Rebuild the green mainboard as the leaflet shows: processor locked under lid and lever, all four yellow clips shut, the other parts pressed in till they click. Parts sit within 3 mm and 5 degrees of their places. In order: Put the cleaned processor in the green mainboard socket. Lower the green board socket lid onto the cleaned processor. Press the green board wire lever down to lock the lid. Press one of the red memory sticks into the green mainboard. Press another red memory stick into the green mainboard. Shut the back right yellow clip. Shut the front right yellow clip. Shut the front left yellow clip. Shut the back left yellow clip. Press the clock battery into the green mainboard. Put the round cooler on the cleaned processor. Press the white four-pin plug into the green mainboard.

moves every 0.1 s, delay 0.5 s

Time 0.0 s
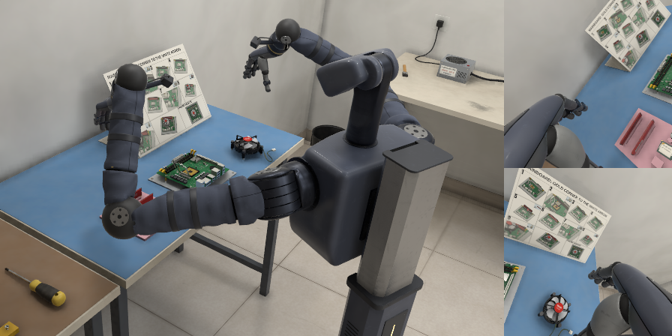C532 R519674666500600500443500582096t515488623i521606624m504606625r487607622l472604602e605662649 L430677568500600500557500418096t515512623i521394624m504394625r487393622l472396602e445688496

hold
B500500494
B500500480
R501500501 L501500501 B500500461
R503500502 B500500447
L502499503 B500500443
B500500447
B500500459
B500500476
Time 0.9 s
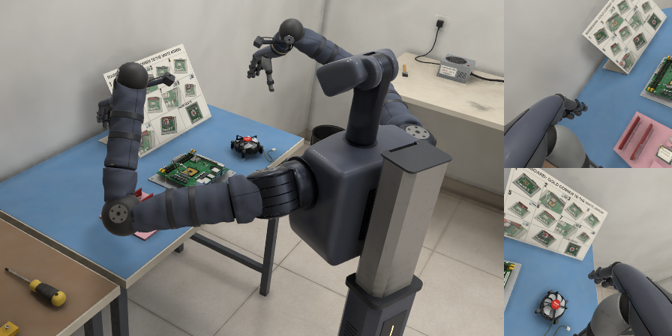C532 R524674668500600500446500584096t515488623i521606624m504606625r487607622l472604602e608662648 L431677574500600500554500416096t515512623i521394624m504394625r487393622l472396602e444688499

L499500498 B504500493
R497500499 L499500498 B516500501
L498501500 B532500502
B544500501
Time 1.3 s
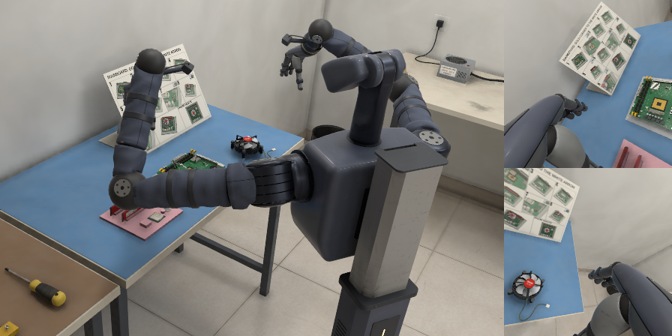C532 R550674676500600500461500592096t515488623i521606624m504606625r487607622l472604602e629662642 L443676598500600500539500408096t515512623i521394624m504394625r487393622l472396602e442688522

B550500501
R500502503 B549500501
B541500500
B527500500
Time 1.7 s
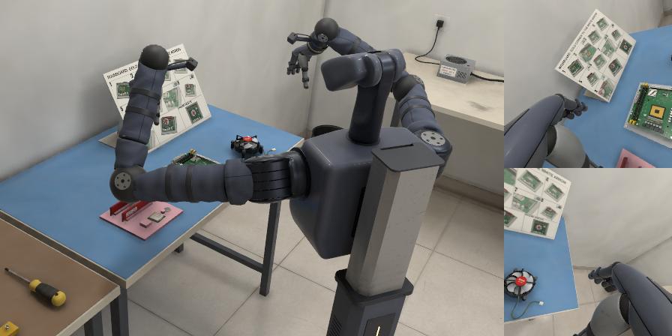C532 R552673680500600501463499593096t515488623i521606624m504606625r487607622l472604602e632662643 L443676604500600501537501407096t515512623i521394624m504394625r487393622l472396602e441688530

B511500502
B501500509
B499500522
L500499497 B499500538
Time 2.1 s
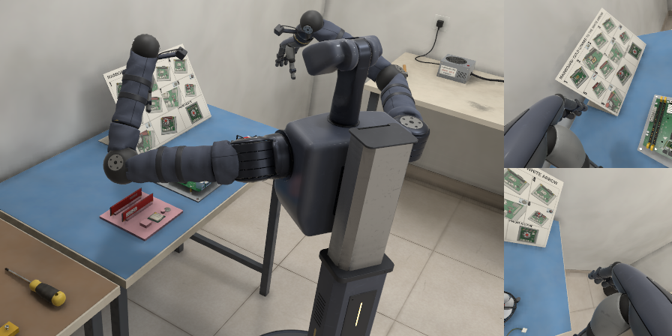C532 R544674699500600500463500593096t515488623i521606624m504606625r487607622l472604602e625662662 L435677623500600500537500407096t515512623i521394624m504394625r487393622l472396602e434688548

R496501501 L497502500 B500500551
R496501500 B500500561
L499500498 B500500567
B500500571
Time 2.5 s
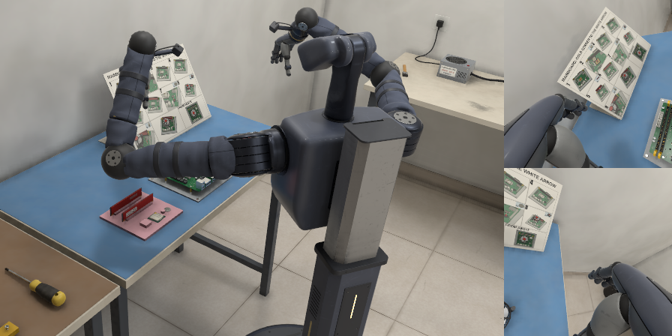C532 R539674704500600500461500592096t515488623i521606624m504606625r487607622l472604602e621662669 L432676626500600500539500408096t515512623i521394624m504394625r487393622l472396602e431688554

B500500572
R500500500 B500500569
B500500563
B500500553
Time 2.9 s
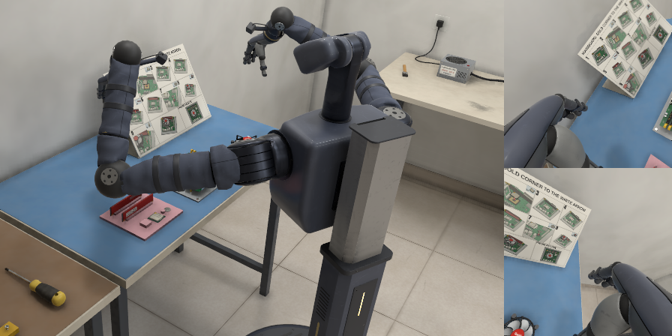C532 R518674699500600500449500586096t515488623i521606624m504606625r487607622l472604602e603661675 L422677607500600500551500414096t515512623i521394624m504394625r487393622l472396602e432688533

B500500541
R502500501 B500500527
R502500502 L501499502 B500500513
R502500503 L501500503
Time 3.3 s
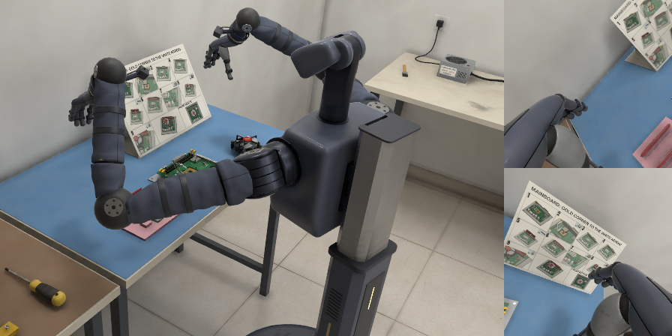C532 R484674681500600500430500572096t515488623i521606624m504606625r487607622l472604602e575661679 L413677569500600500570500428096t515512623i521394624m504394625r487393622l472396602e439688504

hold
L500499501
R500500499
hold
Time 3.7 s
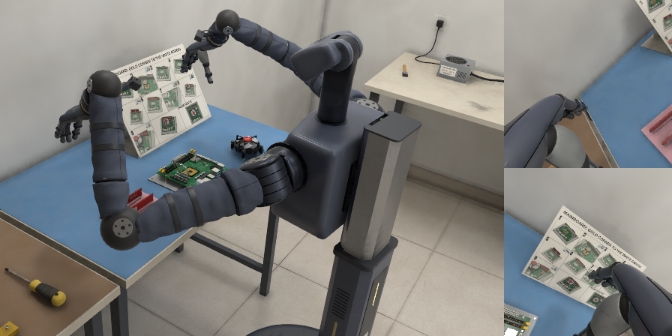C532 R470674671500600500423500563096t515488623i521606624m504606625r487607622l472604602e558661678 L412677551500600500577500437096t515512623i521394624m504394625r487393622l472396602e446688487

hold
hold
hold
R499501498499500501500
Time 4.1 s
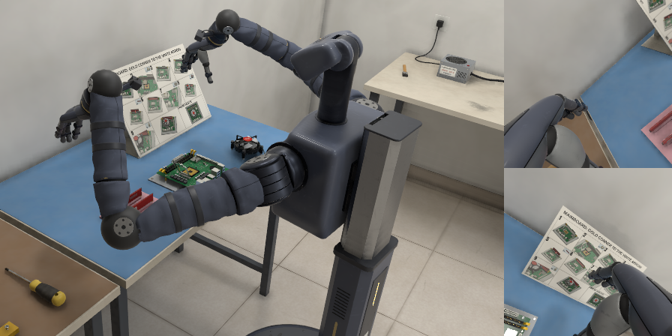C532 R470674671500600500423500563096t515488623i521606624m504606625r487607622l472604602e558661678 L412676552500600500577500437096t515512623i521394624m504394625r487393622l472396602e446688487

R497502496498499502500
R495504493496498503500
R492506489494498504500e501505501
R490508485492498505500e501505501
R489509481490497506500e501507501
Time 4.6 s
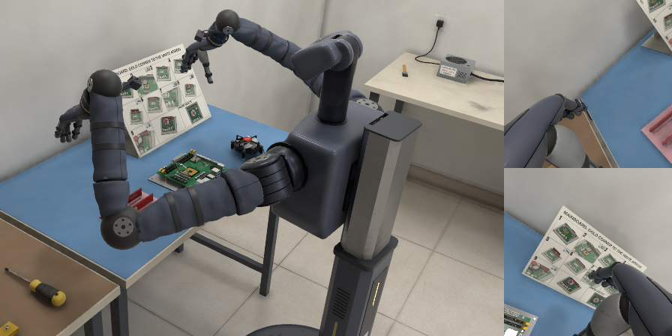C532 R470674671500600500423500563096t515488623i521606624m504606625r487607622l472604602e558661678 L412676552500600500577500437096t515512623i521394624m504394625r487393622l472396602e446688487

R488511477488496507500e500511501
R486511474485497508500e500513501
R486509471482497509500e501514501
R487508467479497510500e503515502
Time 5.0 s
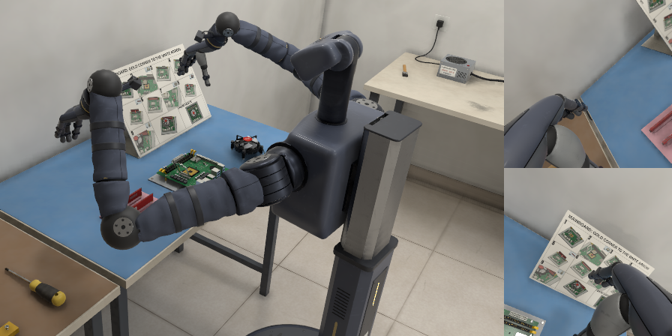C532 R467676668496600494421500562096t515488623i521606624m504606625r487607622l472604602e558663679 L412676552500600500577500437096t515512623i521394624m504394625r487393622l472396602e446688487

R488506463477497510500e504516502
R490503461474498510500e503519501
R492500460471498510500e504521501
R494496461468499509500e505519501
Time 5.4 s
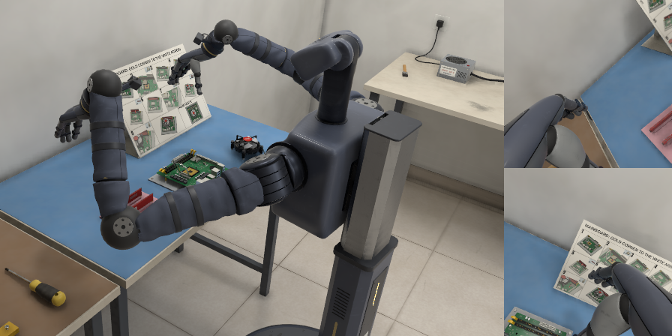C532 R461680658486596476418502558096t515488623i521606624m504606625r487607622l472604602e558667679 L412676552500600500577500437096t515512623i521394624m504394625r487393622l472396602e446688487

R496491462465499508500e505521500
R499486465462500507500e507523500
R501482471459501506500e507524499
R503479478457501505500e507525498
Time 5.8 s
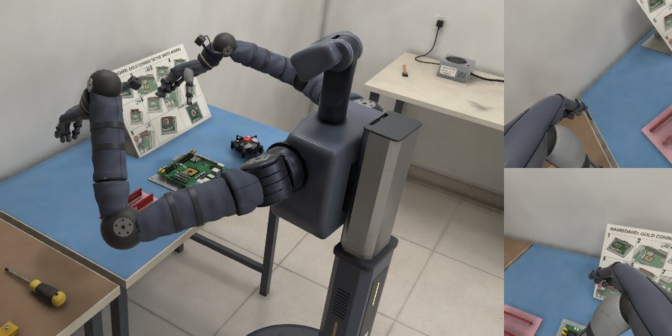C532 R455682643475583450415506553096t515488623i521606624m504606625r487607622l472604602e559674679 L412676552500600500577500437096t515512623i521394624m504394625r487393622l472396602e446688487

R505477486455502503500e509525498
R506476495453502501500e509525497
R507476505450502500500e509524496
R507475515446503498500
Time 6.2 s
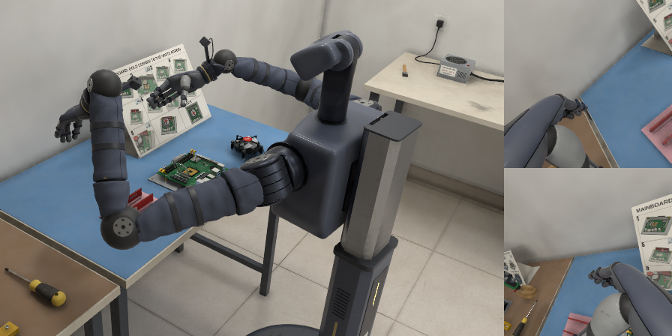C532 R452677623466538414413521544096t515488623i521606624m504606625r487607622l472604602e561683679 L412676552500600500577500437096t515512623i521394624m504394625r487393622l472396602e446688487

R506473525441501495500
R503472533437498492500
R499477537436496489500
R496485537438494488500
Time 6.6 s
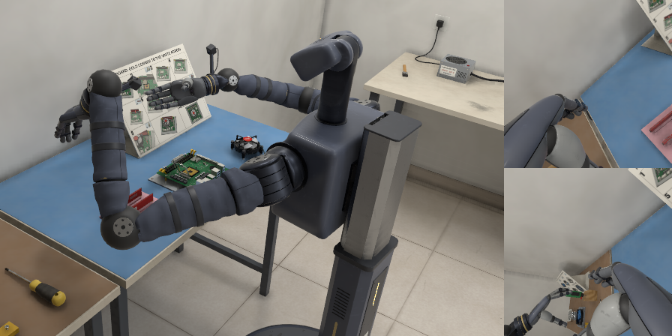C532 R453664616462474411412539526096t515488623i521606624m504606625r487607622l472604602e564694678 L412676552500600500577500437096t515512623i521394624m504394625r487393622l472396602e446688487

R494495535441493488500e495503497
R493506531443493487500e495500498
R493515526444494487500e495499498
R493524520446495486500e495499498
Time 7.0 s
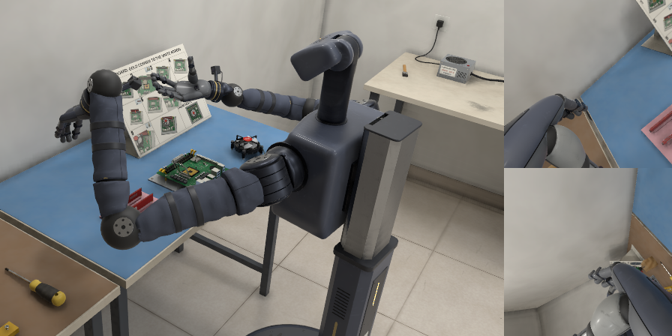C532 R456650628458417463414549486096t515488623i521606624m504606625r487607622l472604602e567702676 L412676552500600500577500437096t515512623i521394624m504394625r487393622l472396602e446688487

R494531513448496485500e495499498
R497536505450497484500e495499498
R501539498452498483500e495498499
R504541492455500482500e495498499
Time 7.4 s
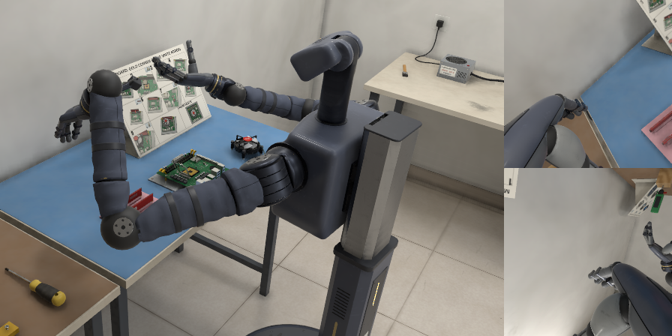C532 R454647645447420528423532444096t515488623i521606624m504606625r487607622l472604602e566702676 L412676552500600500577500437096t515512623i521394624m504394625r487393622l472396602e446688487

R508541487458501481500e495498498
R512539482461501480500e496498499
R516537478465502480500e496498499
R519533476468503480500e495499498
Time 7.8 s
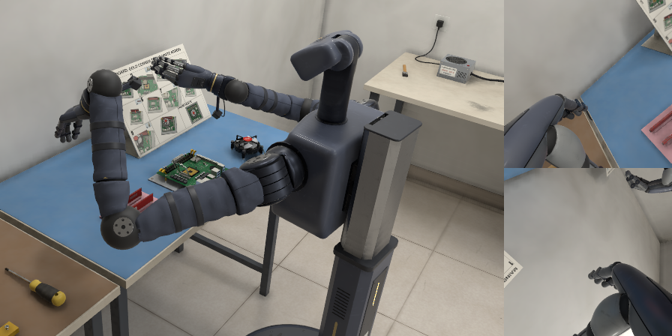C532 R450663654432484571430487430096t515488623i521606624m504606625r487607622l472604602e564701675 L412676552500600500577500437096t515512623i521394624m504394625r487393622l472396602e446688487

R522529475471504480500e496498499
R523526476475504480500e496498499
R524522478479504481500e496498499
R525518479482504482500e496498499
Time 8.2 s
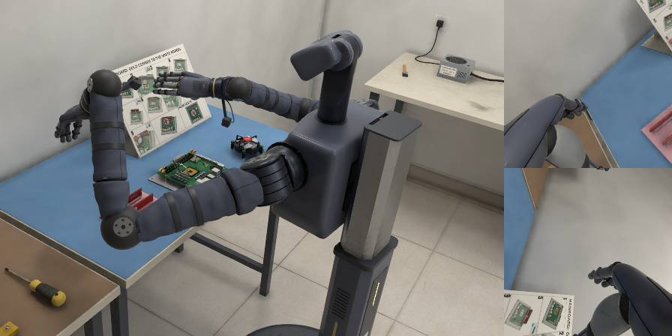C532 R454684648436547561423464447096t515488623i521606624m504606625r487607622l472604602e562701675 L412676552500600500577500437096t515512623i521394624m504394625r487393622l472396602e446688487

R524515480484503483500e497499499
R523512482487503485500e497498499
R521510485489503486500e497498499
R519507488491502488500
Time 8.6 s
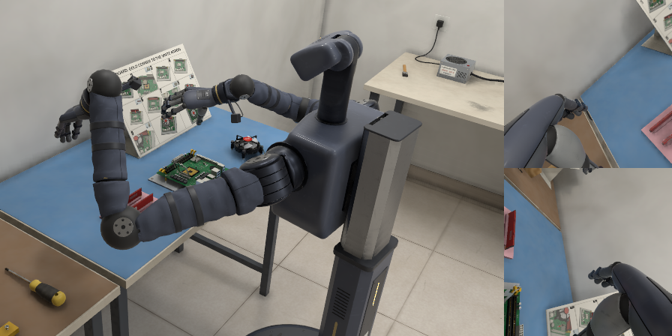C532 R462697638455581538412467466096t515488623i521606624m504606625r487607622l472604602e560700674 L412676552500600500577500437096t515512623i521394624m504394625r487393622l472396602e446688487

R516505491493502490500
R513504493495501492500
R509503494497501494500
R505501496498501496500
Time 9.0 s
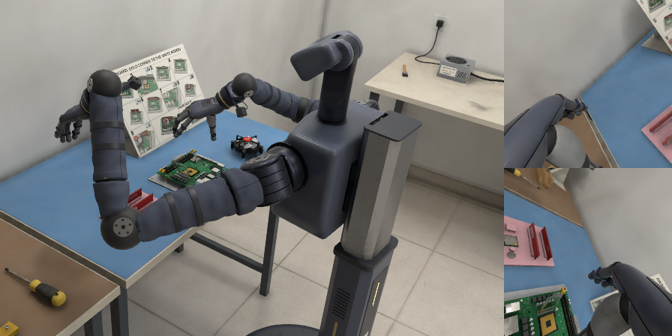C532 R475706627481597513404484479096t515488623i521606624m504606625r487607622l472604602e559700674 L412676552500600500577500437096t515512623i521394624m504394625r487393622l472396602e446688487

R503500498
R501500500
hold
hold
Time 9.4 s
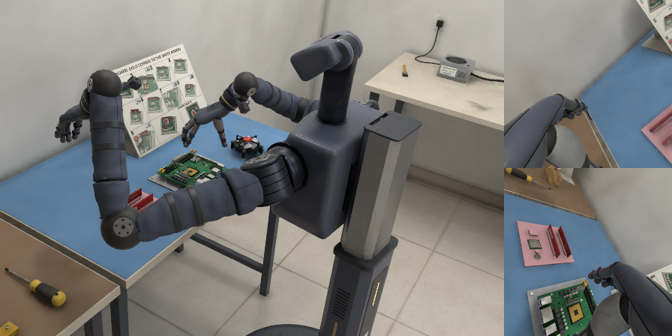C532 R482709621497600502402497483096t515488623i521606624m504606625r487607622l472604602e559700674 L412676552500600500577500437096t515512623i521394624m504394625r487393622l472396602e446688487

hold
Ri499500500m500492500r500498500
Ri497500500m500470494r500475500l501490505
Ri495500500m501448474r501445484l504460505
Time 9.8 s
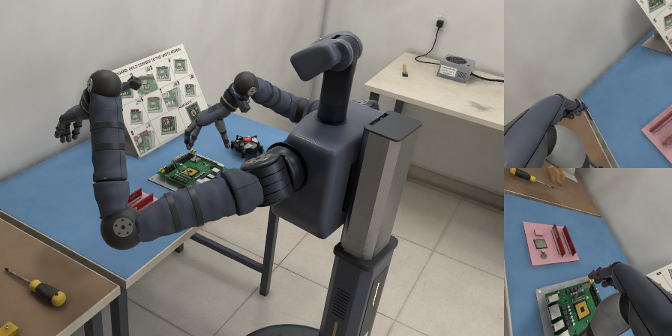C532 R484709620500600500401500483096t515488623i521606624m504606625r487607622l472604602e558700673 L412676552500600500577500437096t515512623i521394624m504394625r487393622l472396602e446688487

Rm502451454r502443458l507439483
Ri497500500m502473459r502465448l506451456
Rr501490464l503479458
Rr501499486l500497478
Rm500499498l500501492
R498500498500501500500t500504501i500491501r500500499l500501496
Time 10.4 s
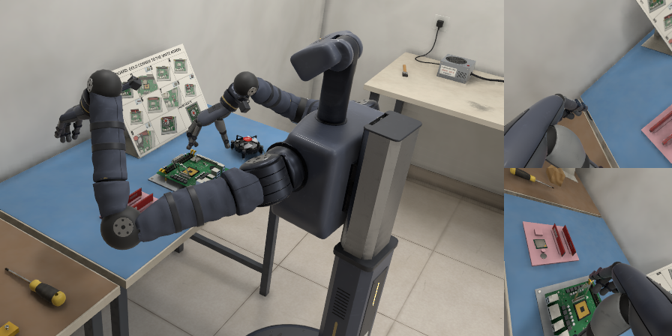C532 R484709620500600500401500483085t515488623i518605624m504571616r488575619l473587609e558700673 L412676552500600500577500437096t515512623i521394624m504394625r487393622l472396602e446688487

R492501489500505500500t500512501i500484500
R485503478500509500500t500513501i500485496
R478505467501514500500t500511498i500486486
R474506460501517500500t500510493i501490484e457493470
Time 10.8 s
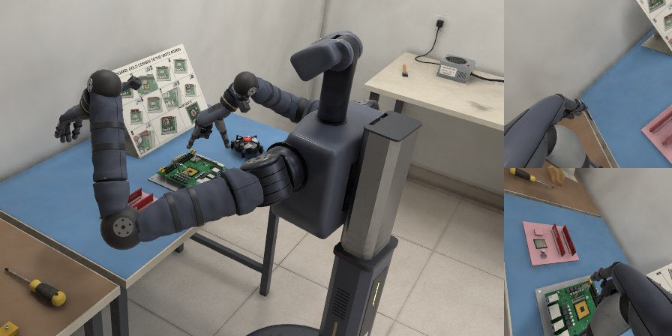C532 R484709620500600500401500483072t515488623i515605624m506544575r490540567l479538564e558700673 L412676552500600500577500437096t515512623i521394624m504394625r487393622l472396602e446688487

R473505456500519501500t500512485i500497493e456479470
R472504455500519501500t501510489i500501501e457466470
R471505456500519500500t500507500i501492496m500500498r500500498l501500498e459464465
R471508458500519500500t500499500i501498496m500501500r501500500l501500499e463469459
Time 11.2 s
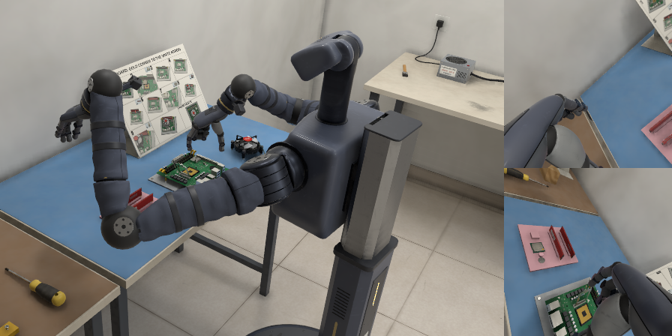C532 R480710616500600500400500490052t515499624i515589623m506543575r490540566l478539560e553700670 L412676552500600500577500437096t515512623i521394624m504394625r487393622l472396602e446688487

R474515464500516501500t499500498i500500501r500500501e471475461
R478522470500512501500t500500493i500503500m500500501r500500501l500500501e479482466
R483528477500508501500i500501499e486491473
R488530482500506501500e491505477
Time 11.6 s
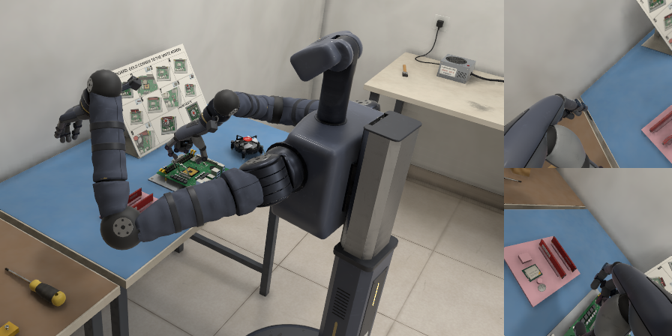C532 R468713598500600500402500518033t516514612i515581612m506543575r490540566l478539560e533692658 L412676552500600500577500437096t515512623i521394624m504394625r487393622l472396602e446688487

R491526486499505501500e494511481
R493520489499504500500
R496511494
hold
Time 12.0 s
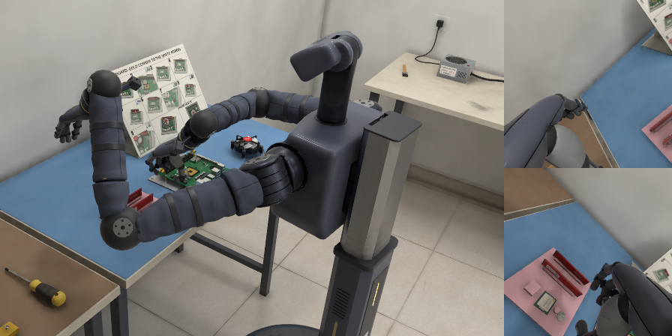C532 R456719582501600501409500541031t516515610i516578610m506544574r490540566l479539559e519681641 L411677552500600500577500437096t515512623i521394624m504394625r487393622l472396602e446688487

hold
hold
hold
R500508500
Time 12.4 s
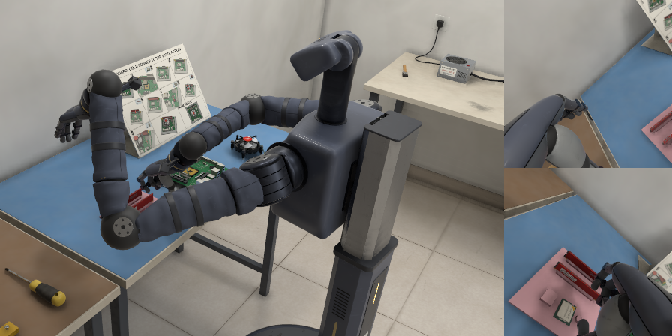C532 R451730576500600500412500548031t516515607i516578608m506544575r490540566l479539560e516683632 L412676552500600500577500437096t515512623i521394624m504394625r487393622l472396602e446688487

R501516501
R501522502500499500500
R501525502e504517501
R500522502e504519499
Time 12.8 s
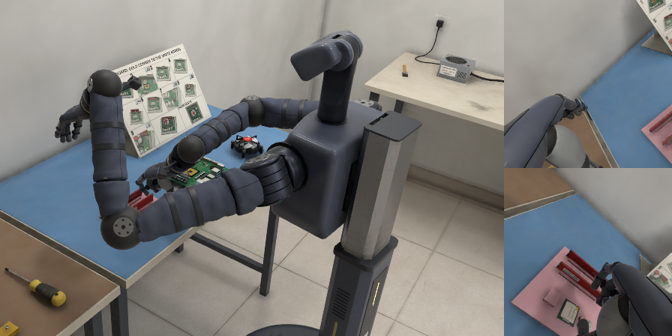C532 R450731575500600500412500548031t516515607i516578608m506544575r490540566l479539560e516684632 L412676552500600500577500437096t515512623i521394624m504394625r487393622l472396602e446688487

R500516501e504518498
R500512500e504515498
R501510500e504513499
Re502508499
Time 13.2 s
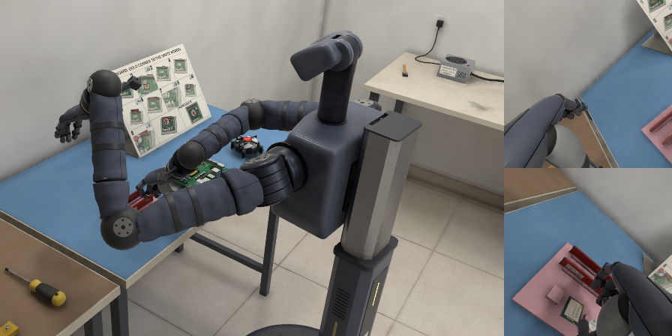C532 R451737575500600500412500548031t516515607i516578608m506544575r490540566l479539560e516687632 L412676552500600500577500437096t515512623i521394624m504394625r487393622l472396602e446688487

R500502500
hold
hold
hold
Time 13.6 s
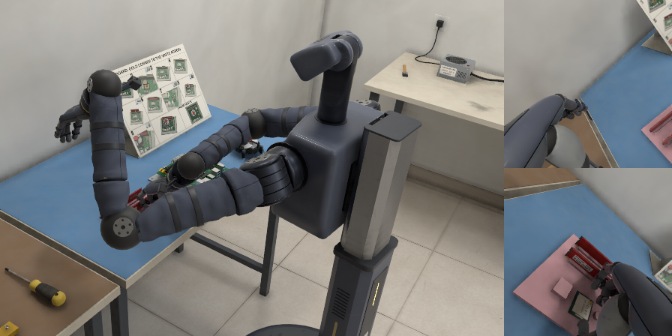C532 R451745576500600500412500547031t516515607i516578608m506544575r490540566l479539560e518695631 L412676552500600500577500437096t515512623i521394624m504394625r487393622l472396602e446688487

R500502500
R500505500
R500506501
R500500500500500500500
R499499501
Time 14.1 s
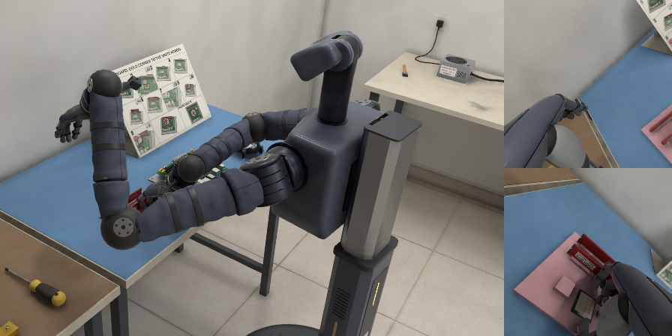C532 R451747576500600500412500547031t516515607i516578608m506544575r490540566l479539560e519697631 L412676552500600500577500437096t515512623i521394624m504394625r487393622l472396602e446688487

hold
Ri500501499
hold
Ri499502500
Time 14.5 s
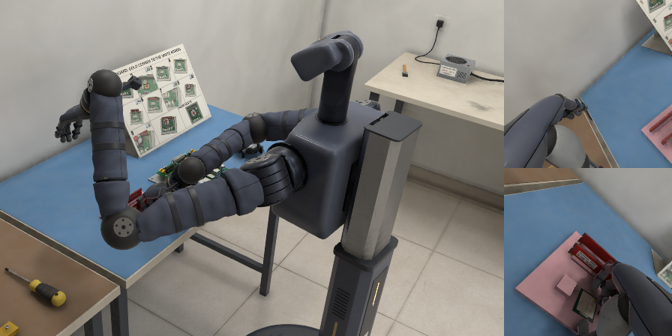C532 R451747575499600500412499547030t516516607i516578608m506544575r490540566l479539560e519697631 L412676552500600500577500437096t515512623i521394624m504394625r487393622l472396602e446688487

Rt500502499i500499500
Rt500504499i500496500
Rt500504499i500495500
Rt501505500i501496501
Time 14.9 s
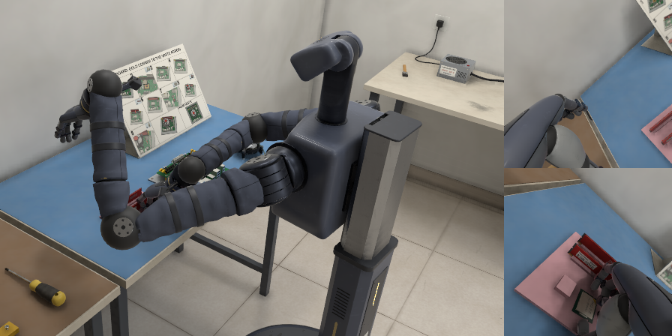C532 R451747576499600501412499547030t516515607i516577607m506544575r490540566l479539560e519697631 L412676552500600500577500437096t515512623i521394624m504394625r487393622l472396602e446688487

Ri501496501
Ri501495500
Rt500502500i500495500
Ri500495500
Rt500503500i500495500
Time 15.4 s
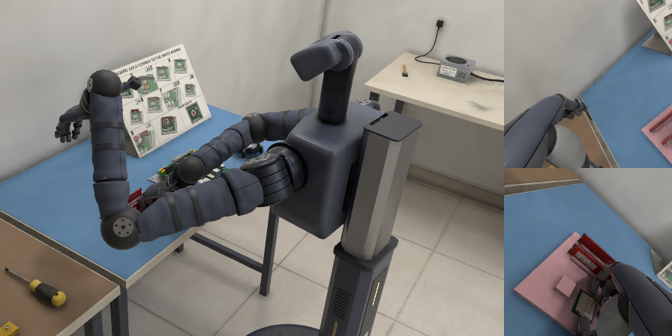C532 R450747576500600501412499547024t516519606i517573607m506544575r490540566l479539560e519697631 L412676552500600500577500437096t515512623i521394624m504394625r487393622l472396602e446688487

Rt501504500i501495500
Rt500503500i500497500
Rt500502499i500498499m500500499r500500499l500500499
R500501500t500504498i501495497m500500497r500500497l500500497
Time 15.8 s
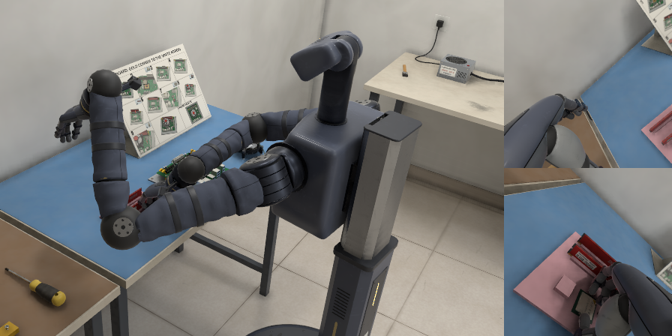C532 R450747576500600500412500547018t517523607i517568608m506544574r490540566l479539560e519697631 L412676552500600500577500437096t515512623i521394624m504394625r487393622l472396602e446688487

Rl501500497
R500501500m500500497r500500497l501501497
Rm500500497r500500497l501501498
Rm500500497r500500497l500500498
R500502500m500500497r500500497l500500498
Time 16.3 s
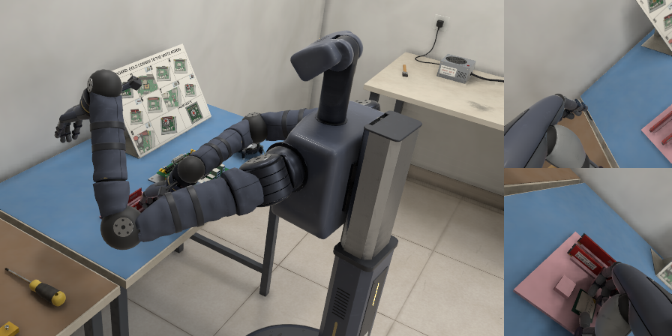C532 R450747576500600500412500547015t517525607i517565608m506543574r490540566l479539559e519697631 L412676552500600500577500437096t515512623i521394624m504394625r487393622l472396602e446688487

hold
R500501500m500500497r500501497l500501498
hold
Rm500500497l500501498
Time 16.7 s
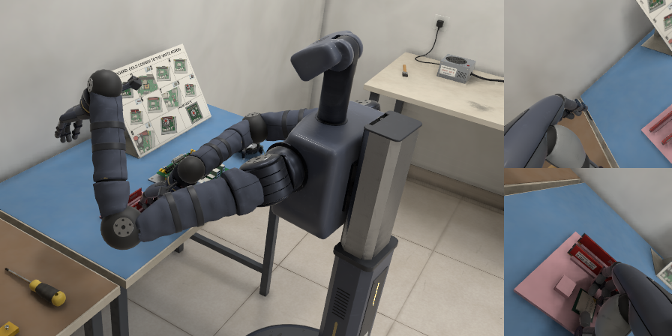C532 R450747576500600500412500547014t517525607i518566608m506544570r490540562l479540556e519697631 L412676552500600500577500437096t515512623i521394624m504394625r487393622l472396602e446688487

Rm500501498r499501499
R500500500
R500498500
R500495500m500501499r500501499
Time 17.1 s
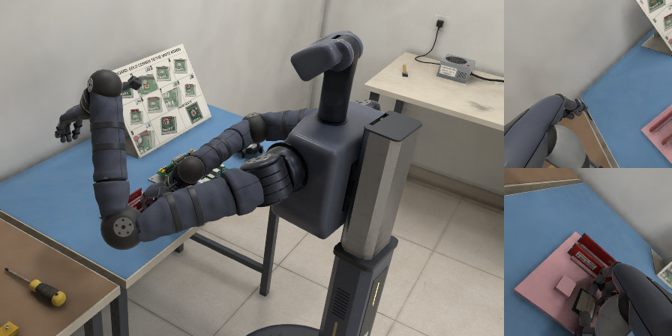C532 R451747576500600500412500547014t517526607i518566608m506544566r490541558l479541553e519697631 L412676552500600500577500437096t515512623i521394624m504394625r487393622l472396602e446688487

R500489500
R499484500
R499484499500496500500
R499486498500489500500
R498491497500481500500
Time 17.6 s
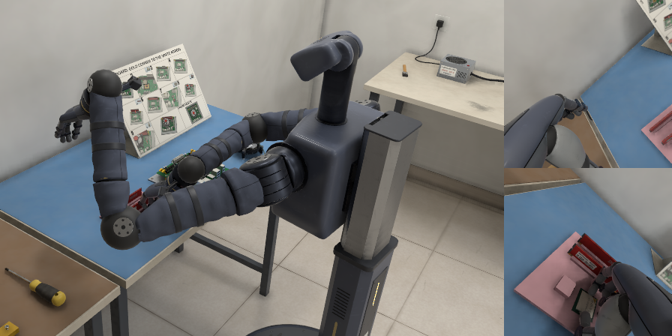C532 R450747576500600500412500547015t517526607i518566608m506545564r490542557l478541552e519697631 L412676552500600500577500437096t515512623i521394624m504394625r487393622l472396602e446688487

R497495497500475500500
R497498496500472500500e505494517
R497499495499471500500e505494516
R497499494499470500500
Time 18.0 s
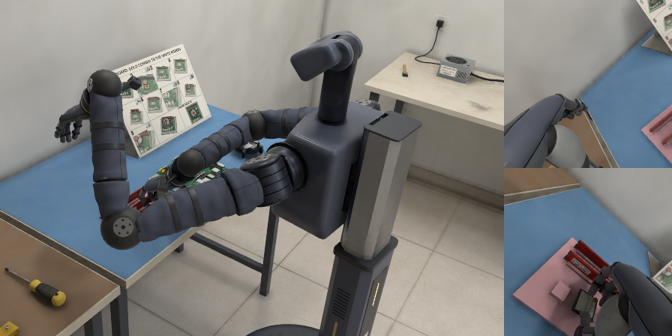C532 R450741575500600500411500545015t517526607i518566608m506545563r490542556l478541551e518695632 L412676552500600500577500437096t515512623i521394624m504394625r487393622l472396602e446688487

R496499495500470500500
R496499495500471500500
R496499495499471500500
R496499495499471500500
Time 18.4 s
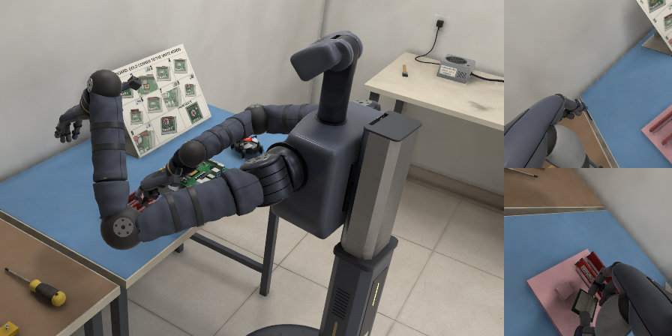C532 R449739574500600501401500512015t517526607i518566608m506545563r490542556l478541551e520692638 L412676552500600500577500437096t515512623i521394624m504394625r487393622l472396602e446688487

R497499495500470500500
R497499494500470500500
R496499494500470500500
R497500495500470500500e492496484
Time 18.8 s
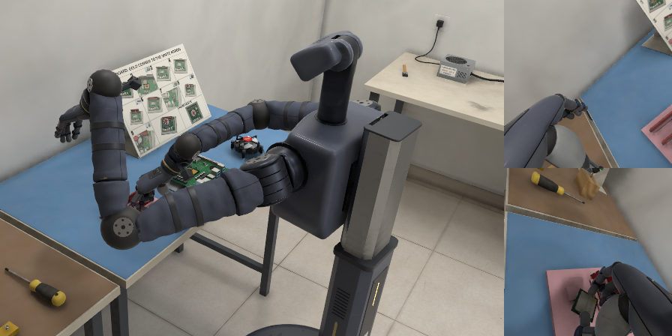C532 R447739571500600501405500468015t517526607i518566608m506545563r490542556l478541551e521691642 L412676552500600500577500437096t515512623i521394624m504394625r487393622l472396602e446688487

R497500495499471500500e492494482
R497503496499477501500e492499481
R498506496500483501500e494500483
R499509498500491500500e496499489
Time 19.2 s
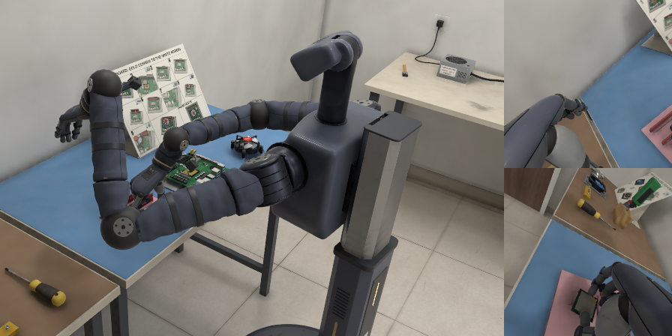C532 R446738569500600500429500430015t517526607i518566608m506545563r490542556l478541551e521691640 L412676552500600500577500437096t515512623i521394624m504394625r487393622l472396602e446688487

R500511500500497500500e499500496
R501508501
hold
hold
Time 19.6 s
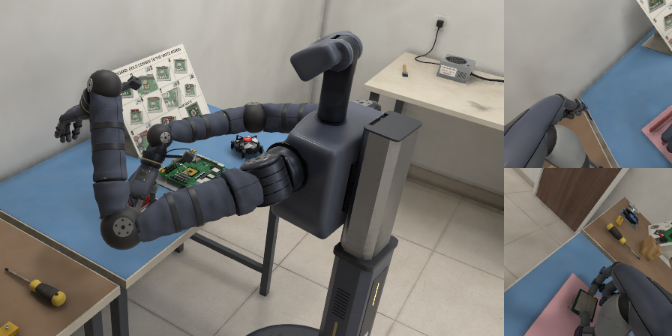C532 R444739567500600500462500407015t517526607i518566608m506545563r490542556l478541551e517690632 L412676552500600500577500437096t515512623i521394624m504394625r487393622l472396602e446688487

R500500500
hold
R500501499
R501503498
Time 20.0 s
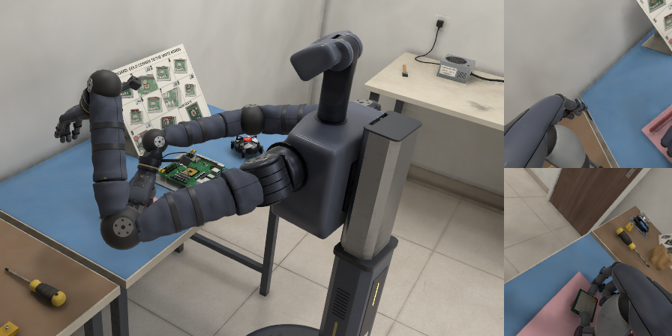C532 R444742566500600500470500405015t517526607i518566608m506545563r490542556l478541551e516690630 L411676552500600500577500437096t515512623i521394624m504394625r487393622l472396602e446688487

R502504498
R501504498
R500503500
R500503500
hold
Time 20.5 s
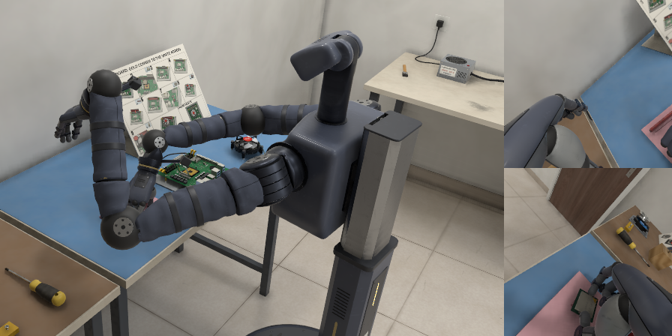C532 R444743566500600500470500405015t517526607i518566608m506545563r490542556l478541551e516690629 L412676552500600500577500437096t515512623i521394624m504394625r487393622l472396602e446688487

R500500500
hold
hold
hold
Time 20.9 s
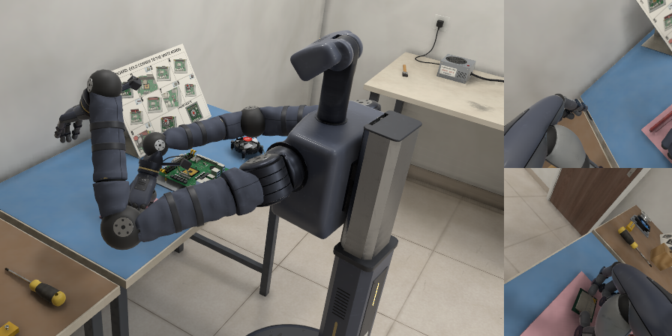C532 R444745565500600500470500405015t517526607i518566608m506545563r490542556l478541551e516691629 L412676552500600500577500437096t515512623i521394624m504394625r487393622l472396602e446688487

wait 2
Rt499501499i500497499
Rt499500500i500499500
Rt500498500i500502500
Rt500497500i500503500
Rt500496500i500506500m500500501r500500501
Rt499491501i499511500m500499505r500498503l500499504
Rt498493500m500500506r500498506l500499503
Rt499496500m500500506r500499504l501497504
Rm500500505l501499504
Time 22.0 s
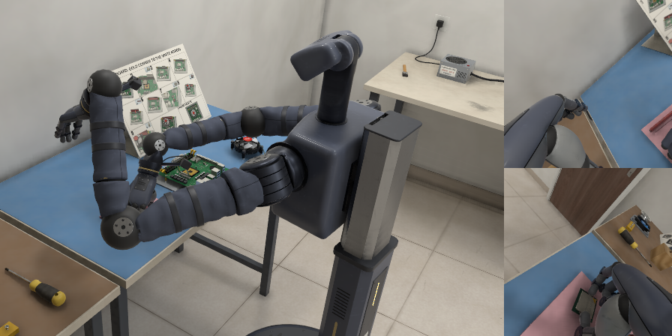C532 R444745565500600500470500405016t517525607i517566608m506545563r490542556l478541551e516691629 L412676552500600500577500437096t515512623i521394624m504394625r487393622l472396602e446688487

Rm500499504r500500502l501500504
Rm500499503
Rm500499502r500500502l500500502
R501498500r500500502
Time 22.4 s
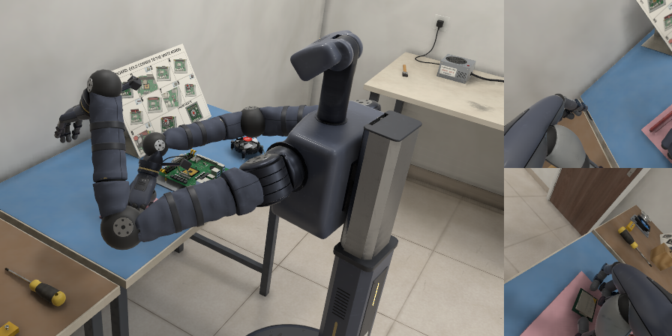C532 R444745565500600500470500405030t516516608i517577608m506545567r490540560l478540554e516691629 L412676552500600500577500437096t515512623i521394624m504394625r487393622l472396602e446688487

R501496500r500500502
R501491500r500500502
R501483500
R501479500501504500500
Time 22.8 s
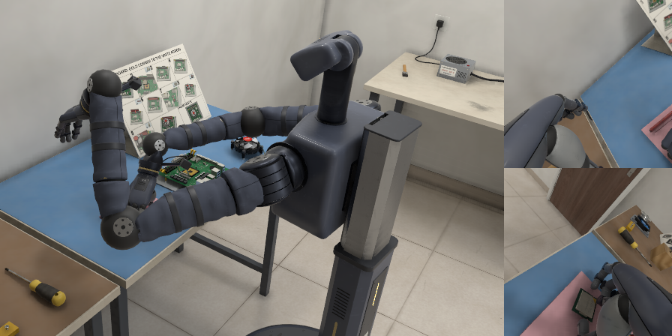C532 R444745565500600500470500405031t516516607i516579608m506544573r490540563l479539559e516691629 L412676552500600500577500437096t515512623i521394624m504394625r487393622l472396602e446688487

R501482500500511500500
R501489501500519500500
R501495501500526500500
R500497500500530500500
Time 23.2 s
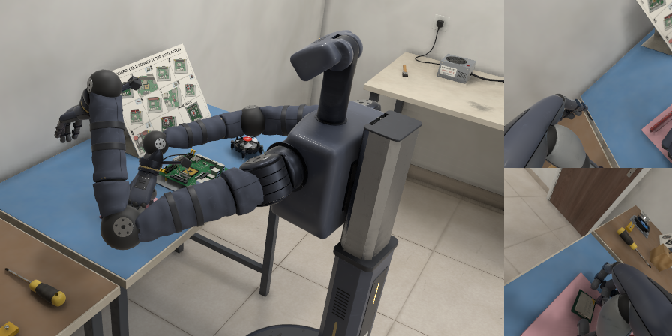C532 R444743565500600500470500405030t516516607i516579608m506543574r490540566l479539560e516690630 L412676552500600500577500437096t515512623i521394624m504394625r487393622l472396602e446688487

R500497500500531500500e502490509
R501497500500532500500
R501498500499532500500e500503500
R500498500499532500500
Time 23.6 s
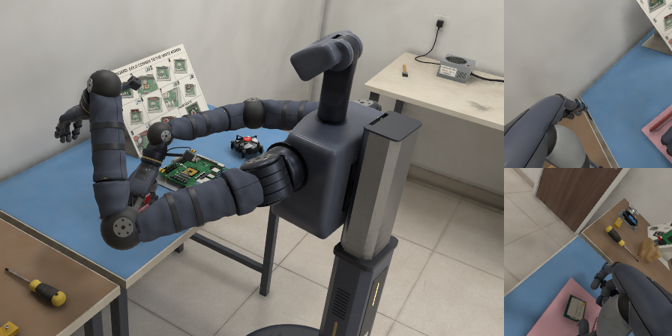C532 R444736565500600500459500409030t516516607i516579608m506543574r490540566l479539560e517686634 L412676552500600500577500437096t515512623i521394624m504394625r487393622l472396602e446688487

R500498500500532500500
R500498500501531500500
R501498499500531500500
R500498499500531500500
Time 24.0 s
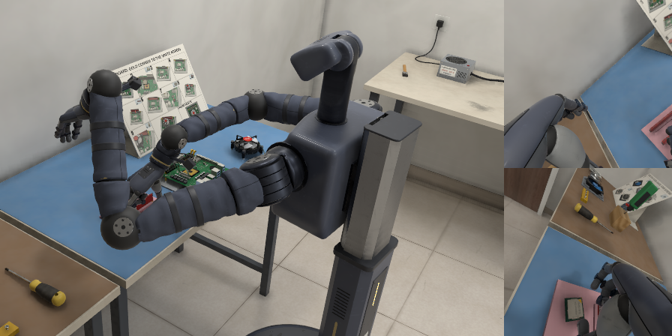C532 R444734566500600501420500440030t516516607i516579608m506543574r490540566l479539560e518681639 L412676552500600500577500437096t515512623i521394624m504394625r487393622l472396602e446688487

R500498500500532500500
R500498500500525500500
R501499500
R501500501501503499500
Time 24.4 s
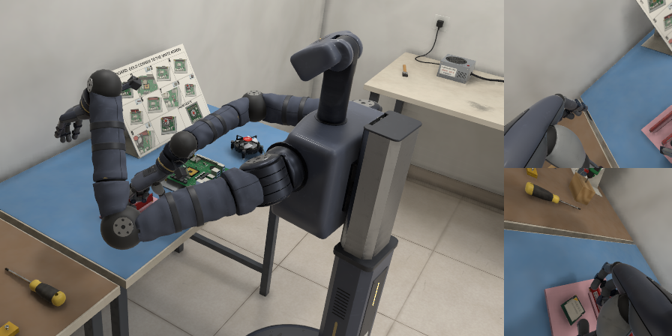C532 R445734566500600500403500477030t516516607i516579608m506543574r490540566l479539560e517682635 L412676552500600500577500437096t515512623i521394624m504394625r487393622l472396602e446688487

hold
hold
R500510499e502510500
R500521500e504522499
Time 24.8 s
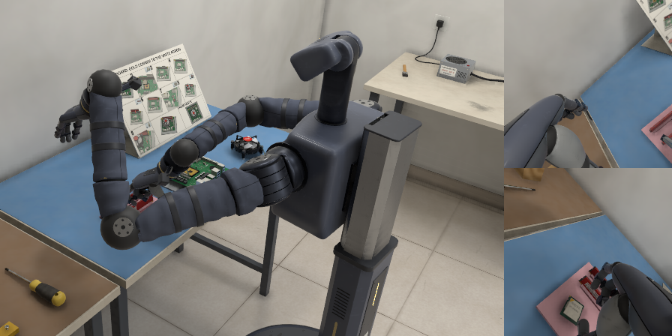C532 R444733566500600500404500526030t516516607i516579608m506543574r490540566l479539560e514682627 L412676552500600500577500437096t515512623i521394624m504394625r487393622l472396602e446688487

R501523501e504522499
R500520501e504518499
R500516500e504518498
R501512499e504516498
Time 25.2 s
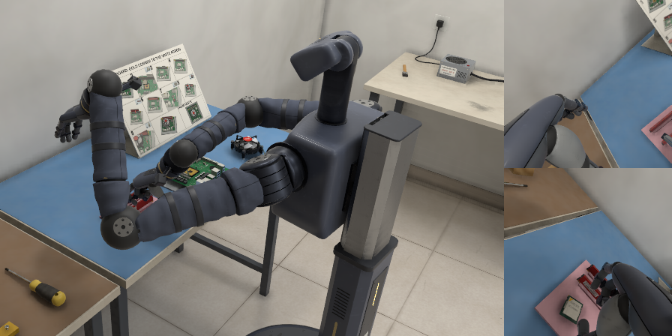C532 R445733566501600501404500529030t516516607i516579608m506543574r490540566l479539560e514682626 L412676552500600500577500437096t515512623i521394624m504394625r487393622l472396602e446688487

R501507500
hold
hold
hold
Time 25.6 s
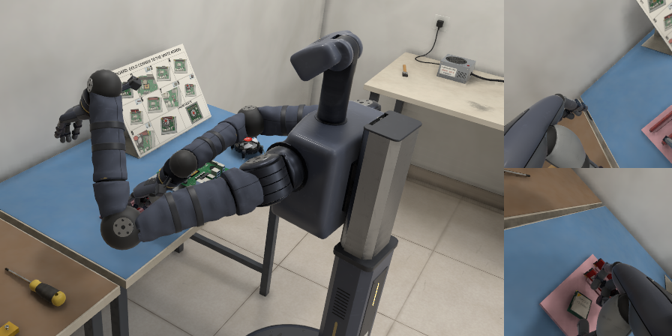C532 R445740566501600501404500529030t516516607i516579608m506543574r490540566l479539560e515690625 L412677552500600500577500437096t515512623i521394624m504394625r487393622l472396602e446688487

Rt501504499i500495499
hold
Rt500504499i500495500
Rt500504500i500495501
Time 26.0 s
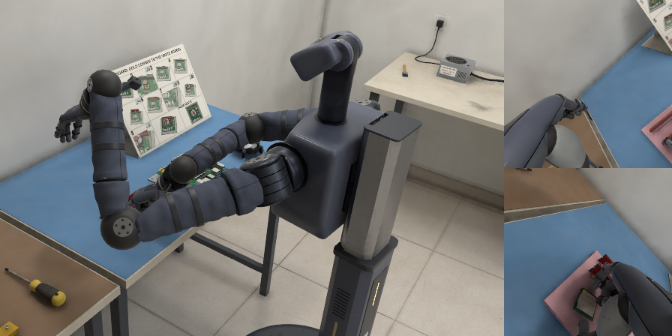C532 R445745566501600501404500529030t516516607i516579608m506543574r490540566l479539560e516694625 L412676552500600500577500437096t515512623i521394624m504394625r487393622l472396602e446688487

Ri500495500
Ri501495500
Rt501502500i500500499
Rt501503500i500502500
Rt501504500
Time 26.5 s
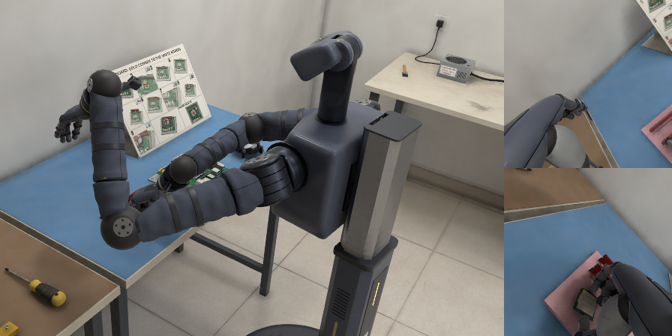C532 R445745566501600501404500529024t516519606i516574607m506543574r490540566l479539560e516694625 L412676552500600500577500437096t515512623i521394624m504394625r487393622l472396602e446688487

Rt500504500
Rt500504500
Rt500501500
Rt500500499i500497499r500500499
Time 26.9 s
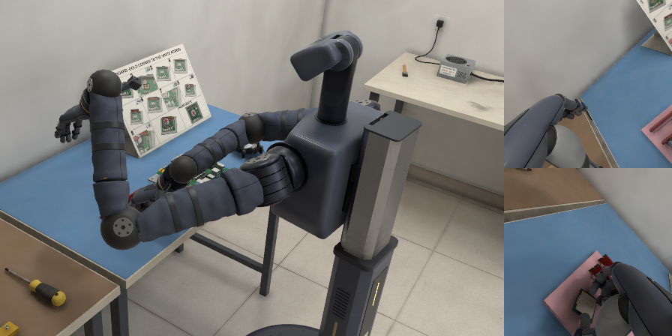C532 R445745566501600501404500529018t517523607i517569607m506543574r490540566l479539560e516694625 L412676552500600500577500437096t515512623i521394624m504394625r487393622l472396602e446688487

Rt500502498i501494498m500500497r500500497l500500498
Rl501500497
Rt500503499m500500497r500500497
Rt500505499i500496499m500500497r500500497l501501497
Ri501495499m500500497r500500497
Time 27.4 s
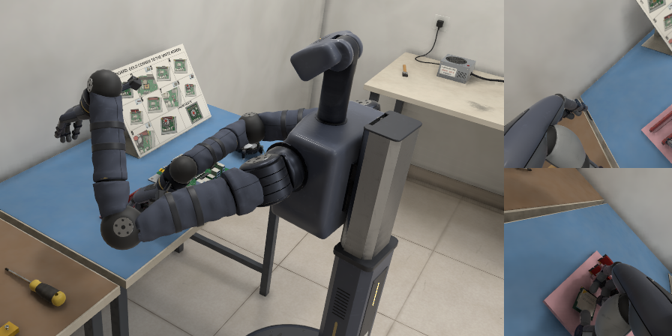C532 R445745566501600501404500529015t517527607i517571608m506543574r490540566l479539560e516694625 L412676552500600500577500437096t515512623i521394624m504394625r487393622l472396602e446688487

Rt501506498m500500497r500500497l500500498
Ri501494498m500500497r500500497l500500498
Rm500500497l500500498
Rm500500497r500501498l500501498
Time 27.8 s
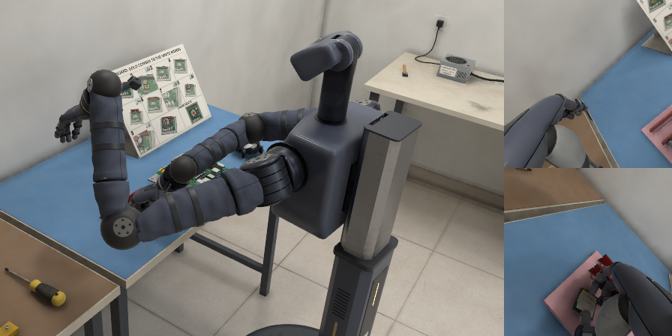C532 R445745566501600501404500529014t517527606i517568607m506543571r490540563l479539557e516694625 L412676552500600500577500437096t515512623i521394624m504394625r487393622l472396602e446688487

hold
R500494500m500501498r500501499l500501499
R500483500
R500468501m500501499r499501499l500501499
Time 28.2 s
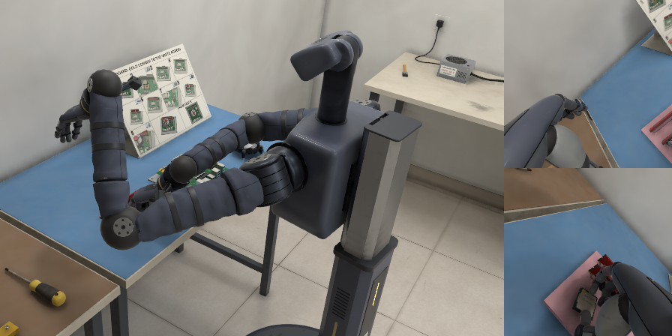C532 R445745566501600501404500529014t517527606i518568607m506544567r490540559l479540554e516694625 L412676552500600500577500437096t515512623i521394624m504394625r487393622l472396602e446688487

R500455502e495475504
R504455512500501500500e497466514
R509467528500503500500r500502499e504471529
R514481542500505500500e510478538
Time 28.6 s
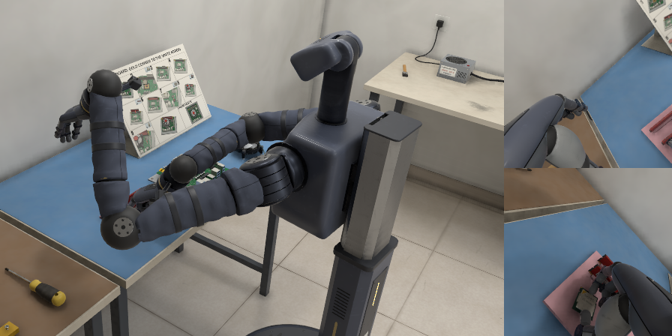C532 R445744566501600501404500529014t517527606i517568607m506544564r490541557l478541552e516694625 L412676552500600500577500437096t515512623i521394624m504394625r487393622l472396602e446688487

R517492548500506500500e515483542
R517497551500506499500e519490542
R517499551500506499500e523496542
R517499550500506500500
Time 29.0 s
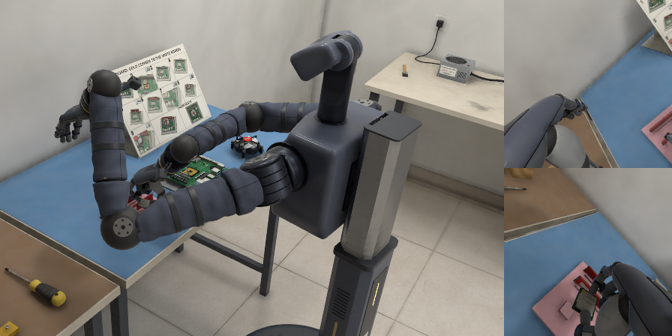C532 R445727568500600501404500529014t518527606i517568607m506545563r490542556l478542551e514684628 L411676552500600500577500437096t515512623i521394624m504394625r487393622l472396602e446688487

R517499549500506500500
R517499550500505499500
R518500550500505499500
R519501550500506499500
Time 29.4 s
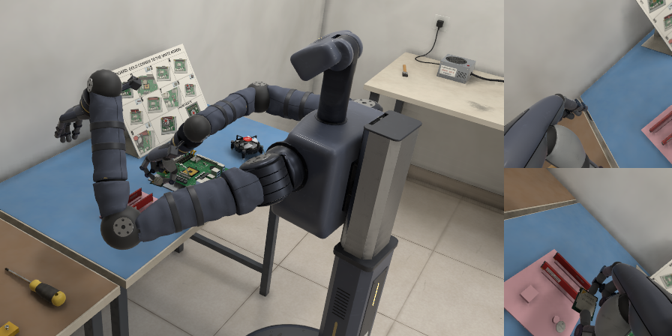C532 R453722588500600501407500537014t518527606i517568607m506545563r490543556l478542551e521677646 L412676552500600500577500437096t515512623i521394624m504394625r487393622l472396602e446688487

R518503550500506500500
R515509542500505500500
R510518527
R504524513
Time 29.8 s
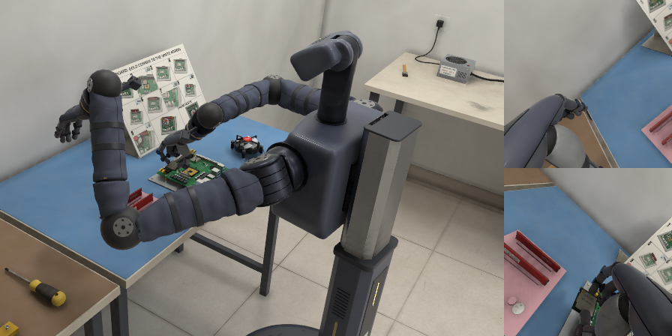C532 R461722609500600500411500545014t518527606i517568607m506545563r490543556l478542551e534677662 L412676552500600500577500437096t515512623i521394624m504394625r487393622l472396602e446688487

R501526504501501499500
R500525501
R500523500
R500517501500500501500
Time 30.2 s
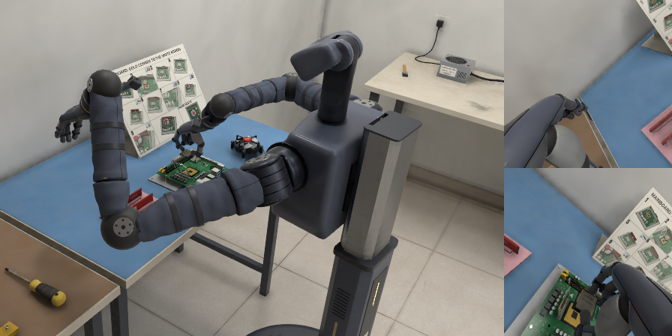C532 R469724630500600500415500552014t518527606i517568607m506545563r490543556l478542551e549680674 L412676552500600500577500437096t515512623i521394624m504394625r487393622l472396602e446688487

hold
R500501500
hold
hold
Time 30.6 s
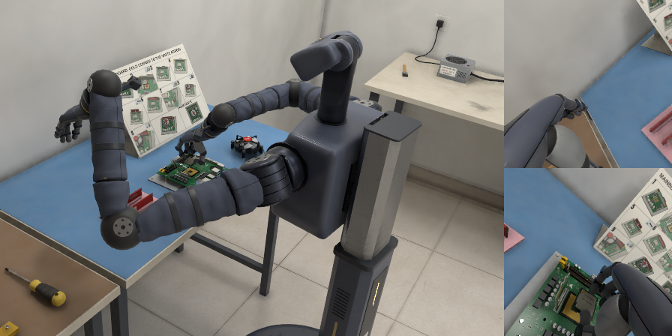C532 R470734633501600500415501553014t518527606i517568607m506545563r490543556l478542551e552685674 L411677552500600500577500437096t515512623i521394624m504394625r487393622l472396602e446688487

R501501500
R501503499
R501505498
R501505498
R501504499
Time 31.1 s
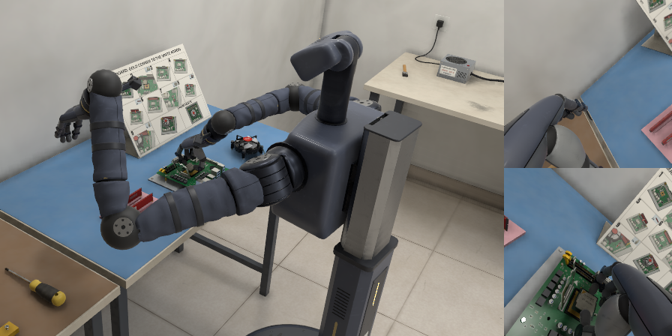C532 R470739633500600501415500553014t518527606i517568607m506545563r490543556l478542551e552688674 L412676552500600500577500437096t515512623i521394624m504394625r487393622l472396602e446688487

R500504500
R500504500
R500504500
hold
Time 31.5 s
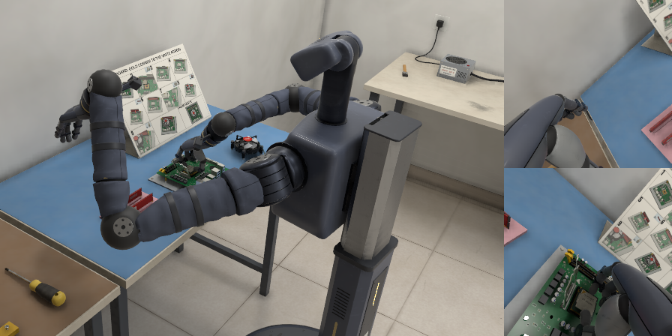C532 R471741633500600500416500553014t518527606i517568607m506545563r490543556l478542551e552689674 L412676552500600500577500437096t515512623i521394624m504394625r487393622l472396602e446688487

R500500500
hold
hold
hold
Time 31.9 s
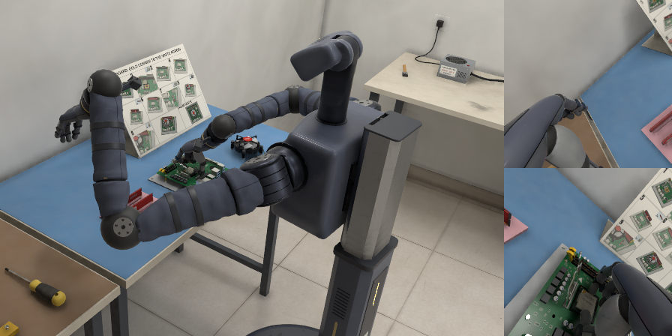C532 R471742633500600501416500553014t518527606i517568607m506545563r490543556l478542551e552690674 L412676552500600500577500437096t515512623i521394624m504394625r487393622l472396602e446688487

hold
hold
Rt500504499i501496499
Rt500501500i500499500
Rt500499500i500501500
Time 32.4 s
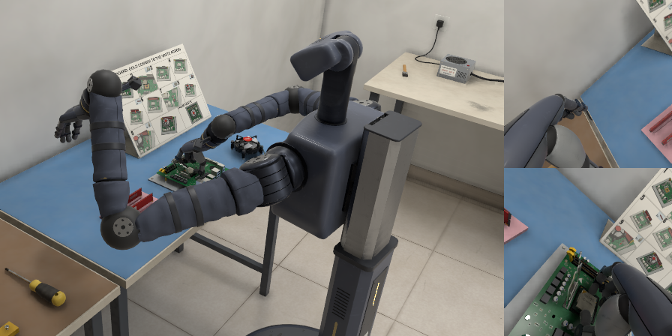C532 R470742633500600500415500553014t518527606i517568607m506545563r490543556l478542551e552690674 L412676552500600500577500437096t515512623i521394624m504394625r487393622l472396602e446688487

Rt500497500i500503500
Rt500496500i500504500
Rt499492500i499506500m500499504r500498503l501498502
Ri499505500m500499506r500499503l500499503
Rm500500506r500498506l500498506
Rm500500506r500499504
Rm500500505r500500502l500500503
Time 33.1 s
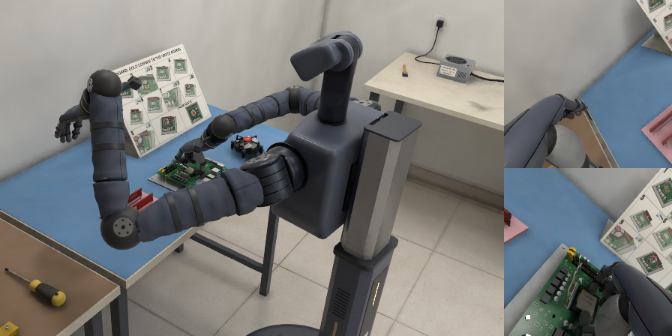C532 R470742633500600500415500553017t517525606i517570607m506545563r490543556l478542551e552690674 L412676552500600500577500437096t515512623i521394624m504394625r487393622l472396602e446688487

Rr500500502l501500502
R501498500m500500502
R501495499r500500502
R500490500r500500502l500500501
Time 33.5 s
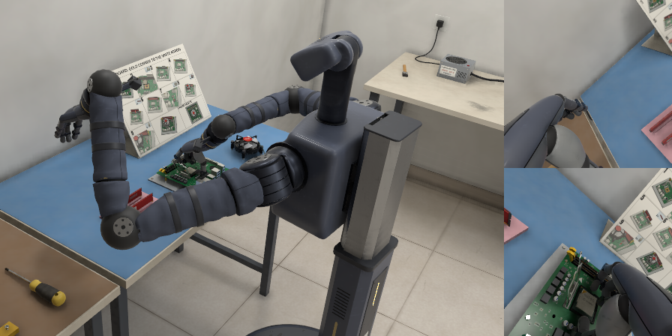C532 R470742633500600500415500553026t517519606i517575607m506544569r490541561l478540556e552690674 L412676552500600500577500437096t515512623i521394624m504394625r487393622l472396602e446688487

R499484500
R499478500
R500475499r500499501
R501478500
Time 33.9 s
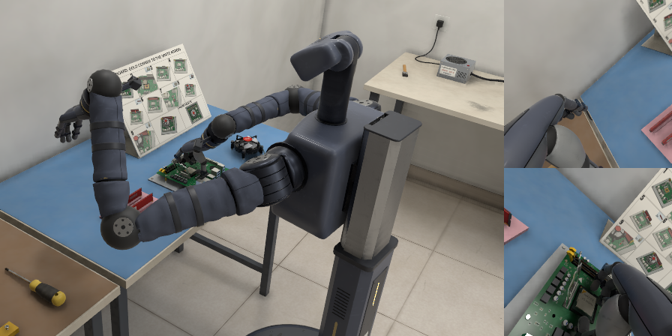C532 R471742633500600500415500553026t517518606i517576607m506544573r490541563l479539558e552690674 L412676552500600500577500437096t515512623i521394624m504394625r487393622l472396602e446688487

R500484500
R500492501
R500497500
hold
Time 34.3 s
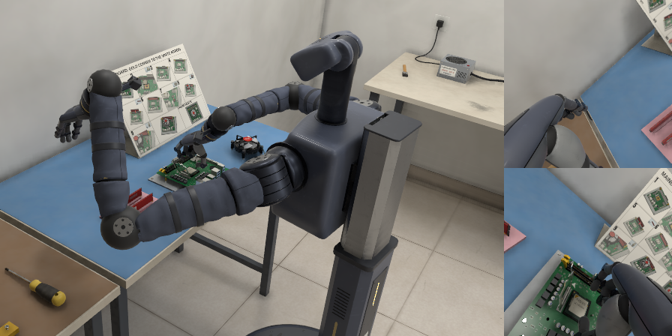C532 R470734633500600500415500553026t517518606i517576607m506544574r490541565l478539559e552687674 L412676552500600500577500437096t515512623i521394624m504394625r487393622l472396602e446688487

hold
Ri500501501
Rt515506503i499511505m500500508r500500502
Rt539526501i501531508m498513535r499502521l501497506
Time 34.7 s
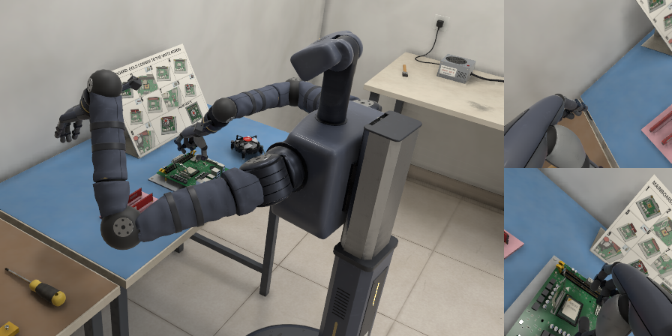C532 R470728633500600500415500553026t517518606i517576607m506544574r490540566l478539559e551684674 L412676552500600500577500437096t515512623i521394624m504394625r487393622l472396602e446688487

Rt549546489i503554495m497559550r496532550l496510533
Rt534560474i508548488m498601520r493584541l485547543
Rt505559466i508528487m500587492r493599505l479579518
Rt488540476i507511491r497563484l485565495
Rt492517487r500520487l493530487
Rt493501502i498490509m500492506r501499500l499507495
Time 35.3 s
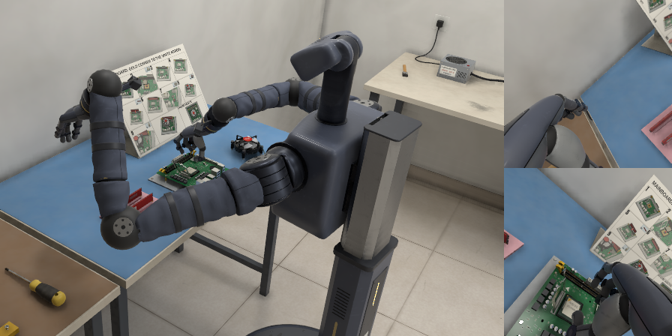C532 R470728633500600500415500553026t536526610i516591614m506544589r490539573l479538561e551684674 L412676552500600500577500437096t515512623i521394624m504394625r487393622l472396602e446688487

Rt494485511i491459526m500452519r501470515l501491506
Rt485471515i491428526m501410498r504427509l509455512
Rt476460507i496425512m502414465r506411471l517428488
Rt469459495i500454500m502452451r505440448l516440463
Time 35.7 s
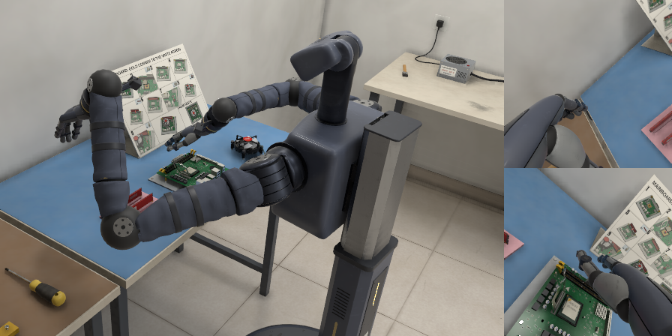C532 R470728633500600500415500553031t566597576i525639601m504646609r482637606l460610596e551684674 L412676552500600500577500437096t515512623i521394624m504394625r487393622l472396602e446688487

Rt478472493i501478496r503479461l515475459
Rt489487495i500491498l504497480
Rt495497497i500497499m500500496r500500494l500499494
R500502500t499499498l500500498
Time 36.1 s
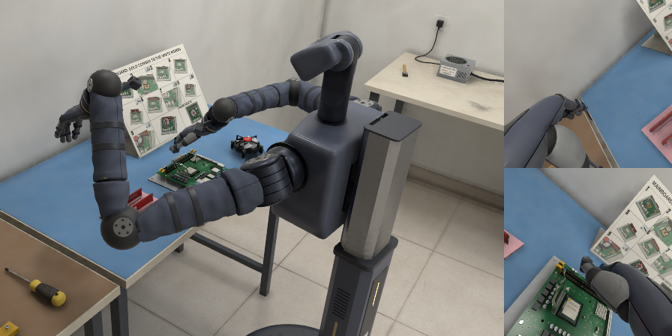C532 R470728633500600500415500553000t553586586i517599626m504591625r485600620l462598602e551684674 L412676552500600500577500437096t515512623i521394624m504394625r487393622l472396602e446688487

R499508501499500500500t497499498l500500498
R498515502e502506500
R499518502e501506499
R499517500e501508499
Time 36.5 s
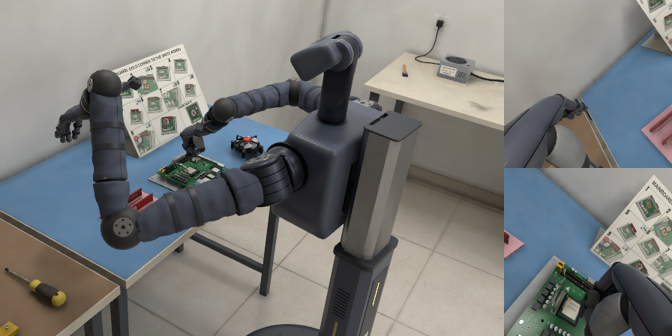C532 R471728633500600500415500553000t524545583i517550625m506543576r490540570l478539562e551684674 L412676552500600500577500437096t515512623i521394624m504394625r487393622l472396602e446688487

R500512500e500505499
R500507500
R500504500
Ri500498500
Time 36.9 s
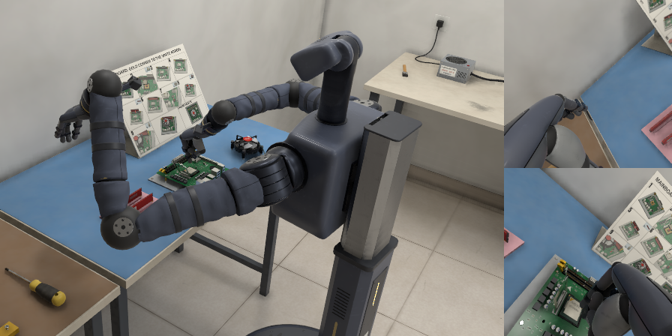C532 R470732633500600500415500553000t521545580i517548625m506544574r490540566l478539560e552685674 L412676552500600500577500437096t515512623i521394624m504394625r487393622l472396602e446688487

R501504500
R502504501i500501500
R503503501i500501500
R503503501
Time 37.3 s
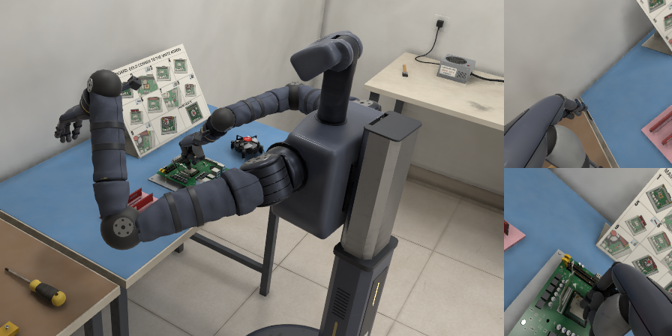C532 R470737633500600500415500553000t521545580i517548624m506544574r490540566l478539560e552687674 L412676552500600500577500437096t515512623i521394624m504394625r487393622l472396602e446688487

R502500501i500502501
R502495502
R504484505
R505476508
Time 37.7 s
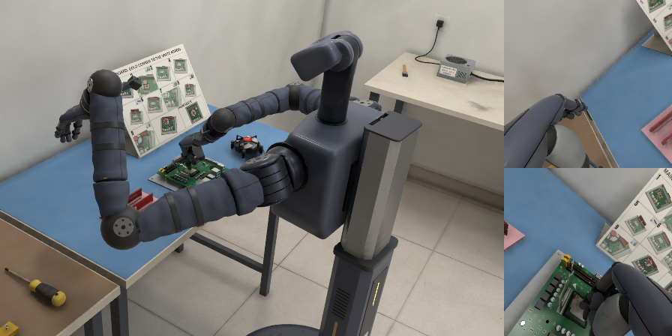C532 R470737633500600500415500553000t521544580i517546624m506544574r490540566l478539560e552688674 L412676552500600500577500437096t515512623i521394624m504394625r487393622l472396602e446688487

R505475507
R504481506
R501489503
hold
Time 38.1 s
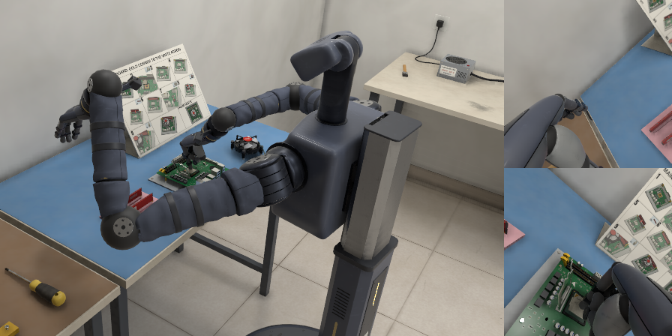C532 R470736634500600500415500553000t521544580i518547624m506544574r490540566l478539560e553687675 L412676552500600500577500437096t515512623i521394624m504394625r487393622l472396602e446688487

R500500500
hold
R499503498
R495514491
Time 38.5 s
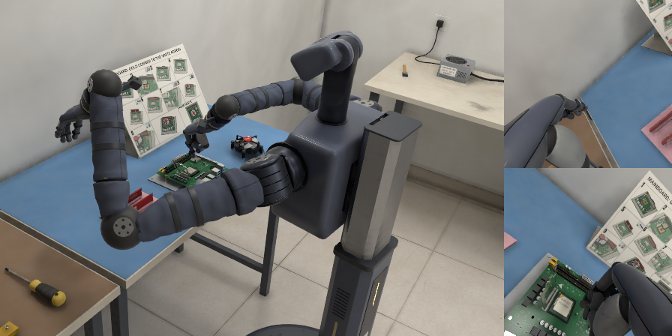C532 R472727637500600500416500553000t521544580i518548625m506544574r490540566l478539560e555683677 L412676552500600500577500437096t515512623i521394624m504394625r487393622l472396602e446688487

R492523486
R494524490e492510493
R498519496
R501512500
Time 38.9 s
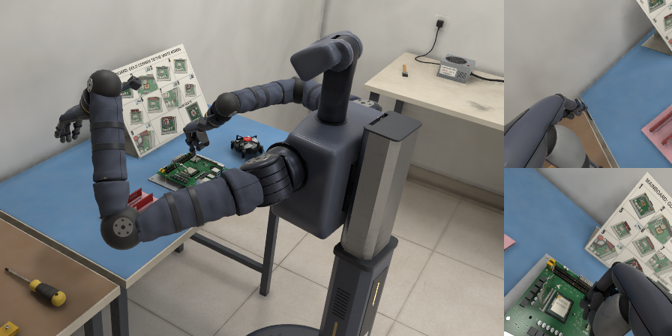C532 R472726637500600500415500553000t521544580i518548625m506544574r490540566l478539560e555682677 L412676552500600500577500437096t515512623i521394624m504394625r487393622l472396602e446688487

R501506500
R500503500
R500504500
R501504500i499501500
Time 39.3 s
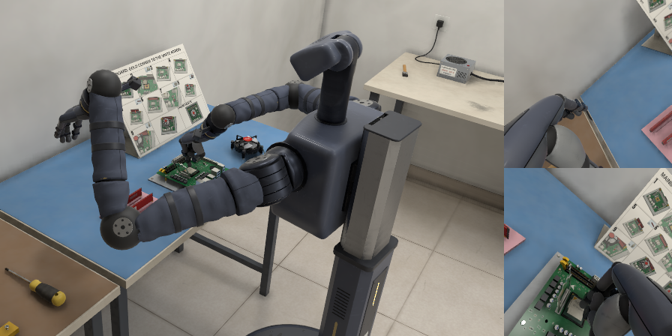C532 R470735633501600500415501553000t521544580i518548625m506544574r490540566l478539560e552686674 L411677552500600500577500437096t515512623i521394624m504394625r487393622l472396602e446688487

R502504501
R503504503
R503502503
R502499502i499503501
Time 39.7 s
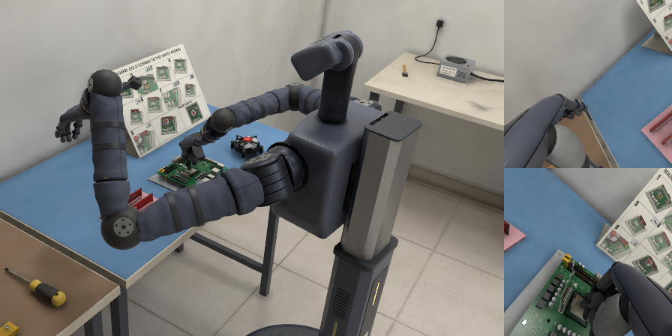C532 R470737633500600500416500553000t521544580i518547624m506544574r490540566l478539560e552688674 L412676552500600500577500437096t515512623i521394624m504394625r487393622l472396602e446688487

R502494503
R503484506i499503501
R504476508i500501500
R504476508
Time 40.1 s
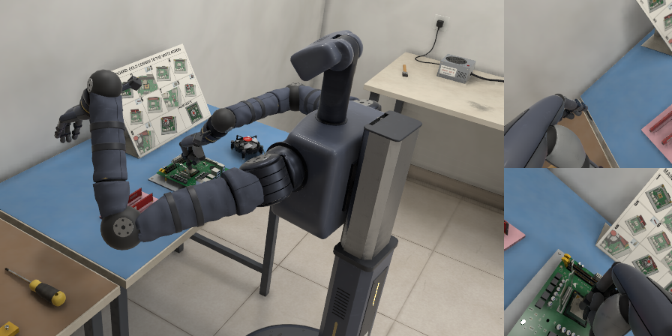C532 R470737633500600500415500553000t521544580i518545624m506544574r490540566l478539560e552688674 L412676552500600500577500437096t515512623i521394624m504394625r487393622l472396602e446688487

R504481506
R502490503i500499500e501490502
Ri500498500e500494501
Ri500499500
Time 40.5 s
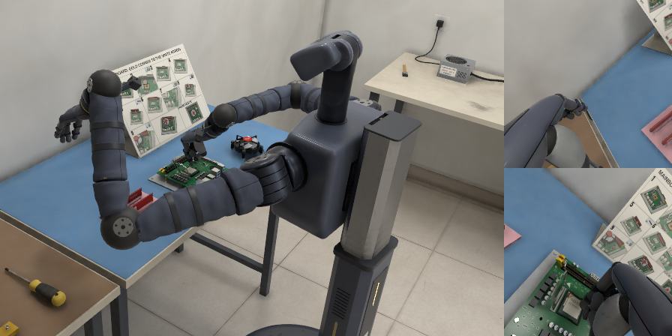C532 R471733635500600500416500553000t521544580i517548625m506544574r490540566l478539560e554686675 L411677552500600500577500437096t515512623i521394624m504394625r487393622l472396602e446688487

Ri500501500
R499502498
R496513491
R494523485
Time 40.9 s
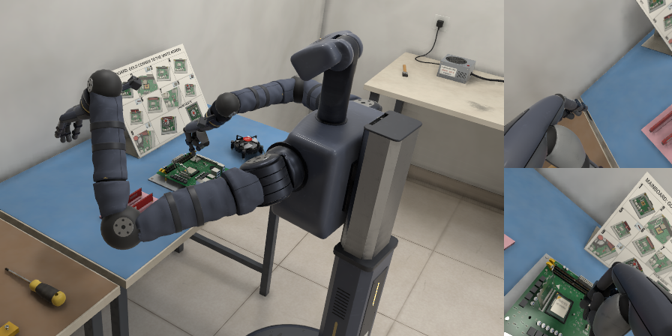C532 R472726637500600500415500553000t521544580i517548624m506544574r490540566l478539560e555682677 L412676552500600500577500437096t515512623i521394624m504394625r487393622l472396602e446688487

R495524489i500502501
R498519496
R501512501
R501506501
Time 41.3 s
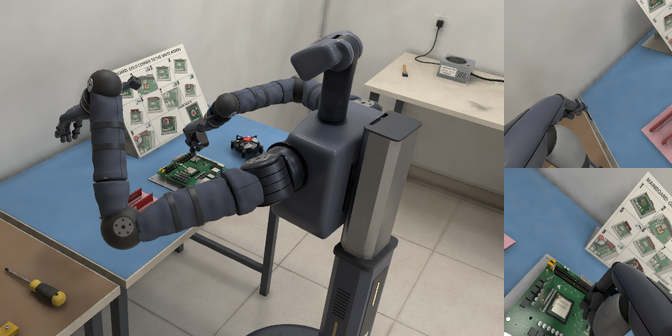C532 R472727636500600500416500554000t521544580i518546624m506544574r490540566l478539560e555682677 L412676552500600500577500437096t515512623i521394624m504394625r487393622l472396602e446688487

R500503500
Ri499501500
R501504501
hold
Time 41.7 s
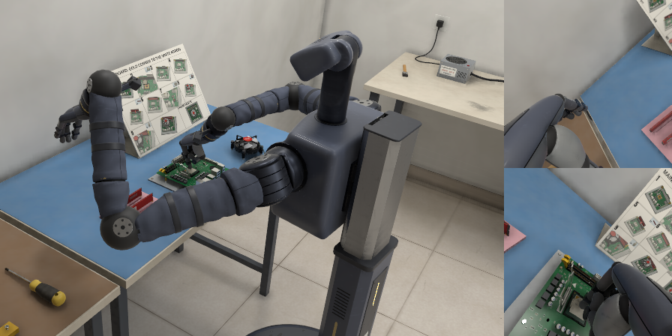C532 R470737633501600500415501553000t521544580i518547624m506544574r490540566l478539560e552687674 L411677552500600500577500437096t515512623i521394624m504394625r487393622l472396602e446688487

R502503503
hold
R501500502
R501494503
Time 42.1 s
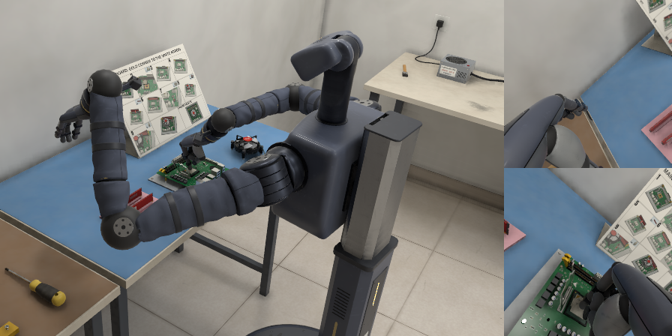C532 R470737633500600500415500553000t521544580i517546624m506544574r490540566l478539560e552688674 L412676552500600500577500437096t515512623i521394624m504394625r487393622l472396602e446688487

R503484506i499504501
R506476508i500502501e507486507
R506476507e505483506
R504480505e503486504
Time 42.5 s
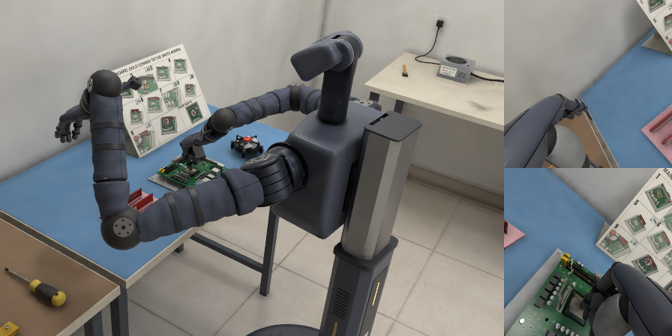C532 R470737634500600500415500553000t521544580i518545624m506544574r490540566l478539560e553688674 L412676552500600500577500437096t515512623i521394624m504394625r487393622l472396602e446688487

R501489503e502494502
hold
hold
hold
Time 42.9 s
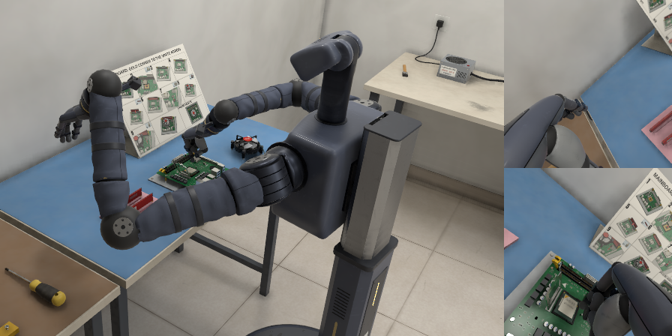C532 R472730636500600500416500553000t521544580i518547624m506544574r490540566l478539560e554685676 L412676552500600500577500437096t515512623i521394624m504394625r487393622l472396602e446688487

R496494490
R490488479
R482489467
R478495461
R481511467
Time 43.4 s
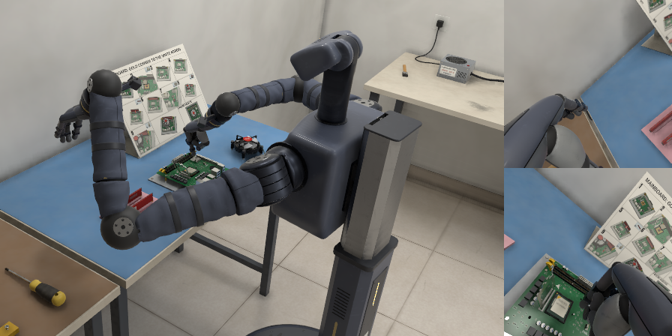C532 R473726637500600500415500553000t521544580i518548625m506544574r490540566l478539560e556681677 L412676552500600500577500437096t515512623i521394624m504394625r487393622l472396602e446688487

R489523480e484509485
R500519499
R508505515
R512498521
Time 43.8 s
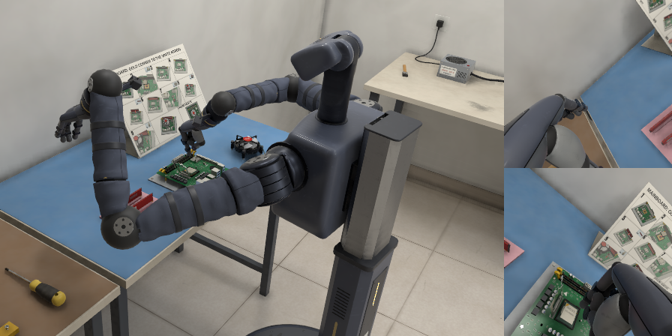C532 R468723629500600499415500553000t521544580i518548625m506544574r490540566l478539560e547680673 L412676552500600500577500437096t515512623i521394624m504394625r487393622l472396602e446688487

R513496521
R513499520
R512503520
R510507517
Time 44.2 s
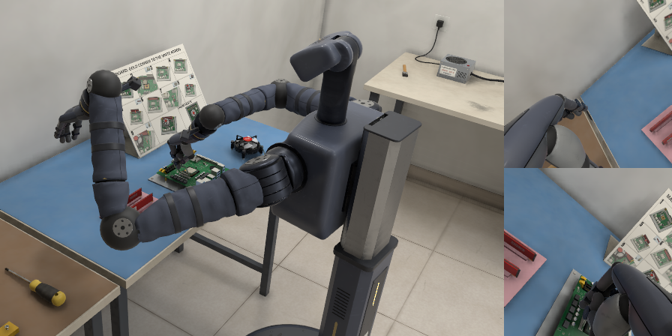C532 R463729620501600500415501553000t521544580i518548624m506544574r490540566l478539560e540683666 L411677552500600500577500437096t515512623i521394624m504394625r487393622l472396602e446688487

R508508514
R506508509
R504508506
R503508505e505499503
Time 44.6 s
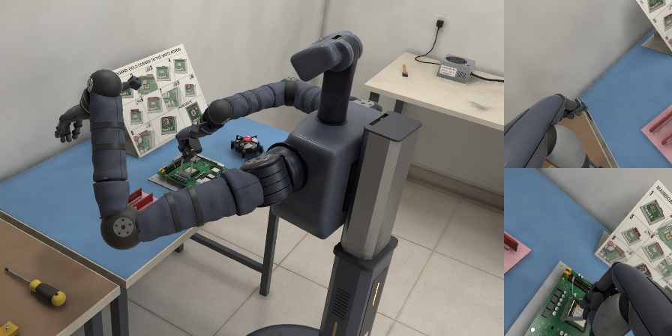C532 R468728629500600500415500553000t521544580i518548625m506544574r490540566l478539560e548683673 L412676552500600500577500437096t515512623i521394624m504394625r487393622l472396602e446688487

R503507505e504499502
R503505504
R503506503
R502506502
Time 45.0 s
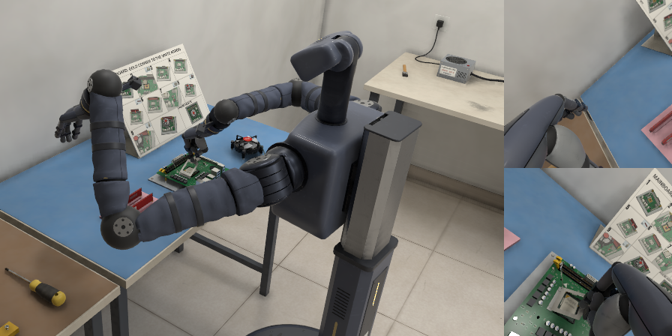C532 R472731635500600500415500553000t521544580i518548625m506544574r490540566l478539560e554685676 L412676552500600500577500437096t515512623i521394624m504394625r487393622l472396602e446688487

R501506501
R501509501
R501511501
R502511501i499503501
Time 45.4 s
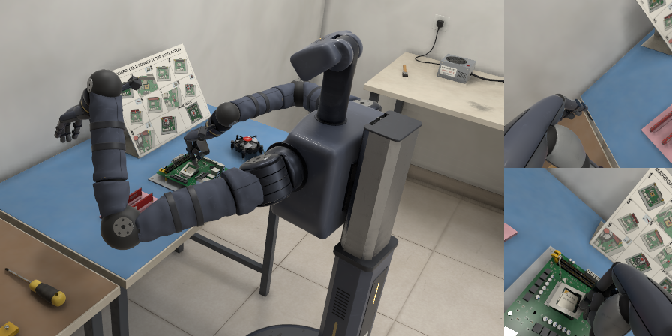C532 R473734637500600500415500553000t521544580i518548625m506544574r490540566l478539560e556685677 L412676552500600500577500437096t515512623i521394624m504394625r487393622l472396602e446688487

hold
Ri499504501
Ri499505502
R502508501i499504501
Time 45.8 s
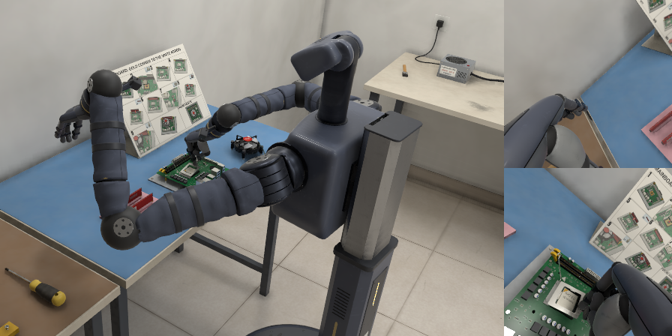C532 R473735638499600500415499553000t521544580i518546624m506544574r490540566l478539560e557686677 L412676552500600500577500437096t515512623i521394624m504394625r487393622l472396602e446688487

R501499499i499505502
R499488496i499504501
R489481483
R479480468i500499500e466489481
R473486459i500497499e459491473
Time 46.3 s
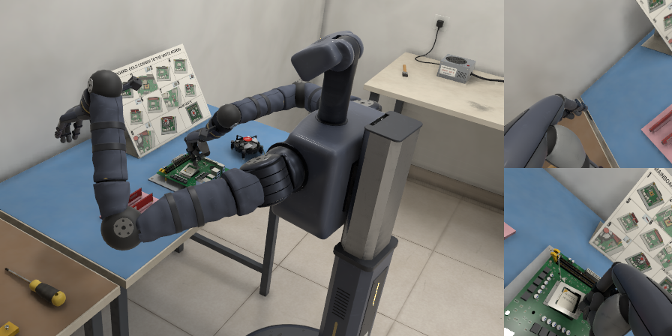C532 R473735638499600500415499553000t521544580i518546624m506544574r490540566l478539560e557686677 L412676552500600500577500437096t515512623i521394624m504394625r487393622l472396602e446688487

R470491461i500498500e461495470
R472498480e474498478
R477501502
R492499516
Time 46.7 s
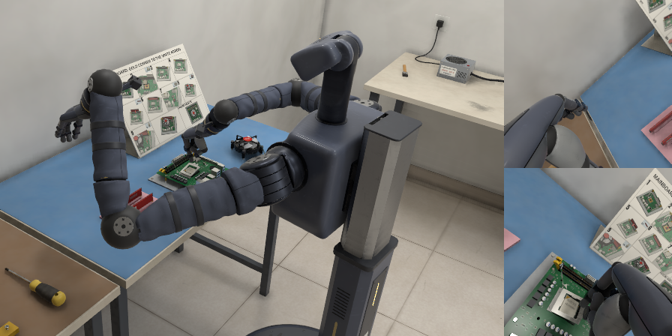C532 R470730633500600499416500554000t521544580i517550625m506544574r490540566l478539560e553684676 L412676553500600500577500437096t515512623i521394624m504394625r487393622l472396602e446688487

R506495521
R513494522
R514495522
R514500522
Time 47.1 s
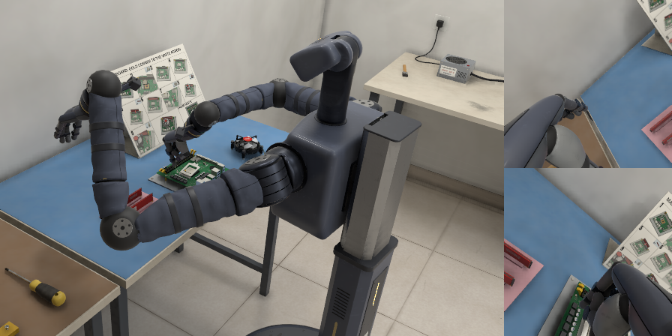C532 R457727621501600500416501554000t521544580i517547624m506544574r490540566l478539560e538682665 L411677552500600500578500437096t515512623i521394624m504394625r487393622l472396602e446688487

R513505521
R512508519e518501512
R510510516
R508511513
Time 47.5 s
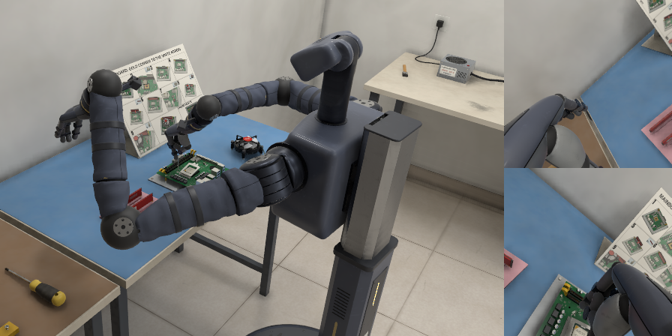C532 R460725630500600500415500553000t521544580i517547624m506544574r490540566l478539560e542681668 L412676552500600500577500437096t515512623i521394624m504394625r487393622l472396602e446688487

R506511510
R504510507
R503508506
R502508505
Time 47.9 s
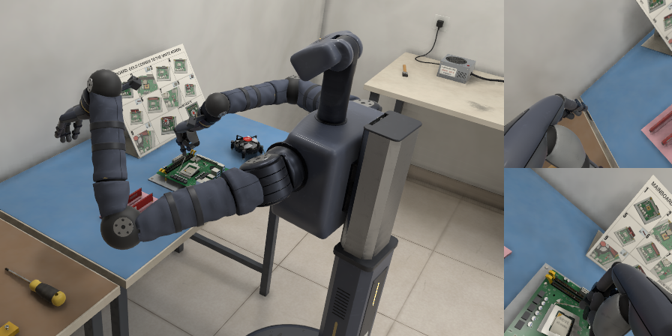C532 R465728638500600500415500553000t521544580i517547624m506544574r490540566l478539560e550682674 L412676552500600500577500437096t515512623i521394624m504394625r487393622l472396602e446688487

R502508503
R502507502
R501505502
R501505502
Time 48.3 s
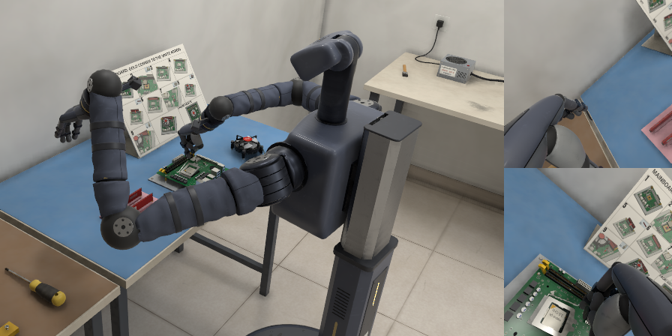C532 R468732642500600500415500553000t521544580i517547624m506544574r490540566l478539560e555684676 L412676552500600500577500437096t515512623i521394624m504394625r487393622l472396602e446688487

R501507502
R502509502
R502510502
R502510502
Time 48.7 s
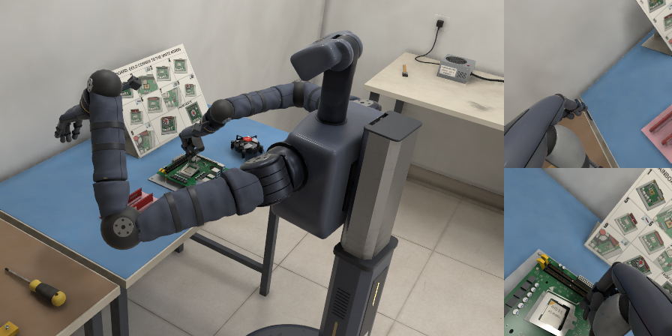C532 R469735643500600500415500553000t521544580i517546624m506544574r490540566l478539560e557686677 L412676552500600500577500437096t515512623i521394624m504394625r487393622l472396602e446688487

hold
R503510501
hold
Ri499504501
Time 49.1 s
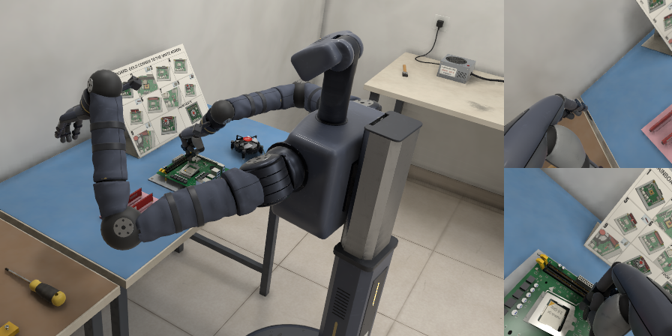C532 R468735644499600500415499553000t521544580i518545624m506544574r490540566l478539560e557686677 L412676552500600500577500437096t515512623i521394624m504394625r487393622l472396602e446688487

Lr500502500
Ri499505502 Li501500500m501500500r500520501l501508504
Ri499508503 Li502500500m502500500r501551487l503537506
Ri499506502 Li502500500r502561457l507560486
Ri499507502 Lr502539448l506551460
Lr502513465l506523456
Ri499505501 Lr501500486l501503473
Ri499505502 Lr500500495l500500492
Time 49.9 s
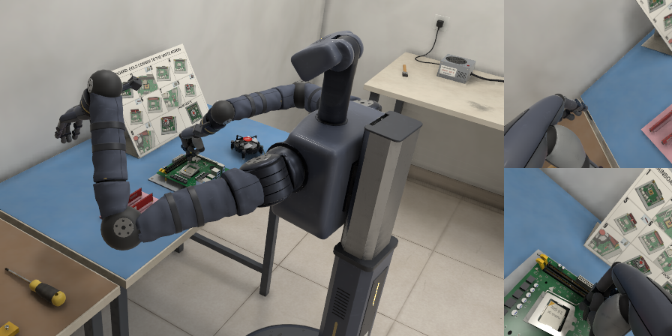C532 R468735644499600500415499553000t521544580i518545623m506544574r490540566l478539560e557687677 L412676552500600500577500437096t515512623i521394624m504394625r487400622l472398603e446688487

Ri498507502 L500502502500502500500t500496501i500507501m500504500l500500496
R503507501i499506502 L502509506500512500500t500488501i500515501m500512500l500500498e505498488
R502504502i498508502 L505518510500522500500t500489501i500514500m500512500e508501484
R501499502 L507523510500528500500t500488500i501511500m500512500
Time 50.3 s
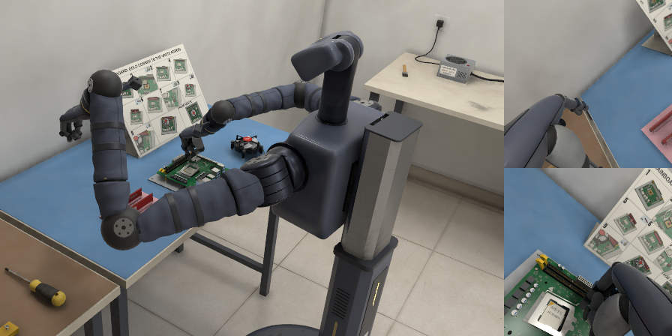C532 R468735644499600500415499553000t521544580i518546624m506544574r490540566l478539560e557687677 L412676552500600500577500437096t515512623i523394624m506394625r490460571l479462571e446688487

R501493502i498508502 L507524511500530500500t500488500i501512500m500512500
R501487501i499508502 L508523511500530500500t500487500i500513500m500512500
R501484501i500502501 L508523510500531500500t500488500i500512500m500512500
R503483502i500499500e502489503 L508522510500531500500t500489500i500505500m500512500
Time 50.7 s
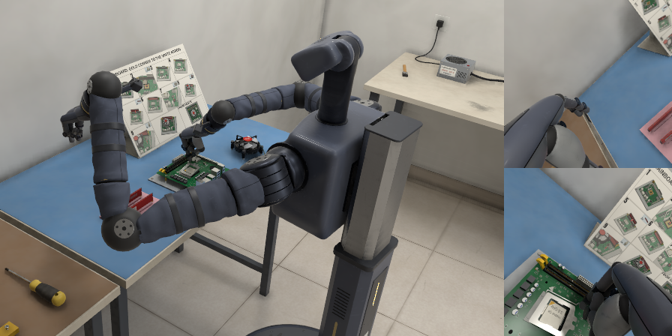C532 R469735644499600499415499553000t521544580i517546624m506544574r490540566l478539560e557686677 L412678553500600500572500431090t515507624i523403626m506399625r490460566l479461560e447688485

R505484504501499501500i500497499e506488505 L508522511500530499500t500490500i500505500m500510500
R508488506502496504500 L508523511500530499500t500498500i500504500m500505500
R510492509504494507500 L509524511500531500500t500497500m500503500
R512495511504493509500 L509523511500531500500e496506515
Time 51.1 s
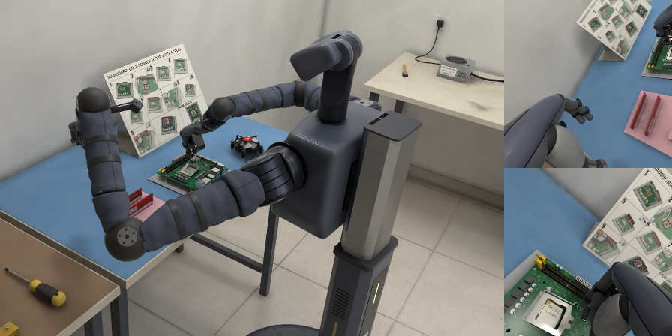C532 R469732644500600500416500553000t521544580i517550625m506544574r490540566l478539560e557685677 L416688557500600500536500407058t515491624i524420625m506416625r490460566l479461560e449692482

R513498513504492509500 L509522511500530500500t500490498i499504499m500505498r500499498l500499498e495499512
R514499513504492509500 L509520512500530500500t500498500i500501500m500501500r500499500l500500499e494494511
R514500512505493509500 L509518512500530500500i500499500m501499500e492492514
R514500511505493509500 L509514511500531500500r500500501l500500501e491488515
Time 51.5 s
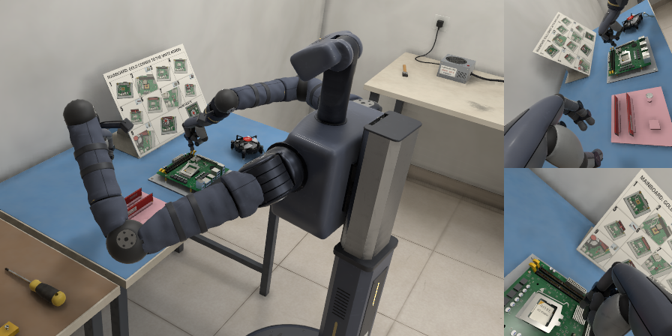C532 R471726646498600501414497551000t521544580i517547624m506544574r490540566l478539560e561681679 L419698562500600500490500400036t515479624i524428625m506428625r490460566l479461560e449698487

R514500511504492509500 L509511511501531500500e491485515
R514500512504492509500 L509509511501530500500e491483516
R514500513504493509500 L510508511500530500500e490481520
R514500513504493509500 L509507512500530500500e491481522
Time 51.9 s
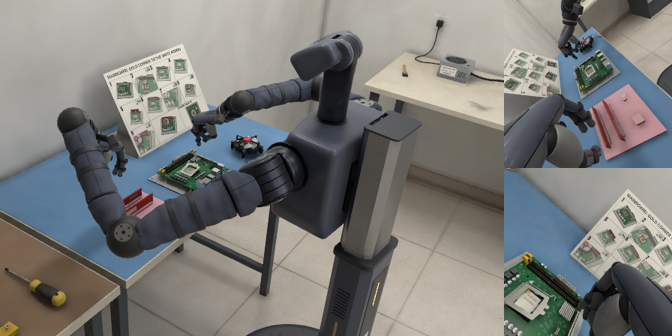C532 R476724651484598507410482541000t521544580i517547624m506544574r490540566l478539560e574682684 L423708567500600500447500415026t515474624i523432625m506432624r490460565l479461559e447698493

R514500513504493508500 L509506512500530500500e492482524
R513500513505493508500 L509506512500530500500e493481525
R513500513505492509500 L509507512500531500500e495480524
R513500512504493509500 L509508512500531500500e496481526
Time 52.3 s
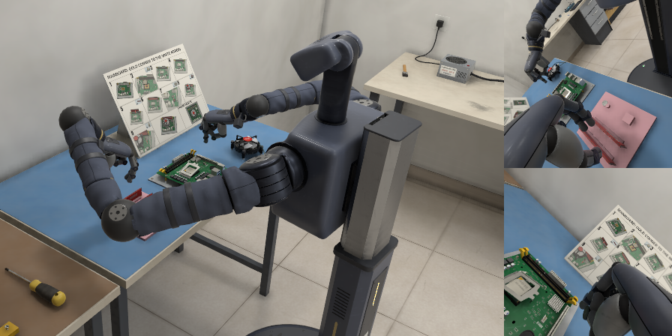C532 R482724656470595512410467528000t521544580i517547624m506544574r490540566l478539560e588684685 L427713571500600500414500449031t515476624i524430625m507430625r490460566l478461560e443692500

R512501511503494508500 L509509511500530500500e498481523
R509501509503494506500 L507513509500526500500e499484520
R508501508503495505500 L504517506500522500500e500489517
R507501506502497504500 L502520503500518500500e500492514
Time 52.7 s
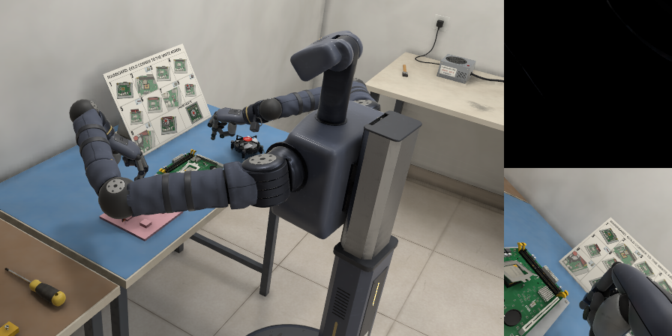C532 R487724662457589515412455516000t521544580i517547624m506544574r490540566l478539560e603684685 L432716576500600500400500492031t515476624i524430625m507430625r490460566l478461560e440684510

R505500505501497504500 L500520501500513500500e501494508
R503500502 L500513500500507500500e500499506
Le500498501
hold
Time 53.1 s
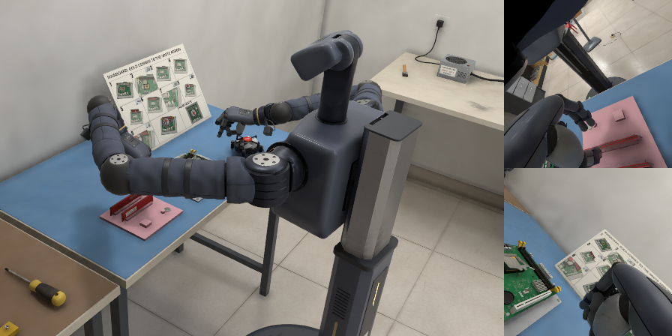C532 R492724666445582515417444504000t521544580i517547624m506544574r490540566l478539560e614685682 L435721581500600500407500536031t515476624i524430625m507430625r490460566l478461560e439676521

hold
L501508499e500499499
L503517497e500500497
L503520497e500503498
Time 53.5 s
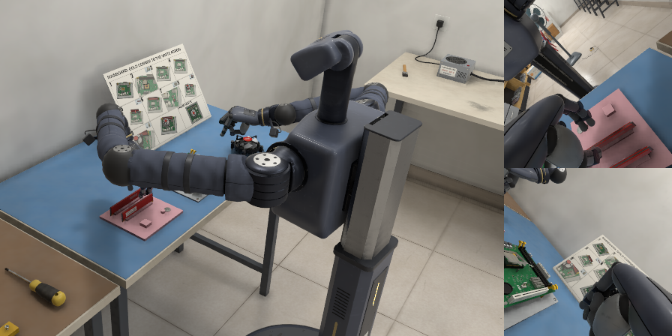C532 R494724668441579515420440499000t521544580i517547624m506544574r490540566l478539560e619685681 L436728582500600499416501554031t515476624i524430625m507430625r490460566l478461560e439673525

L503519498e501506497
L502516499e501507498
L501512499e500505501
L500507500
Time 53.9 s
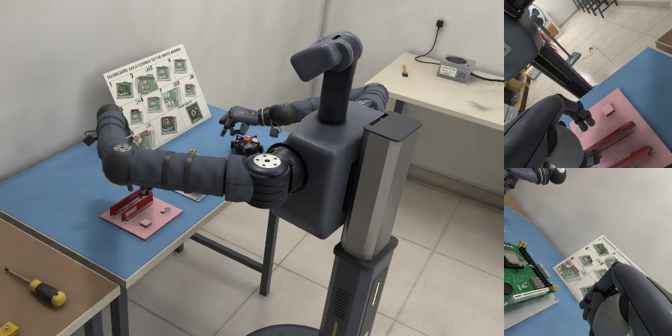C532 R494724668441579515420440499000t521544580i517547624m506544574r490540566l478539560e619685681 L436730582500600500416500554031t515476624i524430625m507430625r490460566l478461560e439673525

hold
R500499501
hold
Lt500495500i500503500m500503500
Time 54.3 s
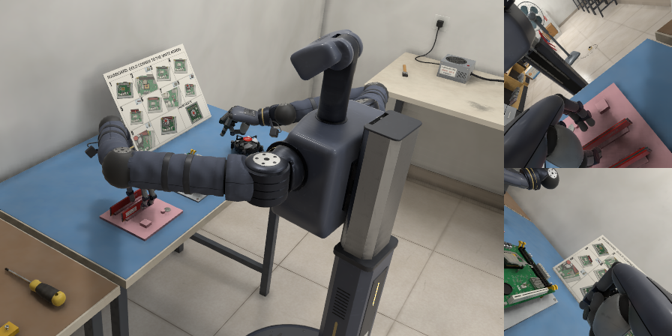C532 R494724668441579515420440499000t521544580i517547624m506544574r490540566l478539560e619685681 L437737581500600500416501554031t515476624i524430625m507430625r490460566l478461560e439675525

L500499500t500494500i500504500m500504500
L500498500500499500500i500504500m500504500
Lt500495500i500504500m500504500
Lt500496500i500504500m500504500
Lt500496500i500504500m500504500
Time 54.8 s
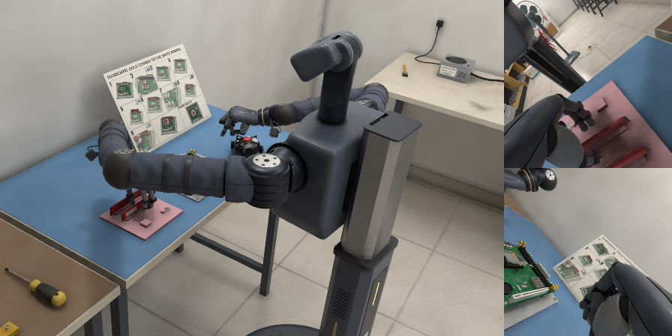C532 R494724668441579515420440499000t521544580i517547624m506544574r490540566l478539560e619685681 L437739581500600500416500554031t515476624i524430625m507430625r490460566l478461560e439676525

Lt500496500i500504500m500504500
Lt500496500i500504500m500504500
Lt500495500i500505500m500504500
Lt500495500i500505500m500505500
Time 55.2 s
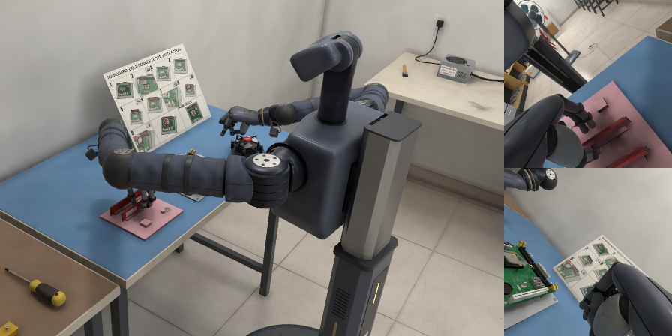C532 R494724668441579515420440499000t521544580i517547624m506544574r490540566l478539560e619685681 L437739581500600500415500553020t515470625i524435625m507435625r490460566l478461560e439675525

Lt500497500i500505500m500505500
Lt500501499i500505500m500505500
Li500505500m499500500
L500500500t500490498i499502499m499502499r500500499l501500499
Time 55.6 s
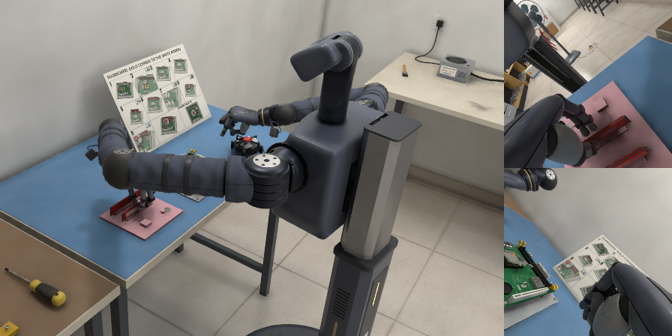C532 R494724668441579515420440499000t521544580i517547624m506544574r490540566l478539560e619685681 L437739581500600500415501553011t515465625i524439625m507439625r490460566l478461560e439675525

Lt501482495i499503498m499504497r500500497l501500497
Lt502478493i498506497m500507497
Lt502481493i498508496m500508496r500500497l501500497
Lt502483493r500500497
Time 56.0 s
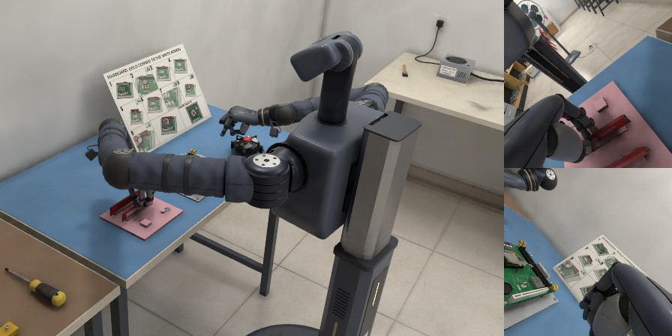C532 R494724668441579515420440499000t521544580i517547624m506544574r490540566l478539560e619685681 L437739581500600500415501553003t515463625i524445626m507445625r490460566l478461560e439675525

R499499498500501499500 Lr500500497l500500498
R493498489496507493500 Lr500500497l500500498
R488498479492513486500
R484498471490516480500 Lr500499497l500499498
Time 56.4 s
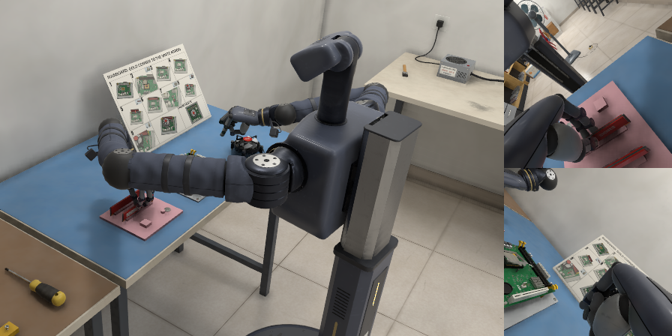C532 R494724668441579515420440499000t521544580i517547624m506544574r490540566l478539560e619685681 L437739581500600500415500553000t515460625i524445626m506445625r490460564l479461557e439675525

R482499468489518477500
R482499468489518477500e424490501
R482499469489518477500e424488494 Lr500499498l500499499
R480501469490517479500e427490487
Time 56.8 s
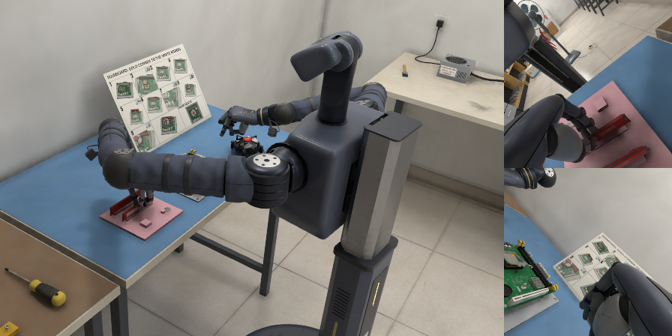C532 R493724667444582515418443505000t521544580i517547624m506544574r490540566l478539560e616685682 L437739581500600500415500553000t515460624i524445625m507445625r490460560l479461554e439676525

R478504467492514483500
R476510464496508491500 Lm499509496r499498499l500499499
R475515463
R482517473
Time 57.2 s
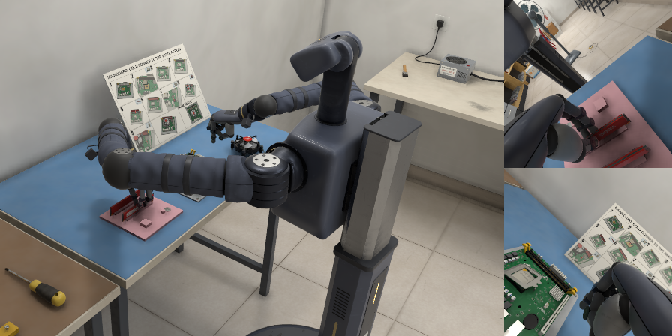C532 R486724654475596509410474534000t521544580i517547624m506544574r490540566l478539560e589682686 L437739581500600500415500553000t515460624i524445625m507445625r490459558l479460552e439675525

R491517485
R497516494500500500500
R499514498e498503498
R499508500e500500500
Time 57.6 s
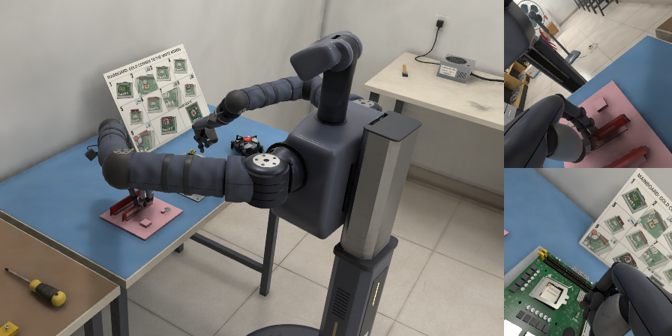C532 R477726639500600499415500553000t521544580i517547624m506544574r490540566l478539560e561681679 L437739581500600500415500553000t515460624i524445625m507445625r490458556l478458551e439675525

Re500500500
hold
hold
R501500500
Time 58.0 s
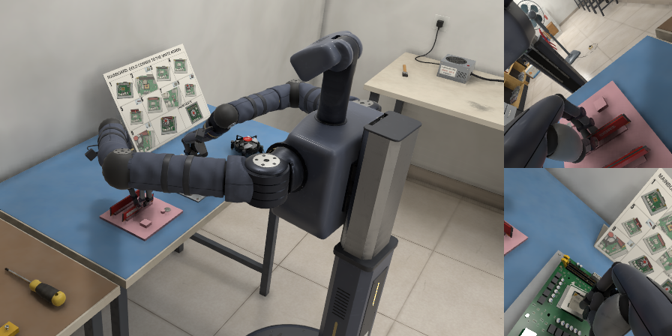C532 R472734632501600500416501554000t521544580i517547624m506544574r490540566l478539560e552686674 L437739581500600500415500553000t515460624i524445625m507446625r490457556l478458551e439675525

R500501500
R500503500
R500503500
R500503500
R500503499
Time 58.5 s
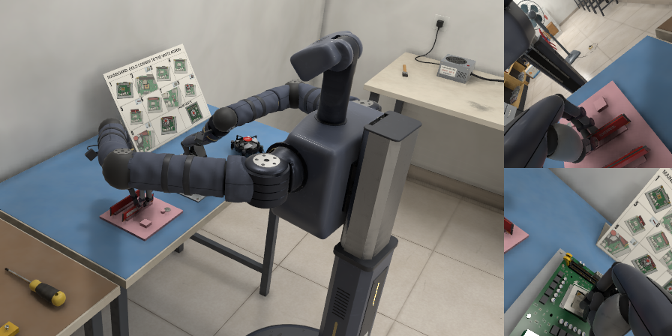C532 R471736632500600499416501554000t521544580i517547624m506544574r490540566l478539560e552686674 L437739581500600500415500553000t515460624i524445625m507446625r490457556l478458551e439675525

R500500500
R501500500
Ri500502501
Lt503483494i499507498m498509495
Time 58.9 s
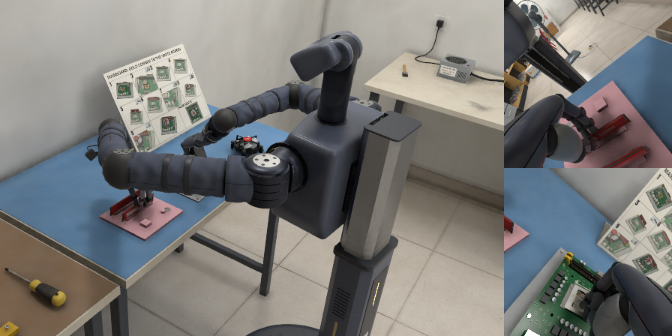C532 R471737632500600499416501554000t521544580i517547624m506544574r490540566l478539560e552686674 L437739581500600500415500553000t515460624i524445625m507446625r490457556l478458551e439675525

hold
Ri499502501
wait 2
R499501500
R499501501
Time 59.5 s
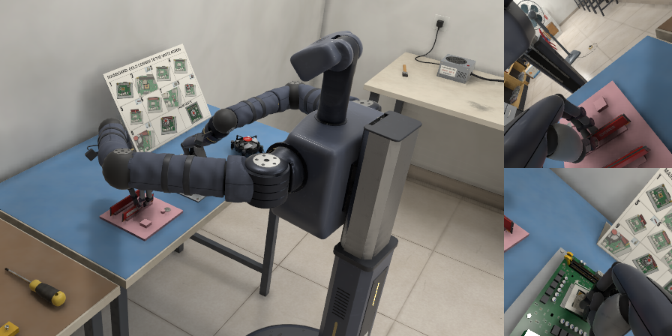C532 R471737632500600499416501554000t521544580i518547624m506544574r490540566l478539560e552687674 L437739581500600500415500553000t515460624i524445625m507446625r490457556l478458551e439675525

R499501501
R499501501i499503501
Ri499504501
R499501501
Ri499505501
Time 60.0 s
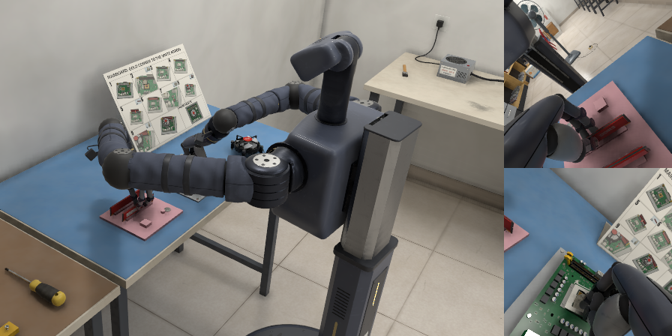C532 R471737632500600499416501554000t521544580i517547624m506544574r490540566l478539560e552687674 L437739581500600500415500553000t515461625i524446625m505446625r490457556l478458551e439675525

hold
hold
R499501500
R498502501i499506502
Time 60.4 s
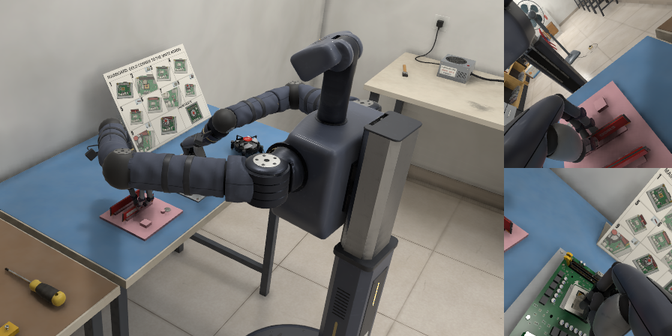C532 R471737632500600499415501553000t521544580i517546624m506544574r490540566l478539560e552687674 L437739581500600500415500553000t515461625i524446625m505446625r490457556l478458551e439675525

hold
R499503502
R498503502i499507502
R498503502i499508502
R499503502
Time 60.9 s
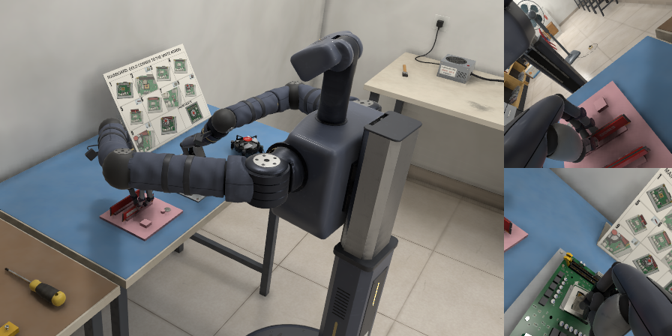C532 R471737632500600499415501553000t521544580i518546624m506544574r490540566l478539560e552687674 L437739581500600500415500553000t515461625i524446625m505446625r490457556l478458551e439675525

Ri498508502
hold
Ri498509502
hold
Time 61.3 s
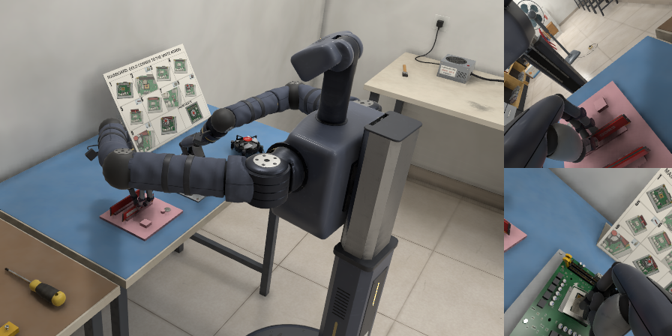C532 R470737633500600499415500553000t521544580i518546624m506544574r490540566l478539560e552687674 L437739581500600500415500553000t515461625i524446625m505446625r490457556l478458551e439675525

Ri498509503
Ri498510503 Lt502483494i498508497
Ri498509502
R500500501i499507502
R499492502i499507502
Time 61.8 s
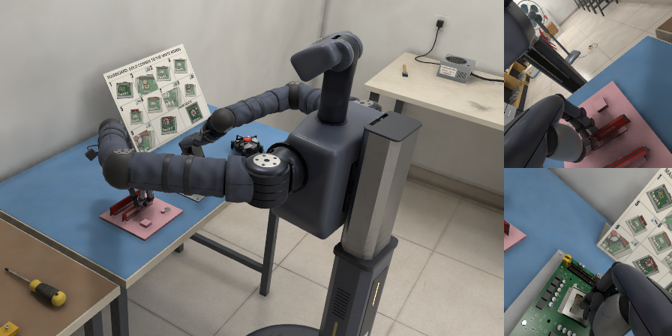C532 R470737633500600499415500553000t521544580i517547624m506544574r490540566l478539560e552687674 L437739581500600500415500553000t515461625i524446625m505446625r490457556l478458551e439675525

R496487507499500496500
R491488515495500490500i500497499
R487494520492500487500i501493498
R486498522492500486500
R490503520494500489500
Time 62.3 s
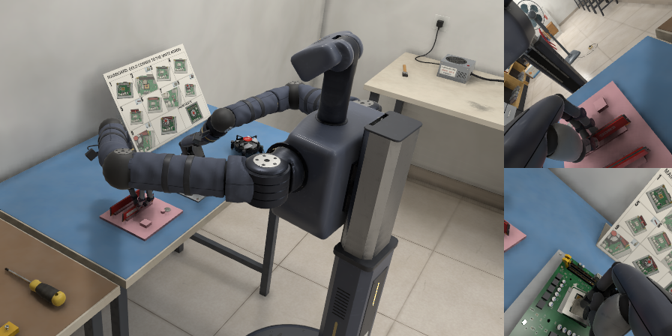C532 R470737633500600499415500553000t521544580i517550625m506544574r490540566l478539560e552687674 L437739581500600500415500553000t515461625i524446625m505446625r490457556l478458551e439675525

R496509514497500495500
R501513508
R502512504e502503501
R501508500
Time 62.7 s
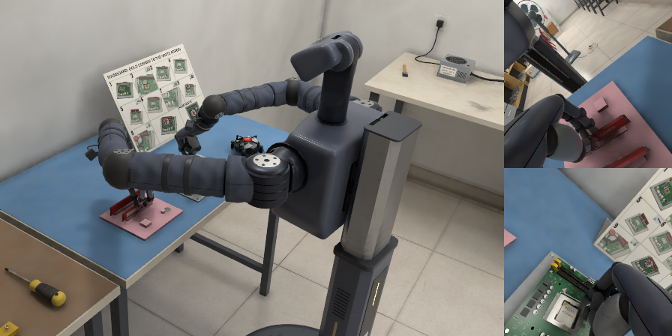C532 R467733638512599493416514553000t521544580i517551625m506544574r490540566l478539560e550683674 L437739581500600500415500553000t515461625i524446625m505446625r490457556l478458551e439675525

hold
hold
R500500500
hold
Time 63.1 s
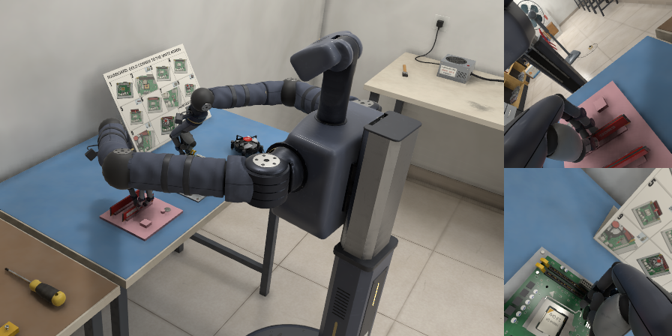C532 R465736645522596486418526552000t521544580i517548625m506544574r490540566l478539560e548684673 L437739581500600500415500553000t515461625i524446625m505446625r490457556l478458551e439675525

R501500500
R503500498
R504499497
R503497497
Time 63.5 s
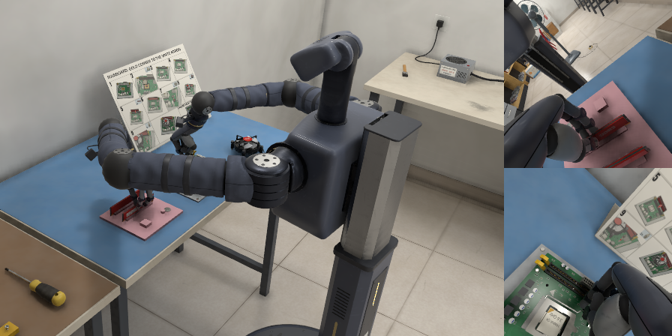C532 R465738645522597487418526552000t521544580i517548625m506544574r490540566l478539560e549684673 L437739581500600500415500553000t515461625i524446625m505446625r490457556l478458551e439675525

R502495498i500498500
R501494498
R501494498i500498499
R501495498
R501495498
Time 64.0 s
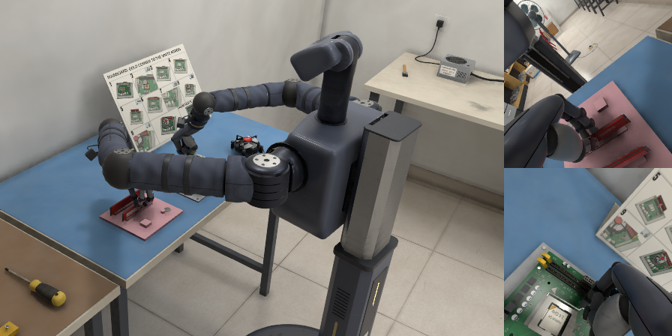C532 R466738644522597487418526552000t521544580i517549625m506544574r490540566l478539560e549684673 L437739581500600500415500553000t515461625i524446625m505446625r490457556l478458551e439675525

R500495498
R500497498i500502501
hold
hold
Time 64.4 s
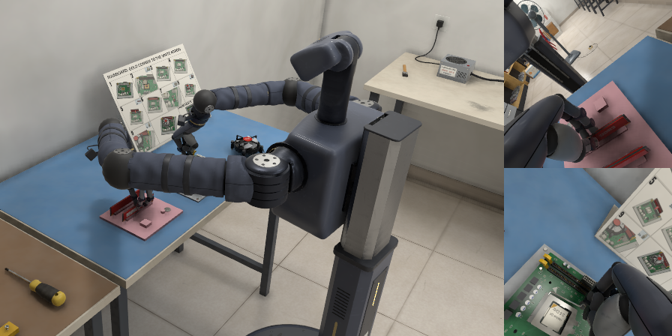C532 R466736643522597487418526552000t521544580i518546624m506544574r490540566l478539560e549683673 L437739581500600500415500553000t515461625i524446625m505446625r490457556l478458551e439675525

R499494497
R498489493
R497487490
R496488488
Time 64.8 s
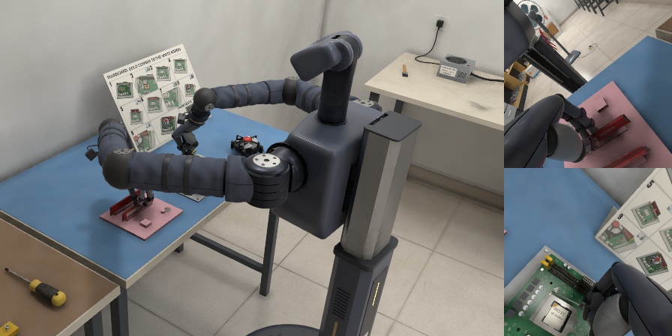C532 R466734642522597487418526552000t521544580i518546624m506544574r490540566l478539560e549683673 L437739581500600500415500553000t515461625i524446625m505446625r490457556l478458551e439675525

R494489487 Li498509496
R493491485
R492494485
R491496485
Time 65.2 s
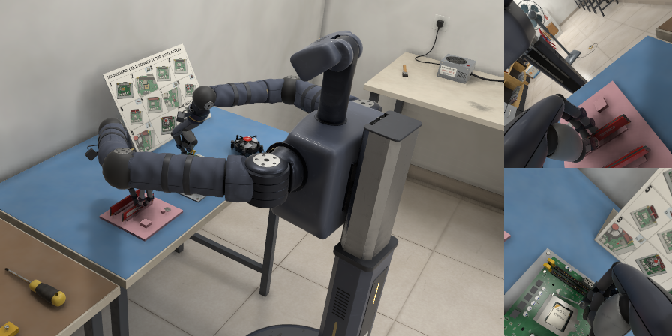C532 R466731641522597487418526552000t521544580i518548625m506544574r490540566l478539560e548682673 L437739581500600500415500553000t515461625i524446625m505446625r490457556l478458551e439675525

R491498486e488497490
R491499488e491496492
R496499501
R501500516
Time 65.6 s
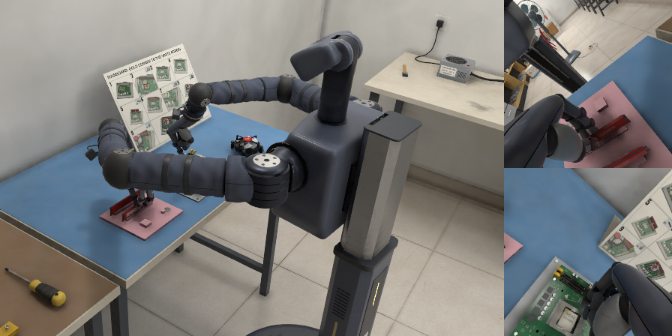C532 R463727636522597487418526552000t521544580i518548625m506544574r490540566l478539560e543680670 L437739581500600500415500553000t515461625i524446625m505446625r490457556l478458551e439675525

R506506524
R510512525
R511515522
R509515516
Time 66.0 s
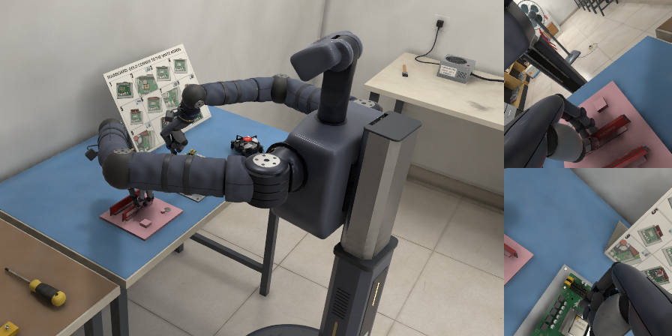C532 R459726629522597487418526552000t521544580i518548625m506544574r490540566l478539560e538678666 L437739581500600500415500553000t515461625i524446625m505446625r490457556l478458551e439675525

R507515508
R505514502
R504513499
R503512498
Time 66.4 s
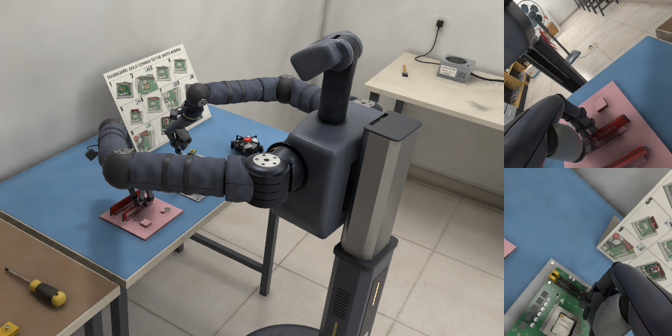C532 R462729639522597487418526552000t521544580i518548625m506544574r490540566l478539560e543680670 L437739581500600500415500553000t515461625i524446625m505446625r490457556l478458551e439675525

R501507498
hold
hold
R501500500
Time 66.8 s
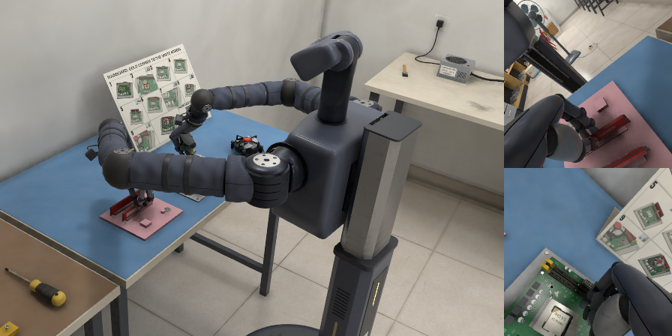C532 R465736642522597487418526552000t521544580i518548625m506544574r490540566l478539560e547683672 L437739581500600500415500553000t515461625i524446625m505446625r490457556l478458551e439675525

hold
R502499499
R504498498
R504497497e502497502
R503497497e500495501
R501496497
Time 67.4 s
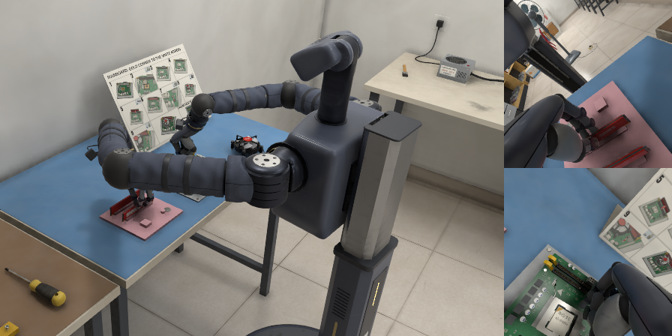C532 R465738642522597487418526552000t521544580i518548625m506544574r490540566l478539560e548685672 L437739581500600500415500553000t515461625i524446625m505446625r490457556l478458551e439675525

R500495496
R500494496
R500495497
R501497498i499499500
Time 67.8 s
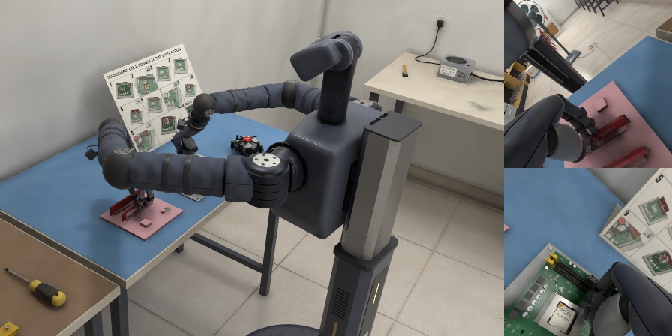C532 R467738641522597487418526552000t521544580i518548625m506544574r490540566l478539560e548685673 L437739581500600500415500553000t515461625i524446625m505446625r490457556l478458551e439675525

R501499499
hold
Ri500498499
R500499499
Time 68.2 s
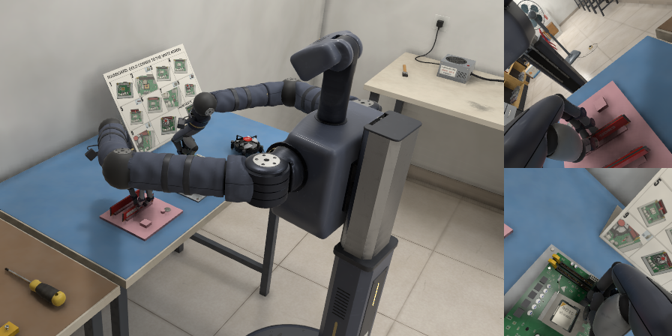C532 R467736640522597487418526552000t521544580i517548625m506544574r490540566l478539560e548683672 L437739581500600500415501553000t515461625i524446625m505446625r490457556l478458551e439675525

R499495496i500499500
R498490492i499501501 Li497510496
R497489489i499500500
R496490488i500497499
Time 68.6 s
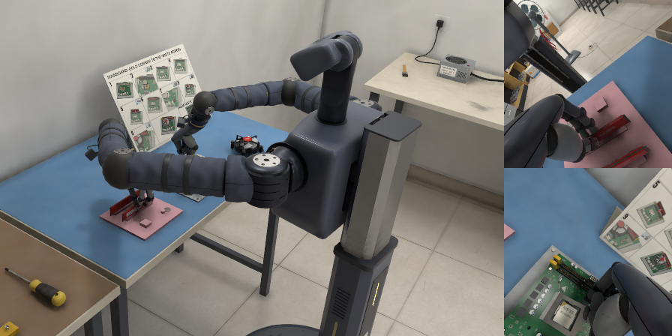C532 R467735639522597487418526552000t521544580i517549625m506544574r490540566l478539560e548683672 L437739581500600500415501553000t515461625i524446625m505446625r490457556l478458551e439675525

R495491488
R494493489i500501500
R494496488i500501500
R497497490
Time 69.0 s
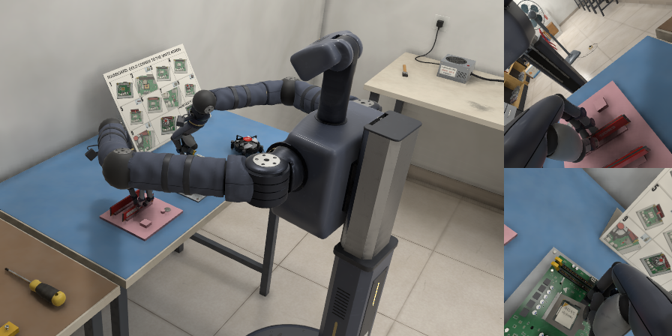C532 R466734638522597487418526552000t521544580i517549625m506544574r490540566l478539560e547682672 L437739581500600500415501553000t515461625i524446625m505446625r490457556l478458551e439675525

R506496499
R515495508500500501500i500502501
R519496508503500506500
R520499503507500512500e520498515
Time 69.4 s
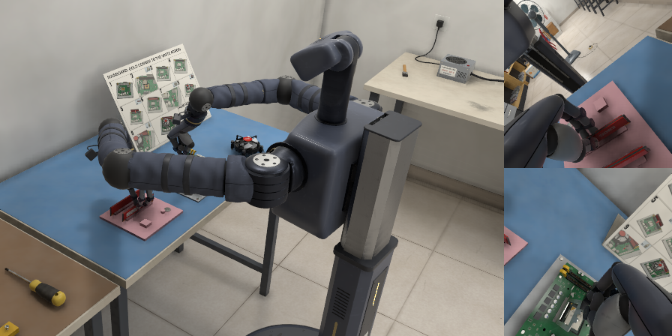C532 R464730633522597487418526552000t521544580i517547624m506544574r490540566l478539560e543681669 L437739581500600500415500553000t515461625i524446625m505446625r490457556l478458551e439675525

R520500500509500515500
R519500499508500514500
R512500499504500508500
hold
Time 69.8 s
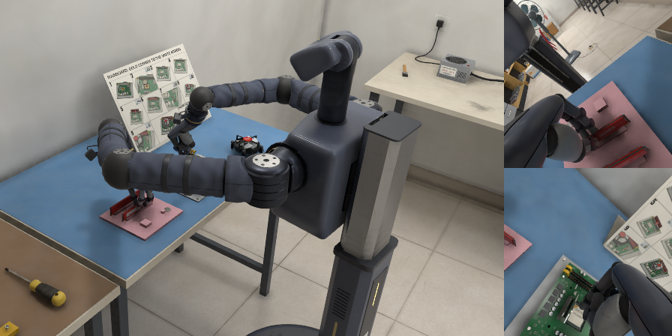C532 R466728632521597487418525552000t521544580i518546624m506544574r490540566l478539560e544680670 L437739581500600500415501553000t515461625i524446625m505446625r490457556l478458551e439675525

hold
hold
R499506492
R499512485
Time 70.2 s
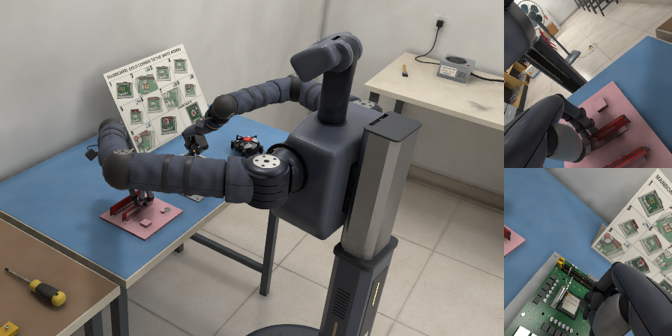C532 R473728633502600499416502553000t521544580i518548625m506544574r490540566l478539560e553680676 L437739581500600500415500553000t515461625i524446625m505446625r490457556l478458551e439676525

R498515483
R497515486
R498512491
R498508497
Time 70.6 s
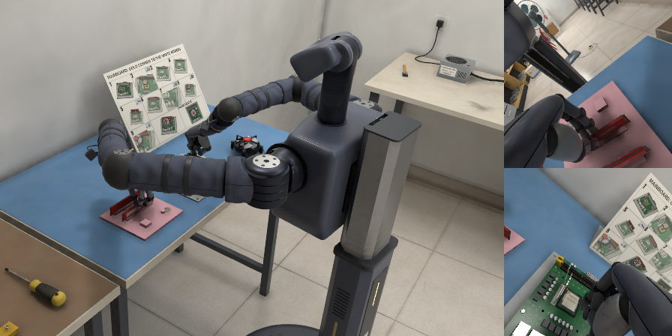C532 R474728632500600500416500554000t521544580i518548625m506544574r490540566l478539560e554681676 L437739581500600500415501553000t515461625i524446625m505446625r490457556l478458551e439676525

R498507499
R499507499
hold
R500501500
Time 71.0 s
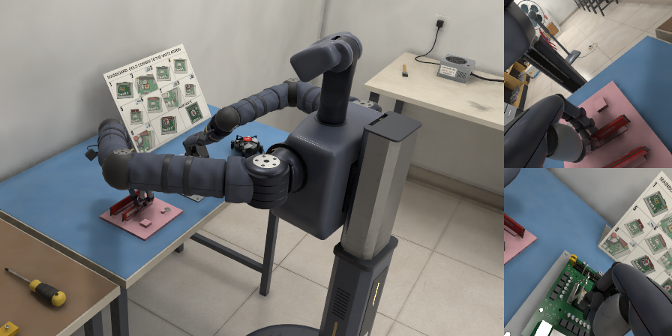C532 R473734626500600500416500553000t521544580i518548625m506544574r490540566l478539560e549685673 L437739581500600500415500553000t515461625i524446625m505446625r490457556l478458551e439676525

Ri499500500
hold
hold
R500500501 Lt502482493m501508496
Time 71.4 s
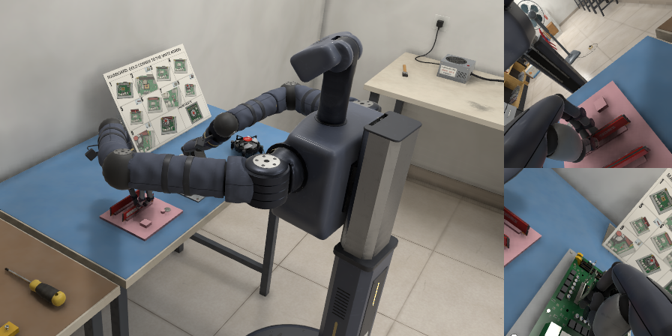C532 R472737625500600500416500554000t521544580i518548625m506544574r490540566l478539560e548687672 L437739581500600500415500553000t515461625i524446625m505446625r490457556l478458551e439676525

R500500503
R500500503
R500499503 Lm499506497
R500499502
R500499502
R499500502
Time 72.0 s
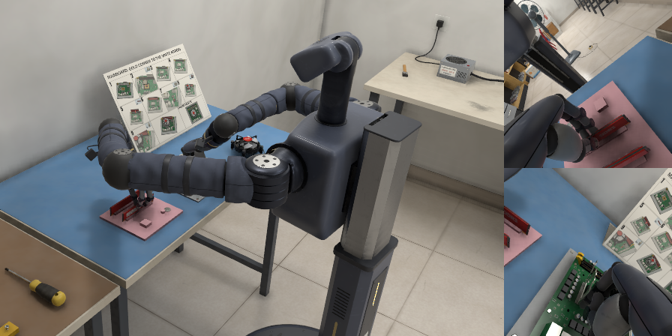C532 R472738625500600500415500553000t521544580i517548624m506544574r490540566l478539560e548687672 L437739581500600500415500553000t515461625i524446625m506446625r490457556l478458551e439676525

R499500502
hold
R500500501i500501500
hold
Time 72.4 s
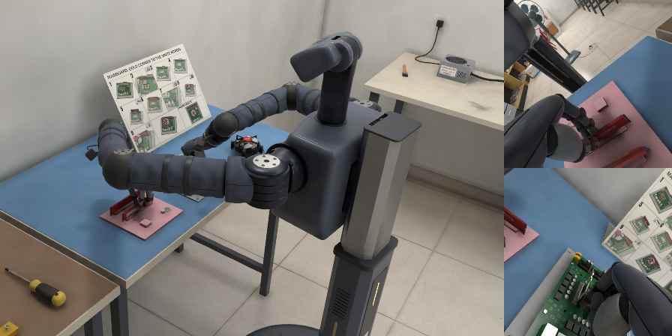C532 R472737627500600500416500554000t521544580i517548625m506544574r490540566l478539560e549687673 L437739581500600500415500553000t515461625i524446625m507446625r490457556l478458551e439676525

R500499500
R501495500
R502491501i500502501e501492502
R503487505
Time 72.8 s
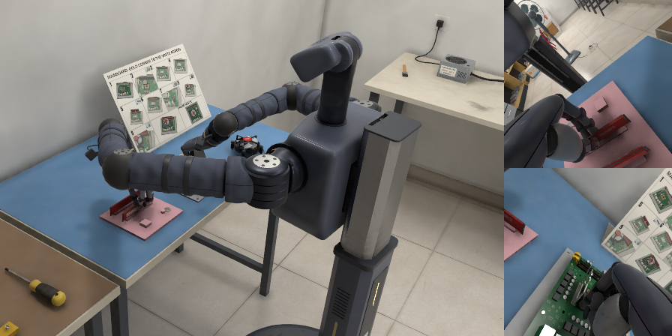C532 R472737627500600500415500553000t521544580i517547624m506544574r490540566l478539560e549687673 L437739581500600500415500553000t515461625i524446625m507446625r490457556l478458551e439676525

R503483508
R503482510
R503484510
R503491506 Lt502483494m499507497
hold
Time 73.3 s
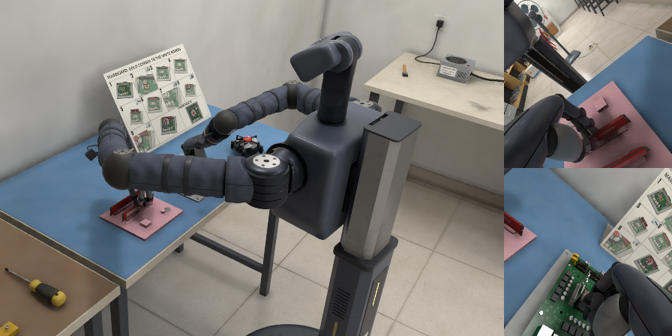C532 R472735628500600500416500554000t521544580i518546624m506544574r490540566l478539560e550685673 L437739581500600500415500553000t515461625i524446625m507446625r490457556l478458551e439675525

hold
hold
R494507494
R488515489
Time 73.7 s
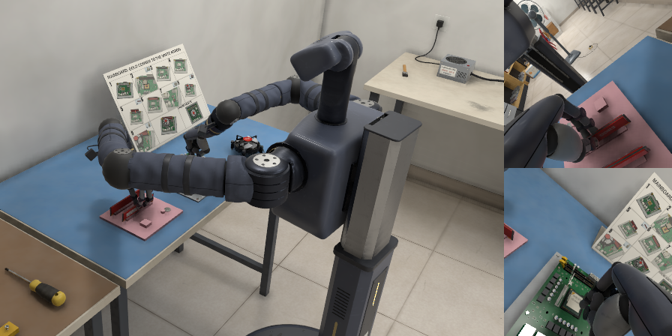C532 R473728632500600500416500554000t521544580i518548625m506544574r490540566l478539560e553681676 L437739581500600500415500553000t515461625i524446625m507446625r490457556l478458551e439675525

R489518488
R493516492
R497512495
R499509498e498502498 Lm499508496
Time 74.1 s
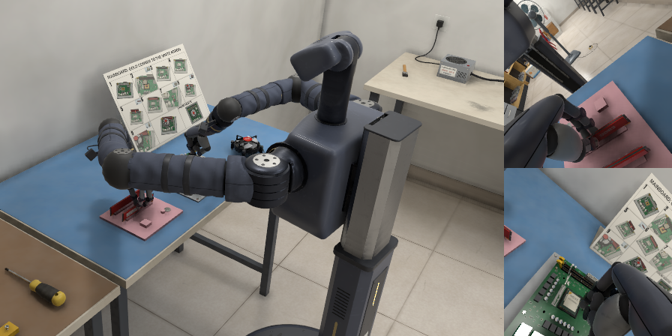C532 R474728632500600500416500554000t521544580i518548625m506544574r490540566l478539560e553681676 L437739581500600500415500553000t515461625i524446625m506446625r490457556l478458551e439675525

R500506500
R500503501
R501502501
R502500502
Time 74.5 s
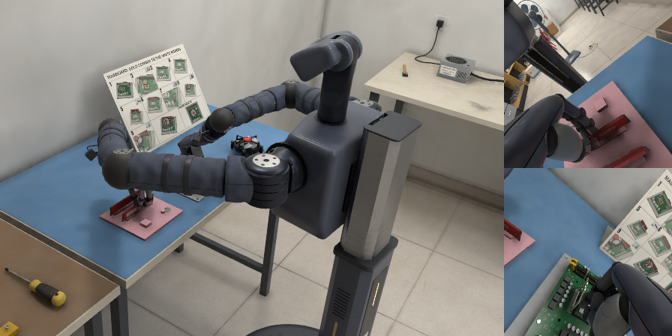C532 R469735628501600500416501554000t521544580i518548625m506544574r490540566l478539560e548685672 L437739581500600500415501553000t515461625i524446625m506446625r490457556l478458551e439675525

R502499502
hold
hold
R500500500
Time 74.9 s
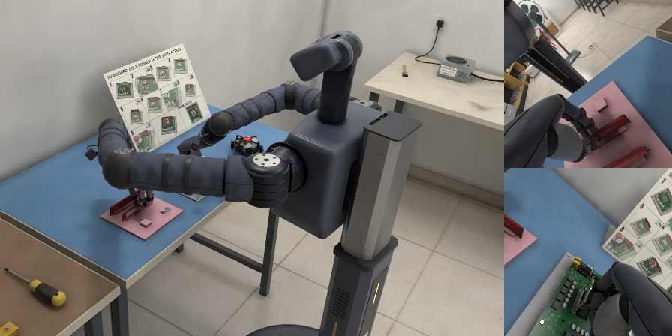C532 R469737628500600500416500554000t521544580i518548625m506544574r490540566l478539560e548686672 L437739581500600500415500553000t515461625i524446625m506446625r490457556l478458551e439675525

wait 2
R501500501
hold
R501499501
R501499501
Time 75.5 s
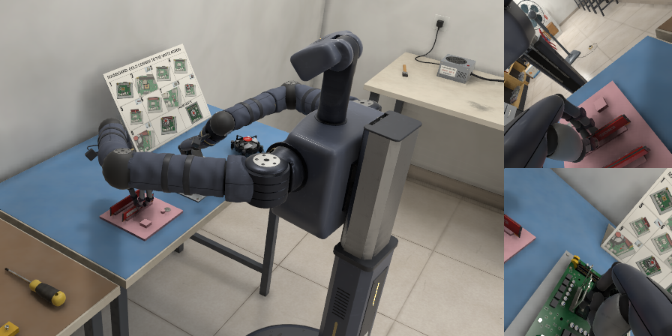C532 R470737628500600500416500554000t521544580i518548625m506544574r490540566l478539560e549686672 L437739581500600500415500553000t515461625i524446625m506446625r490457556l478458551e439675525

hold
hold
R500498503
R500496506
R501497509
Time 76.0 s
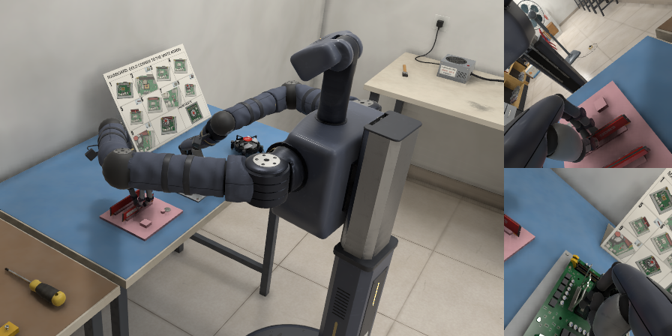C532 R470737629500600500416500554000t521544580i518548625m506544574r490540566l478539560e549686673 L437739581500600500415500553000t515461625i524446625m506446625r490457556l478458551e439675525

R502499510
R502501508
R501502505
R500502503
hold
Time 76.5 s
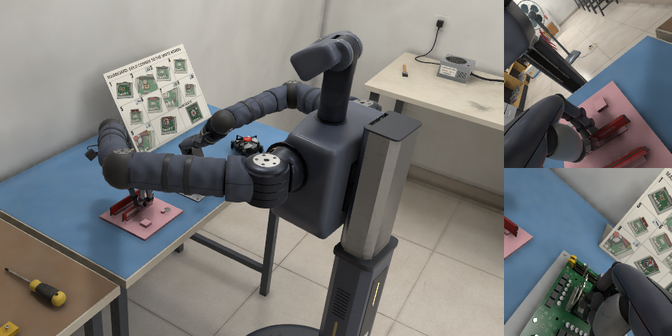C532 R470736630500600500415500553000t521544580i518548625m506544574r490540566l478539560e550685673 L437739581500600500415500553000t515461625i524446625m506446625r490457556l478458551e439675525

hold
hold
hold
R500501500
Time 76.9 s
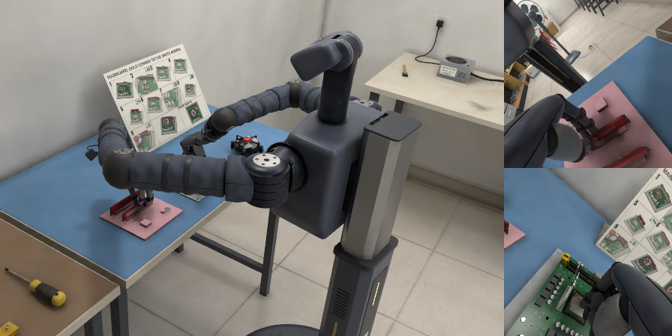C532 R471737633500600500415500553000t521544580i518548625m506544574r490540566l478539560e552685675 L437739581500600500415500553000t515461625i524446625m506446625r490457556l478458551e439675525

R500503500
R500503500
R500500500
Ri499501500
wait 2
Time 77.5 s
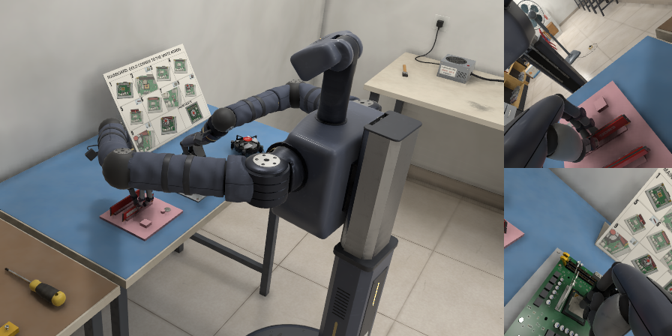C532 R470737634500600500416500554000t521544580i518548625m506544574r490540566l478539560e552686675 L437739581500600500415500553000t515461625i524446625m506446625r490457556l478458551e439675525

hold
hold
R505488500i500502501
R509477501501500500500
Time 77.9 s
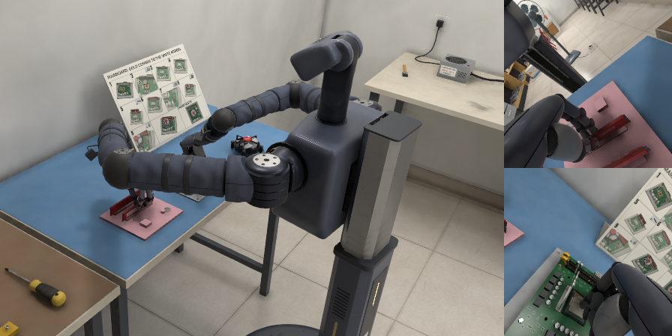C532 R470737634500600500416500554000t521544580i517547624m506544574r490540566l478539560e552686675 L437739581500600500415500553000t515461625i524446625m506446625r490457556l478458551e439675525

R508474502
R504477502
R502486501
hold
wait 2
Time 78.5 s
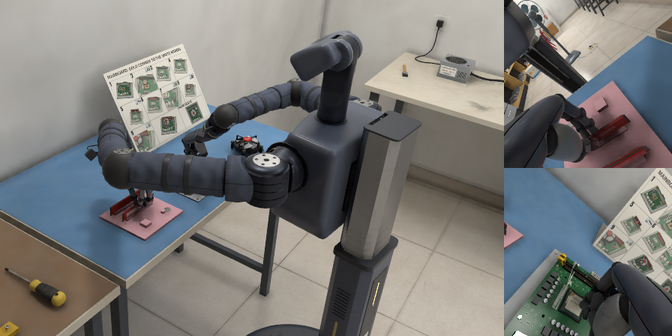C532 R472733634500600500416500554000t521544580i517547624m506544574r490540566l478539560e553684676 L437739581500600500415501553000t515461625i524446625m506446625r490457556l478458551e439675525

R494492492
R486486483
R479488470e470491481
R476495463e465496474
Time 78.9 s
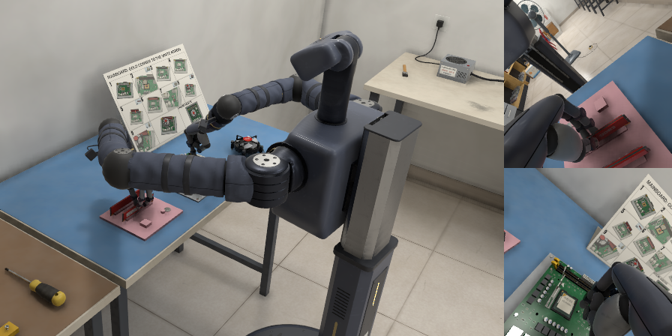C532 R473726634500600501416500554000t521544580i518548625m506544574r490540566l478539560e554681676 L437739581500600500415500553000t515461625i524446625m506446625r490457556l478458551e439675525

R480511470e474506478
R490525484e488513488
R502519503e503508502
R510505517
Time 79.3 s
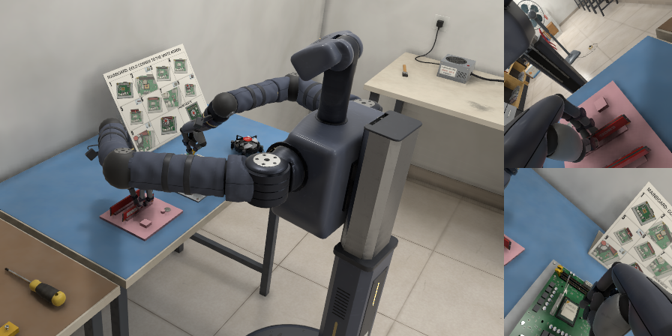C532 R469723630500600500416500554000t521544580i518548625m506544574r490540566l478539560e550679674 L437739581500600500415500553000t515461625i524446625m506446625r490457556l478458551e439675525

R513497522
R514496521
R513499520
R511503519
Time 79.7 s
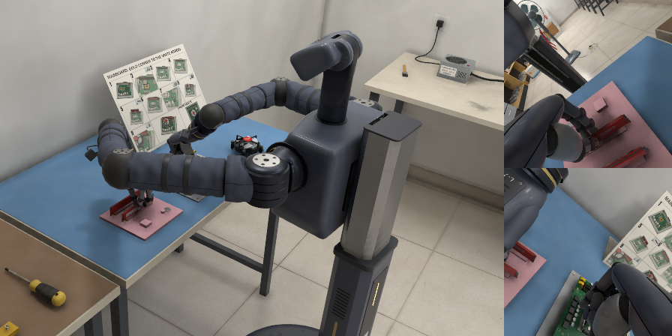C532 R462729619501600501415500553000t521544580i518548625m506544574r490540566l478539560e538681666 L437739581500600500415500553000t515461625i524446625m506446625r490457556l478458551e439675525

R509507517
R507508514
R506508509
R504507507
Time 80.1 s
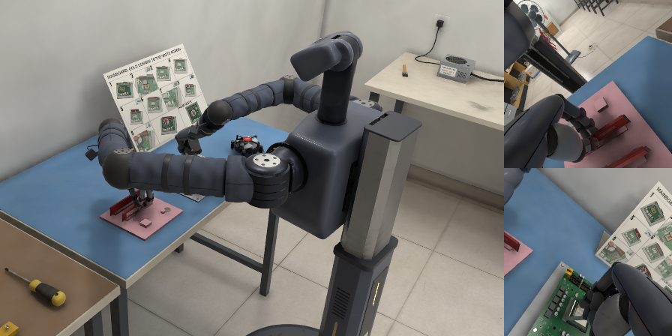C532 R468728628500600501416500554000t521544580i518548625m506544574r490540566l478539560e546681671 L437739581500600500415500553000t515461625i524446625m506446625r490457556l478458551e439675525

R504507505
R503507504
R503507503
R502507503e504501502
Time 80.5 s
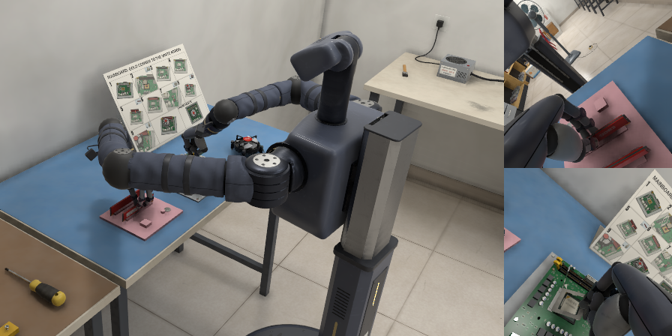C532 R472731635500600500416500554000t521544580i518548625m506544574r490540566l478539560e553682676 L437739581500600500415500553000t515461625i524446625m506446625r490457556l478458551e439675525

R501506502e503500502
R501505502e502501501
R501506501e502502501
R501507501500500500500
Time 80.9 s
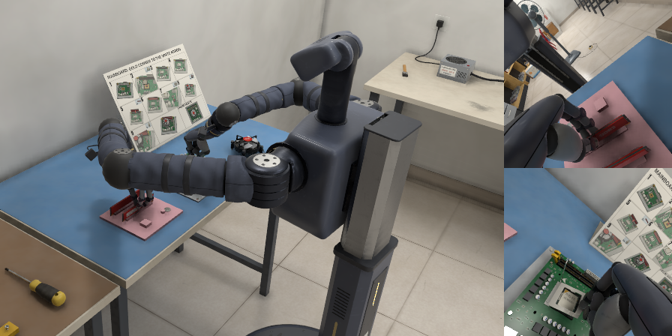C532 R473734637500600500415500553000t521544580i518548625m506544574r490540566l478539560e556684677 L437739581500600500415500553000t515461625i524446625m506446625r490457556l478458551e439675525

hold
hold
R501495499i499502501
R499483495
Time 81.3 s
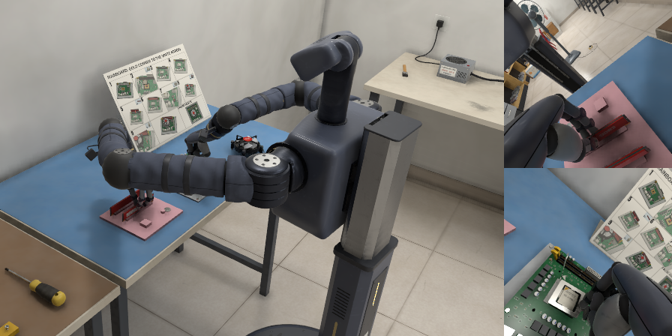C532 R474736638500600501415500553000t521544580i518547624m506544574r490540566l478539560e557685677 L437739581500600500415500553000t515461625i524446625m506446625r490457556l478458551e439675525

R489477482
R480479467
R473486458e459492473
R470492459i500499500e460492470
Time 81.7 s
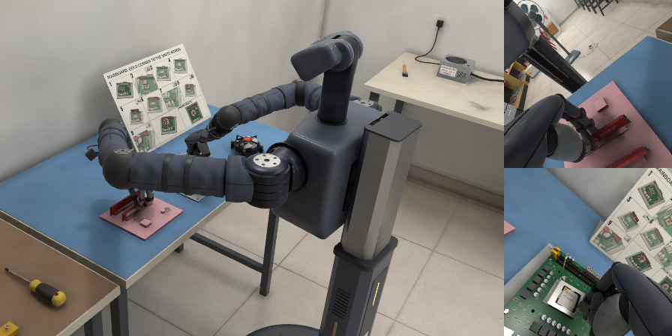C532 R474736638499600501415499553000t521544580i518547624m506544574r490540566l478539560e557685677 L437739581500600500415500553000t515461625i524446625m506446625r490457556l478458551e439675525

R471498479 Li498509496m500509495
R476501501
R491498515
R507495521
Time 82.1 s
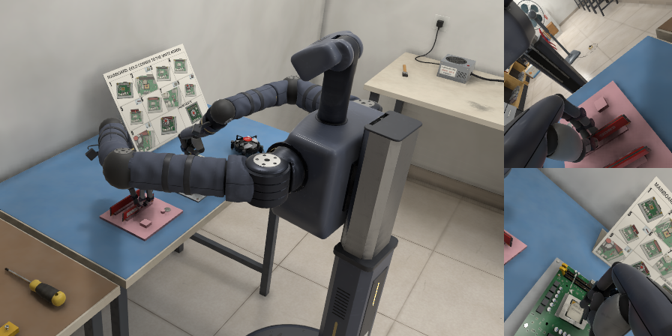C532 R468728628500600500415500553000t521544580i517548625m506544574r490540566l478539560e549682673 L437739581500600500415500553000t515461625i524446625m506446625r490457556l478458551e439675525

R513493523 Lm498508496
R514495523
R513500523
R512504522
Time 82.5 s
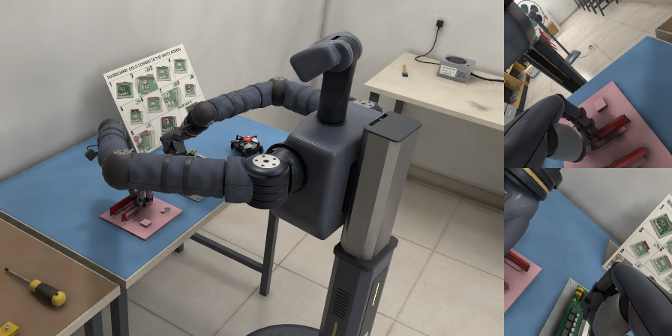C532 R456727622501600501415500553000t521544580i517547624m506544574r490540566l478539560e537680664 L437739581500600500415500553000t515461625i524446625m507446625r490457556l478458551e439676525

R511508520e518501512
R510510516
R508511512
R505511509
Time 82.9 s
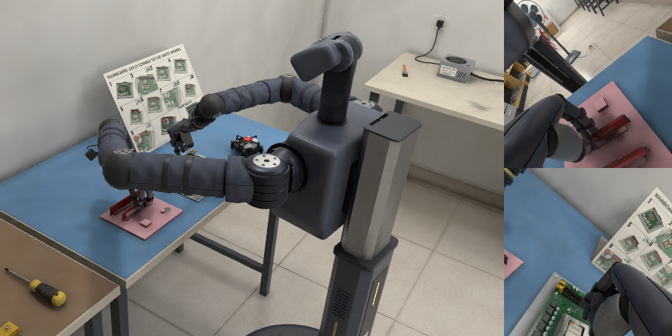C532 R461725631500600501415500553000t521544580i517547624m506544574r490540566l478539560e544679670 L437739581500600500415500553000t515461625i524446625m506446625r490457556l478458551e439676525

R504510507
R503509506
R503509505
R502508503
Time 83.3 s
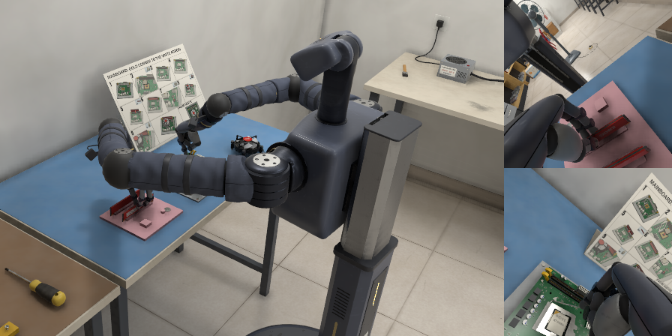C532 R466728640500600501415500553000t521544580i517547624m506544574r490540566l478539560e552680675 L437739581500600500415500553000t515461625i524446625m506446625r490457556l478458551e439675525

R502507502
R501505502
R501505502
R501505501
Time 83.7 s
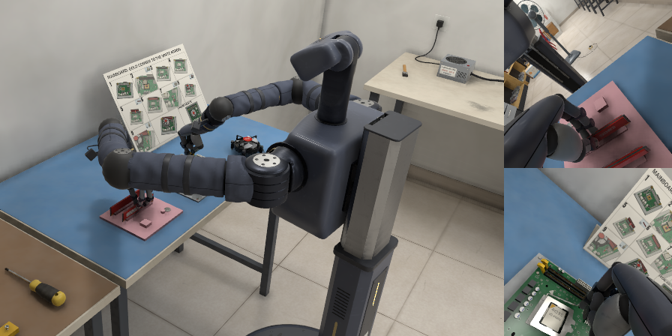C532 R468733643500600500415500553000t521544580i517547624m506544574r490540566l478539560e555683677 L437739581500600500415500553000t515461625i524446625m506446625r490457556l478458551e439675525

R501506501
R501505501
R501503501
hold
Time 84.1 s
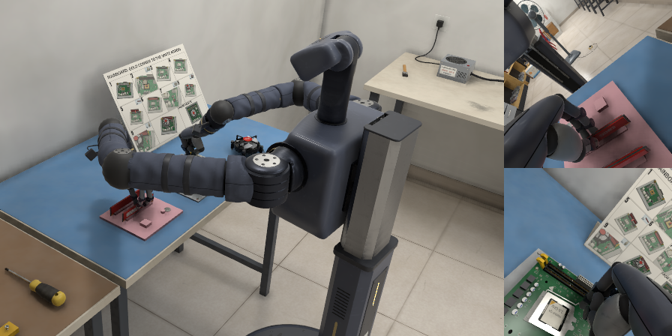C532 R468736644500600501415500553000t521544580i517547624m506544574r490540566l478539560e556684677 L437739581500600500415500553000t515461625i524446625m506446625r490457556l478458551e439675525

hold
R500489500i500501500 L500488500
R502477501500499501500 L500474501
R506470504502497503500e510483508 L502462504e500477502
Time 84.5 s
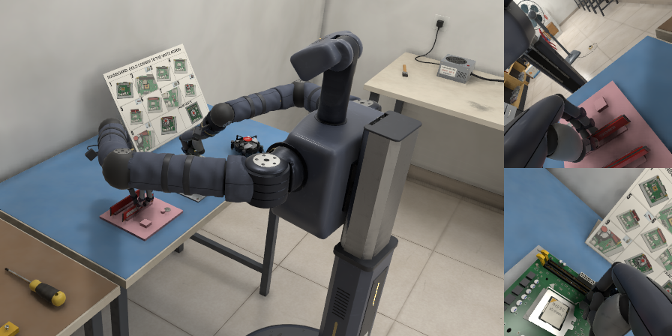C532 R469738644500600501415500553000t521544580i517547624m506544574r490540566l478539560e557686677 L437739581500600500415500553000t515461625i524446625m506446625r490457556l478458551e439675525

R512470509503494507500e521484512 L503457508500498500500e501470504
R520480519506490513500i500502501 L504467511500487500500e501481500
R528492527509485518500 L506483513500475500500e500493494
R532500529510482520500 L506493515500470500500e500497491
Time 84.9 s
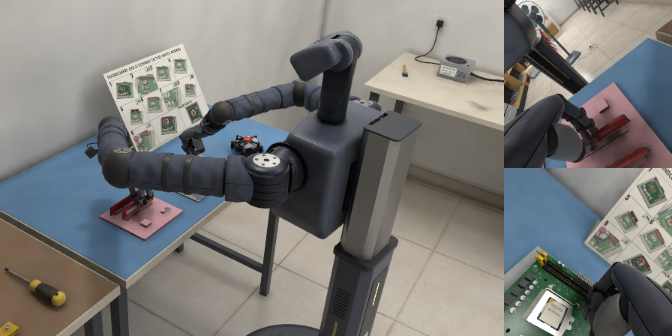C532 R469735645500600501415500553000t521544580i518546624m506544574r490540566l478539560e557685677 L437736581500600500415501553000t515461625i524446625m506446625r490457556l478458551e439675525

R533500529511482521500 L506495517500469500500
R532500528511483521500 L507496519500469500500
R530499527510484520500 L508497521500469500500
R524500522507487515500 L507497521501469500500
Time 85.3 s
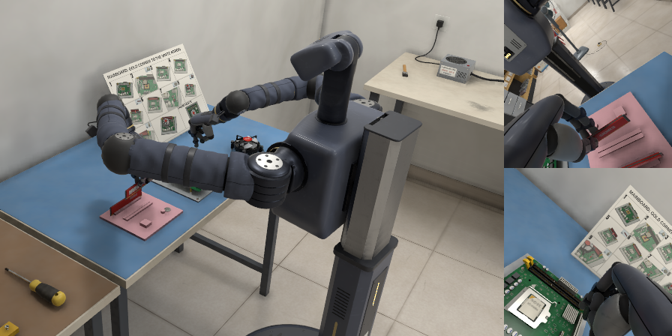C532 R475725650485599507411483542000t521544580i518546624m506544574r490540566l478539560e568680682 L438721584500600500409500541000t515461625i524446625m506446625r490457556l478458551e439665525

R517501515505490511500 L506498520501469500500
R509502508503494506500 L506499520501469500500
L506499520501469500500
L506498520501469500500
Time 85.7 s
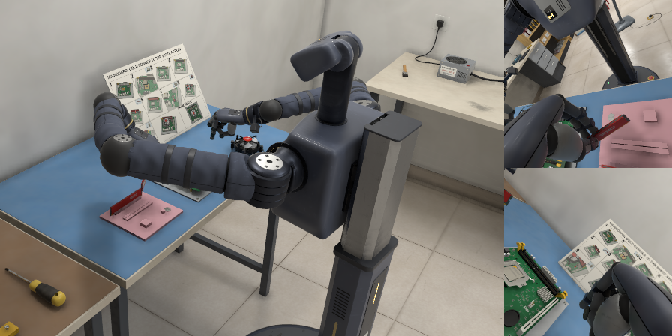C532 R488724663453587516414451513000t521544580i518548625m506544574r490540566l478539560e602684685 L442719592500600499400500496000t515461625i524446625m506446625r490457556l478458551e439665522

L506498520500469500500e501491492
L507498521501469501500e502485494
L507499521501469501500
L507500521501469501500
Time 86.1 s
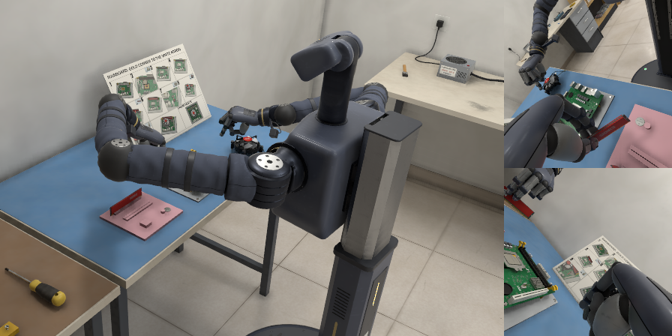C532 R494724668440579515420440498000t521544580i518548625m506544574r490540566l478539560e619685681 L445718601500600499413500451000t515461625i524446625m506446625r490457556l478458551e439665517

L507500523502470501500
L507500523502470501500e505472514
L506500522501470500500e508467521
L506500522501471500500e510468526
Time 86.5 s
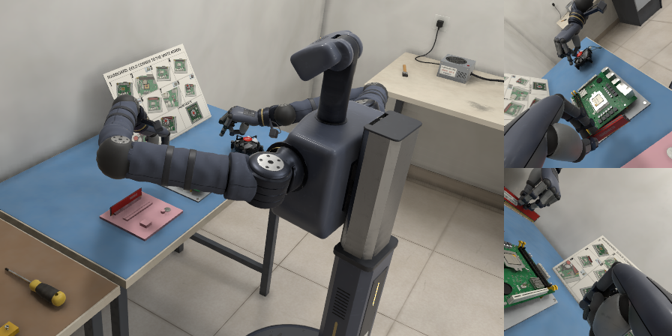C532 R494724668440579515420440499000t521544580i518548625m506544574r490540566l478539560e619685681 L448717610500600500445500416000t515461625i524446625m506446625r490457556l478458551e439661514

L506501522501471501500e509477529
L506501522501471501500e508485531
L506501523501469500500
L506500524501468500500
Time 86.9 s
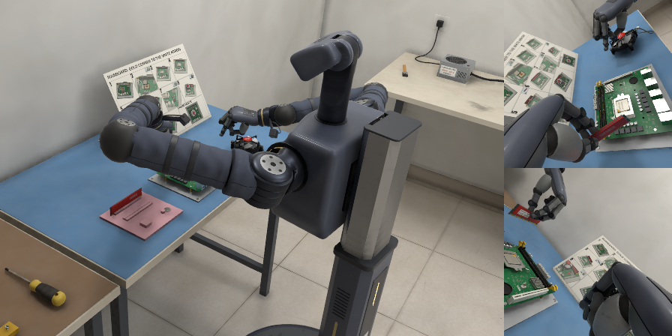C532 R494724668440579515420440499000t521544580i518548625m506544574r490540566l478539560e619685681 L451717620500600501488501401000t515461625i524446625m506446625r490457556l478458551e441652517

L506500524501468501500
L506502523501469501500e515498543
L506503522501469500500e516502543
L506507518501475500500e511512535
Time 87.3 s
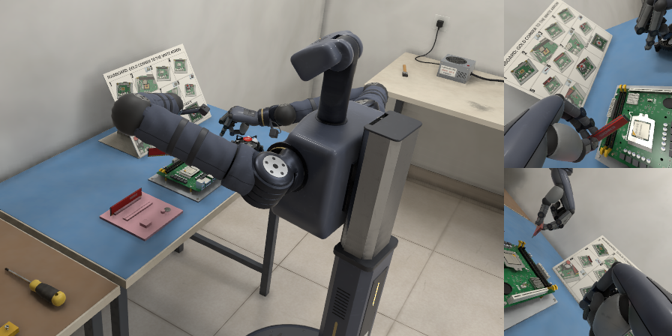C532 R494724668440579515420440499000t521544580i518548625m506544574r490540566l478539560e619685681 L454718630499600502531502405000t515461625i524446625m506446625r490457556l478458551e445642530

L505513513501483500500e506518526
L502518507500490500500
L500521502
L500521500500500501500
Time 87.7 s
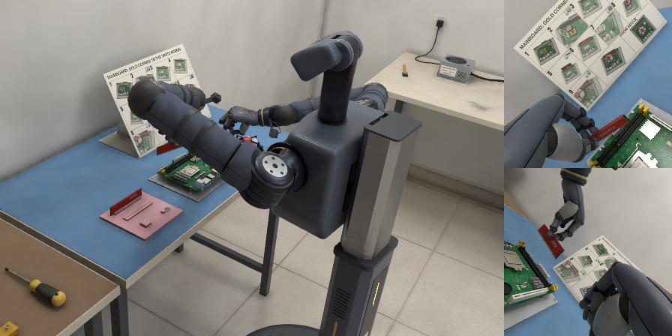C532 R494724668440579515420440499000t521544580i518548625m506544574r490540566l478539560e619685681 L457718640497600503571504429000t515461625i524446625m506446625r490457556l478458551e451641547

L500519500e495521502
L500512500e494519499
hold
L500500499
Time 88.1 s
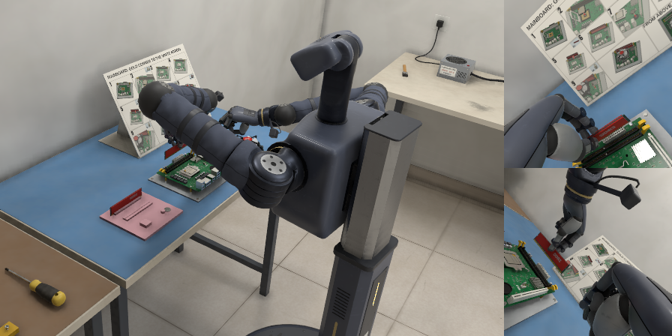C532 R494724668440579515420440499000t521544580i518548625m506544574r490540566l478539560e619685681 L458724645497600502585504448000t515461625i524446625m506446625r490457556l478458551e455647559

hold
hold
hold
L500501499
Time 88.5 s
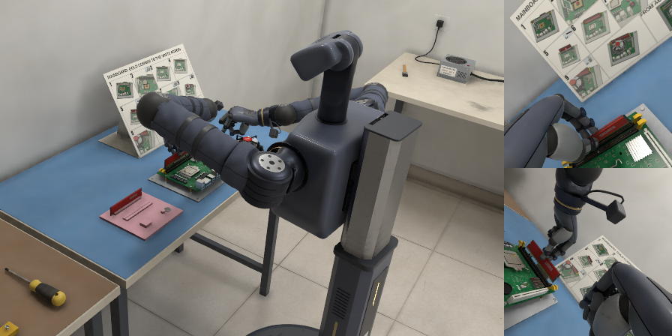C532 R494724668440579515420440499000t521544580i518548625m506544574r490540566l478539560e619685681 L458731645496600502585504447000t515461625i524446625m506446625r490457556l478458551e453654560

L500502498499500500500
hold
hold
L500500501
hold
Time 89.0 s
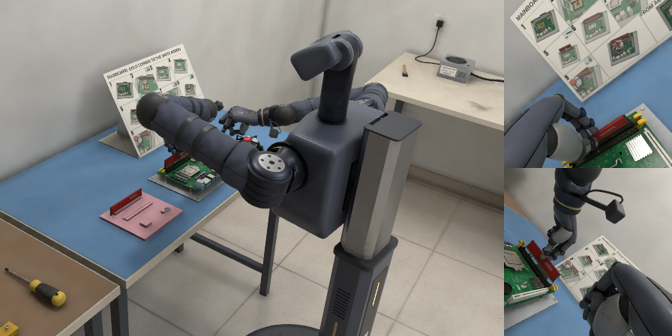C532 R494724668440579515420440499000t521544580i518548625m506544574r490540566l478539560e619685681 L458731645496600503585505447000t515461625i524446625m506446625r490457556l478458551e453654560

L500500501t503482493i498508497
hold
hold
L500500499
L500500499501501500500
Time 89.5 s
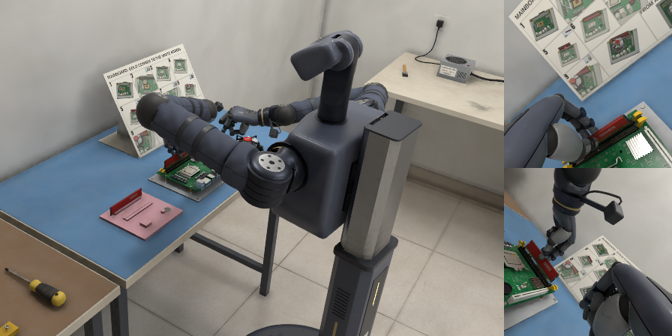C532 R494724668440579515420440499000t521544580i518548625m506544574r490540566l478539560e619685681 L458732644496600502585504447000t515461625i524446625m506446625r490457556l478458551e453655560

hold
hold
L499500500500501500500
L499500500500502500500
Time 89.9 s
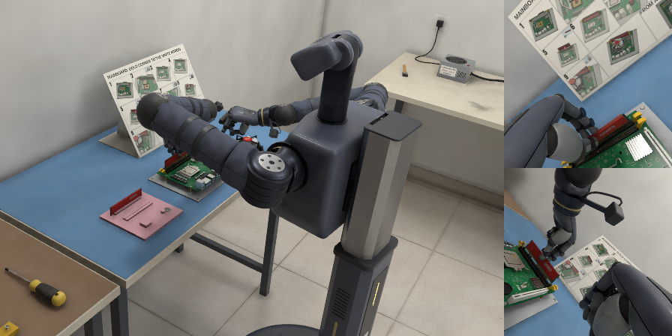C532 R494724668440579515420440499000t521544580i518548625m506544574r490540566l478539560e619685681 L458732645496600502585504447000t515461625i523446625m506446625r490457556l478458551e453655560

L499500499500502500500
hold
hold
hold
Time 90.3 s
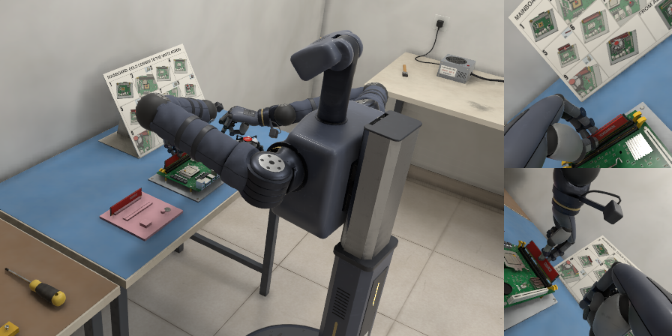C532 R494724668440579515420440499000t521544580i518548625m506544574r490540566l478539560e619685681 L458732644496600502584505446000t515461625i523446625m506446625r490457556l478458551e453655560

hold
L500499500501500499500
hold
L500500500
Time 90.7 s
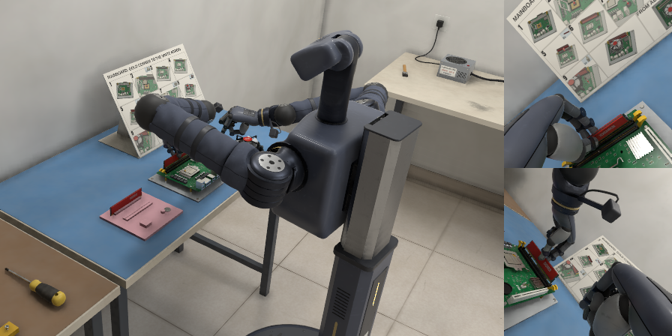C532 R494724668440579515420440499000t521544580i518548625m506544574r490540566l478539560e619685681 L458732644496600503583504444000t515461625i523446625m506446625r490457556l478458551e452655559

hold
hold
L501501500t501482493
L501503500
L501504500
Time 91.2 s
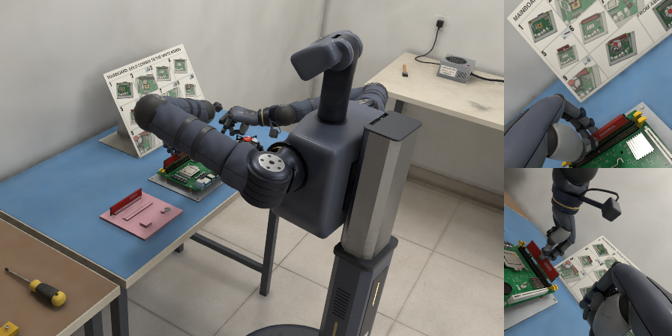C532 R494724668440579515420440499000t521544580i518548625m506544574r490540566l478539560e619685681 L458732644497600503583504444000t515461625i523446625m506446625r490457556l478458551e452655558

L500504500
L500504500
L500505500
L500505500
L500505500
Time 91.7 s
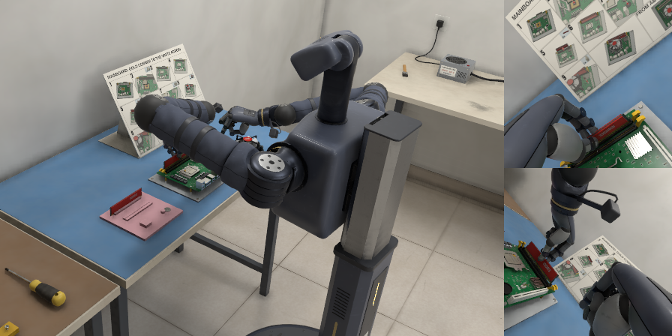C532 R494724668440579515420440499000t521544580i518548625m506544574r490540566l478539560e619685681 L458733645497600503583504444000t515461625i523446625m506446625r490457556l478458551e452655559

hold
L500505500
hold
hold
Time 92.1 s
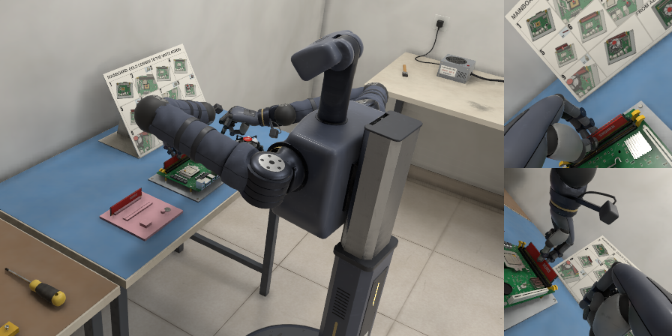C532 R494724668440579515420440499000t521544580i518548625m506544574r490540566l478539560e619685681 L458733645497600504583505444000t515461625i523446625m506446625r490457556l478458551e452656559

L500506500t503474488i497513494m499512493r500500501
L500507500t505466482i496517491m499516490
L501510500t505465482m500517490
L501514500i496517492
L501516501t505465481m499515491r500500499
L501518501t505464480i495515493m499514492
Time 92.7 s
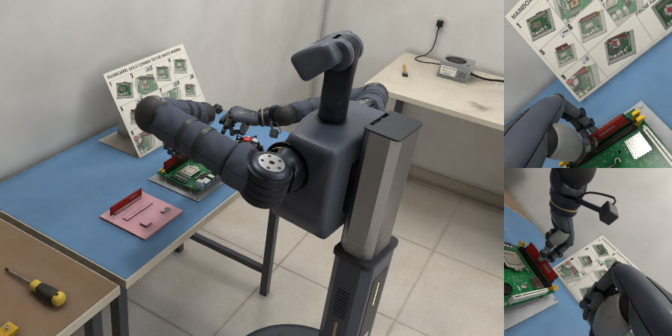C532 R494724668440579515420440499000t521544580i518548625m506544574r490540566l478539560e619685681 L458733645497600504583505444000t515461625i523446625m505446625r490457556l478458551e452656559

L501519500
L501518500
L501517500
L501516500
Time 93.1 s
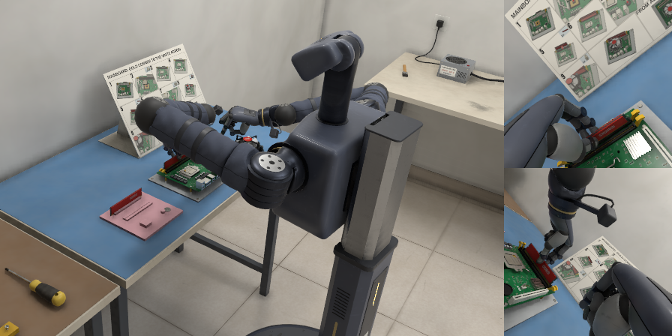C532 R494723668440578515420439498000t521544580i518548625m506544574r490540566l478539560e619685681 L458734645496600504583505445000t515460624i525447624m506447624r490457556l478458551e452657559

L501510500e502500503
L501504500
L501503500
hold
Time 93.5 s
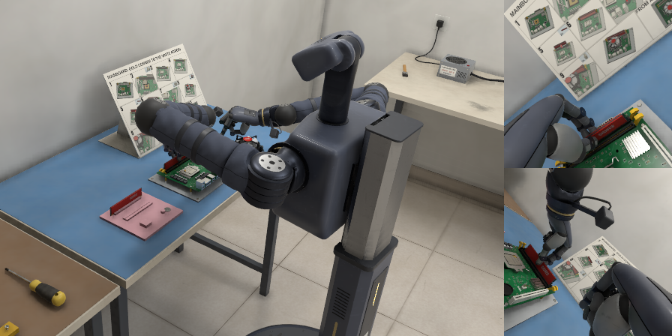C532 R494723668440578516420439498000t521544580i518548625m506544574r490540566l478539560e619685681 L458735645496600505583506445000t515460624i523446625m507446623r490457556l478458551e452658559

hold
hold
L499503502496500495500
L497503503494500490500
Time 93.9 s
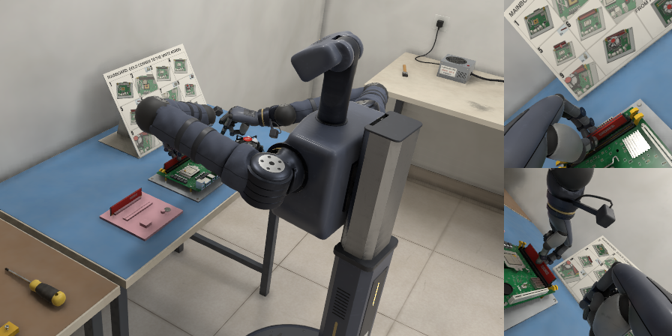C532 R494724668440579515420440499000t521544580i518548625m506544574r490540566l478539560e619686681 L458735644497600504583505445000t515460624i523446625m508446624r490457556l478458551e452657559

L497503503493500488500
L497503503494501489500
L499503502496501493500
hold
L501502501
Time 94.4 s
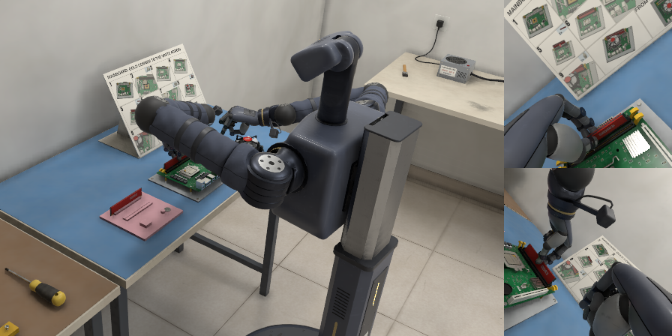C532 R494724668440579515420440499000t521544580i518548625m506544574r490540566l478539560e619685681 L458735645499600501583501445000t515460624i523446625m508446624r490457556l478458551e452657560

hold
Lt503473488i497513495m498511495
L501501501t501490497i499504499m499504499
L501498501t500501500i500499500m500499500
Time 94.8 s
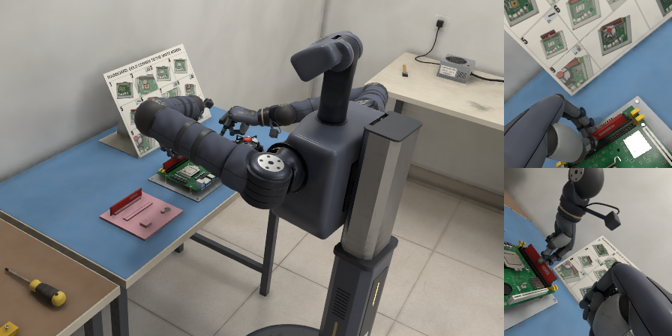C532 R494724668440579515420440499000t521544580i518548625m506544574r490540566l478539560e619685681 L457735645513599493582485445000t515460624i523446625m508446624r490457556l478458551e452659560

L502488500t500502500i501498500m500498500
L501476499t500502499i500497499m501497499e501484496
L497467490t500503499i500497499m500497499
L492467479500499501500t500512500i500488500m500488500r500502504l501502503
L485479466501499502500t500513501i500488501m499488502r500501503l500501503
L480493457502499503500i500491501r500502506l501502505
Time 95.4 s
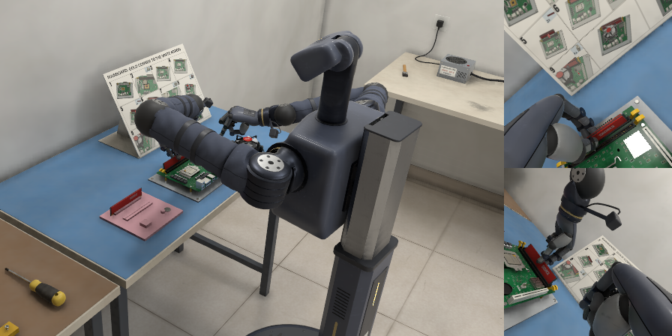C532 R494724668440579515420440499000t521544580i518548625m506544574r490540566l478539560e619685681 L457735645514599492582484445001t515462625i523445625m507445625r490457556l478458551e452659560

L478500454502500503500m499496501r500501504l500501503e486494453
L478501454501500503500t500502500r500500504e490495455
L478500454501499503500r500500502l500500502e492498453
L478500455501499503500r500500502e494501452
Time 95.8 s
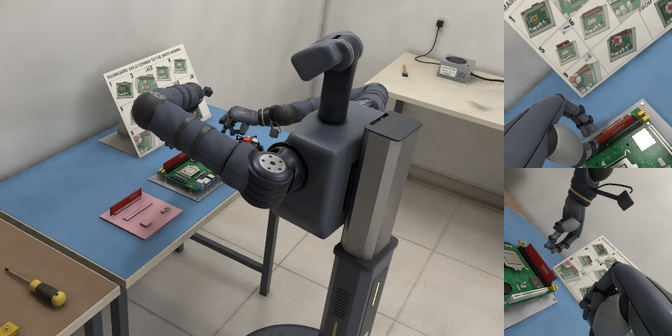C532 R494724668440579515420440499000t521544580i518548625m506544574r490540566l478539560e619685681 L456723641513599493582485445013t515467624i523439625m508439624r490458557l478459551e450651554

L477499455501500503500r500500502e497502451
L477499453501500503500r500500502l501500502e501503450
L479498453501499503500
L481500455501499503500r500501501
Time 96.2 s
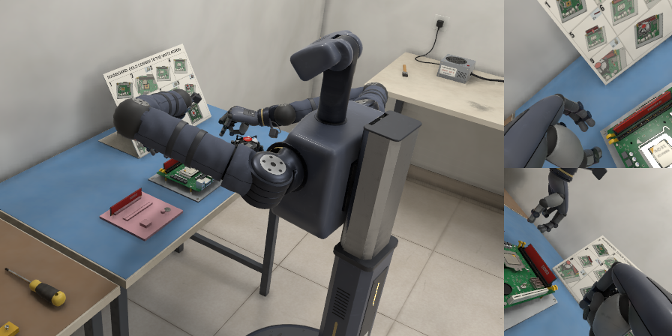C532 R494724668440579515420440499000t521544580i518548625m506544574r490540566l478539560e619685681 L446721622508600496583491445031t515476625i523430626m507430625r490459563l478460556e444648534

L484507465
L489515478500500501500
L494519490500500501500
L498519498
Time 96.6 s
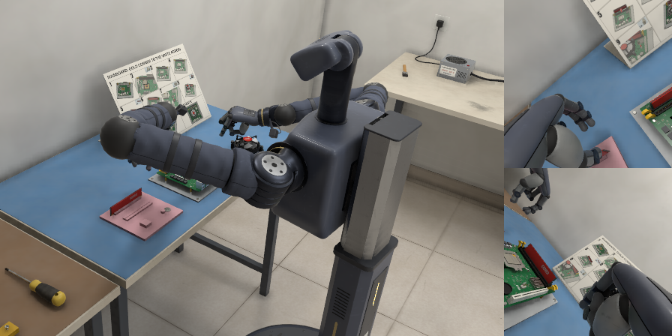C532 R494724668440579515420440499000t521544580i518548625m506544574r490540566l478539560e619685681 L435721603504600499584496446032t515477625i523430626m507430625r490459565l478461558e442649512

L501512500
L501504500
hold
hold
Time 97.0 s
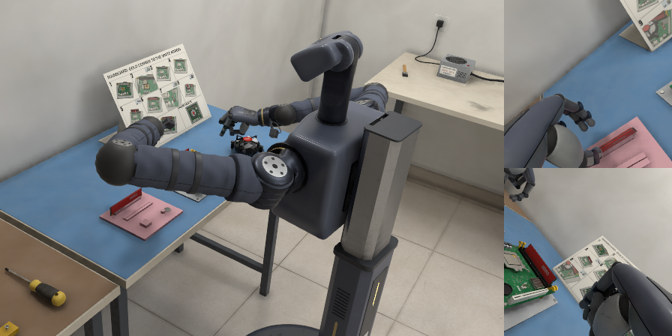C532 R494724668440579515420440499000t521544580i518548625m506544574r490540566l478539560e619685681 L427723588501600500584500446032t515477625i523430626m507430625r490460566l479461559e443654496

L500508500e499500503
L500516500e498503505
L500518500
L500515500
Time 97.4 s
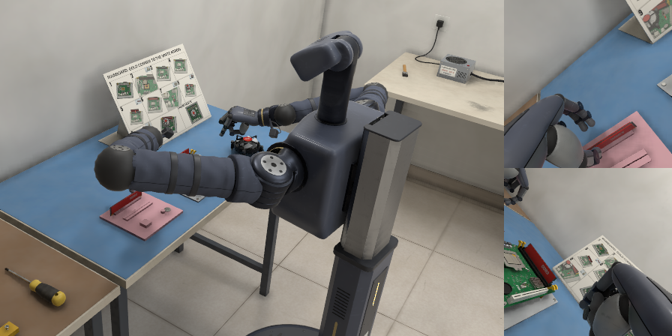C532 R494724668440579515420440499000t521544580i518548625m506544574r490540566l478539560e619685681 L427729587500600500584500446032t515477625i523430626m507430625r490460566l479461559e443657496

L500513500
L500510500
L500506500
hold
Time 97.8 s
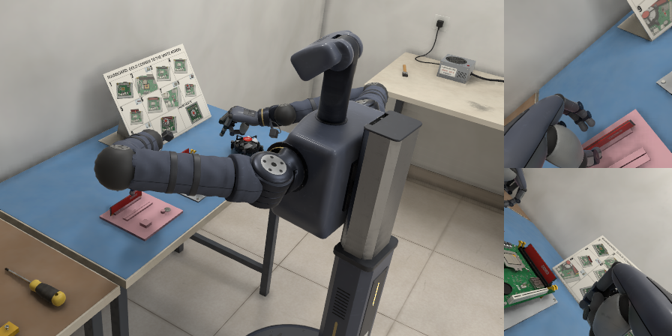C532 R494724668440579515420440499000t521544580i518548625m506544574r490540566l478539560e619685681 L427732587500600500584500447032t515477625i523430626m507430625r490460566l479461559e442657497

hold
hold
Lt500494500i500506500m500505500
hold
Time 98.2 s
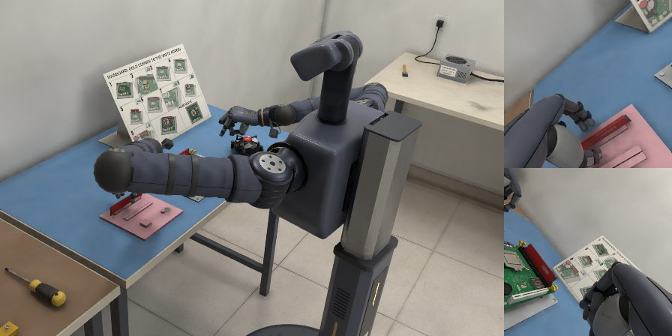C532 R494724668440579515420440499000t521544580i518548625m506544574r490540566l478539560e619685681 L427738587500600500585500447032t515477625i523430626m507430625r490460566l479461559e441660498

Lt500495500i500506500m500506500
Lt500495500i500506500m500506500
Lt500496500i500506500m500506500
Lt500495500i500506500m500506500
Lt500495500i500506500m500506500
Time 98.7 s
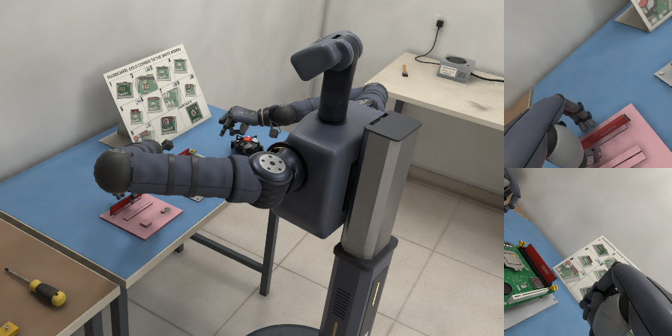C532 R494724668440579515420440499000t521544580i518548625m506544574r490540566l478539560e619685681 L427739587500600500585500447026t515474625i523433626m507432626r490460566l479461559e441660498

Lt500495500i500506500m500506500
Lt500495500i500506500m500506500
Lm500505500
Lt501493498i499504498m499503498r500500499
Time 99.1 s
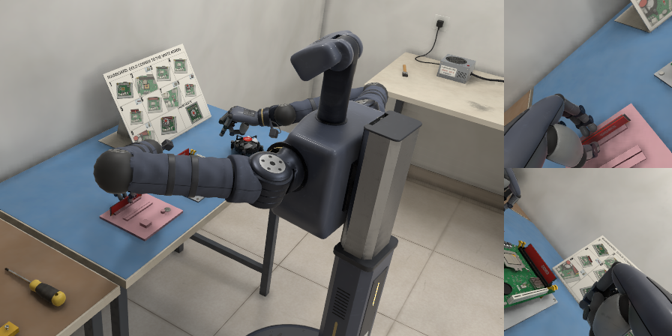C532 R494724668440579515420440499000t521544580i518548625m506544574r490540566l478539560e619685681 L427739587500600500585500447014t515468625i523440626m507439626r490460566l479461559e441660498

Lt501486495i498507497m499505496r500500497l500500498
Lt502481492i498509496m499507495
Lt502483493i498509496r500500497l501500497
Lr500500497
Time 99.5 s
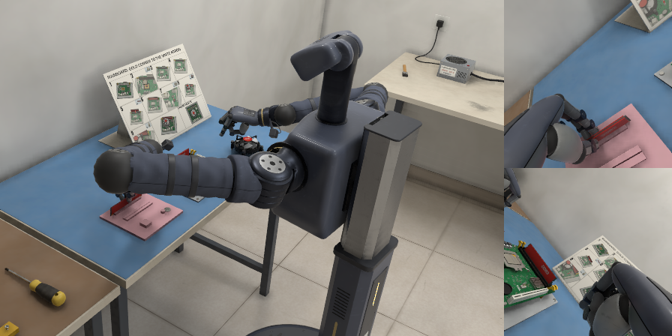C532 R494724668440579515420440499000t521544580i518548625m506544574r490540566l478539560e619685681 L427738587500600500585500447002t515464625i524446627m507446626r490460566l479461559e441660498

L501493500r500500497l501499498
L501482501r500500497l500500498
L501468502e504485496
L504457505r500499497l500500498e505478498
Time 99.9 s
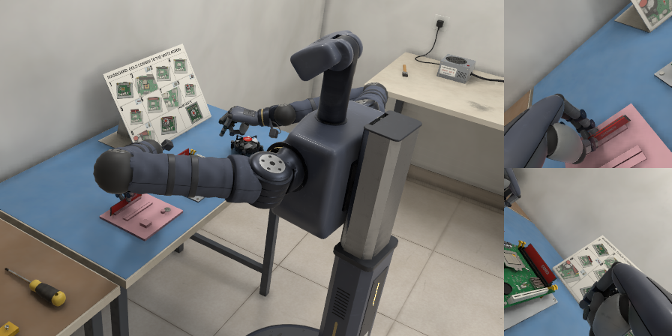C532 R494724668440579515420440499000t521544580i518548625m506544574r490540566l478539560e619685681 L427739587500600500585500447000t515462624i524447626m506446625r490460564l479460557e441660498

L511461515500500501500
L519476531501500502500
L524489542501500502500r500499498l500499498
L525496547501500502500e496489553
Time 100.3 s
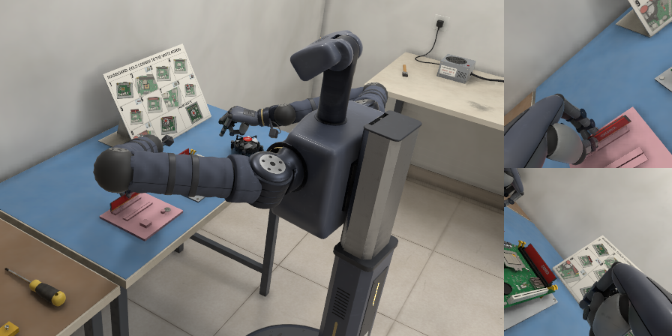C532 R494724668440579515420440499000t521544580i518548625m506544574r490540566l478539560e619685681 L427733587500600500585500447000t515462624i524447626m506447625r490460560l479460554e442659498

L526498547502500503500
L527498546502500503500r499498499l500499499
L527499545502500503500e505498552
L527498545502499503500e509497552
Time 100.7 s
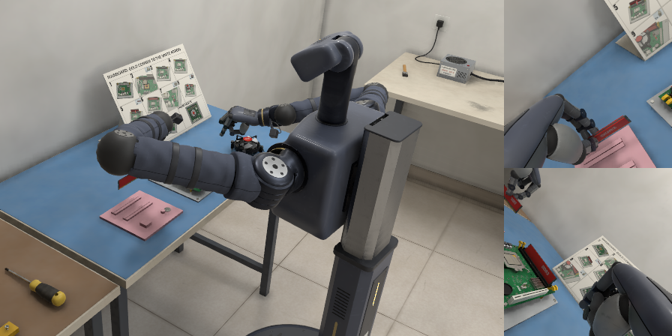C532 R494724668440579515420440499000t521544580i518548625m506544574r490540566l478539560e619685681 L433720596498600501585502447000t515462624i524447626m506447625r490459558l479460553e442651502

L527498545502500503500e513499551
L528498544502500503500e515500548
L524502538502500502500e515504542
L517509530e513508534
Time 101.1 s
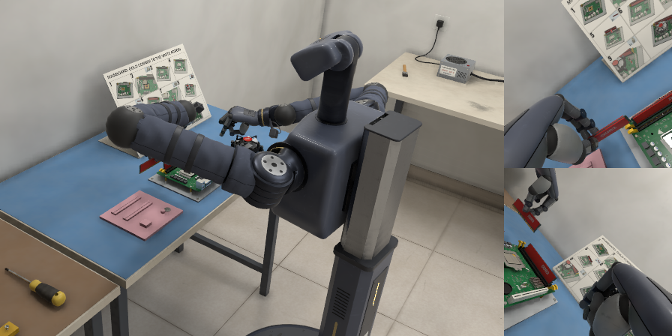C532 R494724668440579515420440499000t521544580i518548625m506544574r490540566l478539560e619685681 L445719617494600504584507447000t515462624i524447626m506447625r490458556l478458551e442648525

L509517518501500501500
L503520507
L500521500
L500519499
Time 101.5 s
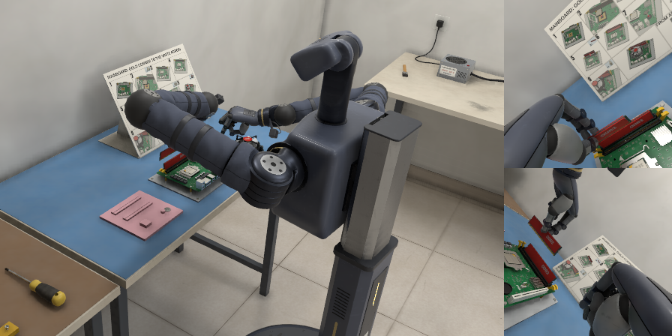C532 R494724668440579515420440499000t521544580i518548625m506544574r490540566l478539560e619685681 L458718636490599506584512448000t515462624i524447626m506447625r490457556l478458551e448647548

L500514499
hold
L500501500
hold
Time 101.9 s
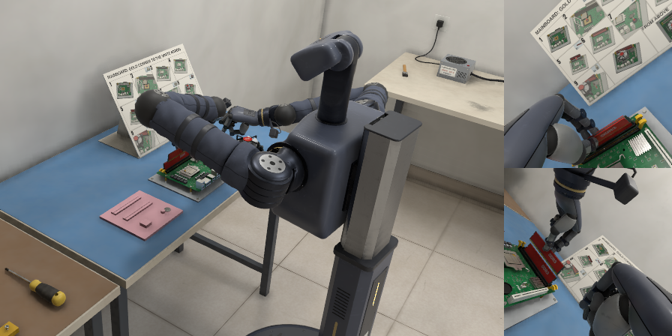C532 R494724668440579515420440499000t521544580i518548625m506544574r490540566l478539560e619685681 L461725642489599507584513448000t515462624i524447626m506447625r490457556l478458551e452652558

hold
L498501501499499499500
L497502502498499497500
L498503502
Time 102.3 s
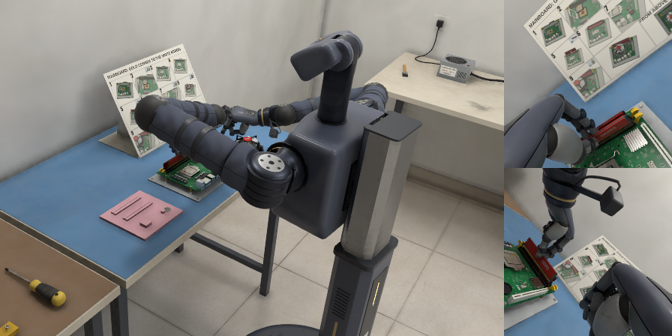C532 R494724668440579515420440499000t521544580i518548625m506544574r490540566l478539560e619685681 L461730642489599507584513448000t515462624i524447626m506447625r490457556l478458551e452656559

L499503500
hold
Li497510496
hold
hold
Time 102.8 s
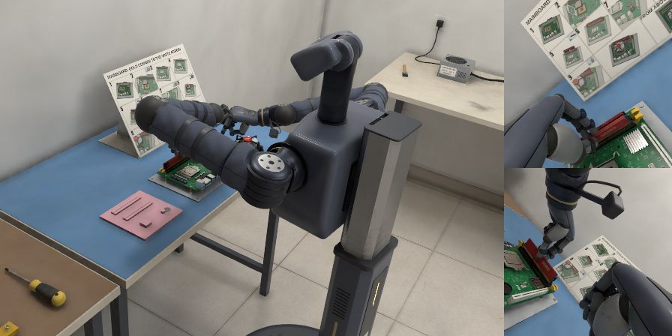C532 R494724668440579515420440499000t521544580i518548625m506544574r490540566l478539560e619685681 L461731643491599505585510448000t515462624i524447626m506447625r490457556l478458551e452656559

L500500500
hold
hold
hold
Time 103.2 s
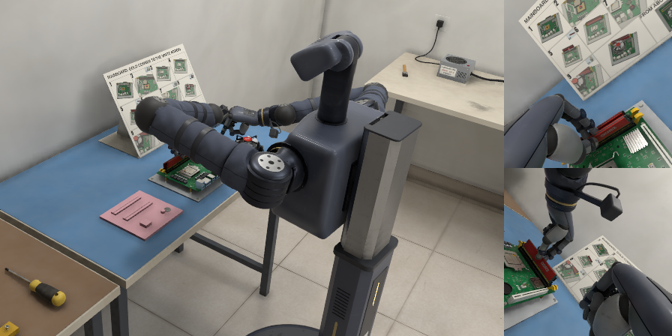C532 R494724668440579515420440499000t521544580i518548625m506544574r490540566l478539560e619685681 L461732643492599505585510448000t515462624i523447626m506447625r490457556l478458551e452657559

hold
hold
L500500500500501500500
hold
hold
L500500499
L500501499501500500500
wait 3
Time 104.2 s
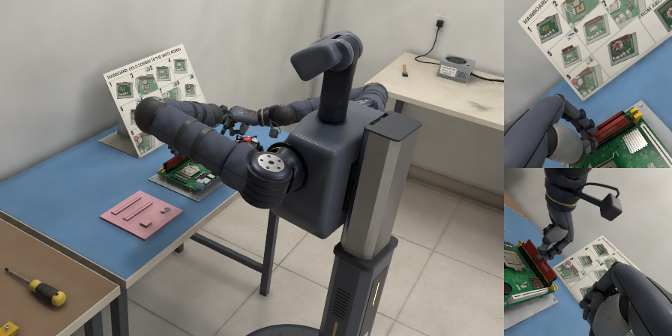C532 R494724668440579515420440499000t521544580i518548625m506544574r490540566l478539560e619685681 L461732643492599505585510447000t515462624i523447626m506447625r490457556l478458551e452657559

L501501500
L501502500
hold
L500502500
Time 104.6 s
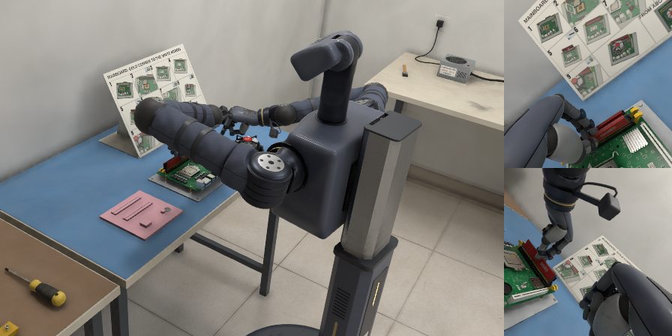C532 R494724668440579515420440499000t521544580i518548625m506544574r490540566l478539560e619685681 L460732643492599506585510448000t515462624i523447626m506447625r490457556l478458551e452657559

L500504500e501498501
L500505500
hold
L500505500
hold
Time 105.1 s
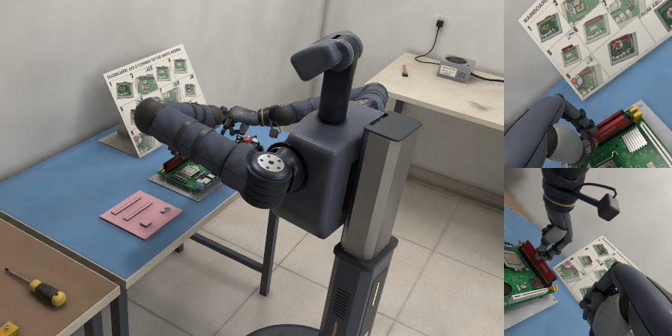C532 R494724668440579515420440499000t521544580i518548625m506544574r490540566l478539560e619685681 L461732643492599506585511448000t515462624i523447626m506447625r490457556l478458551e452658559

hold
Lt502480492i498511495m499508496l500500501
L500505500t504470485i497517492m499513493r500500501
L499507500t505467483i496518491m499514492
L499509500i498519491l501500500
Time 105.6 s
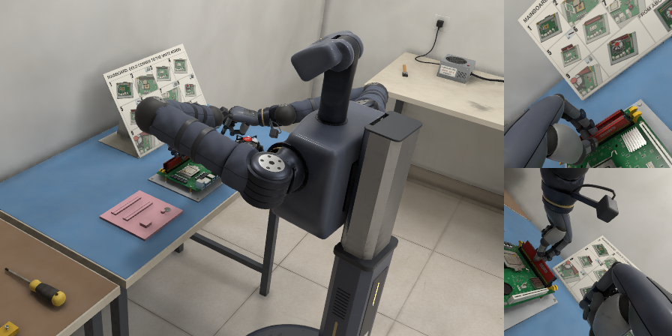C532 R494724668440579515420440499000t521544580i518548625m506544574r490540566l478539560e619685681 L461733643491599507585511448000t515462624i523447626m506447625r490457556l478458551e452657559

L499510500499500499500t505467483r500500499
L499511500i496518491m501514492
L499511500
Li495516492m501515492
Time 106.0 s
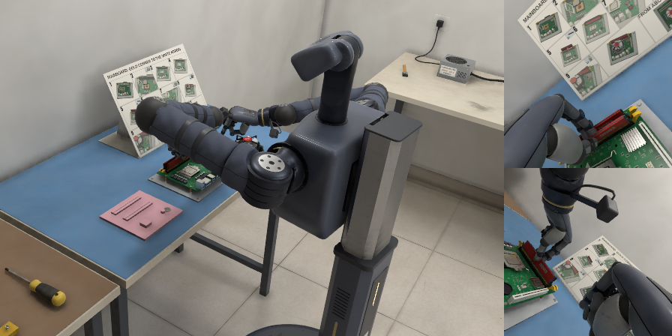C532 R494724668440579515420440499000t521544580i518548625m506544574r490540566l478539560e619685681 L461733643491599507584511448000t514461624i519448625m508447624r490457556l478458551e452657560

L500506500
L500501500
L500501501
hold
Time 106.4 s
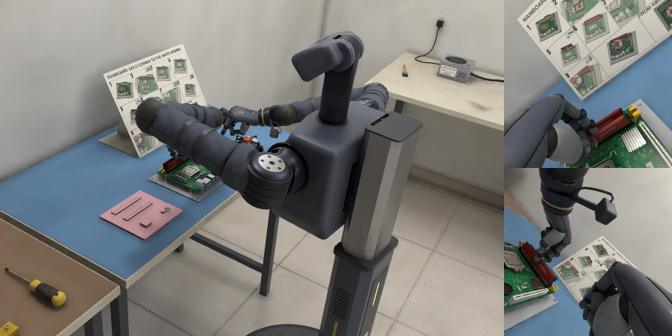C532 R494723668440578515420439498000t521544580i518548625m506544574r490540566l478539560e619685681 L461734643491599507585511448000t514462624i524448625m504448624r490457556l478458551e452658560

L501501501
hold
Lt503474488i495512494m498512493
Lt501491497i498504498m499504498
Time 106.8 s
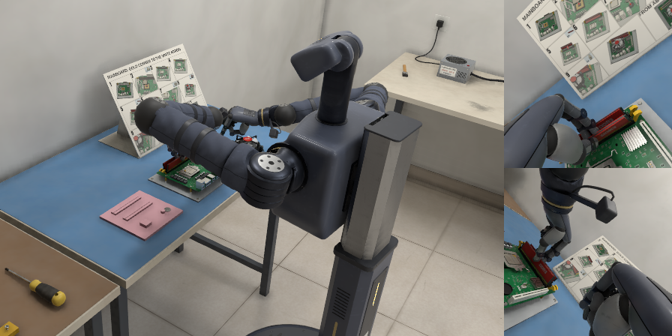C532 R494724668440579515420440499000t521544580i518548625m506544574r490540566l478539560e619685681 L460734642492599506585510448000t516462624i525448625m507448624r490457556l478458551e452658559

Lt500501500i501499500m499499500
Lt500502500i501498500m500498500
Lt500502500i501497500m500497500
Lt500502499i500497500m500496500
hold
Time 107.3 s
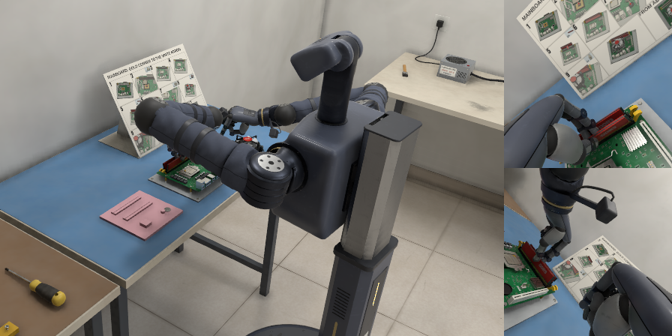C532 R494724668440579515420440499000t521544580i518548625m506544574r490540566l478539560e619685681 L460734642492599506585510448000t516462624i525448625m508448624r490457556l478458551e452658559

Li501498500m500496501
Lt501499500
L499500500i501498500m501496502
L499499500i501498501m501495503
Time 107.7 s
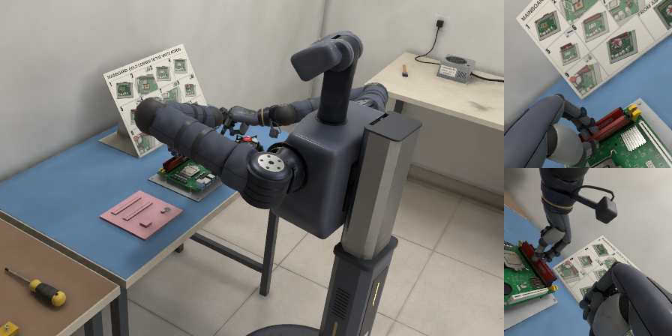C532 R494724668440579515420440499000t521544580i518548625m506544574r490540566l478539560e619685681 L461734643492599506585510448004t515465624i525446625m508447624r490457556l478458551e452658559

L500496500
L500494500i500498501m501495502
L501493499i499500500
L502492499m500500499
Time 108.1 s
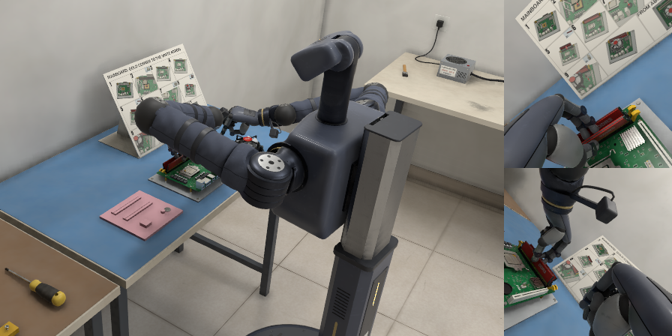C532 R494724668440579515420440499000t521544580i518548625m506544574r490540566l478539560e619685681 L461734643492600506585510447006t515466623i526444625m507445623r490457556l478458551e452658559

Li499499500r500501502l500501502
Lt499500501i499499500m499501500r500501504l501502503
L500500499i499499500r500503505l501502506
Lm499500500r500501506l500500504
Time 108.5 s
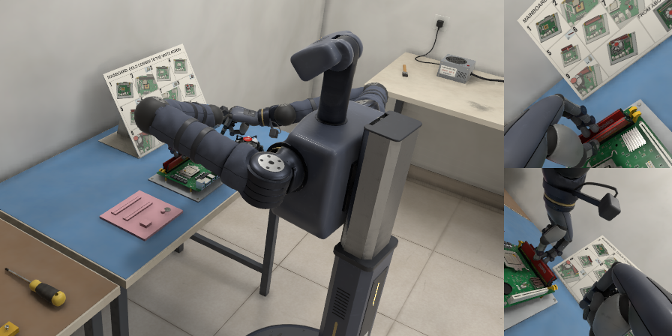C532 R494724668440579515420440499000t521544580i518548625m506544574r490540566l478539560e619685681 L461732643492599506585510448009t516465624i526442626m508441626r490457556l478458551e452657559

Lt500504500i499495500m499496500r500500504l500500503
L503497499497500496500t500507500i499492500m499492500r500499503l500500502
L507494497494500492500r500500502
L510495495496500494500t500504500e500494498
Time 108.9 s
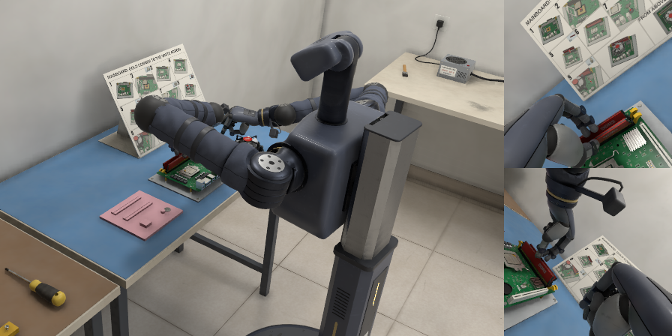C532 R494724668440579515420440499000t521544580i518548625m506544574r490540566l478539560e619685681 L461730642492600506585510447009t515465624i525442625m507441625r490458559l479460554e452656559

L510497494m500499500r500501501l500501501e501494499
L507501496
L503504499r500500501
L500506500
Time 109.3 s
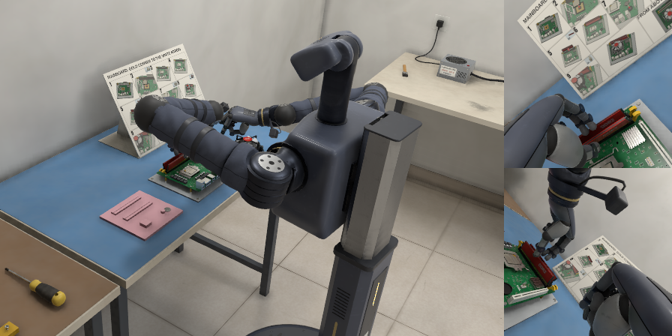C532 R494724668440579515420440499000t521544580i518548625m506544574r490540566l478539560e619685681 L463730642496600503585505447019t515470625i523436625m506436625r490459564l478460558e452656559

L499506500l501500500
L498504501
L497504502
L497507502
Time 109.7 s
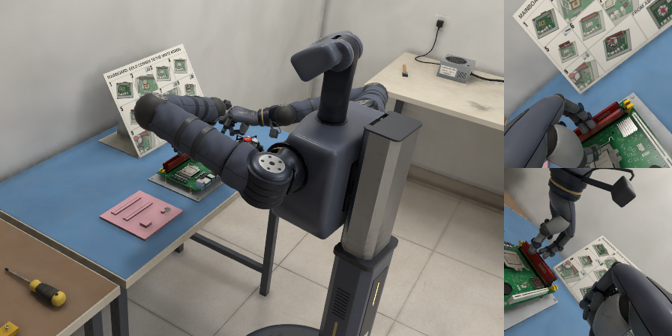C532 R494724668440579515420440499000t521544580i518548625m506544574r490540566l478539560e619685681 L466729640499600501585501447024t515473624i523434625m506433625r490460566l478461559e452654558

L499510501i501497501
L500512500499501499500i501495502
L500514499i502492503
L499514499499500499500i502489503m501494503
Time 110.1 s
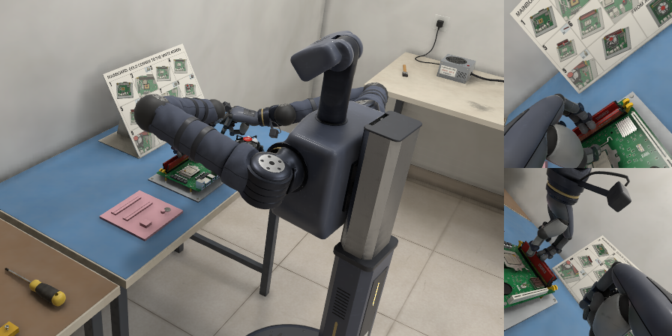C532 R494724668440579515420440499000t521544580i518548625m506544574r490540566l478539560e619685681 L466731640499600501585501447023t515473624i523436625m506434625r490460566l479461559e452655559

L498513500i503485504m501492504
Li503482504m501489504
L496509501i503480505m501487505
L494499501i504477505m500499500
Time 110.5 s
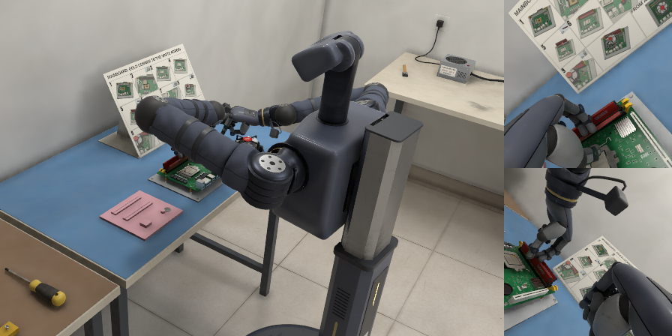C532 R494723668440578515420439498000t521544580i518548625m506544574r490540566l478539560e619685681 L466732640499600501585501447017t515473624i522442623m506439623r490460566l479461559e452656559

L494492501i504473506m500503499
L495489502i504472505
L497492501i503476503e501492499
L499495501i500499500
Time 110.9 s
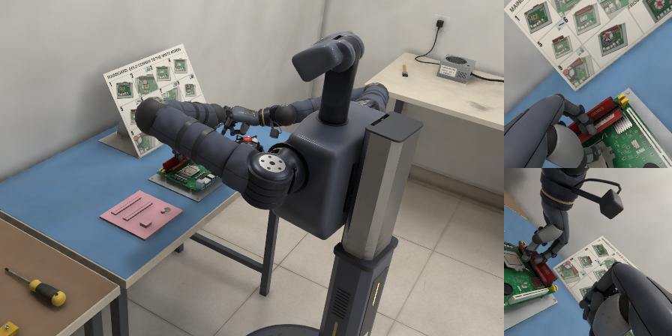C532 R494724668440578515420439499000t521544580i518548625m506544574r490540566l478539560e619685681 L467734640500600501585500447019t515473624i522446621m507431626r490460566l479461559e452658559

Li498513499
Li498515499
Li499509499
Lt500496500i499508499m500505500
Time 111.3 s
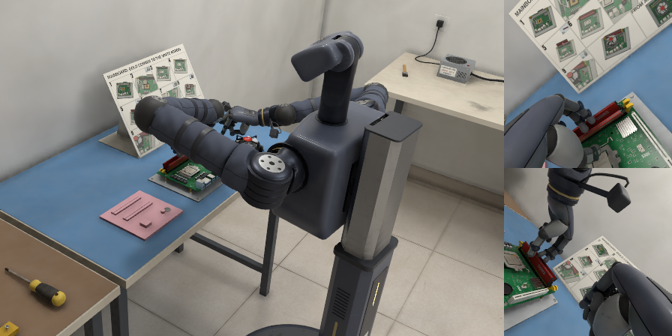C532 R494724668440579515420440499000t521544580i518548625m506544574r490540566l478539560e619685681 L465730640500600500585500447031t515473624i526420627m507433626r490460566l479461559e451656558

L498500501502500503500i500508499
L497500501503500506500t500495500m499506500
L498500501504500506500t500498499i500502499m499502499
L498500502504500506500t501490497i499505499m499506498r500500498l500500499
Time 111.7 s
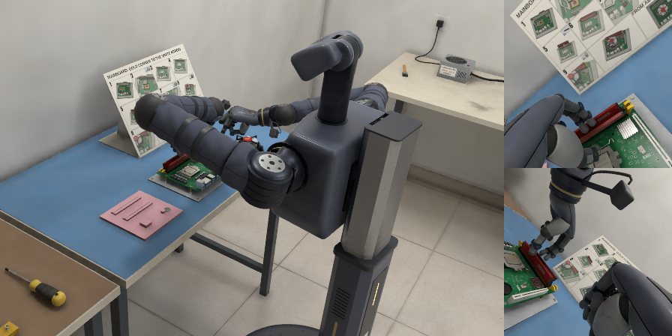C532 R494724668440579515420440499000t521544580i518548625m506544574r490540566l478539560e619685681 L465729640500600500585500447026t515473624i524431626m507433626r490460566l479461559e452654558

L498502501503500506500t500497499i499501500m500502499r500500499l500500501
L498502501503500505500t500492498i499504499m500504499r500500498l500500499
L498502501502500503500t501488496i499506498m500506498r500500497l501500497
L499503500t501490497i499505498m500505498l501500497
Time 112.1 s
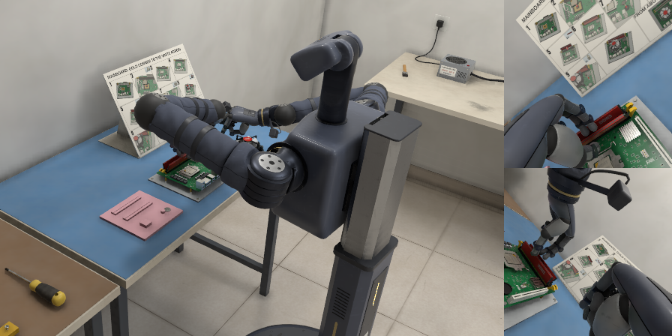C532 R494724668440579515420440499000t521544580i518548625m506544574r490540566l478539560e619685681 L464729641495600503585506447014t515468624i524440625m506439626r490460566l479461559e452654559

Lt499509503i501495502m501495502r500500502l500500502
L500501500r500500502l500500502
Lm500495502r500500502l500500502
Lr500500501l500500501
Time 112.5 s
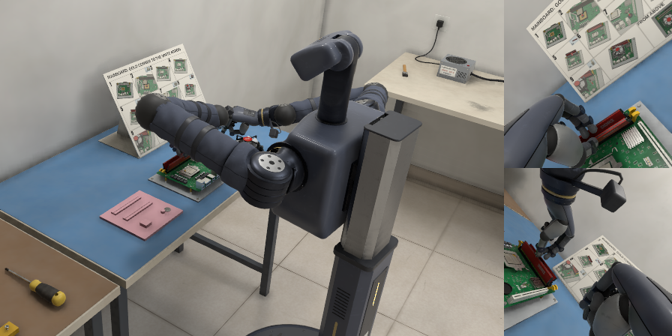C532 R494724668440579515420440499000t521544580i518548625m506544574r490540566l478539560e619685681 L463730642487599509584515448002t516460622i523443624m506443624r490460564l479461559e452655559

hold
L499502500r500500501
L499505500
L498507500
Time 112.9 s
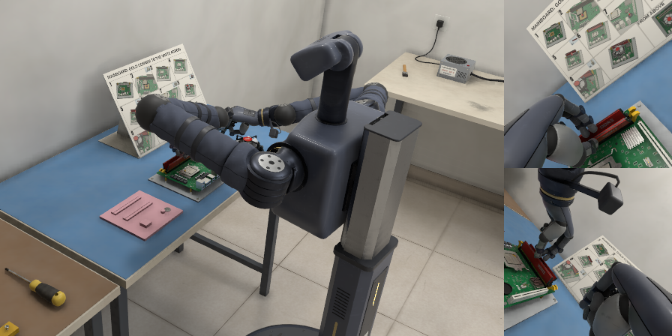C532 R494724668440579515420440499000t521544580i518548625m506544574r490540566l478539560e619685681 L463731642487599509584516448009t515465624i523440625m507440625r490460565l479461559e452655560

L498506500
L499504500
hold
L500500500
hold
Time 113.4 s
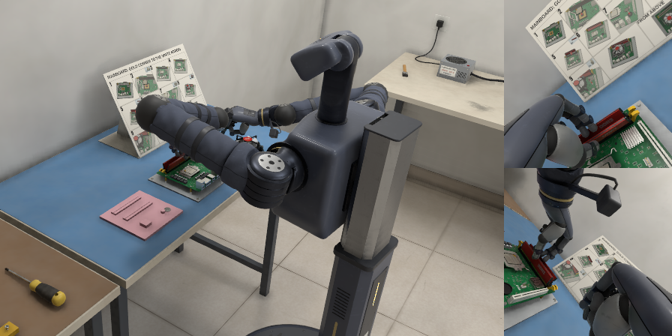C532 R494724668440579515420440499000t521544580i518548625m506544574r490540566l478539560e619685681 L463732642487599509584516448011t515467624i524440626m506440625r490460566l479461560e452656560

Lt500496500i500505500m500504500
L499500500t500495500i500506500m500505500
Li500506500m500505500
L499500500i500506500m500505500
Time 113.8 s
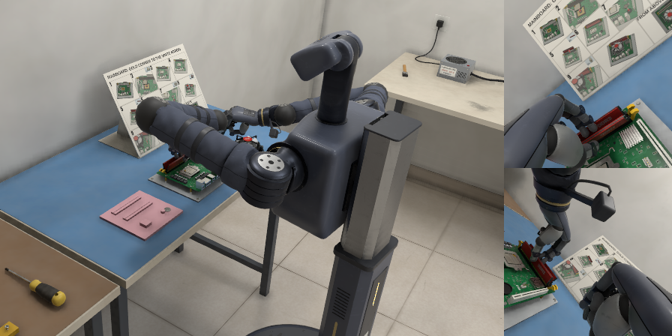C532 R494724668440579515420440499000t521544580i518548625m506544574r490540566l478539560e619685681 L462733642487599509584516448011t515467624i524440626m506440625r490460566l479461560e452657560

Lt500499500i500502500m500503500
Lt501493498i499504498m500502499r500500499l500500499
Lt501485495i498506497m500504497r500500497l501500497
Lt502480492i498507496m500506496
Lr500500497l501499497
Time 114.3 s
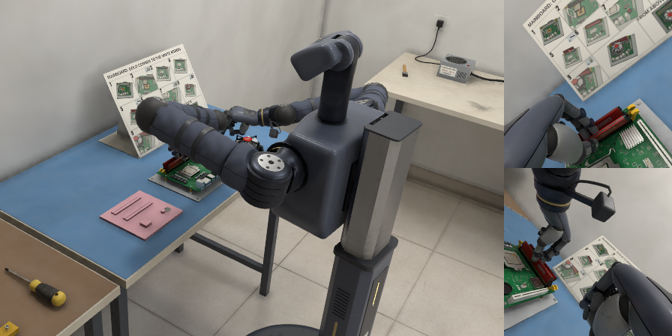C532 R494724668440579515420440499000t521544580i518548625m506544574r490540566l478539560e619685681 L462733642487599509584516448003t515463625i524445626m506445626r490460566l479461560e452657560

Lt502480493i498510496m499508497r500500497e501498501
L499500501499500498500t502482494i498511496r500500497l500500498
L498500502498500497500m499509496r500500497l500500498
L497500502498500496500
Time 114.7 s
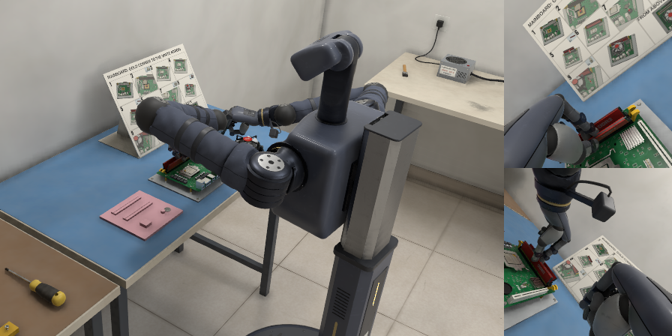C532 R494724668440579515420440499000t521544580i518548625m506544574r490540566l478539560e619685681 L462733642487599509584516448001t515463625i523448626m506447625r490460564l479461558e452657560

L497500502498500496500r500499497l500499498
hold
L500501501
Lr499499499l500499498
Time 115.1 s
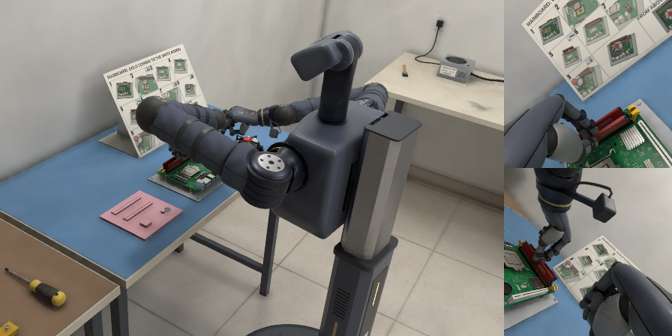C532 R494724668440579515420440499000t521544580i518548625m506544574r490540566l478539560e619685681 L461733642488599508584514448000t515462624i525447626m506447625r490460561l479460555e452657560

hold
Lt503478491i496512495m499509495r500499499l500499499
Lt504467484i494518492m498515492r500498500
Lt505464481i494519491m498516491r500499499
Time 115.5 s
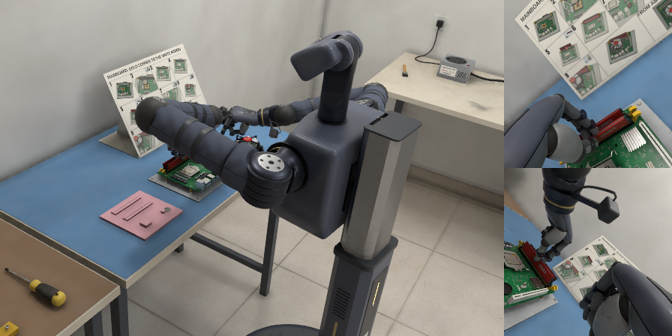C532 R494724668440579515420440499000t521544580i518548625m506544574r490540566l478539560e619685681 L461733643492600505585509447000t515462624i525447626m507447625r490459557l479459552e452657560

hold
L501502501
L500504501i492519491r500499500
L500506500
L500508500
L500510501
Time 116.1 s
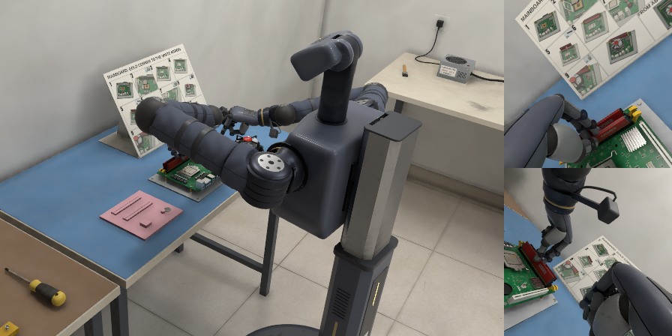C532 R494724668440579515420440499000t521544580i518548625m506544574r490540566l478539560e619685681 L461733643492600505585509447000t515461624i527448626m506448625r490457556l478458551e452657560

L499512501
L499514500
L499514500
L499515500
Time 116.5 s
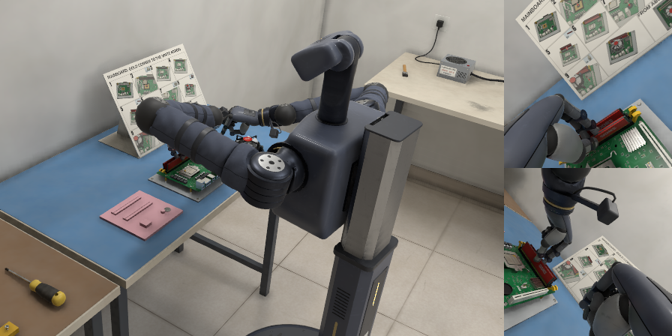C532 R494723668440579515420440499000t521544580i518548625m506544574r490540566l478539560e619685681 L461733643492599506585510448000t515461624i526448626m505448625r490457556l478458551e452658560

hold
L499513499
L500509499e501501502
L500505499e501498501
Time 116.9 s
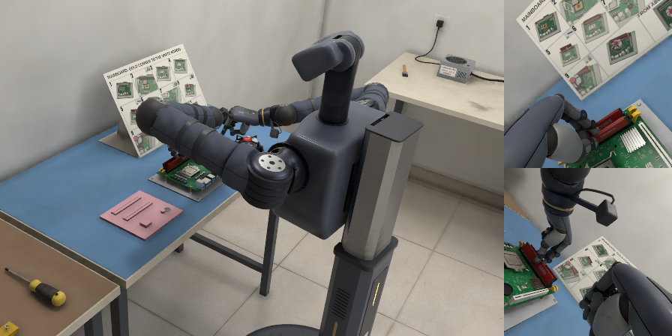C532 R494723668440578516420439498000t521544580i518548625m506544574r490540566l478539560e619685681 L461734643491599506584511448000t515462624i526448626m505448624r490457556l478458551e452658560

L500504499
hold
hold
L500503499499500499500t502481492i496509496m500508495
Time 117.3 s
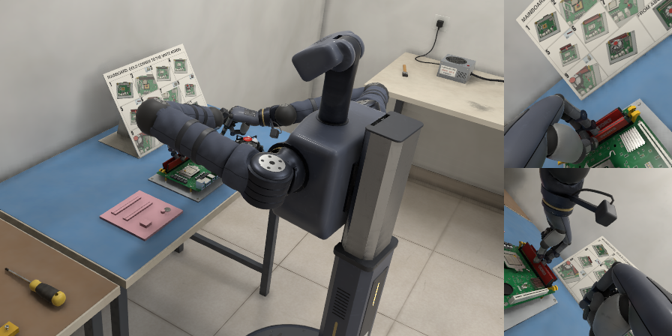C532 R494723668440578515420439499000t521544580i518548625m506544574r490540566l478539560e619685681 L461734643491599506584511448000t515462624i526448626m505448624r490457556l478458551e452658560

L500501498t499500500i500501500m500501500
L500500498t500501500i500499500m500499500
L500499498t500502500i500497500m500498500
L498499495t500503500i501494501m500496500
L495499491t500504500i501491500m500495500r500501502l500501501
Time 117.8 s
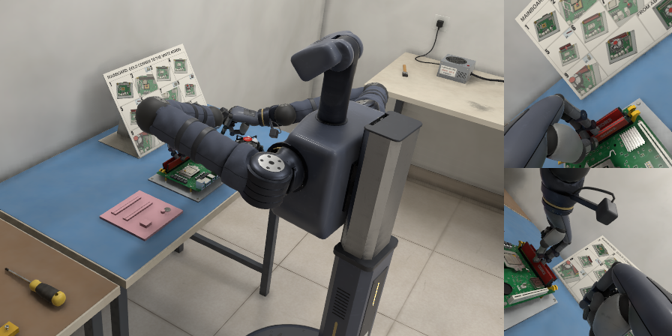C532 R494724668440579515420440499000t521544580i518548625m506544574r490540566l478539560e619685681 L461734643492599506584510447000t515461624i526448626m505448625r490457556l478458551e452657560

L491499486t500502500i498496499m500494500r500502506l501503503
L489500484i498496499m501495501r500501504l500501504
L490501487t500499500i498497500m501497501r500503504l500501503
L493502491i499498500m501497501r500502504l500499504
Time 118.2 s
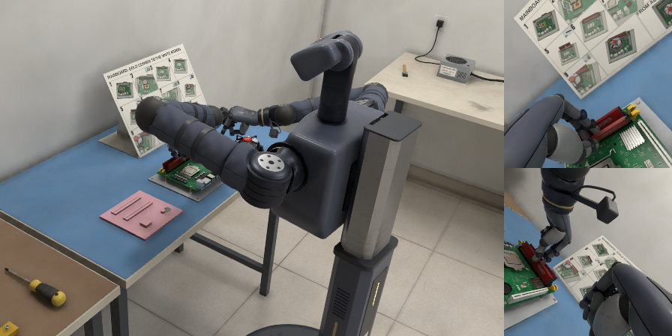C532 R494724668440579515420440499000t521544580i518548625m506544574r490540566l478539560e619685681 L461734643492600505585509447003t515464625i526445626m505446625r490457556l478458551e452657560

L496502495i499498500r500501504e499497496
L497502498r500500502
L498502499r500499501l500500501
Lm500496502
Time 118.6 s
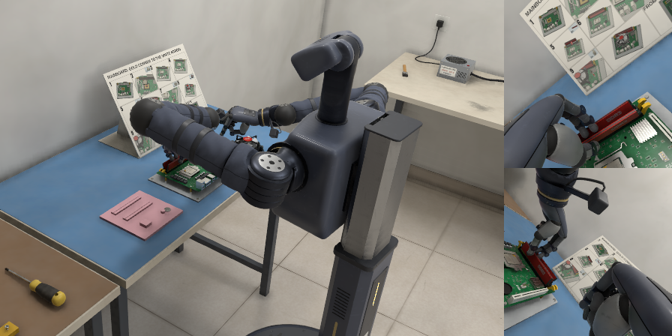C532 R494724668440579515420440499000t521544580i518548625m506544574r490540566l478539560e619685681 L458733637493600505584509447011t515467625i524441625m506441624r490458561l478460554e449656554

Lr500500501
hold
Lt500495500i501501501m500501502l501501501
Lt500494500i501503501m500503501
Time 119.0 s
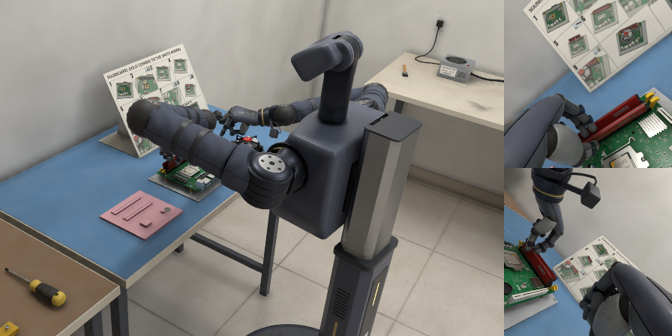C532 R494724668440579515420440499000t521544580i518548625m506544574r490540566l478539560e619685681 L457733635492600505584509447011t515466625i523440625m506441624r490460565l478460558e448656552

Lt500494499i501504500m500504500
L499503500t500499500i500505500m500505500
Li500505500m499500500
L500502500i500505500m500499500
Lt501490497i499502499m500503499r500500499
Lt502483494i498505497m500506498r500500497l500500498
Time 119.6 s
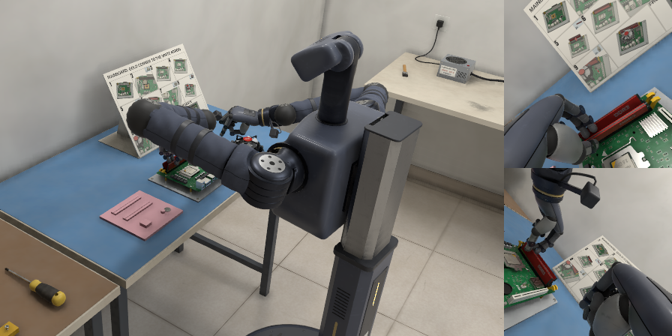C532 R494724668440579515420440499000t521544580i518548625m506544574r490540566l478539560e619685681 L456733635492600505584509447006t515463625i524442626m506443625r490460566l479461559e448655552

Lt502477491i497508496m499509496
Lt503475489i497511495m499511494r500500497l501500497
Lt504466482i497516492m499516491r500500497
Lt505466481r500500497l501499498
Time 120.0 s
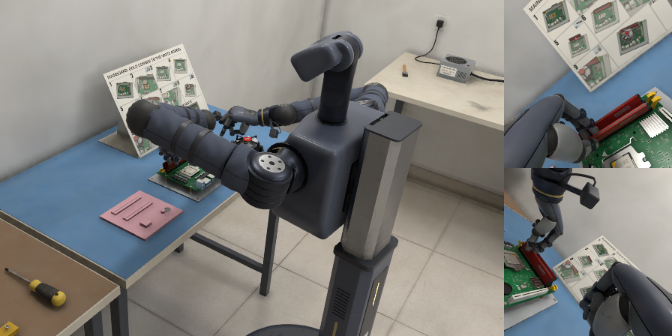C532 R494724668440579515420440499000t521544580i518548625m506544574r490540566l478539560e619685681 L456734635492600505585509447003t515463625i524446626m506445625r490460566l479461559e448656552

L500502500t505465481i496516492m499516491r500500497l500500498
L500502500i494515493r500500497l500500498
L500504500
L500506501r500499498l500499498
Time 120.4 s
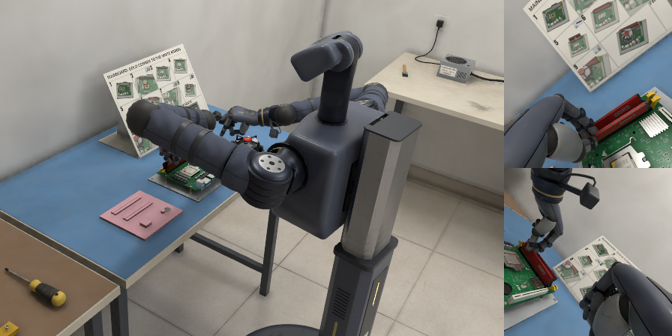C532 R494724668440579515420440499000t521544580i518548625m506544574r490540566l478539560e619685681 L456734635492600505585509447000t515460624i523446625m506446625r490460563l479461557e448656552

L500508501
L499510501
L499511501m497515492r499499499l500499499
L499512501
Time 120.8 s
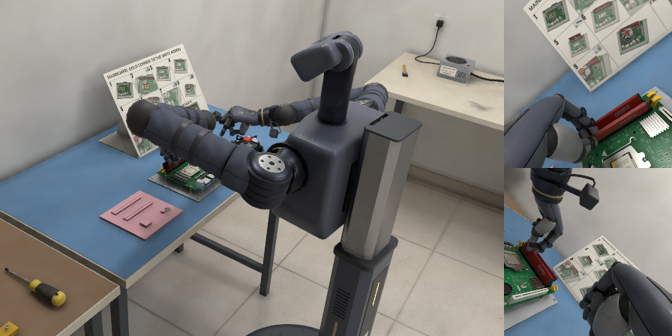C532 R494724668440579515420440499000t521544580i518548625m506544574r490540566l478539560e619685681 L456734635492600505585509447000t515460624i524447625m507447624r491460559l479460554e448656552

L498512501
L498512501i497516492r500498499
hold
L499511500
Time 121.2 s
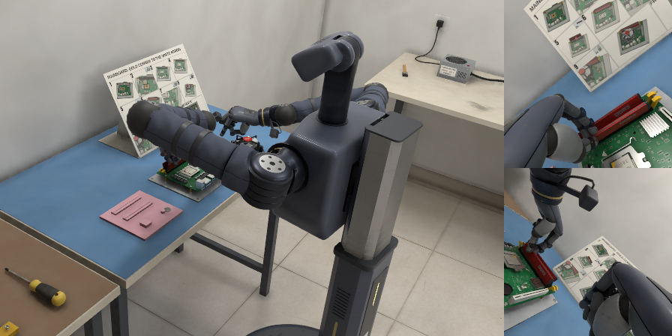C532 R494723668440578515420439498000t521544580i518548625m506544574r490540566l478539560e619685681 L456734635492599506585510448000t515460624i523447625m508447624r491460558l479459552e448656552

L500506501i492513494m500514492
L500502501
L500501501
hold
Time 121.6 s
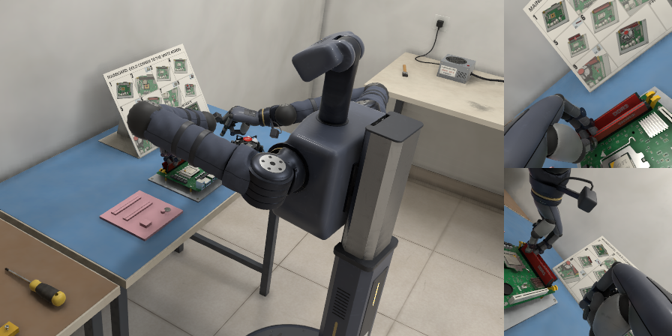C532 R495723668440578515420439498000t521544580i518548625m506544574r490540566l478539560e619685681 L456735635491599506584510447000t514461624i525447625m505447624r490458557l478458551e448657553

L499501500
hold
Lt504473488i497512495m500512494
L500500500t501490497i499504498m500504498
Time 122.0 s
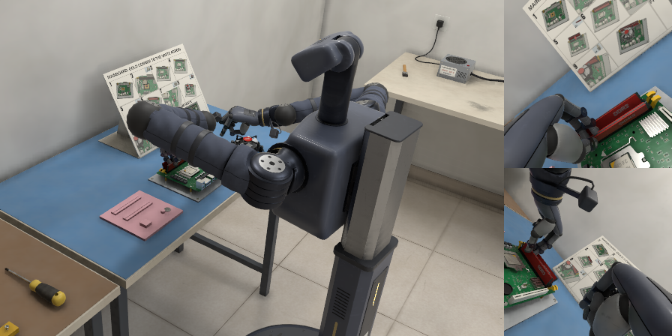C532 R494724668440579515420440499000t521544580i518548625m506544574r490540566l478539560e619685681 L456734635492600505585509447000t514461624i525447625m505447624r490457556l478458551e448657552

L501499500t500501500i500499500m501499500
L502499500t500502500i500498500m501498500
L502498500t500502500i500497500m500497500
L501495500
L501493500
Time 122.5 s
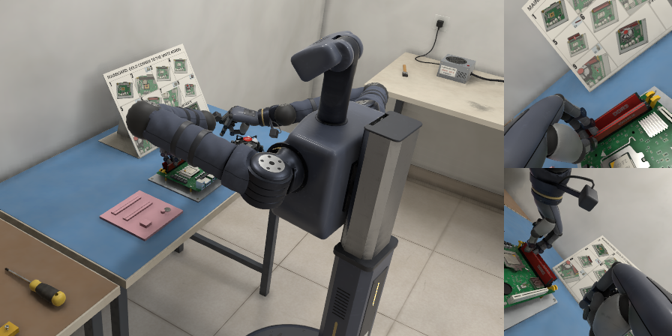C532 R494724668440579515420440499000t521544580i518548625m506544574r490540566l478539560e619685681 L456734635492600505584509447000t514461624i524447625m504447625r490457556l478458551e448657552

L501493501t500501500r500500501l500500501
L501494502t501501500i500499500m501499500r500500503
L500497502r500501504l500502505
L500499501m501499501r500502507l500501503e501496501
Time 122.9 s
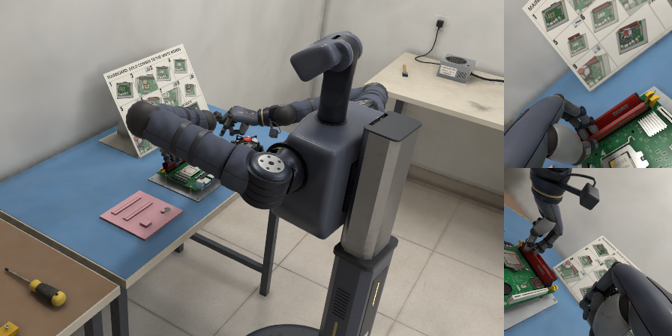C532 R494724668440579515420440499000t521544580i518548625m506544574r490540566l478539560e619685681 L457734635492600505585509447005t514464625i524444625m504444625r490457556l478458551e448656552

Lm501499501l501503504
Li499499500m501499500r500500503l501501503
L500500502t501504500i499496501m501496500r500500502l501500504
L502500511498500497500t500512500i500487501m500487500l500500502
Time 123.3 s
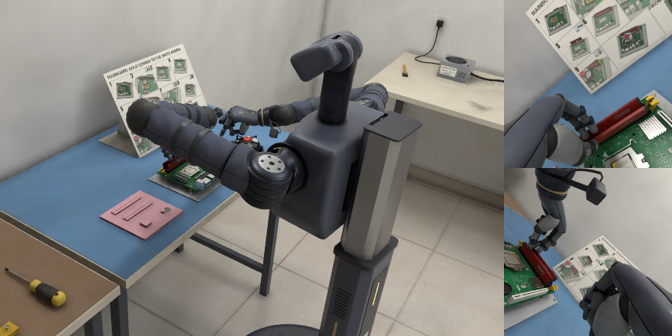C532 R494724668440579515420440499000t521544580i518548625m506544574r490540566l478539560e619685681 L457731635492600505585509447007t514465625i524443625m505443625r490458558l478459552e448655552

L505500519497500495500t500511500
L505502519497500495500r500500501
L504504515498500496500m500498500
L502503508
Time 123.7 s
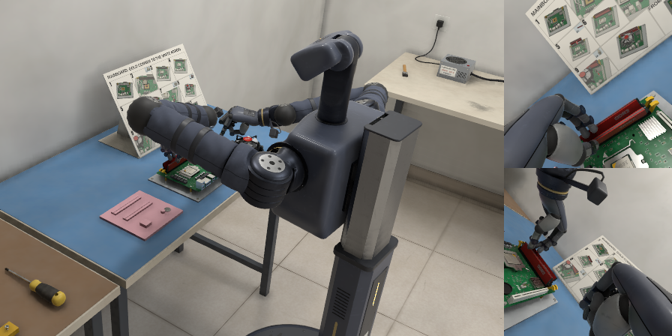C532 R494724668440579515420440499000t521544580i518548625m506544574r490540566l478539560e619685681 L457731636493600505585509447009t515465625i524442625m506442625r490459564l479461558e449654552

hold
hold
hold
L500502500
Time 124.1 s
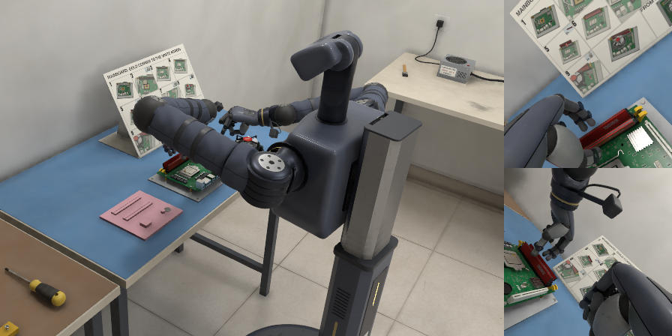C532 R494724668440579515420440499000t521544580i518548625m506544574r490540566l478539560e619685681 L459731643499600500585501447032t515476625i524429626m506429625r490459566l479461559e451656557

L499504500
L498505500
L499505501
hold
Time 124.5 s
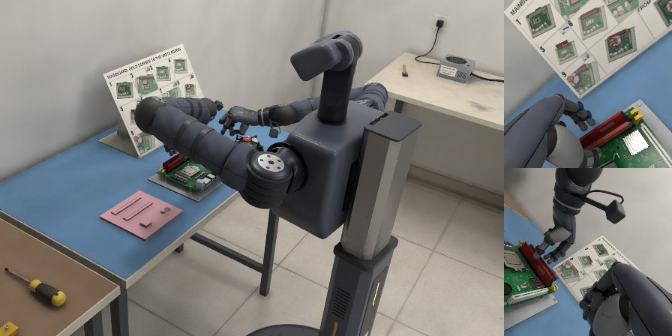C532 R494724668440579515420440499000t521544580i518548625m506544574r490540566l478539560e619685681 L460732644500600500585500447033t515477625i524429626m506429625r490459566l479461559e452657559

hold
hold
hold
Lt500494500i500506500m500505500
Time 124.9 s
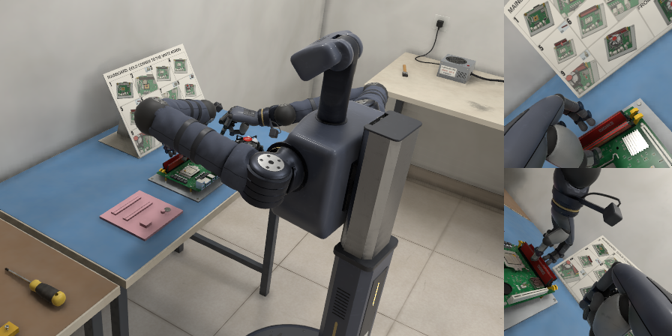C532 R494724668440579515420440499000t521544580i518548625m506544574r490540566l478539560e619685681 L459734644500600500585500447033t515477625i524429626m506429625r490459566l479461559e452658559

Li500507500
Lt500494500i500507500m500505500
Lt500499500i500505500m500505500
Lt501497499i499503499m500501499
Lt501493498i499504499m500502499r500500498l500499499
Lt501487496i499505498m500503498r500500497l501500497
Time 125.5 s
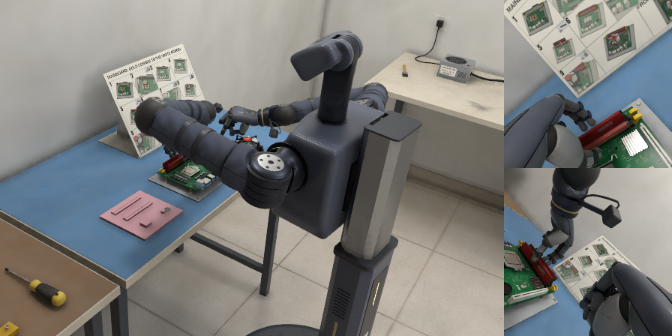C532 R494724668440579515420440499000t521544580i518548625m506544574r490540566l478539560e619685681 L459734644500600500585500447030t515476625i524430626m506430625r490459566l479461559e452658560

Lt501487496i499506498m500505498r500500497l501499497
Li499507498m500505499r500500497
Lt500493498r500500497l501499498
Li499506498m500503499r500500497l500500498
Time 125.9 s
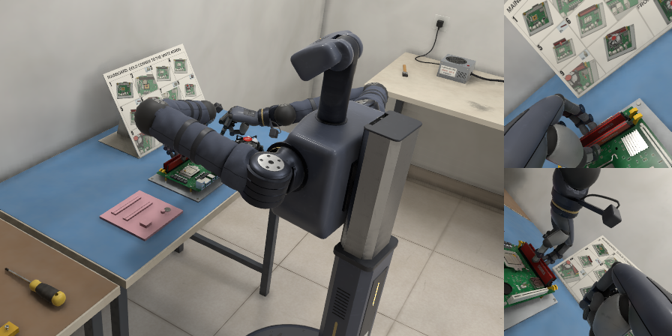C532 R494724668440579515420440499000t521544580i518548625m506544574r490540566l478539560e619685681 L459734644500600500585500447019t515472625i524437626m506436625r490459566l479461559e452658560

Lt500494499m500503499r500500497l500500498
Lr500500497l500500498
Lt500505502i501497501m500497502r500500505l500501504
Lt500506502i501496501l500501505
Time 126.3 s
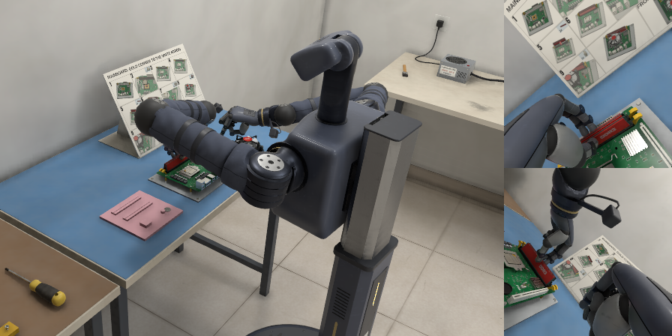C532 R494724668440579515420440499000t521544580i518548625m506544574r490540566l478539560e619685681 L459734644500600500585500447007t515463622i523441625m506440623r490459562l479460556e452658560

L500500499t500507502m500497502
Lt500502500i500499500m500499500r500500502l500500502
Lt500503500i500497500m500497500r500500502
L500497500t500504500i500496500m500496500l500500501
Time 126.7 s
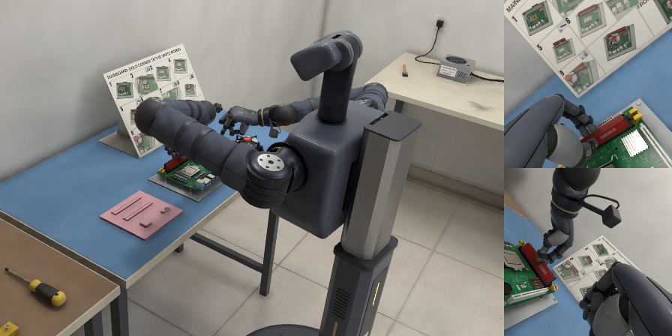C532 R494724668440579515420440499000t521544580i518548625m506544574r490540566l478539560e619685681 L459734644500600500585500447006t515463623i523442625m506441624r490459559l479460553e452658560

L501493499e501493499
L506491496t500502500e501490498
L511491493
L511495493
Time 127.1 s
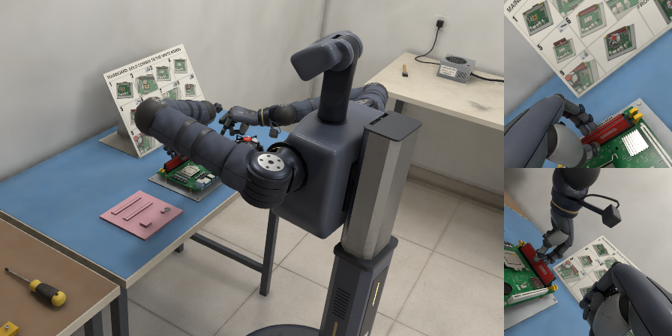C532 R494724668440579515420440499000t521544580i518548625m506544574r490540566l478539560e619685681 L459734644500600500585500447016t515469625i524438625m506438626r490460565l479461559e452658560

L509500495
L505502497
hold
hold
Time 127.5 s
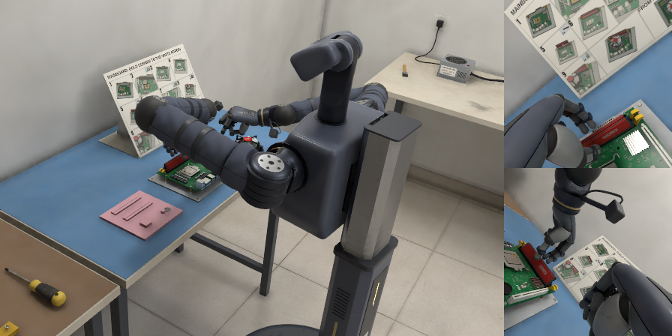C532 R494724668440579515420440499000t521544580i518548625m506544574r490540566l478539560e619685681 L460732643500600500585501447023t515473625i524434625m506434626r490460566l478461559e452656559

hold
hold
L500501501
L500502501
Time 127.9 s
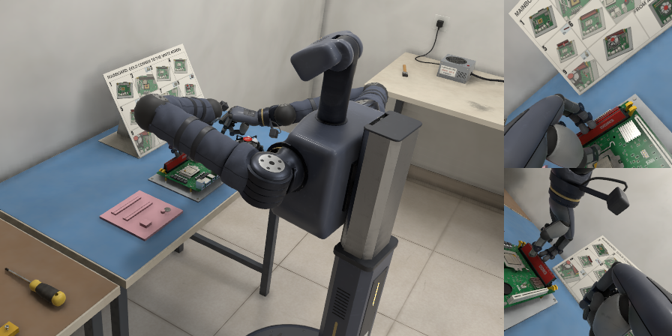C532 R494724668440579515420440499000t521544580i518548625m506544574r490540566l478539560e619685681 L464731641500600501585501447023t515473625i524434625m506434626r490460566l478461559e452655559

L500502500
hold
L500500500
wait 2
Li500499500
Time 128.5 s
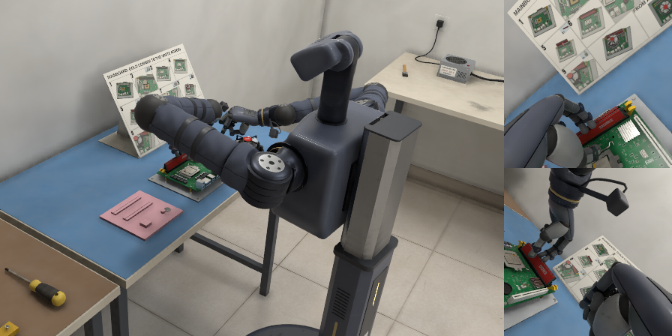C532 R494724668440579515420440499000t521544580i518548625m506544574r490540566l478539560e619685681 L464731641500600500585500447023t515473625i524434625m506434626r490460566l478461559e452655559

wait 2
L500500499
hold
L500501500i500501500
L501501500
hold
L502501499
L502501499
L503501498
Li499501500
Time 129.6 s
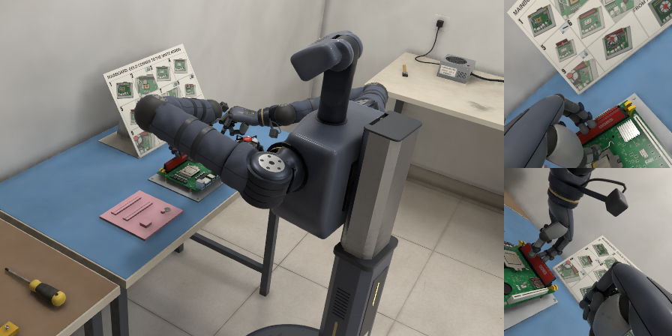C532 R494724668440579515420440499000t521544580i518548625m506544574r490540566l478539560e619685681 L464731641500600500585501447024t515473625i524433625m506434626r490460566l478461559e452655559

hold
hold
hold
L500500499
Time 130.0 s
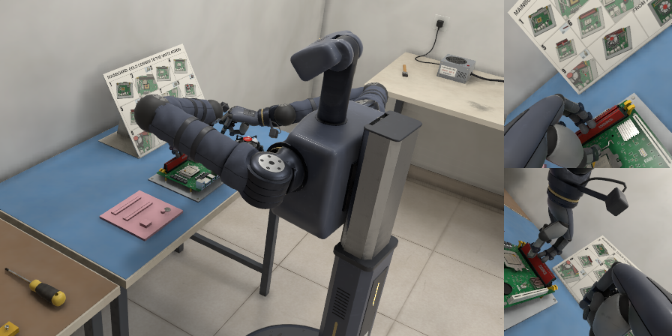C532 R494724668440579515420440499000t521544580i518548625m506544574r490540566l478539560e619685681 L464731641500600501585501447024t515473625i524433626m506434626r490460566l478461559e452655559

L500499499
L500497500
L500493500i501500500
L500490500
L500493500
hold
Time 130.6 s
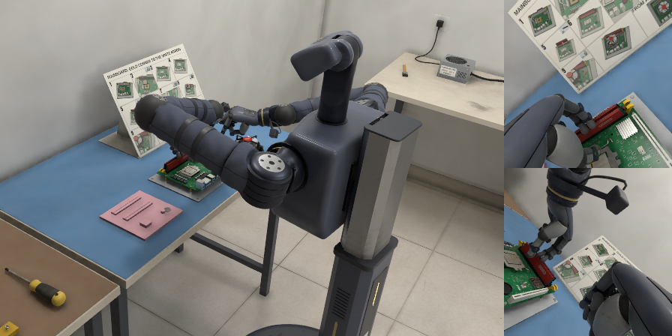C532 R494724668440579515420440499000t521544580i518548625m506544574r490540566l478539560e619685681 L465731640500600501585501447024t515473625i523434626m506434626r490460566l478461559e452655559

hold
Ri499501500
Rt500500508i498509502
Rt498491529i497528504
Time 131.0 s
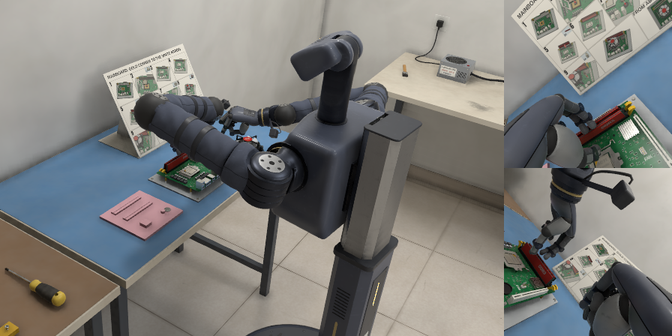C532 R494724668440579515420440499000t521544580i518548625m506544574r490540566l478539560e619685681 L465728641500600500585500447023t515473625i524434626m506434626r490460566l478461559e452654558

Rt495467542i496545502
Rt495450532i499544499l501500500
Rt497457513i500534495
Rt499474500
hold
Ri501504499
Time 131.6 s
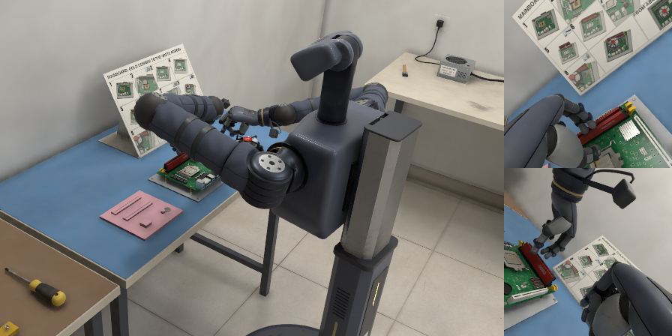C532 R494724668440579515420440499000t520544592i516556627m506544574r490540566l478539560e619685681 L465728641500600500585500447023t515473625i524434626m506434626r490460566l478461559e452654558

hold
hold
R495500500497503496500t500503501i500496501 L500488500
R490501501494505493500t500504501 L499476498
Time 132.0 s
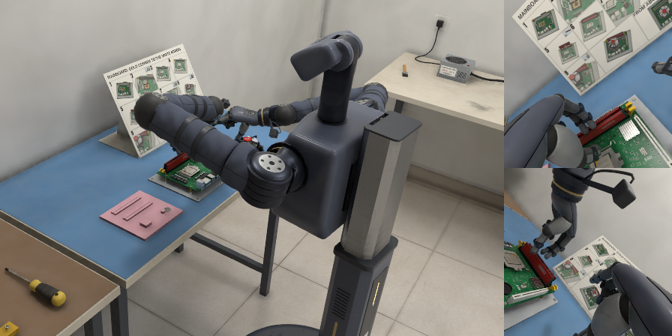C532 R494724668440579515420440499066t515492624i515602625m506544574r490540566l478539560e619685681 L465728641500600500585500447023t515473625i524434626m506434626r490460566l478461559e452654558

R488501500493506491500t500504501i499495501 L495470487500501500500
R488501500493507490500t500506501i500493501 L491470474e492480470
R488501500493507489500t500506500i500493500 L487478460500502499500e488483457
R488501499493507489500i500495500 L484488450500503499500e486490447
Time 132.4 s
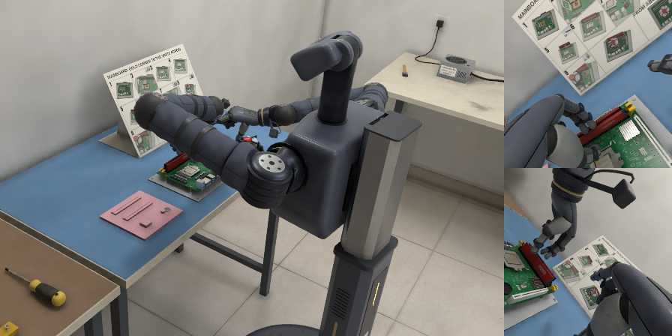C532 R494724668440579515420440499072t515488623i516606624m506544574r490540566l478539560e619685681 L465728641500600500585500447023t515473625i524434626m506434626r490460566l478461559e452654558

R488501499493507489500t500503500i500496500 L482494445499503500500e487496441
R487501500493507490500t500505500i500495497 L480494444499502500500e490500437
R487502501493507490500t500505500i500495496 L480494444500503500500e495502434
R488502501493507490500t500504499i500495492 L481493444500503500500
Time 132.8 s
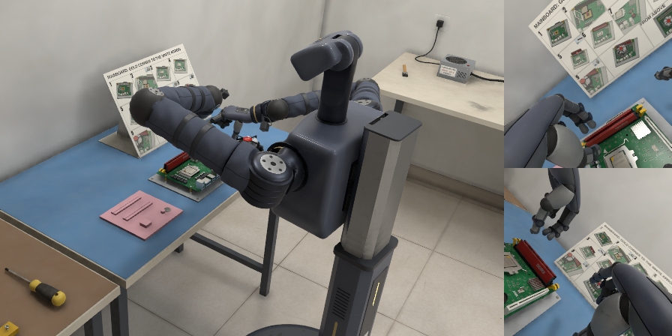C532 R490725669451587511414450512062t515494624i515598625m506544574r490540566l478539560e610682684 L463717635499600500584501446023t515473625i524434626m506434626r490460566l478461559e450647551

R488502500493507490500t500504496i500495493 L482493443499502500500
R488502500493507490500t500505493i500496493 L482493442499502500500
R488502500493506490500t500504493i500496492 L481493442499503499500
R489503499493506490500t499504492i500496492 L482493443499503499500e525522433
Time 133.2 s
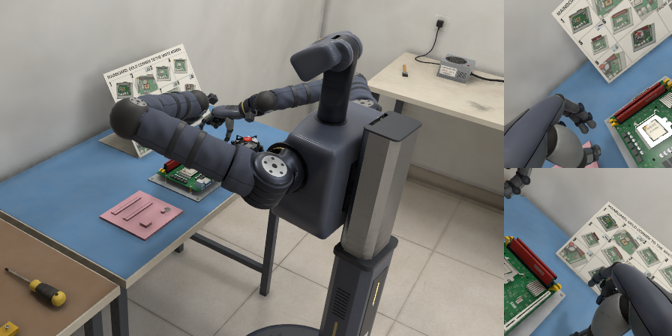C532 R485726669467594505409467526052t515500625i515590625m506544574r490540566l478539560e599679686 L454713612500600500582500443023t515473625i524434626m506434626r490460566l478461559e443645525

R491504499494506492500t500505491i501496495 L482493445499503500500e530524437
R492506499496504494500t500505492i501495498 L482493446500503500500
R493508498498502497500t501505494i501495500 L482493445499502500500
R494510496t501504497i501495500e491502498 L482492445499502500500
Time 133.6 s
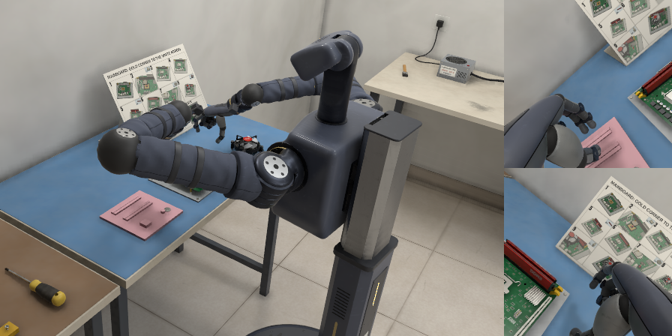C532 R480727669481598497409484539041t515507621i515583615m506544574r490540566l478539560e588676686 L445709588499600501580501440023t515473625i524434626m506434626r490460566l478461559e445649494

R495511496t501505498i500495500e495501499 L483493450499503500500
R496510497t500505499i500495500 L485494455
R497509498t500505500i500495500 L488495464500502500500
R497508498i501495500 L491496474
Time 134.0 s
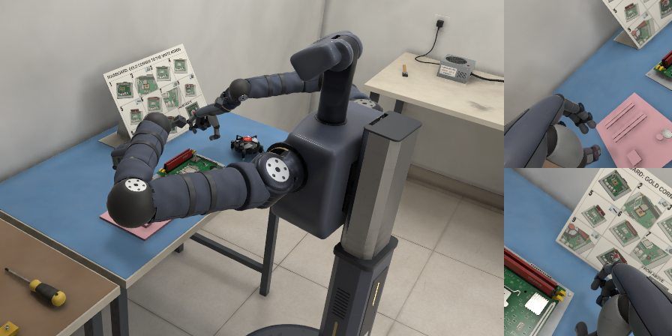C532 R476729668493599488412499547032t515513610i516577608m506544574r490540566l478539560e579675685 L436706564500600501577500436023t515473625i524434626m506434626r490460566l478461559e457661466

Rt501502500i501495500 L495498486
Rt501504500i501495500 L498499495499500500500
Rt501504500i500495500 L500500500
Rt500504500i500495500
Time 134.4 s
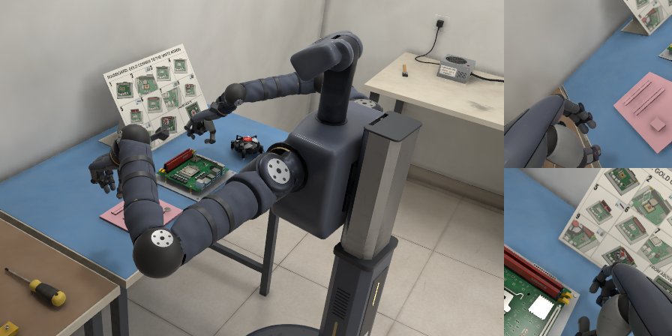C532 R474733667493599488412500547023t516519606i517570608m506544574r490540566l478539560e576676685 L428703542500600500575500434023t515473625i524434626m506434626r490460566l478461559e471676451

Rt500504500i500495500
Rt501504500i501495500
Rt501504500i501495500
Rt500504500i500495500
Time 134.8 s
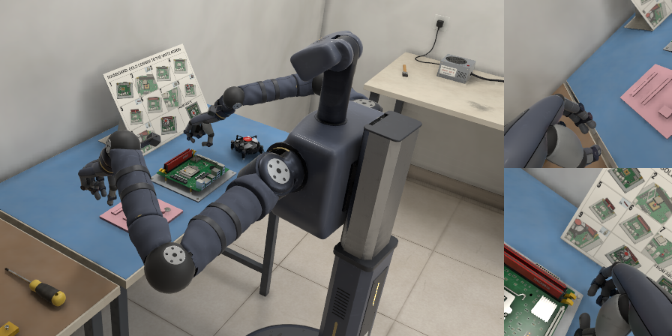C532 R473736666493599488412500547015t517524606i518564608m506544574r490540566l478539560e575677684 L425702534500600500574500433023t515473625i524434626m506434626r490460566l478461559e475680448

Rt500504500i501495500
Rt500504500i501496500
Rt500504499i500497499
R500501500t500504500
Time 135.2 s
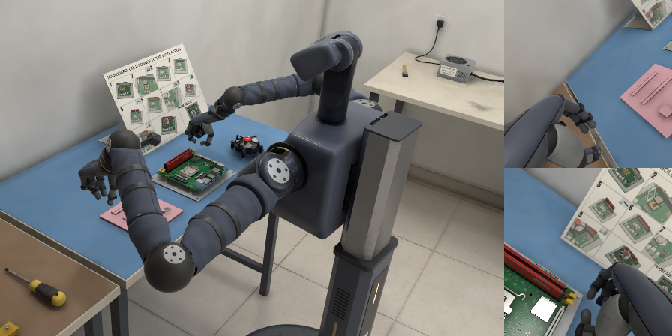C532 R473736666493599488412500547007t517529607i518558608m506544574r490540566l478539560e575677684 L425702534500600500574500433023t515473625i524434626m506434626r490460566l478461559e475679449

R499509499t500504500
R499517498t500504500
R497516496t500505500
R496509493t500500499
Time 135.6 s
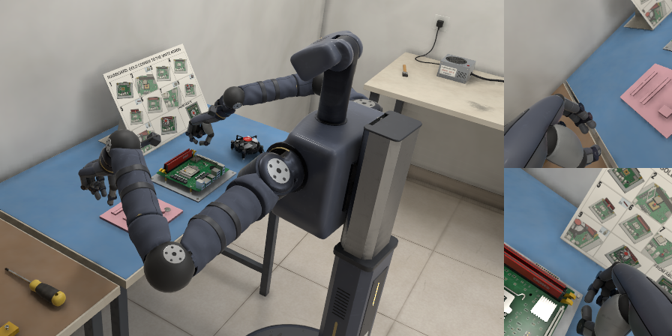C532 R473736666493599488412500547000t518534607i520552608m506544574r490540566l478539560e575677684 L425702534500600500574500433023t515473625i524434626m506434626r490460566l478461559e475679449

R495503491t500504497i501495497m500500499r500500499l501500499
R495499491t502511493i503489493m500500497r500500497l501500497
R494497489t503518488i504484488m500500497
R494497490t504519487i504483487m500500497r500500497l501500497
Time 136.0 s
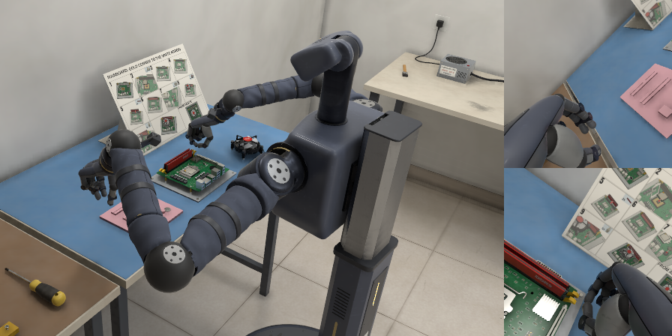C532 R473739666493599488412500547000t518539607i519551608m506544574r490540566l478539560e575679684 L425702534500600500574500433023t515473625i524434626m506434626r490460566l478461559e475679449

R500497495m500500497r500500497l501501497
R507496500m500500497
R508496498t504519487m500500497r500500497l500500498
R506497495m500500497r500501497l500500498
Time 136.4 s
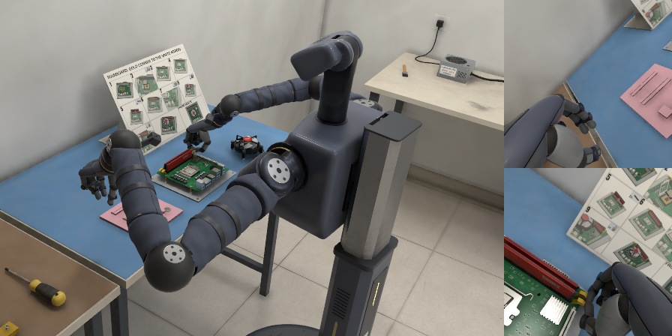C532 R471741663493599488412500547000t517540606i519550607m506544572r490540565l479539558e572681683 L426702535500600500574500433023t515473625i524434626m506434626r490460566l478461559e475679449

R502499494m500500497l500500498
R498500496m500500497r500501498l500501498
R499498502r500501498
R502496509m500501498l500501499e505494502
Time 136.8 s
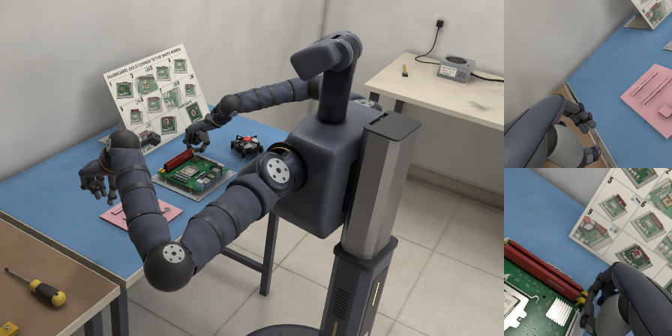C532 R471741662493599488412500547000t517540606i519550607m506544569r490540561l479540555e572681683 L425703535500600500574500433023t515473625i524434626m506434626r490460566l478461559e475679449

R501491514r500501499l500501499
R500488516r500501499
R499491510r499502499
R500496504
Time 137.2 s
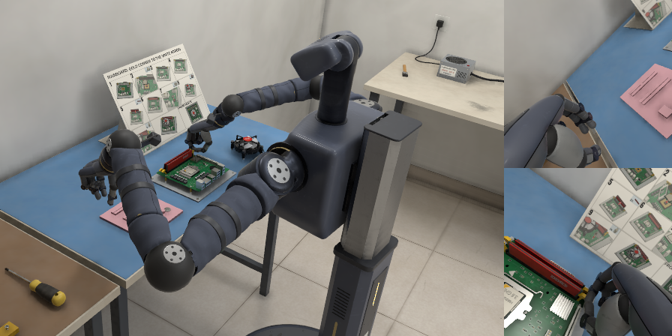C532 R472740661493599488412500547000t517541606i519550607m506544565r490541558l479540552e573681684 L425702535500600500574500433023t515473625i524434626m506434626r490460566l478461559e475679449

hold
hold
R496491493
R491484485502501499500
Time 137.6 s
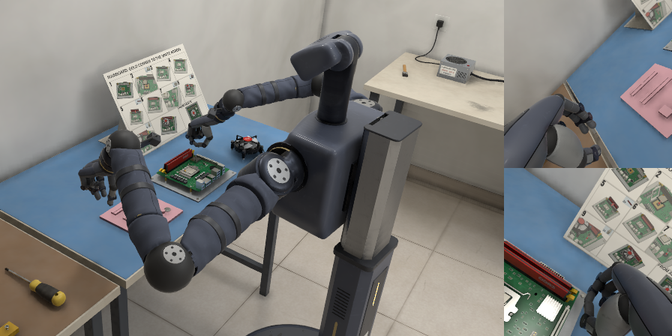C532 R473737665493599488412500547000t517541606i520550607m506545563r490542556l478541551e575678684 L425702534500600500574500433023t515473625i524434626m506434626r490460566l478461559e475679449

R484487471505503497500
R478495460507505495500e453491483
R473499455509505494500
R472499455510506495500
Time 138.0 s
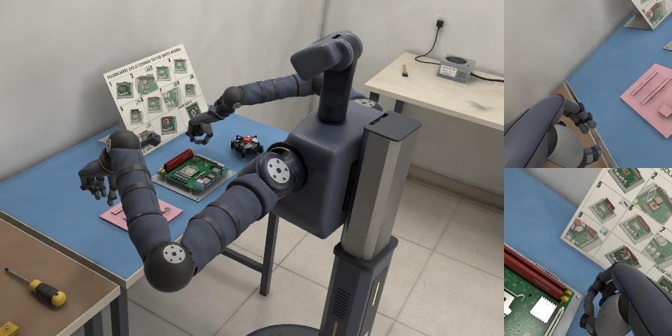C532 R473736666493599488412500547000t517541606i520550607m506545563r489543556l478542551e575677684 L425702534500600500574500433023t515473625i524434626m506434626r490460566l478461559e475679449

R473500453509506495500
R473500453509506494500e445494455
R473499453510506494500e448493449
R475501456509505495500
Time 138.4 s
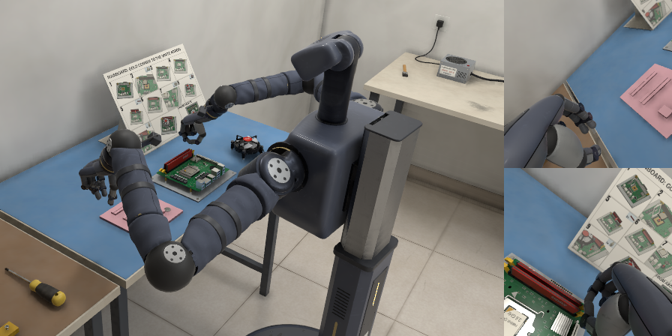C532 R466731655497600494414501551000t517541606i520550607m506545563r489543556l478542551e562674681 L426702534500600500574500433023t515473625i524434626m506434626r490460566l478461559e475680449

R483514469506503497500e473516462
R493525485503502498500e488530479 Le500502500
R500526498e499533493
R502520504e503526500
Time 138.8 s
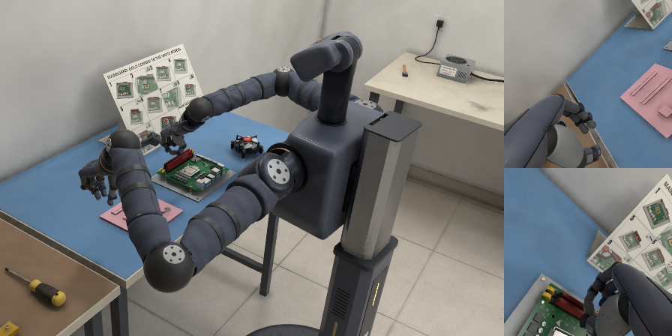C532 R454731636506600507419501558000t517541606i520550607m506545563r489543556l478542551e537672665 L425702535500600500574500433023t515473625i524434626m506434626r490460566l478461559e475680449

R503510507e506516505
R505502508e507510508
R506498509
R506498510
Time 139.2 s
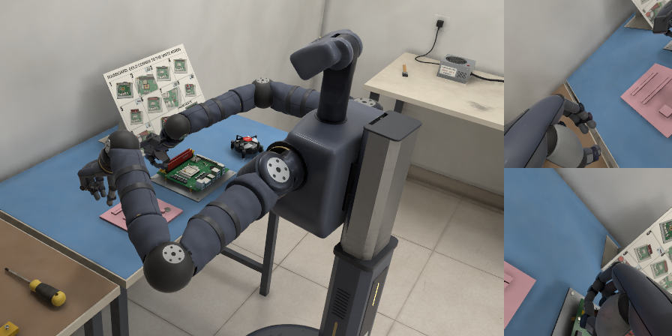C532 R446734623513598516422500563000t517541606i520550607m506545563r489543556l478542551e523678649 L425702534500600500574500433023t515473625i524434626m506434626r490460566l478461559e475679449

R506499509
R504499504
R503499497
R504499492
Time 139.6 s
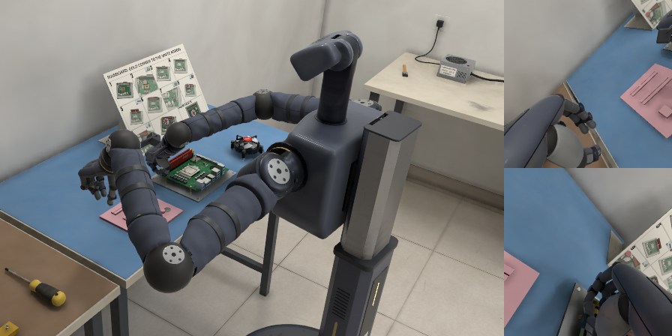C532 R447741625513598516422500563000t517541606i520550607m506545563r489543556l478542551e525686650 L425702534500600500574500433023t515473625i524434626m506434626r490460566l478461559e475680449

R506499495
R506499500
R504500503
R501500502
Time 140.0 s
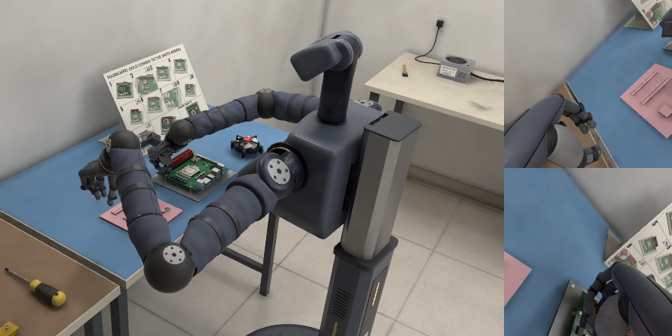C532 R449740627513598516422500563000t517541606i520550607m506545563r489543556l478542551e527686652 L425702534500600500574500433023t515473625i524434626m506434626r490460566l478461559e475680449

R497497498
R492494493
R488490491
R486487493
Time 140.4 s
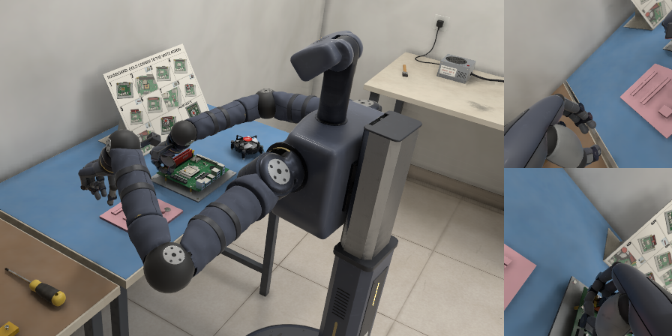C532 R451740625513598516422500563000t517541606i520550607m506545563r489543556l478542551e527686653 L425702534500600500574500433023t515473625i524434626m506434626r490460566l478461559e475680449

R491491496
hold
R501500501
hold
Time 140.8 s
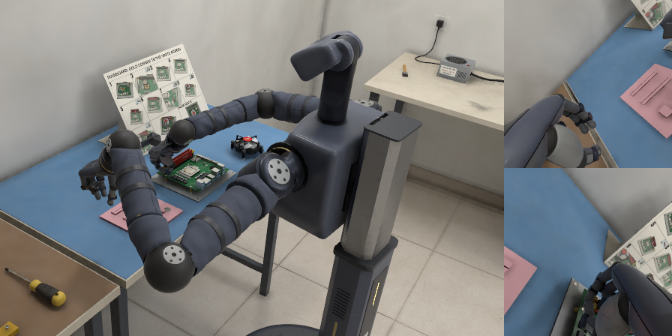C532 R449739624513598516422500563000t517541606i520550607m506545563r489543556l478542551e526686651 L426702535500600500574500433023t515473625i524434626m506434626r490460566l478461559e475680449

R500500500
hold
R501497495498496502500t503516489i503486489m500500501r500499501l500500501
R504493488493488504500t502504496i501499496m500500502r501498503l501499503
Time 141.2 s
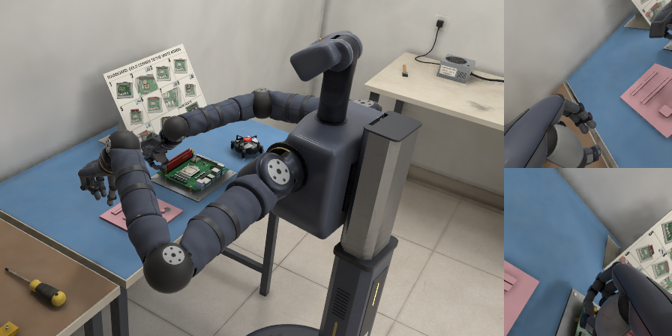C532 R445735622513598516422500563000t517541606i520550607m506545563r489543556l478542551e523684648 L425703534500600500574500433023t515473625i524434626m506434626r490460566l478461559e475680449

R507490483489483506500t500489500i498514500m500500506r500499505l501498507
R509489479488481507500t500485501i498518501m500500508r500499505l501499505e517502523
R511491471490486506500i497516502l500499502
R513496462495496503500t500492501m500499505r500500502l500500502
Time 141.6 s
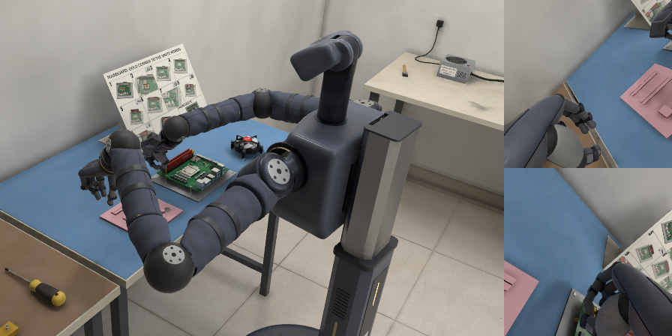C532 R445735622513598516422500563000t517541606i520550607m506545563r489543556l478542551e524684648 L425702534500600500574500433023t515473625i524434626m506434626r490460566l478461559e475680449

R516500456499503500500r500500502
R518501455500506499500m500499502r500500502
R518503458500506500500r500500502l501500501e485502476
R515507463500505500500
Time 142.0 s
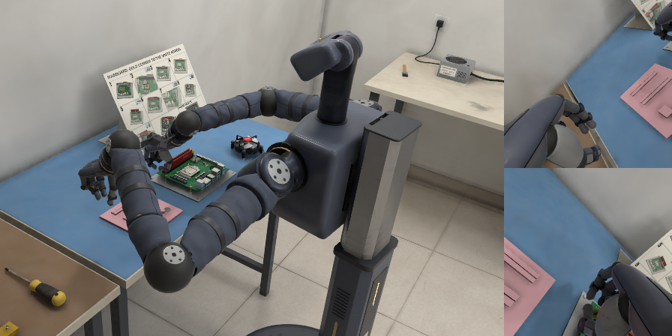C532 R447732616504600507412500547001t517536605i519558606m506545567r490542560l479540556e529685656 L425702534500600500574500433023t515473625i524434626m506434626r490460566l478461559e475680449

R510511473500503500500
R505517487r500499501
R501519497
R500517500r500499501
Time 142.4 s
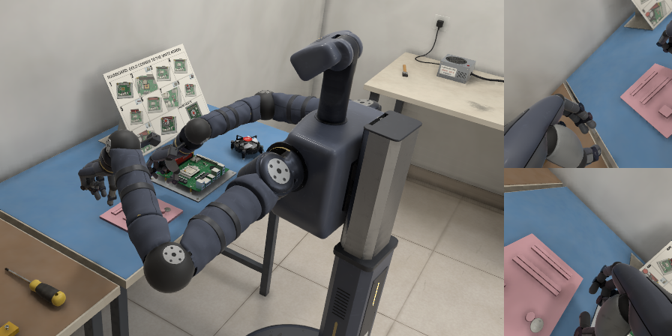C532 R453731596500600500410500544017t517525607i517570608m506543574r490541564l478540558e526687650 L425703534500600500574500433023t515473625i524434626m506434626r490460566l478461559e475680449

R501512500
R501506500
hold
hold
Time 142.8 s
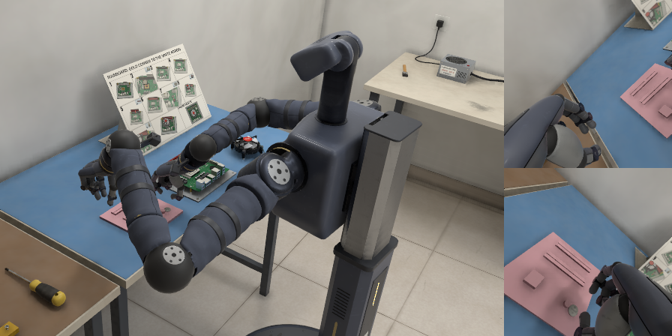C532 R457736585499600501413499549017t517524607i517570608m506543574r490541565l479540559e522690642 L425702534500600500574500433023t515473625i524434626m506434626r490460566l478461559e475680449

hold
R500501501
R500503501
R500504501
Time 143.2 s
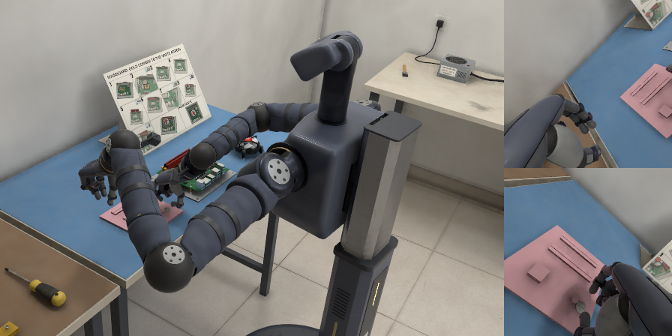C532 R457741584500600500412499548017t517524607i517570608m506543574r490540566l479540559e522693642 L425702534500600500574500433023t515473625i524434626m506434626r490460566l478461559e475680449

R500505501
R500505501
R500505501
R500505501
R501505501
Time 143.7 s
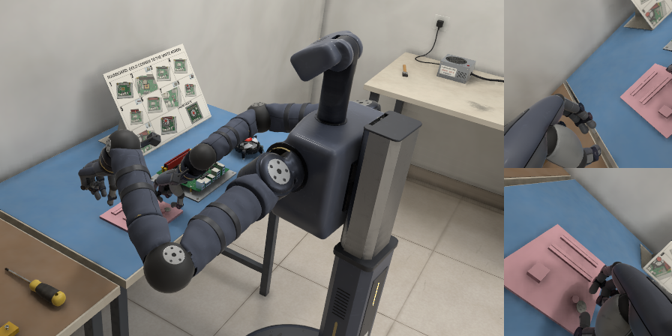C532 R457742585500600500412499548017t517524607i517570608m506543574r490540566l479540559e522693642 L425702534500600500574500433023t515473625i524434626m506434626r490460566l478461559e475680449

R501505501
R500505501
R500505501e502508499
R500504501e504512499
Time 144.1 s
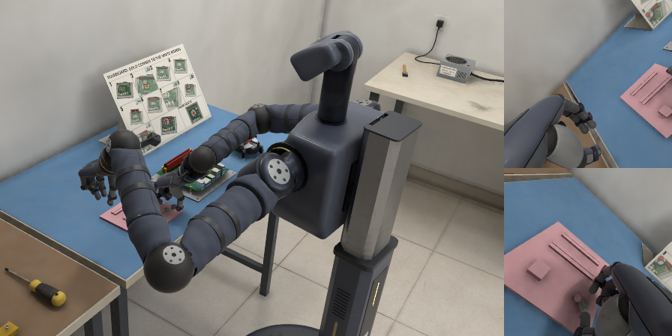C532 R457744585500600500412499548017t517524607i517570608m506543574r490540566l479540559e523695642 L425702534500600500574500433023t515473625i524434626m506434626r490460566l478461559e475680449

R500504501e503510498
R500505501
R501505500
R500499500
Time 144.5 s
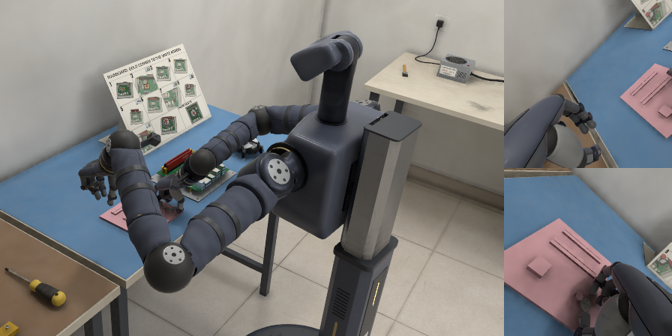C532 R457747586500600500412499548017t517524607i517570608m506543574r490540566l479540559e523696642 L425702534500600500574500433023t515473625i524434626m506434626r490460566l478461559e475680449

R500499500
R500500500
hold
hold
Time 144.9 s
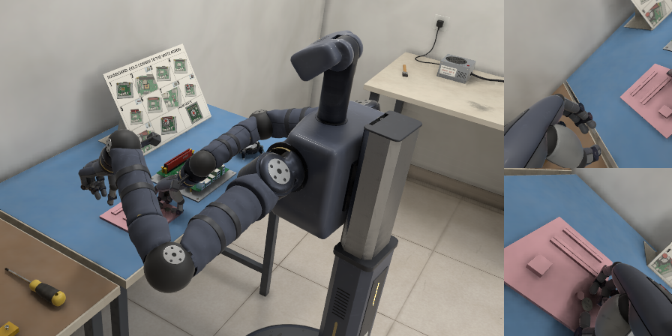C532 R457748586499600500412499548017t517524606i517570607m506543574r490540566l479540559e524700641 L426702534500600500574500433023t515473625i524434626m506434626r490460566l478461559e475680449

hold
Rt500505500i500495500
hold
Ri500495500
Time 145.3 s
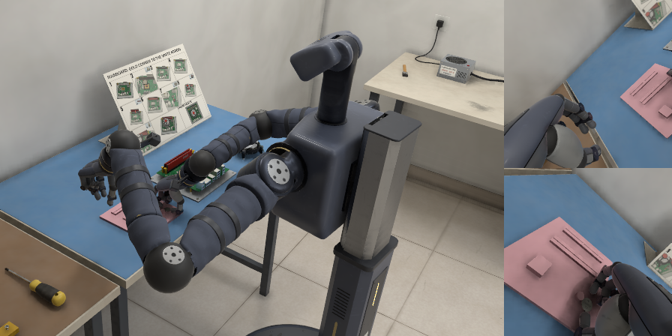C532 R457748586500600500412499548017t517524606i517570607m506543574r490540566l479540559e524700641 L425703534500600500574500433023t515473625i524434626m506434626r490460566l478461559e475680449

Ri500495500
Rt500501500i500495500
R500501500t500502500i500495500
Rt500503500i500495500
R501502500t500499500i500499500
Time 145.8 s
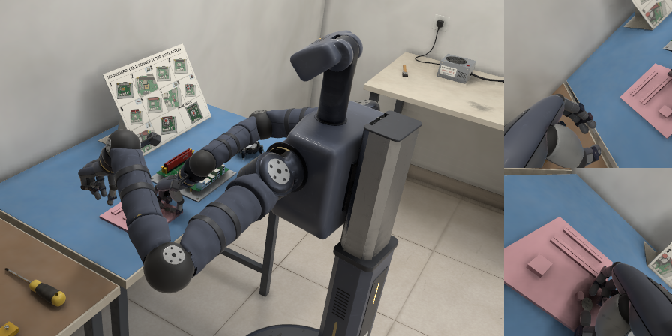C532 R457748586500600500412499548012t517528607i517566608m506543574r490540566l479540559e524700641 L425702534500600500574500433023t515473625i524434626m506434626r490460566l478461559e475680449

Rt501502499i501498499m500500499r500500499
R501502500t501503498i501497498m500500497r500500497l500500497
hold
Rm500500497r500500497
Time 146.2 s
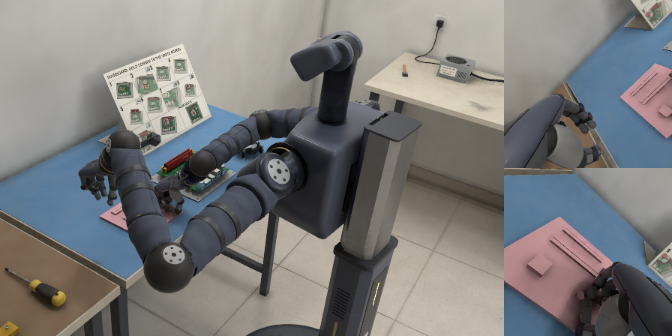C532 R457748586499600500412499548007t517530607i518560608m506543574r490540566l479540559e524700641 L425702534500600500574500433023t515473625i524434626m506434626r490460566l478461559e475680449

Rm500500497r500500497l500500498
Rm500500497l501501498
Rm500500497r500500497l501501498
R500498500
R500495499m500500497r500501498l500501498
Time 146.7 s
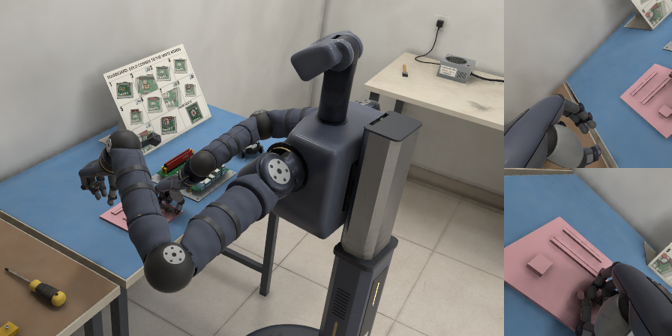C532 R457748586499600500412499548006t518531606i518561608m506543571r490540563l479540556e524700641 L425702534500600500574500433023t515473625i524434626m506434626r490460566l478461559e475680449

R500488499
R500479500
R501469503t499501499i500495498m500501499r500501499
R504461508500499500500e497473511
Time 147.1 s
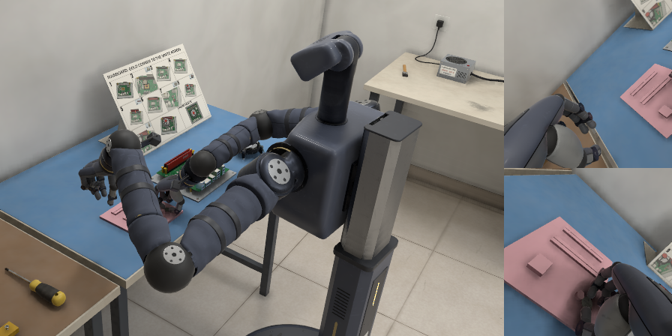C532 R458748586499600500412499548006t518531606i518561608m506543567r490540560l479541554e524700641 L425702534500600500574500433023t515473625i524434626m506434626r490460566l478461559e475680449

R509463518500494500500e504465525
R516477532500486499500e521476543
R522490543500482499500e536489553
R524497548499481499500e545502551
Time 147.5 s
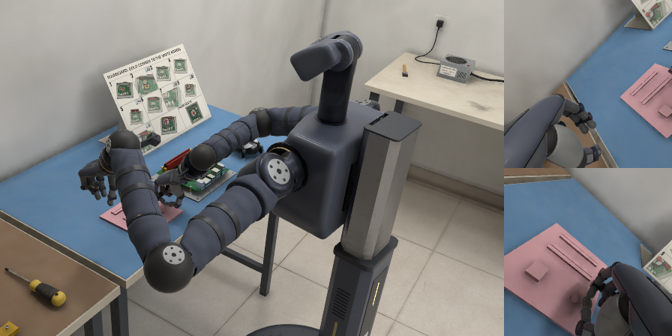C532 R458741586500600500412499548006t518531606i518561608m507543565r490541558l479541552e524698642 L425702534500600500574500433023t515473625i524434626m506434626r490460566l478461559e475680449

R524499547499481499500e550507546
R523500545500481500500e552502541
R521499544500481500500e552495536
R521499545500481500500
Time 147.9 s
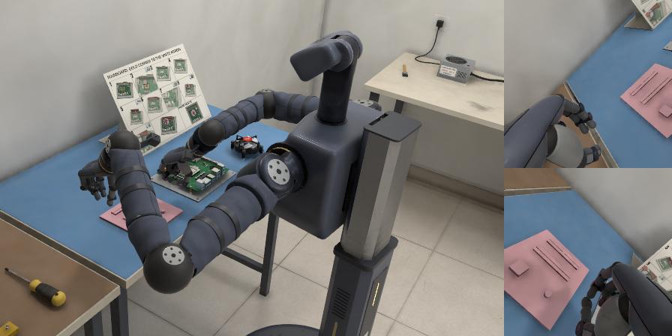C532 R462729593500600501408499539007t518531607i518561608m506544564r490542558l479541552e527686653 L425703534500600500574500433023t515473625i524434626m506434626r490460566l478461559e475680449

R521499547500481500500
R523500548500481499500
R521503542500483499500
R515511531500487500500
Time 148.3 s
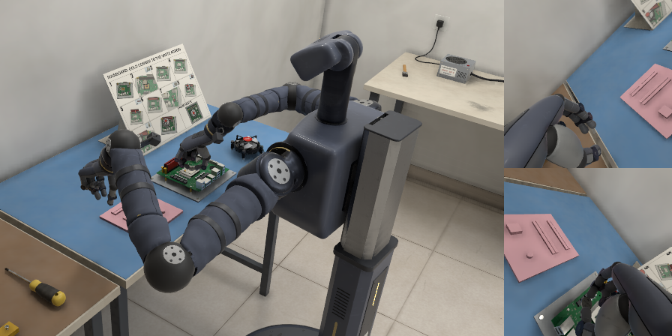C532 R474728615500600501400500508007t518531607i518561608m506544564r490542558l479541552e549687672 L425703534500600500574500433023t515473625i524434626m506434626r490460566l478461559e475680449

R509519518500492500500
R504522508
R501521502
R500519500e500505499
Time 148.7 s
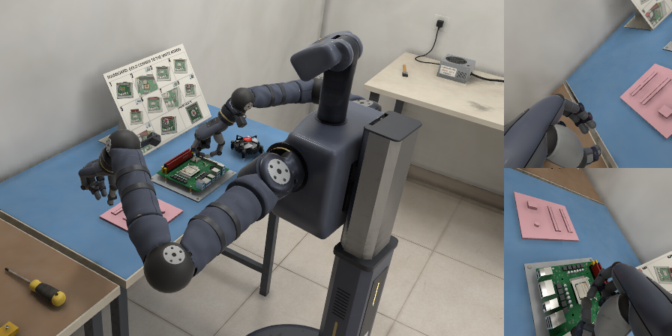C532 R483727633500600501402500482007t518531607i518561608m506544564r490542558l479541552e573684683 L425702534500600500574500433023t515473625i524434626m506434626r490460566l478461559e475680449

R500515500
hold
R500502500
hold
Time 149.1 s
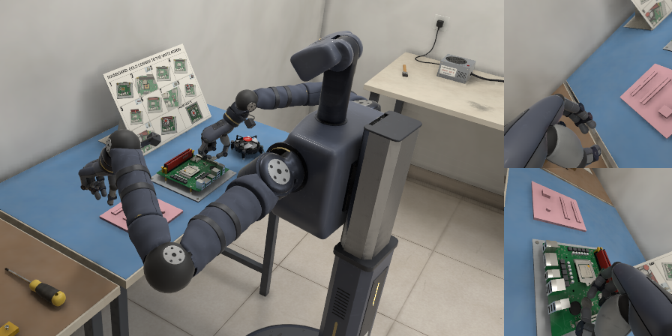C532 R488735642500600500405500470007t518531607i518561608m506544564r490542558l479541552e583687684 L425702534500600500574500433023t515473625i524434626m506434626r490460566l478461559e475680449

hold
R500502500
R499504500
hold
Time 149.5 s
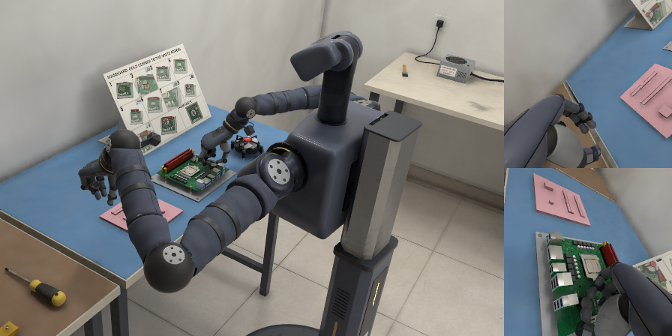C532 R488741642500600500405500470007t518531607i518561608m506544564r490542558l479541552e583688684 L425702534500600500574500433023t515473625i524434626m506434626r490460566l478461559e475680449

R500502500
hold
R501501500
hold
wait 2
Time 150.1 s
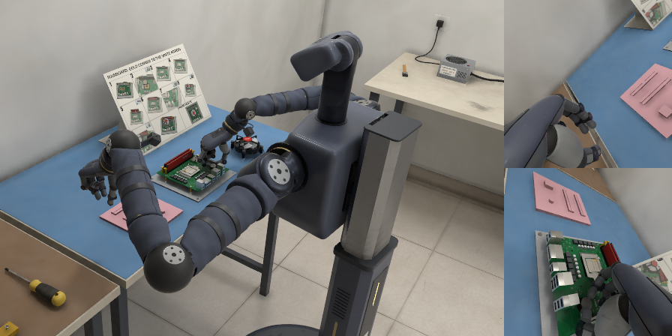C532 R487742642500600500405500470007t518531607i518561608m506544564r490542558l479541552e582689684 L425702534500600500574500433023t515473625i524434626m506434626r490460566l478461559e475680449

R500501500
R501503500
R501505500
R500505501
R500505501
R501507501
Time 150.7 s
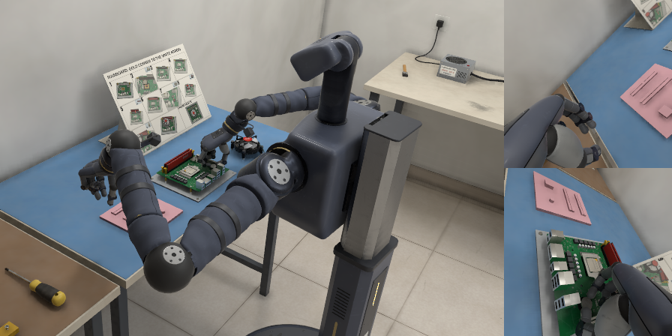C532 R487742642500600500405500470007t518531607i518561608m506544564r490542558l479541552e582689684 L425702534500600500574500433023t515473625i524434626m506434626r490460566l478461559e475680449

R501508501
R501510501
L499500501
R500500501
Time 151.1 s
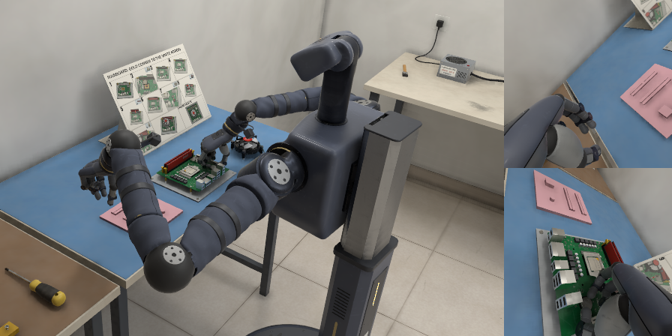C532 R488743642500600500405500470007t518531607i518561607m506544564r490542558l479541552e583690684 L425702534500600500574500433023t515473625i524434626m506434626r490460566l478461559e475680449

hold
hold
hold
hold
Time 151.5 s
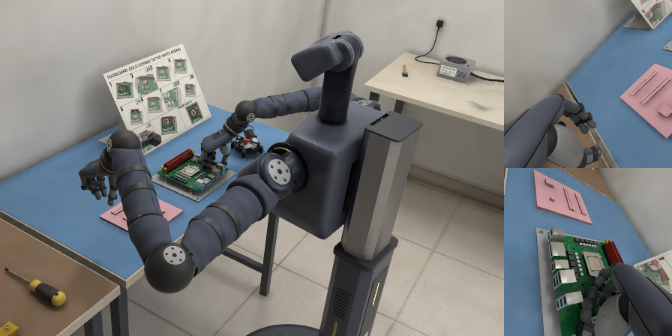C532 R488743642499600500405499470007t518531606i518561607m506544564r490542558l479541552e583690684 L426702534500600500574500433023t515473625i524434626m506434626r490460566l478461559e475680449

hold
hold
hold
R500502499
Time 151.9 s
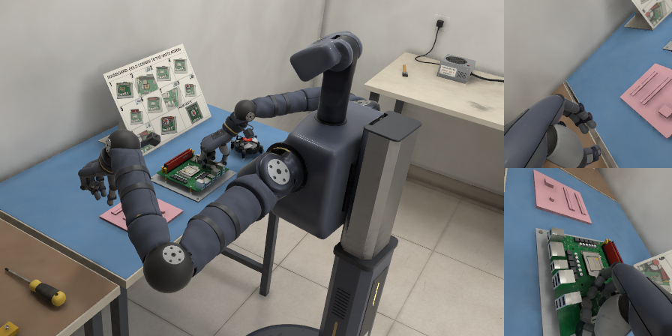C532 R487743642500600500405500470007t518531607i518561608m506544564r490542558l479541552e583690684 L425702534500600500574500433023t515473625i524434626m506434626r490460566l478461559e475680449

hold
R500502499
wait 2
R500500500
hold
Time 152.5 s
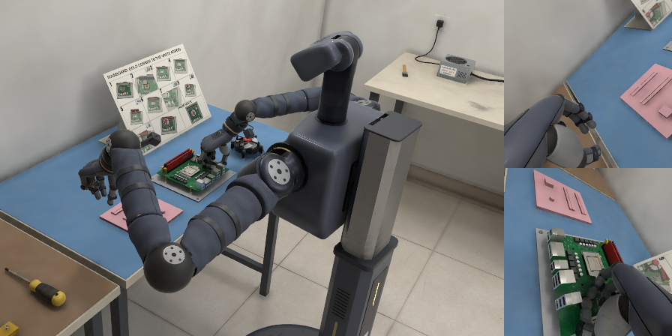C532 R487743642500600501405500470007t518531607i518561607m506544564r490542558l479541552e583690684 L425702534500600500574500433023t515473625i524434626m506434626r490460566l478461559e475680449

hold
hold
R500500500
hold
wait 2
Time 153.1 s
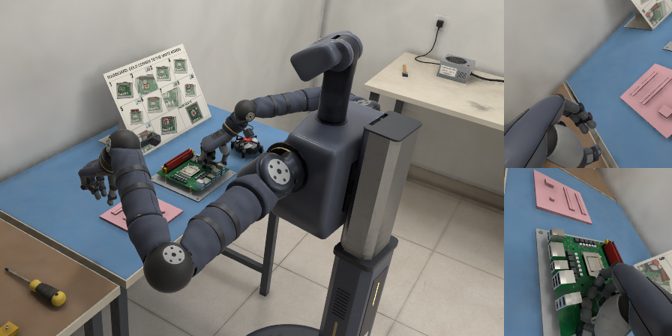C532 R487743642500600500405500470007t518531607i518561608m506544564r490542558l479541552e582690684 L425702534500600500574500433023t515473625i524434626m506434626r490460566l478461559e475680449

Rt500502499i500497499
R500501500t500501500i500499500
R500502499t500499500i500501500
Rt500497501i500503500
Rt500496500i500504500
Rt500494501i499505500
hold
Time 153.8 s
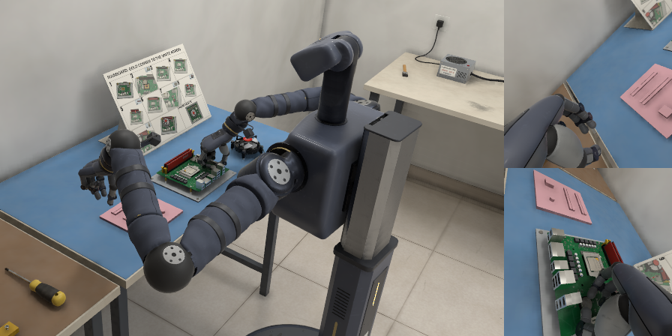C532 R487743642500600500405500470007t518531607i518561608m506544564r490542558l479541552e582690684 L425702534500600500574500433023t515473625i524434626m506434626r490460566l478461559e475680449

Rt500496500
Rt500500499i500501500m500499504r500499502l500499502
R500498500t500502499i500501500m500500506r500497503l500500503
R500497500m500500506r500499506l500500503
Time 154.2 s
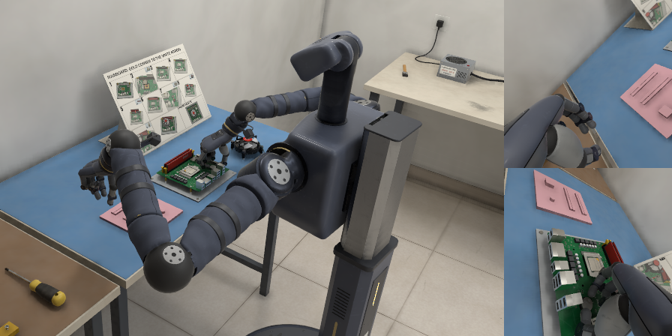C532 R487743642500600500405500470011t518529606i518564608m506544564r490542558l479541552e582690684 L425702534500600500574500433023t515473625i524434626m506434626r490460566l478461559e475680449

R500494501m500500505l500500503
R500493501m500500504r500501503
Rr500500502l500500502
Rr500500502l500499501
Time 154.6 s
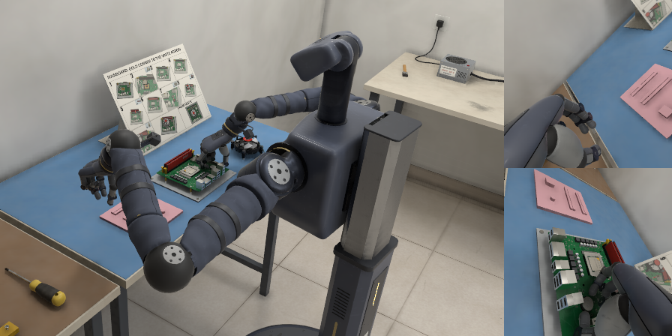C532 R487744642500600500405500470015t518525606i517567608m506544567r490541559l479541553e582690684 L425702534500600500574500433023t515473625i524434626m506434626r490460566l478461559e475680449

Rl500499501
hold
Rt500505500i501495500l501499502
hold
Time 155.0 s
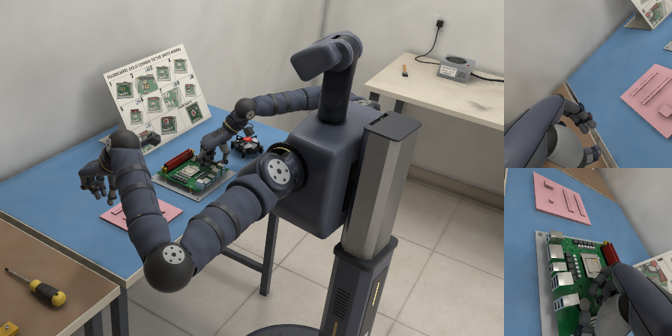C532 R487741642500600500405500470014t518527606i517567608m506544573r490540564l478541557e582689684 L425702534500600500574500433023t515473625i524434626m506434626r490460566l478461559e475680449

Ri501495500
Ri500495500
Rt500501500i500495500
Rt500502500i500495500
Rt500503500i501495500
Rt500504500i501495500
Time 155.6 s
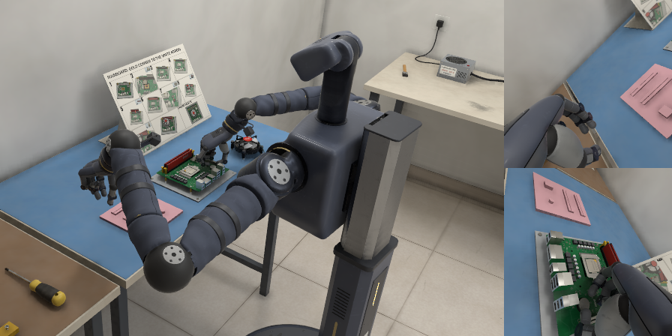C532 R487741642500600500405500470009t518530606i518564608m506544574r490540566l479539560e582689684 L425702534500600500574500433023t515473625i524434626m506434626r490460566l478461559e475680449

Rt500504500i501495500
Rt500503500
Rt500503500i500498500
Rt500503500
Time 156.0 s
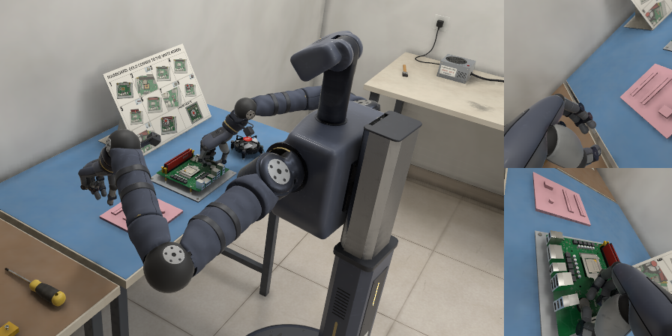C532 R487741642500600500405500470004t518532606i518558608m507544574r490540566l479539560e582689684 L425702534500600500574500433023t515473625i524434626m506434626r490460566l478461559e475680449

Rt500504500
Rt500505500
Rt500501499i500498499
Rt501503497i501495497m500500499r500500498l500500498
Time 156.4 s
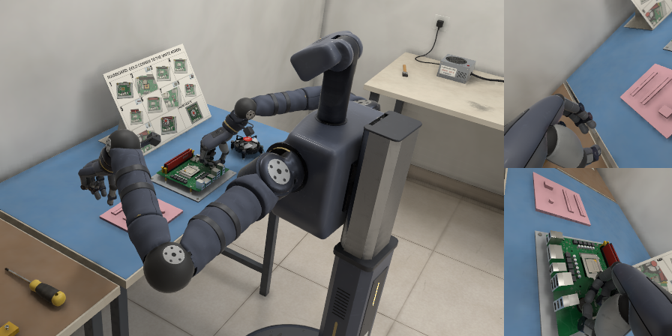C532 R487741642500600500405500470000t518537606i519552608m507544574r490540566l479539560e582689684 L425702534500600500574500433023t515473625i524434626m506434626r490460566l478461559e475680449

Rt501505496i502493496m500500497r500500497l500500497
R501500500t500506496i501494496m500500497
R501502500t500506497m500500497r500500497l501500497
R501504500m500500497r500500497
R501505500m500500497r500500497l501501498
R501505500m500500497r499500497l500500498
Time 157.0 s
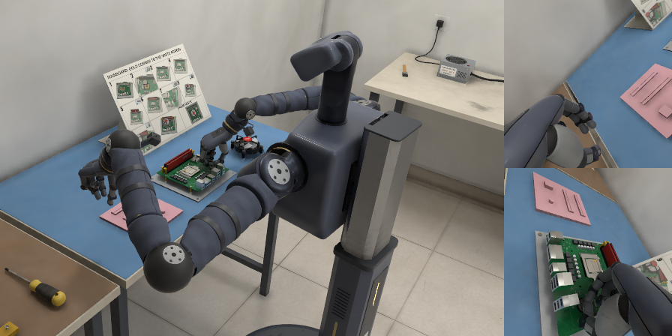C532 R487741642500600500405500470000t518540606i520551608m507544573r490540565l479539559e582689684 L425702534500600500574500433023t515473625i524434626m506434626r490460566l478461559e475680449

R502505500m500500497r499500497l500500498
R502506500m500500497r500501497l500500498
R502508500m500500497r500501498l500501498
R503510500r500501499
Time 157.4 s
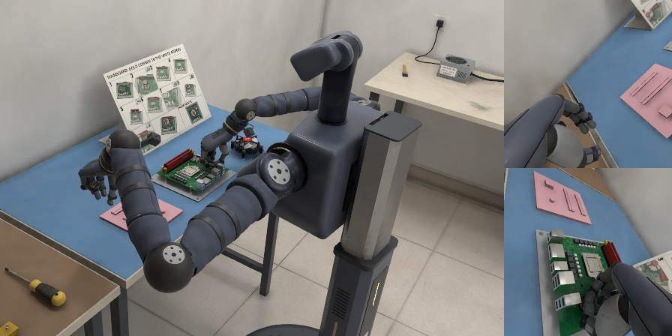C532 R488742642500600501405500470000t517540606i519551608m507544569r491540561l479539555e583690684 L425702534500600500574500433023t515473625i524434626m506434626r490460566l478461559e475680449

R502512500m500501498r500501499l500501499
R499501501500500500500l500501499
Rr499502499
hold
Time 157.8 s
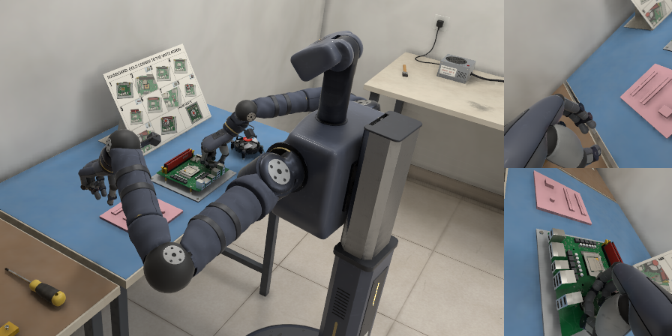C532 R488743642499600500405500470000t517540605i519551607m507544565r490540558l479540553e583690684 L425702534500600500574500433023t515473625i524434626m506434626r490460566l478461559e475680449

R501501500
hold
hold
R500500500
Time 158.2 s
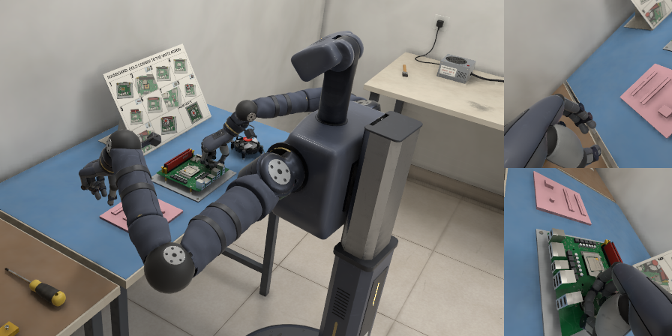C532 R488743642499600500405499470000t517540605i519551606m507545563r490541557l478541551e583690684 L426702534500600500574500433023t515473625i524434626m506434626r490460566l478461559e475680449

R500493500
R500485499
R500476500500500499500
R501473500
R500475500
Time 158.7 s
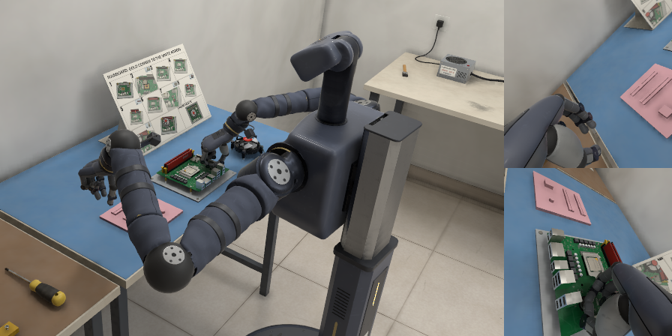C532 R488743642499600500405499470000t517540606i519550607m507545563r490543556l478541551e583690684 L425702534500600500574500433023t515473625i524434626m506434626r490460566l478461559e475680449

R500482500500500499500
R500490500
hold
hold
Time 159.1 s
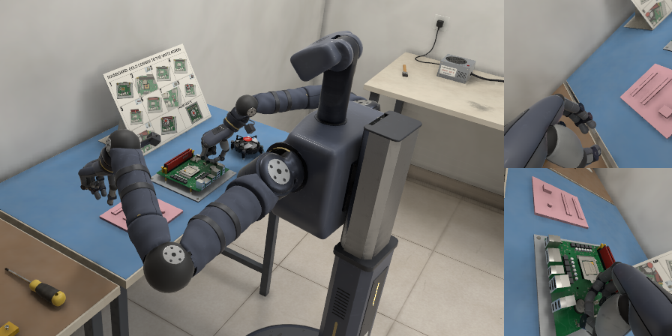C532 R488737642499600500405500470000t517540606i519550607m507545563r490543556l478541551e583688684 L425702534500600500574500433023t515473625i524434626m506434626r490460566l478461559e475680449

hold
Rt501505499i500496500
Rt502498506i498508511m500500502
Rt498478517i495530519r500499502l500500501
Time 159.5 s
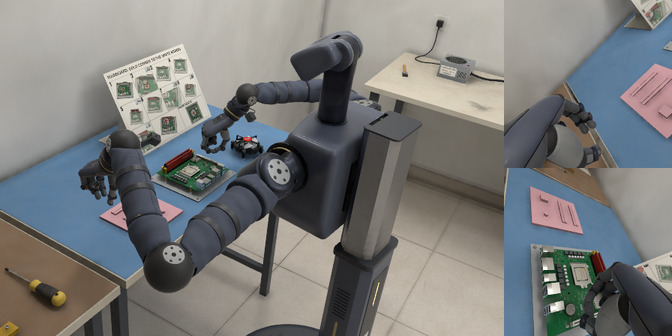C532 R488729642501600500405501470000t517540606i519550607m507545563r490543556l478541551e582684685 L425702534500600500574500433023t515473625i524434626m506434626r490460566l478461559e475680449

Rt496458517i494547514m500500505r500499504l501499503
Rt498455508i499542503m499500508r500498507l501498506
Rt500471500r500499504l501497505
Rt501487498i502508498m500499505r500500502l500499505
Rt500495499m500499503r500500502
hold
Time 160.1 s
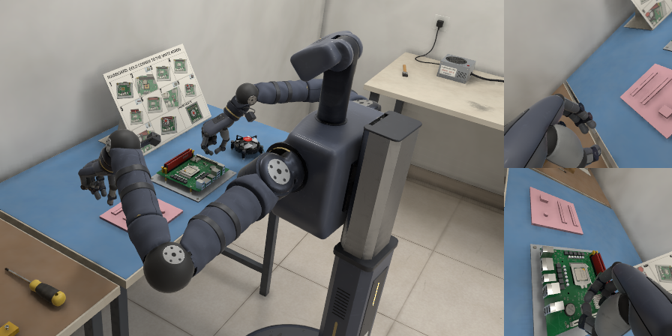C532 R488729642501600500405501470005t518534615i516563621m507545564r490542557l478541551e582684685 L425702534500600500574500433023t515473625i524434626m506434626r490460566l478461559e475680449

Rr500500502
R502498502500501500500t500508501i500491501r500500502 L503500506500502500500t500507500i500492500m500492500
R507496506499503501500t500512501i500488501 L509500517500504500500t500516500i500484500m500484500
R512493510497505501500t500513501i500487501 L515501530500507500500t500523500i500477500m500478500
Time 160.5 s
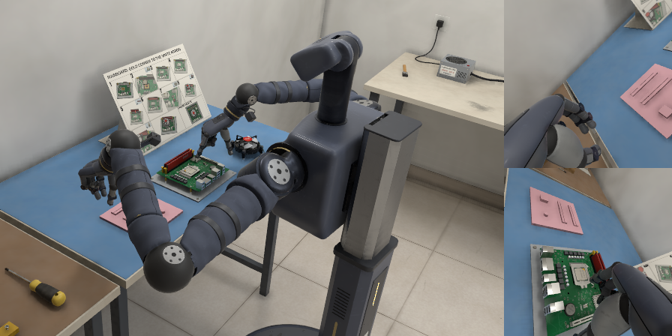C532 R488729642501600500405501470069t515489624i515602625m506545572r490541562l479538558e582684685 L425702534500600500574500433023t515473625i524434626m506434626r490460566l478461559e475680449

R516492513496507501500t500512500i500487500 L520501542500511500500t500525500i500475500m500475500
R518490516495509501500t500513500i500487500 L523501550500513500500t500524498i500477498m500476499
R520488518494511501500t500513500i500489500 L524502554500514500500m500484499
R522486520494512501500t500512500i500488500e535490500 L525503556500514500500e468467534
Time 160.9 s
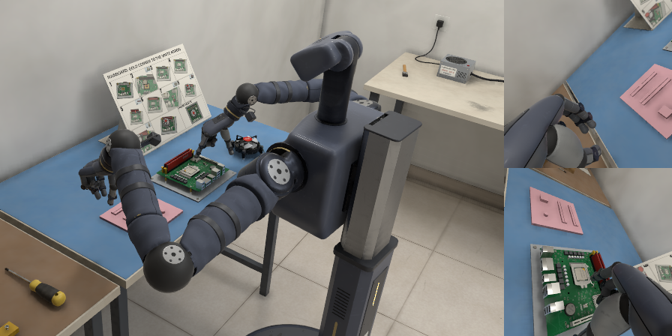C532 R488729642501600500404501471068t515490624i515602625m506544574r490540565l478539559e583684685 L426702535500600500573500432027t515474625i524432626m506432626r490460566l478461559e474679449

R524484521494513502500t500510500i500489500e538488498 L526503556501514500500i500498500e470466540
R526485522493513502500t500509500i500495500 L526503556501514500500e472467543
R527486523493513502500t500499500i500498500 L526503555501515500500
R527488525493513501500t500503499i500493499m500500499r500500499l501500499 L526502556501515500500
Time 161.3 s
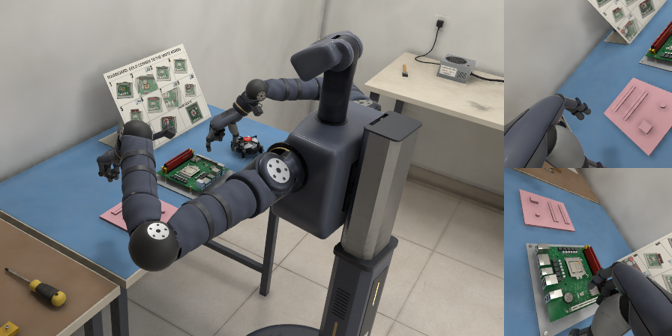C532 R493726646499600496402498479045t515505624i515586625m506544574r490540566l478539559e593683686 L433703549500600500564500423081t515501625i524404626m507405626r490460566l478461559e465670456

R526490526493514501500t500500499i500499500m500500501r500500501l501500500 L525501556501514500500
R526492526493512501500t500506499i500496499m500500499r500500499 L525500556501514500500e485482558
R526494526494509501500t500502500i500502500m500500501r500500501 L525501556501514500500e489486559
R526495526495507501500i500498500 L526502556501515500500e493491561
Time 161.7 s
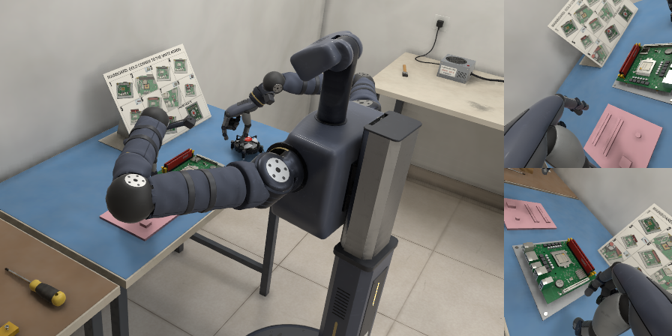C532 R505718656493599486400493500021t515521625i516571625m506544574r490540566l478539559e609679684 L446704576500600499544499410096t515512623i524394624m507394625r490460566l478461559e452656474

R527498526495506500500t500504500i500494499m500500499r500500498l500500499 L527503556501515500500e497495561
R527499526495505500500t501509498i501489497m500500497r500500497l500500497 L529503556501515500500e501499560
R527501526495505500500t499499501i499504501m500500501r500500501l500500501 L530504555501516500500e504505560
R527502527495506500500t499496501m500500502r500500502l500500502 L531505555501517500500e507510559
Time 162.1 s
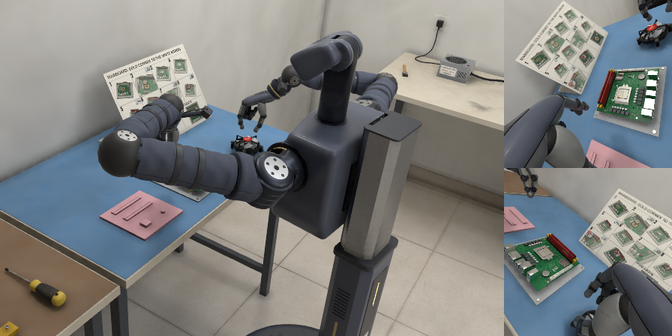C532 R517714666487597478403492521018t515523624i516568625m506544574r490540566l479539559e626675679 L458705600500600499523499403096t515512623i524394624m507394625r490460566l478461559e445646499

R526502527495506500500 L533507554501518500500e511514559
R526502527495505500500i500502500 L535508552501519500500e514519556
R526502528495505500500 L536508551501519500500e518522554
R526501528495506500500 L536509550501519500500e523525553
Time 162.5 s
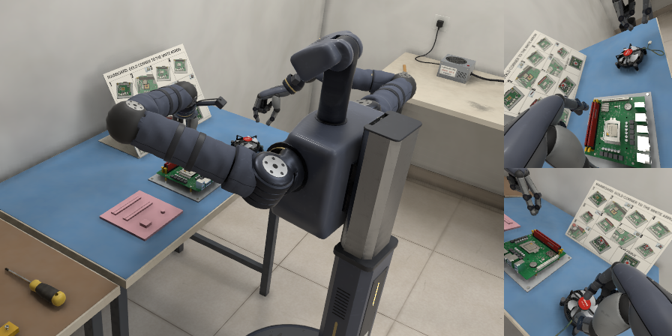C532 R529712677484595472405493531009t516529623i516562624m506544572r490540564l479539558e639672672 L472707624500600499501499400096t515512623i524394624m507394625r490460566l478461559e444644526

R526501527495506500500 L536510548501519500500e528527552
R525501525495505500500 L535511545501518500500e531533547
R523501522496504500500 L534513542501516500500e536534544
R519501519496504500500 L528517536501512500500
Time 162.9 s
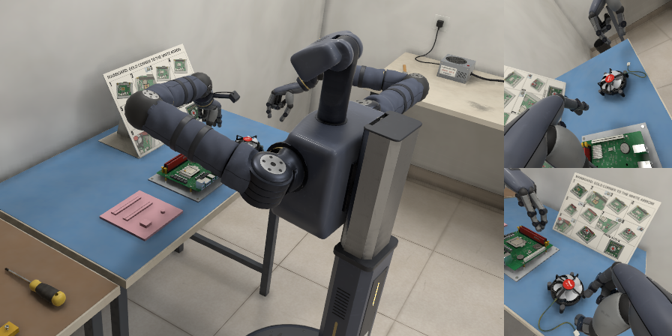C532 R540713688480592466408495539017t515525624i515569626m506544574r490540566l479539560e646669666 L487710647500600499474499404096t515512623i524394624m507394625r490460566l478461559e449650551

R516501517497504500500 L520520527501507501500
R514502513498503500500 L512521520501504501500
R511501509498502500500 L508520515501503500500
R506500506 L505515510
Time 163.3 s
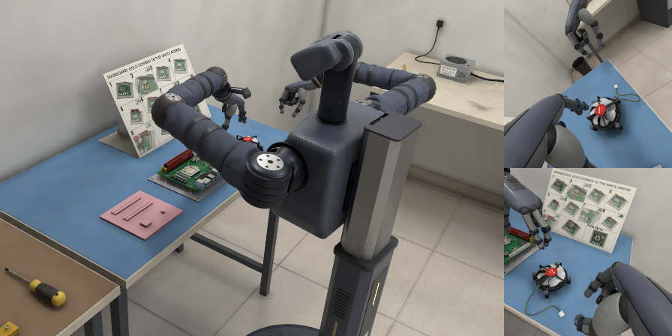C532 R552714700477589461412498547017t515525624i515569625m506544574r490540566l479539560e650668663 L504714667500600499447499415096t515512623i524394624m507394625r490460566l478461559e462662574

R502500503
L500501501
hold
hold
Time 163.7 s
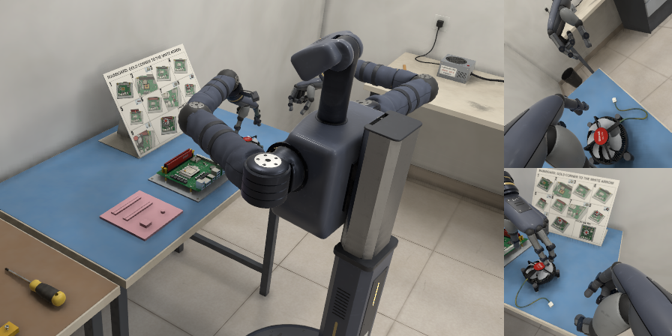C532 R559714706474587458414499552017t515525624i515569625m506544574r490540566l479539560e651667662 L514722679500600499437499422096t515512623i524394624m507394625r490460566l478461559e477672587

hold
R500500500500501500500
hold
hold
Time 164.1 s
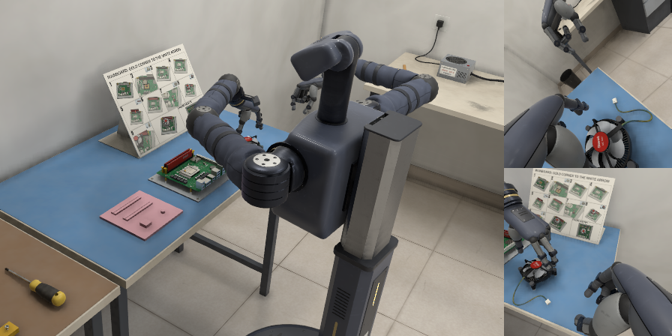C532 R562714709474587457415500553017t515525624i515569625m506544574r490540566l479539560e651668662 L516727682500600500436500424096t515512623i524394624m507394625r490460566l478461559e481675589

hold
hold
hold
hold
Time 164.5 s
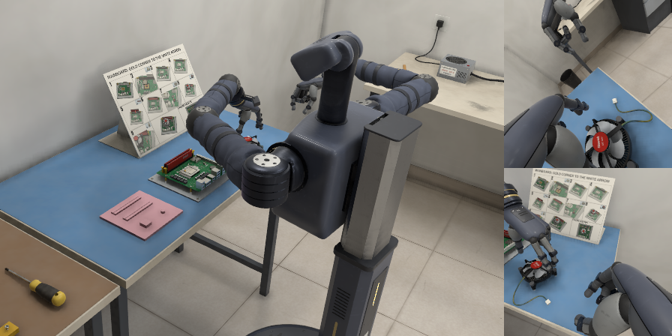C532 R562714708474587457415500553017t515525624i515569625m506544574r490540566l479539560e651667662 L516727682500600500436500424096t515512623i524394624m507394625r490460566l478461559e481675589

R500499499
hold
hold
R500500500
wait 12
L498499499 B500500499
R502500500 L497499499 B500500496
R505500500 L496500498500499500500 B500500492
R508500500500501500500 L496500497 B500500487
R510499500500502500500 L494500497500499500500 B500500484
R510499500500502500500 L491499496500498500500 B500500481
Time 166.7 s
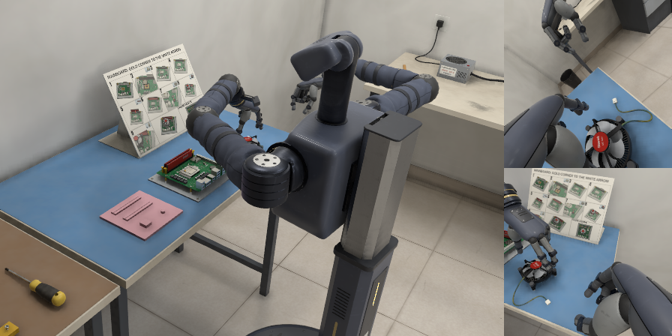C532 R562714708473587458415500553017t515525624i515569625m506544574r490540566l479539560e651667661 L516727682500600500436500424096t515512623i524394624m507394625r490460566l478461559e481675589

R508500500 L488500494500497500500 B500500480
R505500500500501500500 L486500494500497500500 B500500479
L484500493500497500500 B500500480
L483499493500496500500 B500500481
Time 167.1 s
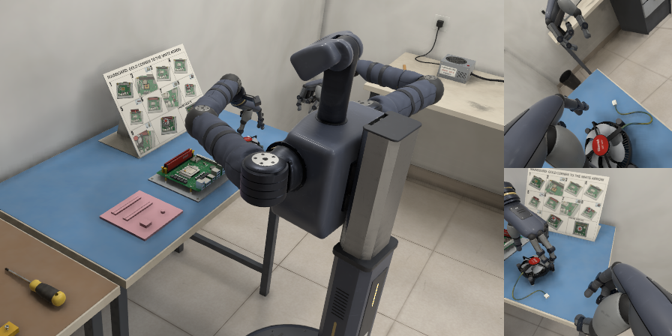C532 R568714709472587459418500557017t515525624i515569625m506544574r490540566l479539560e655667659 L518727683500600500434500425096t515512623i524394624m507394625r490460566l478461559e480675590

R498500499 L483500493500496500500e486496491 B500500484
R496499500500499500500e498502503 L485500493500497500500e487495492 B500500487
R493500500 L486500494500497500500 B500500490
R492500501500499500500 L489500495 B500500494
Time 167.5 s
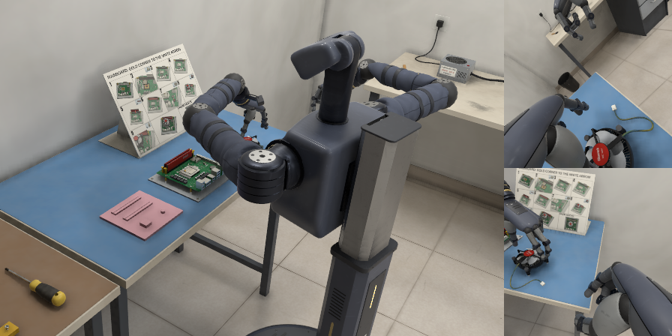C532 R581714708469587461422500563017t515525624i515569625m506544574r490540566l479539560e663666651 L521727684500600500433500426096t515512623i524394624m507394625r490460566l478461559e478675593

R490499501500498500500 L491500496500498500500
R490499500 L492500496
R493500500500499500500 L493500497500499500500
R496500499
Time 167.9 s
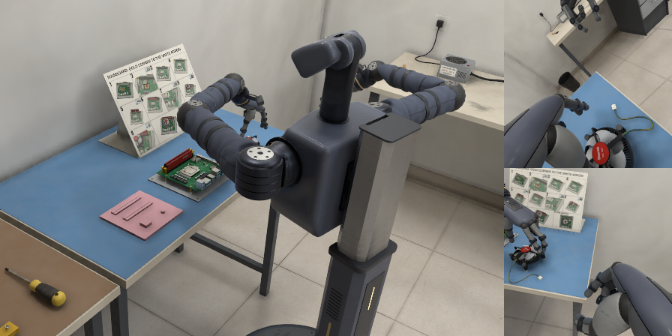C532 R588714708467587462425500566017t515525624i515569625m506544574r490540566l479539560e668666647 L520727684500600500433500425096t515512623i524394624m507394625r490460566l478461559e474674594

hold
R499500500 L500500499
hold
R500500500 L499500500
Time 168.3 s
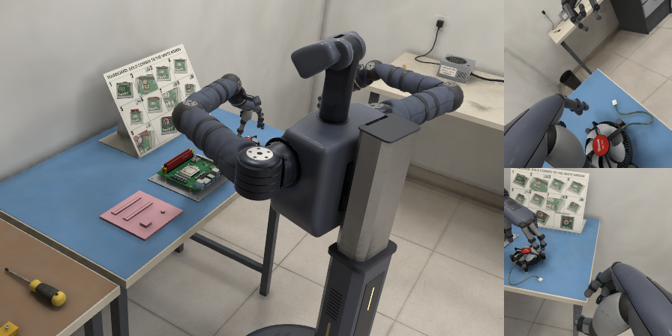C532 R585714708467587462424500565017t515525624i515569625m506544574r490540566l479539560e667667648 L517727683500600500435500424096t515512623i524394624m507394625r490460566l478461559e471673593

hold
hold
hold
hold
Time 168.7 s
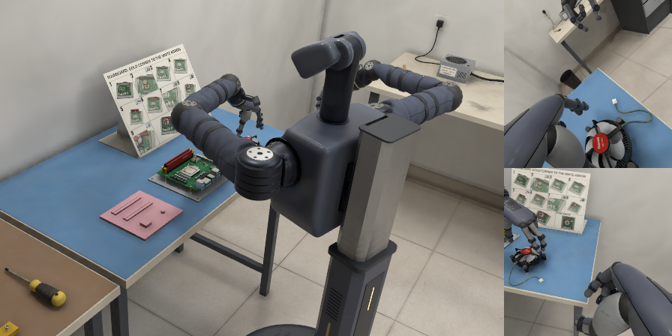C532 R584714708468586462424500565017t515525624i515569625m506544574r490540566l479539560e667668649 L516727682500600500435500424096t515512623i524394624m507394625r490460566l478461559e470673592

hold
L500505499500510500500
L500510498500519500500
L500512498500520500500
L499512498500516500500
L500513498500509500500
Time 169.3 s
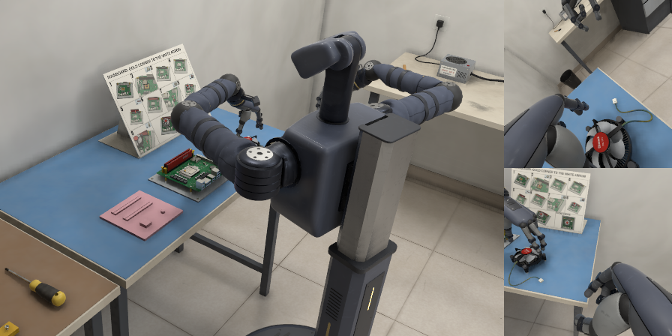C532 R584714708468587462424500565017t515525624i515569625m506544574r490540566l479539560e666668649 L516727682500600500435500424096t515512623i524394624m507394625r490460566l478461559e470673592

L500513499
L500513500
L500512500
L500512499
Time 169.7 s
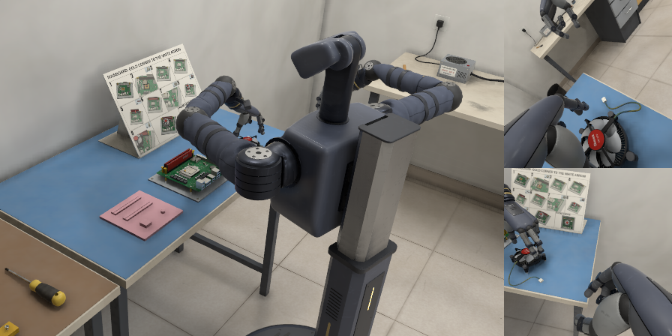C532 R584714708468587462424500565017t515525624i515569625m506544574r490540566l479539560e666668649 L516731682500600500419500442096t515512623i524394624m507394625r490460566l478461559e474679594

L500511499
L500506500
L500502500
hold
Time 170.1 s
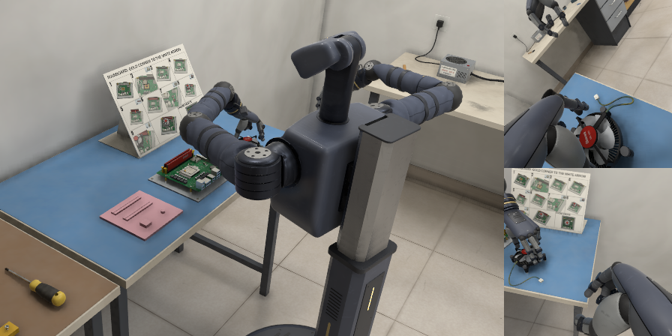C532 R584714708468587462424500565017t515525624i515569625m506544574r490540566l479539560e666668649 L516736682500600500416500446096t515512623i524394624m507394625r490460566l478461559e476683595

hold
hold
hold
Lt500490501i500507501m500508500
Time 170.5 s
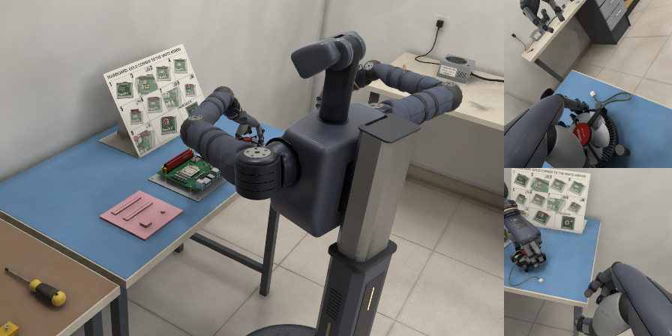C532 R584714708468587462424500565017t515525624i515569625m506544574r490540566l479539560e666668649 L516740681500600500416500446096t515512623i524394624m507394625r490460566l478461559e477685595

Li500512501m500512500
Lt500492501i500512500m500512500
L500499500t500492502i499501501m500500501
Lt501477503i499507503m500506501r500500497l501499498
Lt501462500i499515503m499514500
Lt502460498i499520502m499519499r500500497l501500497
Lt502462498i499521502r500500497l500500498
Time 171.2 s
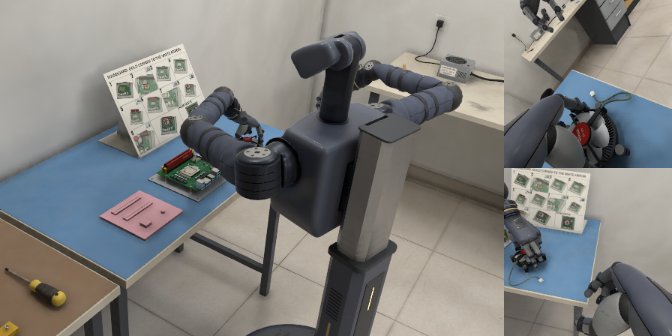C532 R584714708468587462424500565017t515525624i515569625m506544574r490540566l479539560e666668649 L516741681500600500416500446090t515506624i524401625m507401625r490460566l478461559e476685595

Ll500500498
Lr499500497l500500498
Ll500499498
R497500499 L500497500r500500497l500499498
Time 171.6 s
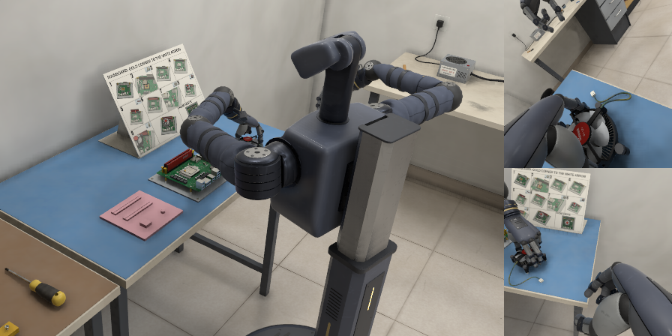C532 R584714708468587462424500565017t515525624i515569625m506544574r490540566l479539560e666668649 L516740681500600500416500446088t515503625i524399626m507400626r491460564l479460558e476685595

R491500498500499500500 L500492500
R484501497 L500486500r500499498l500499498e497489499
R479502497500498500500 L499482499
R474502495 L499477499500497500500
R469503494500498500500 L501471499500491500500t501462499r500499499l500499499
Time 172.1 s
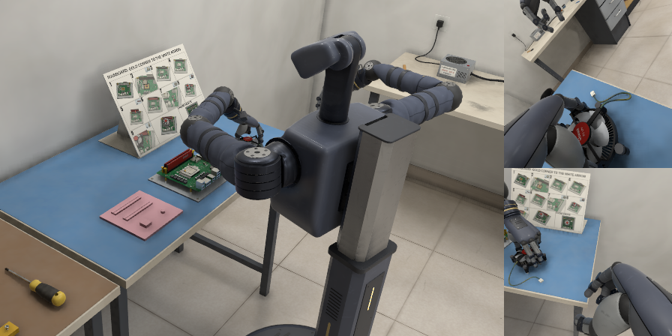C532 R584714708468587462424500565017t515525624i515569625m506544574r490540566l479539560e666668649 L516740681500600500416500446087t515503624i524400625m506401626r490460560l479460554e477685595

R466503493500497500500 L501467499500486500500
R464504493500497500500 L500465500500484500500e488472493
R463504493500497500500 L499465500500483500500r499499499e490470492
R462503495500497500500 L498467499500483500500e491472491
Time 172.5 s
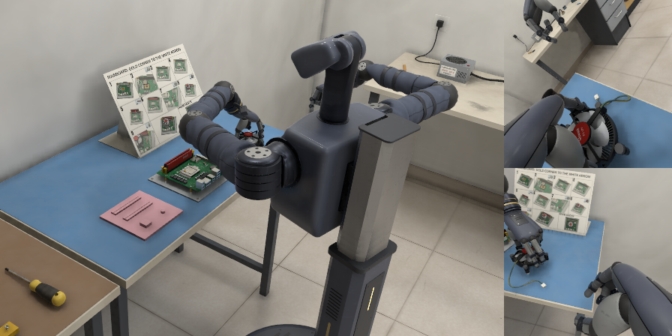C532 R577715707469587461422500563017t515525624i515569625m506544574r490540566l479539560e664669652 L516734681500600500416500445087t515503624i524400625m506401626r490459557l478459552e476682595

R462502495501497500500 L493469496500485500500e491475491
R462503494501497500500 L487471494500489500500e491476490
R463504492500497501500 L481473492500493500500
R464506491500497501500 L477476490
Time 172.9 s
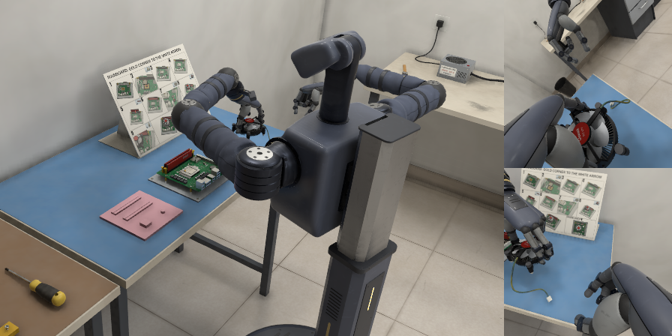C532 R561717705470586459420501560017t515525624i515569625m506544574r490540566l479539560e658671659 L516720681500600500430500429087t514503624i524400625m506401626r490458557l478458551e471672592

R466508490 L474479490
R469510487500499500500 L474482490
R474510486 L476485491
R479510486 L480487492
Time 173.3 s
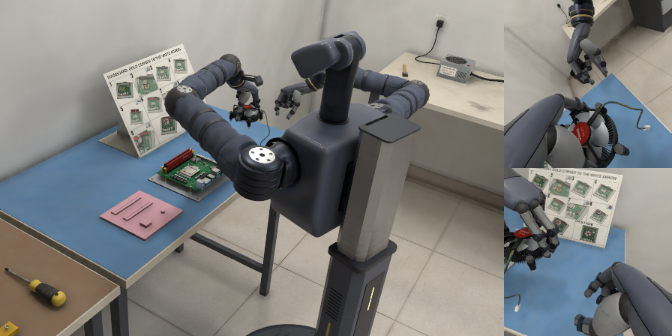C532 R545718703473587458417501556017t515525624i515569625m506544574r490540566l479539560e648675668 L512707680499600500445500416087t514503624i524400625m506401626r489457556l478458551e466661588

R483508488 L484489493
R488507491 L488492495
R492504495e496497502 L492495497
R496502497e498498501
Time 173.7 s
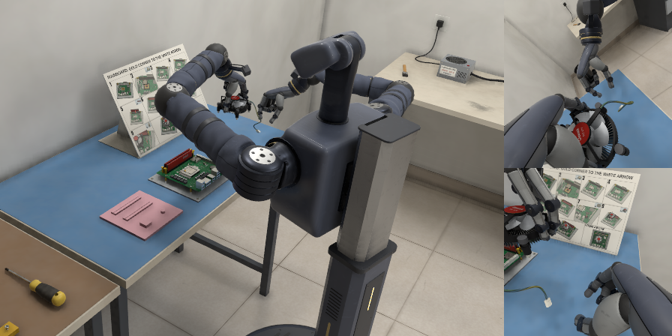C532 R530722699473586457415500553017t515525624i515569625m506544574r490540566l479539560e638679673 L501699676500600500446500416087t514503624i524400625m506401626r489457556l478458551e461657583

Re500500500 L500498500
hold
hold
R500499500
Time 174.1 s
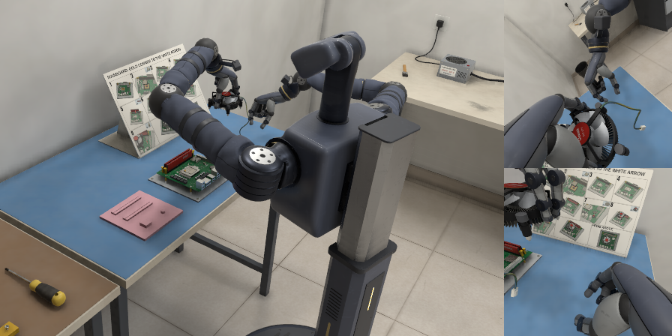C532 R524725695473586457415500553017t515525624i515569625m506544574r490540566l479539560e633681675 L495695674500600500446500416087t514503624i524400625m506401626r489457556l478458551e458657579

hold
R500499500
hold
hold
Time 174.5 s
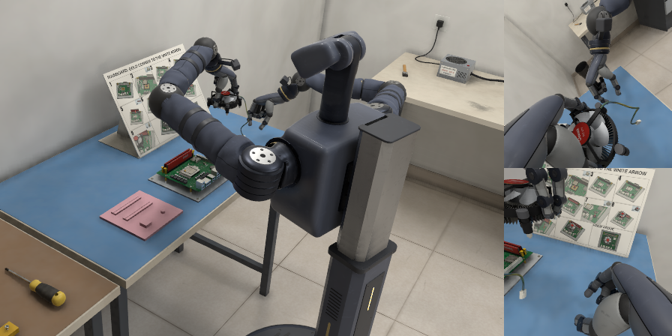C532 R523726694473586457415500553017t515525624i515569625m506544574r490540566l479539560e632681676 L494695674500600500446500416087t514503624i524400625m506401626r489457556l478458551e457657579

hold
hold
hold
hold
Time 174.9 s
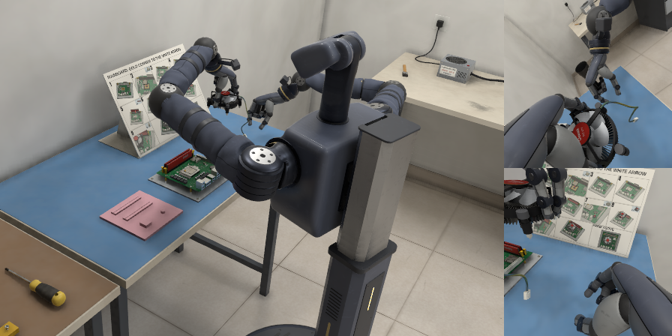C532 R523726694473586457415500553017t515525624i515569625m506544574r490540566l479539560e632680676 L494695674500600500446500416087t514503624i524400625m506401626r489457556l478458551e458657579

hold
hold
hold
R494498491496495492500
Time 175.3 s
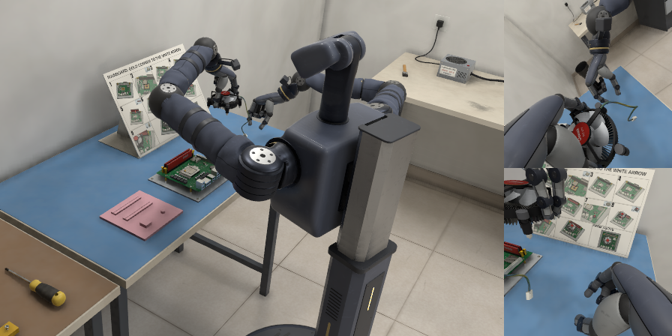C532 R523726694473586457415500553017t515525624i515569625m506544574r490540566l479539560e632680676 L494695674500600500446500416087t514503624i524400625m506401626r489457556l478458551e458657579

R487497482493490484500
R482496478491488480500
R482496476490487479500
R486496478492490484500
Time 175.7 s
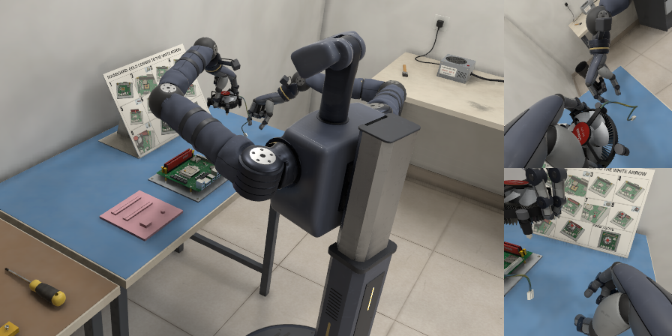C532 R523726694473586457415500553017t515525624i515569625m506544574r490540566l479539560e632680676 L494695674500600500446500416087t514503624i524400625m506401626r489457556l478458551e458657579

R490498481496494490500
R494500483498497495500
R496501484
R496501484e500498500
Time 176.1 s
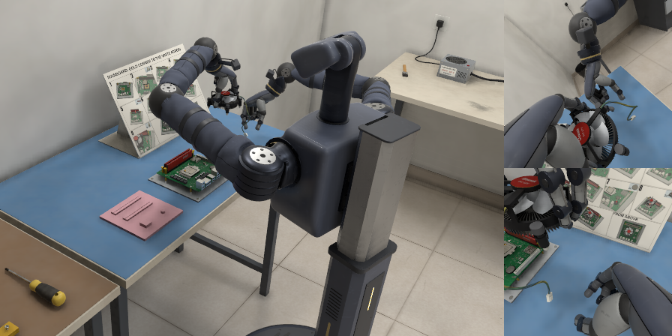C532 R518725687500584445412526539017t515525624i515569625m506544574r490540566l479539560e619680680 L494695674499600500446500416087t514503624i524400625m506401626r489457556l478458551e458657579

R497501486e501498500
R499501492e501499500
R500500497
hold
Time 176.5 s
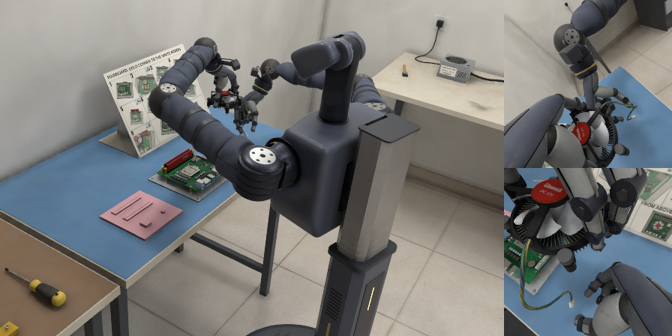C532 R514724678515579440413540530017t515525624i515569625m506544574r490540566l479539560e606679682 L494695674499600500446500416087t514503624i524400625m506401626r489457556l478458551e458657579

Lt503462499i498521503
R500500500t500504500i500496500
R500500501i500497499l500500499
R499500501t501508498i501492498m500500497r500500498l500500498
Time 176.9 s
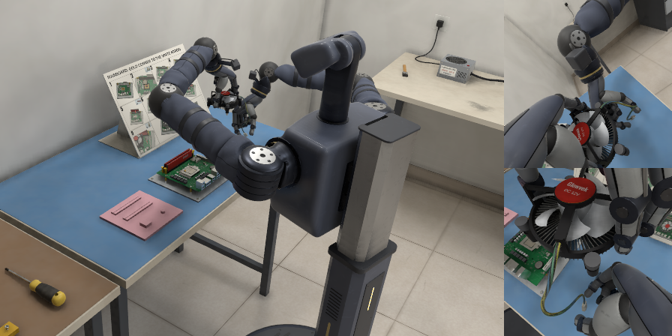C532 R513725674515579440413540530017t515525624i515569625m506544574r490540566l479539560e606679682 L494695674500600500446500416087t514503624i524400625m506401626r489457556l478458551e458656579

Rt500501500i500499500m500499500r500499500l501500500
R500500500t500503500i500497500m500500499r500500499l501500500
Rt500506499i500494499m500500498r500501498l500501498
Rt500499500i500501500m500501501r500500501l500500501
Rt500497501i499503501m500500502
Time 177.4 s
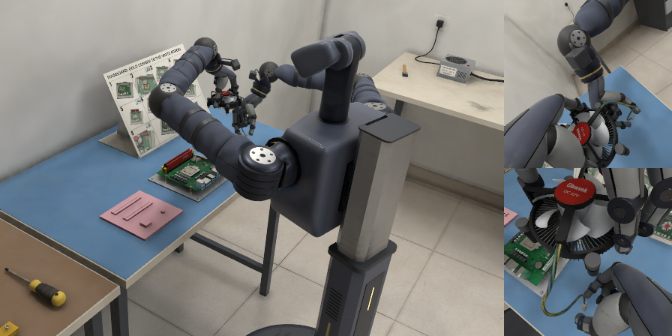C532 R513724674515579440413540530013t515527624i516566625m506544574r490540566l479539560e606679682 L494695674500600500446500416087t515503625i523400626m506401626r489457556l478458551e457656579

Rr500500502l500500501
Rt500502501i500498501 Lt501462498
Rt500505500i500496500
Rt500506500i501494500
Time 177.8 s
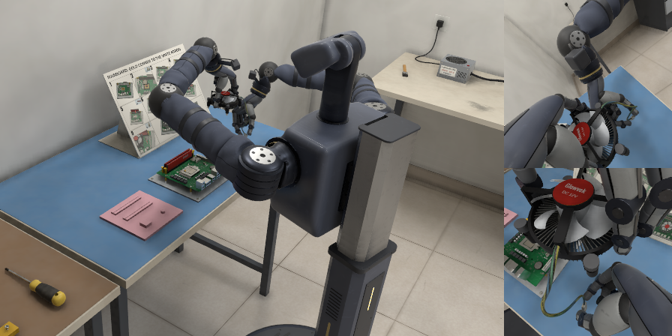C532 R513725674515579440413540530005t515533624i516561624m506543572r490540564l479539558e606679682 L494695674500600500446500416087t515503625i523400626m506401626r489457556l478458551e457656579

Rt500506500i501494500
Rt500505500i501495500
Rt500502499i500497499
Rt501506497i501494497m500500499r500500498
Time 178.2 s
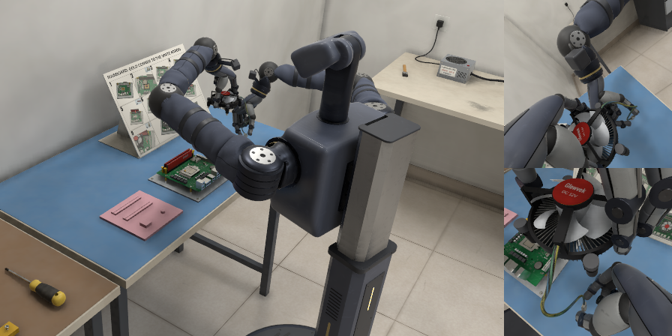C532 R513725674515579440413540530008t515530625i515564626m506543574r490540566l478539559e606679682 L494695674500600500446500416087t515503624i523400626m506401626r489457556l478458551e457656579

Rt501509497i501491497m500500497r500500497l501500497
Rt501509497r500500497
Rm500500497r500500497
Rm500500497r500500497l500500498
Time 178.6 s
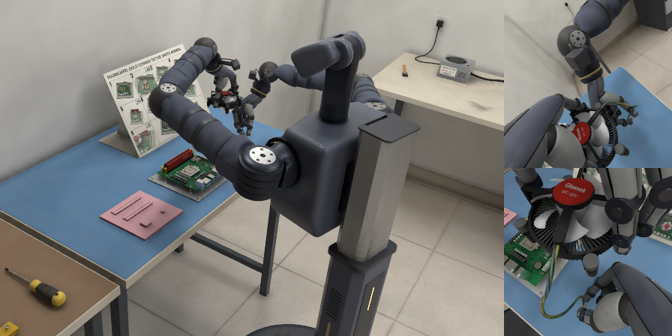C532 R513725674515579440413540530001t515536625i516559626m506543574r490540566l478539559e606679682 L494695674500600500446500416087t514503624i523400626m506401626r489457556l478458551e457656579

Rm500500497r500500497l500500498
hold
Rt501510497i502490496m500500497r500501497l501501498 L499499499t500466500i500519503m501517500
R498500498500501502500t502516495i503484494m500500497l500501498 L496502494t500470500i500517502m501515500
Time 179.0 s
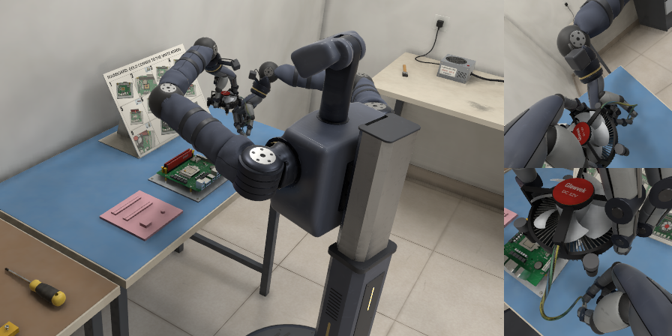C532 R513725674515579440413540530000t515536624i516558626m506543572r490540563l479540557e606679682 L494695674500600500446500416087t514503624i523400626m506401626r489457556l478458551e457656579

R496499495500502504500t502518494i503483493m500500497r500501498l500501498 L492505487t500473501i499515502m500513500e490500488
R495498492500503506500t502518493i502483493m500500497r500501498l500501498 L489509480t501475501i499514502m500512500e485501481
R494498490500504508500i502482493m500501498 L488511474t502477501i499513502m499511500e481504474
R493498489500505508500t503518493m500501498r499501499l500501499 L486513469500500499500t502478501m500510500e479507470
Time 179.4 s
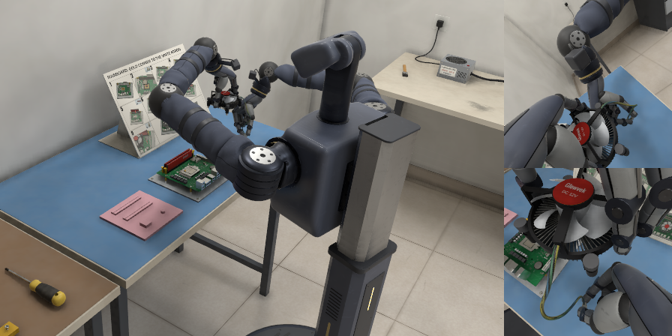C532 R513725674515579440413540530000t515537624i516558626m506544568r490540560l479540555e606679682 L494695674500600500446500416087t514503624i523400626m506401626r489457556l478458551e457656579

R493498489500506508500 L484514467t502479502i499512502e480507468
R492498489500506509500 L483515466
R492499490500505509500 L483514467t502480502m499509500
R492499489500505509500 L482514467
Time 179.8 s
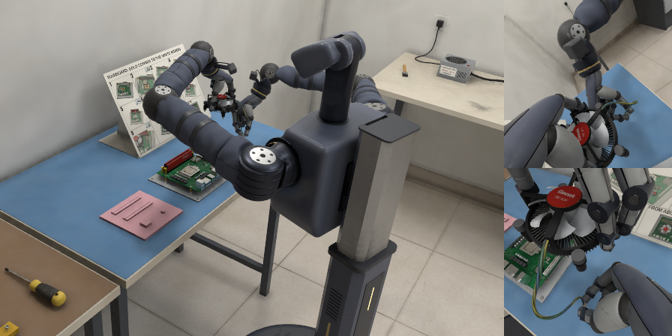C532 R511724673509579440412535532000t515537624i516557625m507544565r490541557l479541552e608679682 L491697669499600500446500416088t513504624i524401626m507401626r489457556l478458551e453657574

R492499489500506509500r500501499 L482515467i499511502
R492500490500506509500 L483517467e489509465
R492500490500505509500 L484519469e491509466
R493500490500505509500 L488521476500500499500e494511474
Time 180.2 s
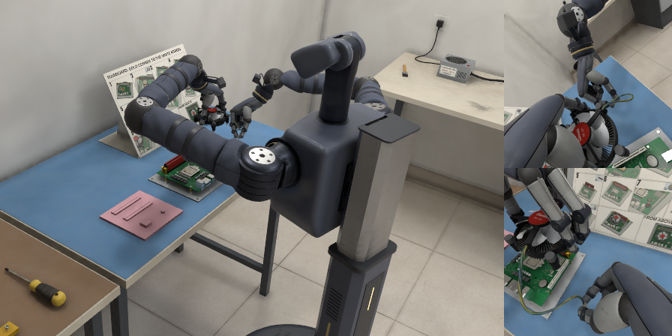C532 R507724668494580440411523540000t515537624i516557626m507545563r490542556l478542551e612681681 L483704655500600500446500416088t514504624i524401626m507401626r489457556l478458551e444660561

R494501490500505508500 L492522484e497511485
R494504489500504506500 L496522492e499508493
R493507489e495505500 L498522496e499509496
R494508490e493500501 L499521497
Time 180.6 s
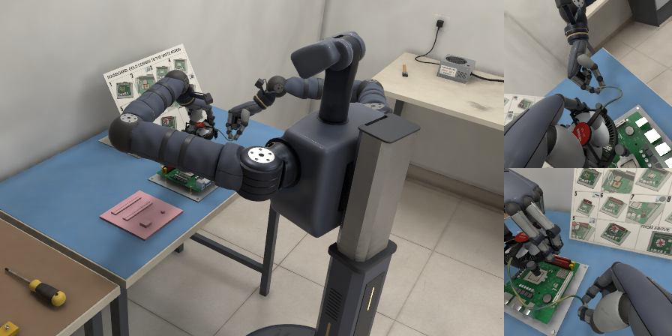C532 R503723664481579442412513546000t515537624i516557626m507545563r490542556l478542551e615683681 L476710643500600500446500416088t515504624i524401626m506401626r489457556l478458551e438665546

R495507492500500501500e494501500 L498521496
R497508493 L499520496
R498506495 L499514498
L500508499
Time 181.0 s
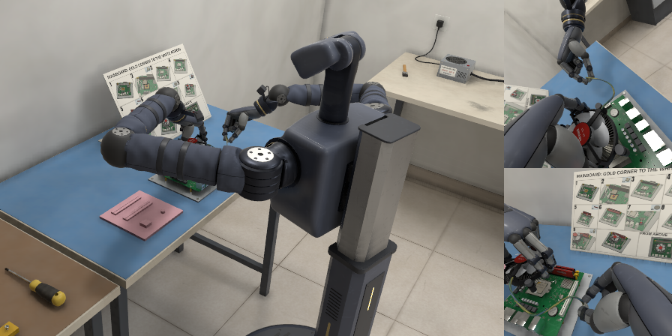C532 R499724659466576444415501553000t515537624i516557626m507545563r490543556l478542551e616685680 L471721634501600500446501416088t515504624i524400626m506401626r489457556l478458551e436669538

hold
hold
hold
hold
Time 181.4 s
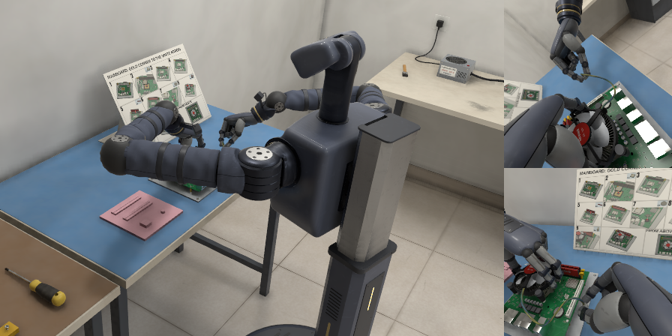C532 R496727656465575444415500553000t515537624i516557626m507545563r490543556l478542551e614686680 L470730632501600500446501416088t515504624i524400626m506401626r489457556l478458551e435674537

L501501501500499501500
L502503502499499501500
R500500499 L502503501
L501502500
hold
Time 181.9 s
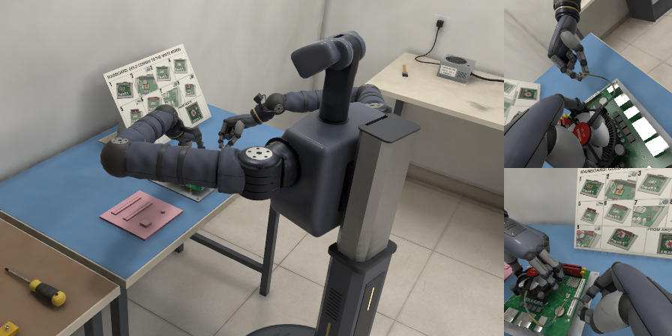C532 R496728655465575444415500553000t515537624i516557626m507545563r490543556l478542551e613687680 L470732632501600500446501416088t515504624i524400626m506401626r489457556l478458551e435675536

hold
hold
hold
Lt500481501i499511502m500508500
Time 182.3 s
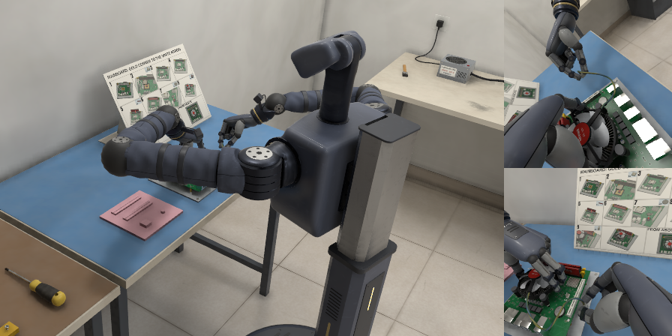C532 R496728655465575444415500553000t515537624i516557626m507545563r490543556l478542551e613687680 L471733632500600499447500415088t515504624i524400626m506401626r489457556l478458551e436675538

L499500499
L499502499
Rt504517494 L500503500
L500504500
L500505500
L500506500
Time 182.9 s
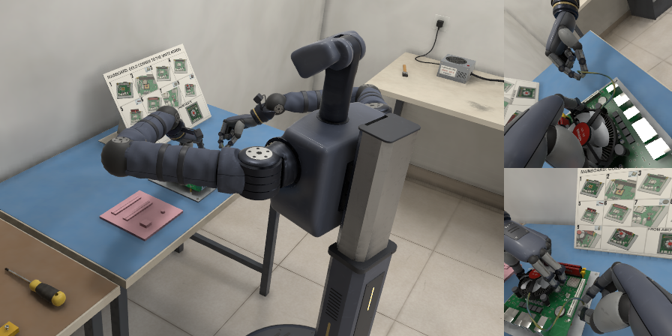C532 R496728655465575444415500553000t515537624i516557626m507545563r490543556l478542551e613687680 L470734632500600499447500415088t515504624i524400626m506401625r489457556l478458551e436675538

L500507500
L500508500
L500500500
hold
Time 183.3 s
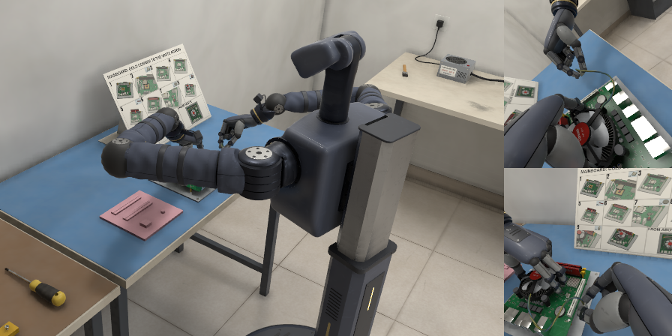C532 R496728655465575444415500553000t516537624i516557625m507545563r490543556l478542551e613687680 L470735632500600500447500415088t514504624i524400626m506401625r489457556l478458551e436676537

hold
hold
hold
hold
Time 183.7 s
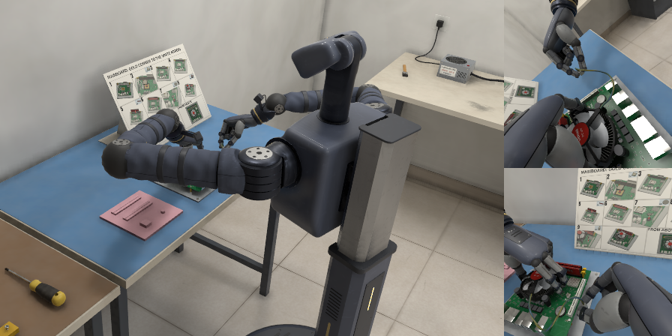C532 R496728655465575444415500553000t516537624i516557625m507545563r490543556l478542551e613687680 L470736632500600500447500415088t514505624i524401626m506401625r489457556l478458551e436676538

Rt501518493 Lt501487502i500507502m500505501
Lt500497500i500502500m500501500
Lt500501500i500499500m500499500
Lt500502500i500498500m500498500
Lt500503500m500497500
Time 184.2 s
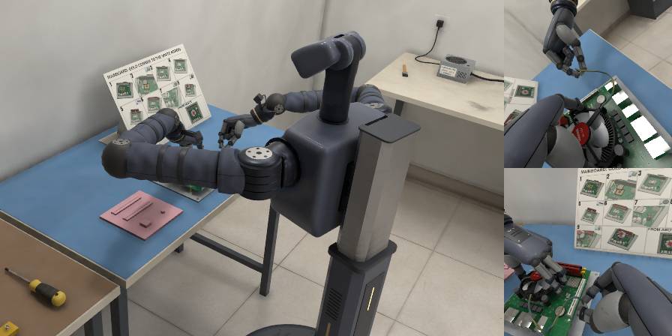C532 R496728655465575444415500553000t516537624i516557625m507545563r490543556l478542551e613687680 L470736632500600499447500415088t514505624i524401626m506401625r489457556l478458551e436676538

Lt500505499i500498499m500495500r500500501l500501501
Lt501506499i500498499m500495500r500500503l500502503
Lt501504500i500497499r500501503l501502505
Lr500502506l501501503
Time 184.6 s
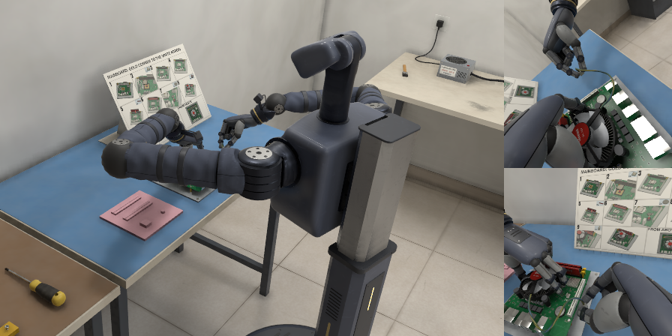C532 R496728655465575444415500553000t515537624i516557625m507545563r490543556l478542551e613687680 L470736632500600499447500415091t514506624i524399625m506400625r489457556l478458551e436676538

Li500496499l501502503
Li500499500r500500504l501501503
Lr500500502
Lt500499501r500500502l500500502
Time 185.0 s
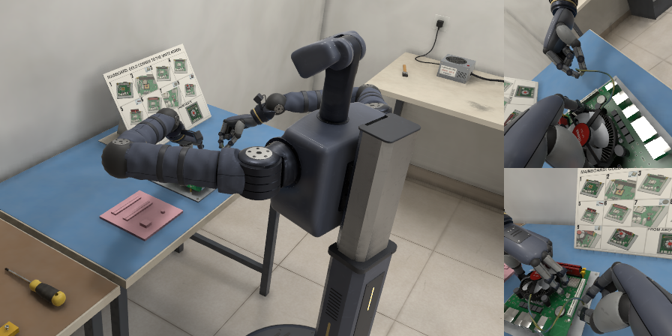C532 R496728655465575444415500553000t515537624i516557625m507545563r490543556l478542551e613687680 L470735633500600500447500415096t514512623i524397625m506395626r489458557l478459552e436676538

Lr500500502
hold
hold
hold
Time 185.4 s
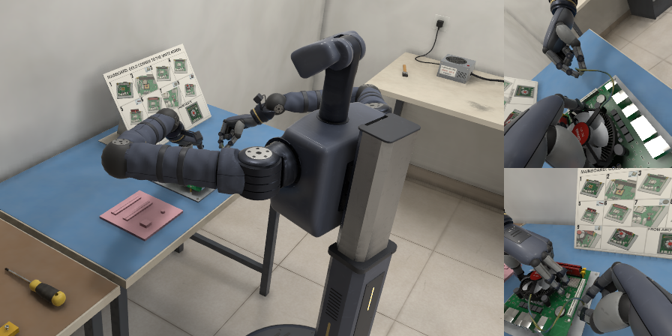C532 R496728655465575444415500553000t515537624i516557625m507545563r490543556l478542551e613687680 L470736632500600499447500415096t515513622i524394624m506394626r490460563l479461557e436676538

hold
hold
hold
hold
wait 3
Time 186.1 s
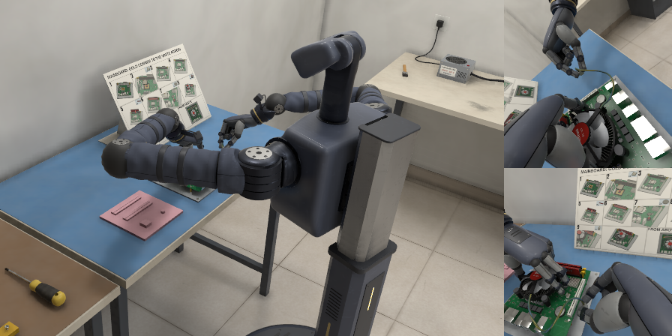C532 R496728655465575444415500553000t515537624i516557625m507545563r490543556l478542551e613687680 L470736632500600499447500415096t515512623i524394624m506394626r490459566l478461559e436676538

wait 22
Rt503517494i503482492
hold
hold
hold
L500499500
L500497500
L500492500
L500485499
L500479499
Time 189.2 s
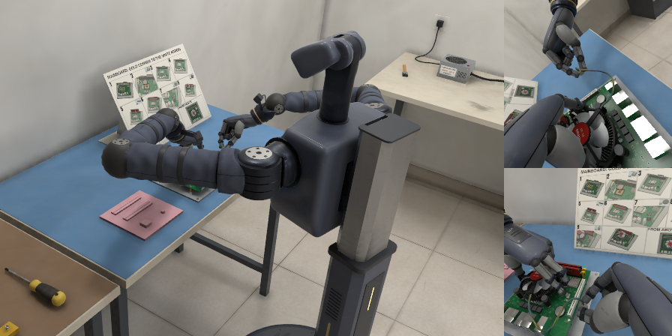C532 R496728655465575444415500553000t515536624i516556625m507545563r490543556l478542551e613687680 L470736632500600499447500415096t515512623i524394624m506394626r490459566l478461559e436676538

L500476500
L501478501
L501488501
L501496500
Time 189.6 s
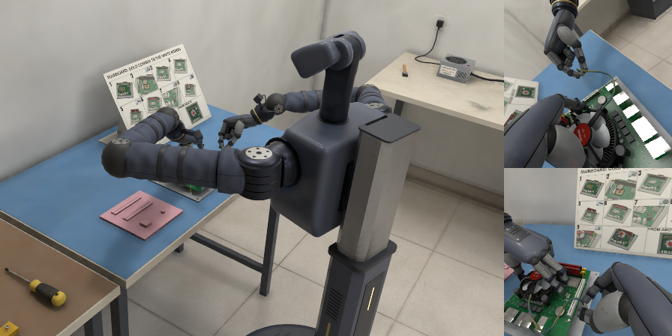C532 R496728655465575444415500553000t515536624i516556625m507545563r490543556l478542551e613687680 L470734633500600499447500415096t515512623i524394624m506394626r490459566l478461559e436676538

hold
hold
L500500500
hold
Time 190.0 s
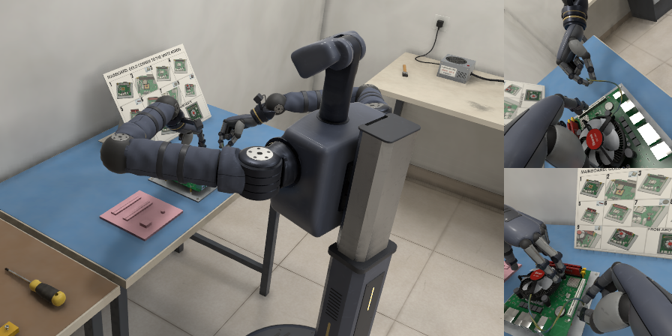C532 R496728655465575444415500553000t515536624i516556625m507545563r490543556l478542551e613687680 L470725632500600499447500415096t515512623i524394624m506394626r490459566l478461559e435672537

R496500498 L497499501500498500500
R489502494 L491498504500493500500
R483502491 L485498505500489500500
R480502491 L483498506500488500500e500493499
R479502491 L482497506501488500500e500492499
R479502490 L483496506501488501500
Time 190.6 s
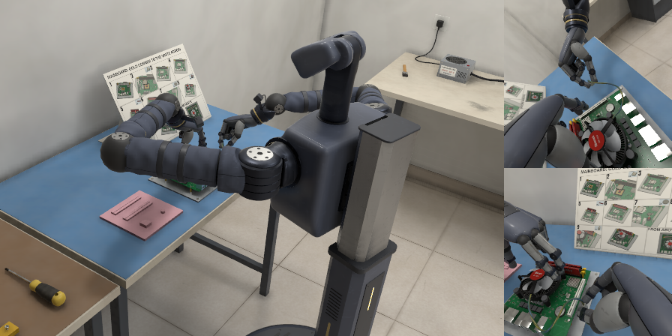C532 R496728655465575444415500553000t515536624i516556625m507545563r490543556l478542551e613687680 L470724632500600499447500415096t515512623i524394624m506394626r490459566l478461559e435672537

R483504492 L483496506500487501500
R488507494 L483497507500487500500
R493509496 L483497507500488500500
R498509497 L484497507500488500500
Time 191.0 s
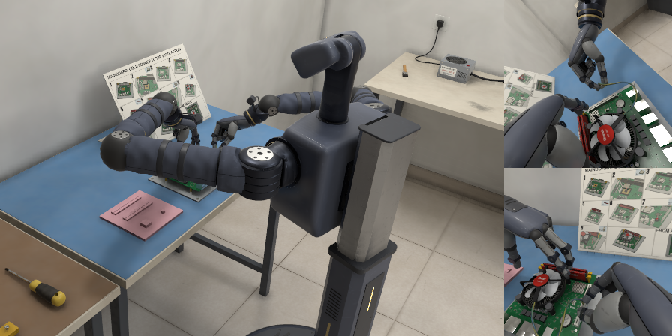C532 R489729652465575444415500553000t515536624i516556625m507545563r490543556l478542551e606689681 L465723635500600499459500409096t515512623i524394624m506394626r490459566l478461559e435670537

R500509498 L485497506500489501500
R500509499 L488498505500491501500
R499507499 L492499504500494500500
hold
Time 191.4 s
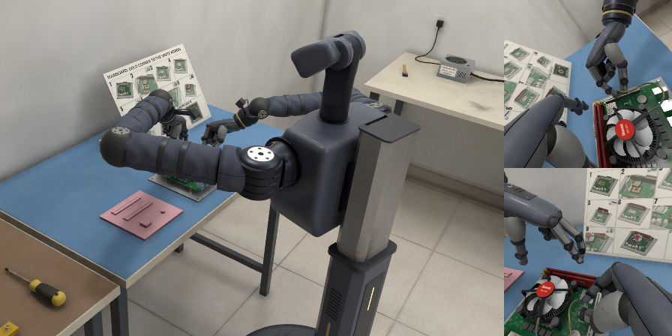C532 R482731649465575444415500553000t515536624i516556625m507545563r490543556l478542551e598692680 L458722637500600500475500403096t515512623i524394624m506394626r490459566l478461559e436668537

R500501500
R501500500
hold
hold
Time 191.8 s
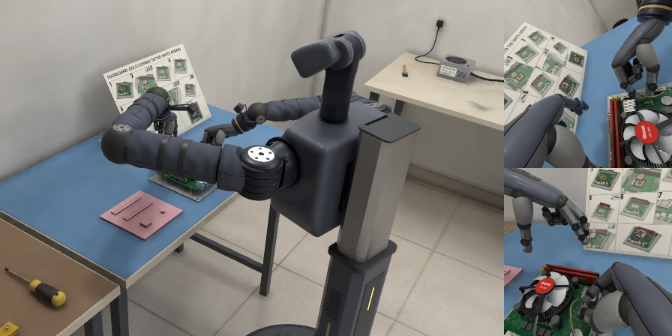C532 R481735648465575444415500553000t515536624i516556625m507545563r490543556l478542551e597694680 L451720641500600500493500400096t515512623i524394624m506394626r490459566l478461559e436666538

hold
hold
hold
hold
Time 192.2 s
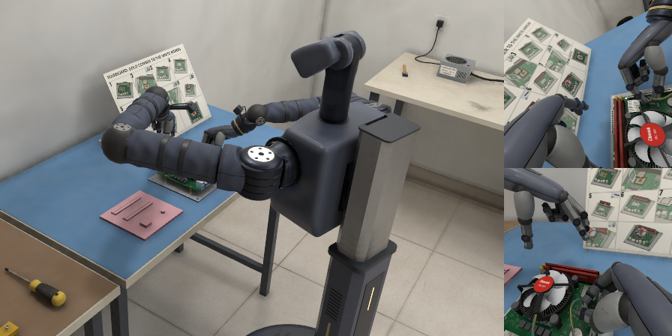C532 R481736648465575444415500553000t515536624i516556625m507545563r490543556l478542551e597694679 L450720641500600500496500400096t515512623i524394624m506394626r490459566l478461559e436666539

hold
Rt502519493i503483493
hold
hold
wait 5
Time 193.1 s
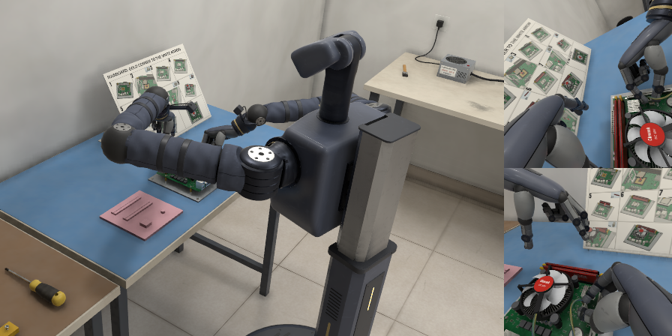C532 R481736648465575444415500553000t515537624i516556625m507545563r490543556l478542551e597694679 L450720641500600500495500400096t515512623i524394624m506394626r490459566l478461559e436666539

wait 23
Rt504519493i503484494
hold
hold
hold
Ri503482492
hold
hold
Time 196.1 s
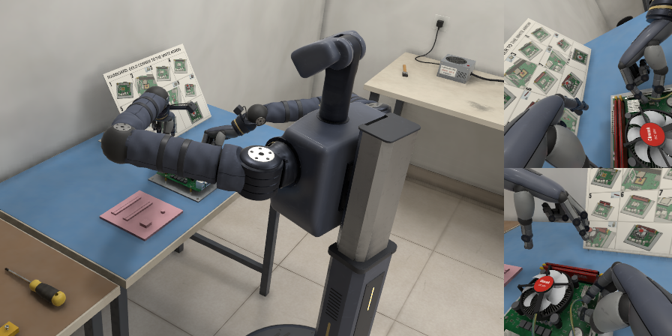C532 R481736648465575444415500553000t515537624i516557625m507545563r490543556l478542551e597694679 L450720641500600500495500400096t515512623i524394624m506394626r490459566l478461559e436666539

hold
R501500499502502502500
R501500499504503504500
R501500500504503504500
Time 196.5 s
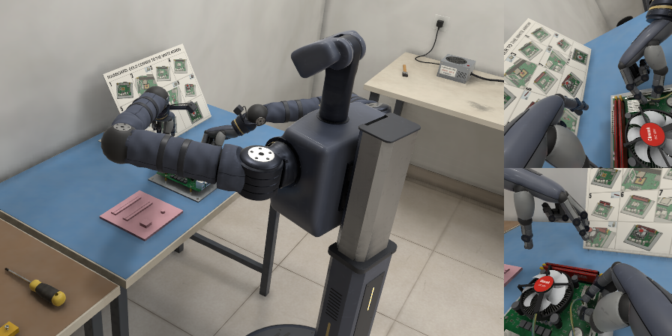C532 R481736648465575444415500553000t516537624i518557626m507545563r490543556l478542551e597694679 L450720641500600500495500400096t515512623i524394624m506394626r490459566l478461559e436666539

R500501499t506518493e501501500
R500501500500500500500e499497501
hold
R500500500
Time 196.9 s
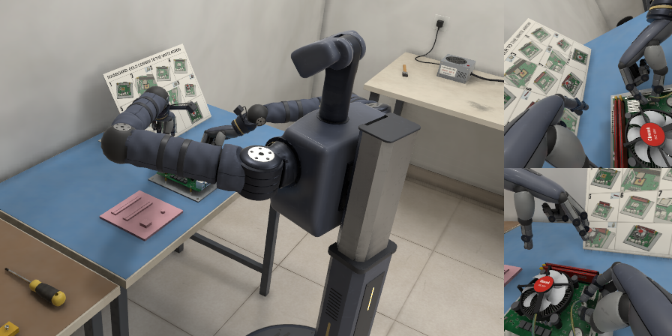C532 R481736648464575445416498554000t515538624i520557625m507545563r490543556l478542551e598695679 L450720641500600500495500400096t515512623i524394624m506394626r490459566l478461559e436666539

hold
hold
Rt506518493
hold
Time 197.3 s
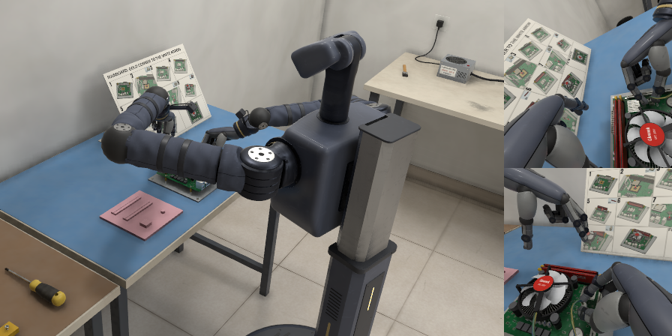C532 R481737648460576449417494556000t515537624i520557625m507545563r490543556l478542551e599696679 L450720641500600500495500400096t515512623i524394624m506394626r490459566l478461559e436667539

R500501499
hold
hold
hold
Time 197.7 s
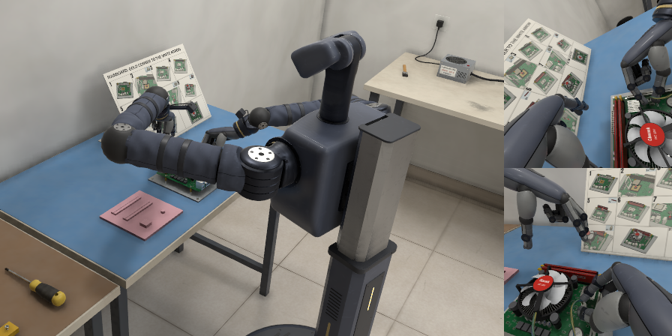C532 R481737648460576449417494556000t516537624i520557625m507545563r490543556l478542551e599696679 L450720641500600500495500400096t515512623i524394624m506394626r490459566l478461559e436666539

hold
hold
hold
hold
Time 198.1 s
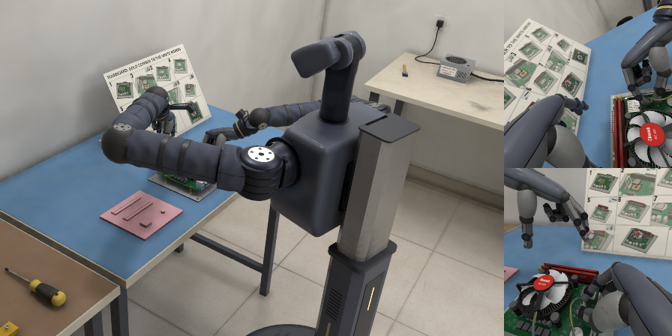C532 R481737648460576449417494556000t519537624i520557625m507545563r490543556l478542551e599697679 L450720641500600500495500400096t515512623i524394624m506394626r490459566l478461559e436666539

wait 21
R500500500
R500501500
hold
R500502500
hold
R500501500
R500502500
hold
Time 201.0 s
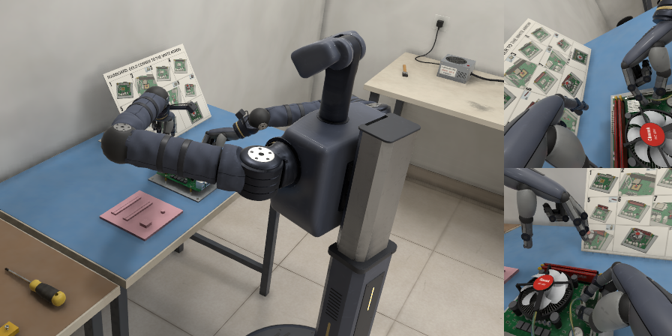C532 R481737648460576449417494556000t519537624i520557625m507545563r490543556l478542551e599697679 L450720641500600500495500400096t515512623i524394624m506394626r490459566l478461559e436666539

R500500500
hold
hold
R500500500
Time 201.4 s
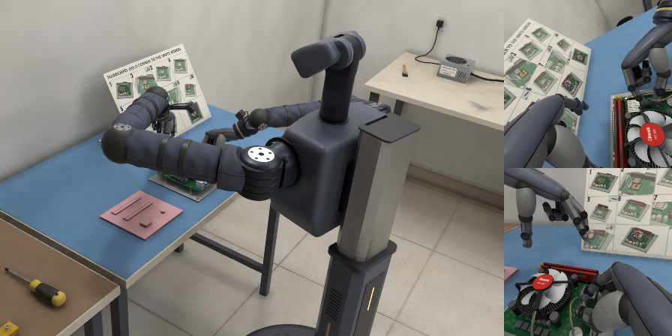C532 R481737648460576449417494556000t519537624i520557625m507545563r490543556l478542551e599697679 L450720641500600500495500400096t515512623i524394624m506394626r490459566l478461559e436666539

hold
hold
hold
hold
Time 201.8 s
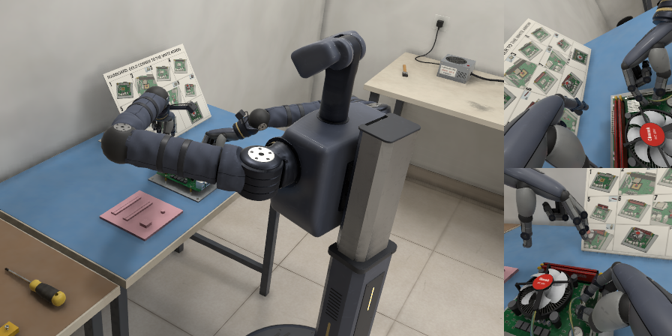C532 R481738648460576449417494556000t520537624i520557625m507545563r490543556l478542551e598697679 L450720641500600500495500400096t515512623i524394624m506394626r490459566l478461559e436666539

hold
hold
hold
hold
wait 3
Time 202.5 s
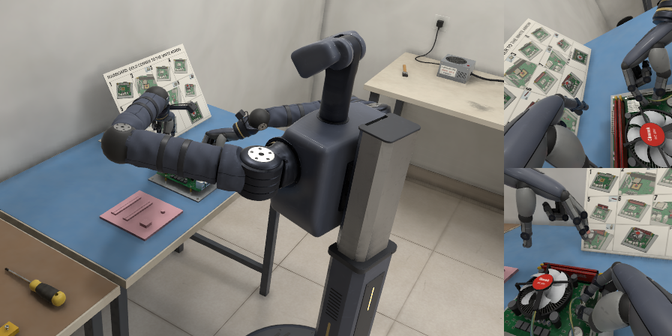C532 R481738648460576449417494556000t520537624i520557625m507545563r490543556l478542551e598697679 L450720641500600500495500400096t515512623i524394624m506394626r490459566l478461559e436666539

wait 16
R501500500t501518493
hold
R501500499
R501500499
hold
R501501499
hold
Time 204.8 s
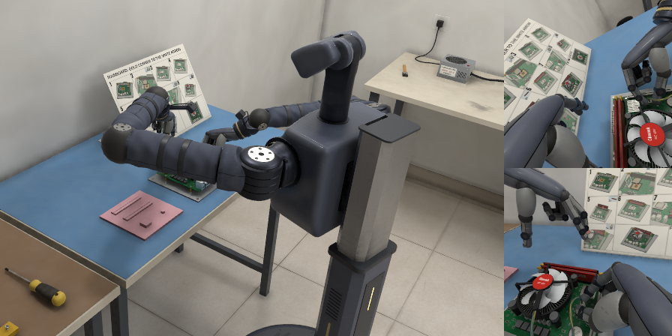C532 R481738648460576449417494556000t519537624i520557625m507545563r490543556l478542551e599697679 L450720641500600500495500400096t515512623i524394624m506394626r490459566l478461559e436666539

R500501500
hold
R499501500
R499501501
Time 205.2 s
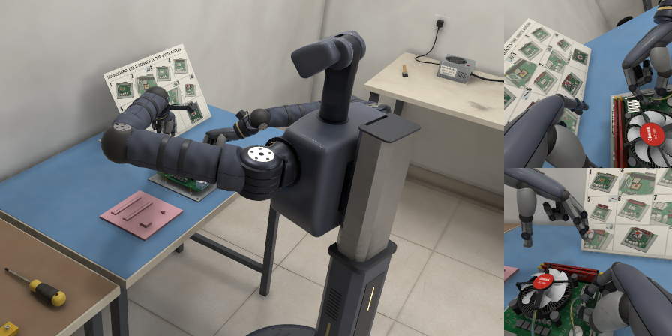C532 R481737648460576449417494556000t519537624i520557625m507545563r490543556l478542551e599697679 L450720641500600500495500400096t515512623i524394624m506394626r490459566l478461559e436666539

R499501501
hold
R500501500
hold
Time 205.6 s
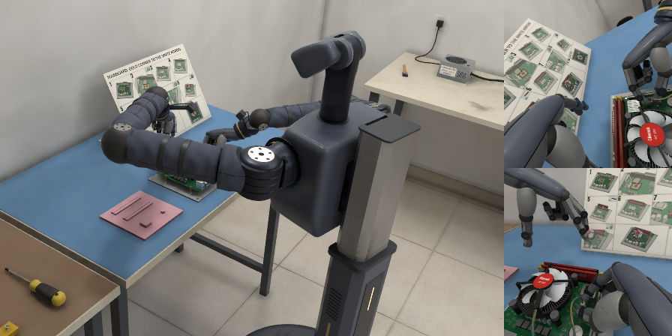C532 R481738648460576449417494556000t519537624i520557625m507545563r490543556l478542551e599697679 L450720641500600500495500400096t515512623i524394624m506394626r490459566l478461559e436666539

R501501500
hold
R500501500
hold
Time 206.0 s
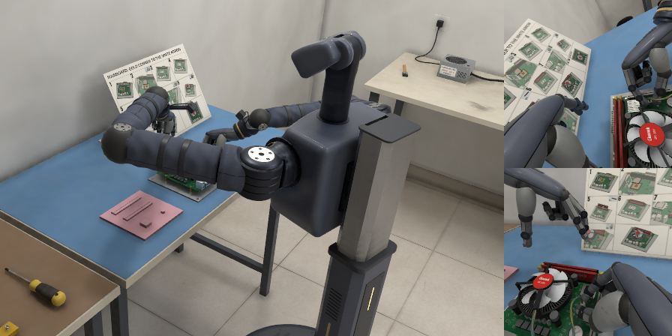C532 R481738648460576449417494556000t519537624i520557625m507545563r490543556l478542551e599697679 L450720641500600500495500400096t515512623i524394624m506394626r490459566l478461559e436666539

hold
hold
hold
hold
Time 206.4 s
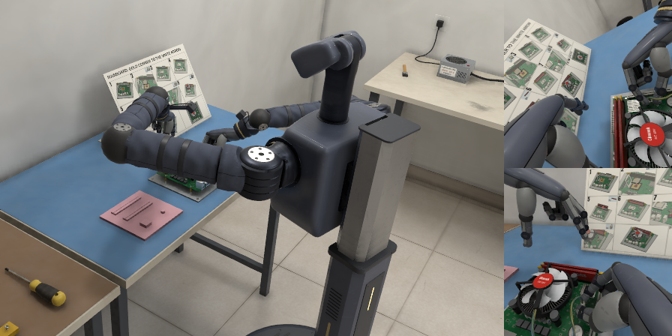C532 R481738648460576449417494556000t519537624i520557625m507545563r490543556l478542551e599697679 L450720641500600500495500400096t515512623i524394624m506394626r490459566l478461559e436666539

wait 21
R500499500
R500498500
R500498500
R500499501
hold
R500501501
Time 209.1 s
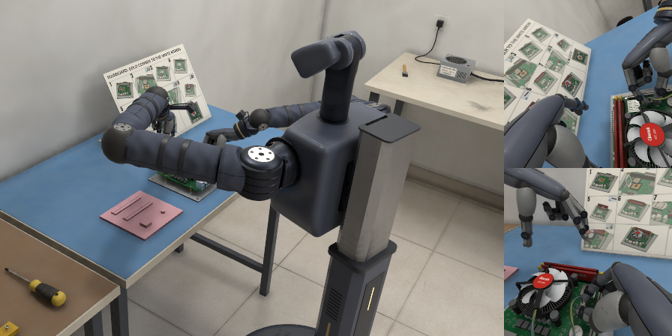C532 R481738648460576449417494556000t519537624i520557625m507545563r490543556l478542551e599697679 L450720641500600500495500400096t515512623i524394624m506394626r490459566l478461559e436666539

hold
hold
hold
hold
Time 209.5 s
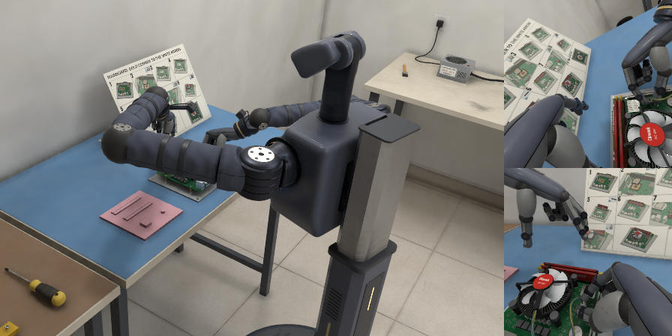C532 R481737648460576449417494556000t518537624i520557625m507545563r490543556l478542551e599697679 L450720641500600500495500400096t515512623i524394624m506394626r490459566l478461559e436666539

hold
hold
Rt504518493i499482492
hold
hold
Rt500518493i503484494
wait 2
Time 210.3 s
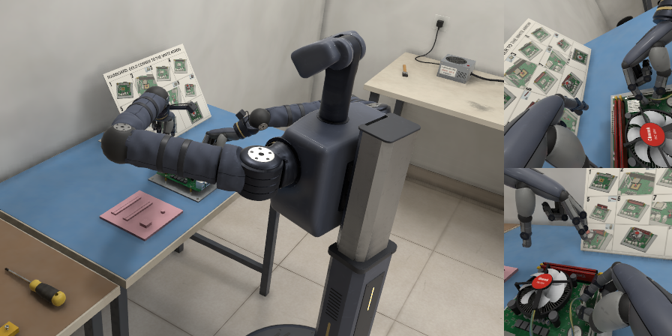C532 R481737648460576449417494556000t518537624i520557625m507545563r490543556l478542551e599697679 L450720641500600500495500400096t515512623i524394624m506394626r490459566l478461559e436666539

Rt497517494i503483493
hold
hold
hold
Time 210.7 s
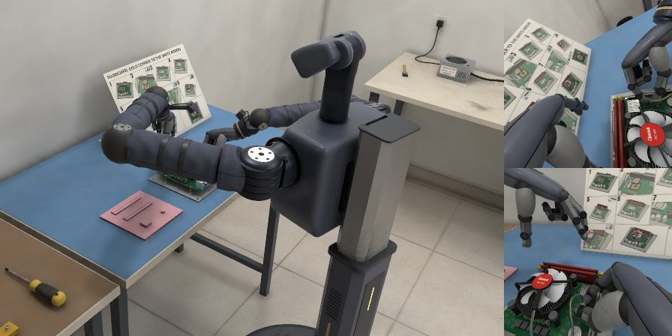C532 R481737648460576449417494556000t522538624i516557625m507545563r490543556l478542551e599697679 L450720641500600500495500400096t515512623i524394624m506394626r490459566l478461559e436666539

hold
hold
hold
Rt498517493i503482493
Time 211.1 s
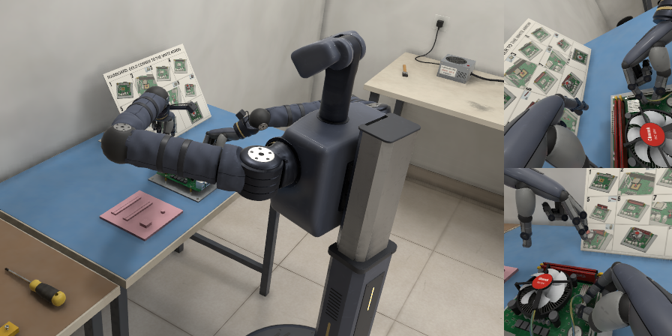C532 R481737648460576449417494556000t520538624i516557625m507545563r490543556l478542551e599697679 L450720641500600500495500400096t515512623i524394624m506394626r490459566l478461559e436666539

hold
hold
hold
hold
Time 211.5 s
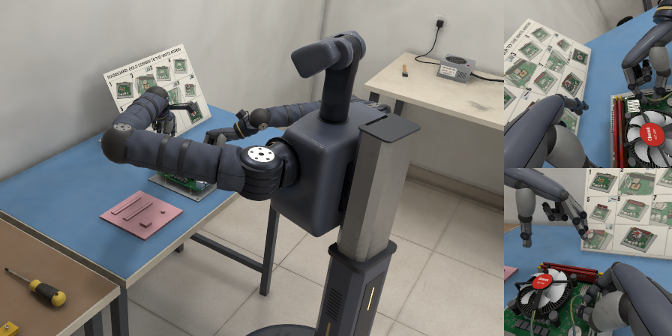C532 R481737648460576449417494556000t520538624i516557625m507545563r490543556l478542551e599697679 L450720641500600500495500400096t515512623i524394624m506394626r490459566l478461559e436666539

hold
Rt498517493
hold
hold
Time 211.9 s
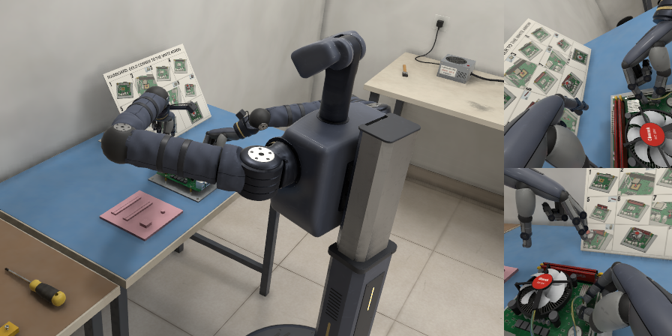C532 R481737648460576449417494556000t518538624i516557625m507545563r490543556l478542551e599697679 L450720641500600500495500400096t515512623i524394624m506394626r490459566l478461559e436666539

hold
hold
R499501500
R499502500
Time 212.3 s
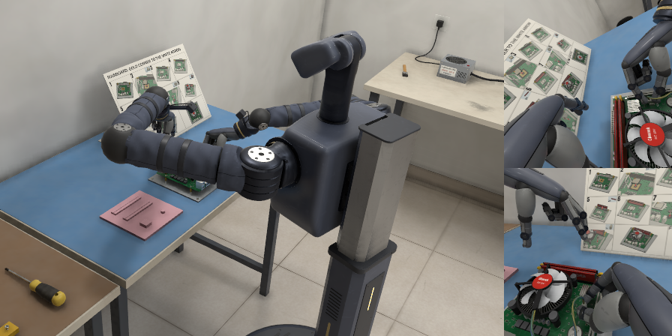C532 R481737648460576449417494556000t516538624i516557625m507545563r490543556l478542551e599697679 L450720641500600500495500400096t515512623i524394624m506394626r490459566l478461559e436666539

R500503500
R500500500
hold
hold
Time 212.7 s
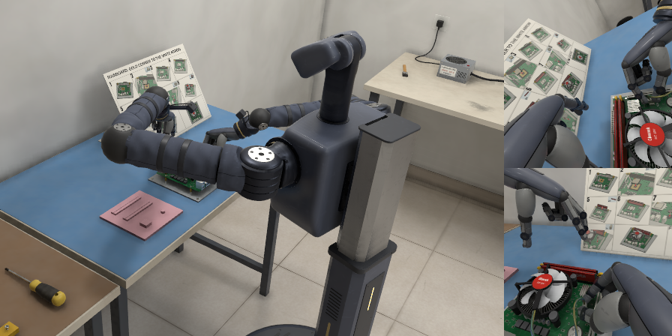C532 R481737648460576449417494556000t515538624i516557625m507545563r490543556l478542551e599697679 L450720641500600500495500400096t515512623i524394624m506394626r490459566l478461559e436666539

hold
hold
hold
Rt502517494
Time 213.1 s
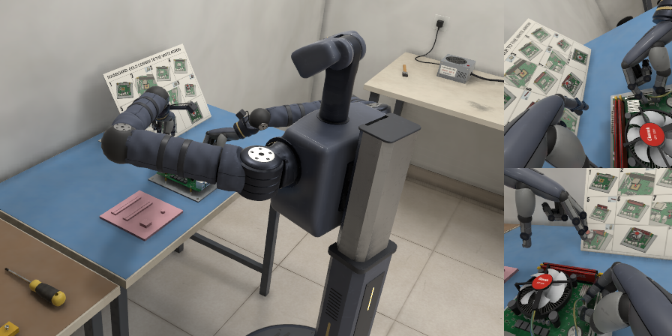C532 R481737648460576449417494556000t515538624i516557625m507545563r490543556l478542551e599697679 L450720641500600500495500400096t515512623i524394624m506394626r490459566l478461559e436666539

hold
hold
hold
hold
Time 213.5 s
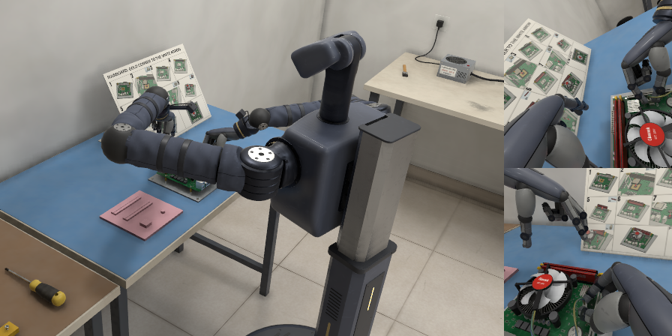C532 R481737648460576449417494556000t515538624i516557625m507545563r490543556l478542551e599697679 L450720641500600500495500400096t515512623i524394624m506394626r490459566l478461559e436666539

hold
hold
hold
hold
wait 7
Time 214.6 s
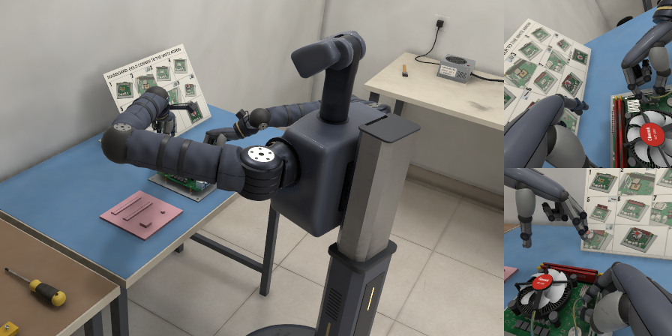C532 R481737648460576449417494556000t515537624i516557625m507545563r490543556l478542551e599697679 L450720641500600500495500400096t515512623i524394624m506394626r490459566l478461559e436666539

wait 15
Rt503517494
hold
hold
hold
hold
hold
hold
hold
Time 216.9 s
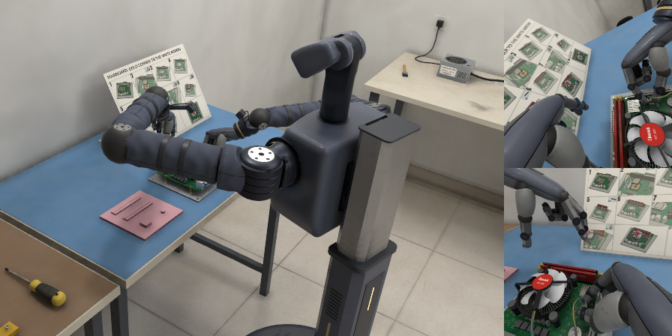C532 R481737648460576449417494556000t516537624i516557625m507545563r490543556l478542551e599697679 L450720641500600500495500400096t515512623i524394624m506394626r490459566l478461559e436666539

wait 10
R500500499
hold
hold
hold
hold
hold
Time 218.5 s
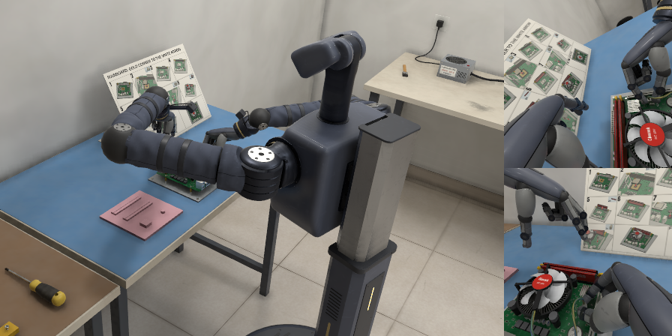C532 R481737648460576449417494556000t516537624i516557625m507545563r490543556l478542551e599697679 L450720641500600500495500400096t515512623i524394624m506394626r490459566l478461559e436666539

R500501500
Rt501517494i504481492
R501501499
R501502499
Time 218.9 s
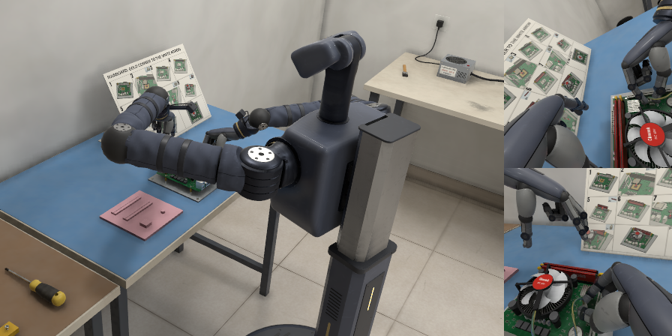C532 R481737648460576449417494556000t516537624i516557625m507545563r490543556l478542551e599697679 L450720641500600500495500400096t515512623i524394624m506394626r490459566l478461559e436666539

hold
Rt505517493
R499501501
Rt507517494
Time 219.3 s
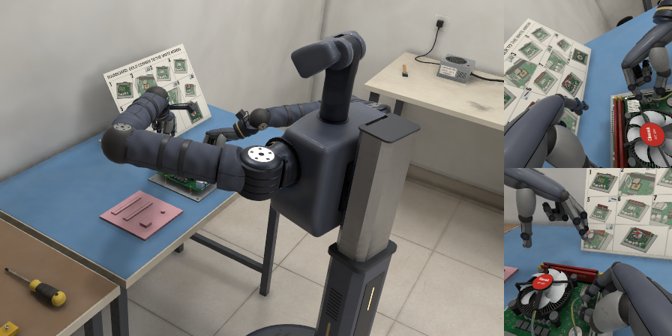C532 R481737648460576449417494556000t515537624i520557626m507545563r490543556l478542551e599697679 L450720641500600500495500400096t515512623i524394624m506394626r490459566l478461559e436666539

hold
hold
Rt508518494i497482492
hold
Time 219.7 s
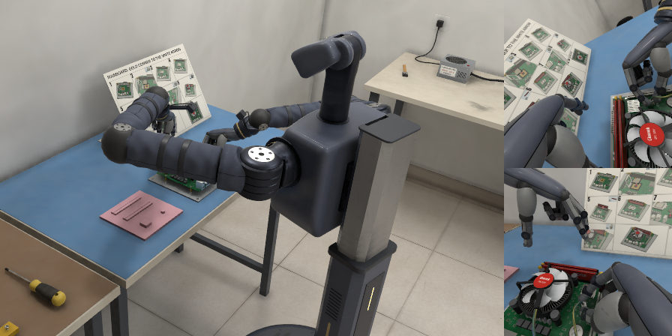C532 R481738648460576449417494556000t513538624i523555625m507545563r490543556l478542551e599697679 L450720641500600500495500400096t515512623i524394624m506394626r490459566l478461559e436666539

hold
hold
Rt507518493
hold
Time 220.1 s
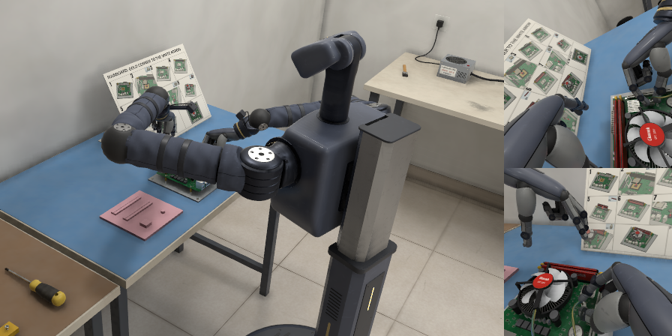C532 R481738648460576449417494556000t514537624i523555625m507545563r490543556l478542551e599697679 L450720641500600500495500400096t515512623i524394624m506394626r490459566l478461559e436666539

Rt508518493
hold
hold
hold
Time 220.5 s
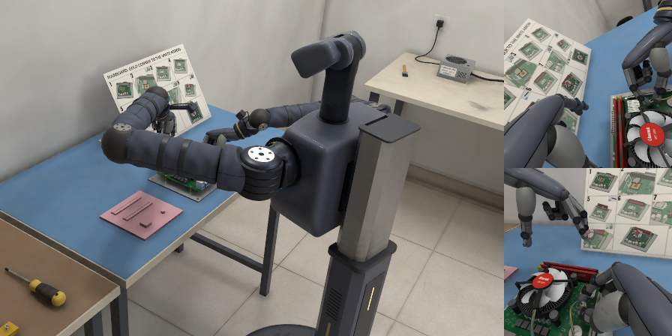C532 R481738648460576449417494556000t516537624i524555625m507545563r490543556l478542551e599697679 L450720641500600500495500400096t515512623i524394624m506394626r490459566l478461559e436666539

hold
hold
hold
hold
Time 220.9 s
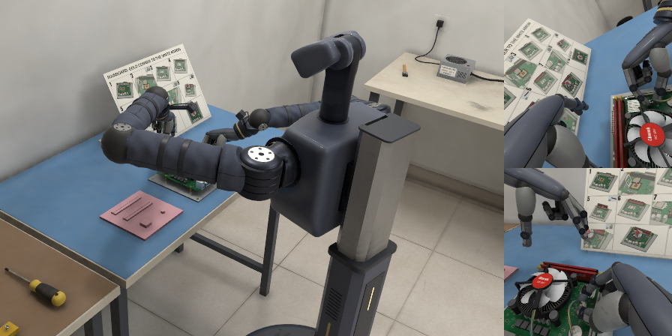C532 R481738648460576449417494556000t518537624i524556625m507545563r490543556l478542551e599697679 L450720641500600500495500400096t515512623i524394624m506394626r490459566l478461559e436666539

hold
hold
hold
hold
hold
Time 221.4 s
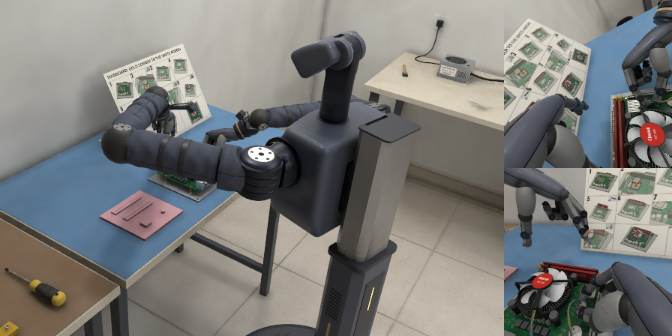C532 R481738648460576449417494556000t518537624i524556626m507545563r490543556l478542551e599697679 L450720641500600500495500400096t515512623i524394624m506394626r490459566l478461559e436666539

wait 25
R500499500t504516494i495485493
R500498500t504514495i495487494
R501497500t503513495i497489495
R501497500t499512496i500491497
R500498500t497511496i500492497
R499499500t497510497
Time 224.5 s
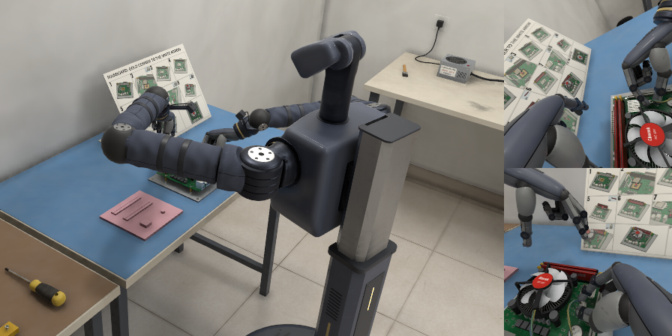C532 R481738648460576449417494556000t518537625i523556626m507545563r490543556l478542551e599697679 L450720641500600500495500400096t515512623i524394624m506394626r490459566l478461559e436666539

Rt499509497i501491497
Ri501491497
hold
hold
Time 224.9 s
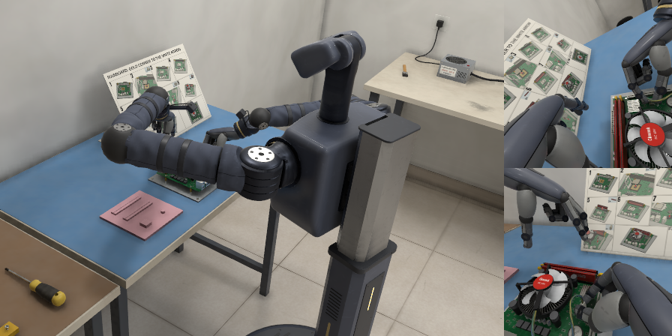C532 R481737648460576449417494556000t520537624i516557625m507545563r490543556l478542551e599697679 L450720641500600500495500400096t515512623i524394624m506394626r490459566l478461559e436666539

Rt500508497
hold
hold
hold
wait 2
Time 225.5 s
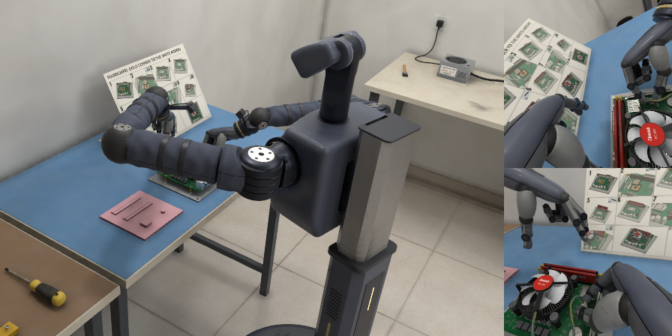C532 R481737648460576449417494556000t518537624i516558625m507545563r490543556l478542551e599697679 L450720641500600500495500400096t515512623i524394624m506394626r490459566l478461559e436666539

Rt499508498
hold
hold
hold
hold
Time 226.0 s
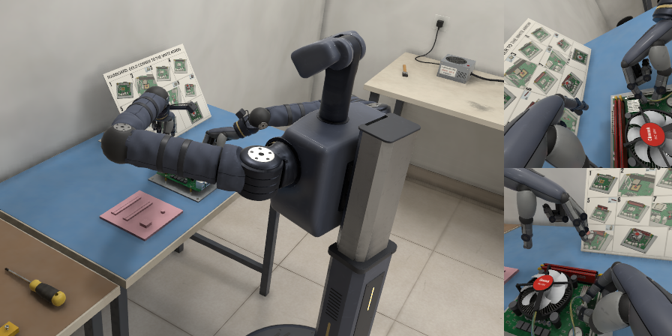C532 R481737648460576449417494556000t518537624i516558625m507545563r490543556l478542551e599697679 L450720641500600500495500400096t515512623i524394624m506394626r490459566l478461559e436666539

hold
hold
hold
hold
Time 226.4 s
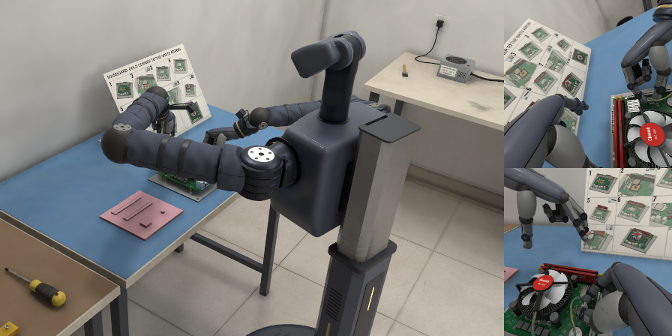C532 R481737648460576449417494556000t516536624i516558625m507545563r490543556l478542551e599697679 L450720641500600500495500400096t515512623i524394624m506394626r490459566l478461559e436666539

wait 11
Rt499509497
hold
hold
hold
hold
hold
Rt502508497
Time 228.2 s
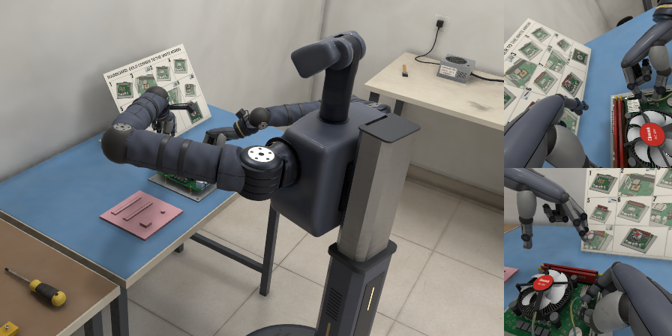C532 R481737648460576449417494556000t516536624i516558625m507545563r490543556l478542551e599697679 L450720641500600500495500400096t515512623i524394624m506394626r490459566l478461559e436666539

hold
R500500500498500501500t503511497i502489497
R500500500494499503500t502511497i502489496
R501501501491498504500
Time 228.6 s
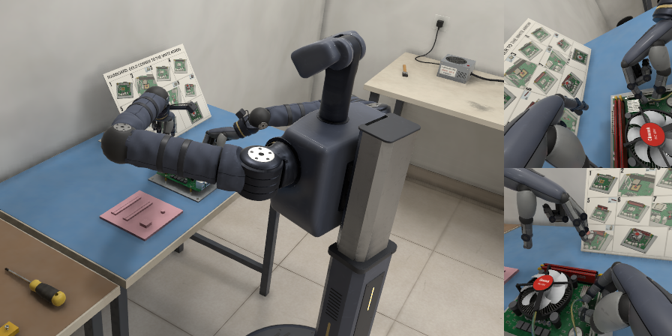C532 R481737648460576449417494556000t514537624i516558625m507545563r490543556l478542551e599697679 L450720641500600500495500400096t515512623i524394624m506394626r490459566l478461559e436666539

R501502501489497504500
R500501501491498504500t502512496
R500500501
hold
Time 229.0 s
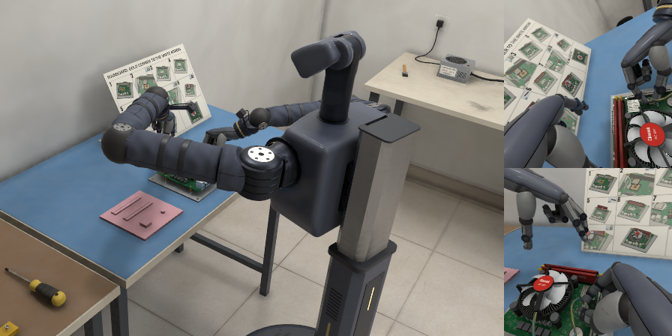C532 R481737648459574447417494556000t515537624i516557626m507545563r490543556l478542551e599697679 L450720641500600500495500400096t515512623i524394624m506394626r490459566l478461559e436666539

hold
hold
hold
hold
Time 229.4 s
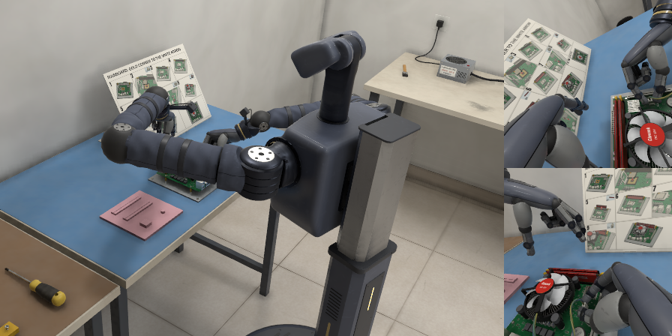C532 R481737648457564436416497554000t515537624i516557625m507545563r490543556l478542551e601696679 L450720641500600500495500400096t515512623i524394624m506394626r490459566l478461559e436666539

R500500500
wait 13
R501500500500501500500
R501501499500503500500
hold
R500501499
R499501499
R500502500
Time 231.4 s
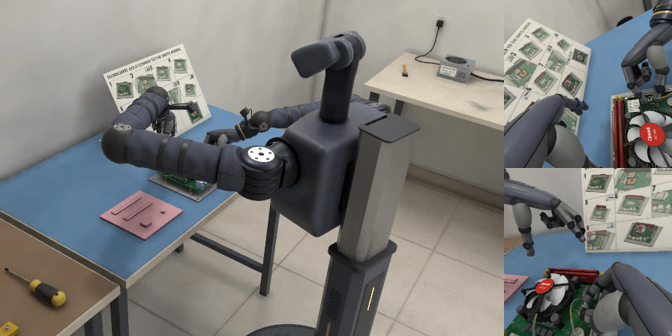C532 R481737648457564436416497554000t515537624i516557625m507545563r490543556l478542551e601696679 L450720641500600500495500400096t515512623i524394624m506394626r490459566l478461559e436666539

hold
hold
R500501500
hold
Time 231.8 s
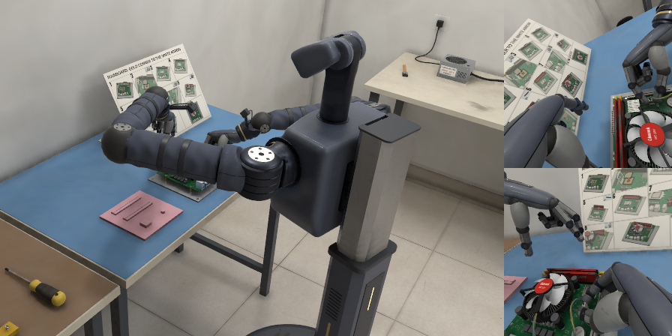C532 R481737648455564438417497556000t515537624i516557625m507545563r490543556l478542551e602698678 L450720641500600500495500400096t515512623i524394624m506394626r490459566l478461559e436666539

hold
hold
hold
hold
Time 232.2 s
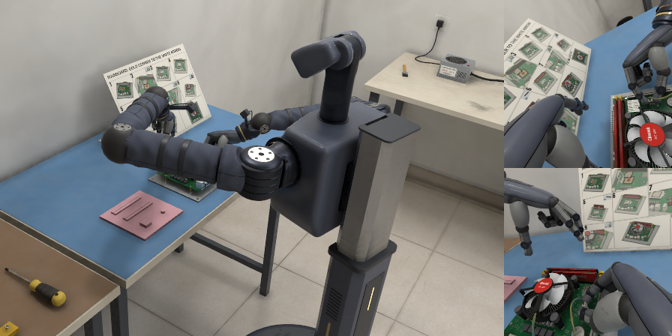C532 R481738648455564438417496556000t516537624i516557625m507545563r490543556l478542551e602698678 L450720641500600500495500400096t515512623i524394624m506394626r490459566l478461559e436666539

hold
hold
hold
hold
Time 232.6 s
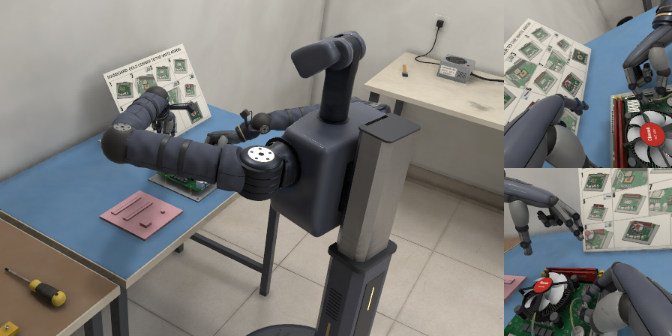C532 R481738648455564438417497556000t516537624i516557625m507545563r490543556l478542551e602698678 L450720641500600500495500400096t515512623i524394624m506394626r490459566l478461559e436666539

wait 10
R501500500
R501501500
R501502500
R500503500
R500503500
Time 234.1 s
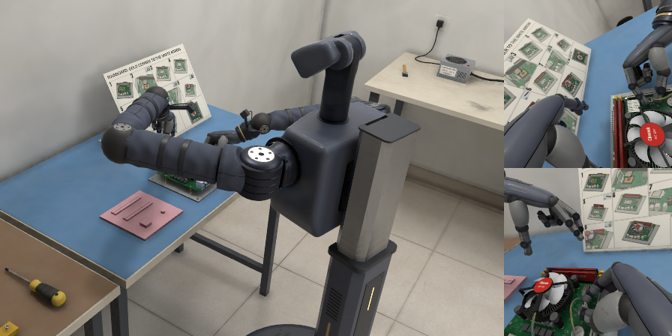C532 R481738648455564438417497556000t516537624i516557625m507545563r490543556l478542551e602698678 L450720641500600500495500400096t515512623i524394624m506394626r490459566l478461559e436666539

hold
R501503501
hold
R500503500
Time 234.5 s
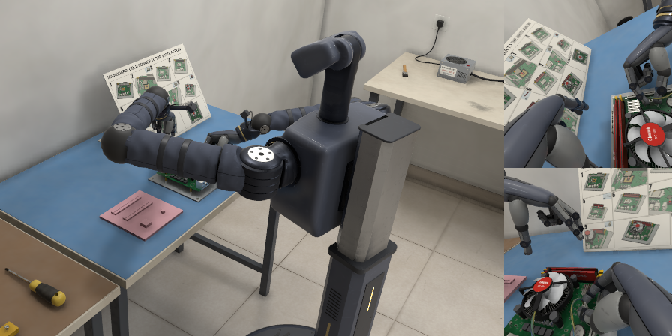C532 R482738648455564438417496556000t516537624i516557625m507545563r490543556l478542551e602699678 L450720641500600500495500400096t515512623i524394624m506394626r490459566l478461559e436666539

R500504501
R501504501
R501504501
hold
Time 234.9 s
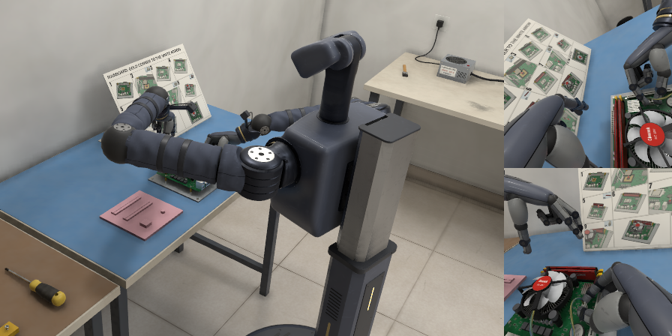C532 R481739648455564438417496556000t516537624i516557625m507545563r490543556l478542551e602699678 L450720641500600500496500400096t515512623i524394624m506394626r490459566l478461559e436666539

R501504501
hold
hold
Rt498511496
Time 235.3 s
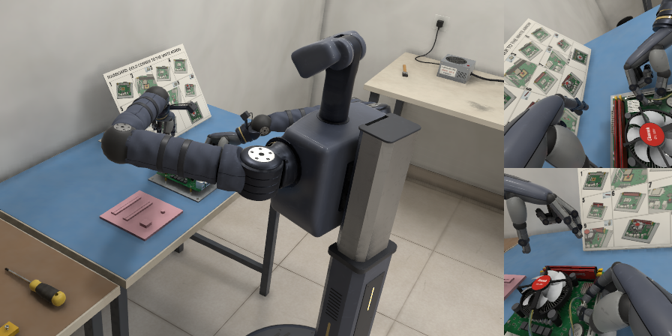C532 R482739648455564437417496556000t517537624i516557625m507545563r490543556l478542551e602699678 L450720641500600500495500400096t515512623i524394624m506394626r490459566l478461559e436666539

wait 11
Rt497511496
hold
hold
hold
hold
R500503500t499506498i501494498
R500502500t500501500i500499500
Rt500499500i500501500
R501500501t500497500i500502500
R503498504t499496500i499504500 L499498498
R505494507t499492500i499507500m500500502r500499502l500499501 L498495495
R507488512t499493500i499507500m500499505r500499504l500498503 L496491492
R510482518t499495500m500499504l501498506e511476507 L493488489
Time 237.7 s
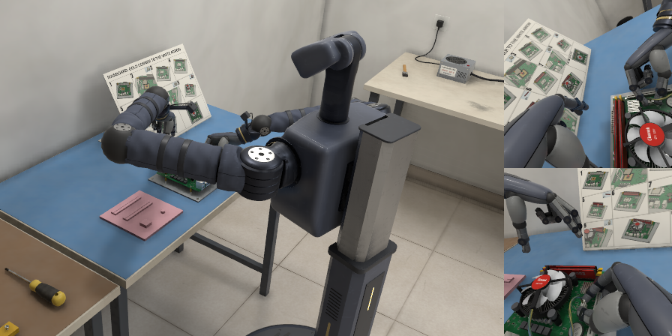C532 R482740648455564438417496556001t517536624i516558626m507545563r490543556l478542551e602699678 L450720641500600500495500400096t515512623i524394624m506394626r490459566l478461559e436666539

R515475522m500499507r500499506l500499504e517474506 L492486486
R519470524m500500504l500500503 L492485485
R520469523m500501504r500499505 L493486486
R519470522m500500502r500500502l501500502 L493487488
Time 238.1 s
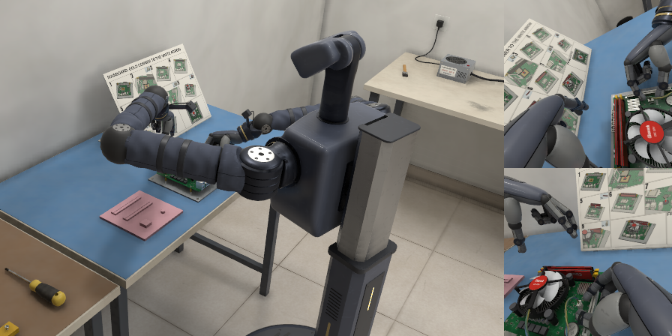C532 R483738650455564438417497556010t516530624i515564626m507545564r490542557l478541552e603698678 L450719640500600500495500400096t515512623i524394624m506394626r490459566l478461559e436666538

R514476516m500500502r500500502 L494490491
R509484510m499500502 L496494494
R504493504l500499501
R501498501
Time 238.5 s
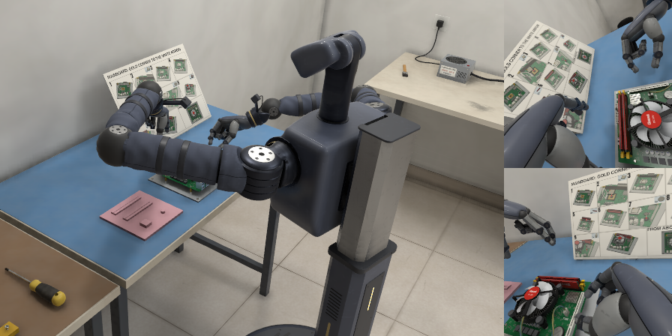C532 R490727660455564438417496556014t515527624i515568626m507543571r490541563l478540557e610688680 L446713634500600500496500400096t515512623i524394624m506394626r490459566l478461559e435664532

Rm500500501 L500500500
hold
hold
hold
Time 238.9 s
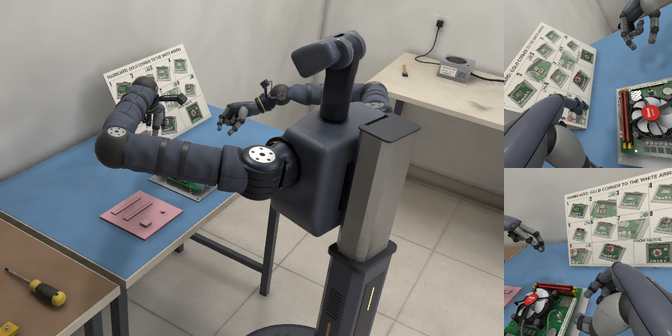C532 R496718666455564438417496556014t515526624i515568626m506543573r490540566l479540559e618684680 L444709631500600500496500400096t515512623i524394624m506394626r490459566l478461559e435663527

hold
hold
hold
hold
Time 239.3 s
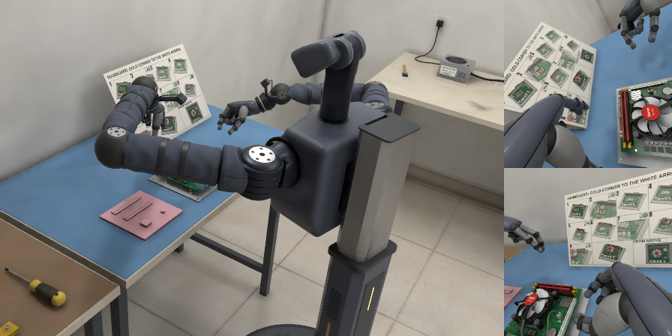C532 R496718666455564438417496556014t515526624i515568626m506543574r490540566l478539559e618684680 L444709631500600500495500400096t515512623i524394624m506394626r490459566l478461559e435663527

hold
hold
hold
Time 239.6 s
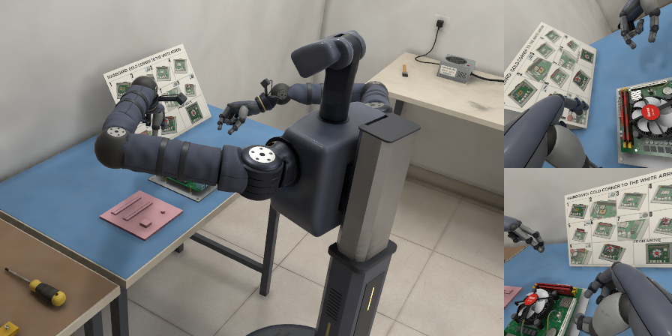C532 R496718666455564438417497556014t515526624i515568626m506543574r490540566l478539559e618684680 L444709631500600500496500400096t515512623i524394624m506394626r490459566l478461559e435663527

hold
hold
hold
hold
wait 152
done
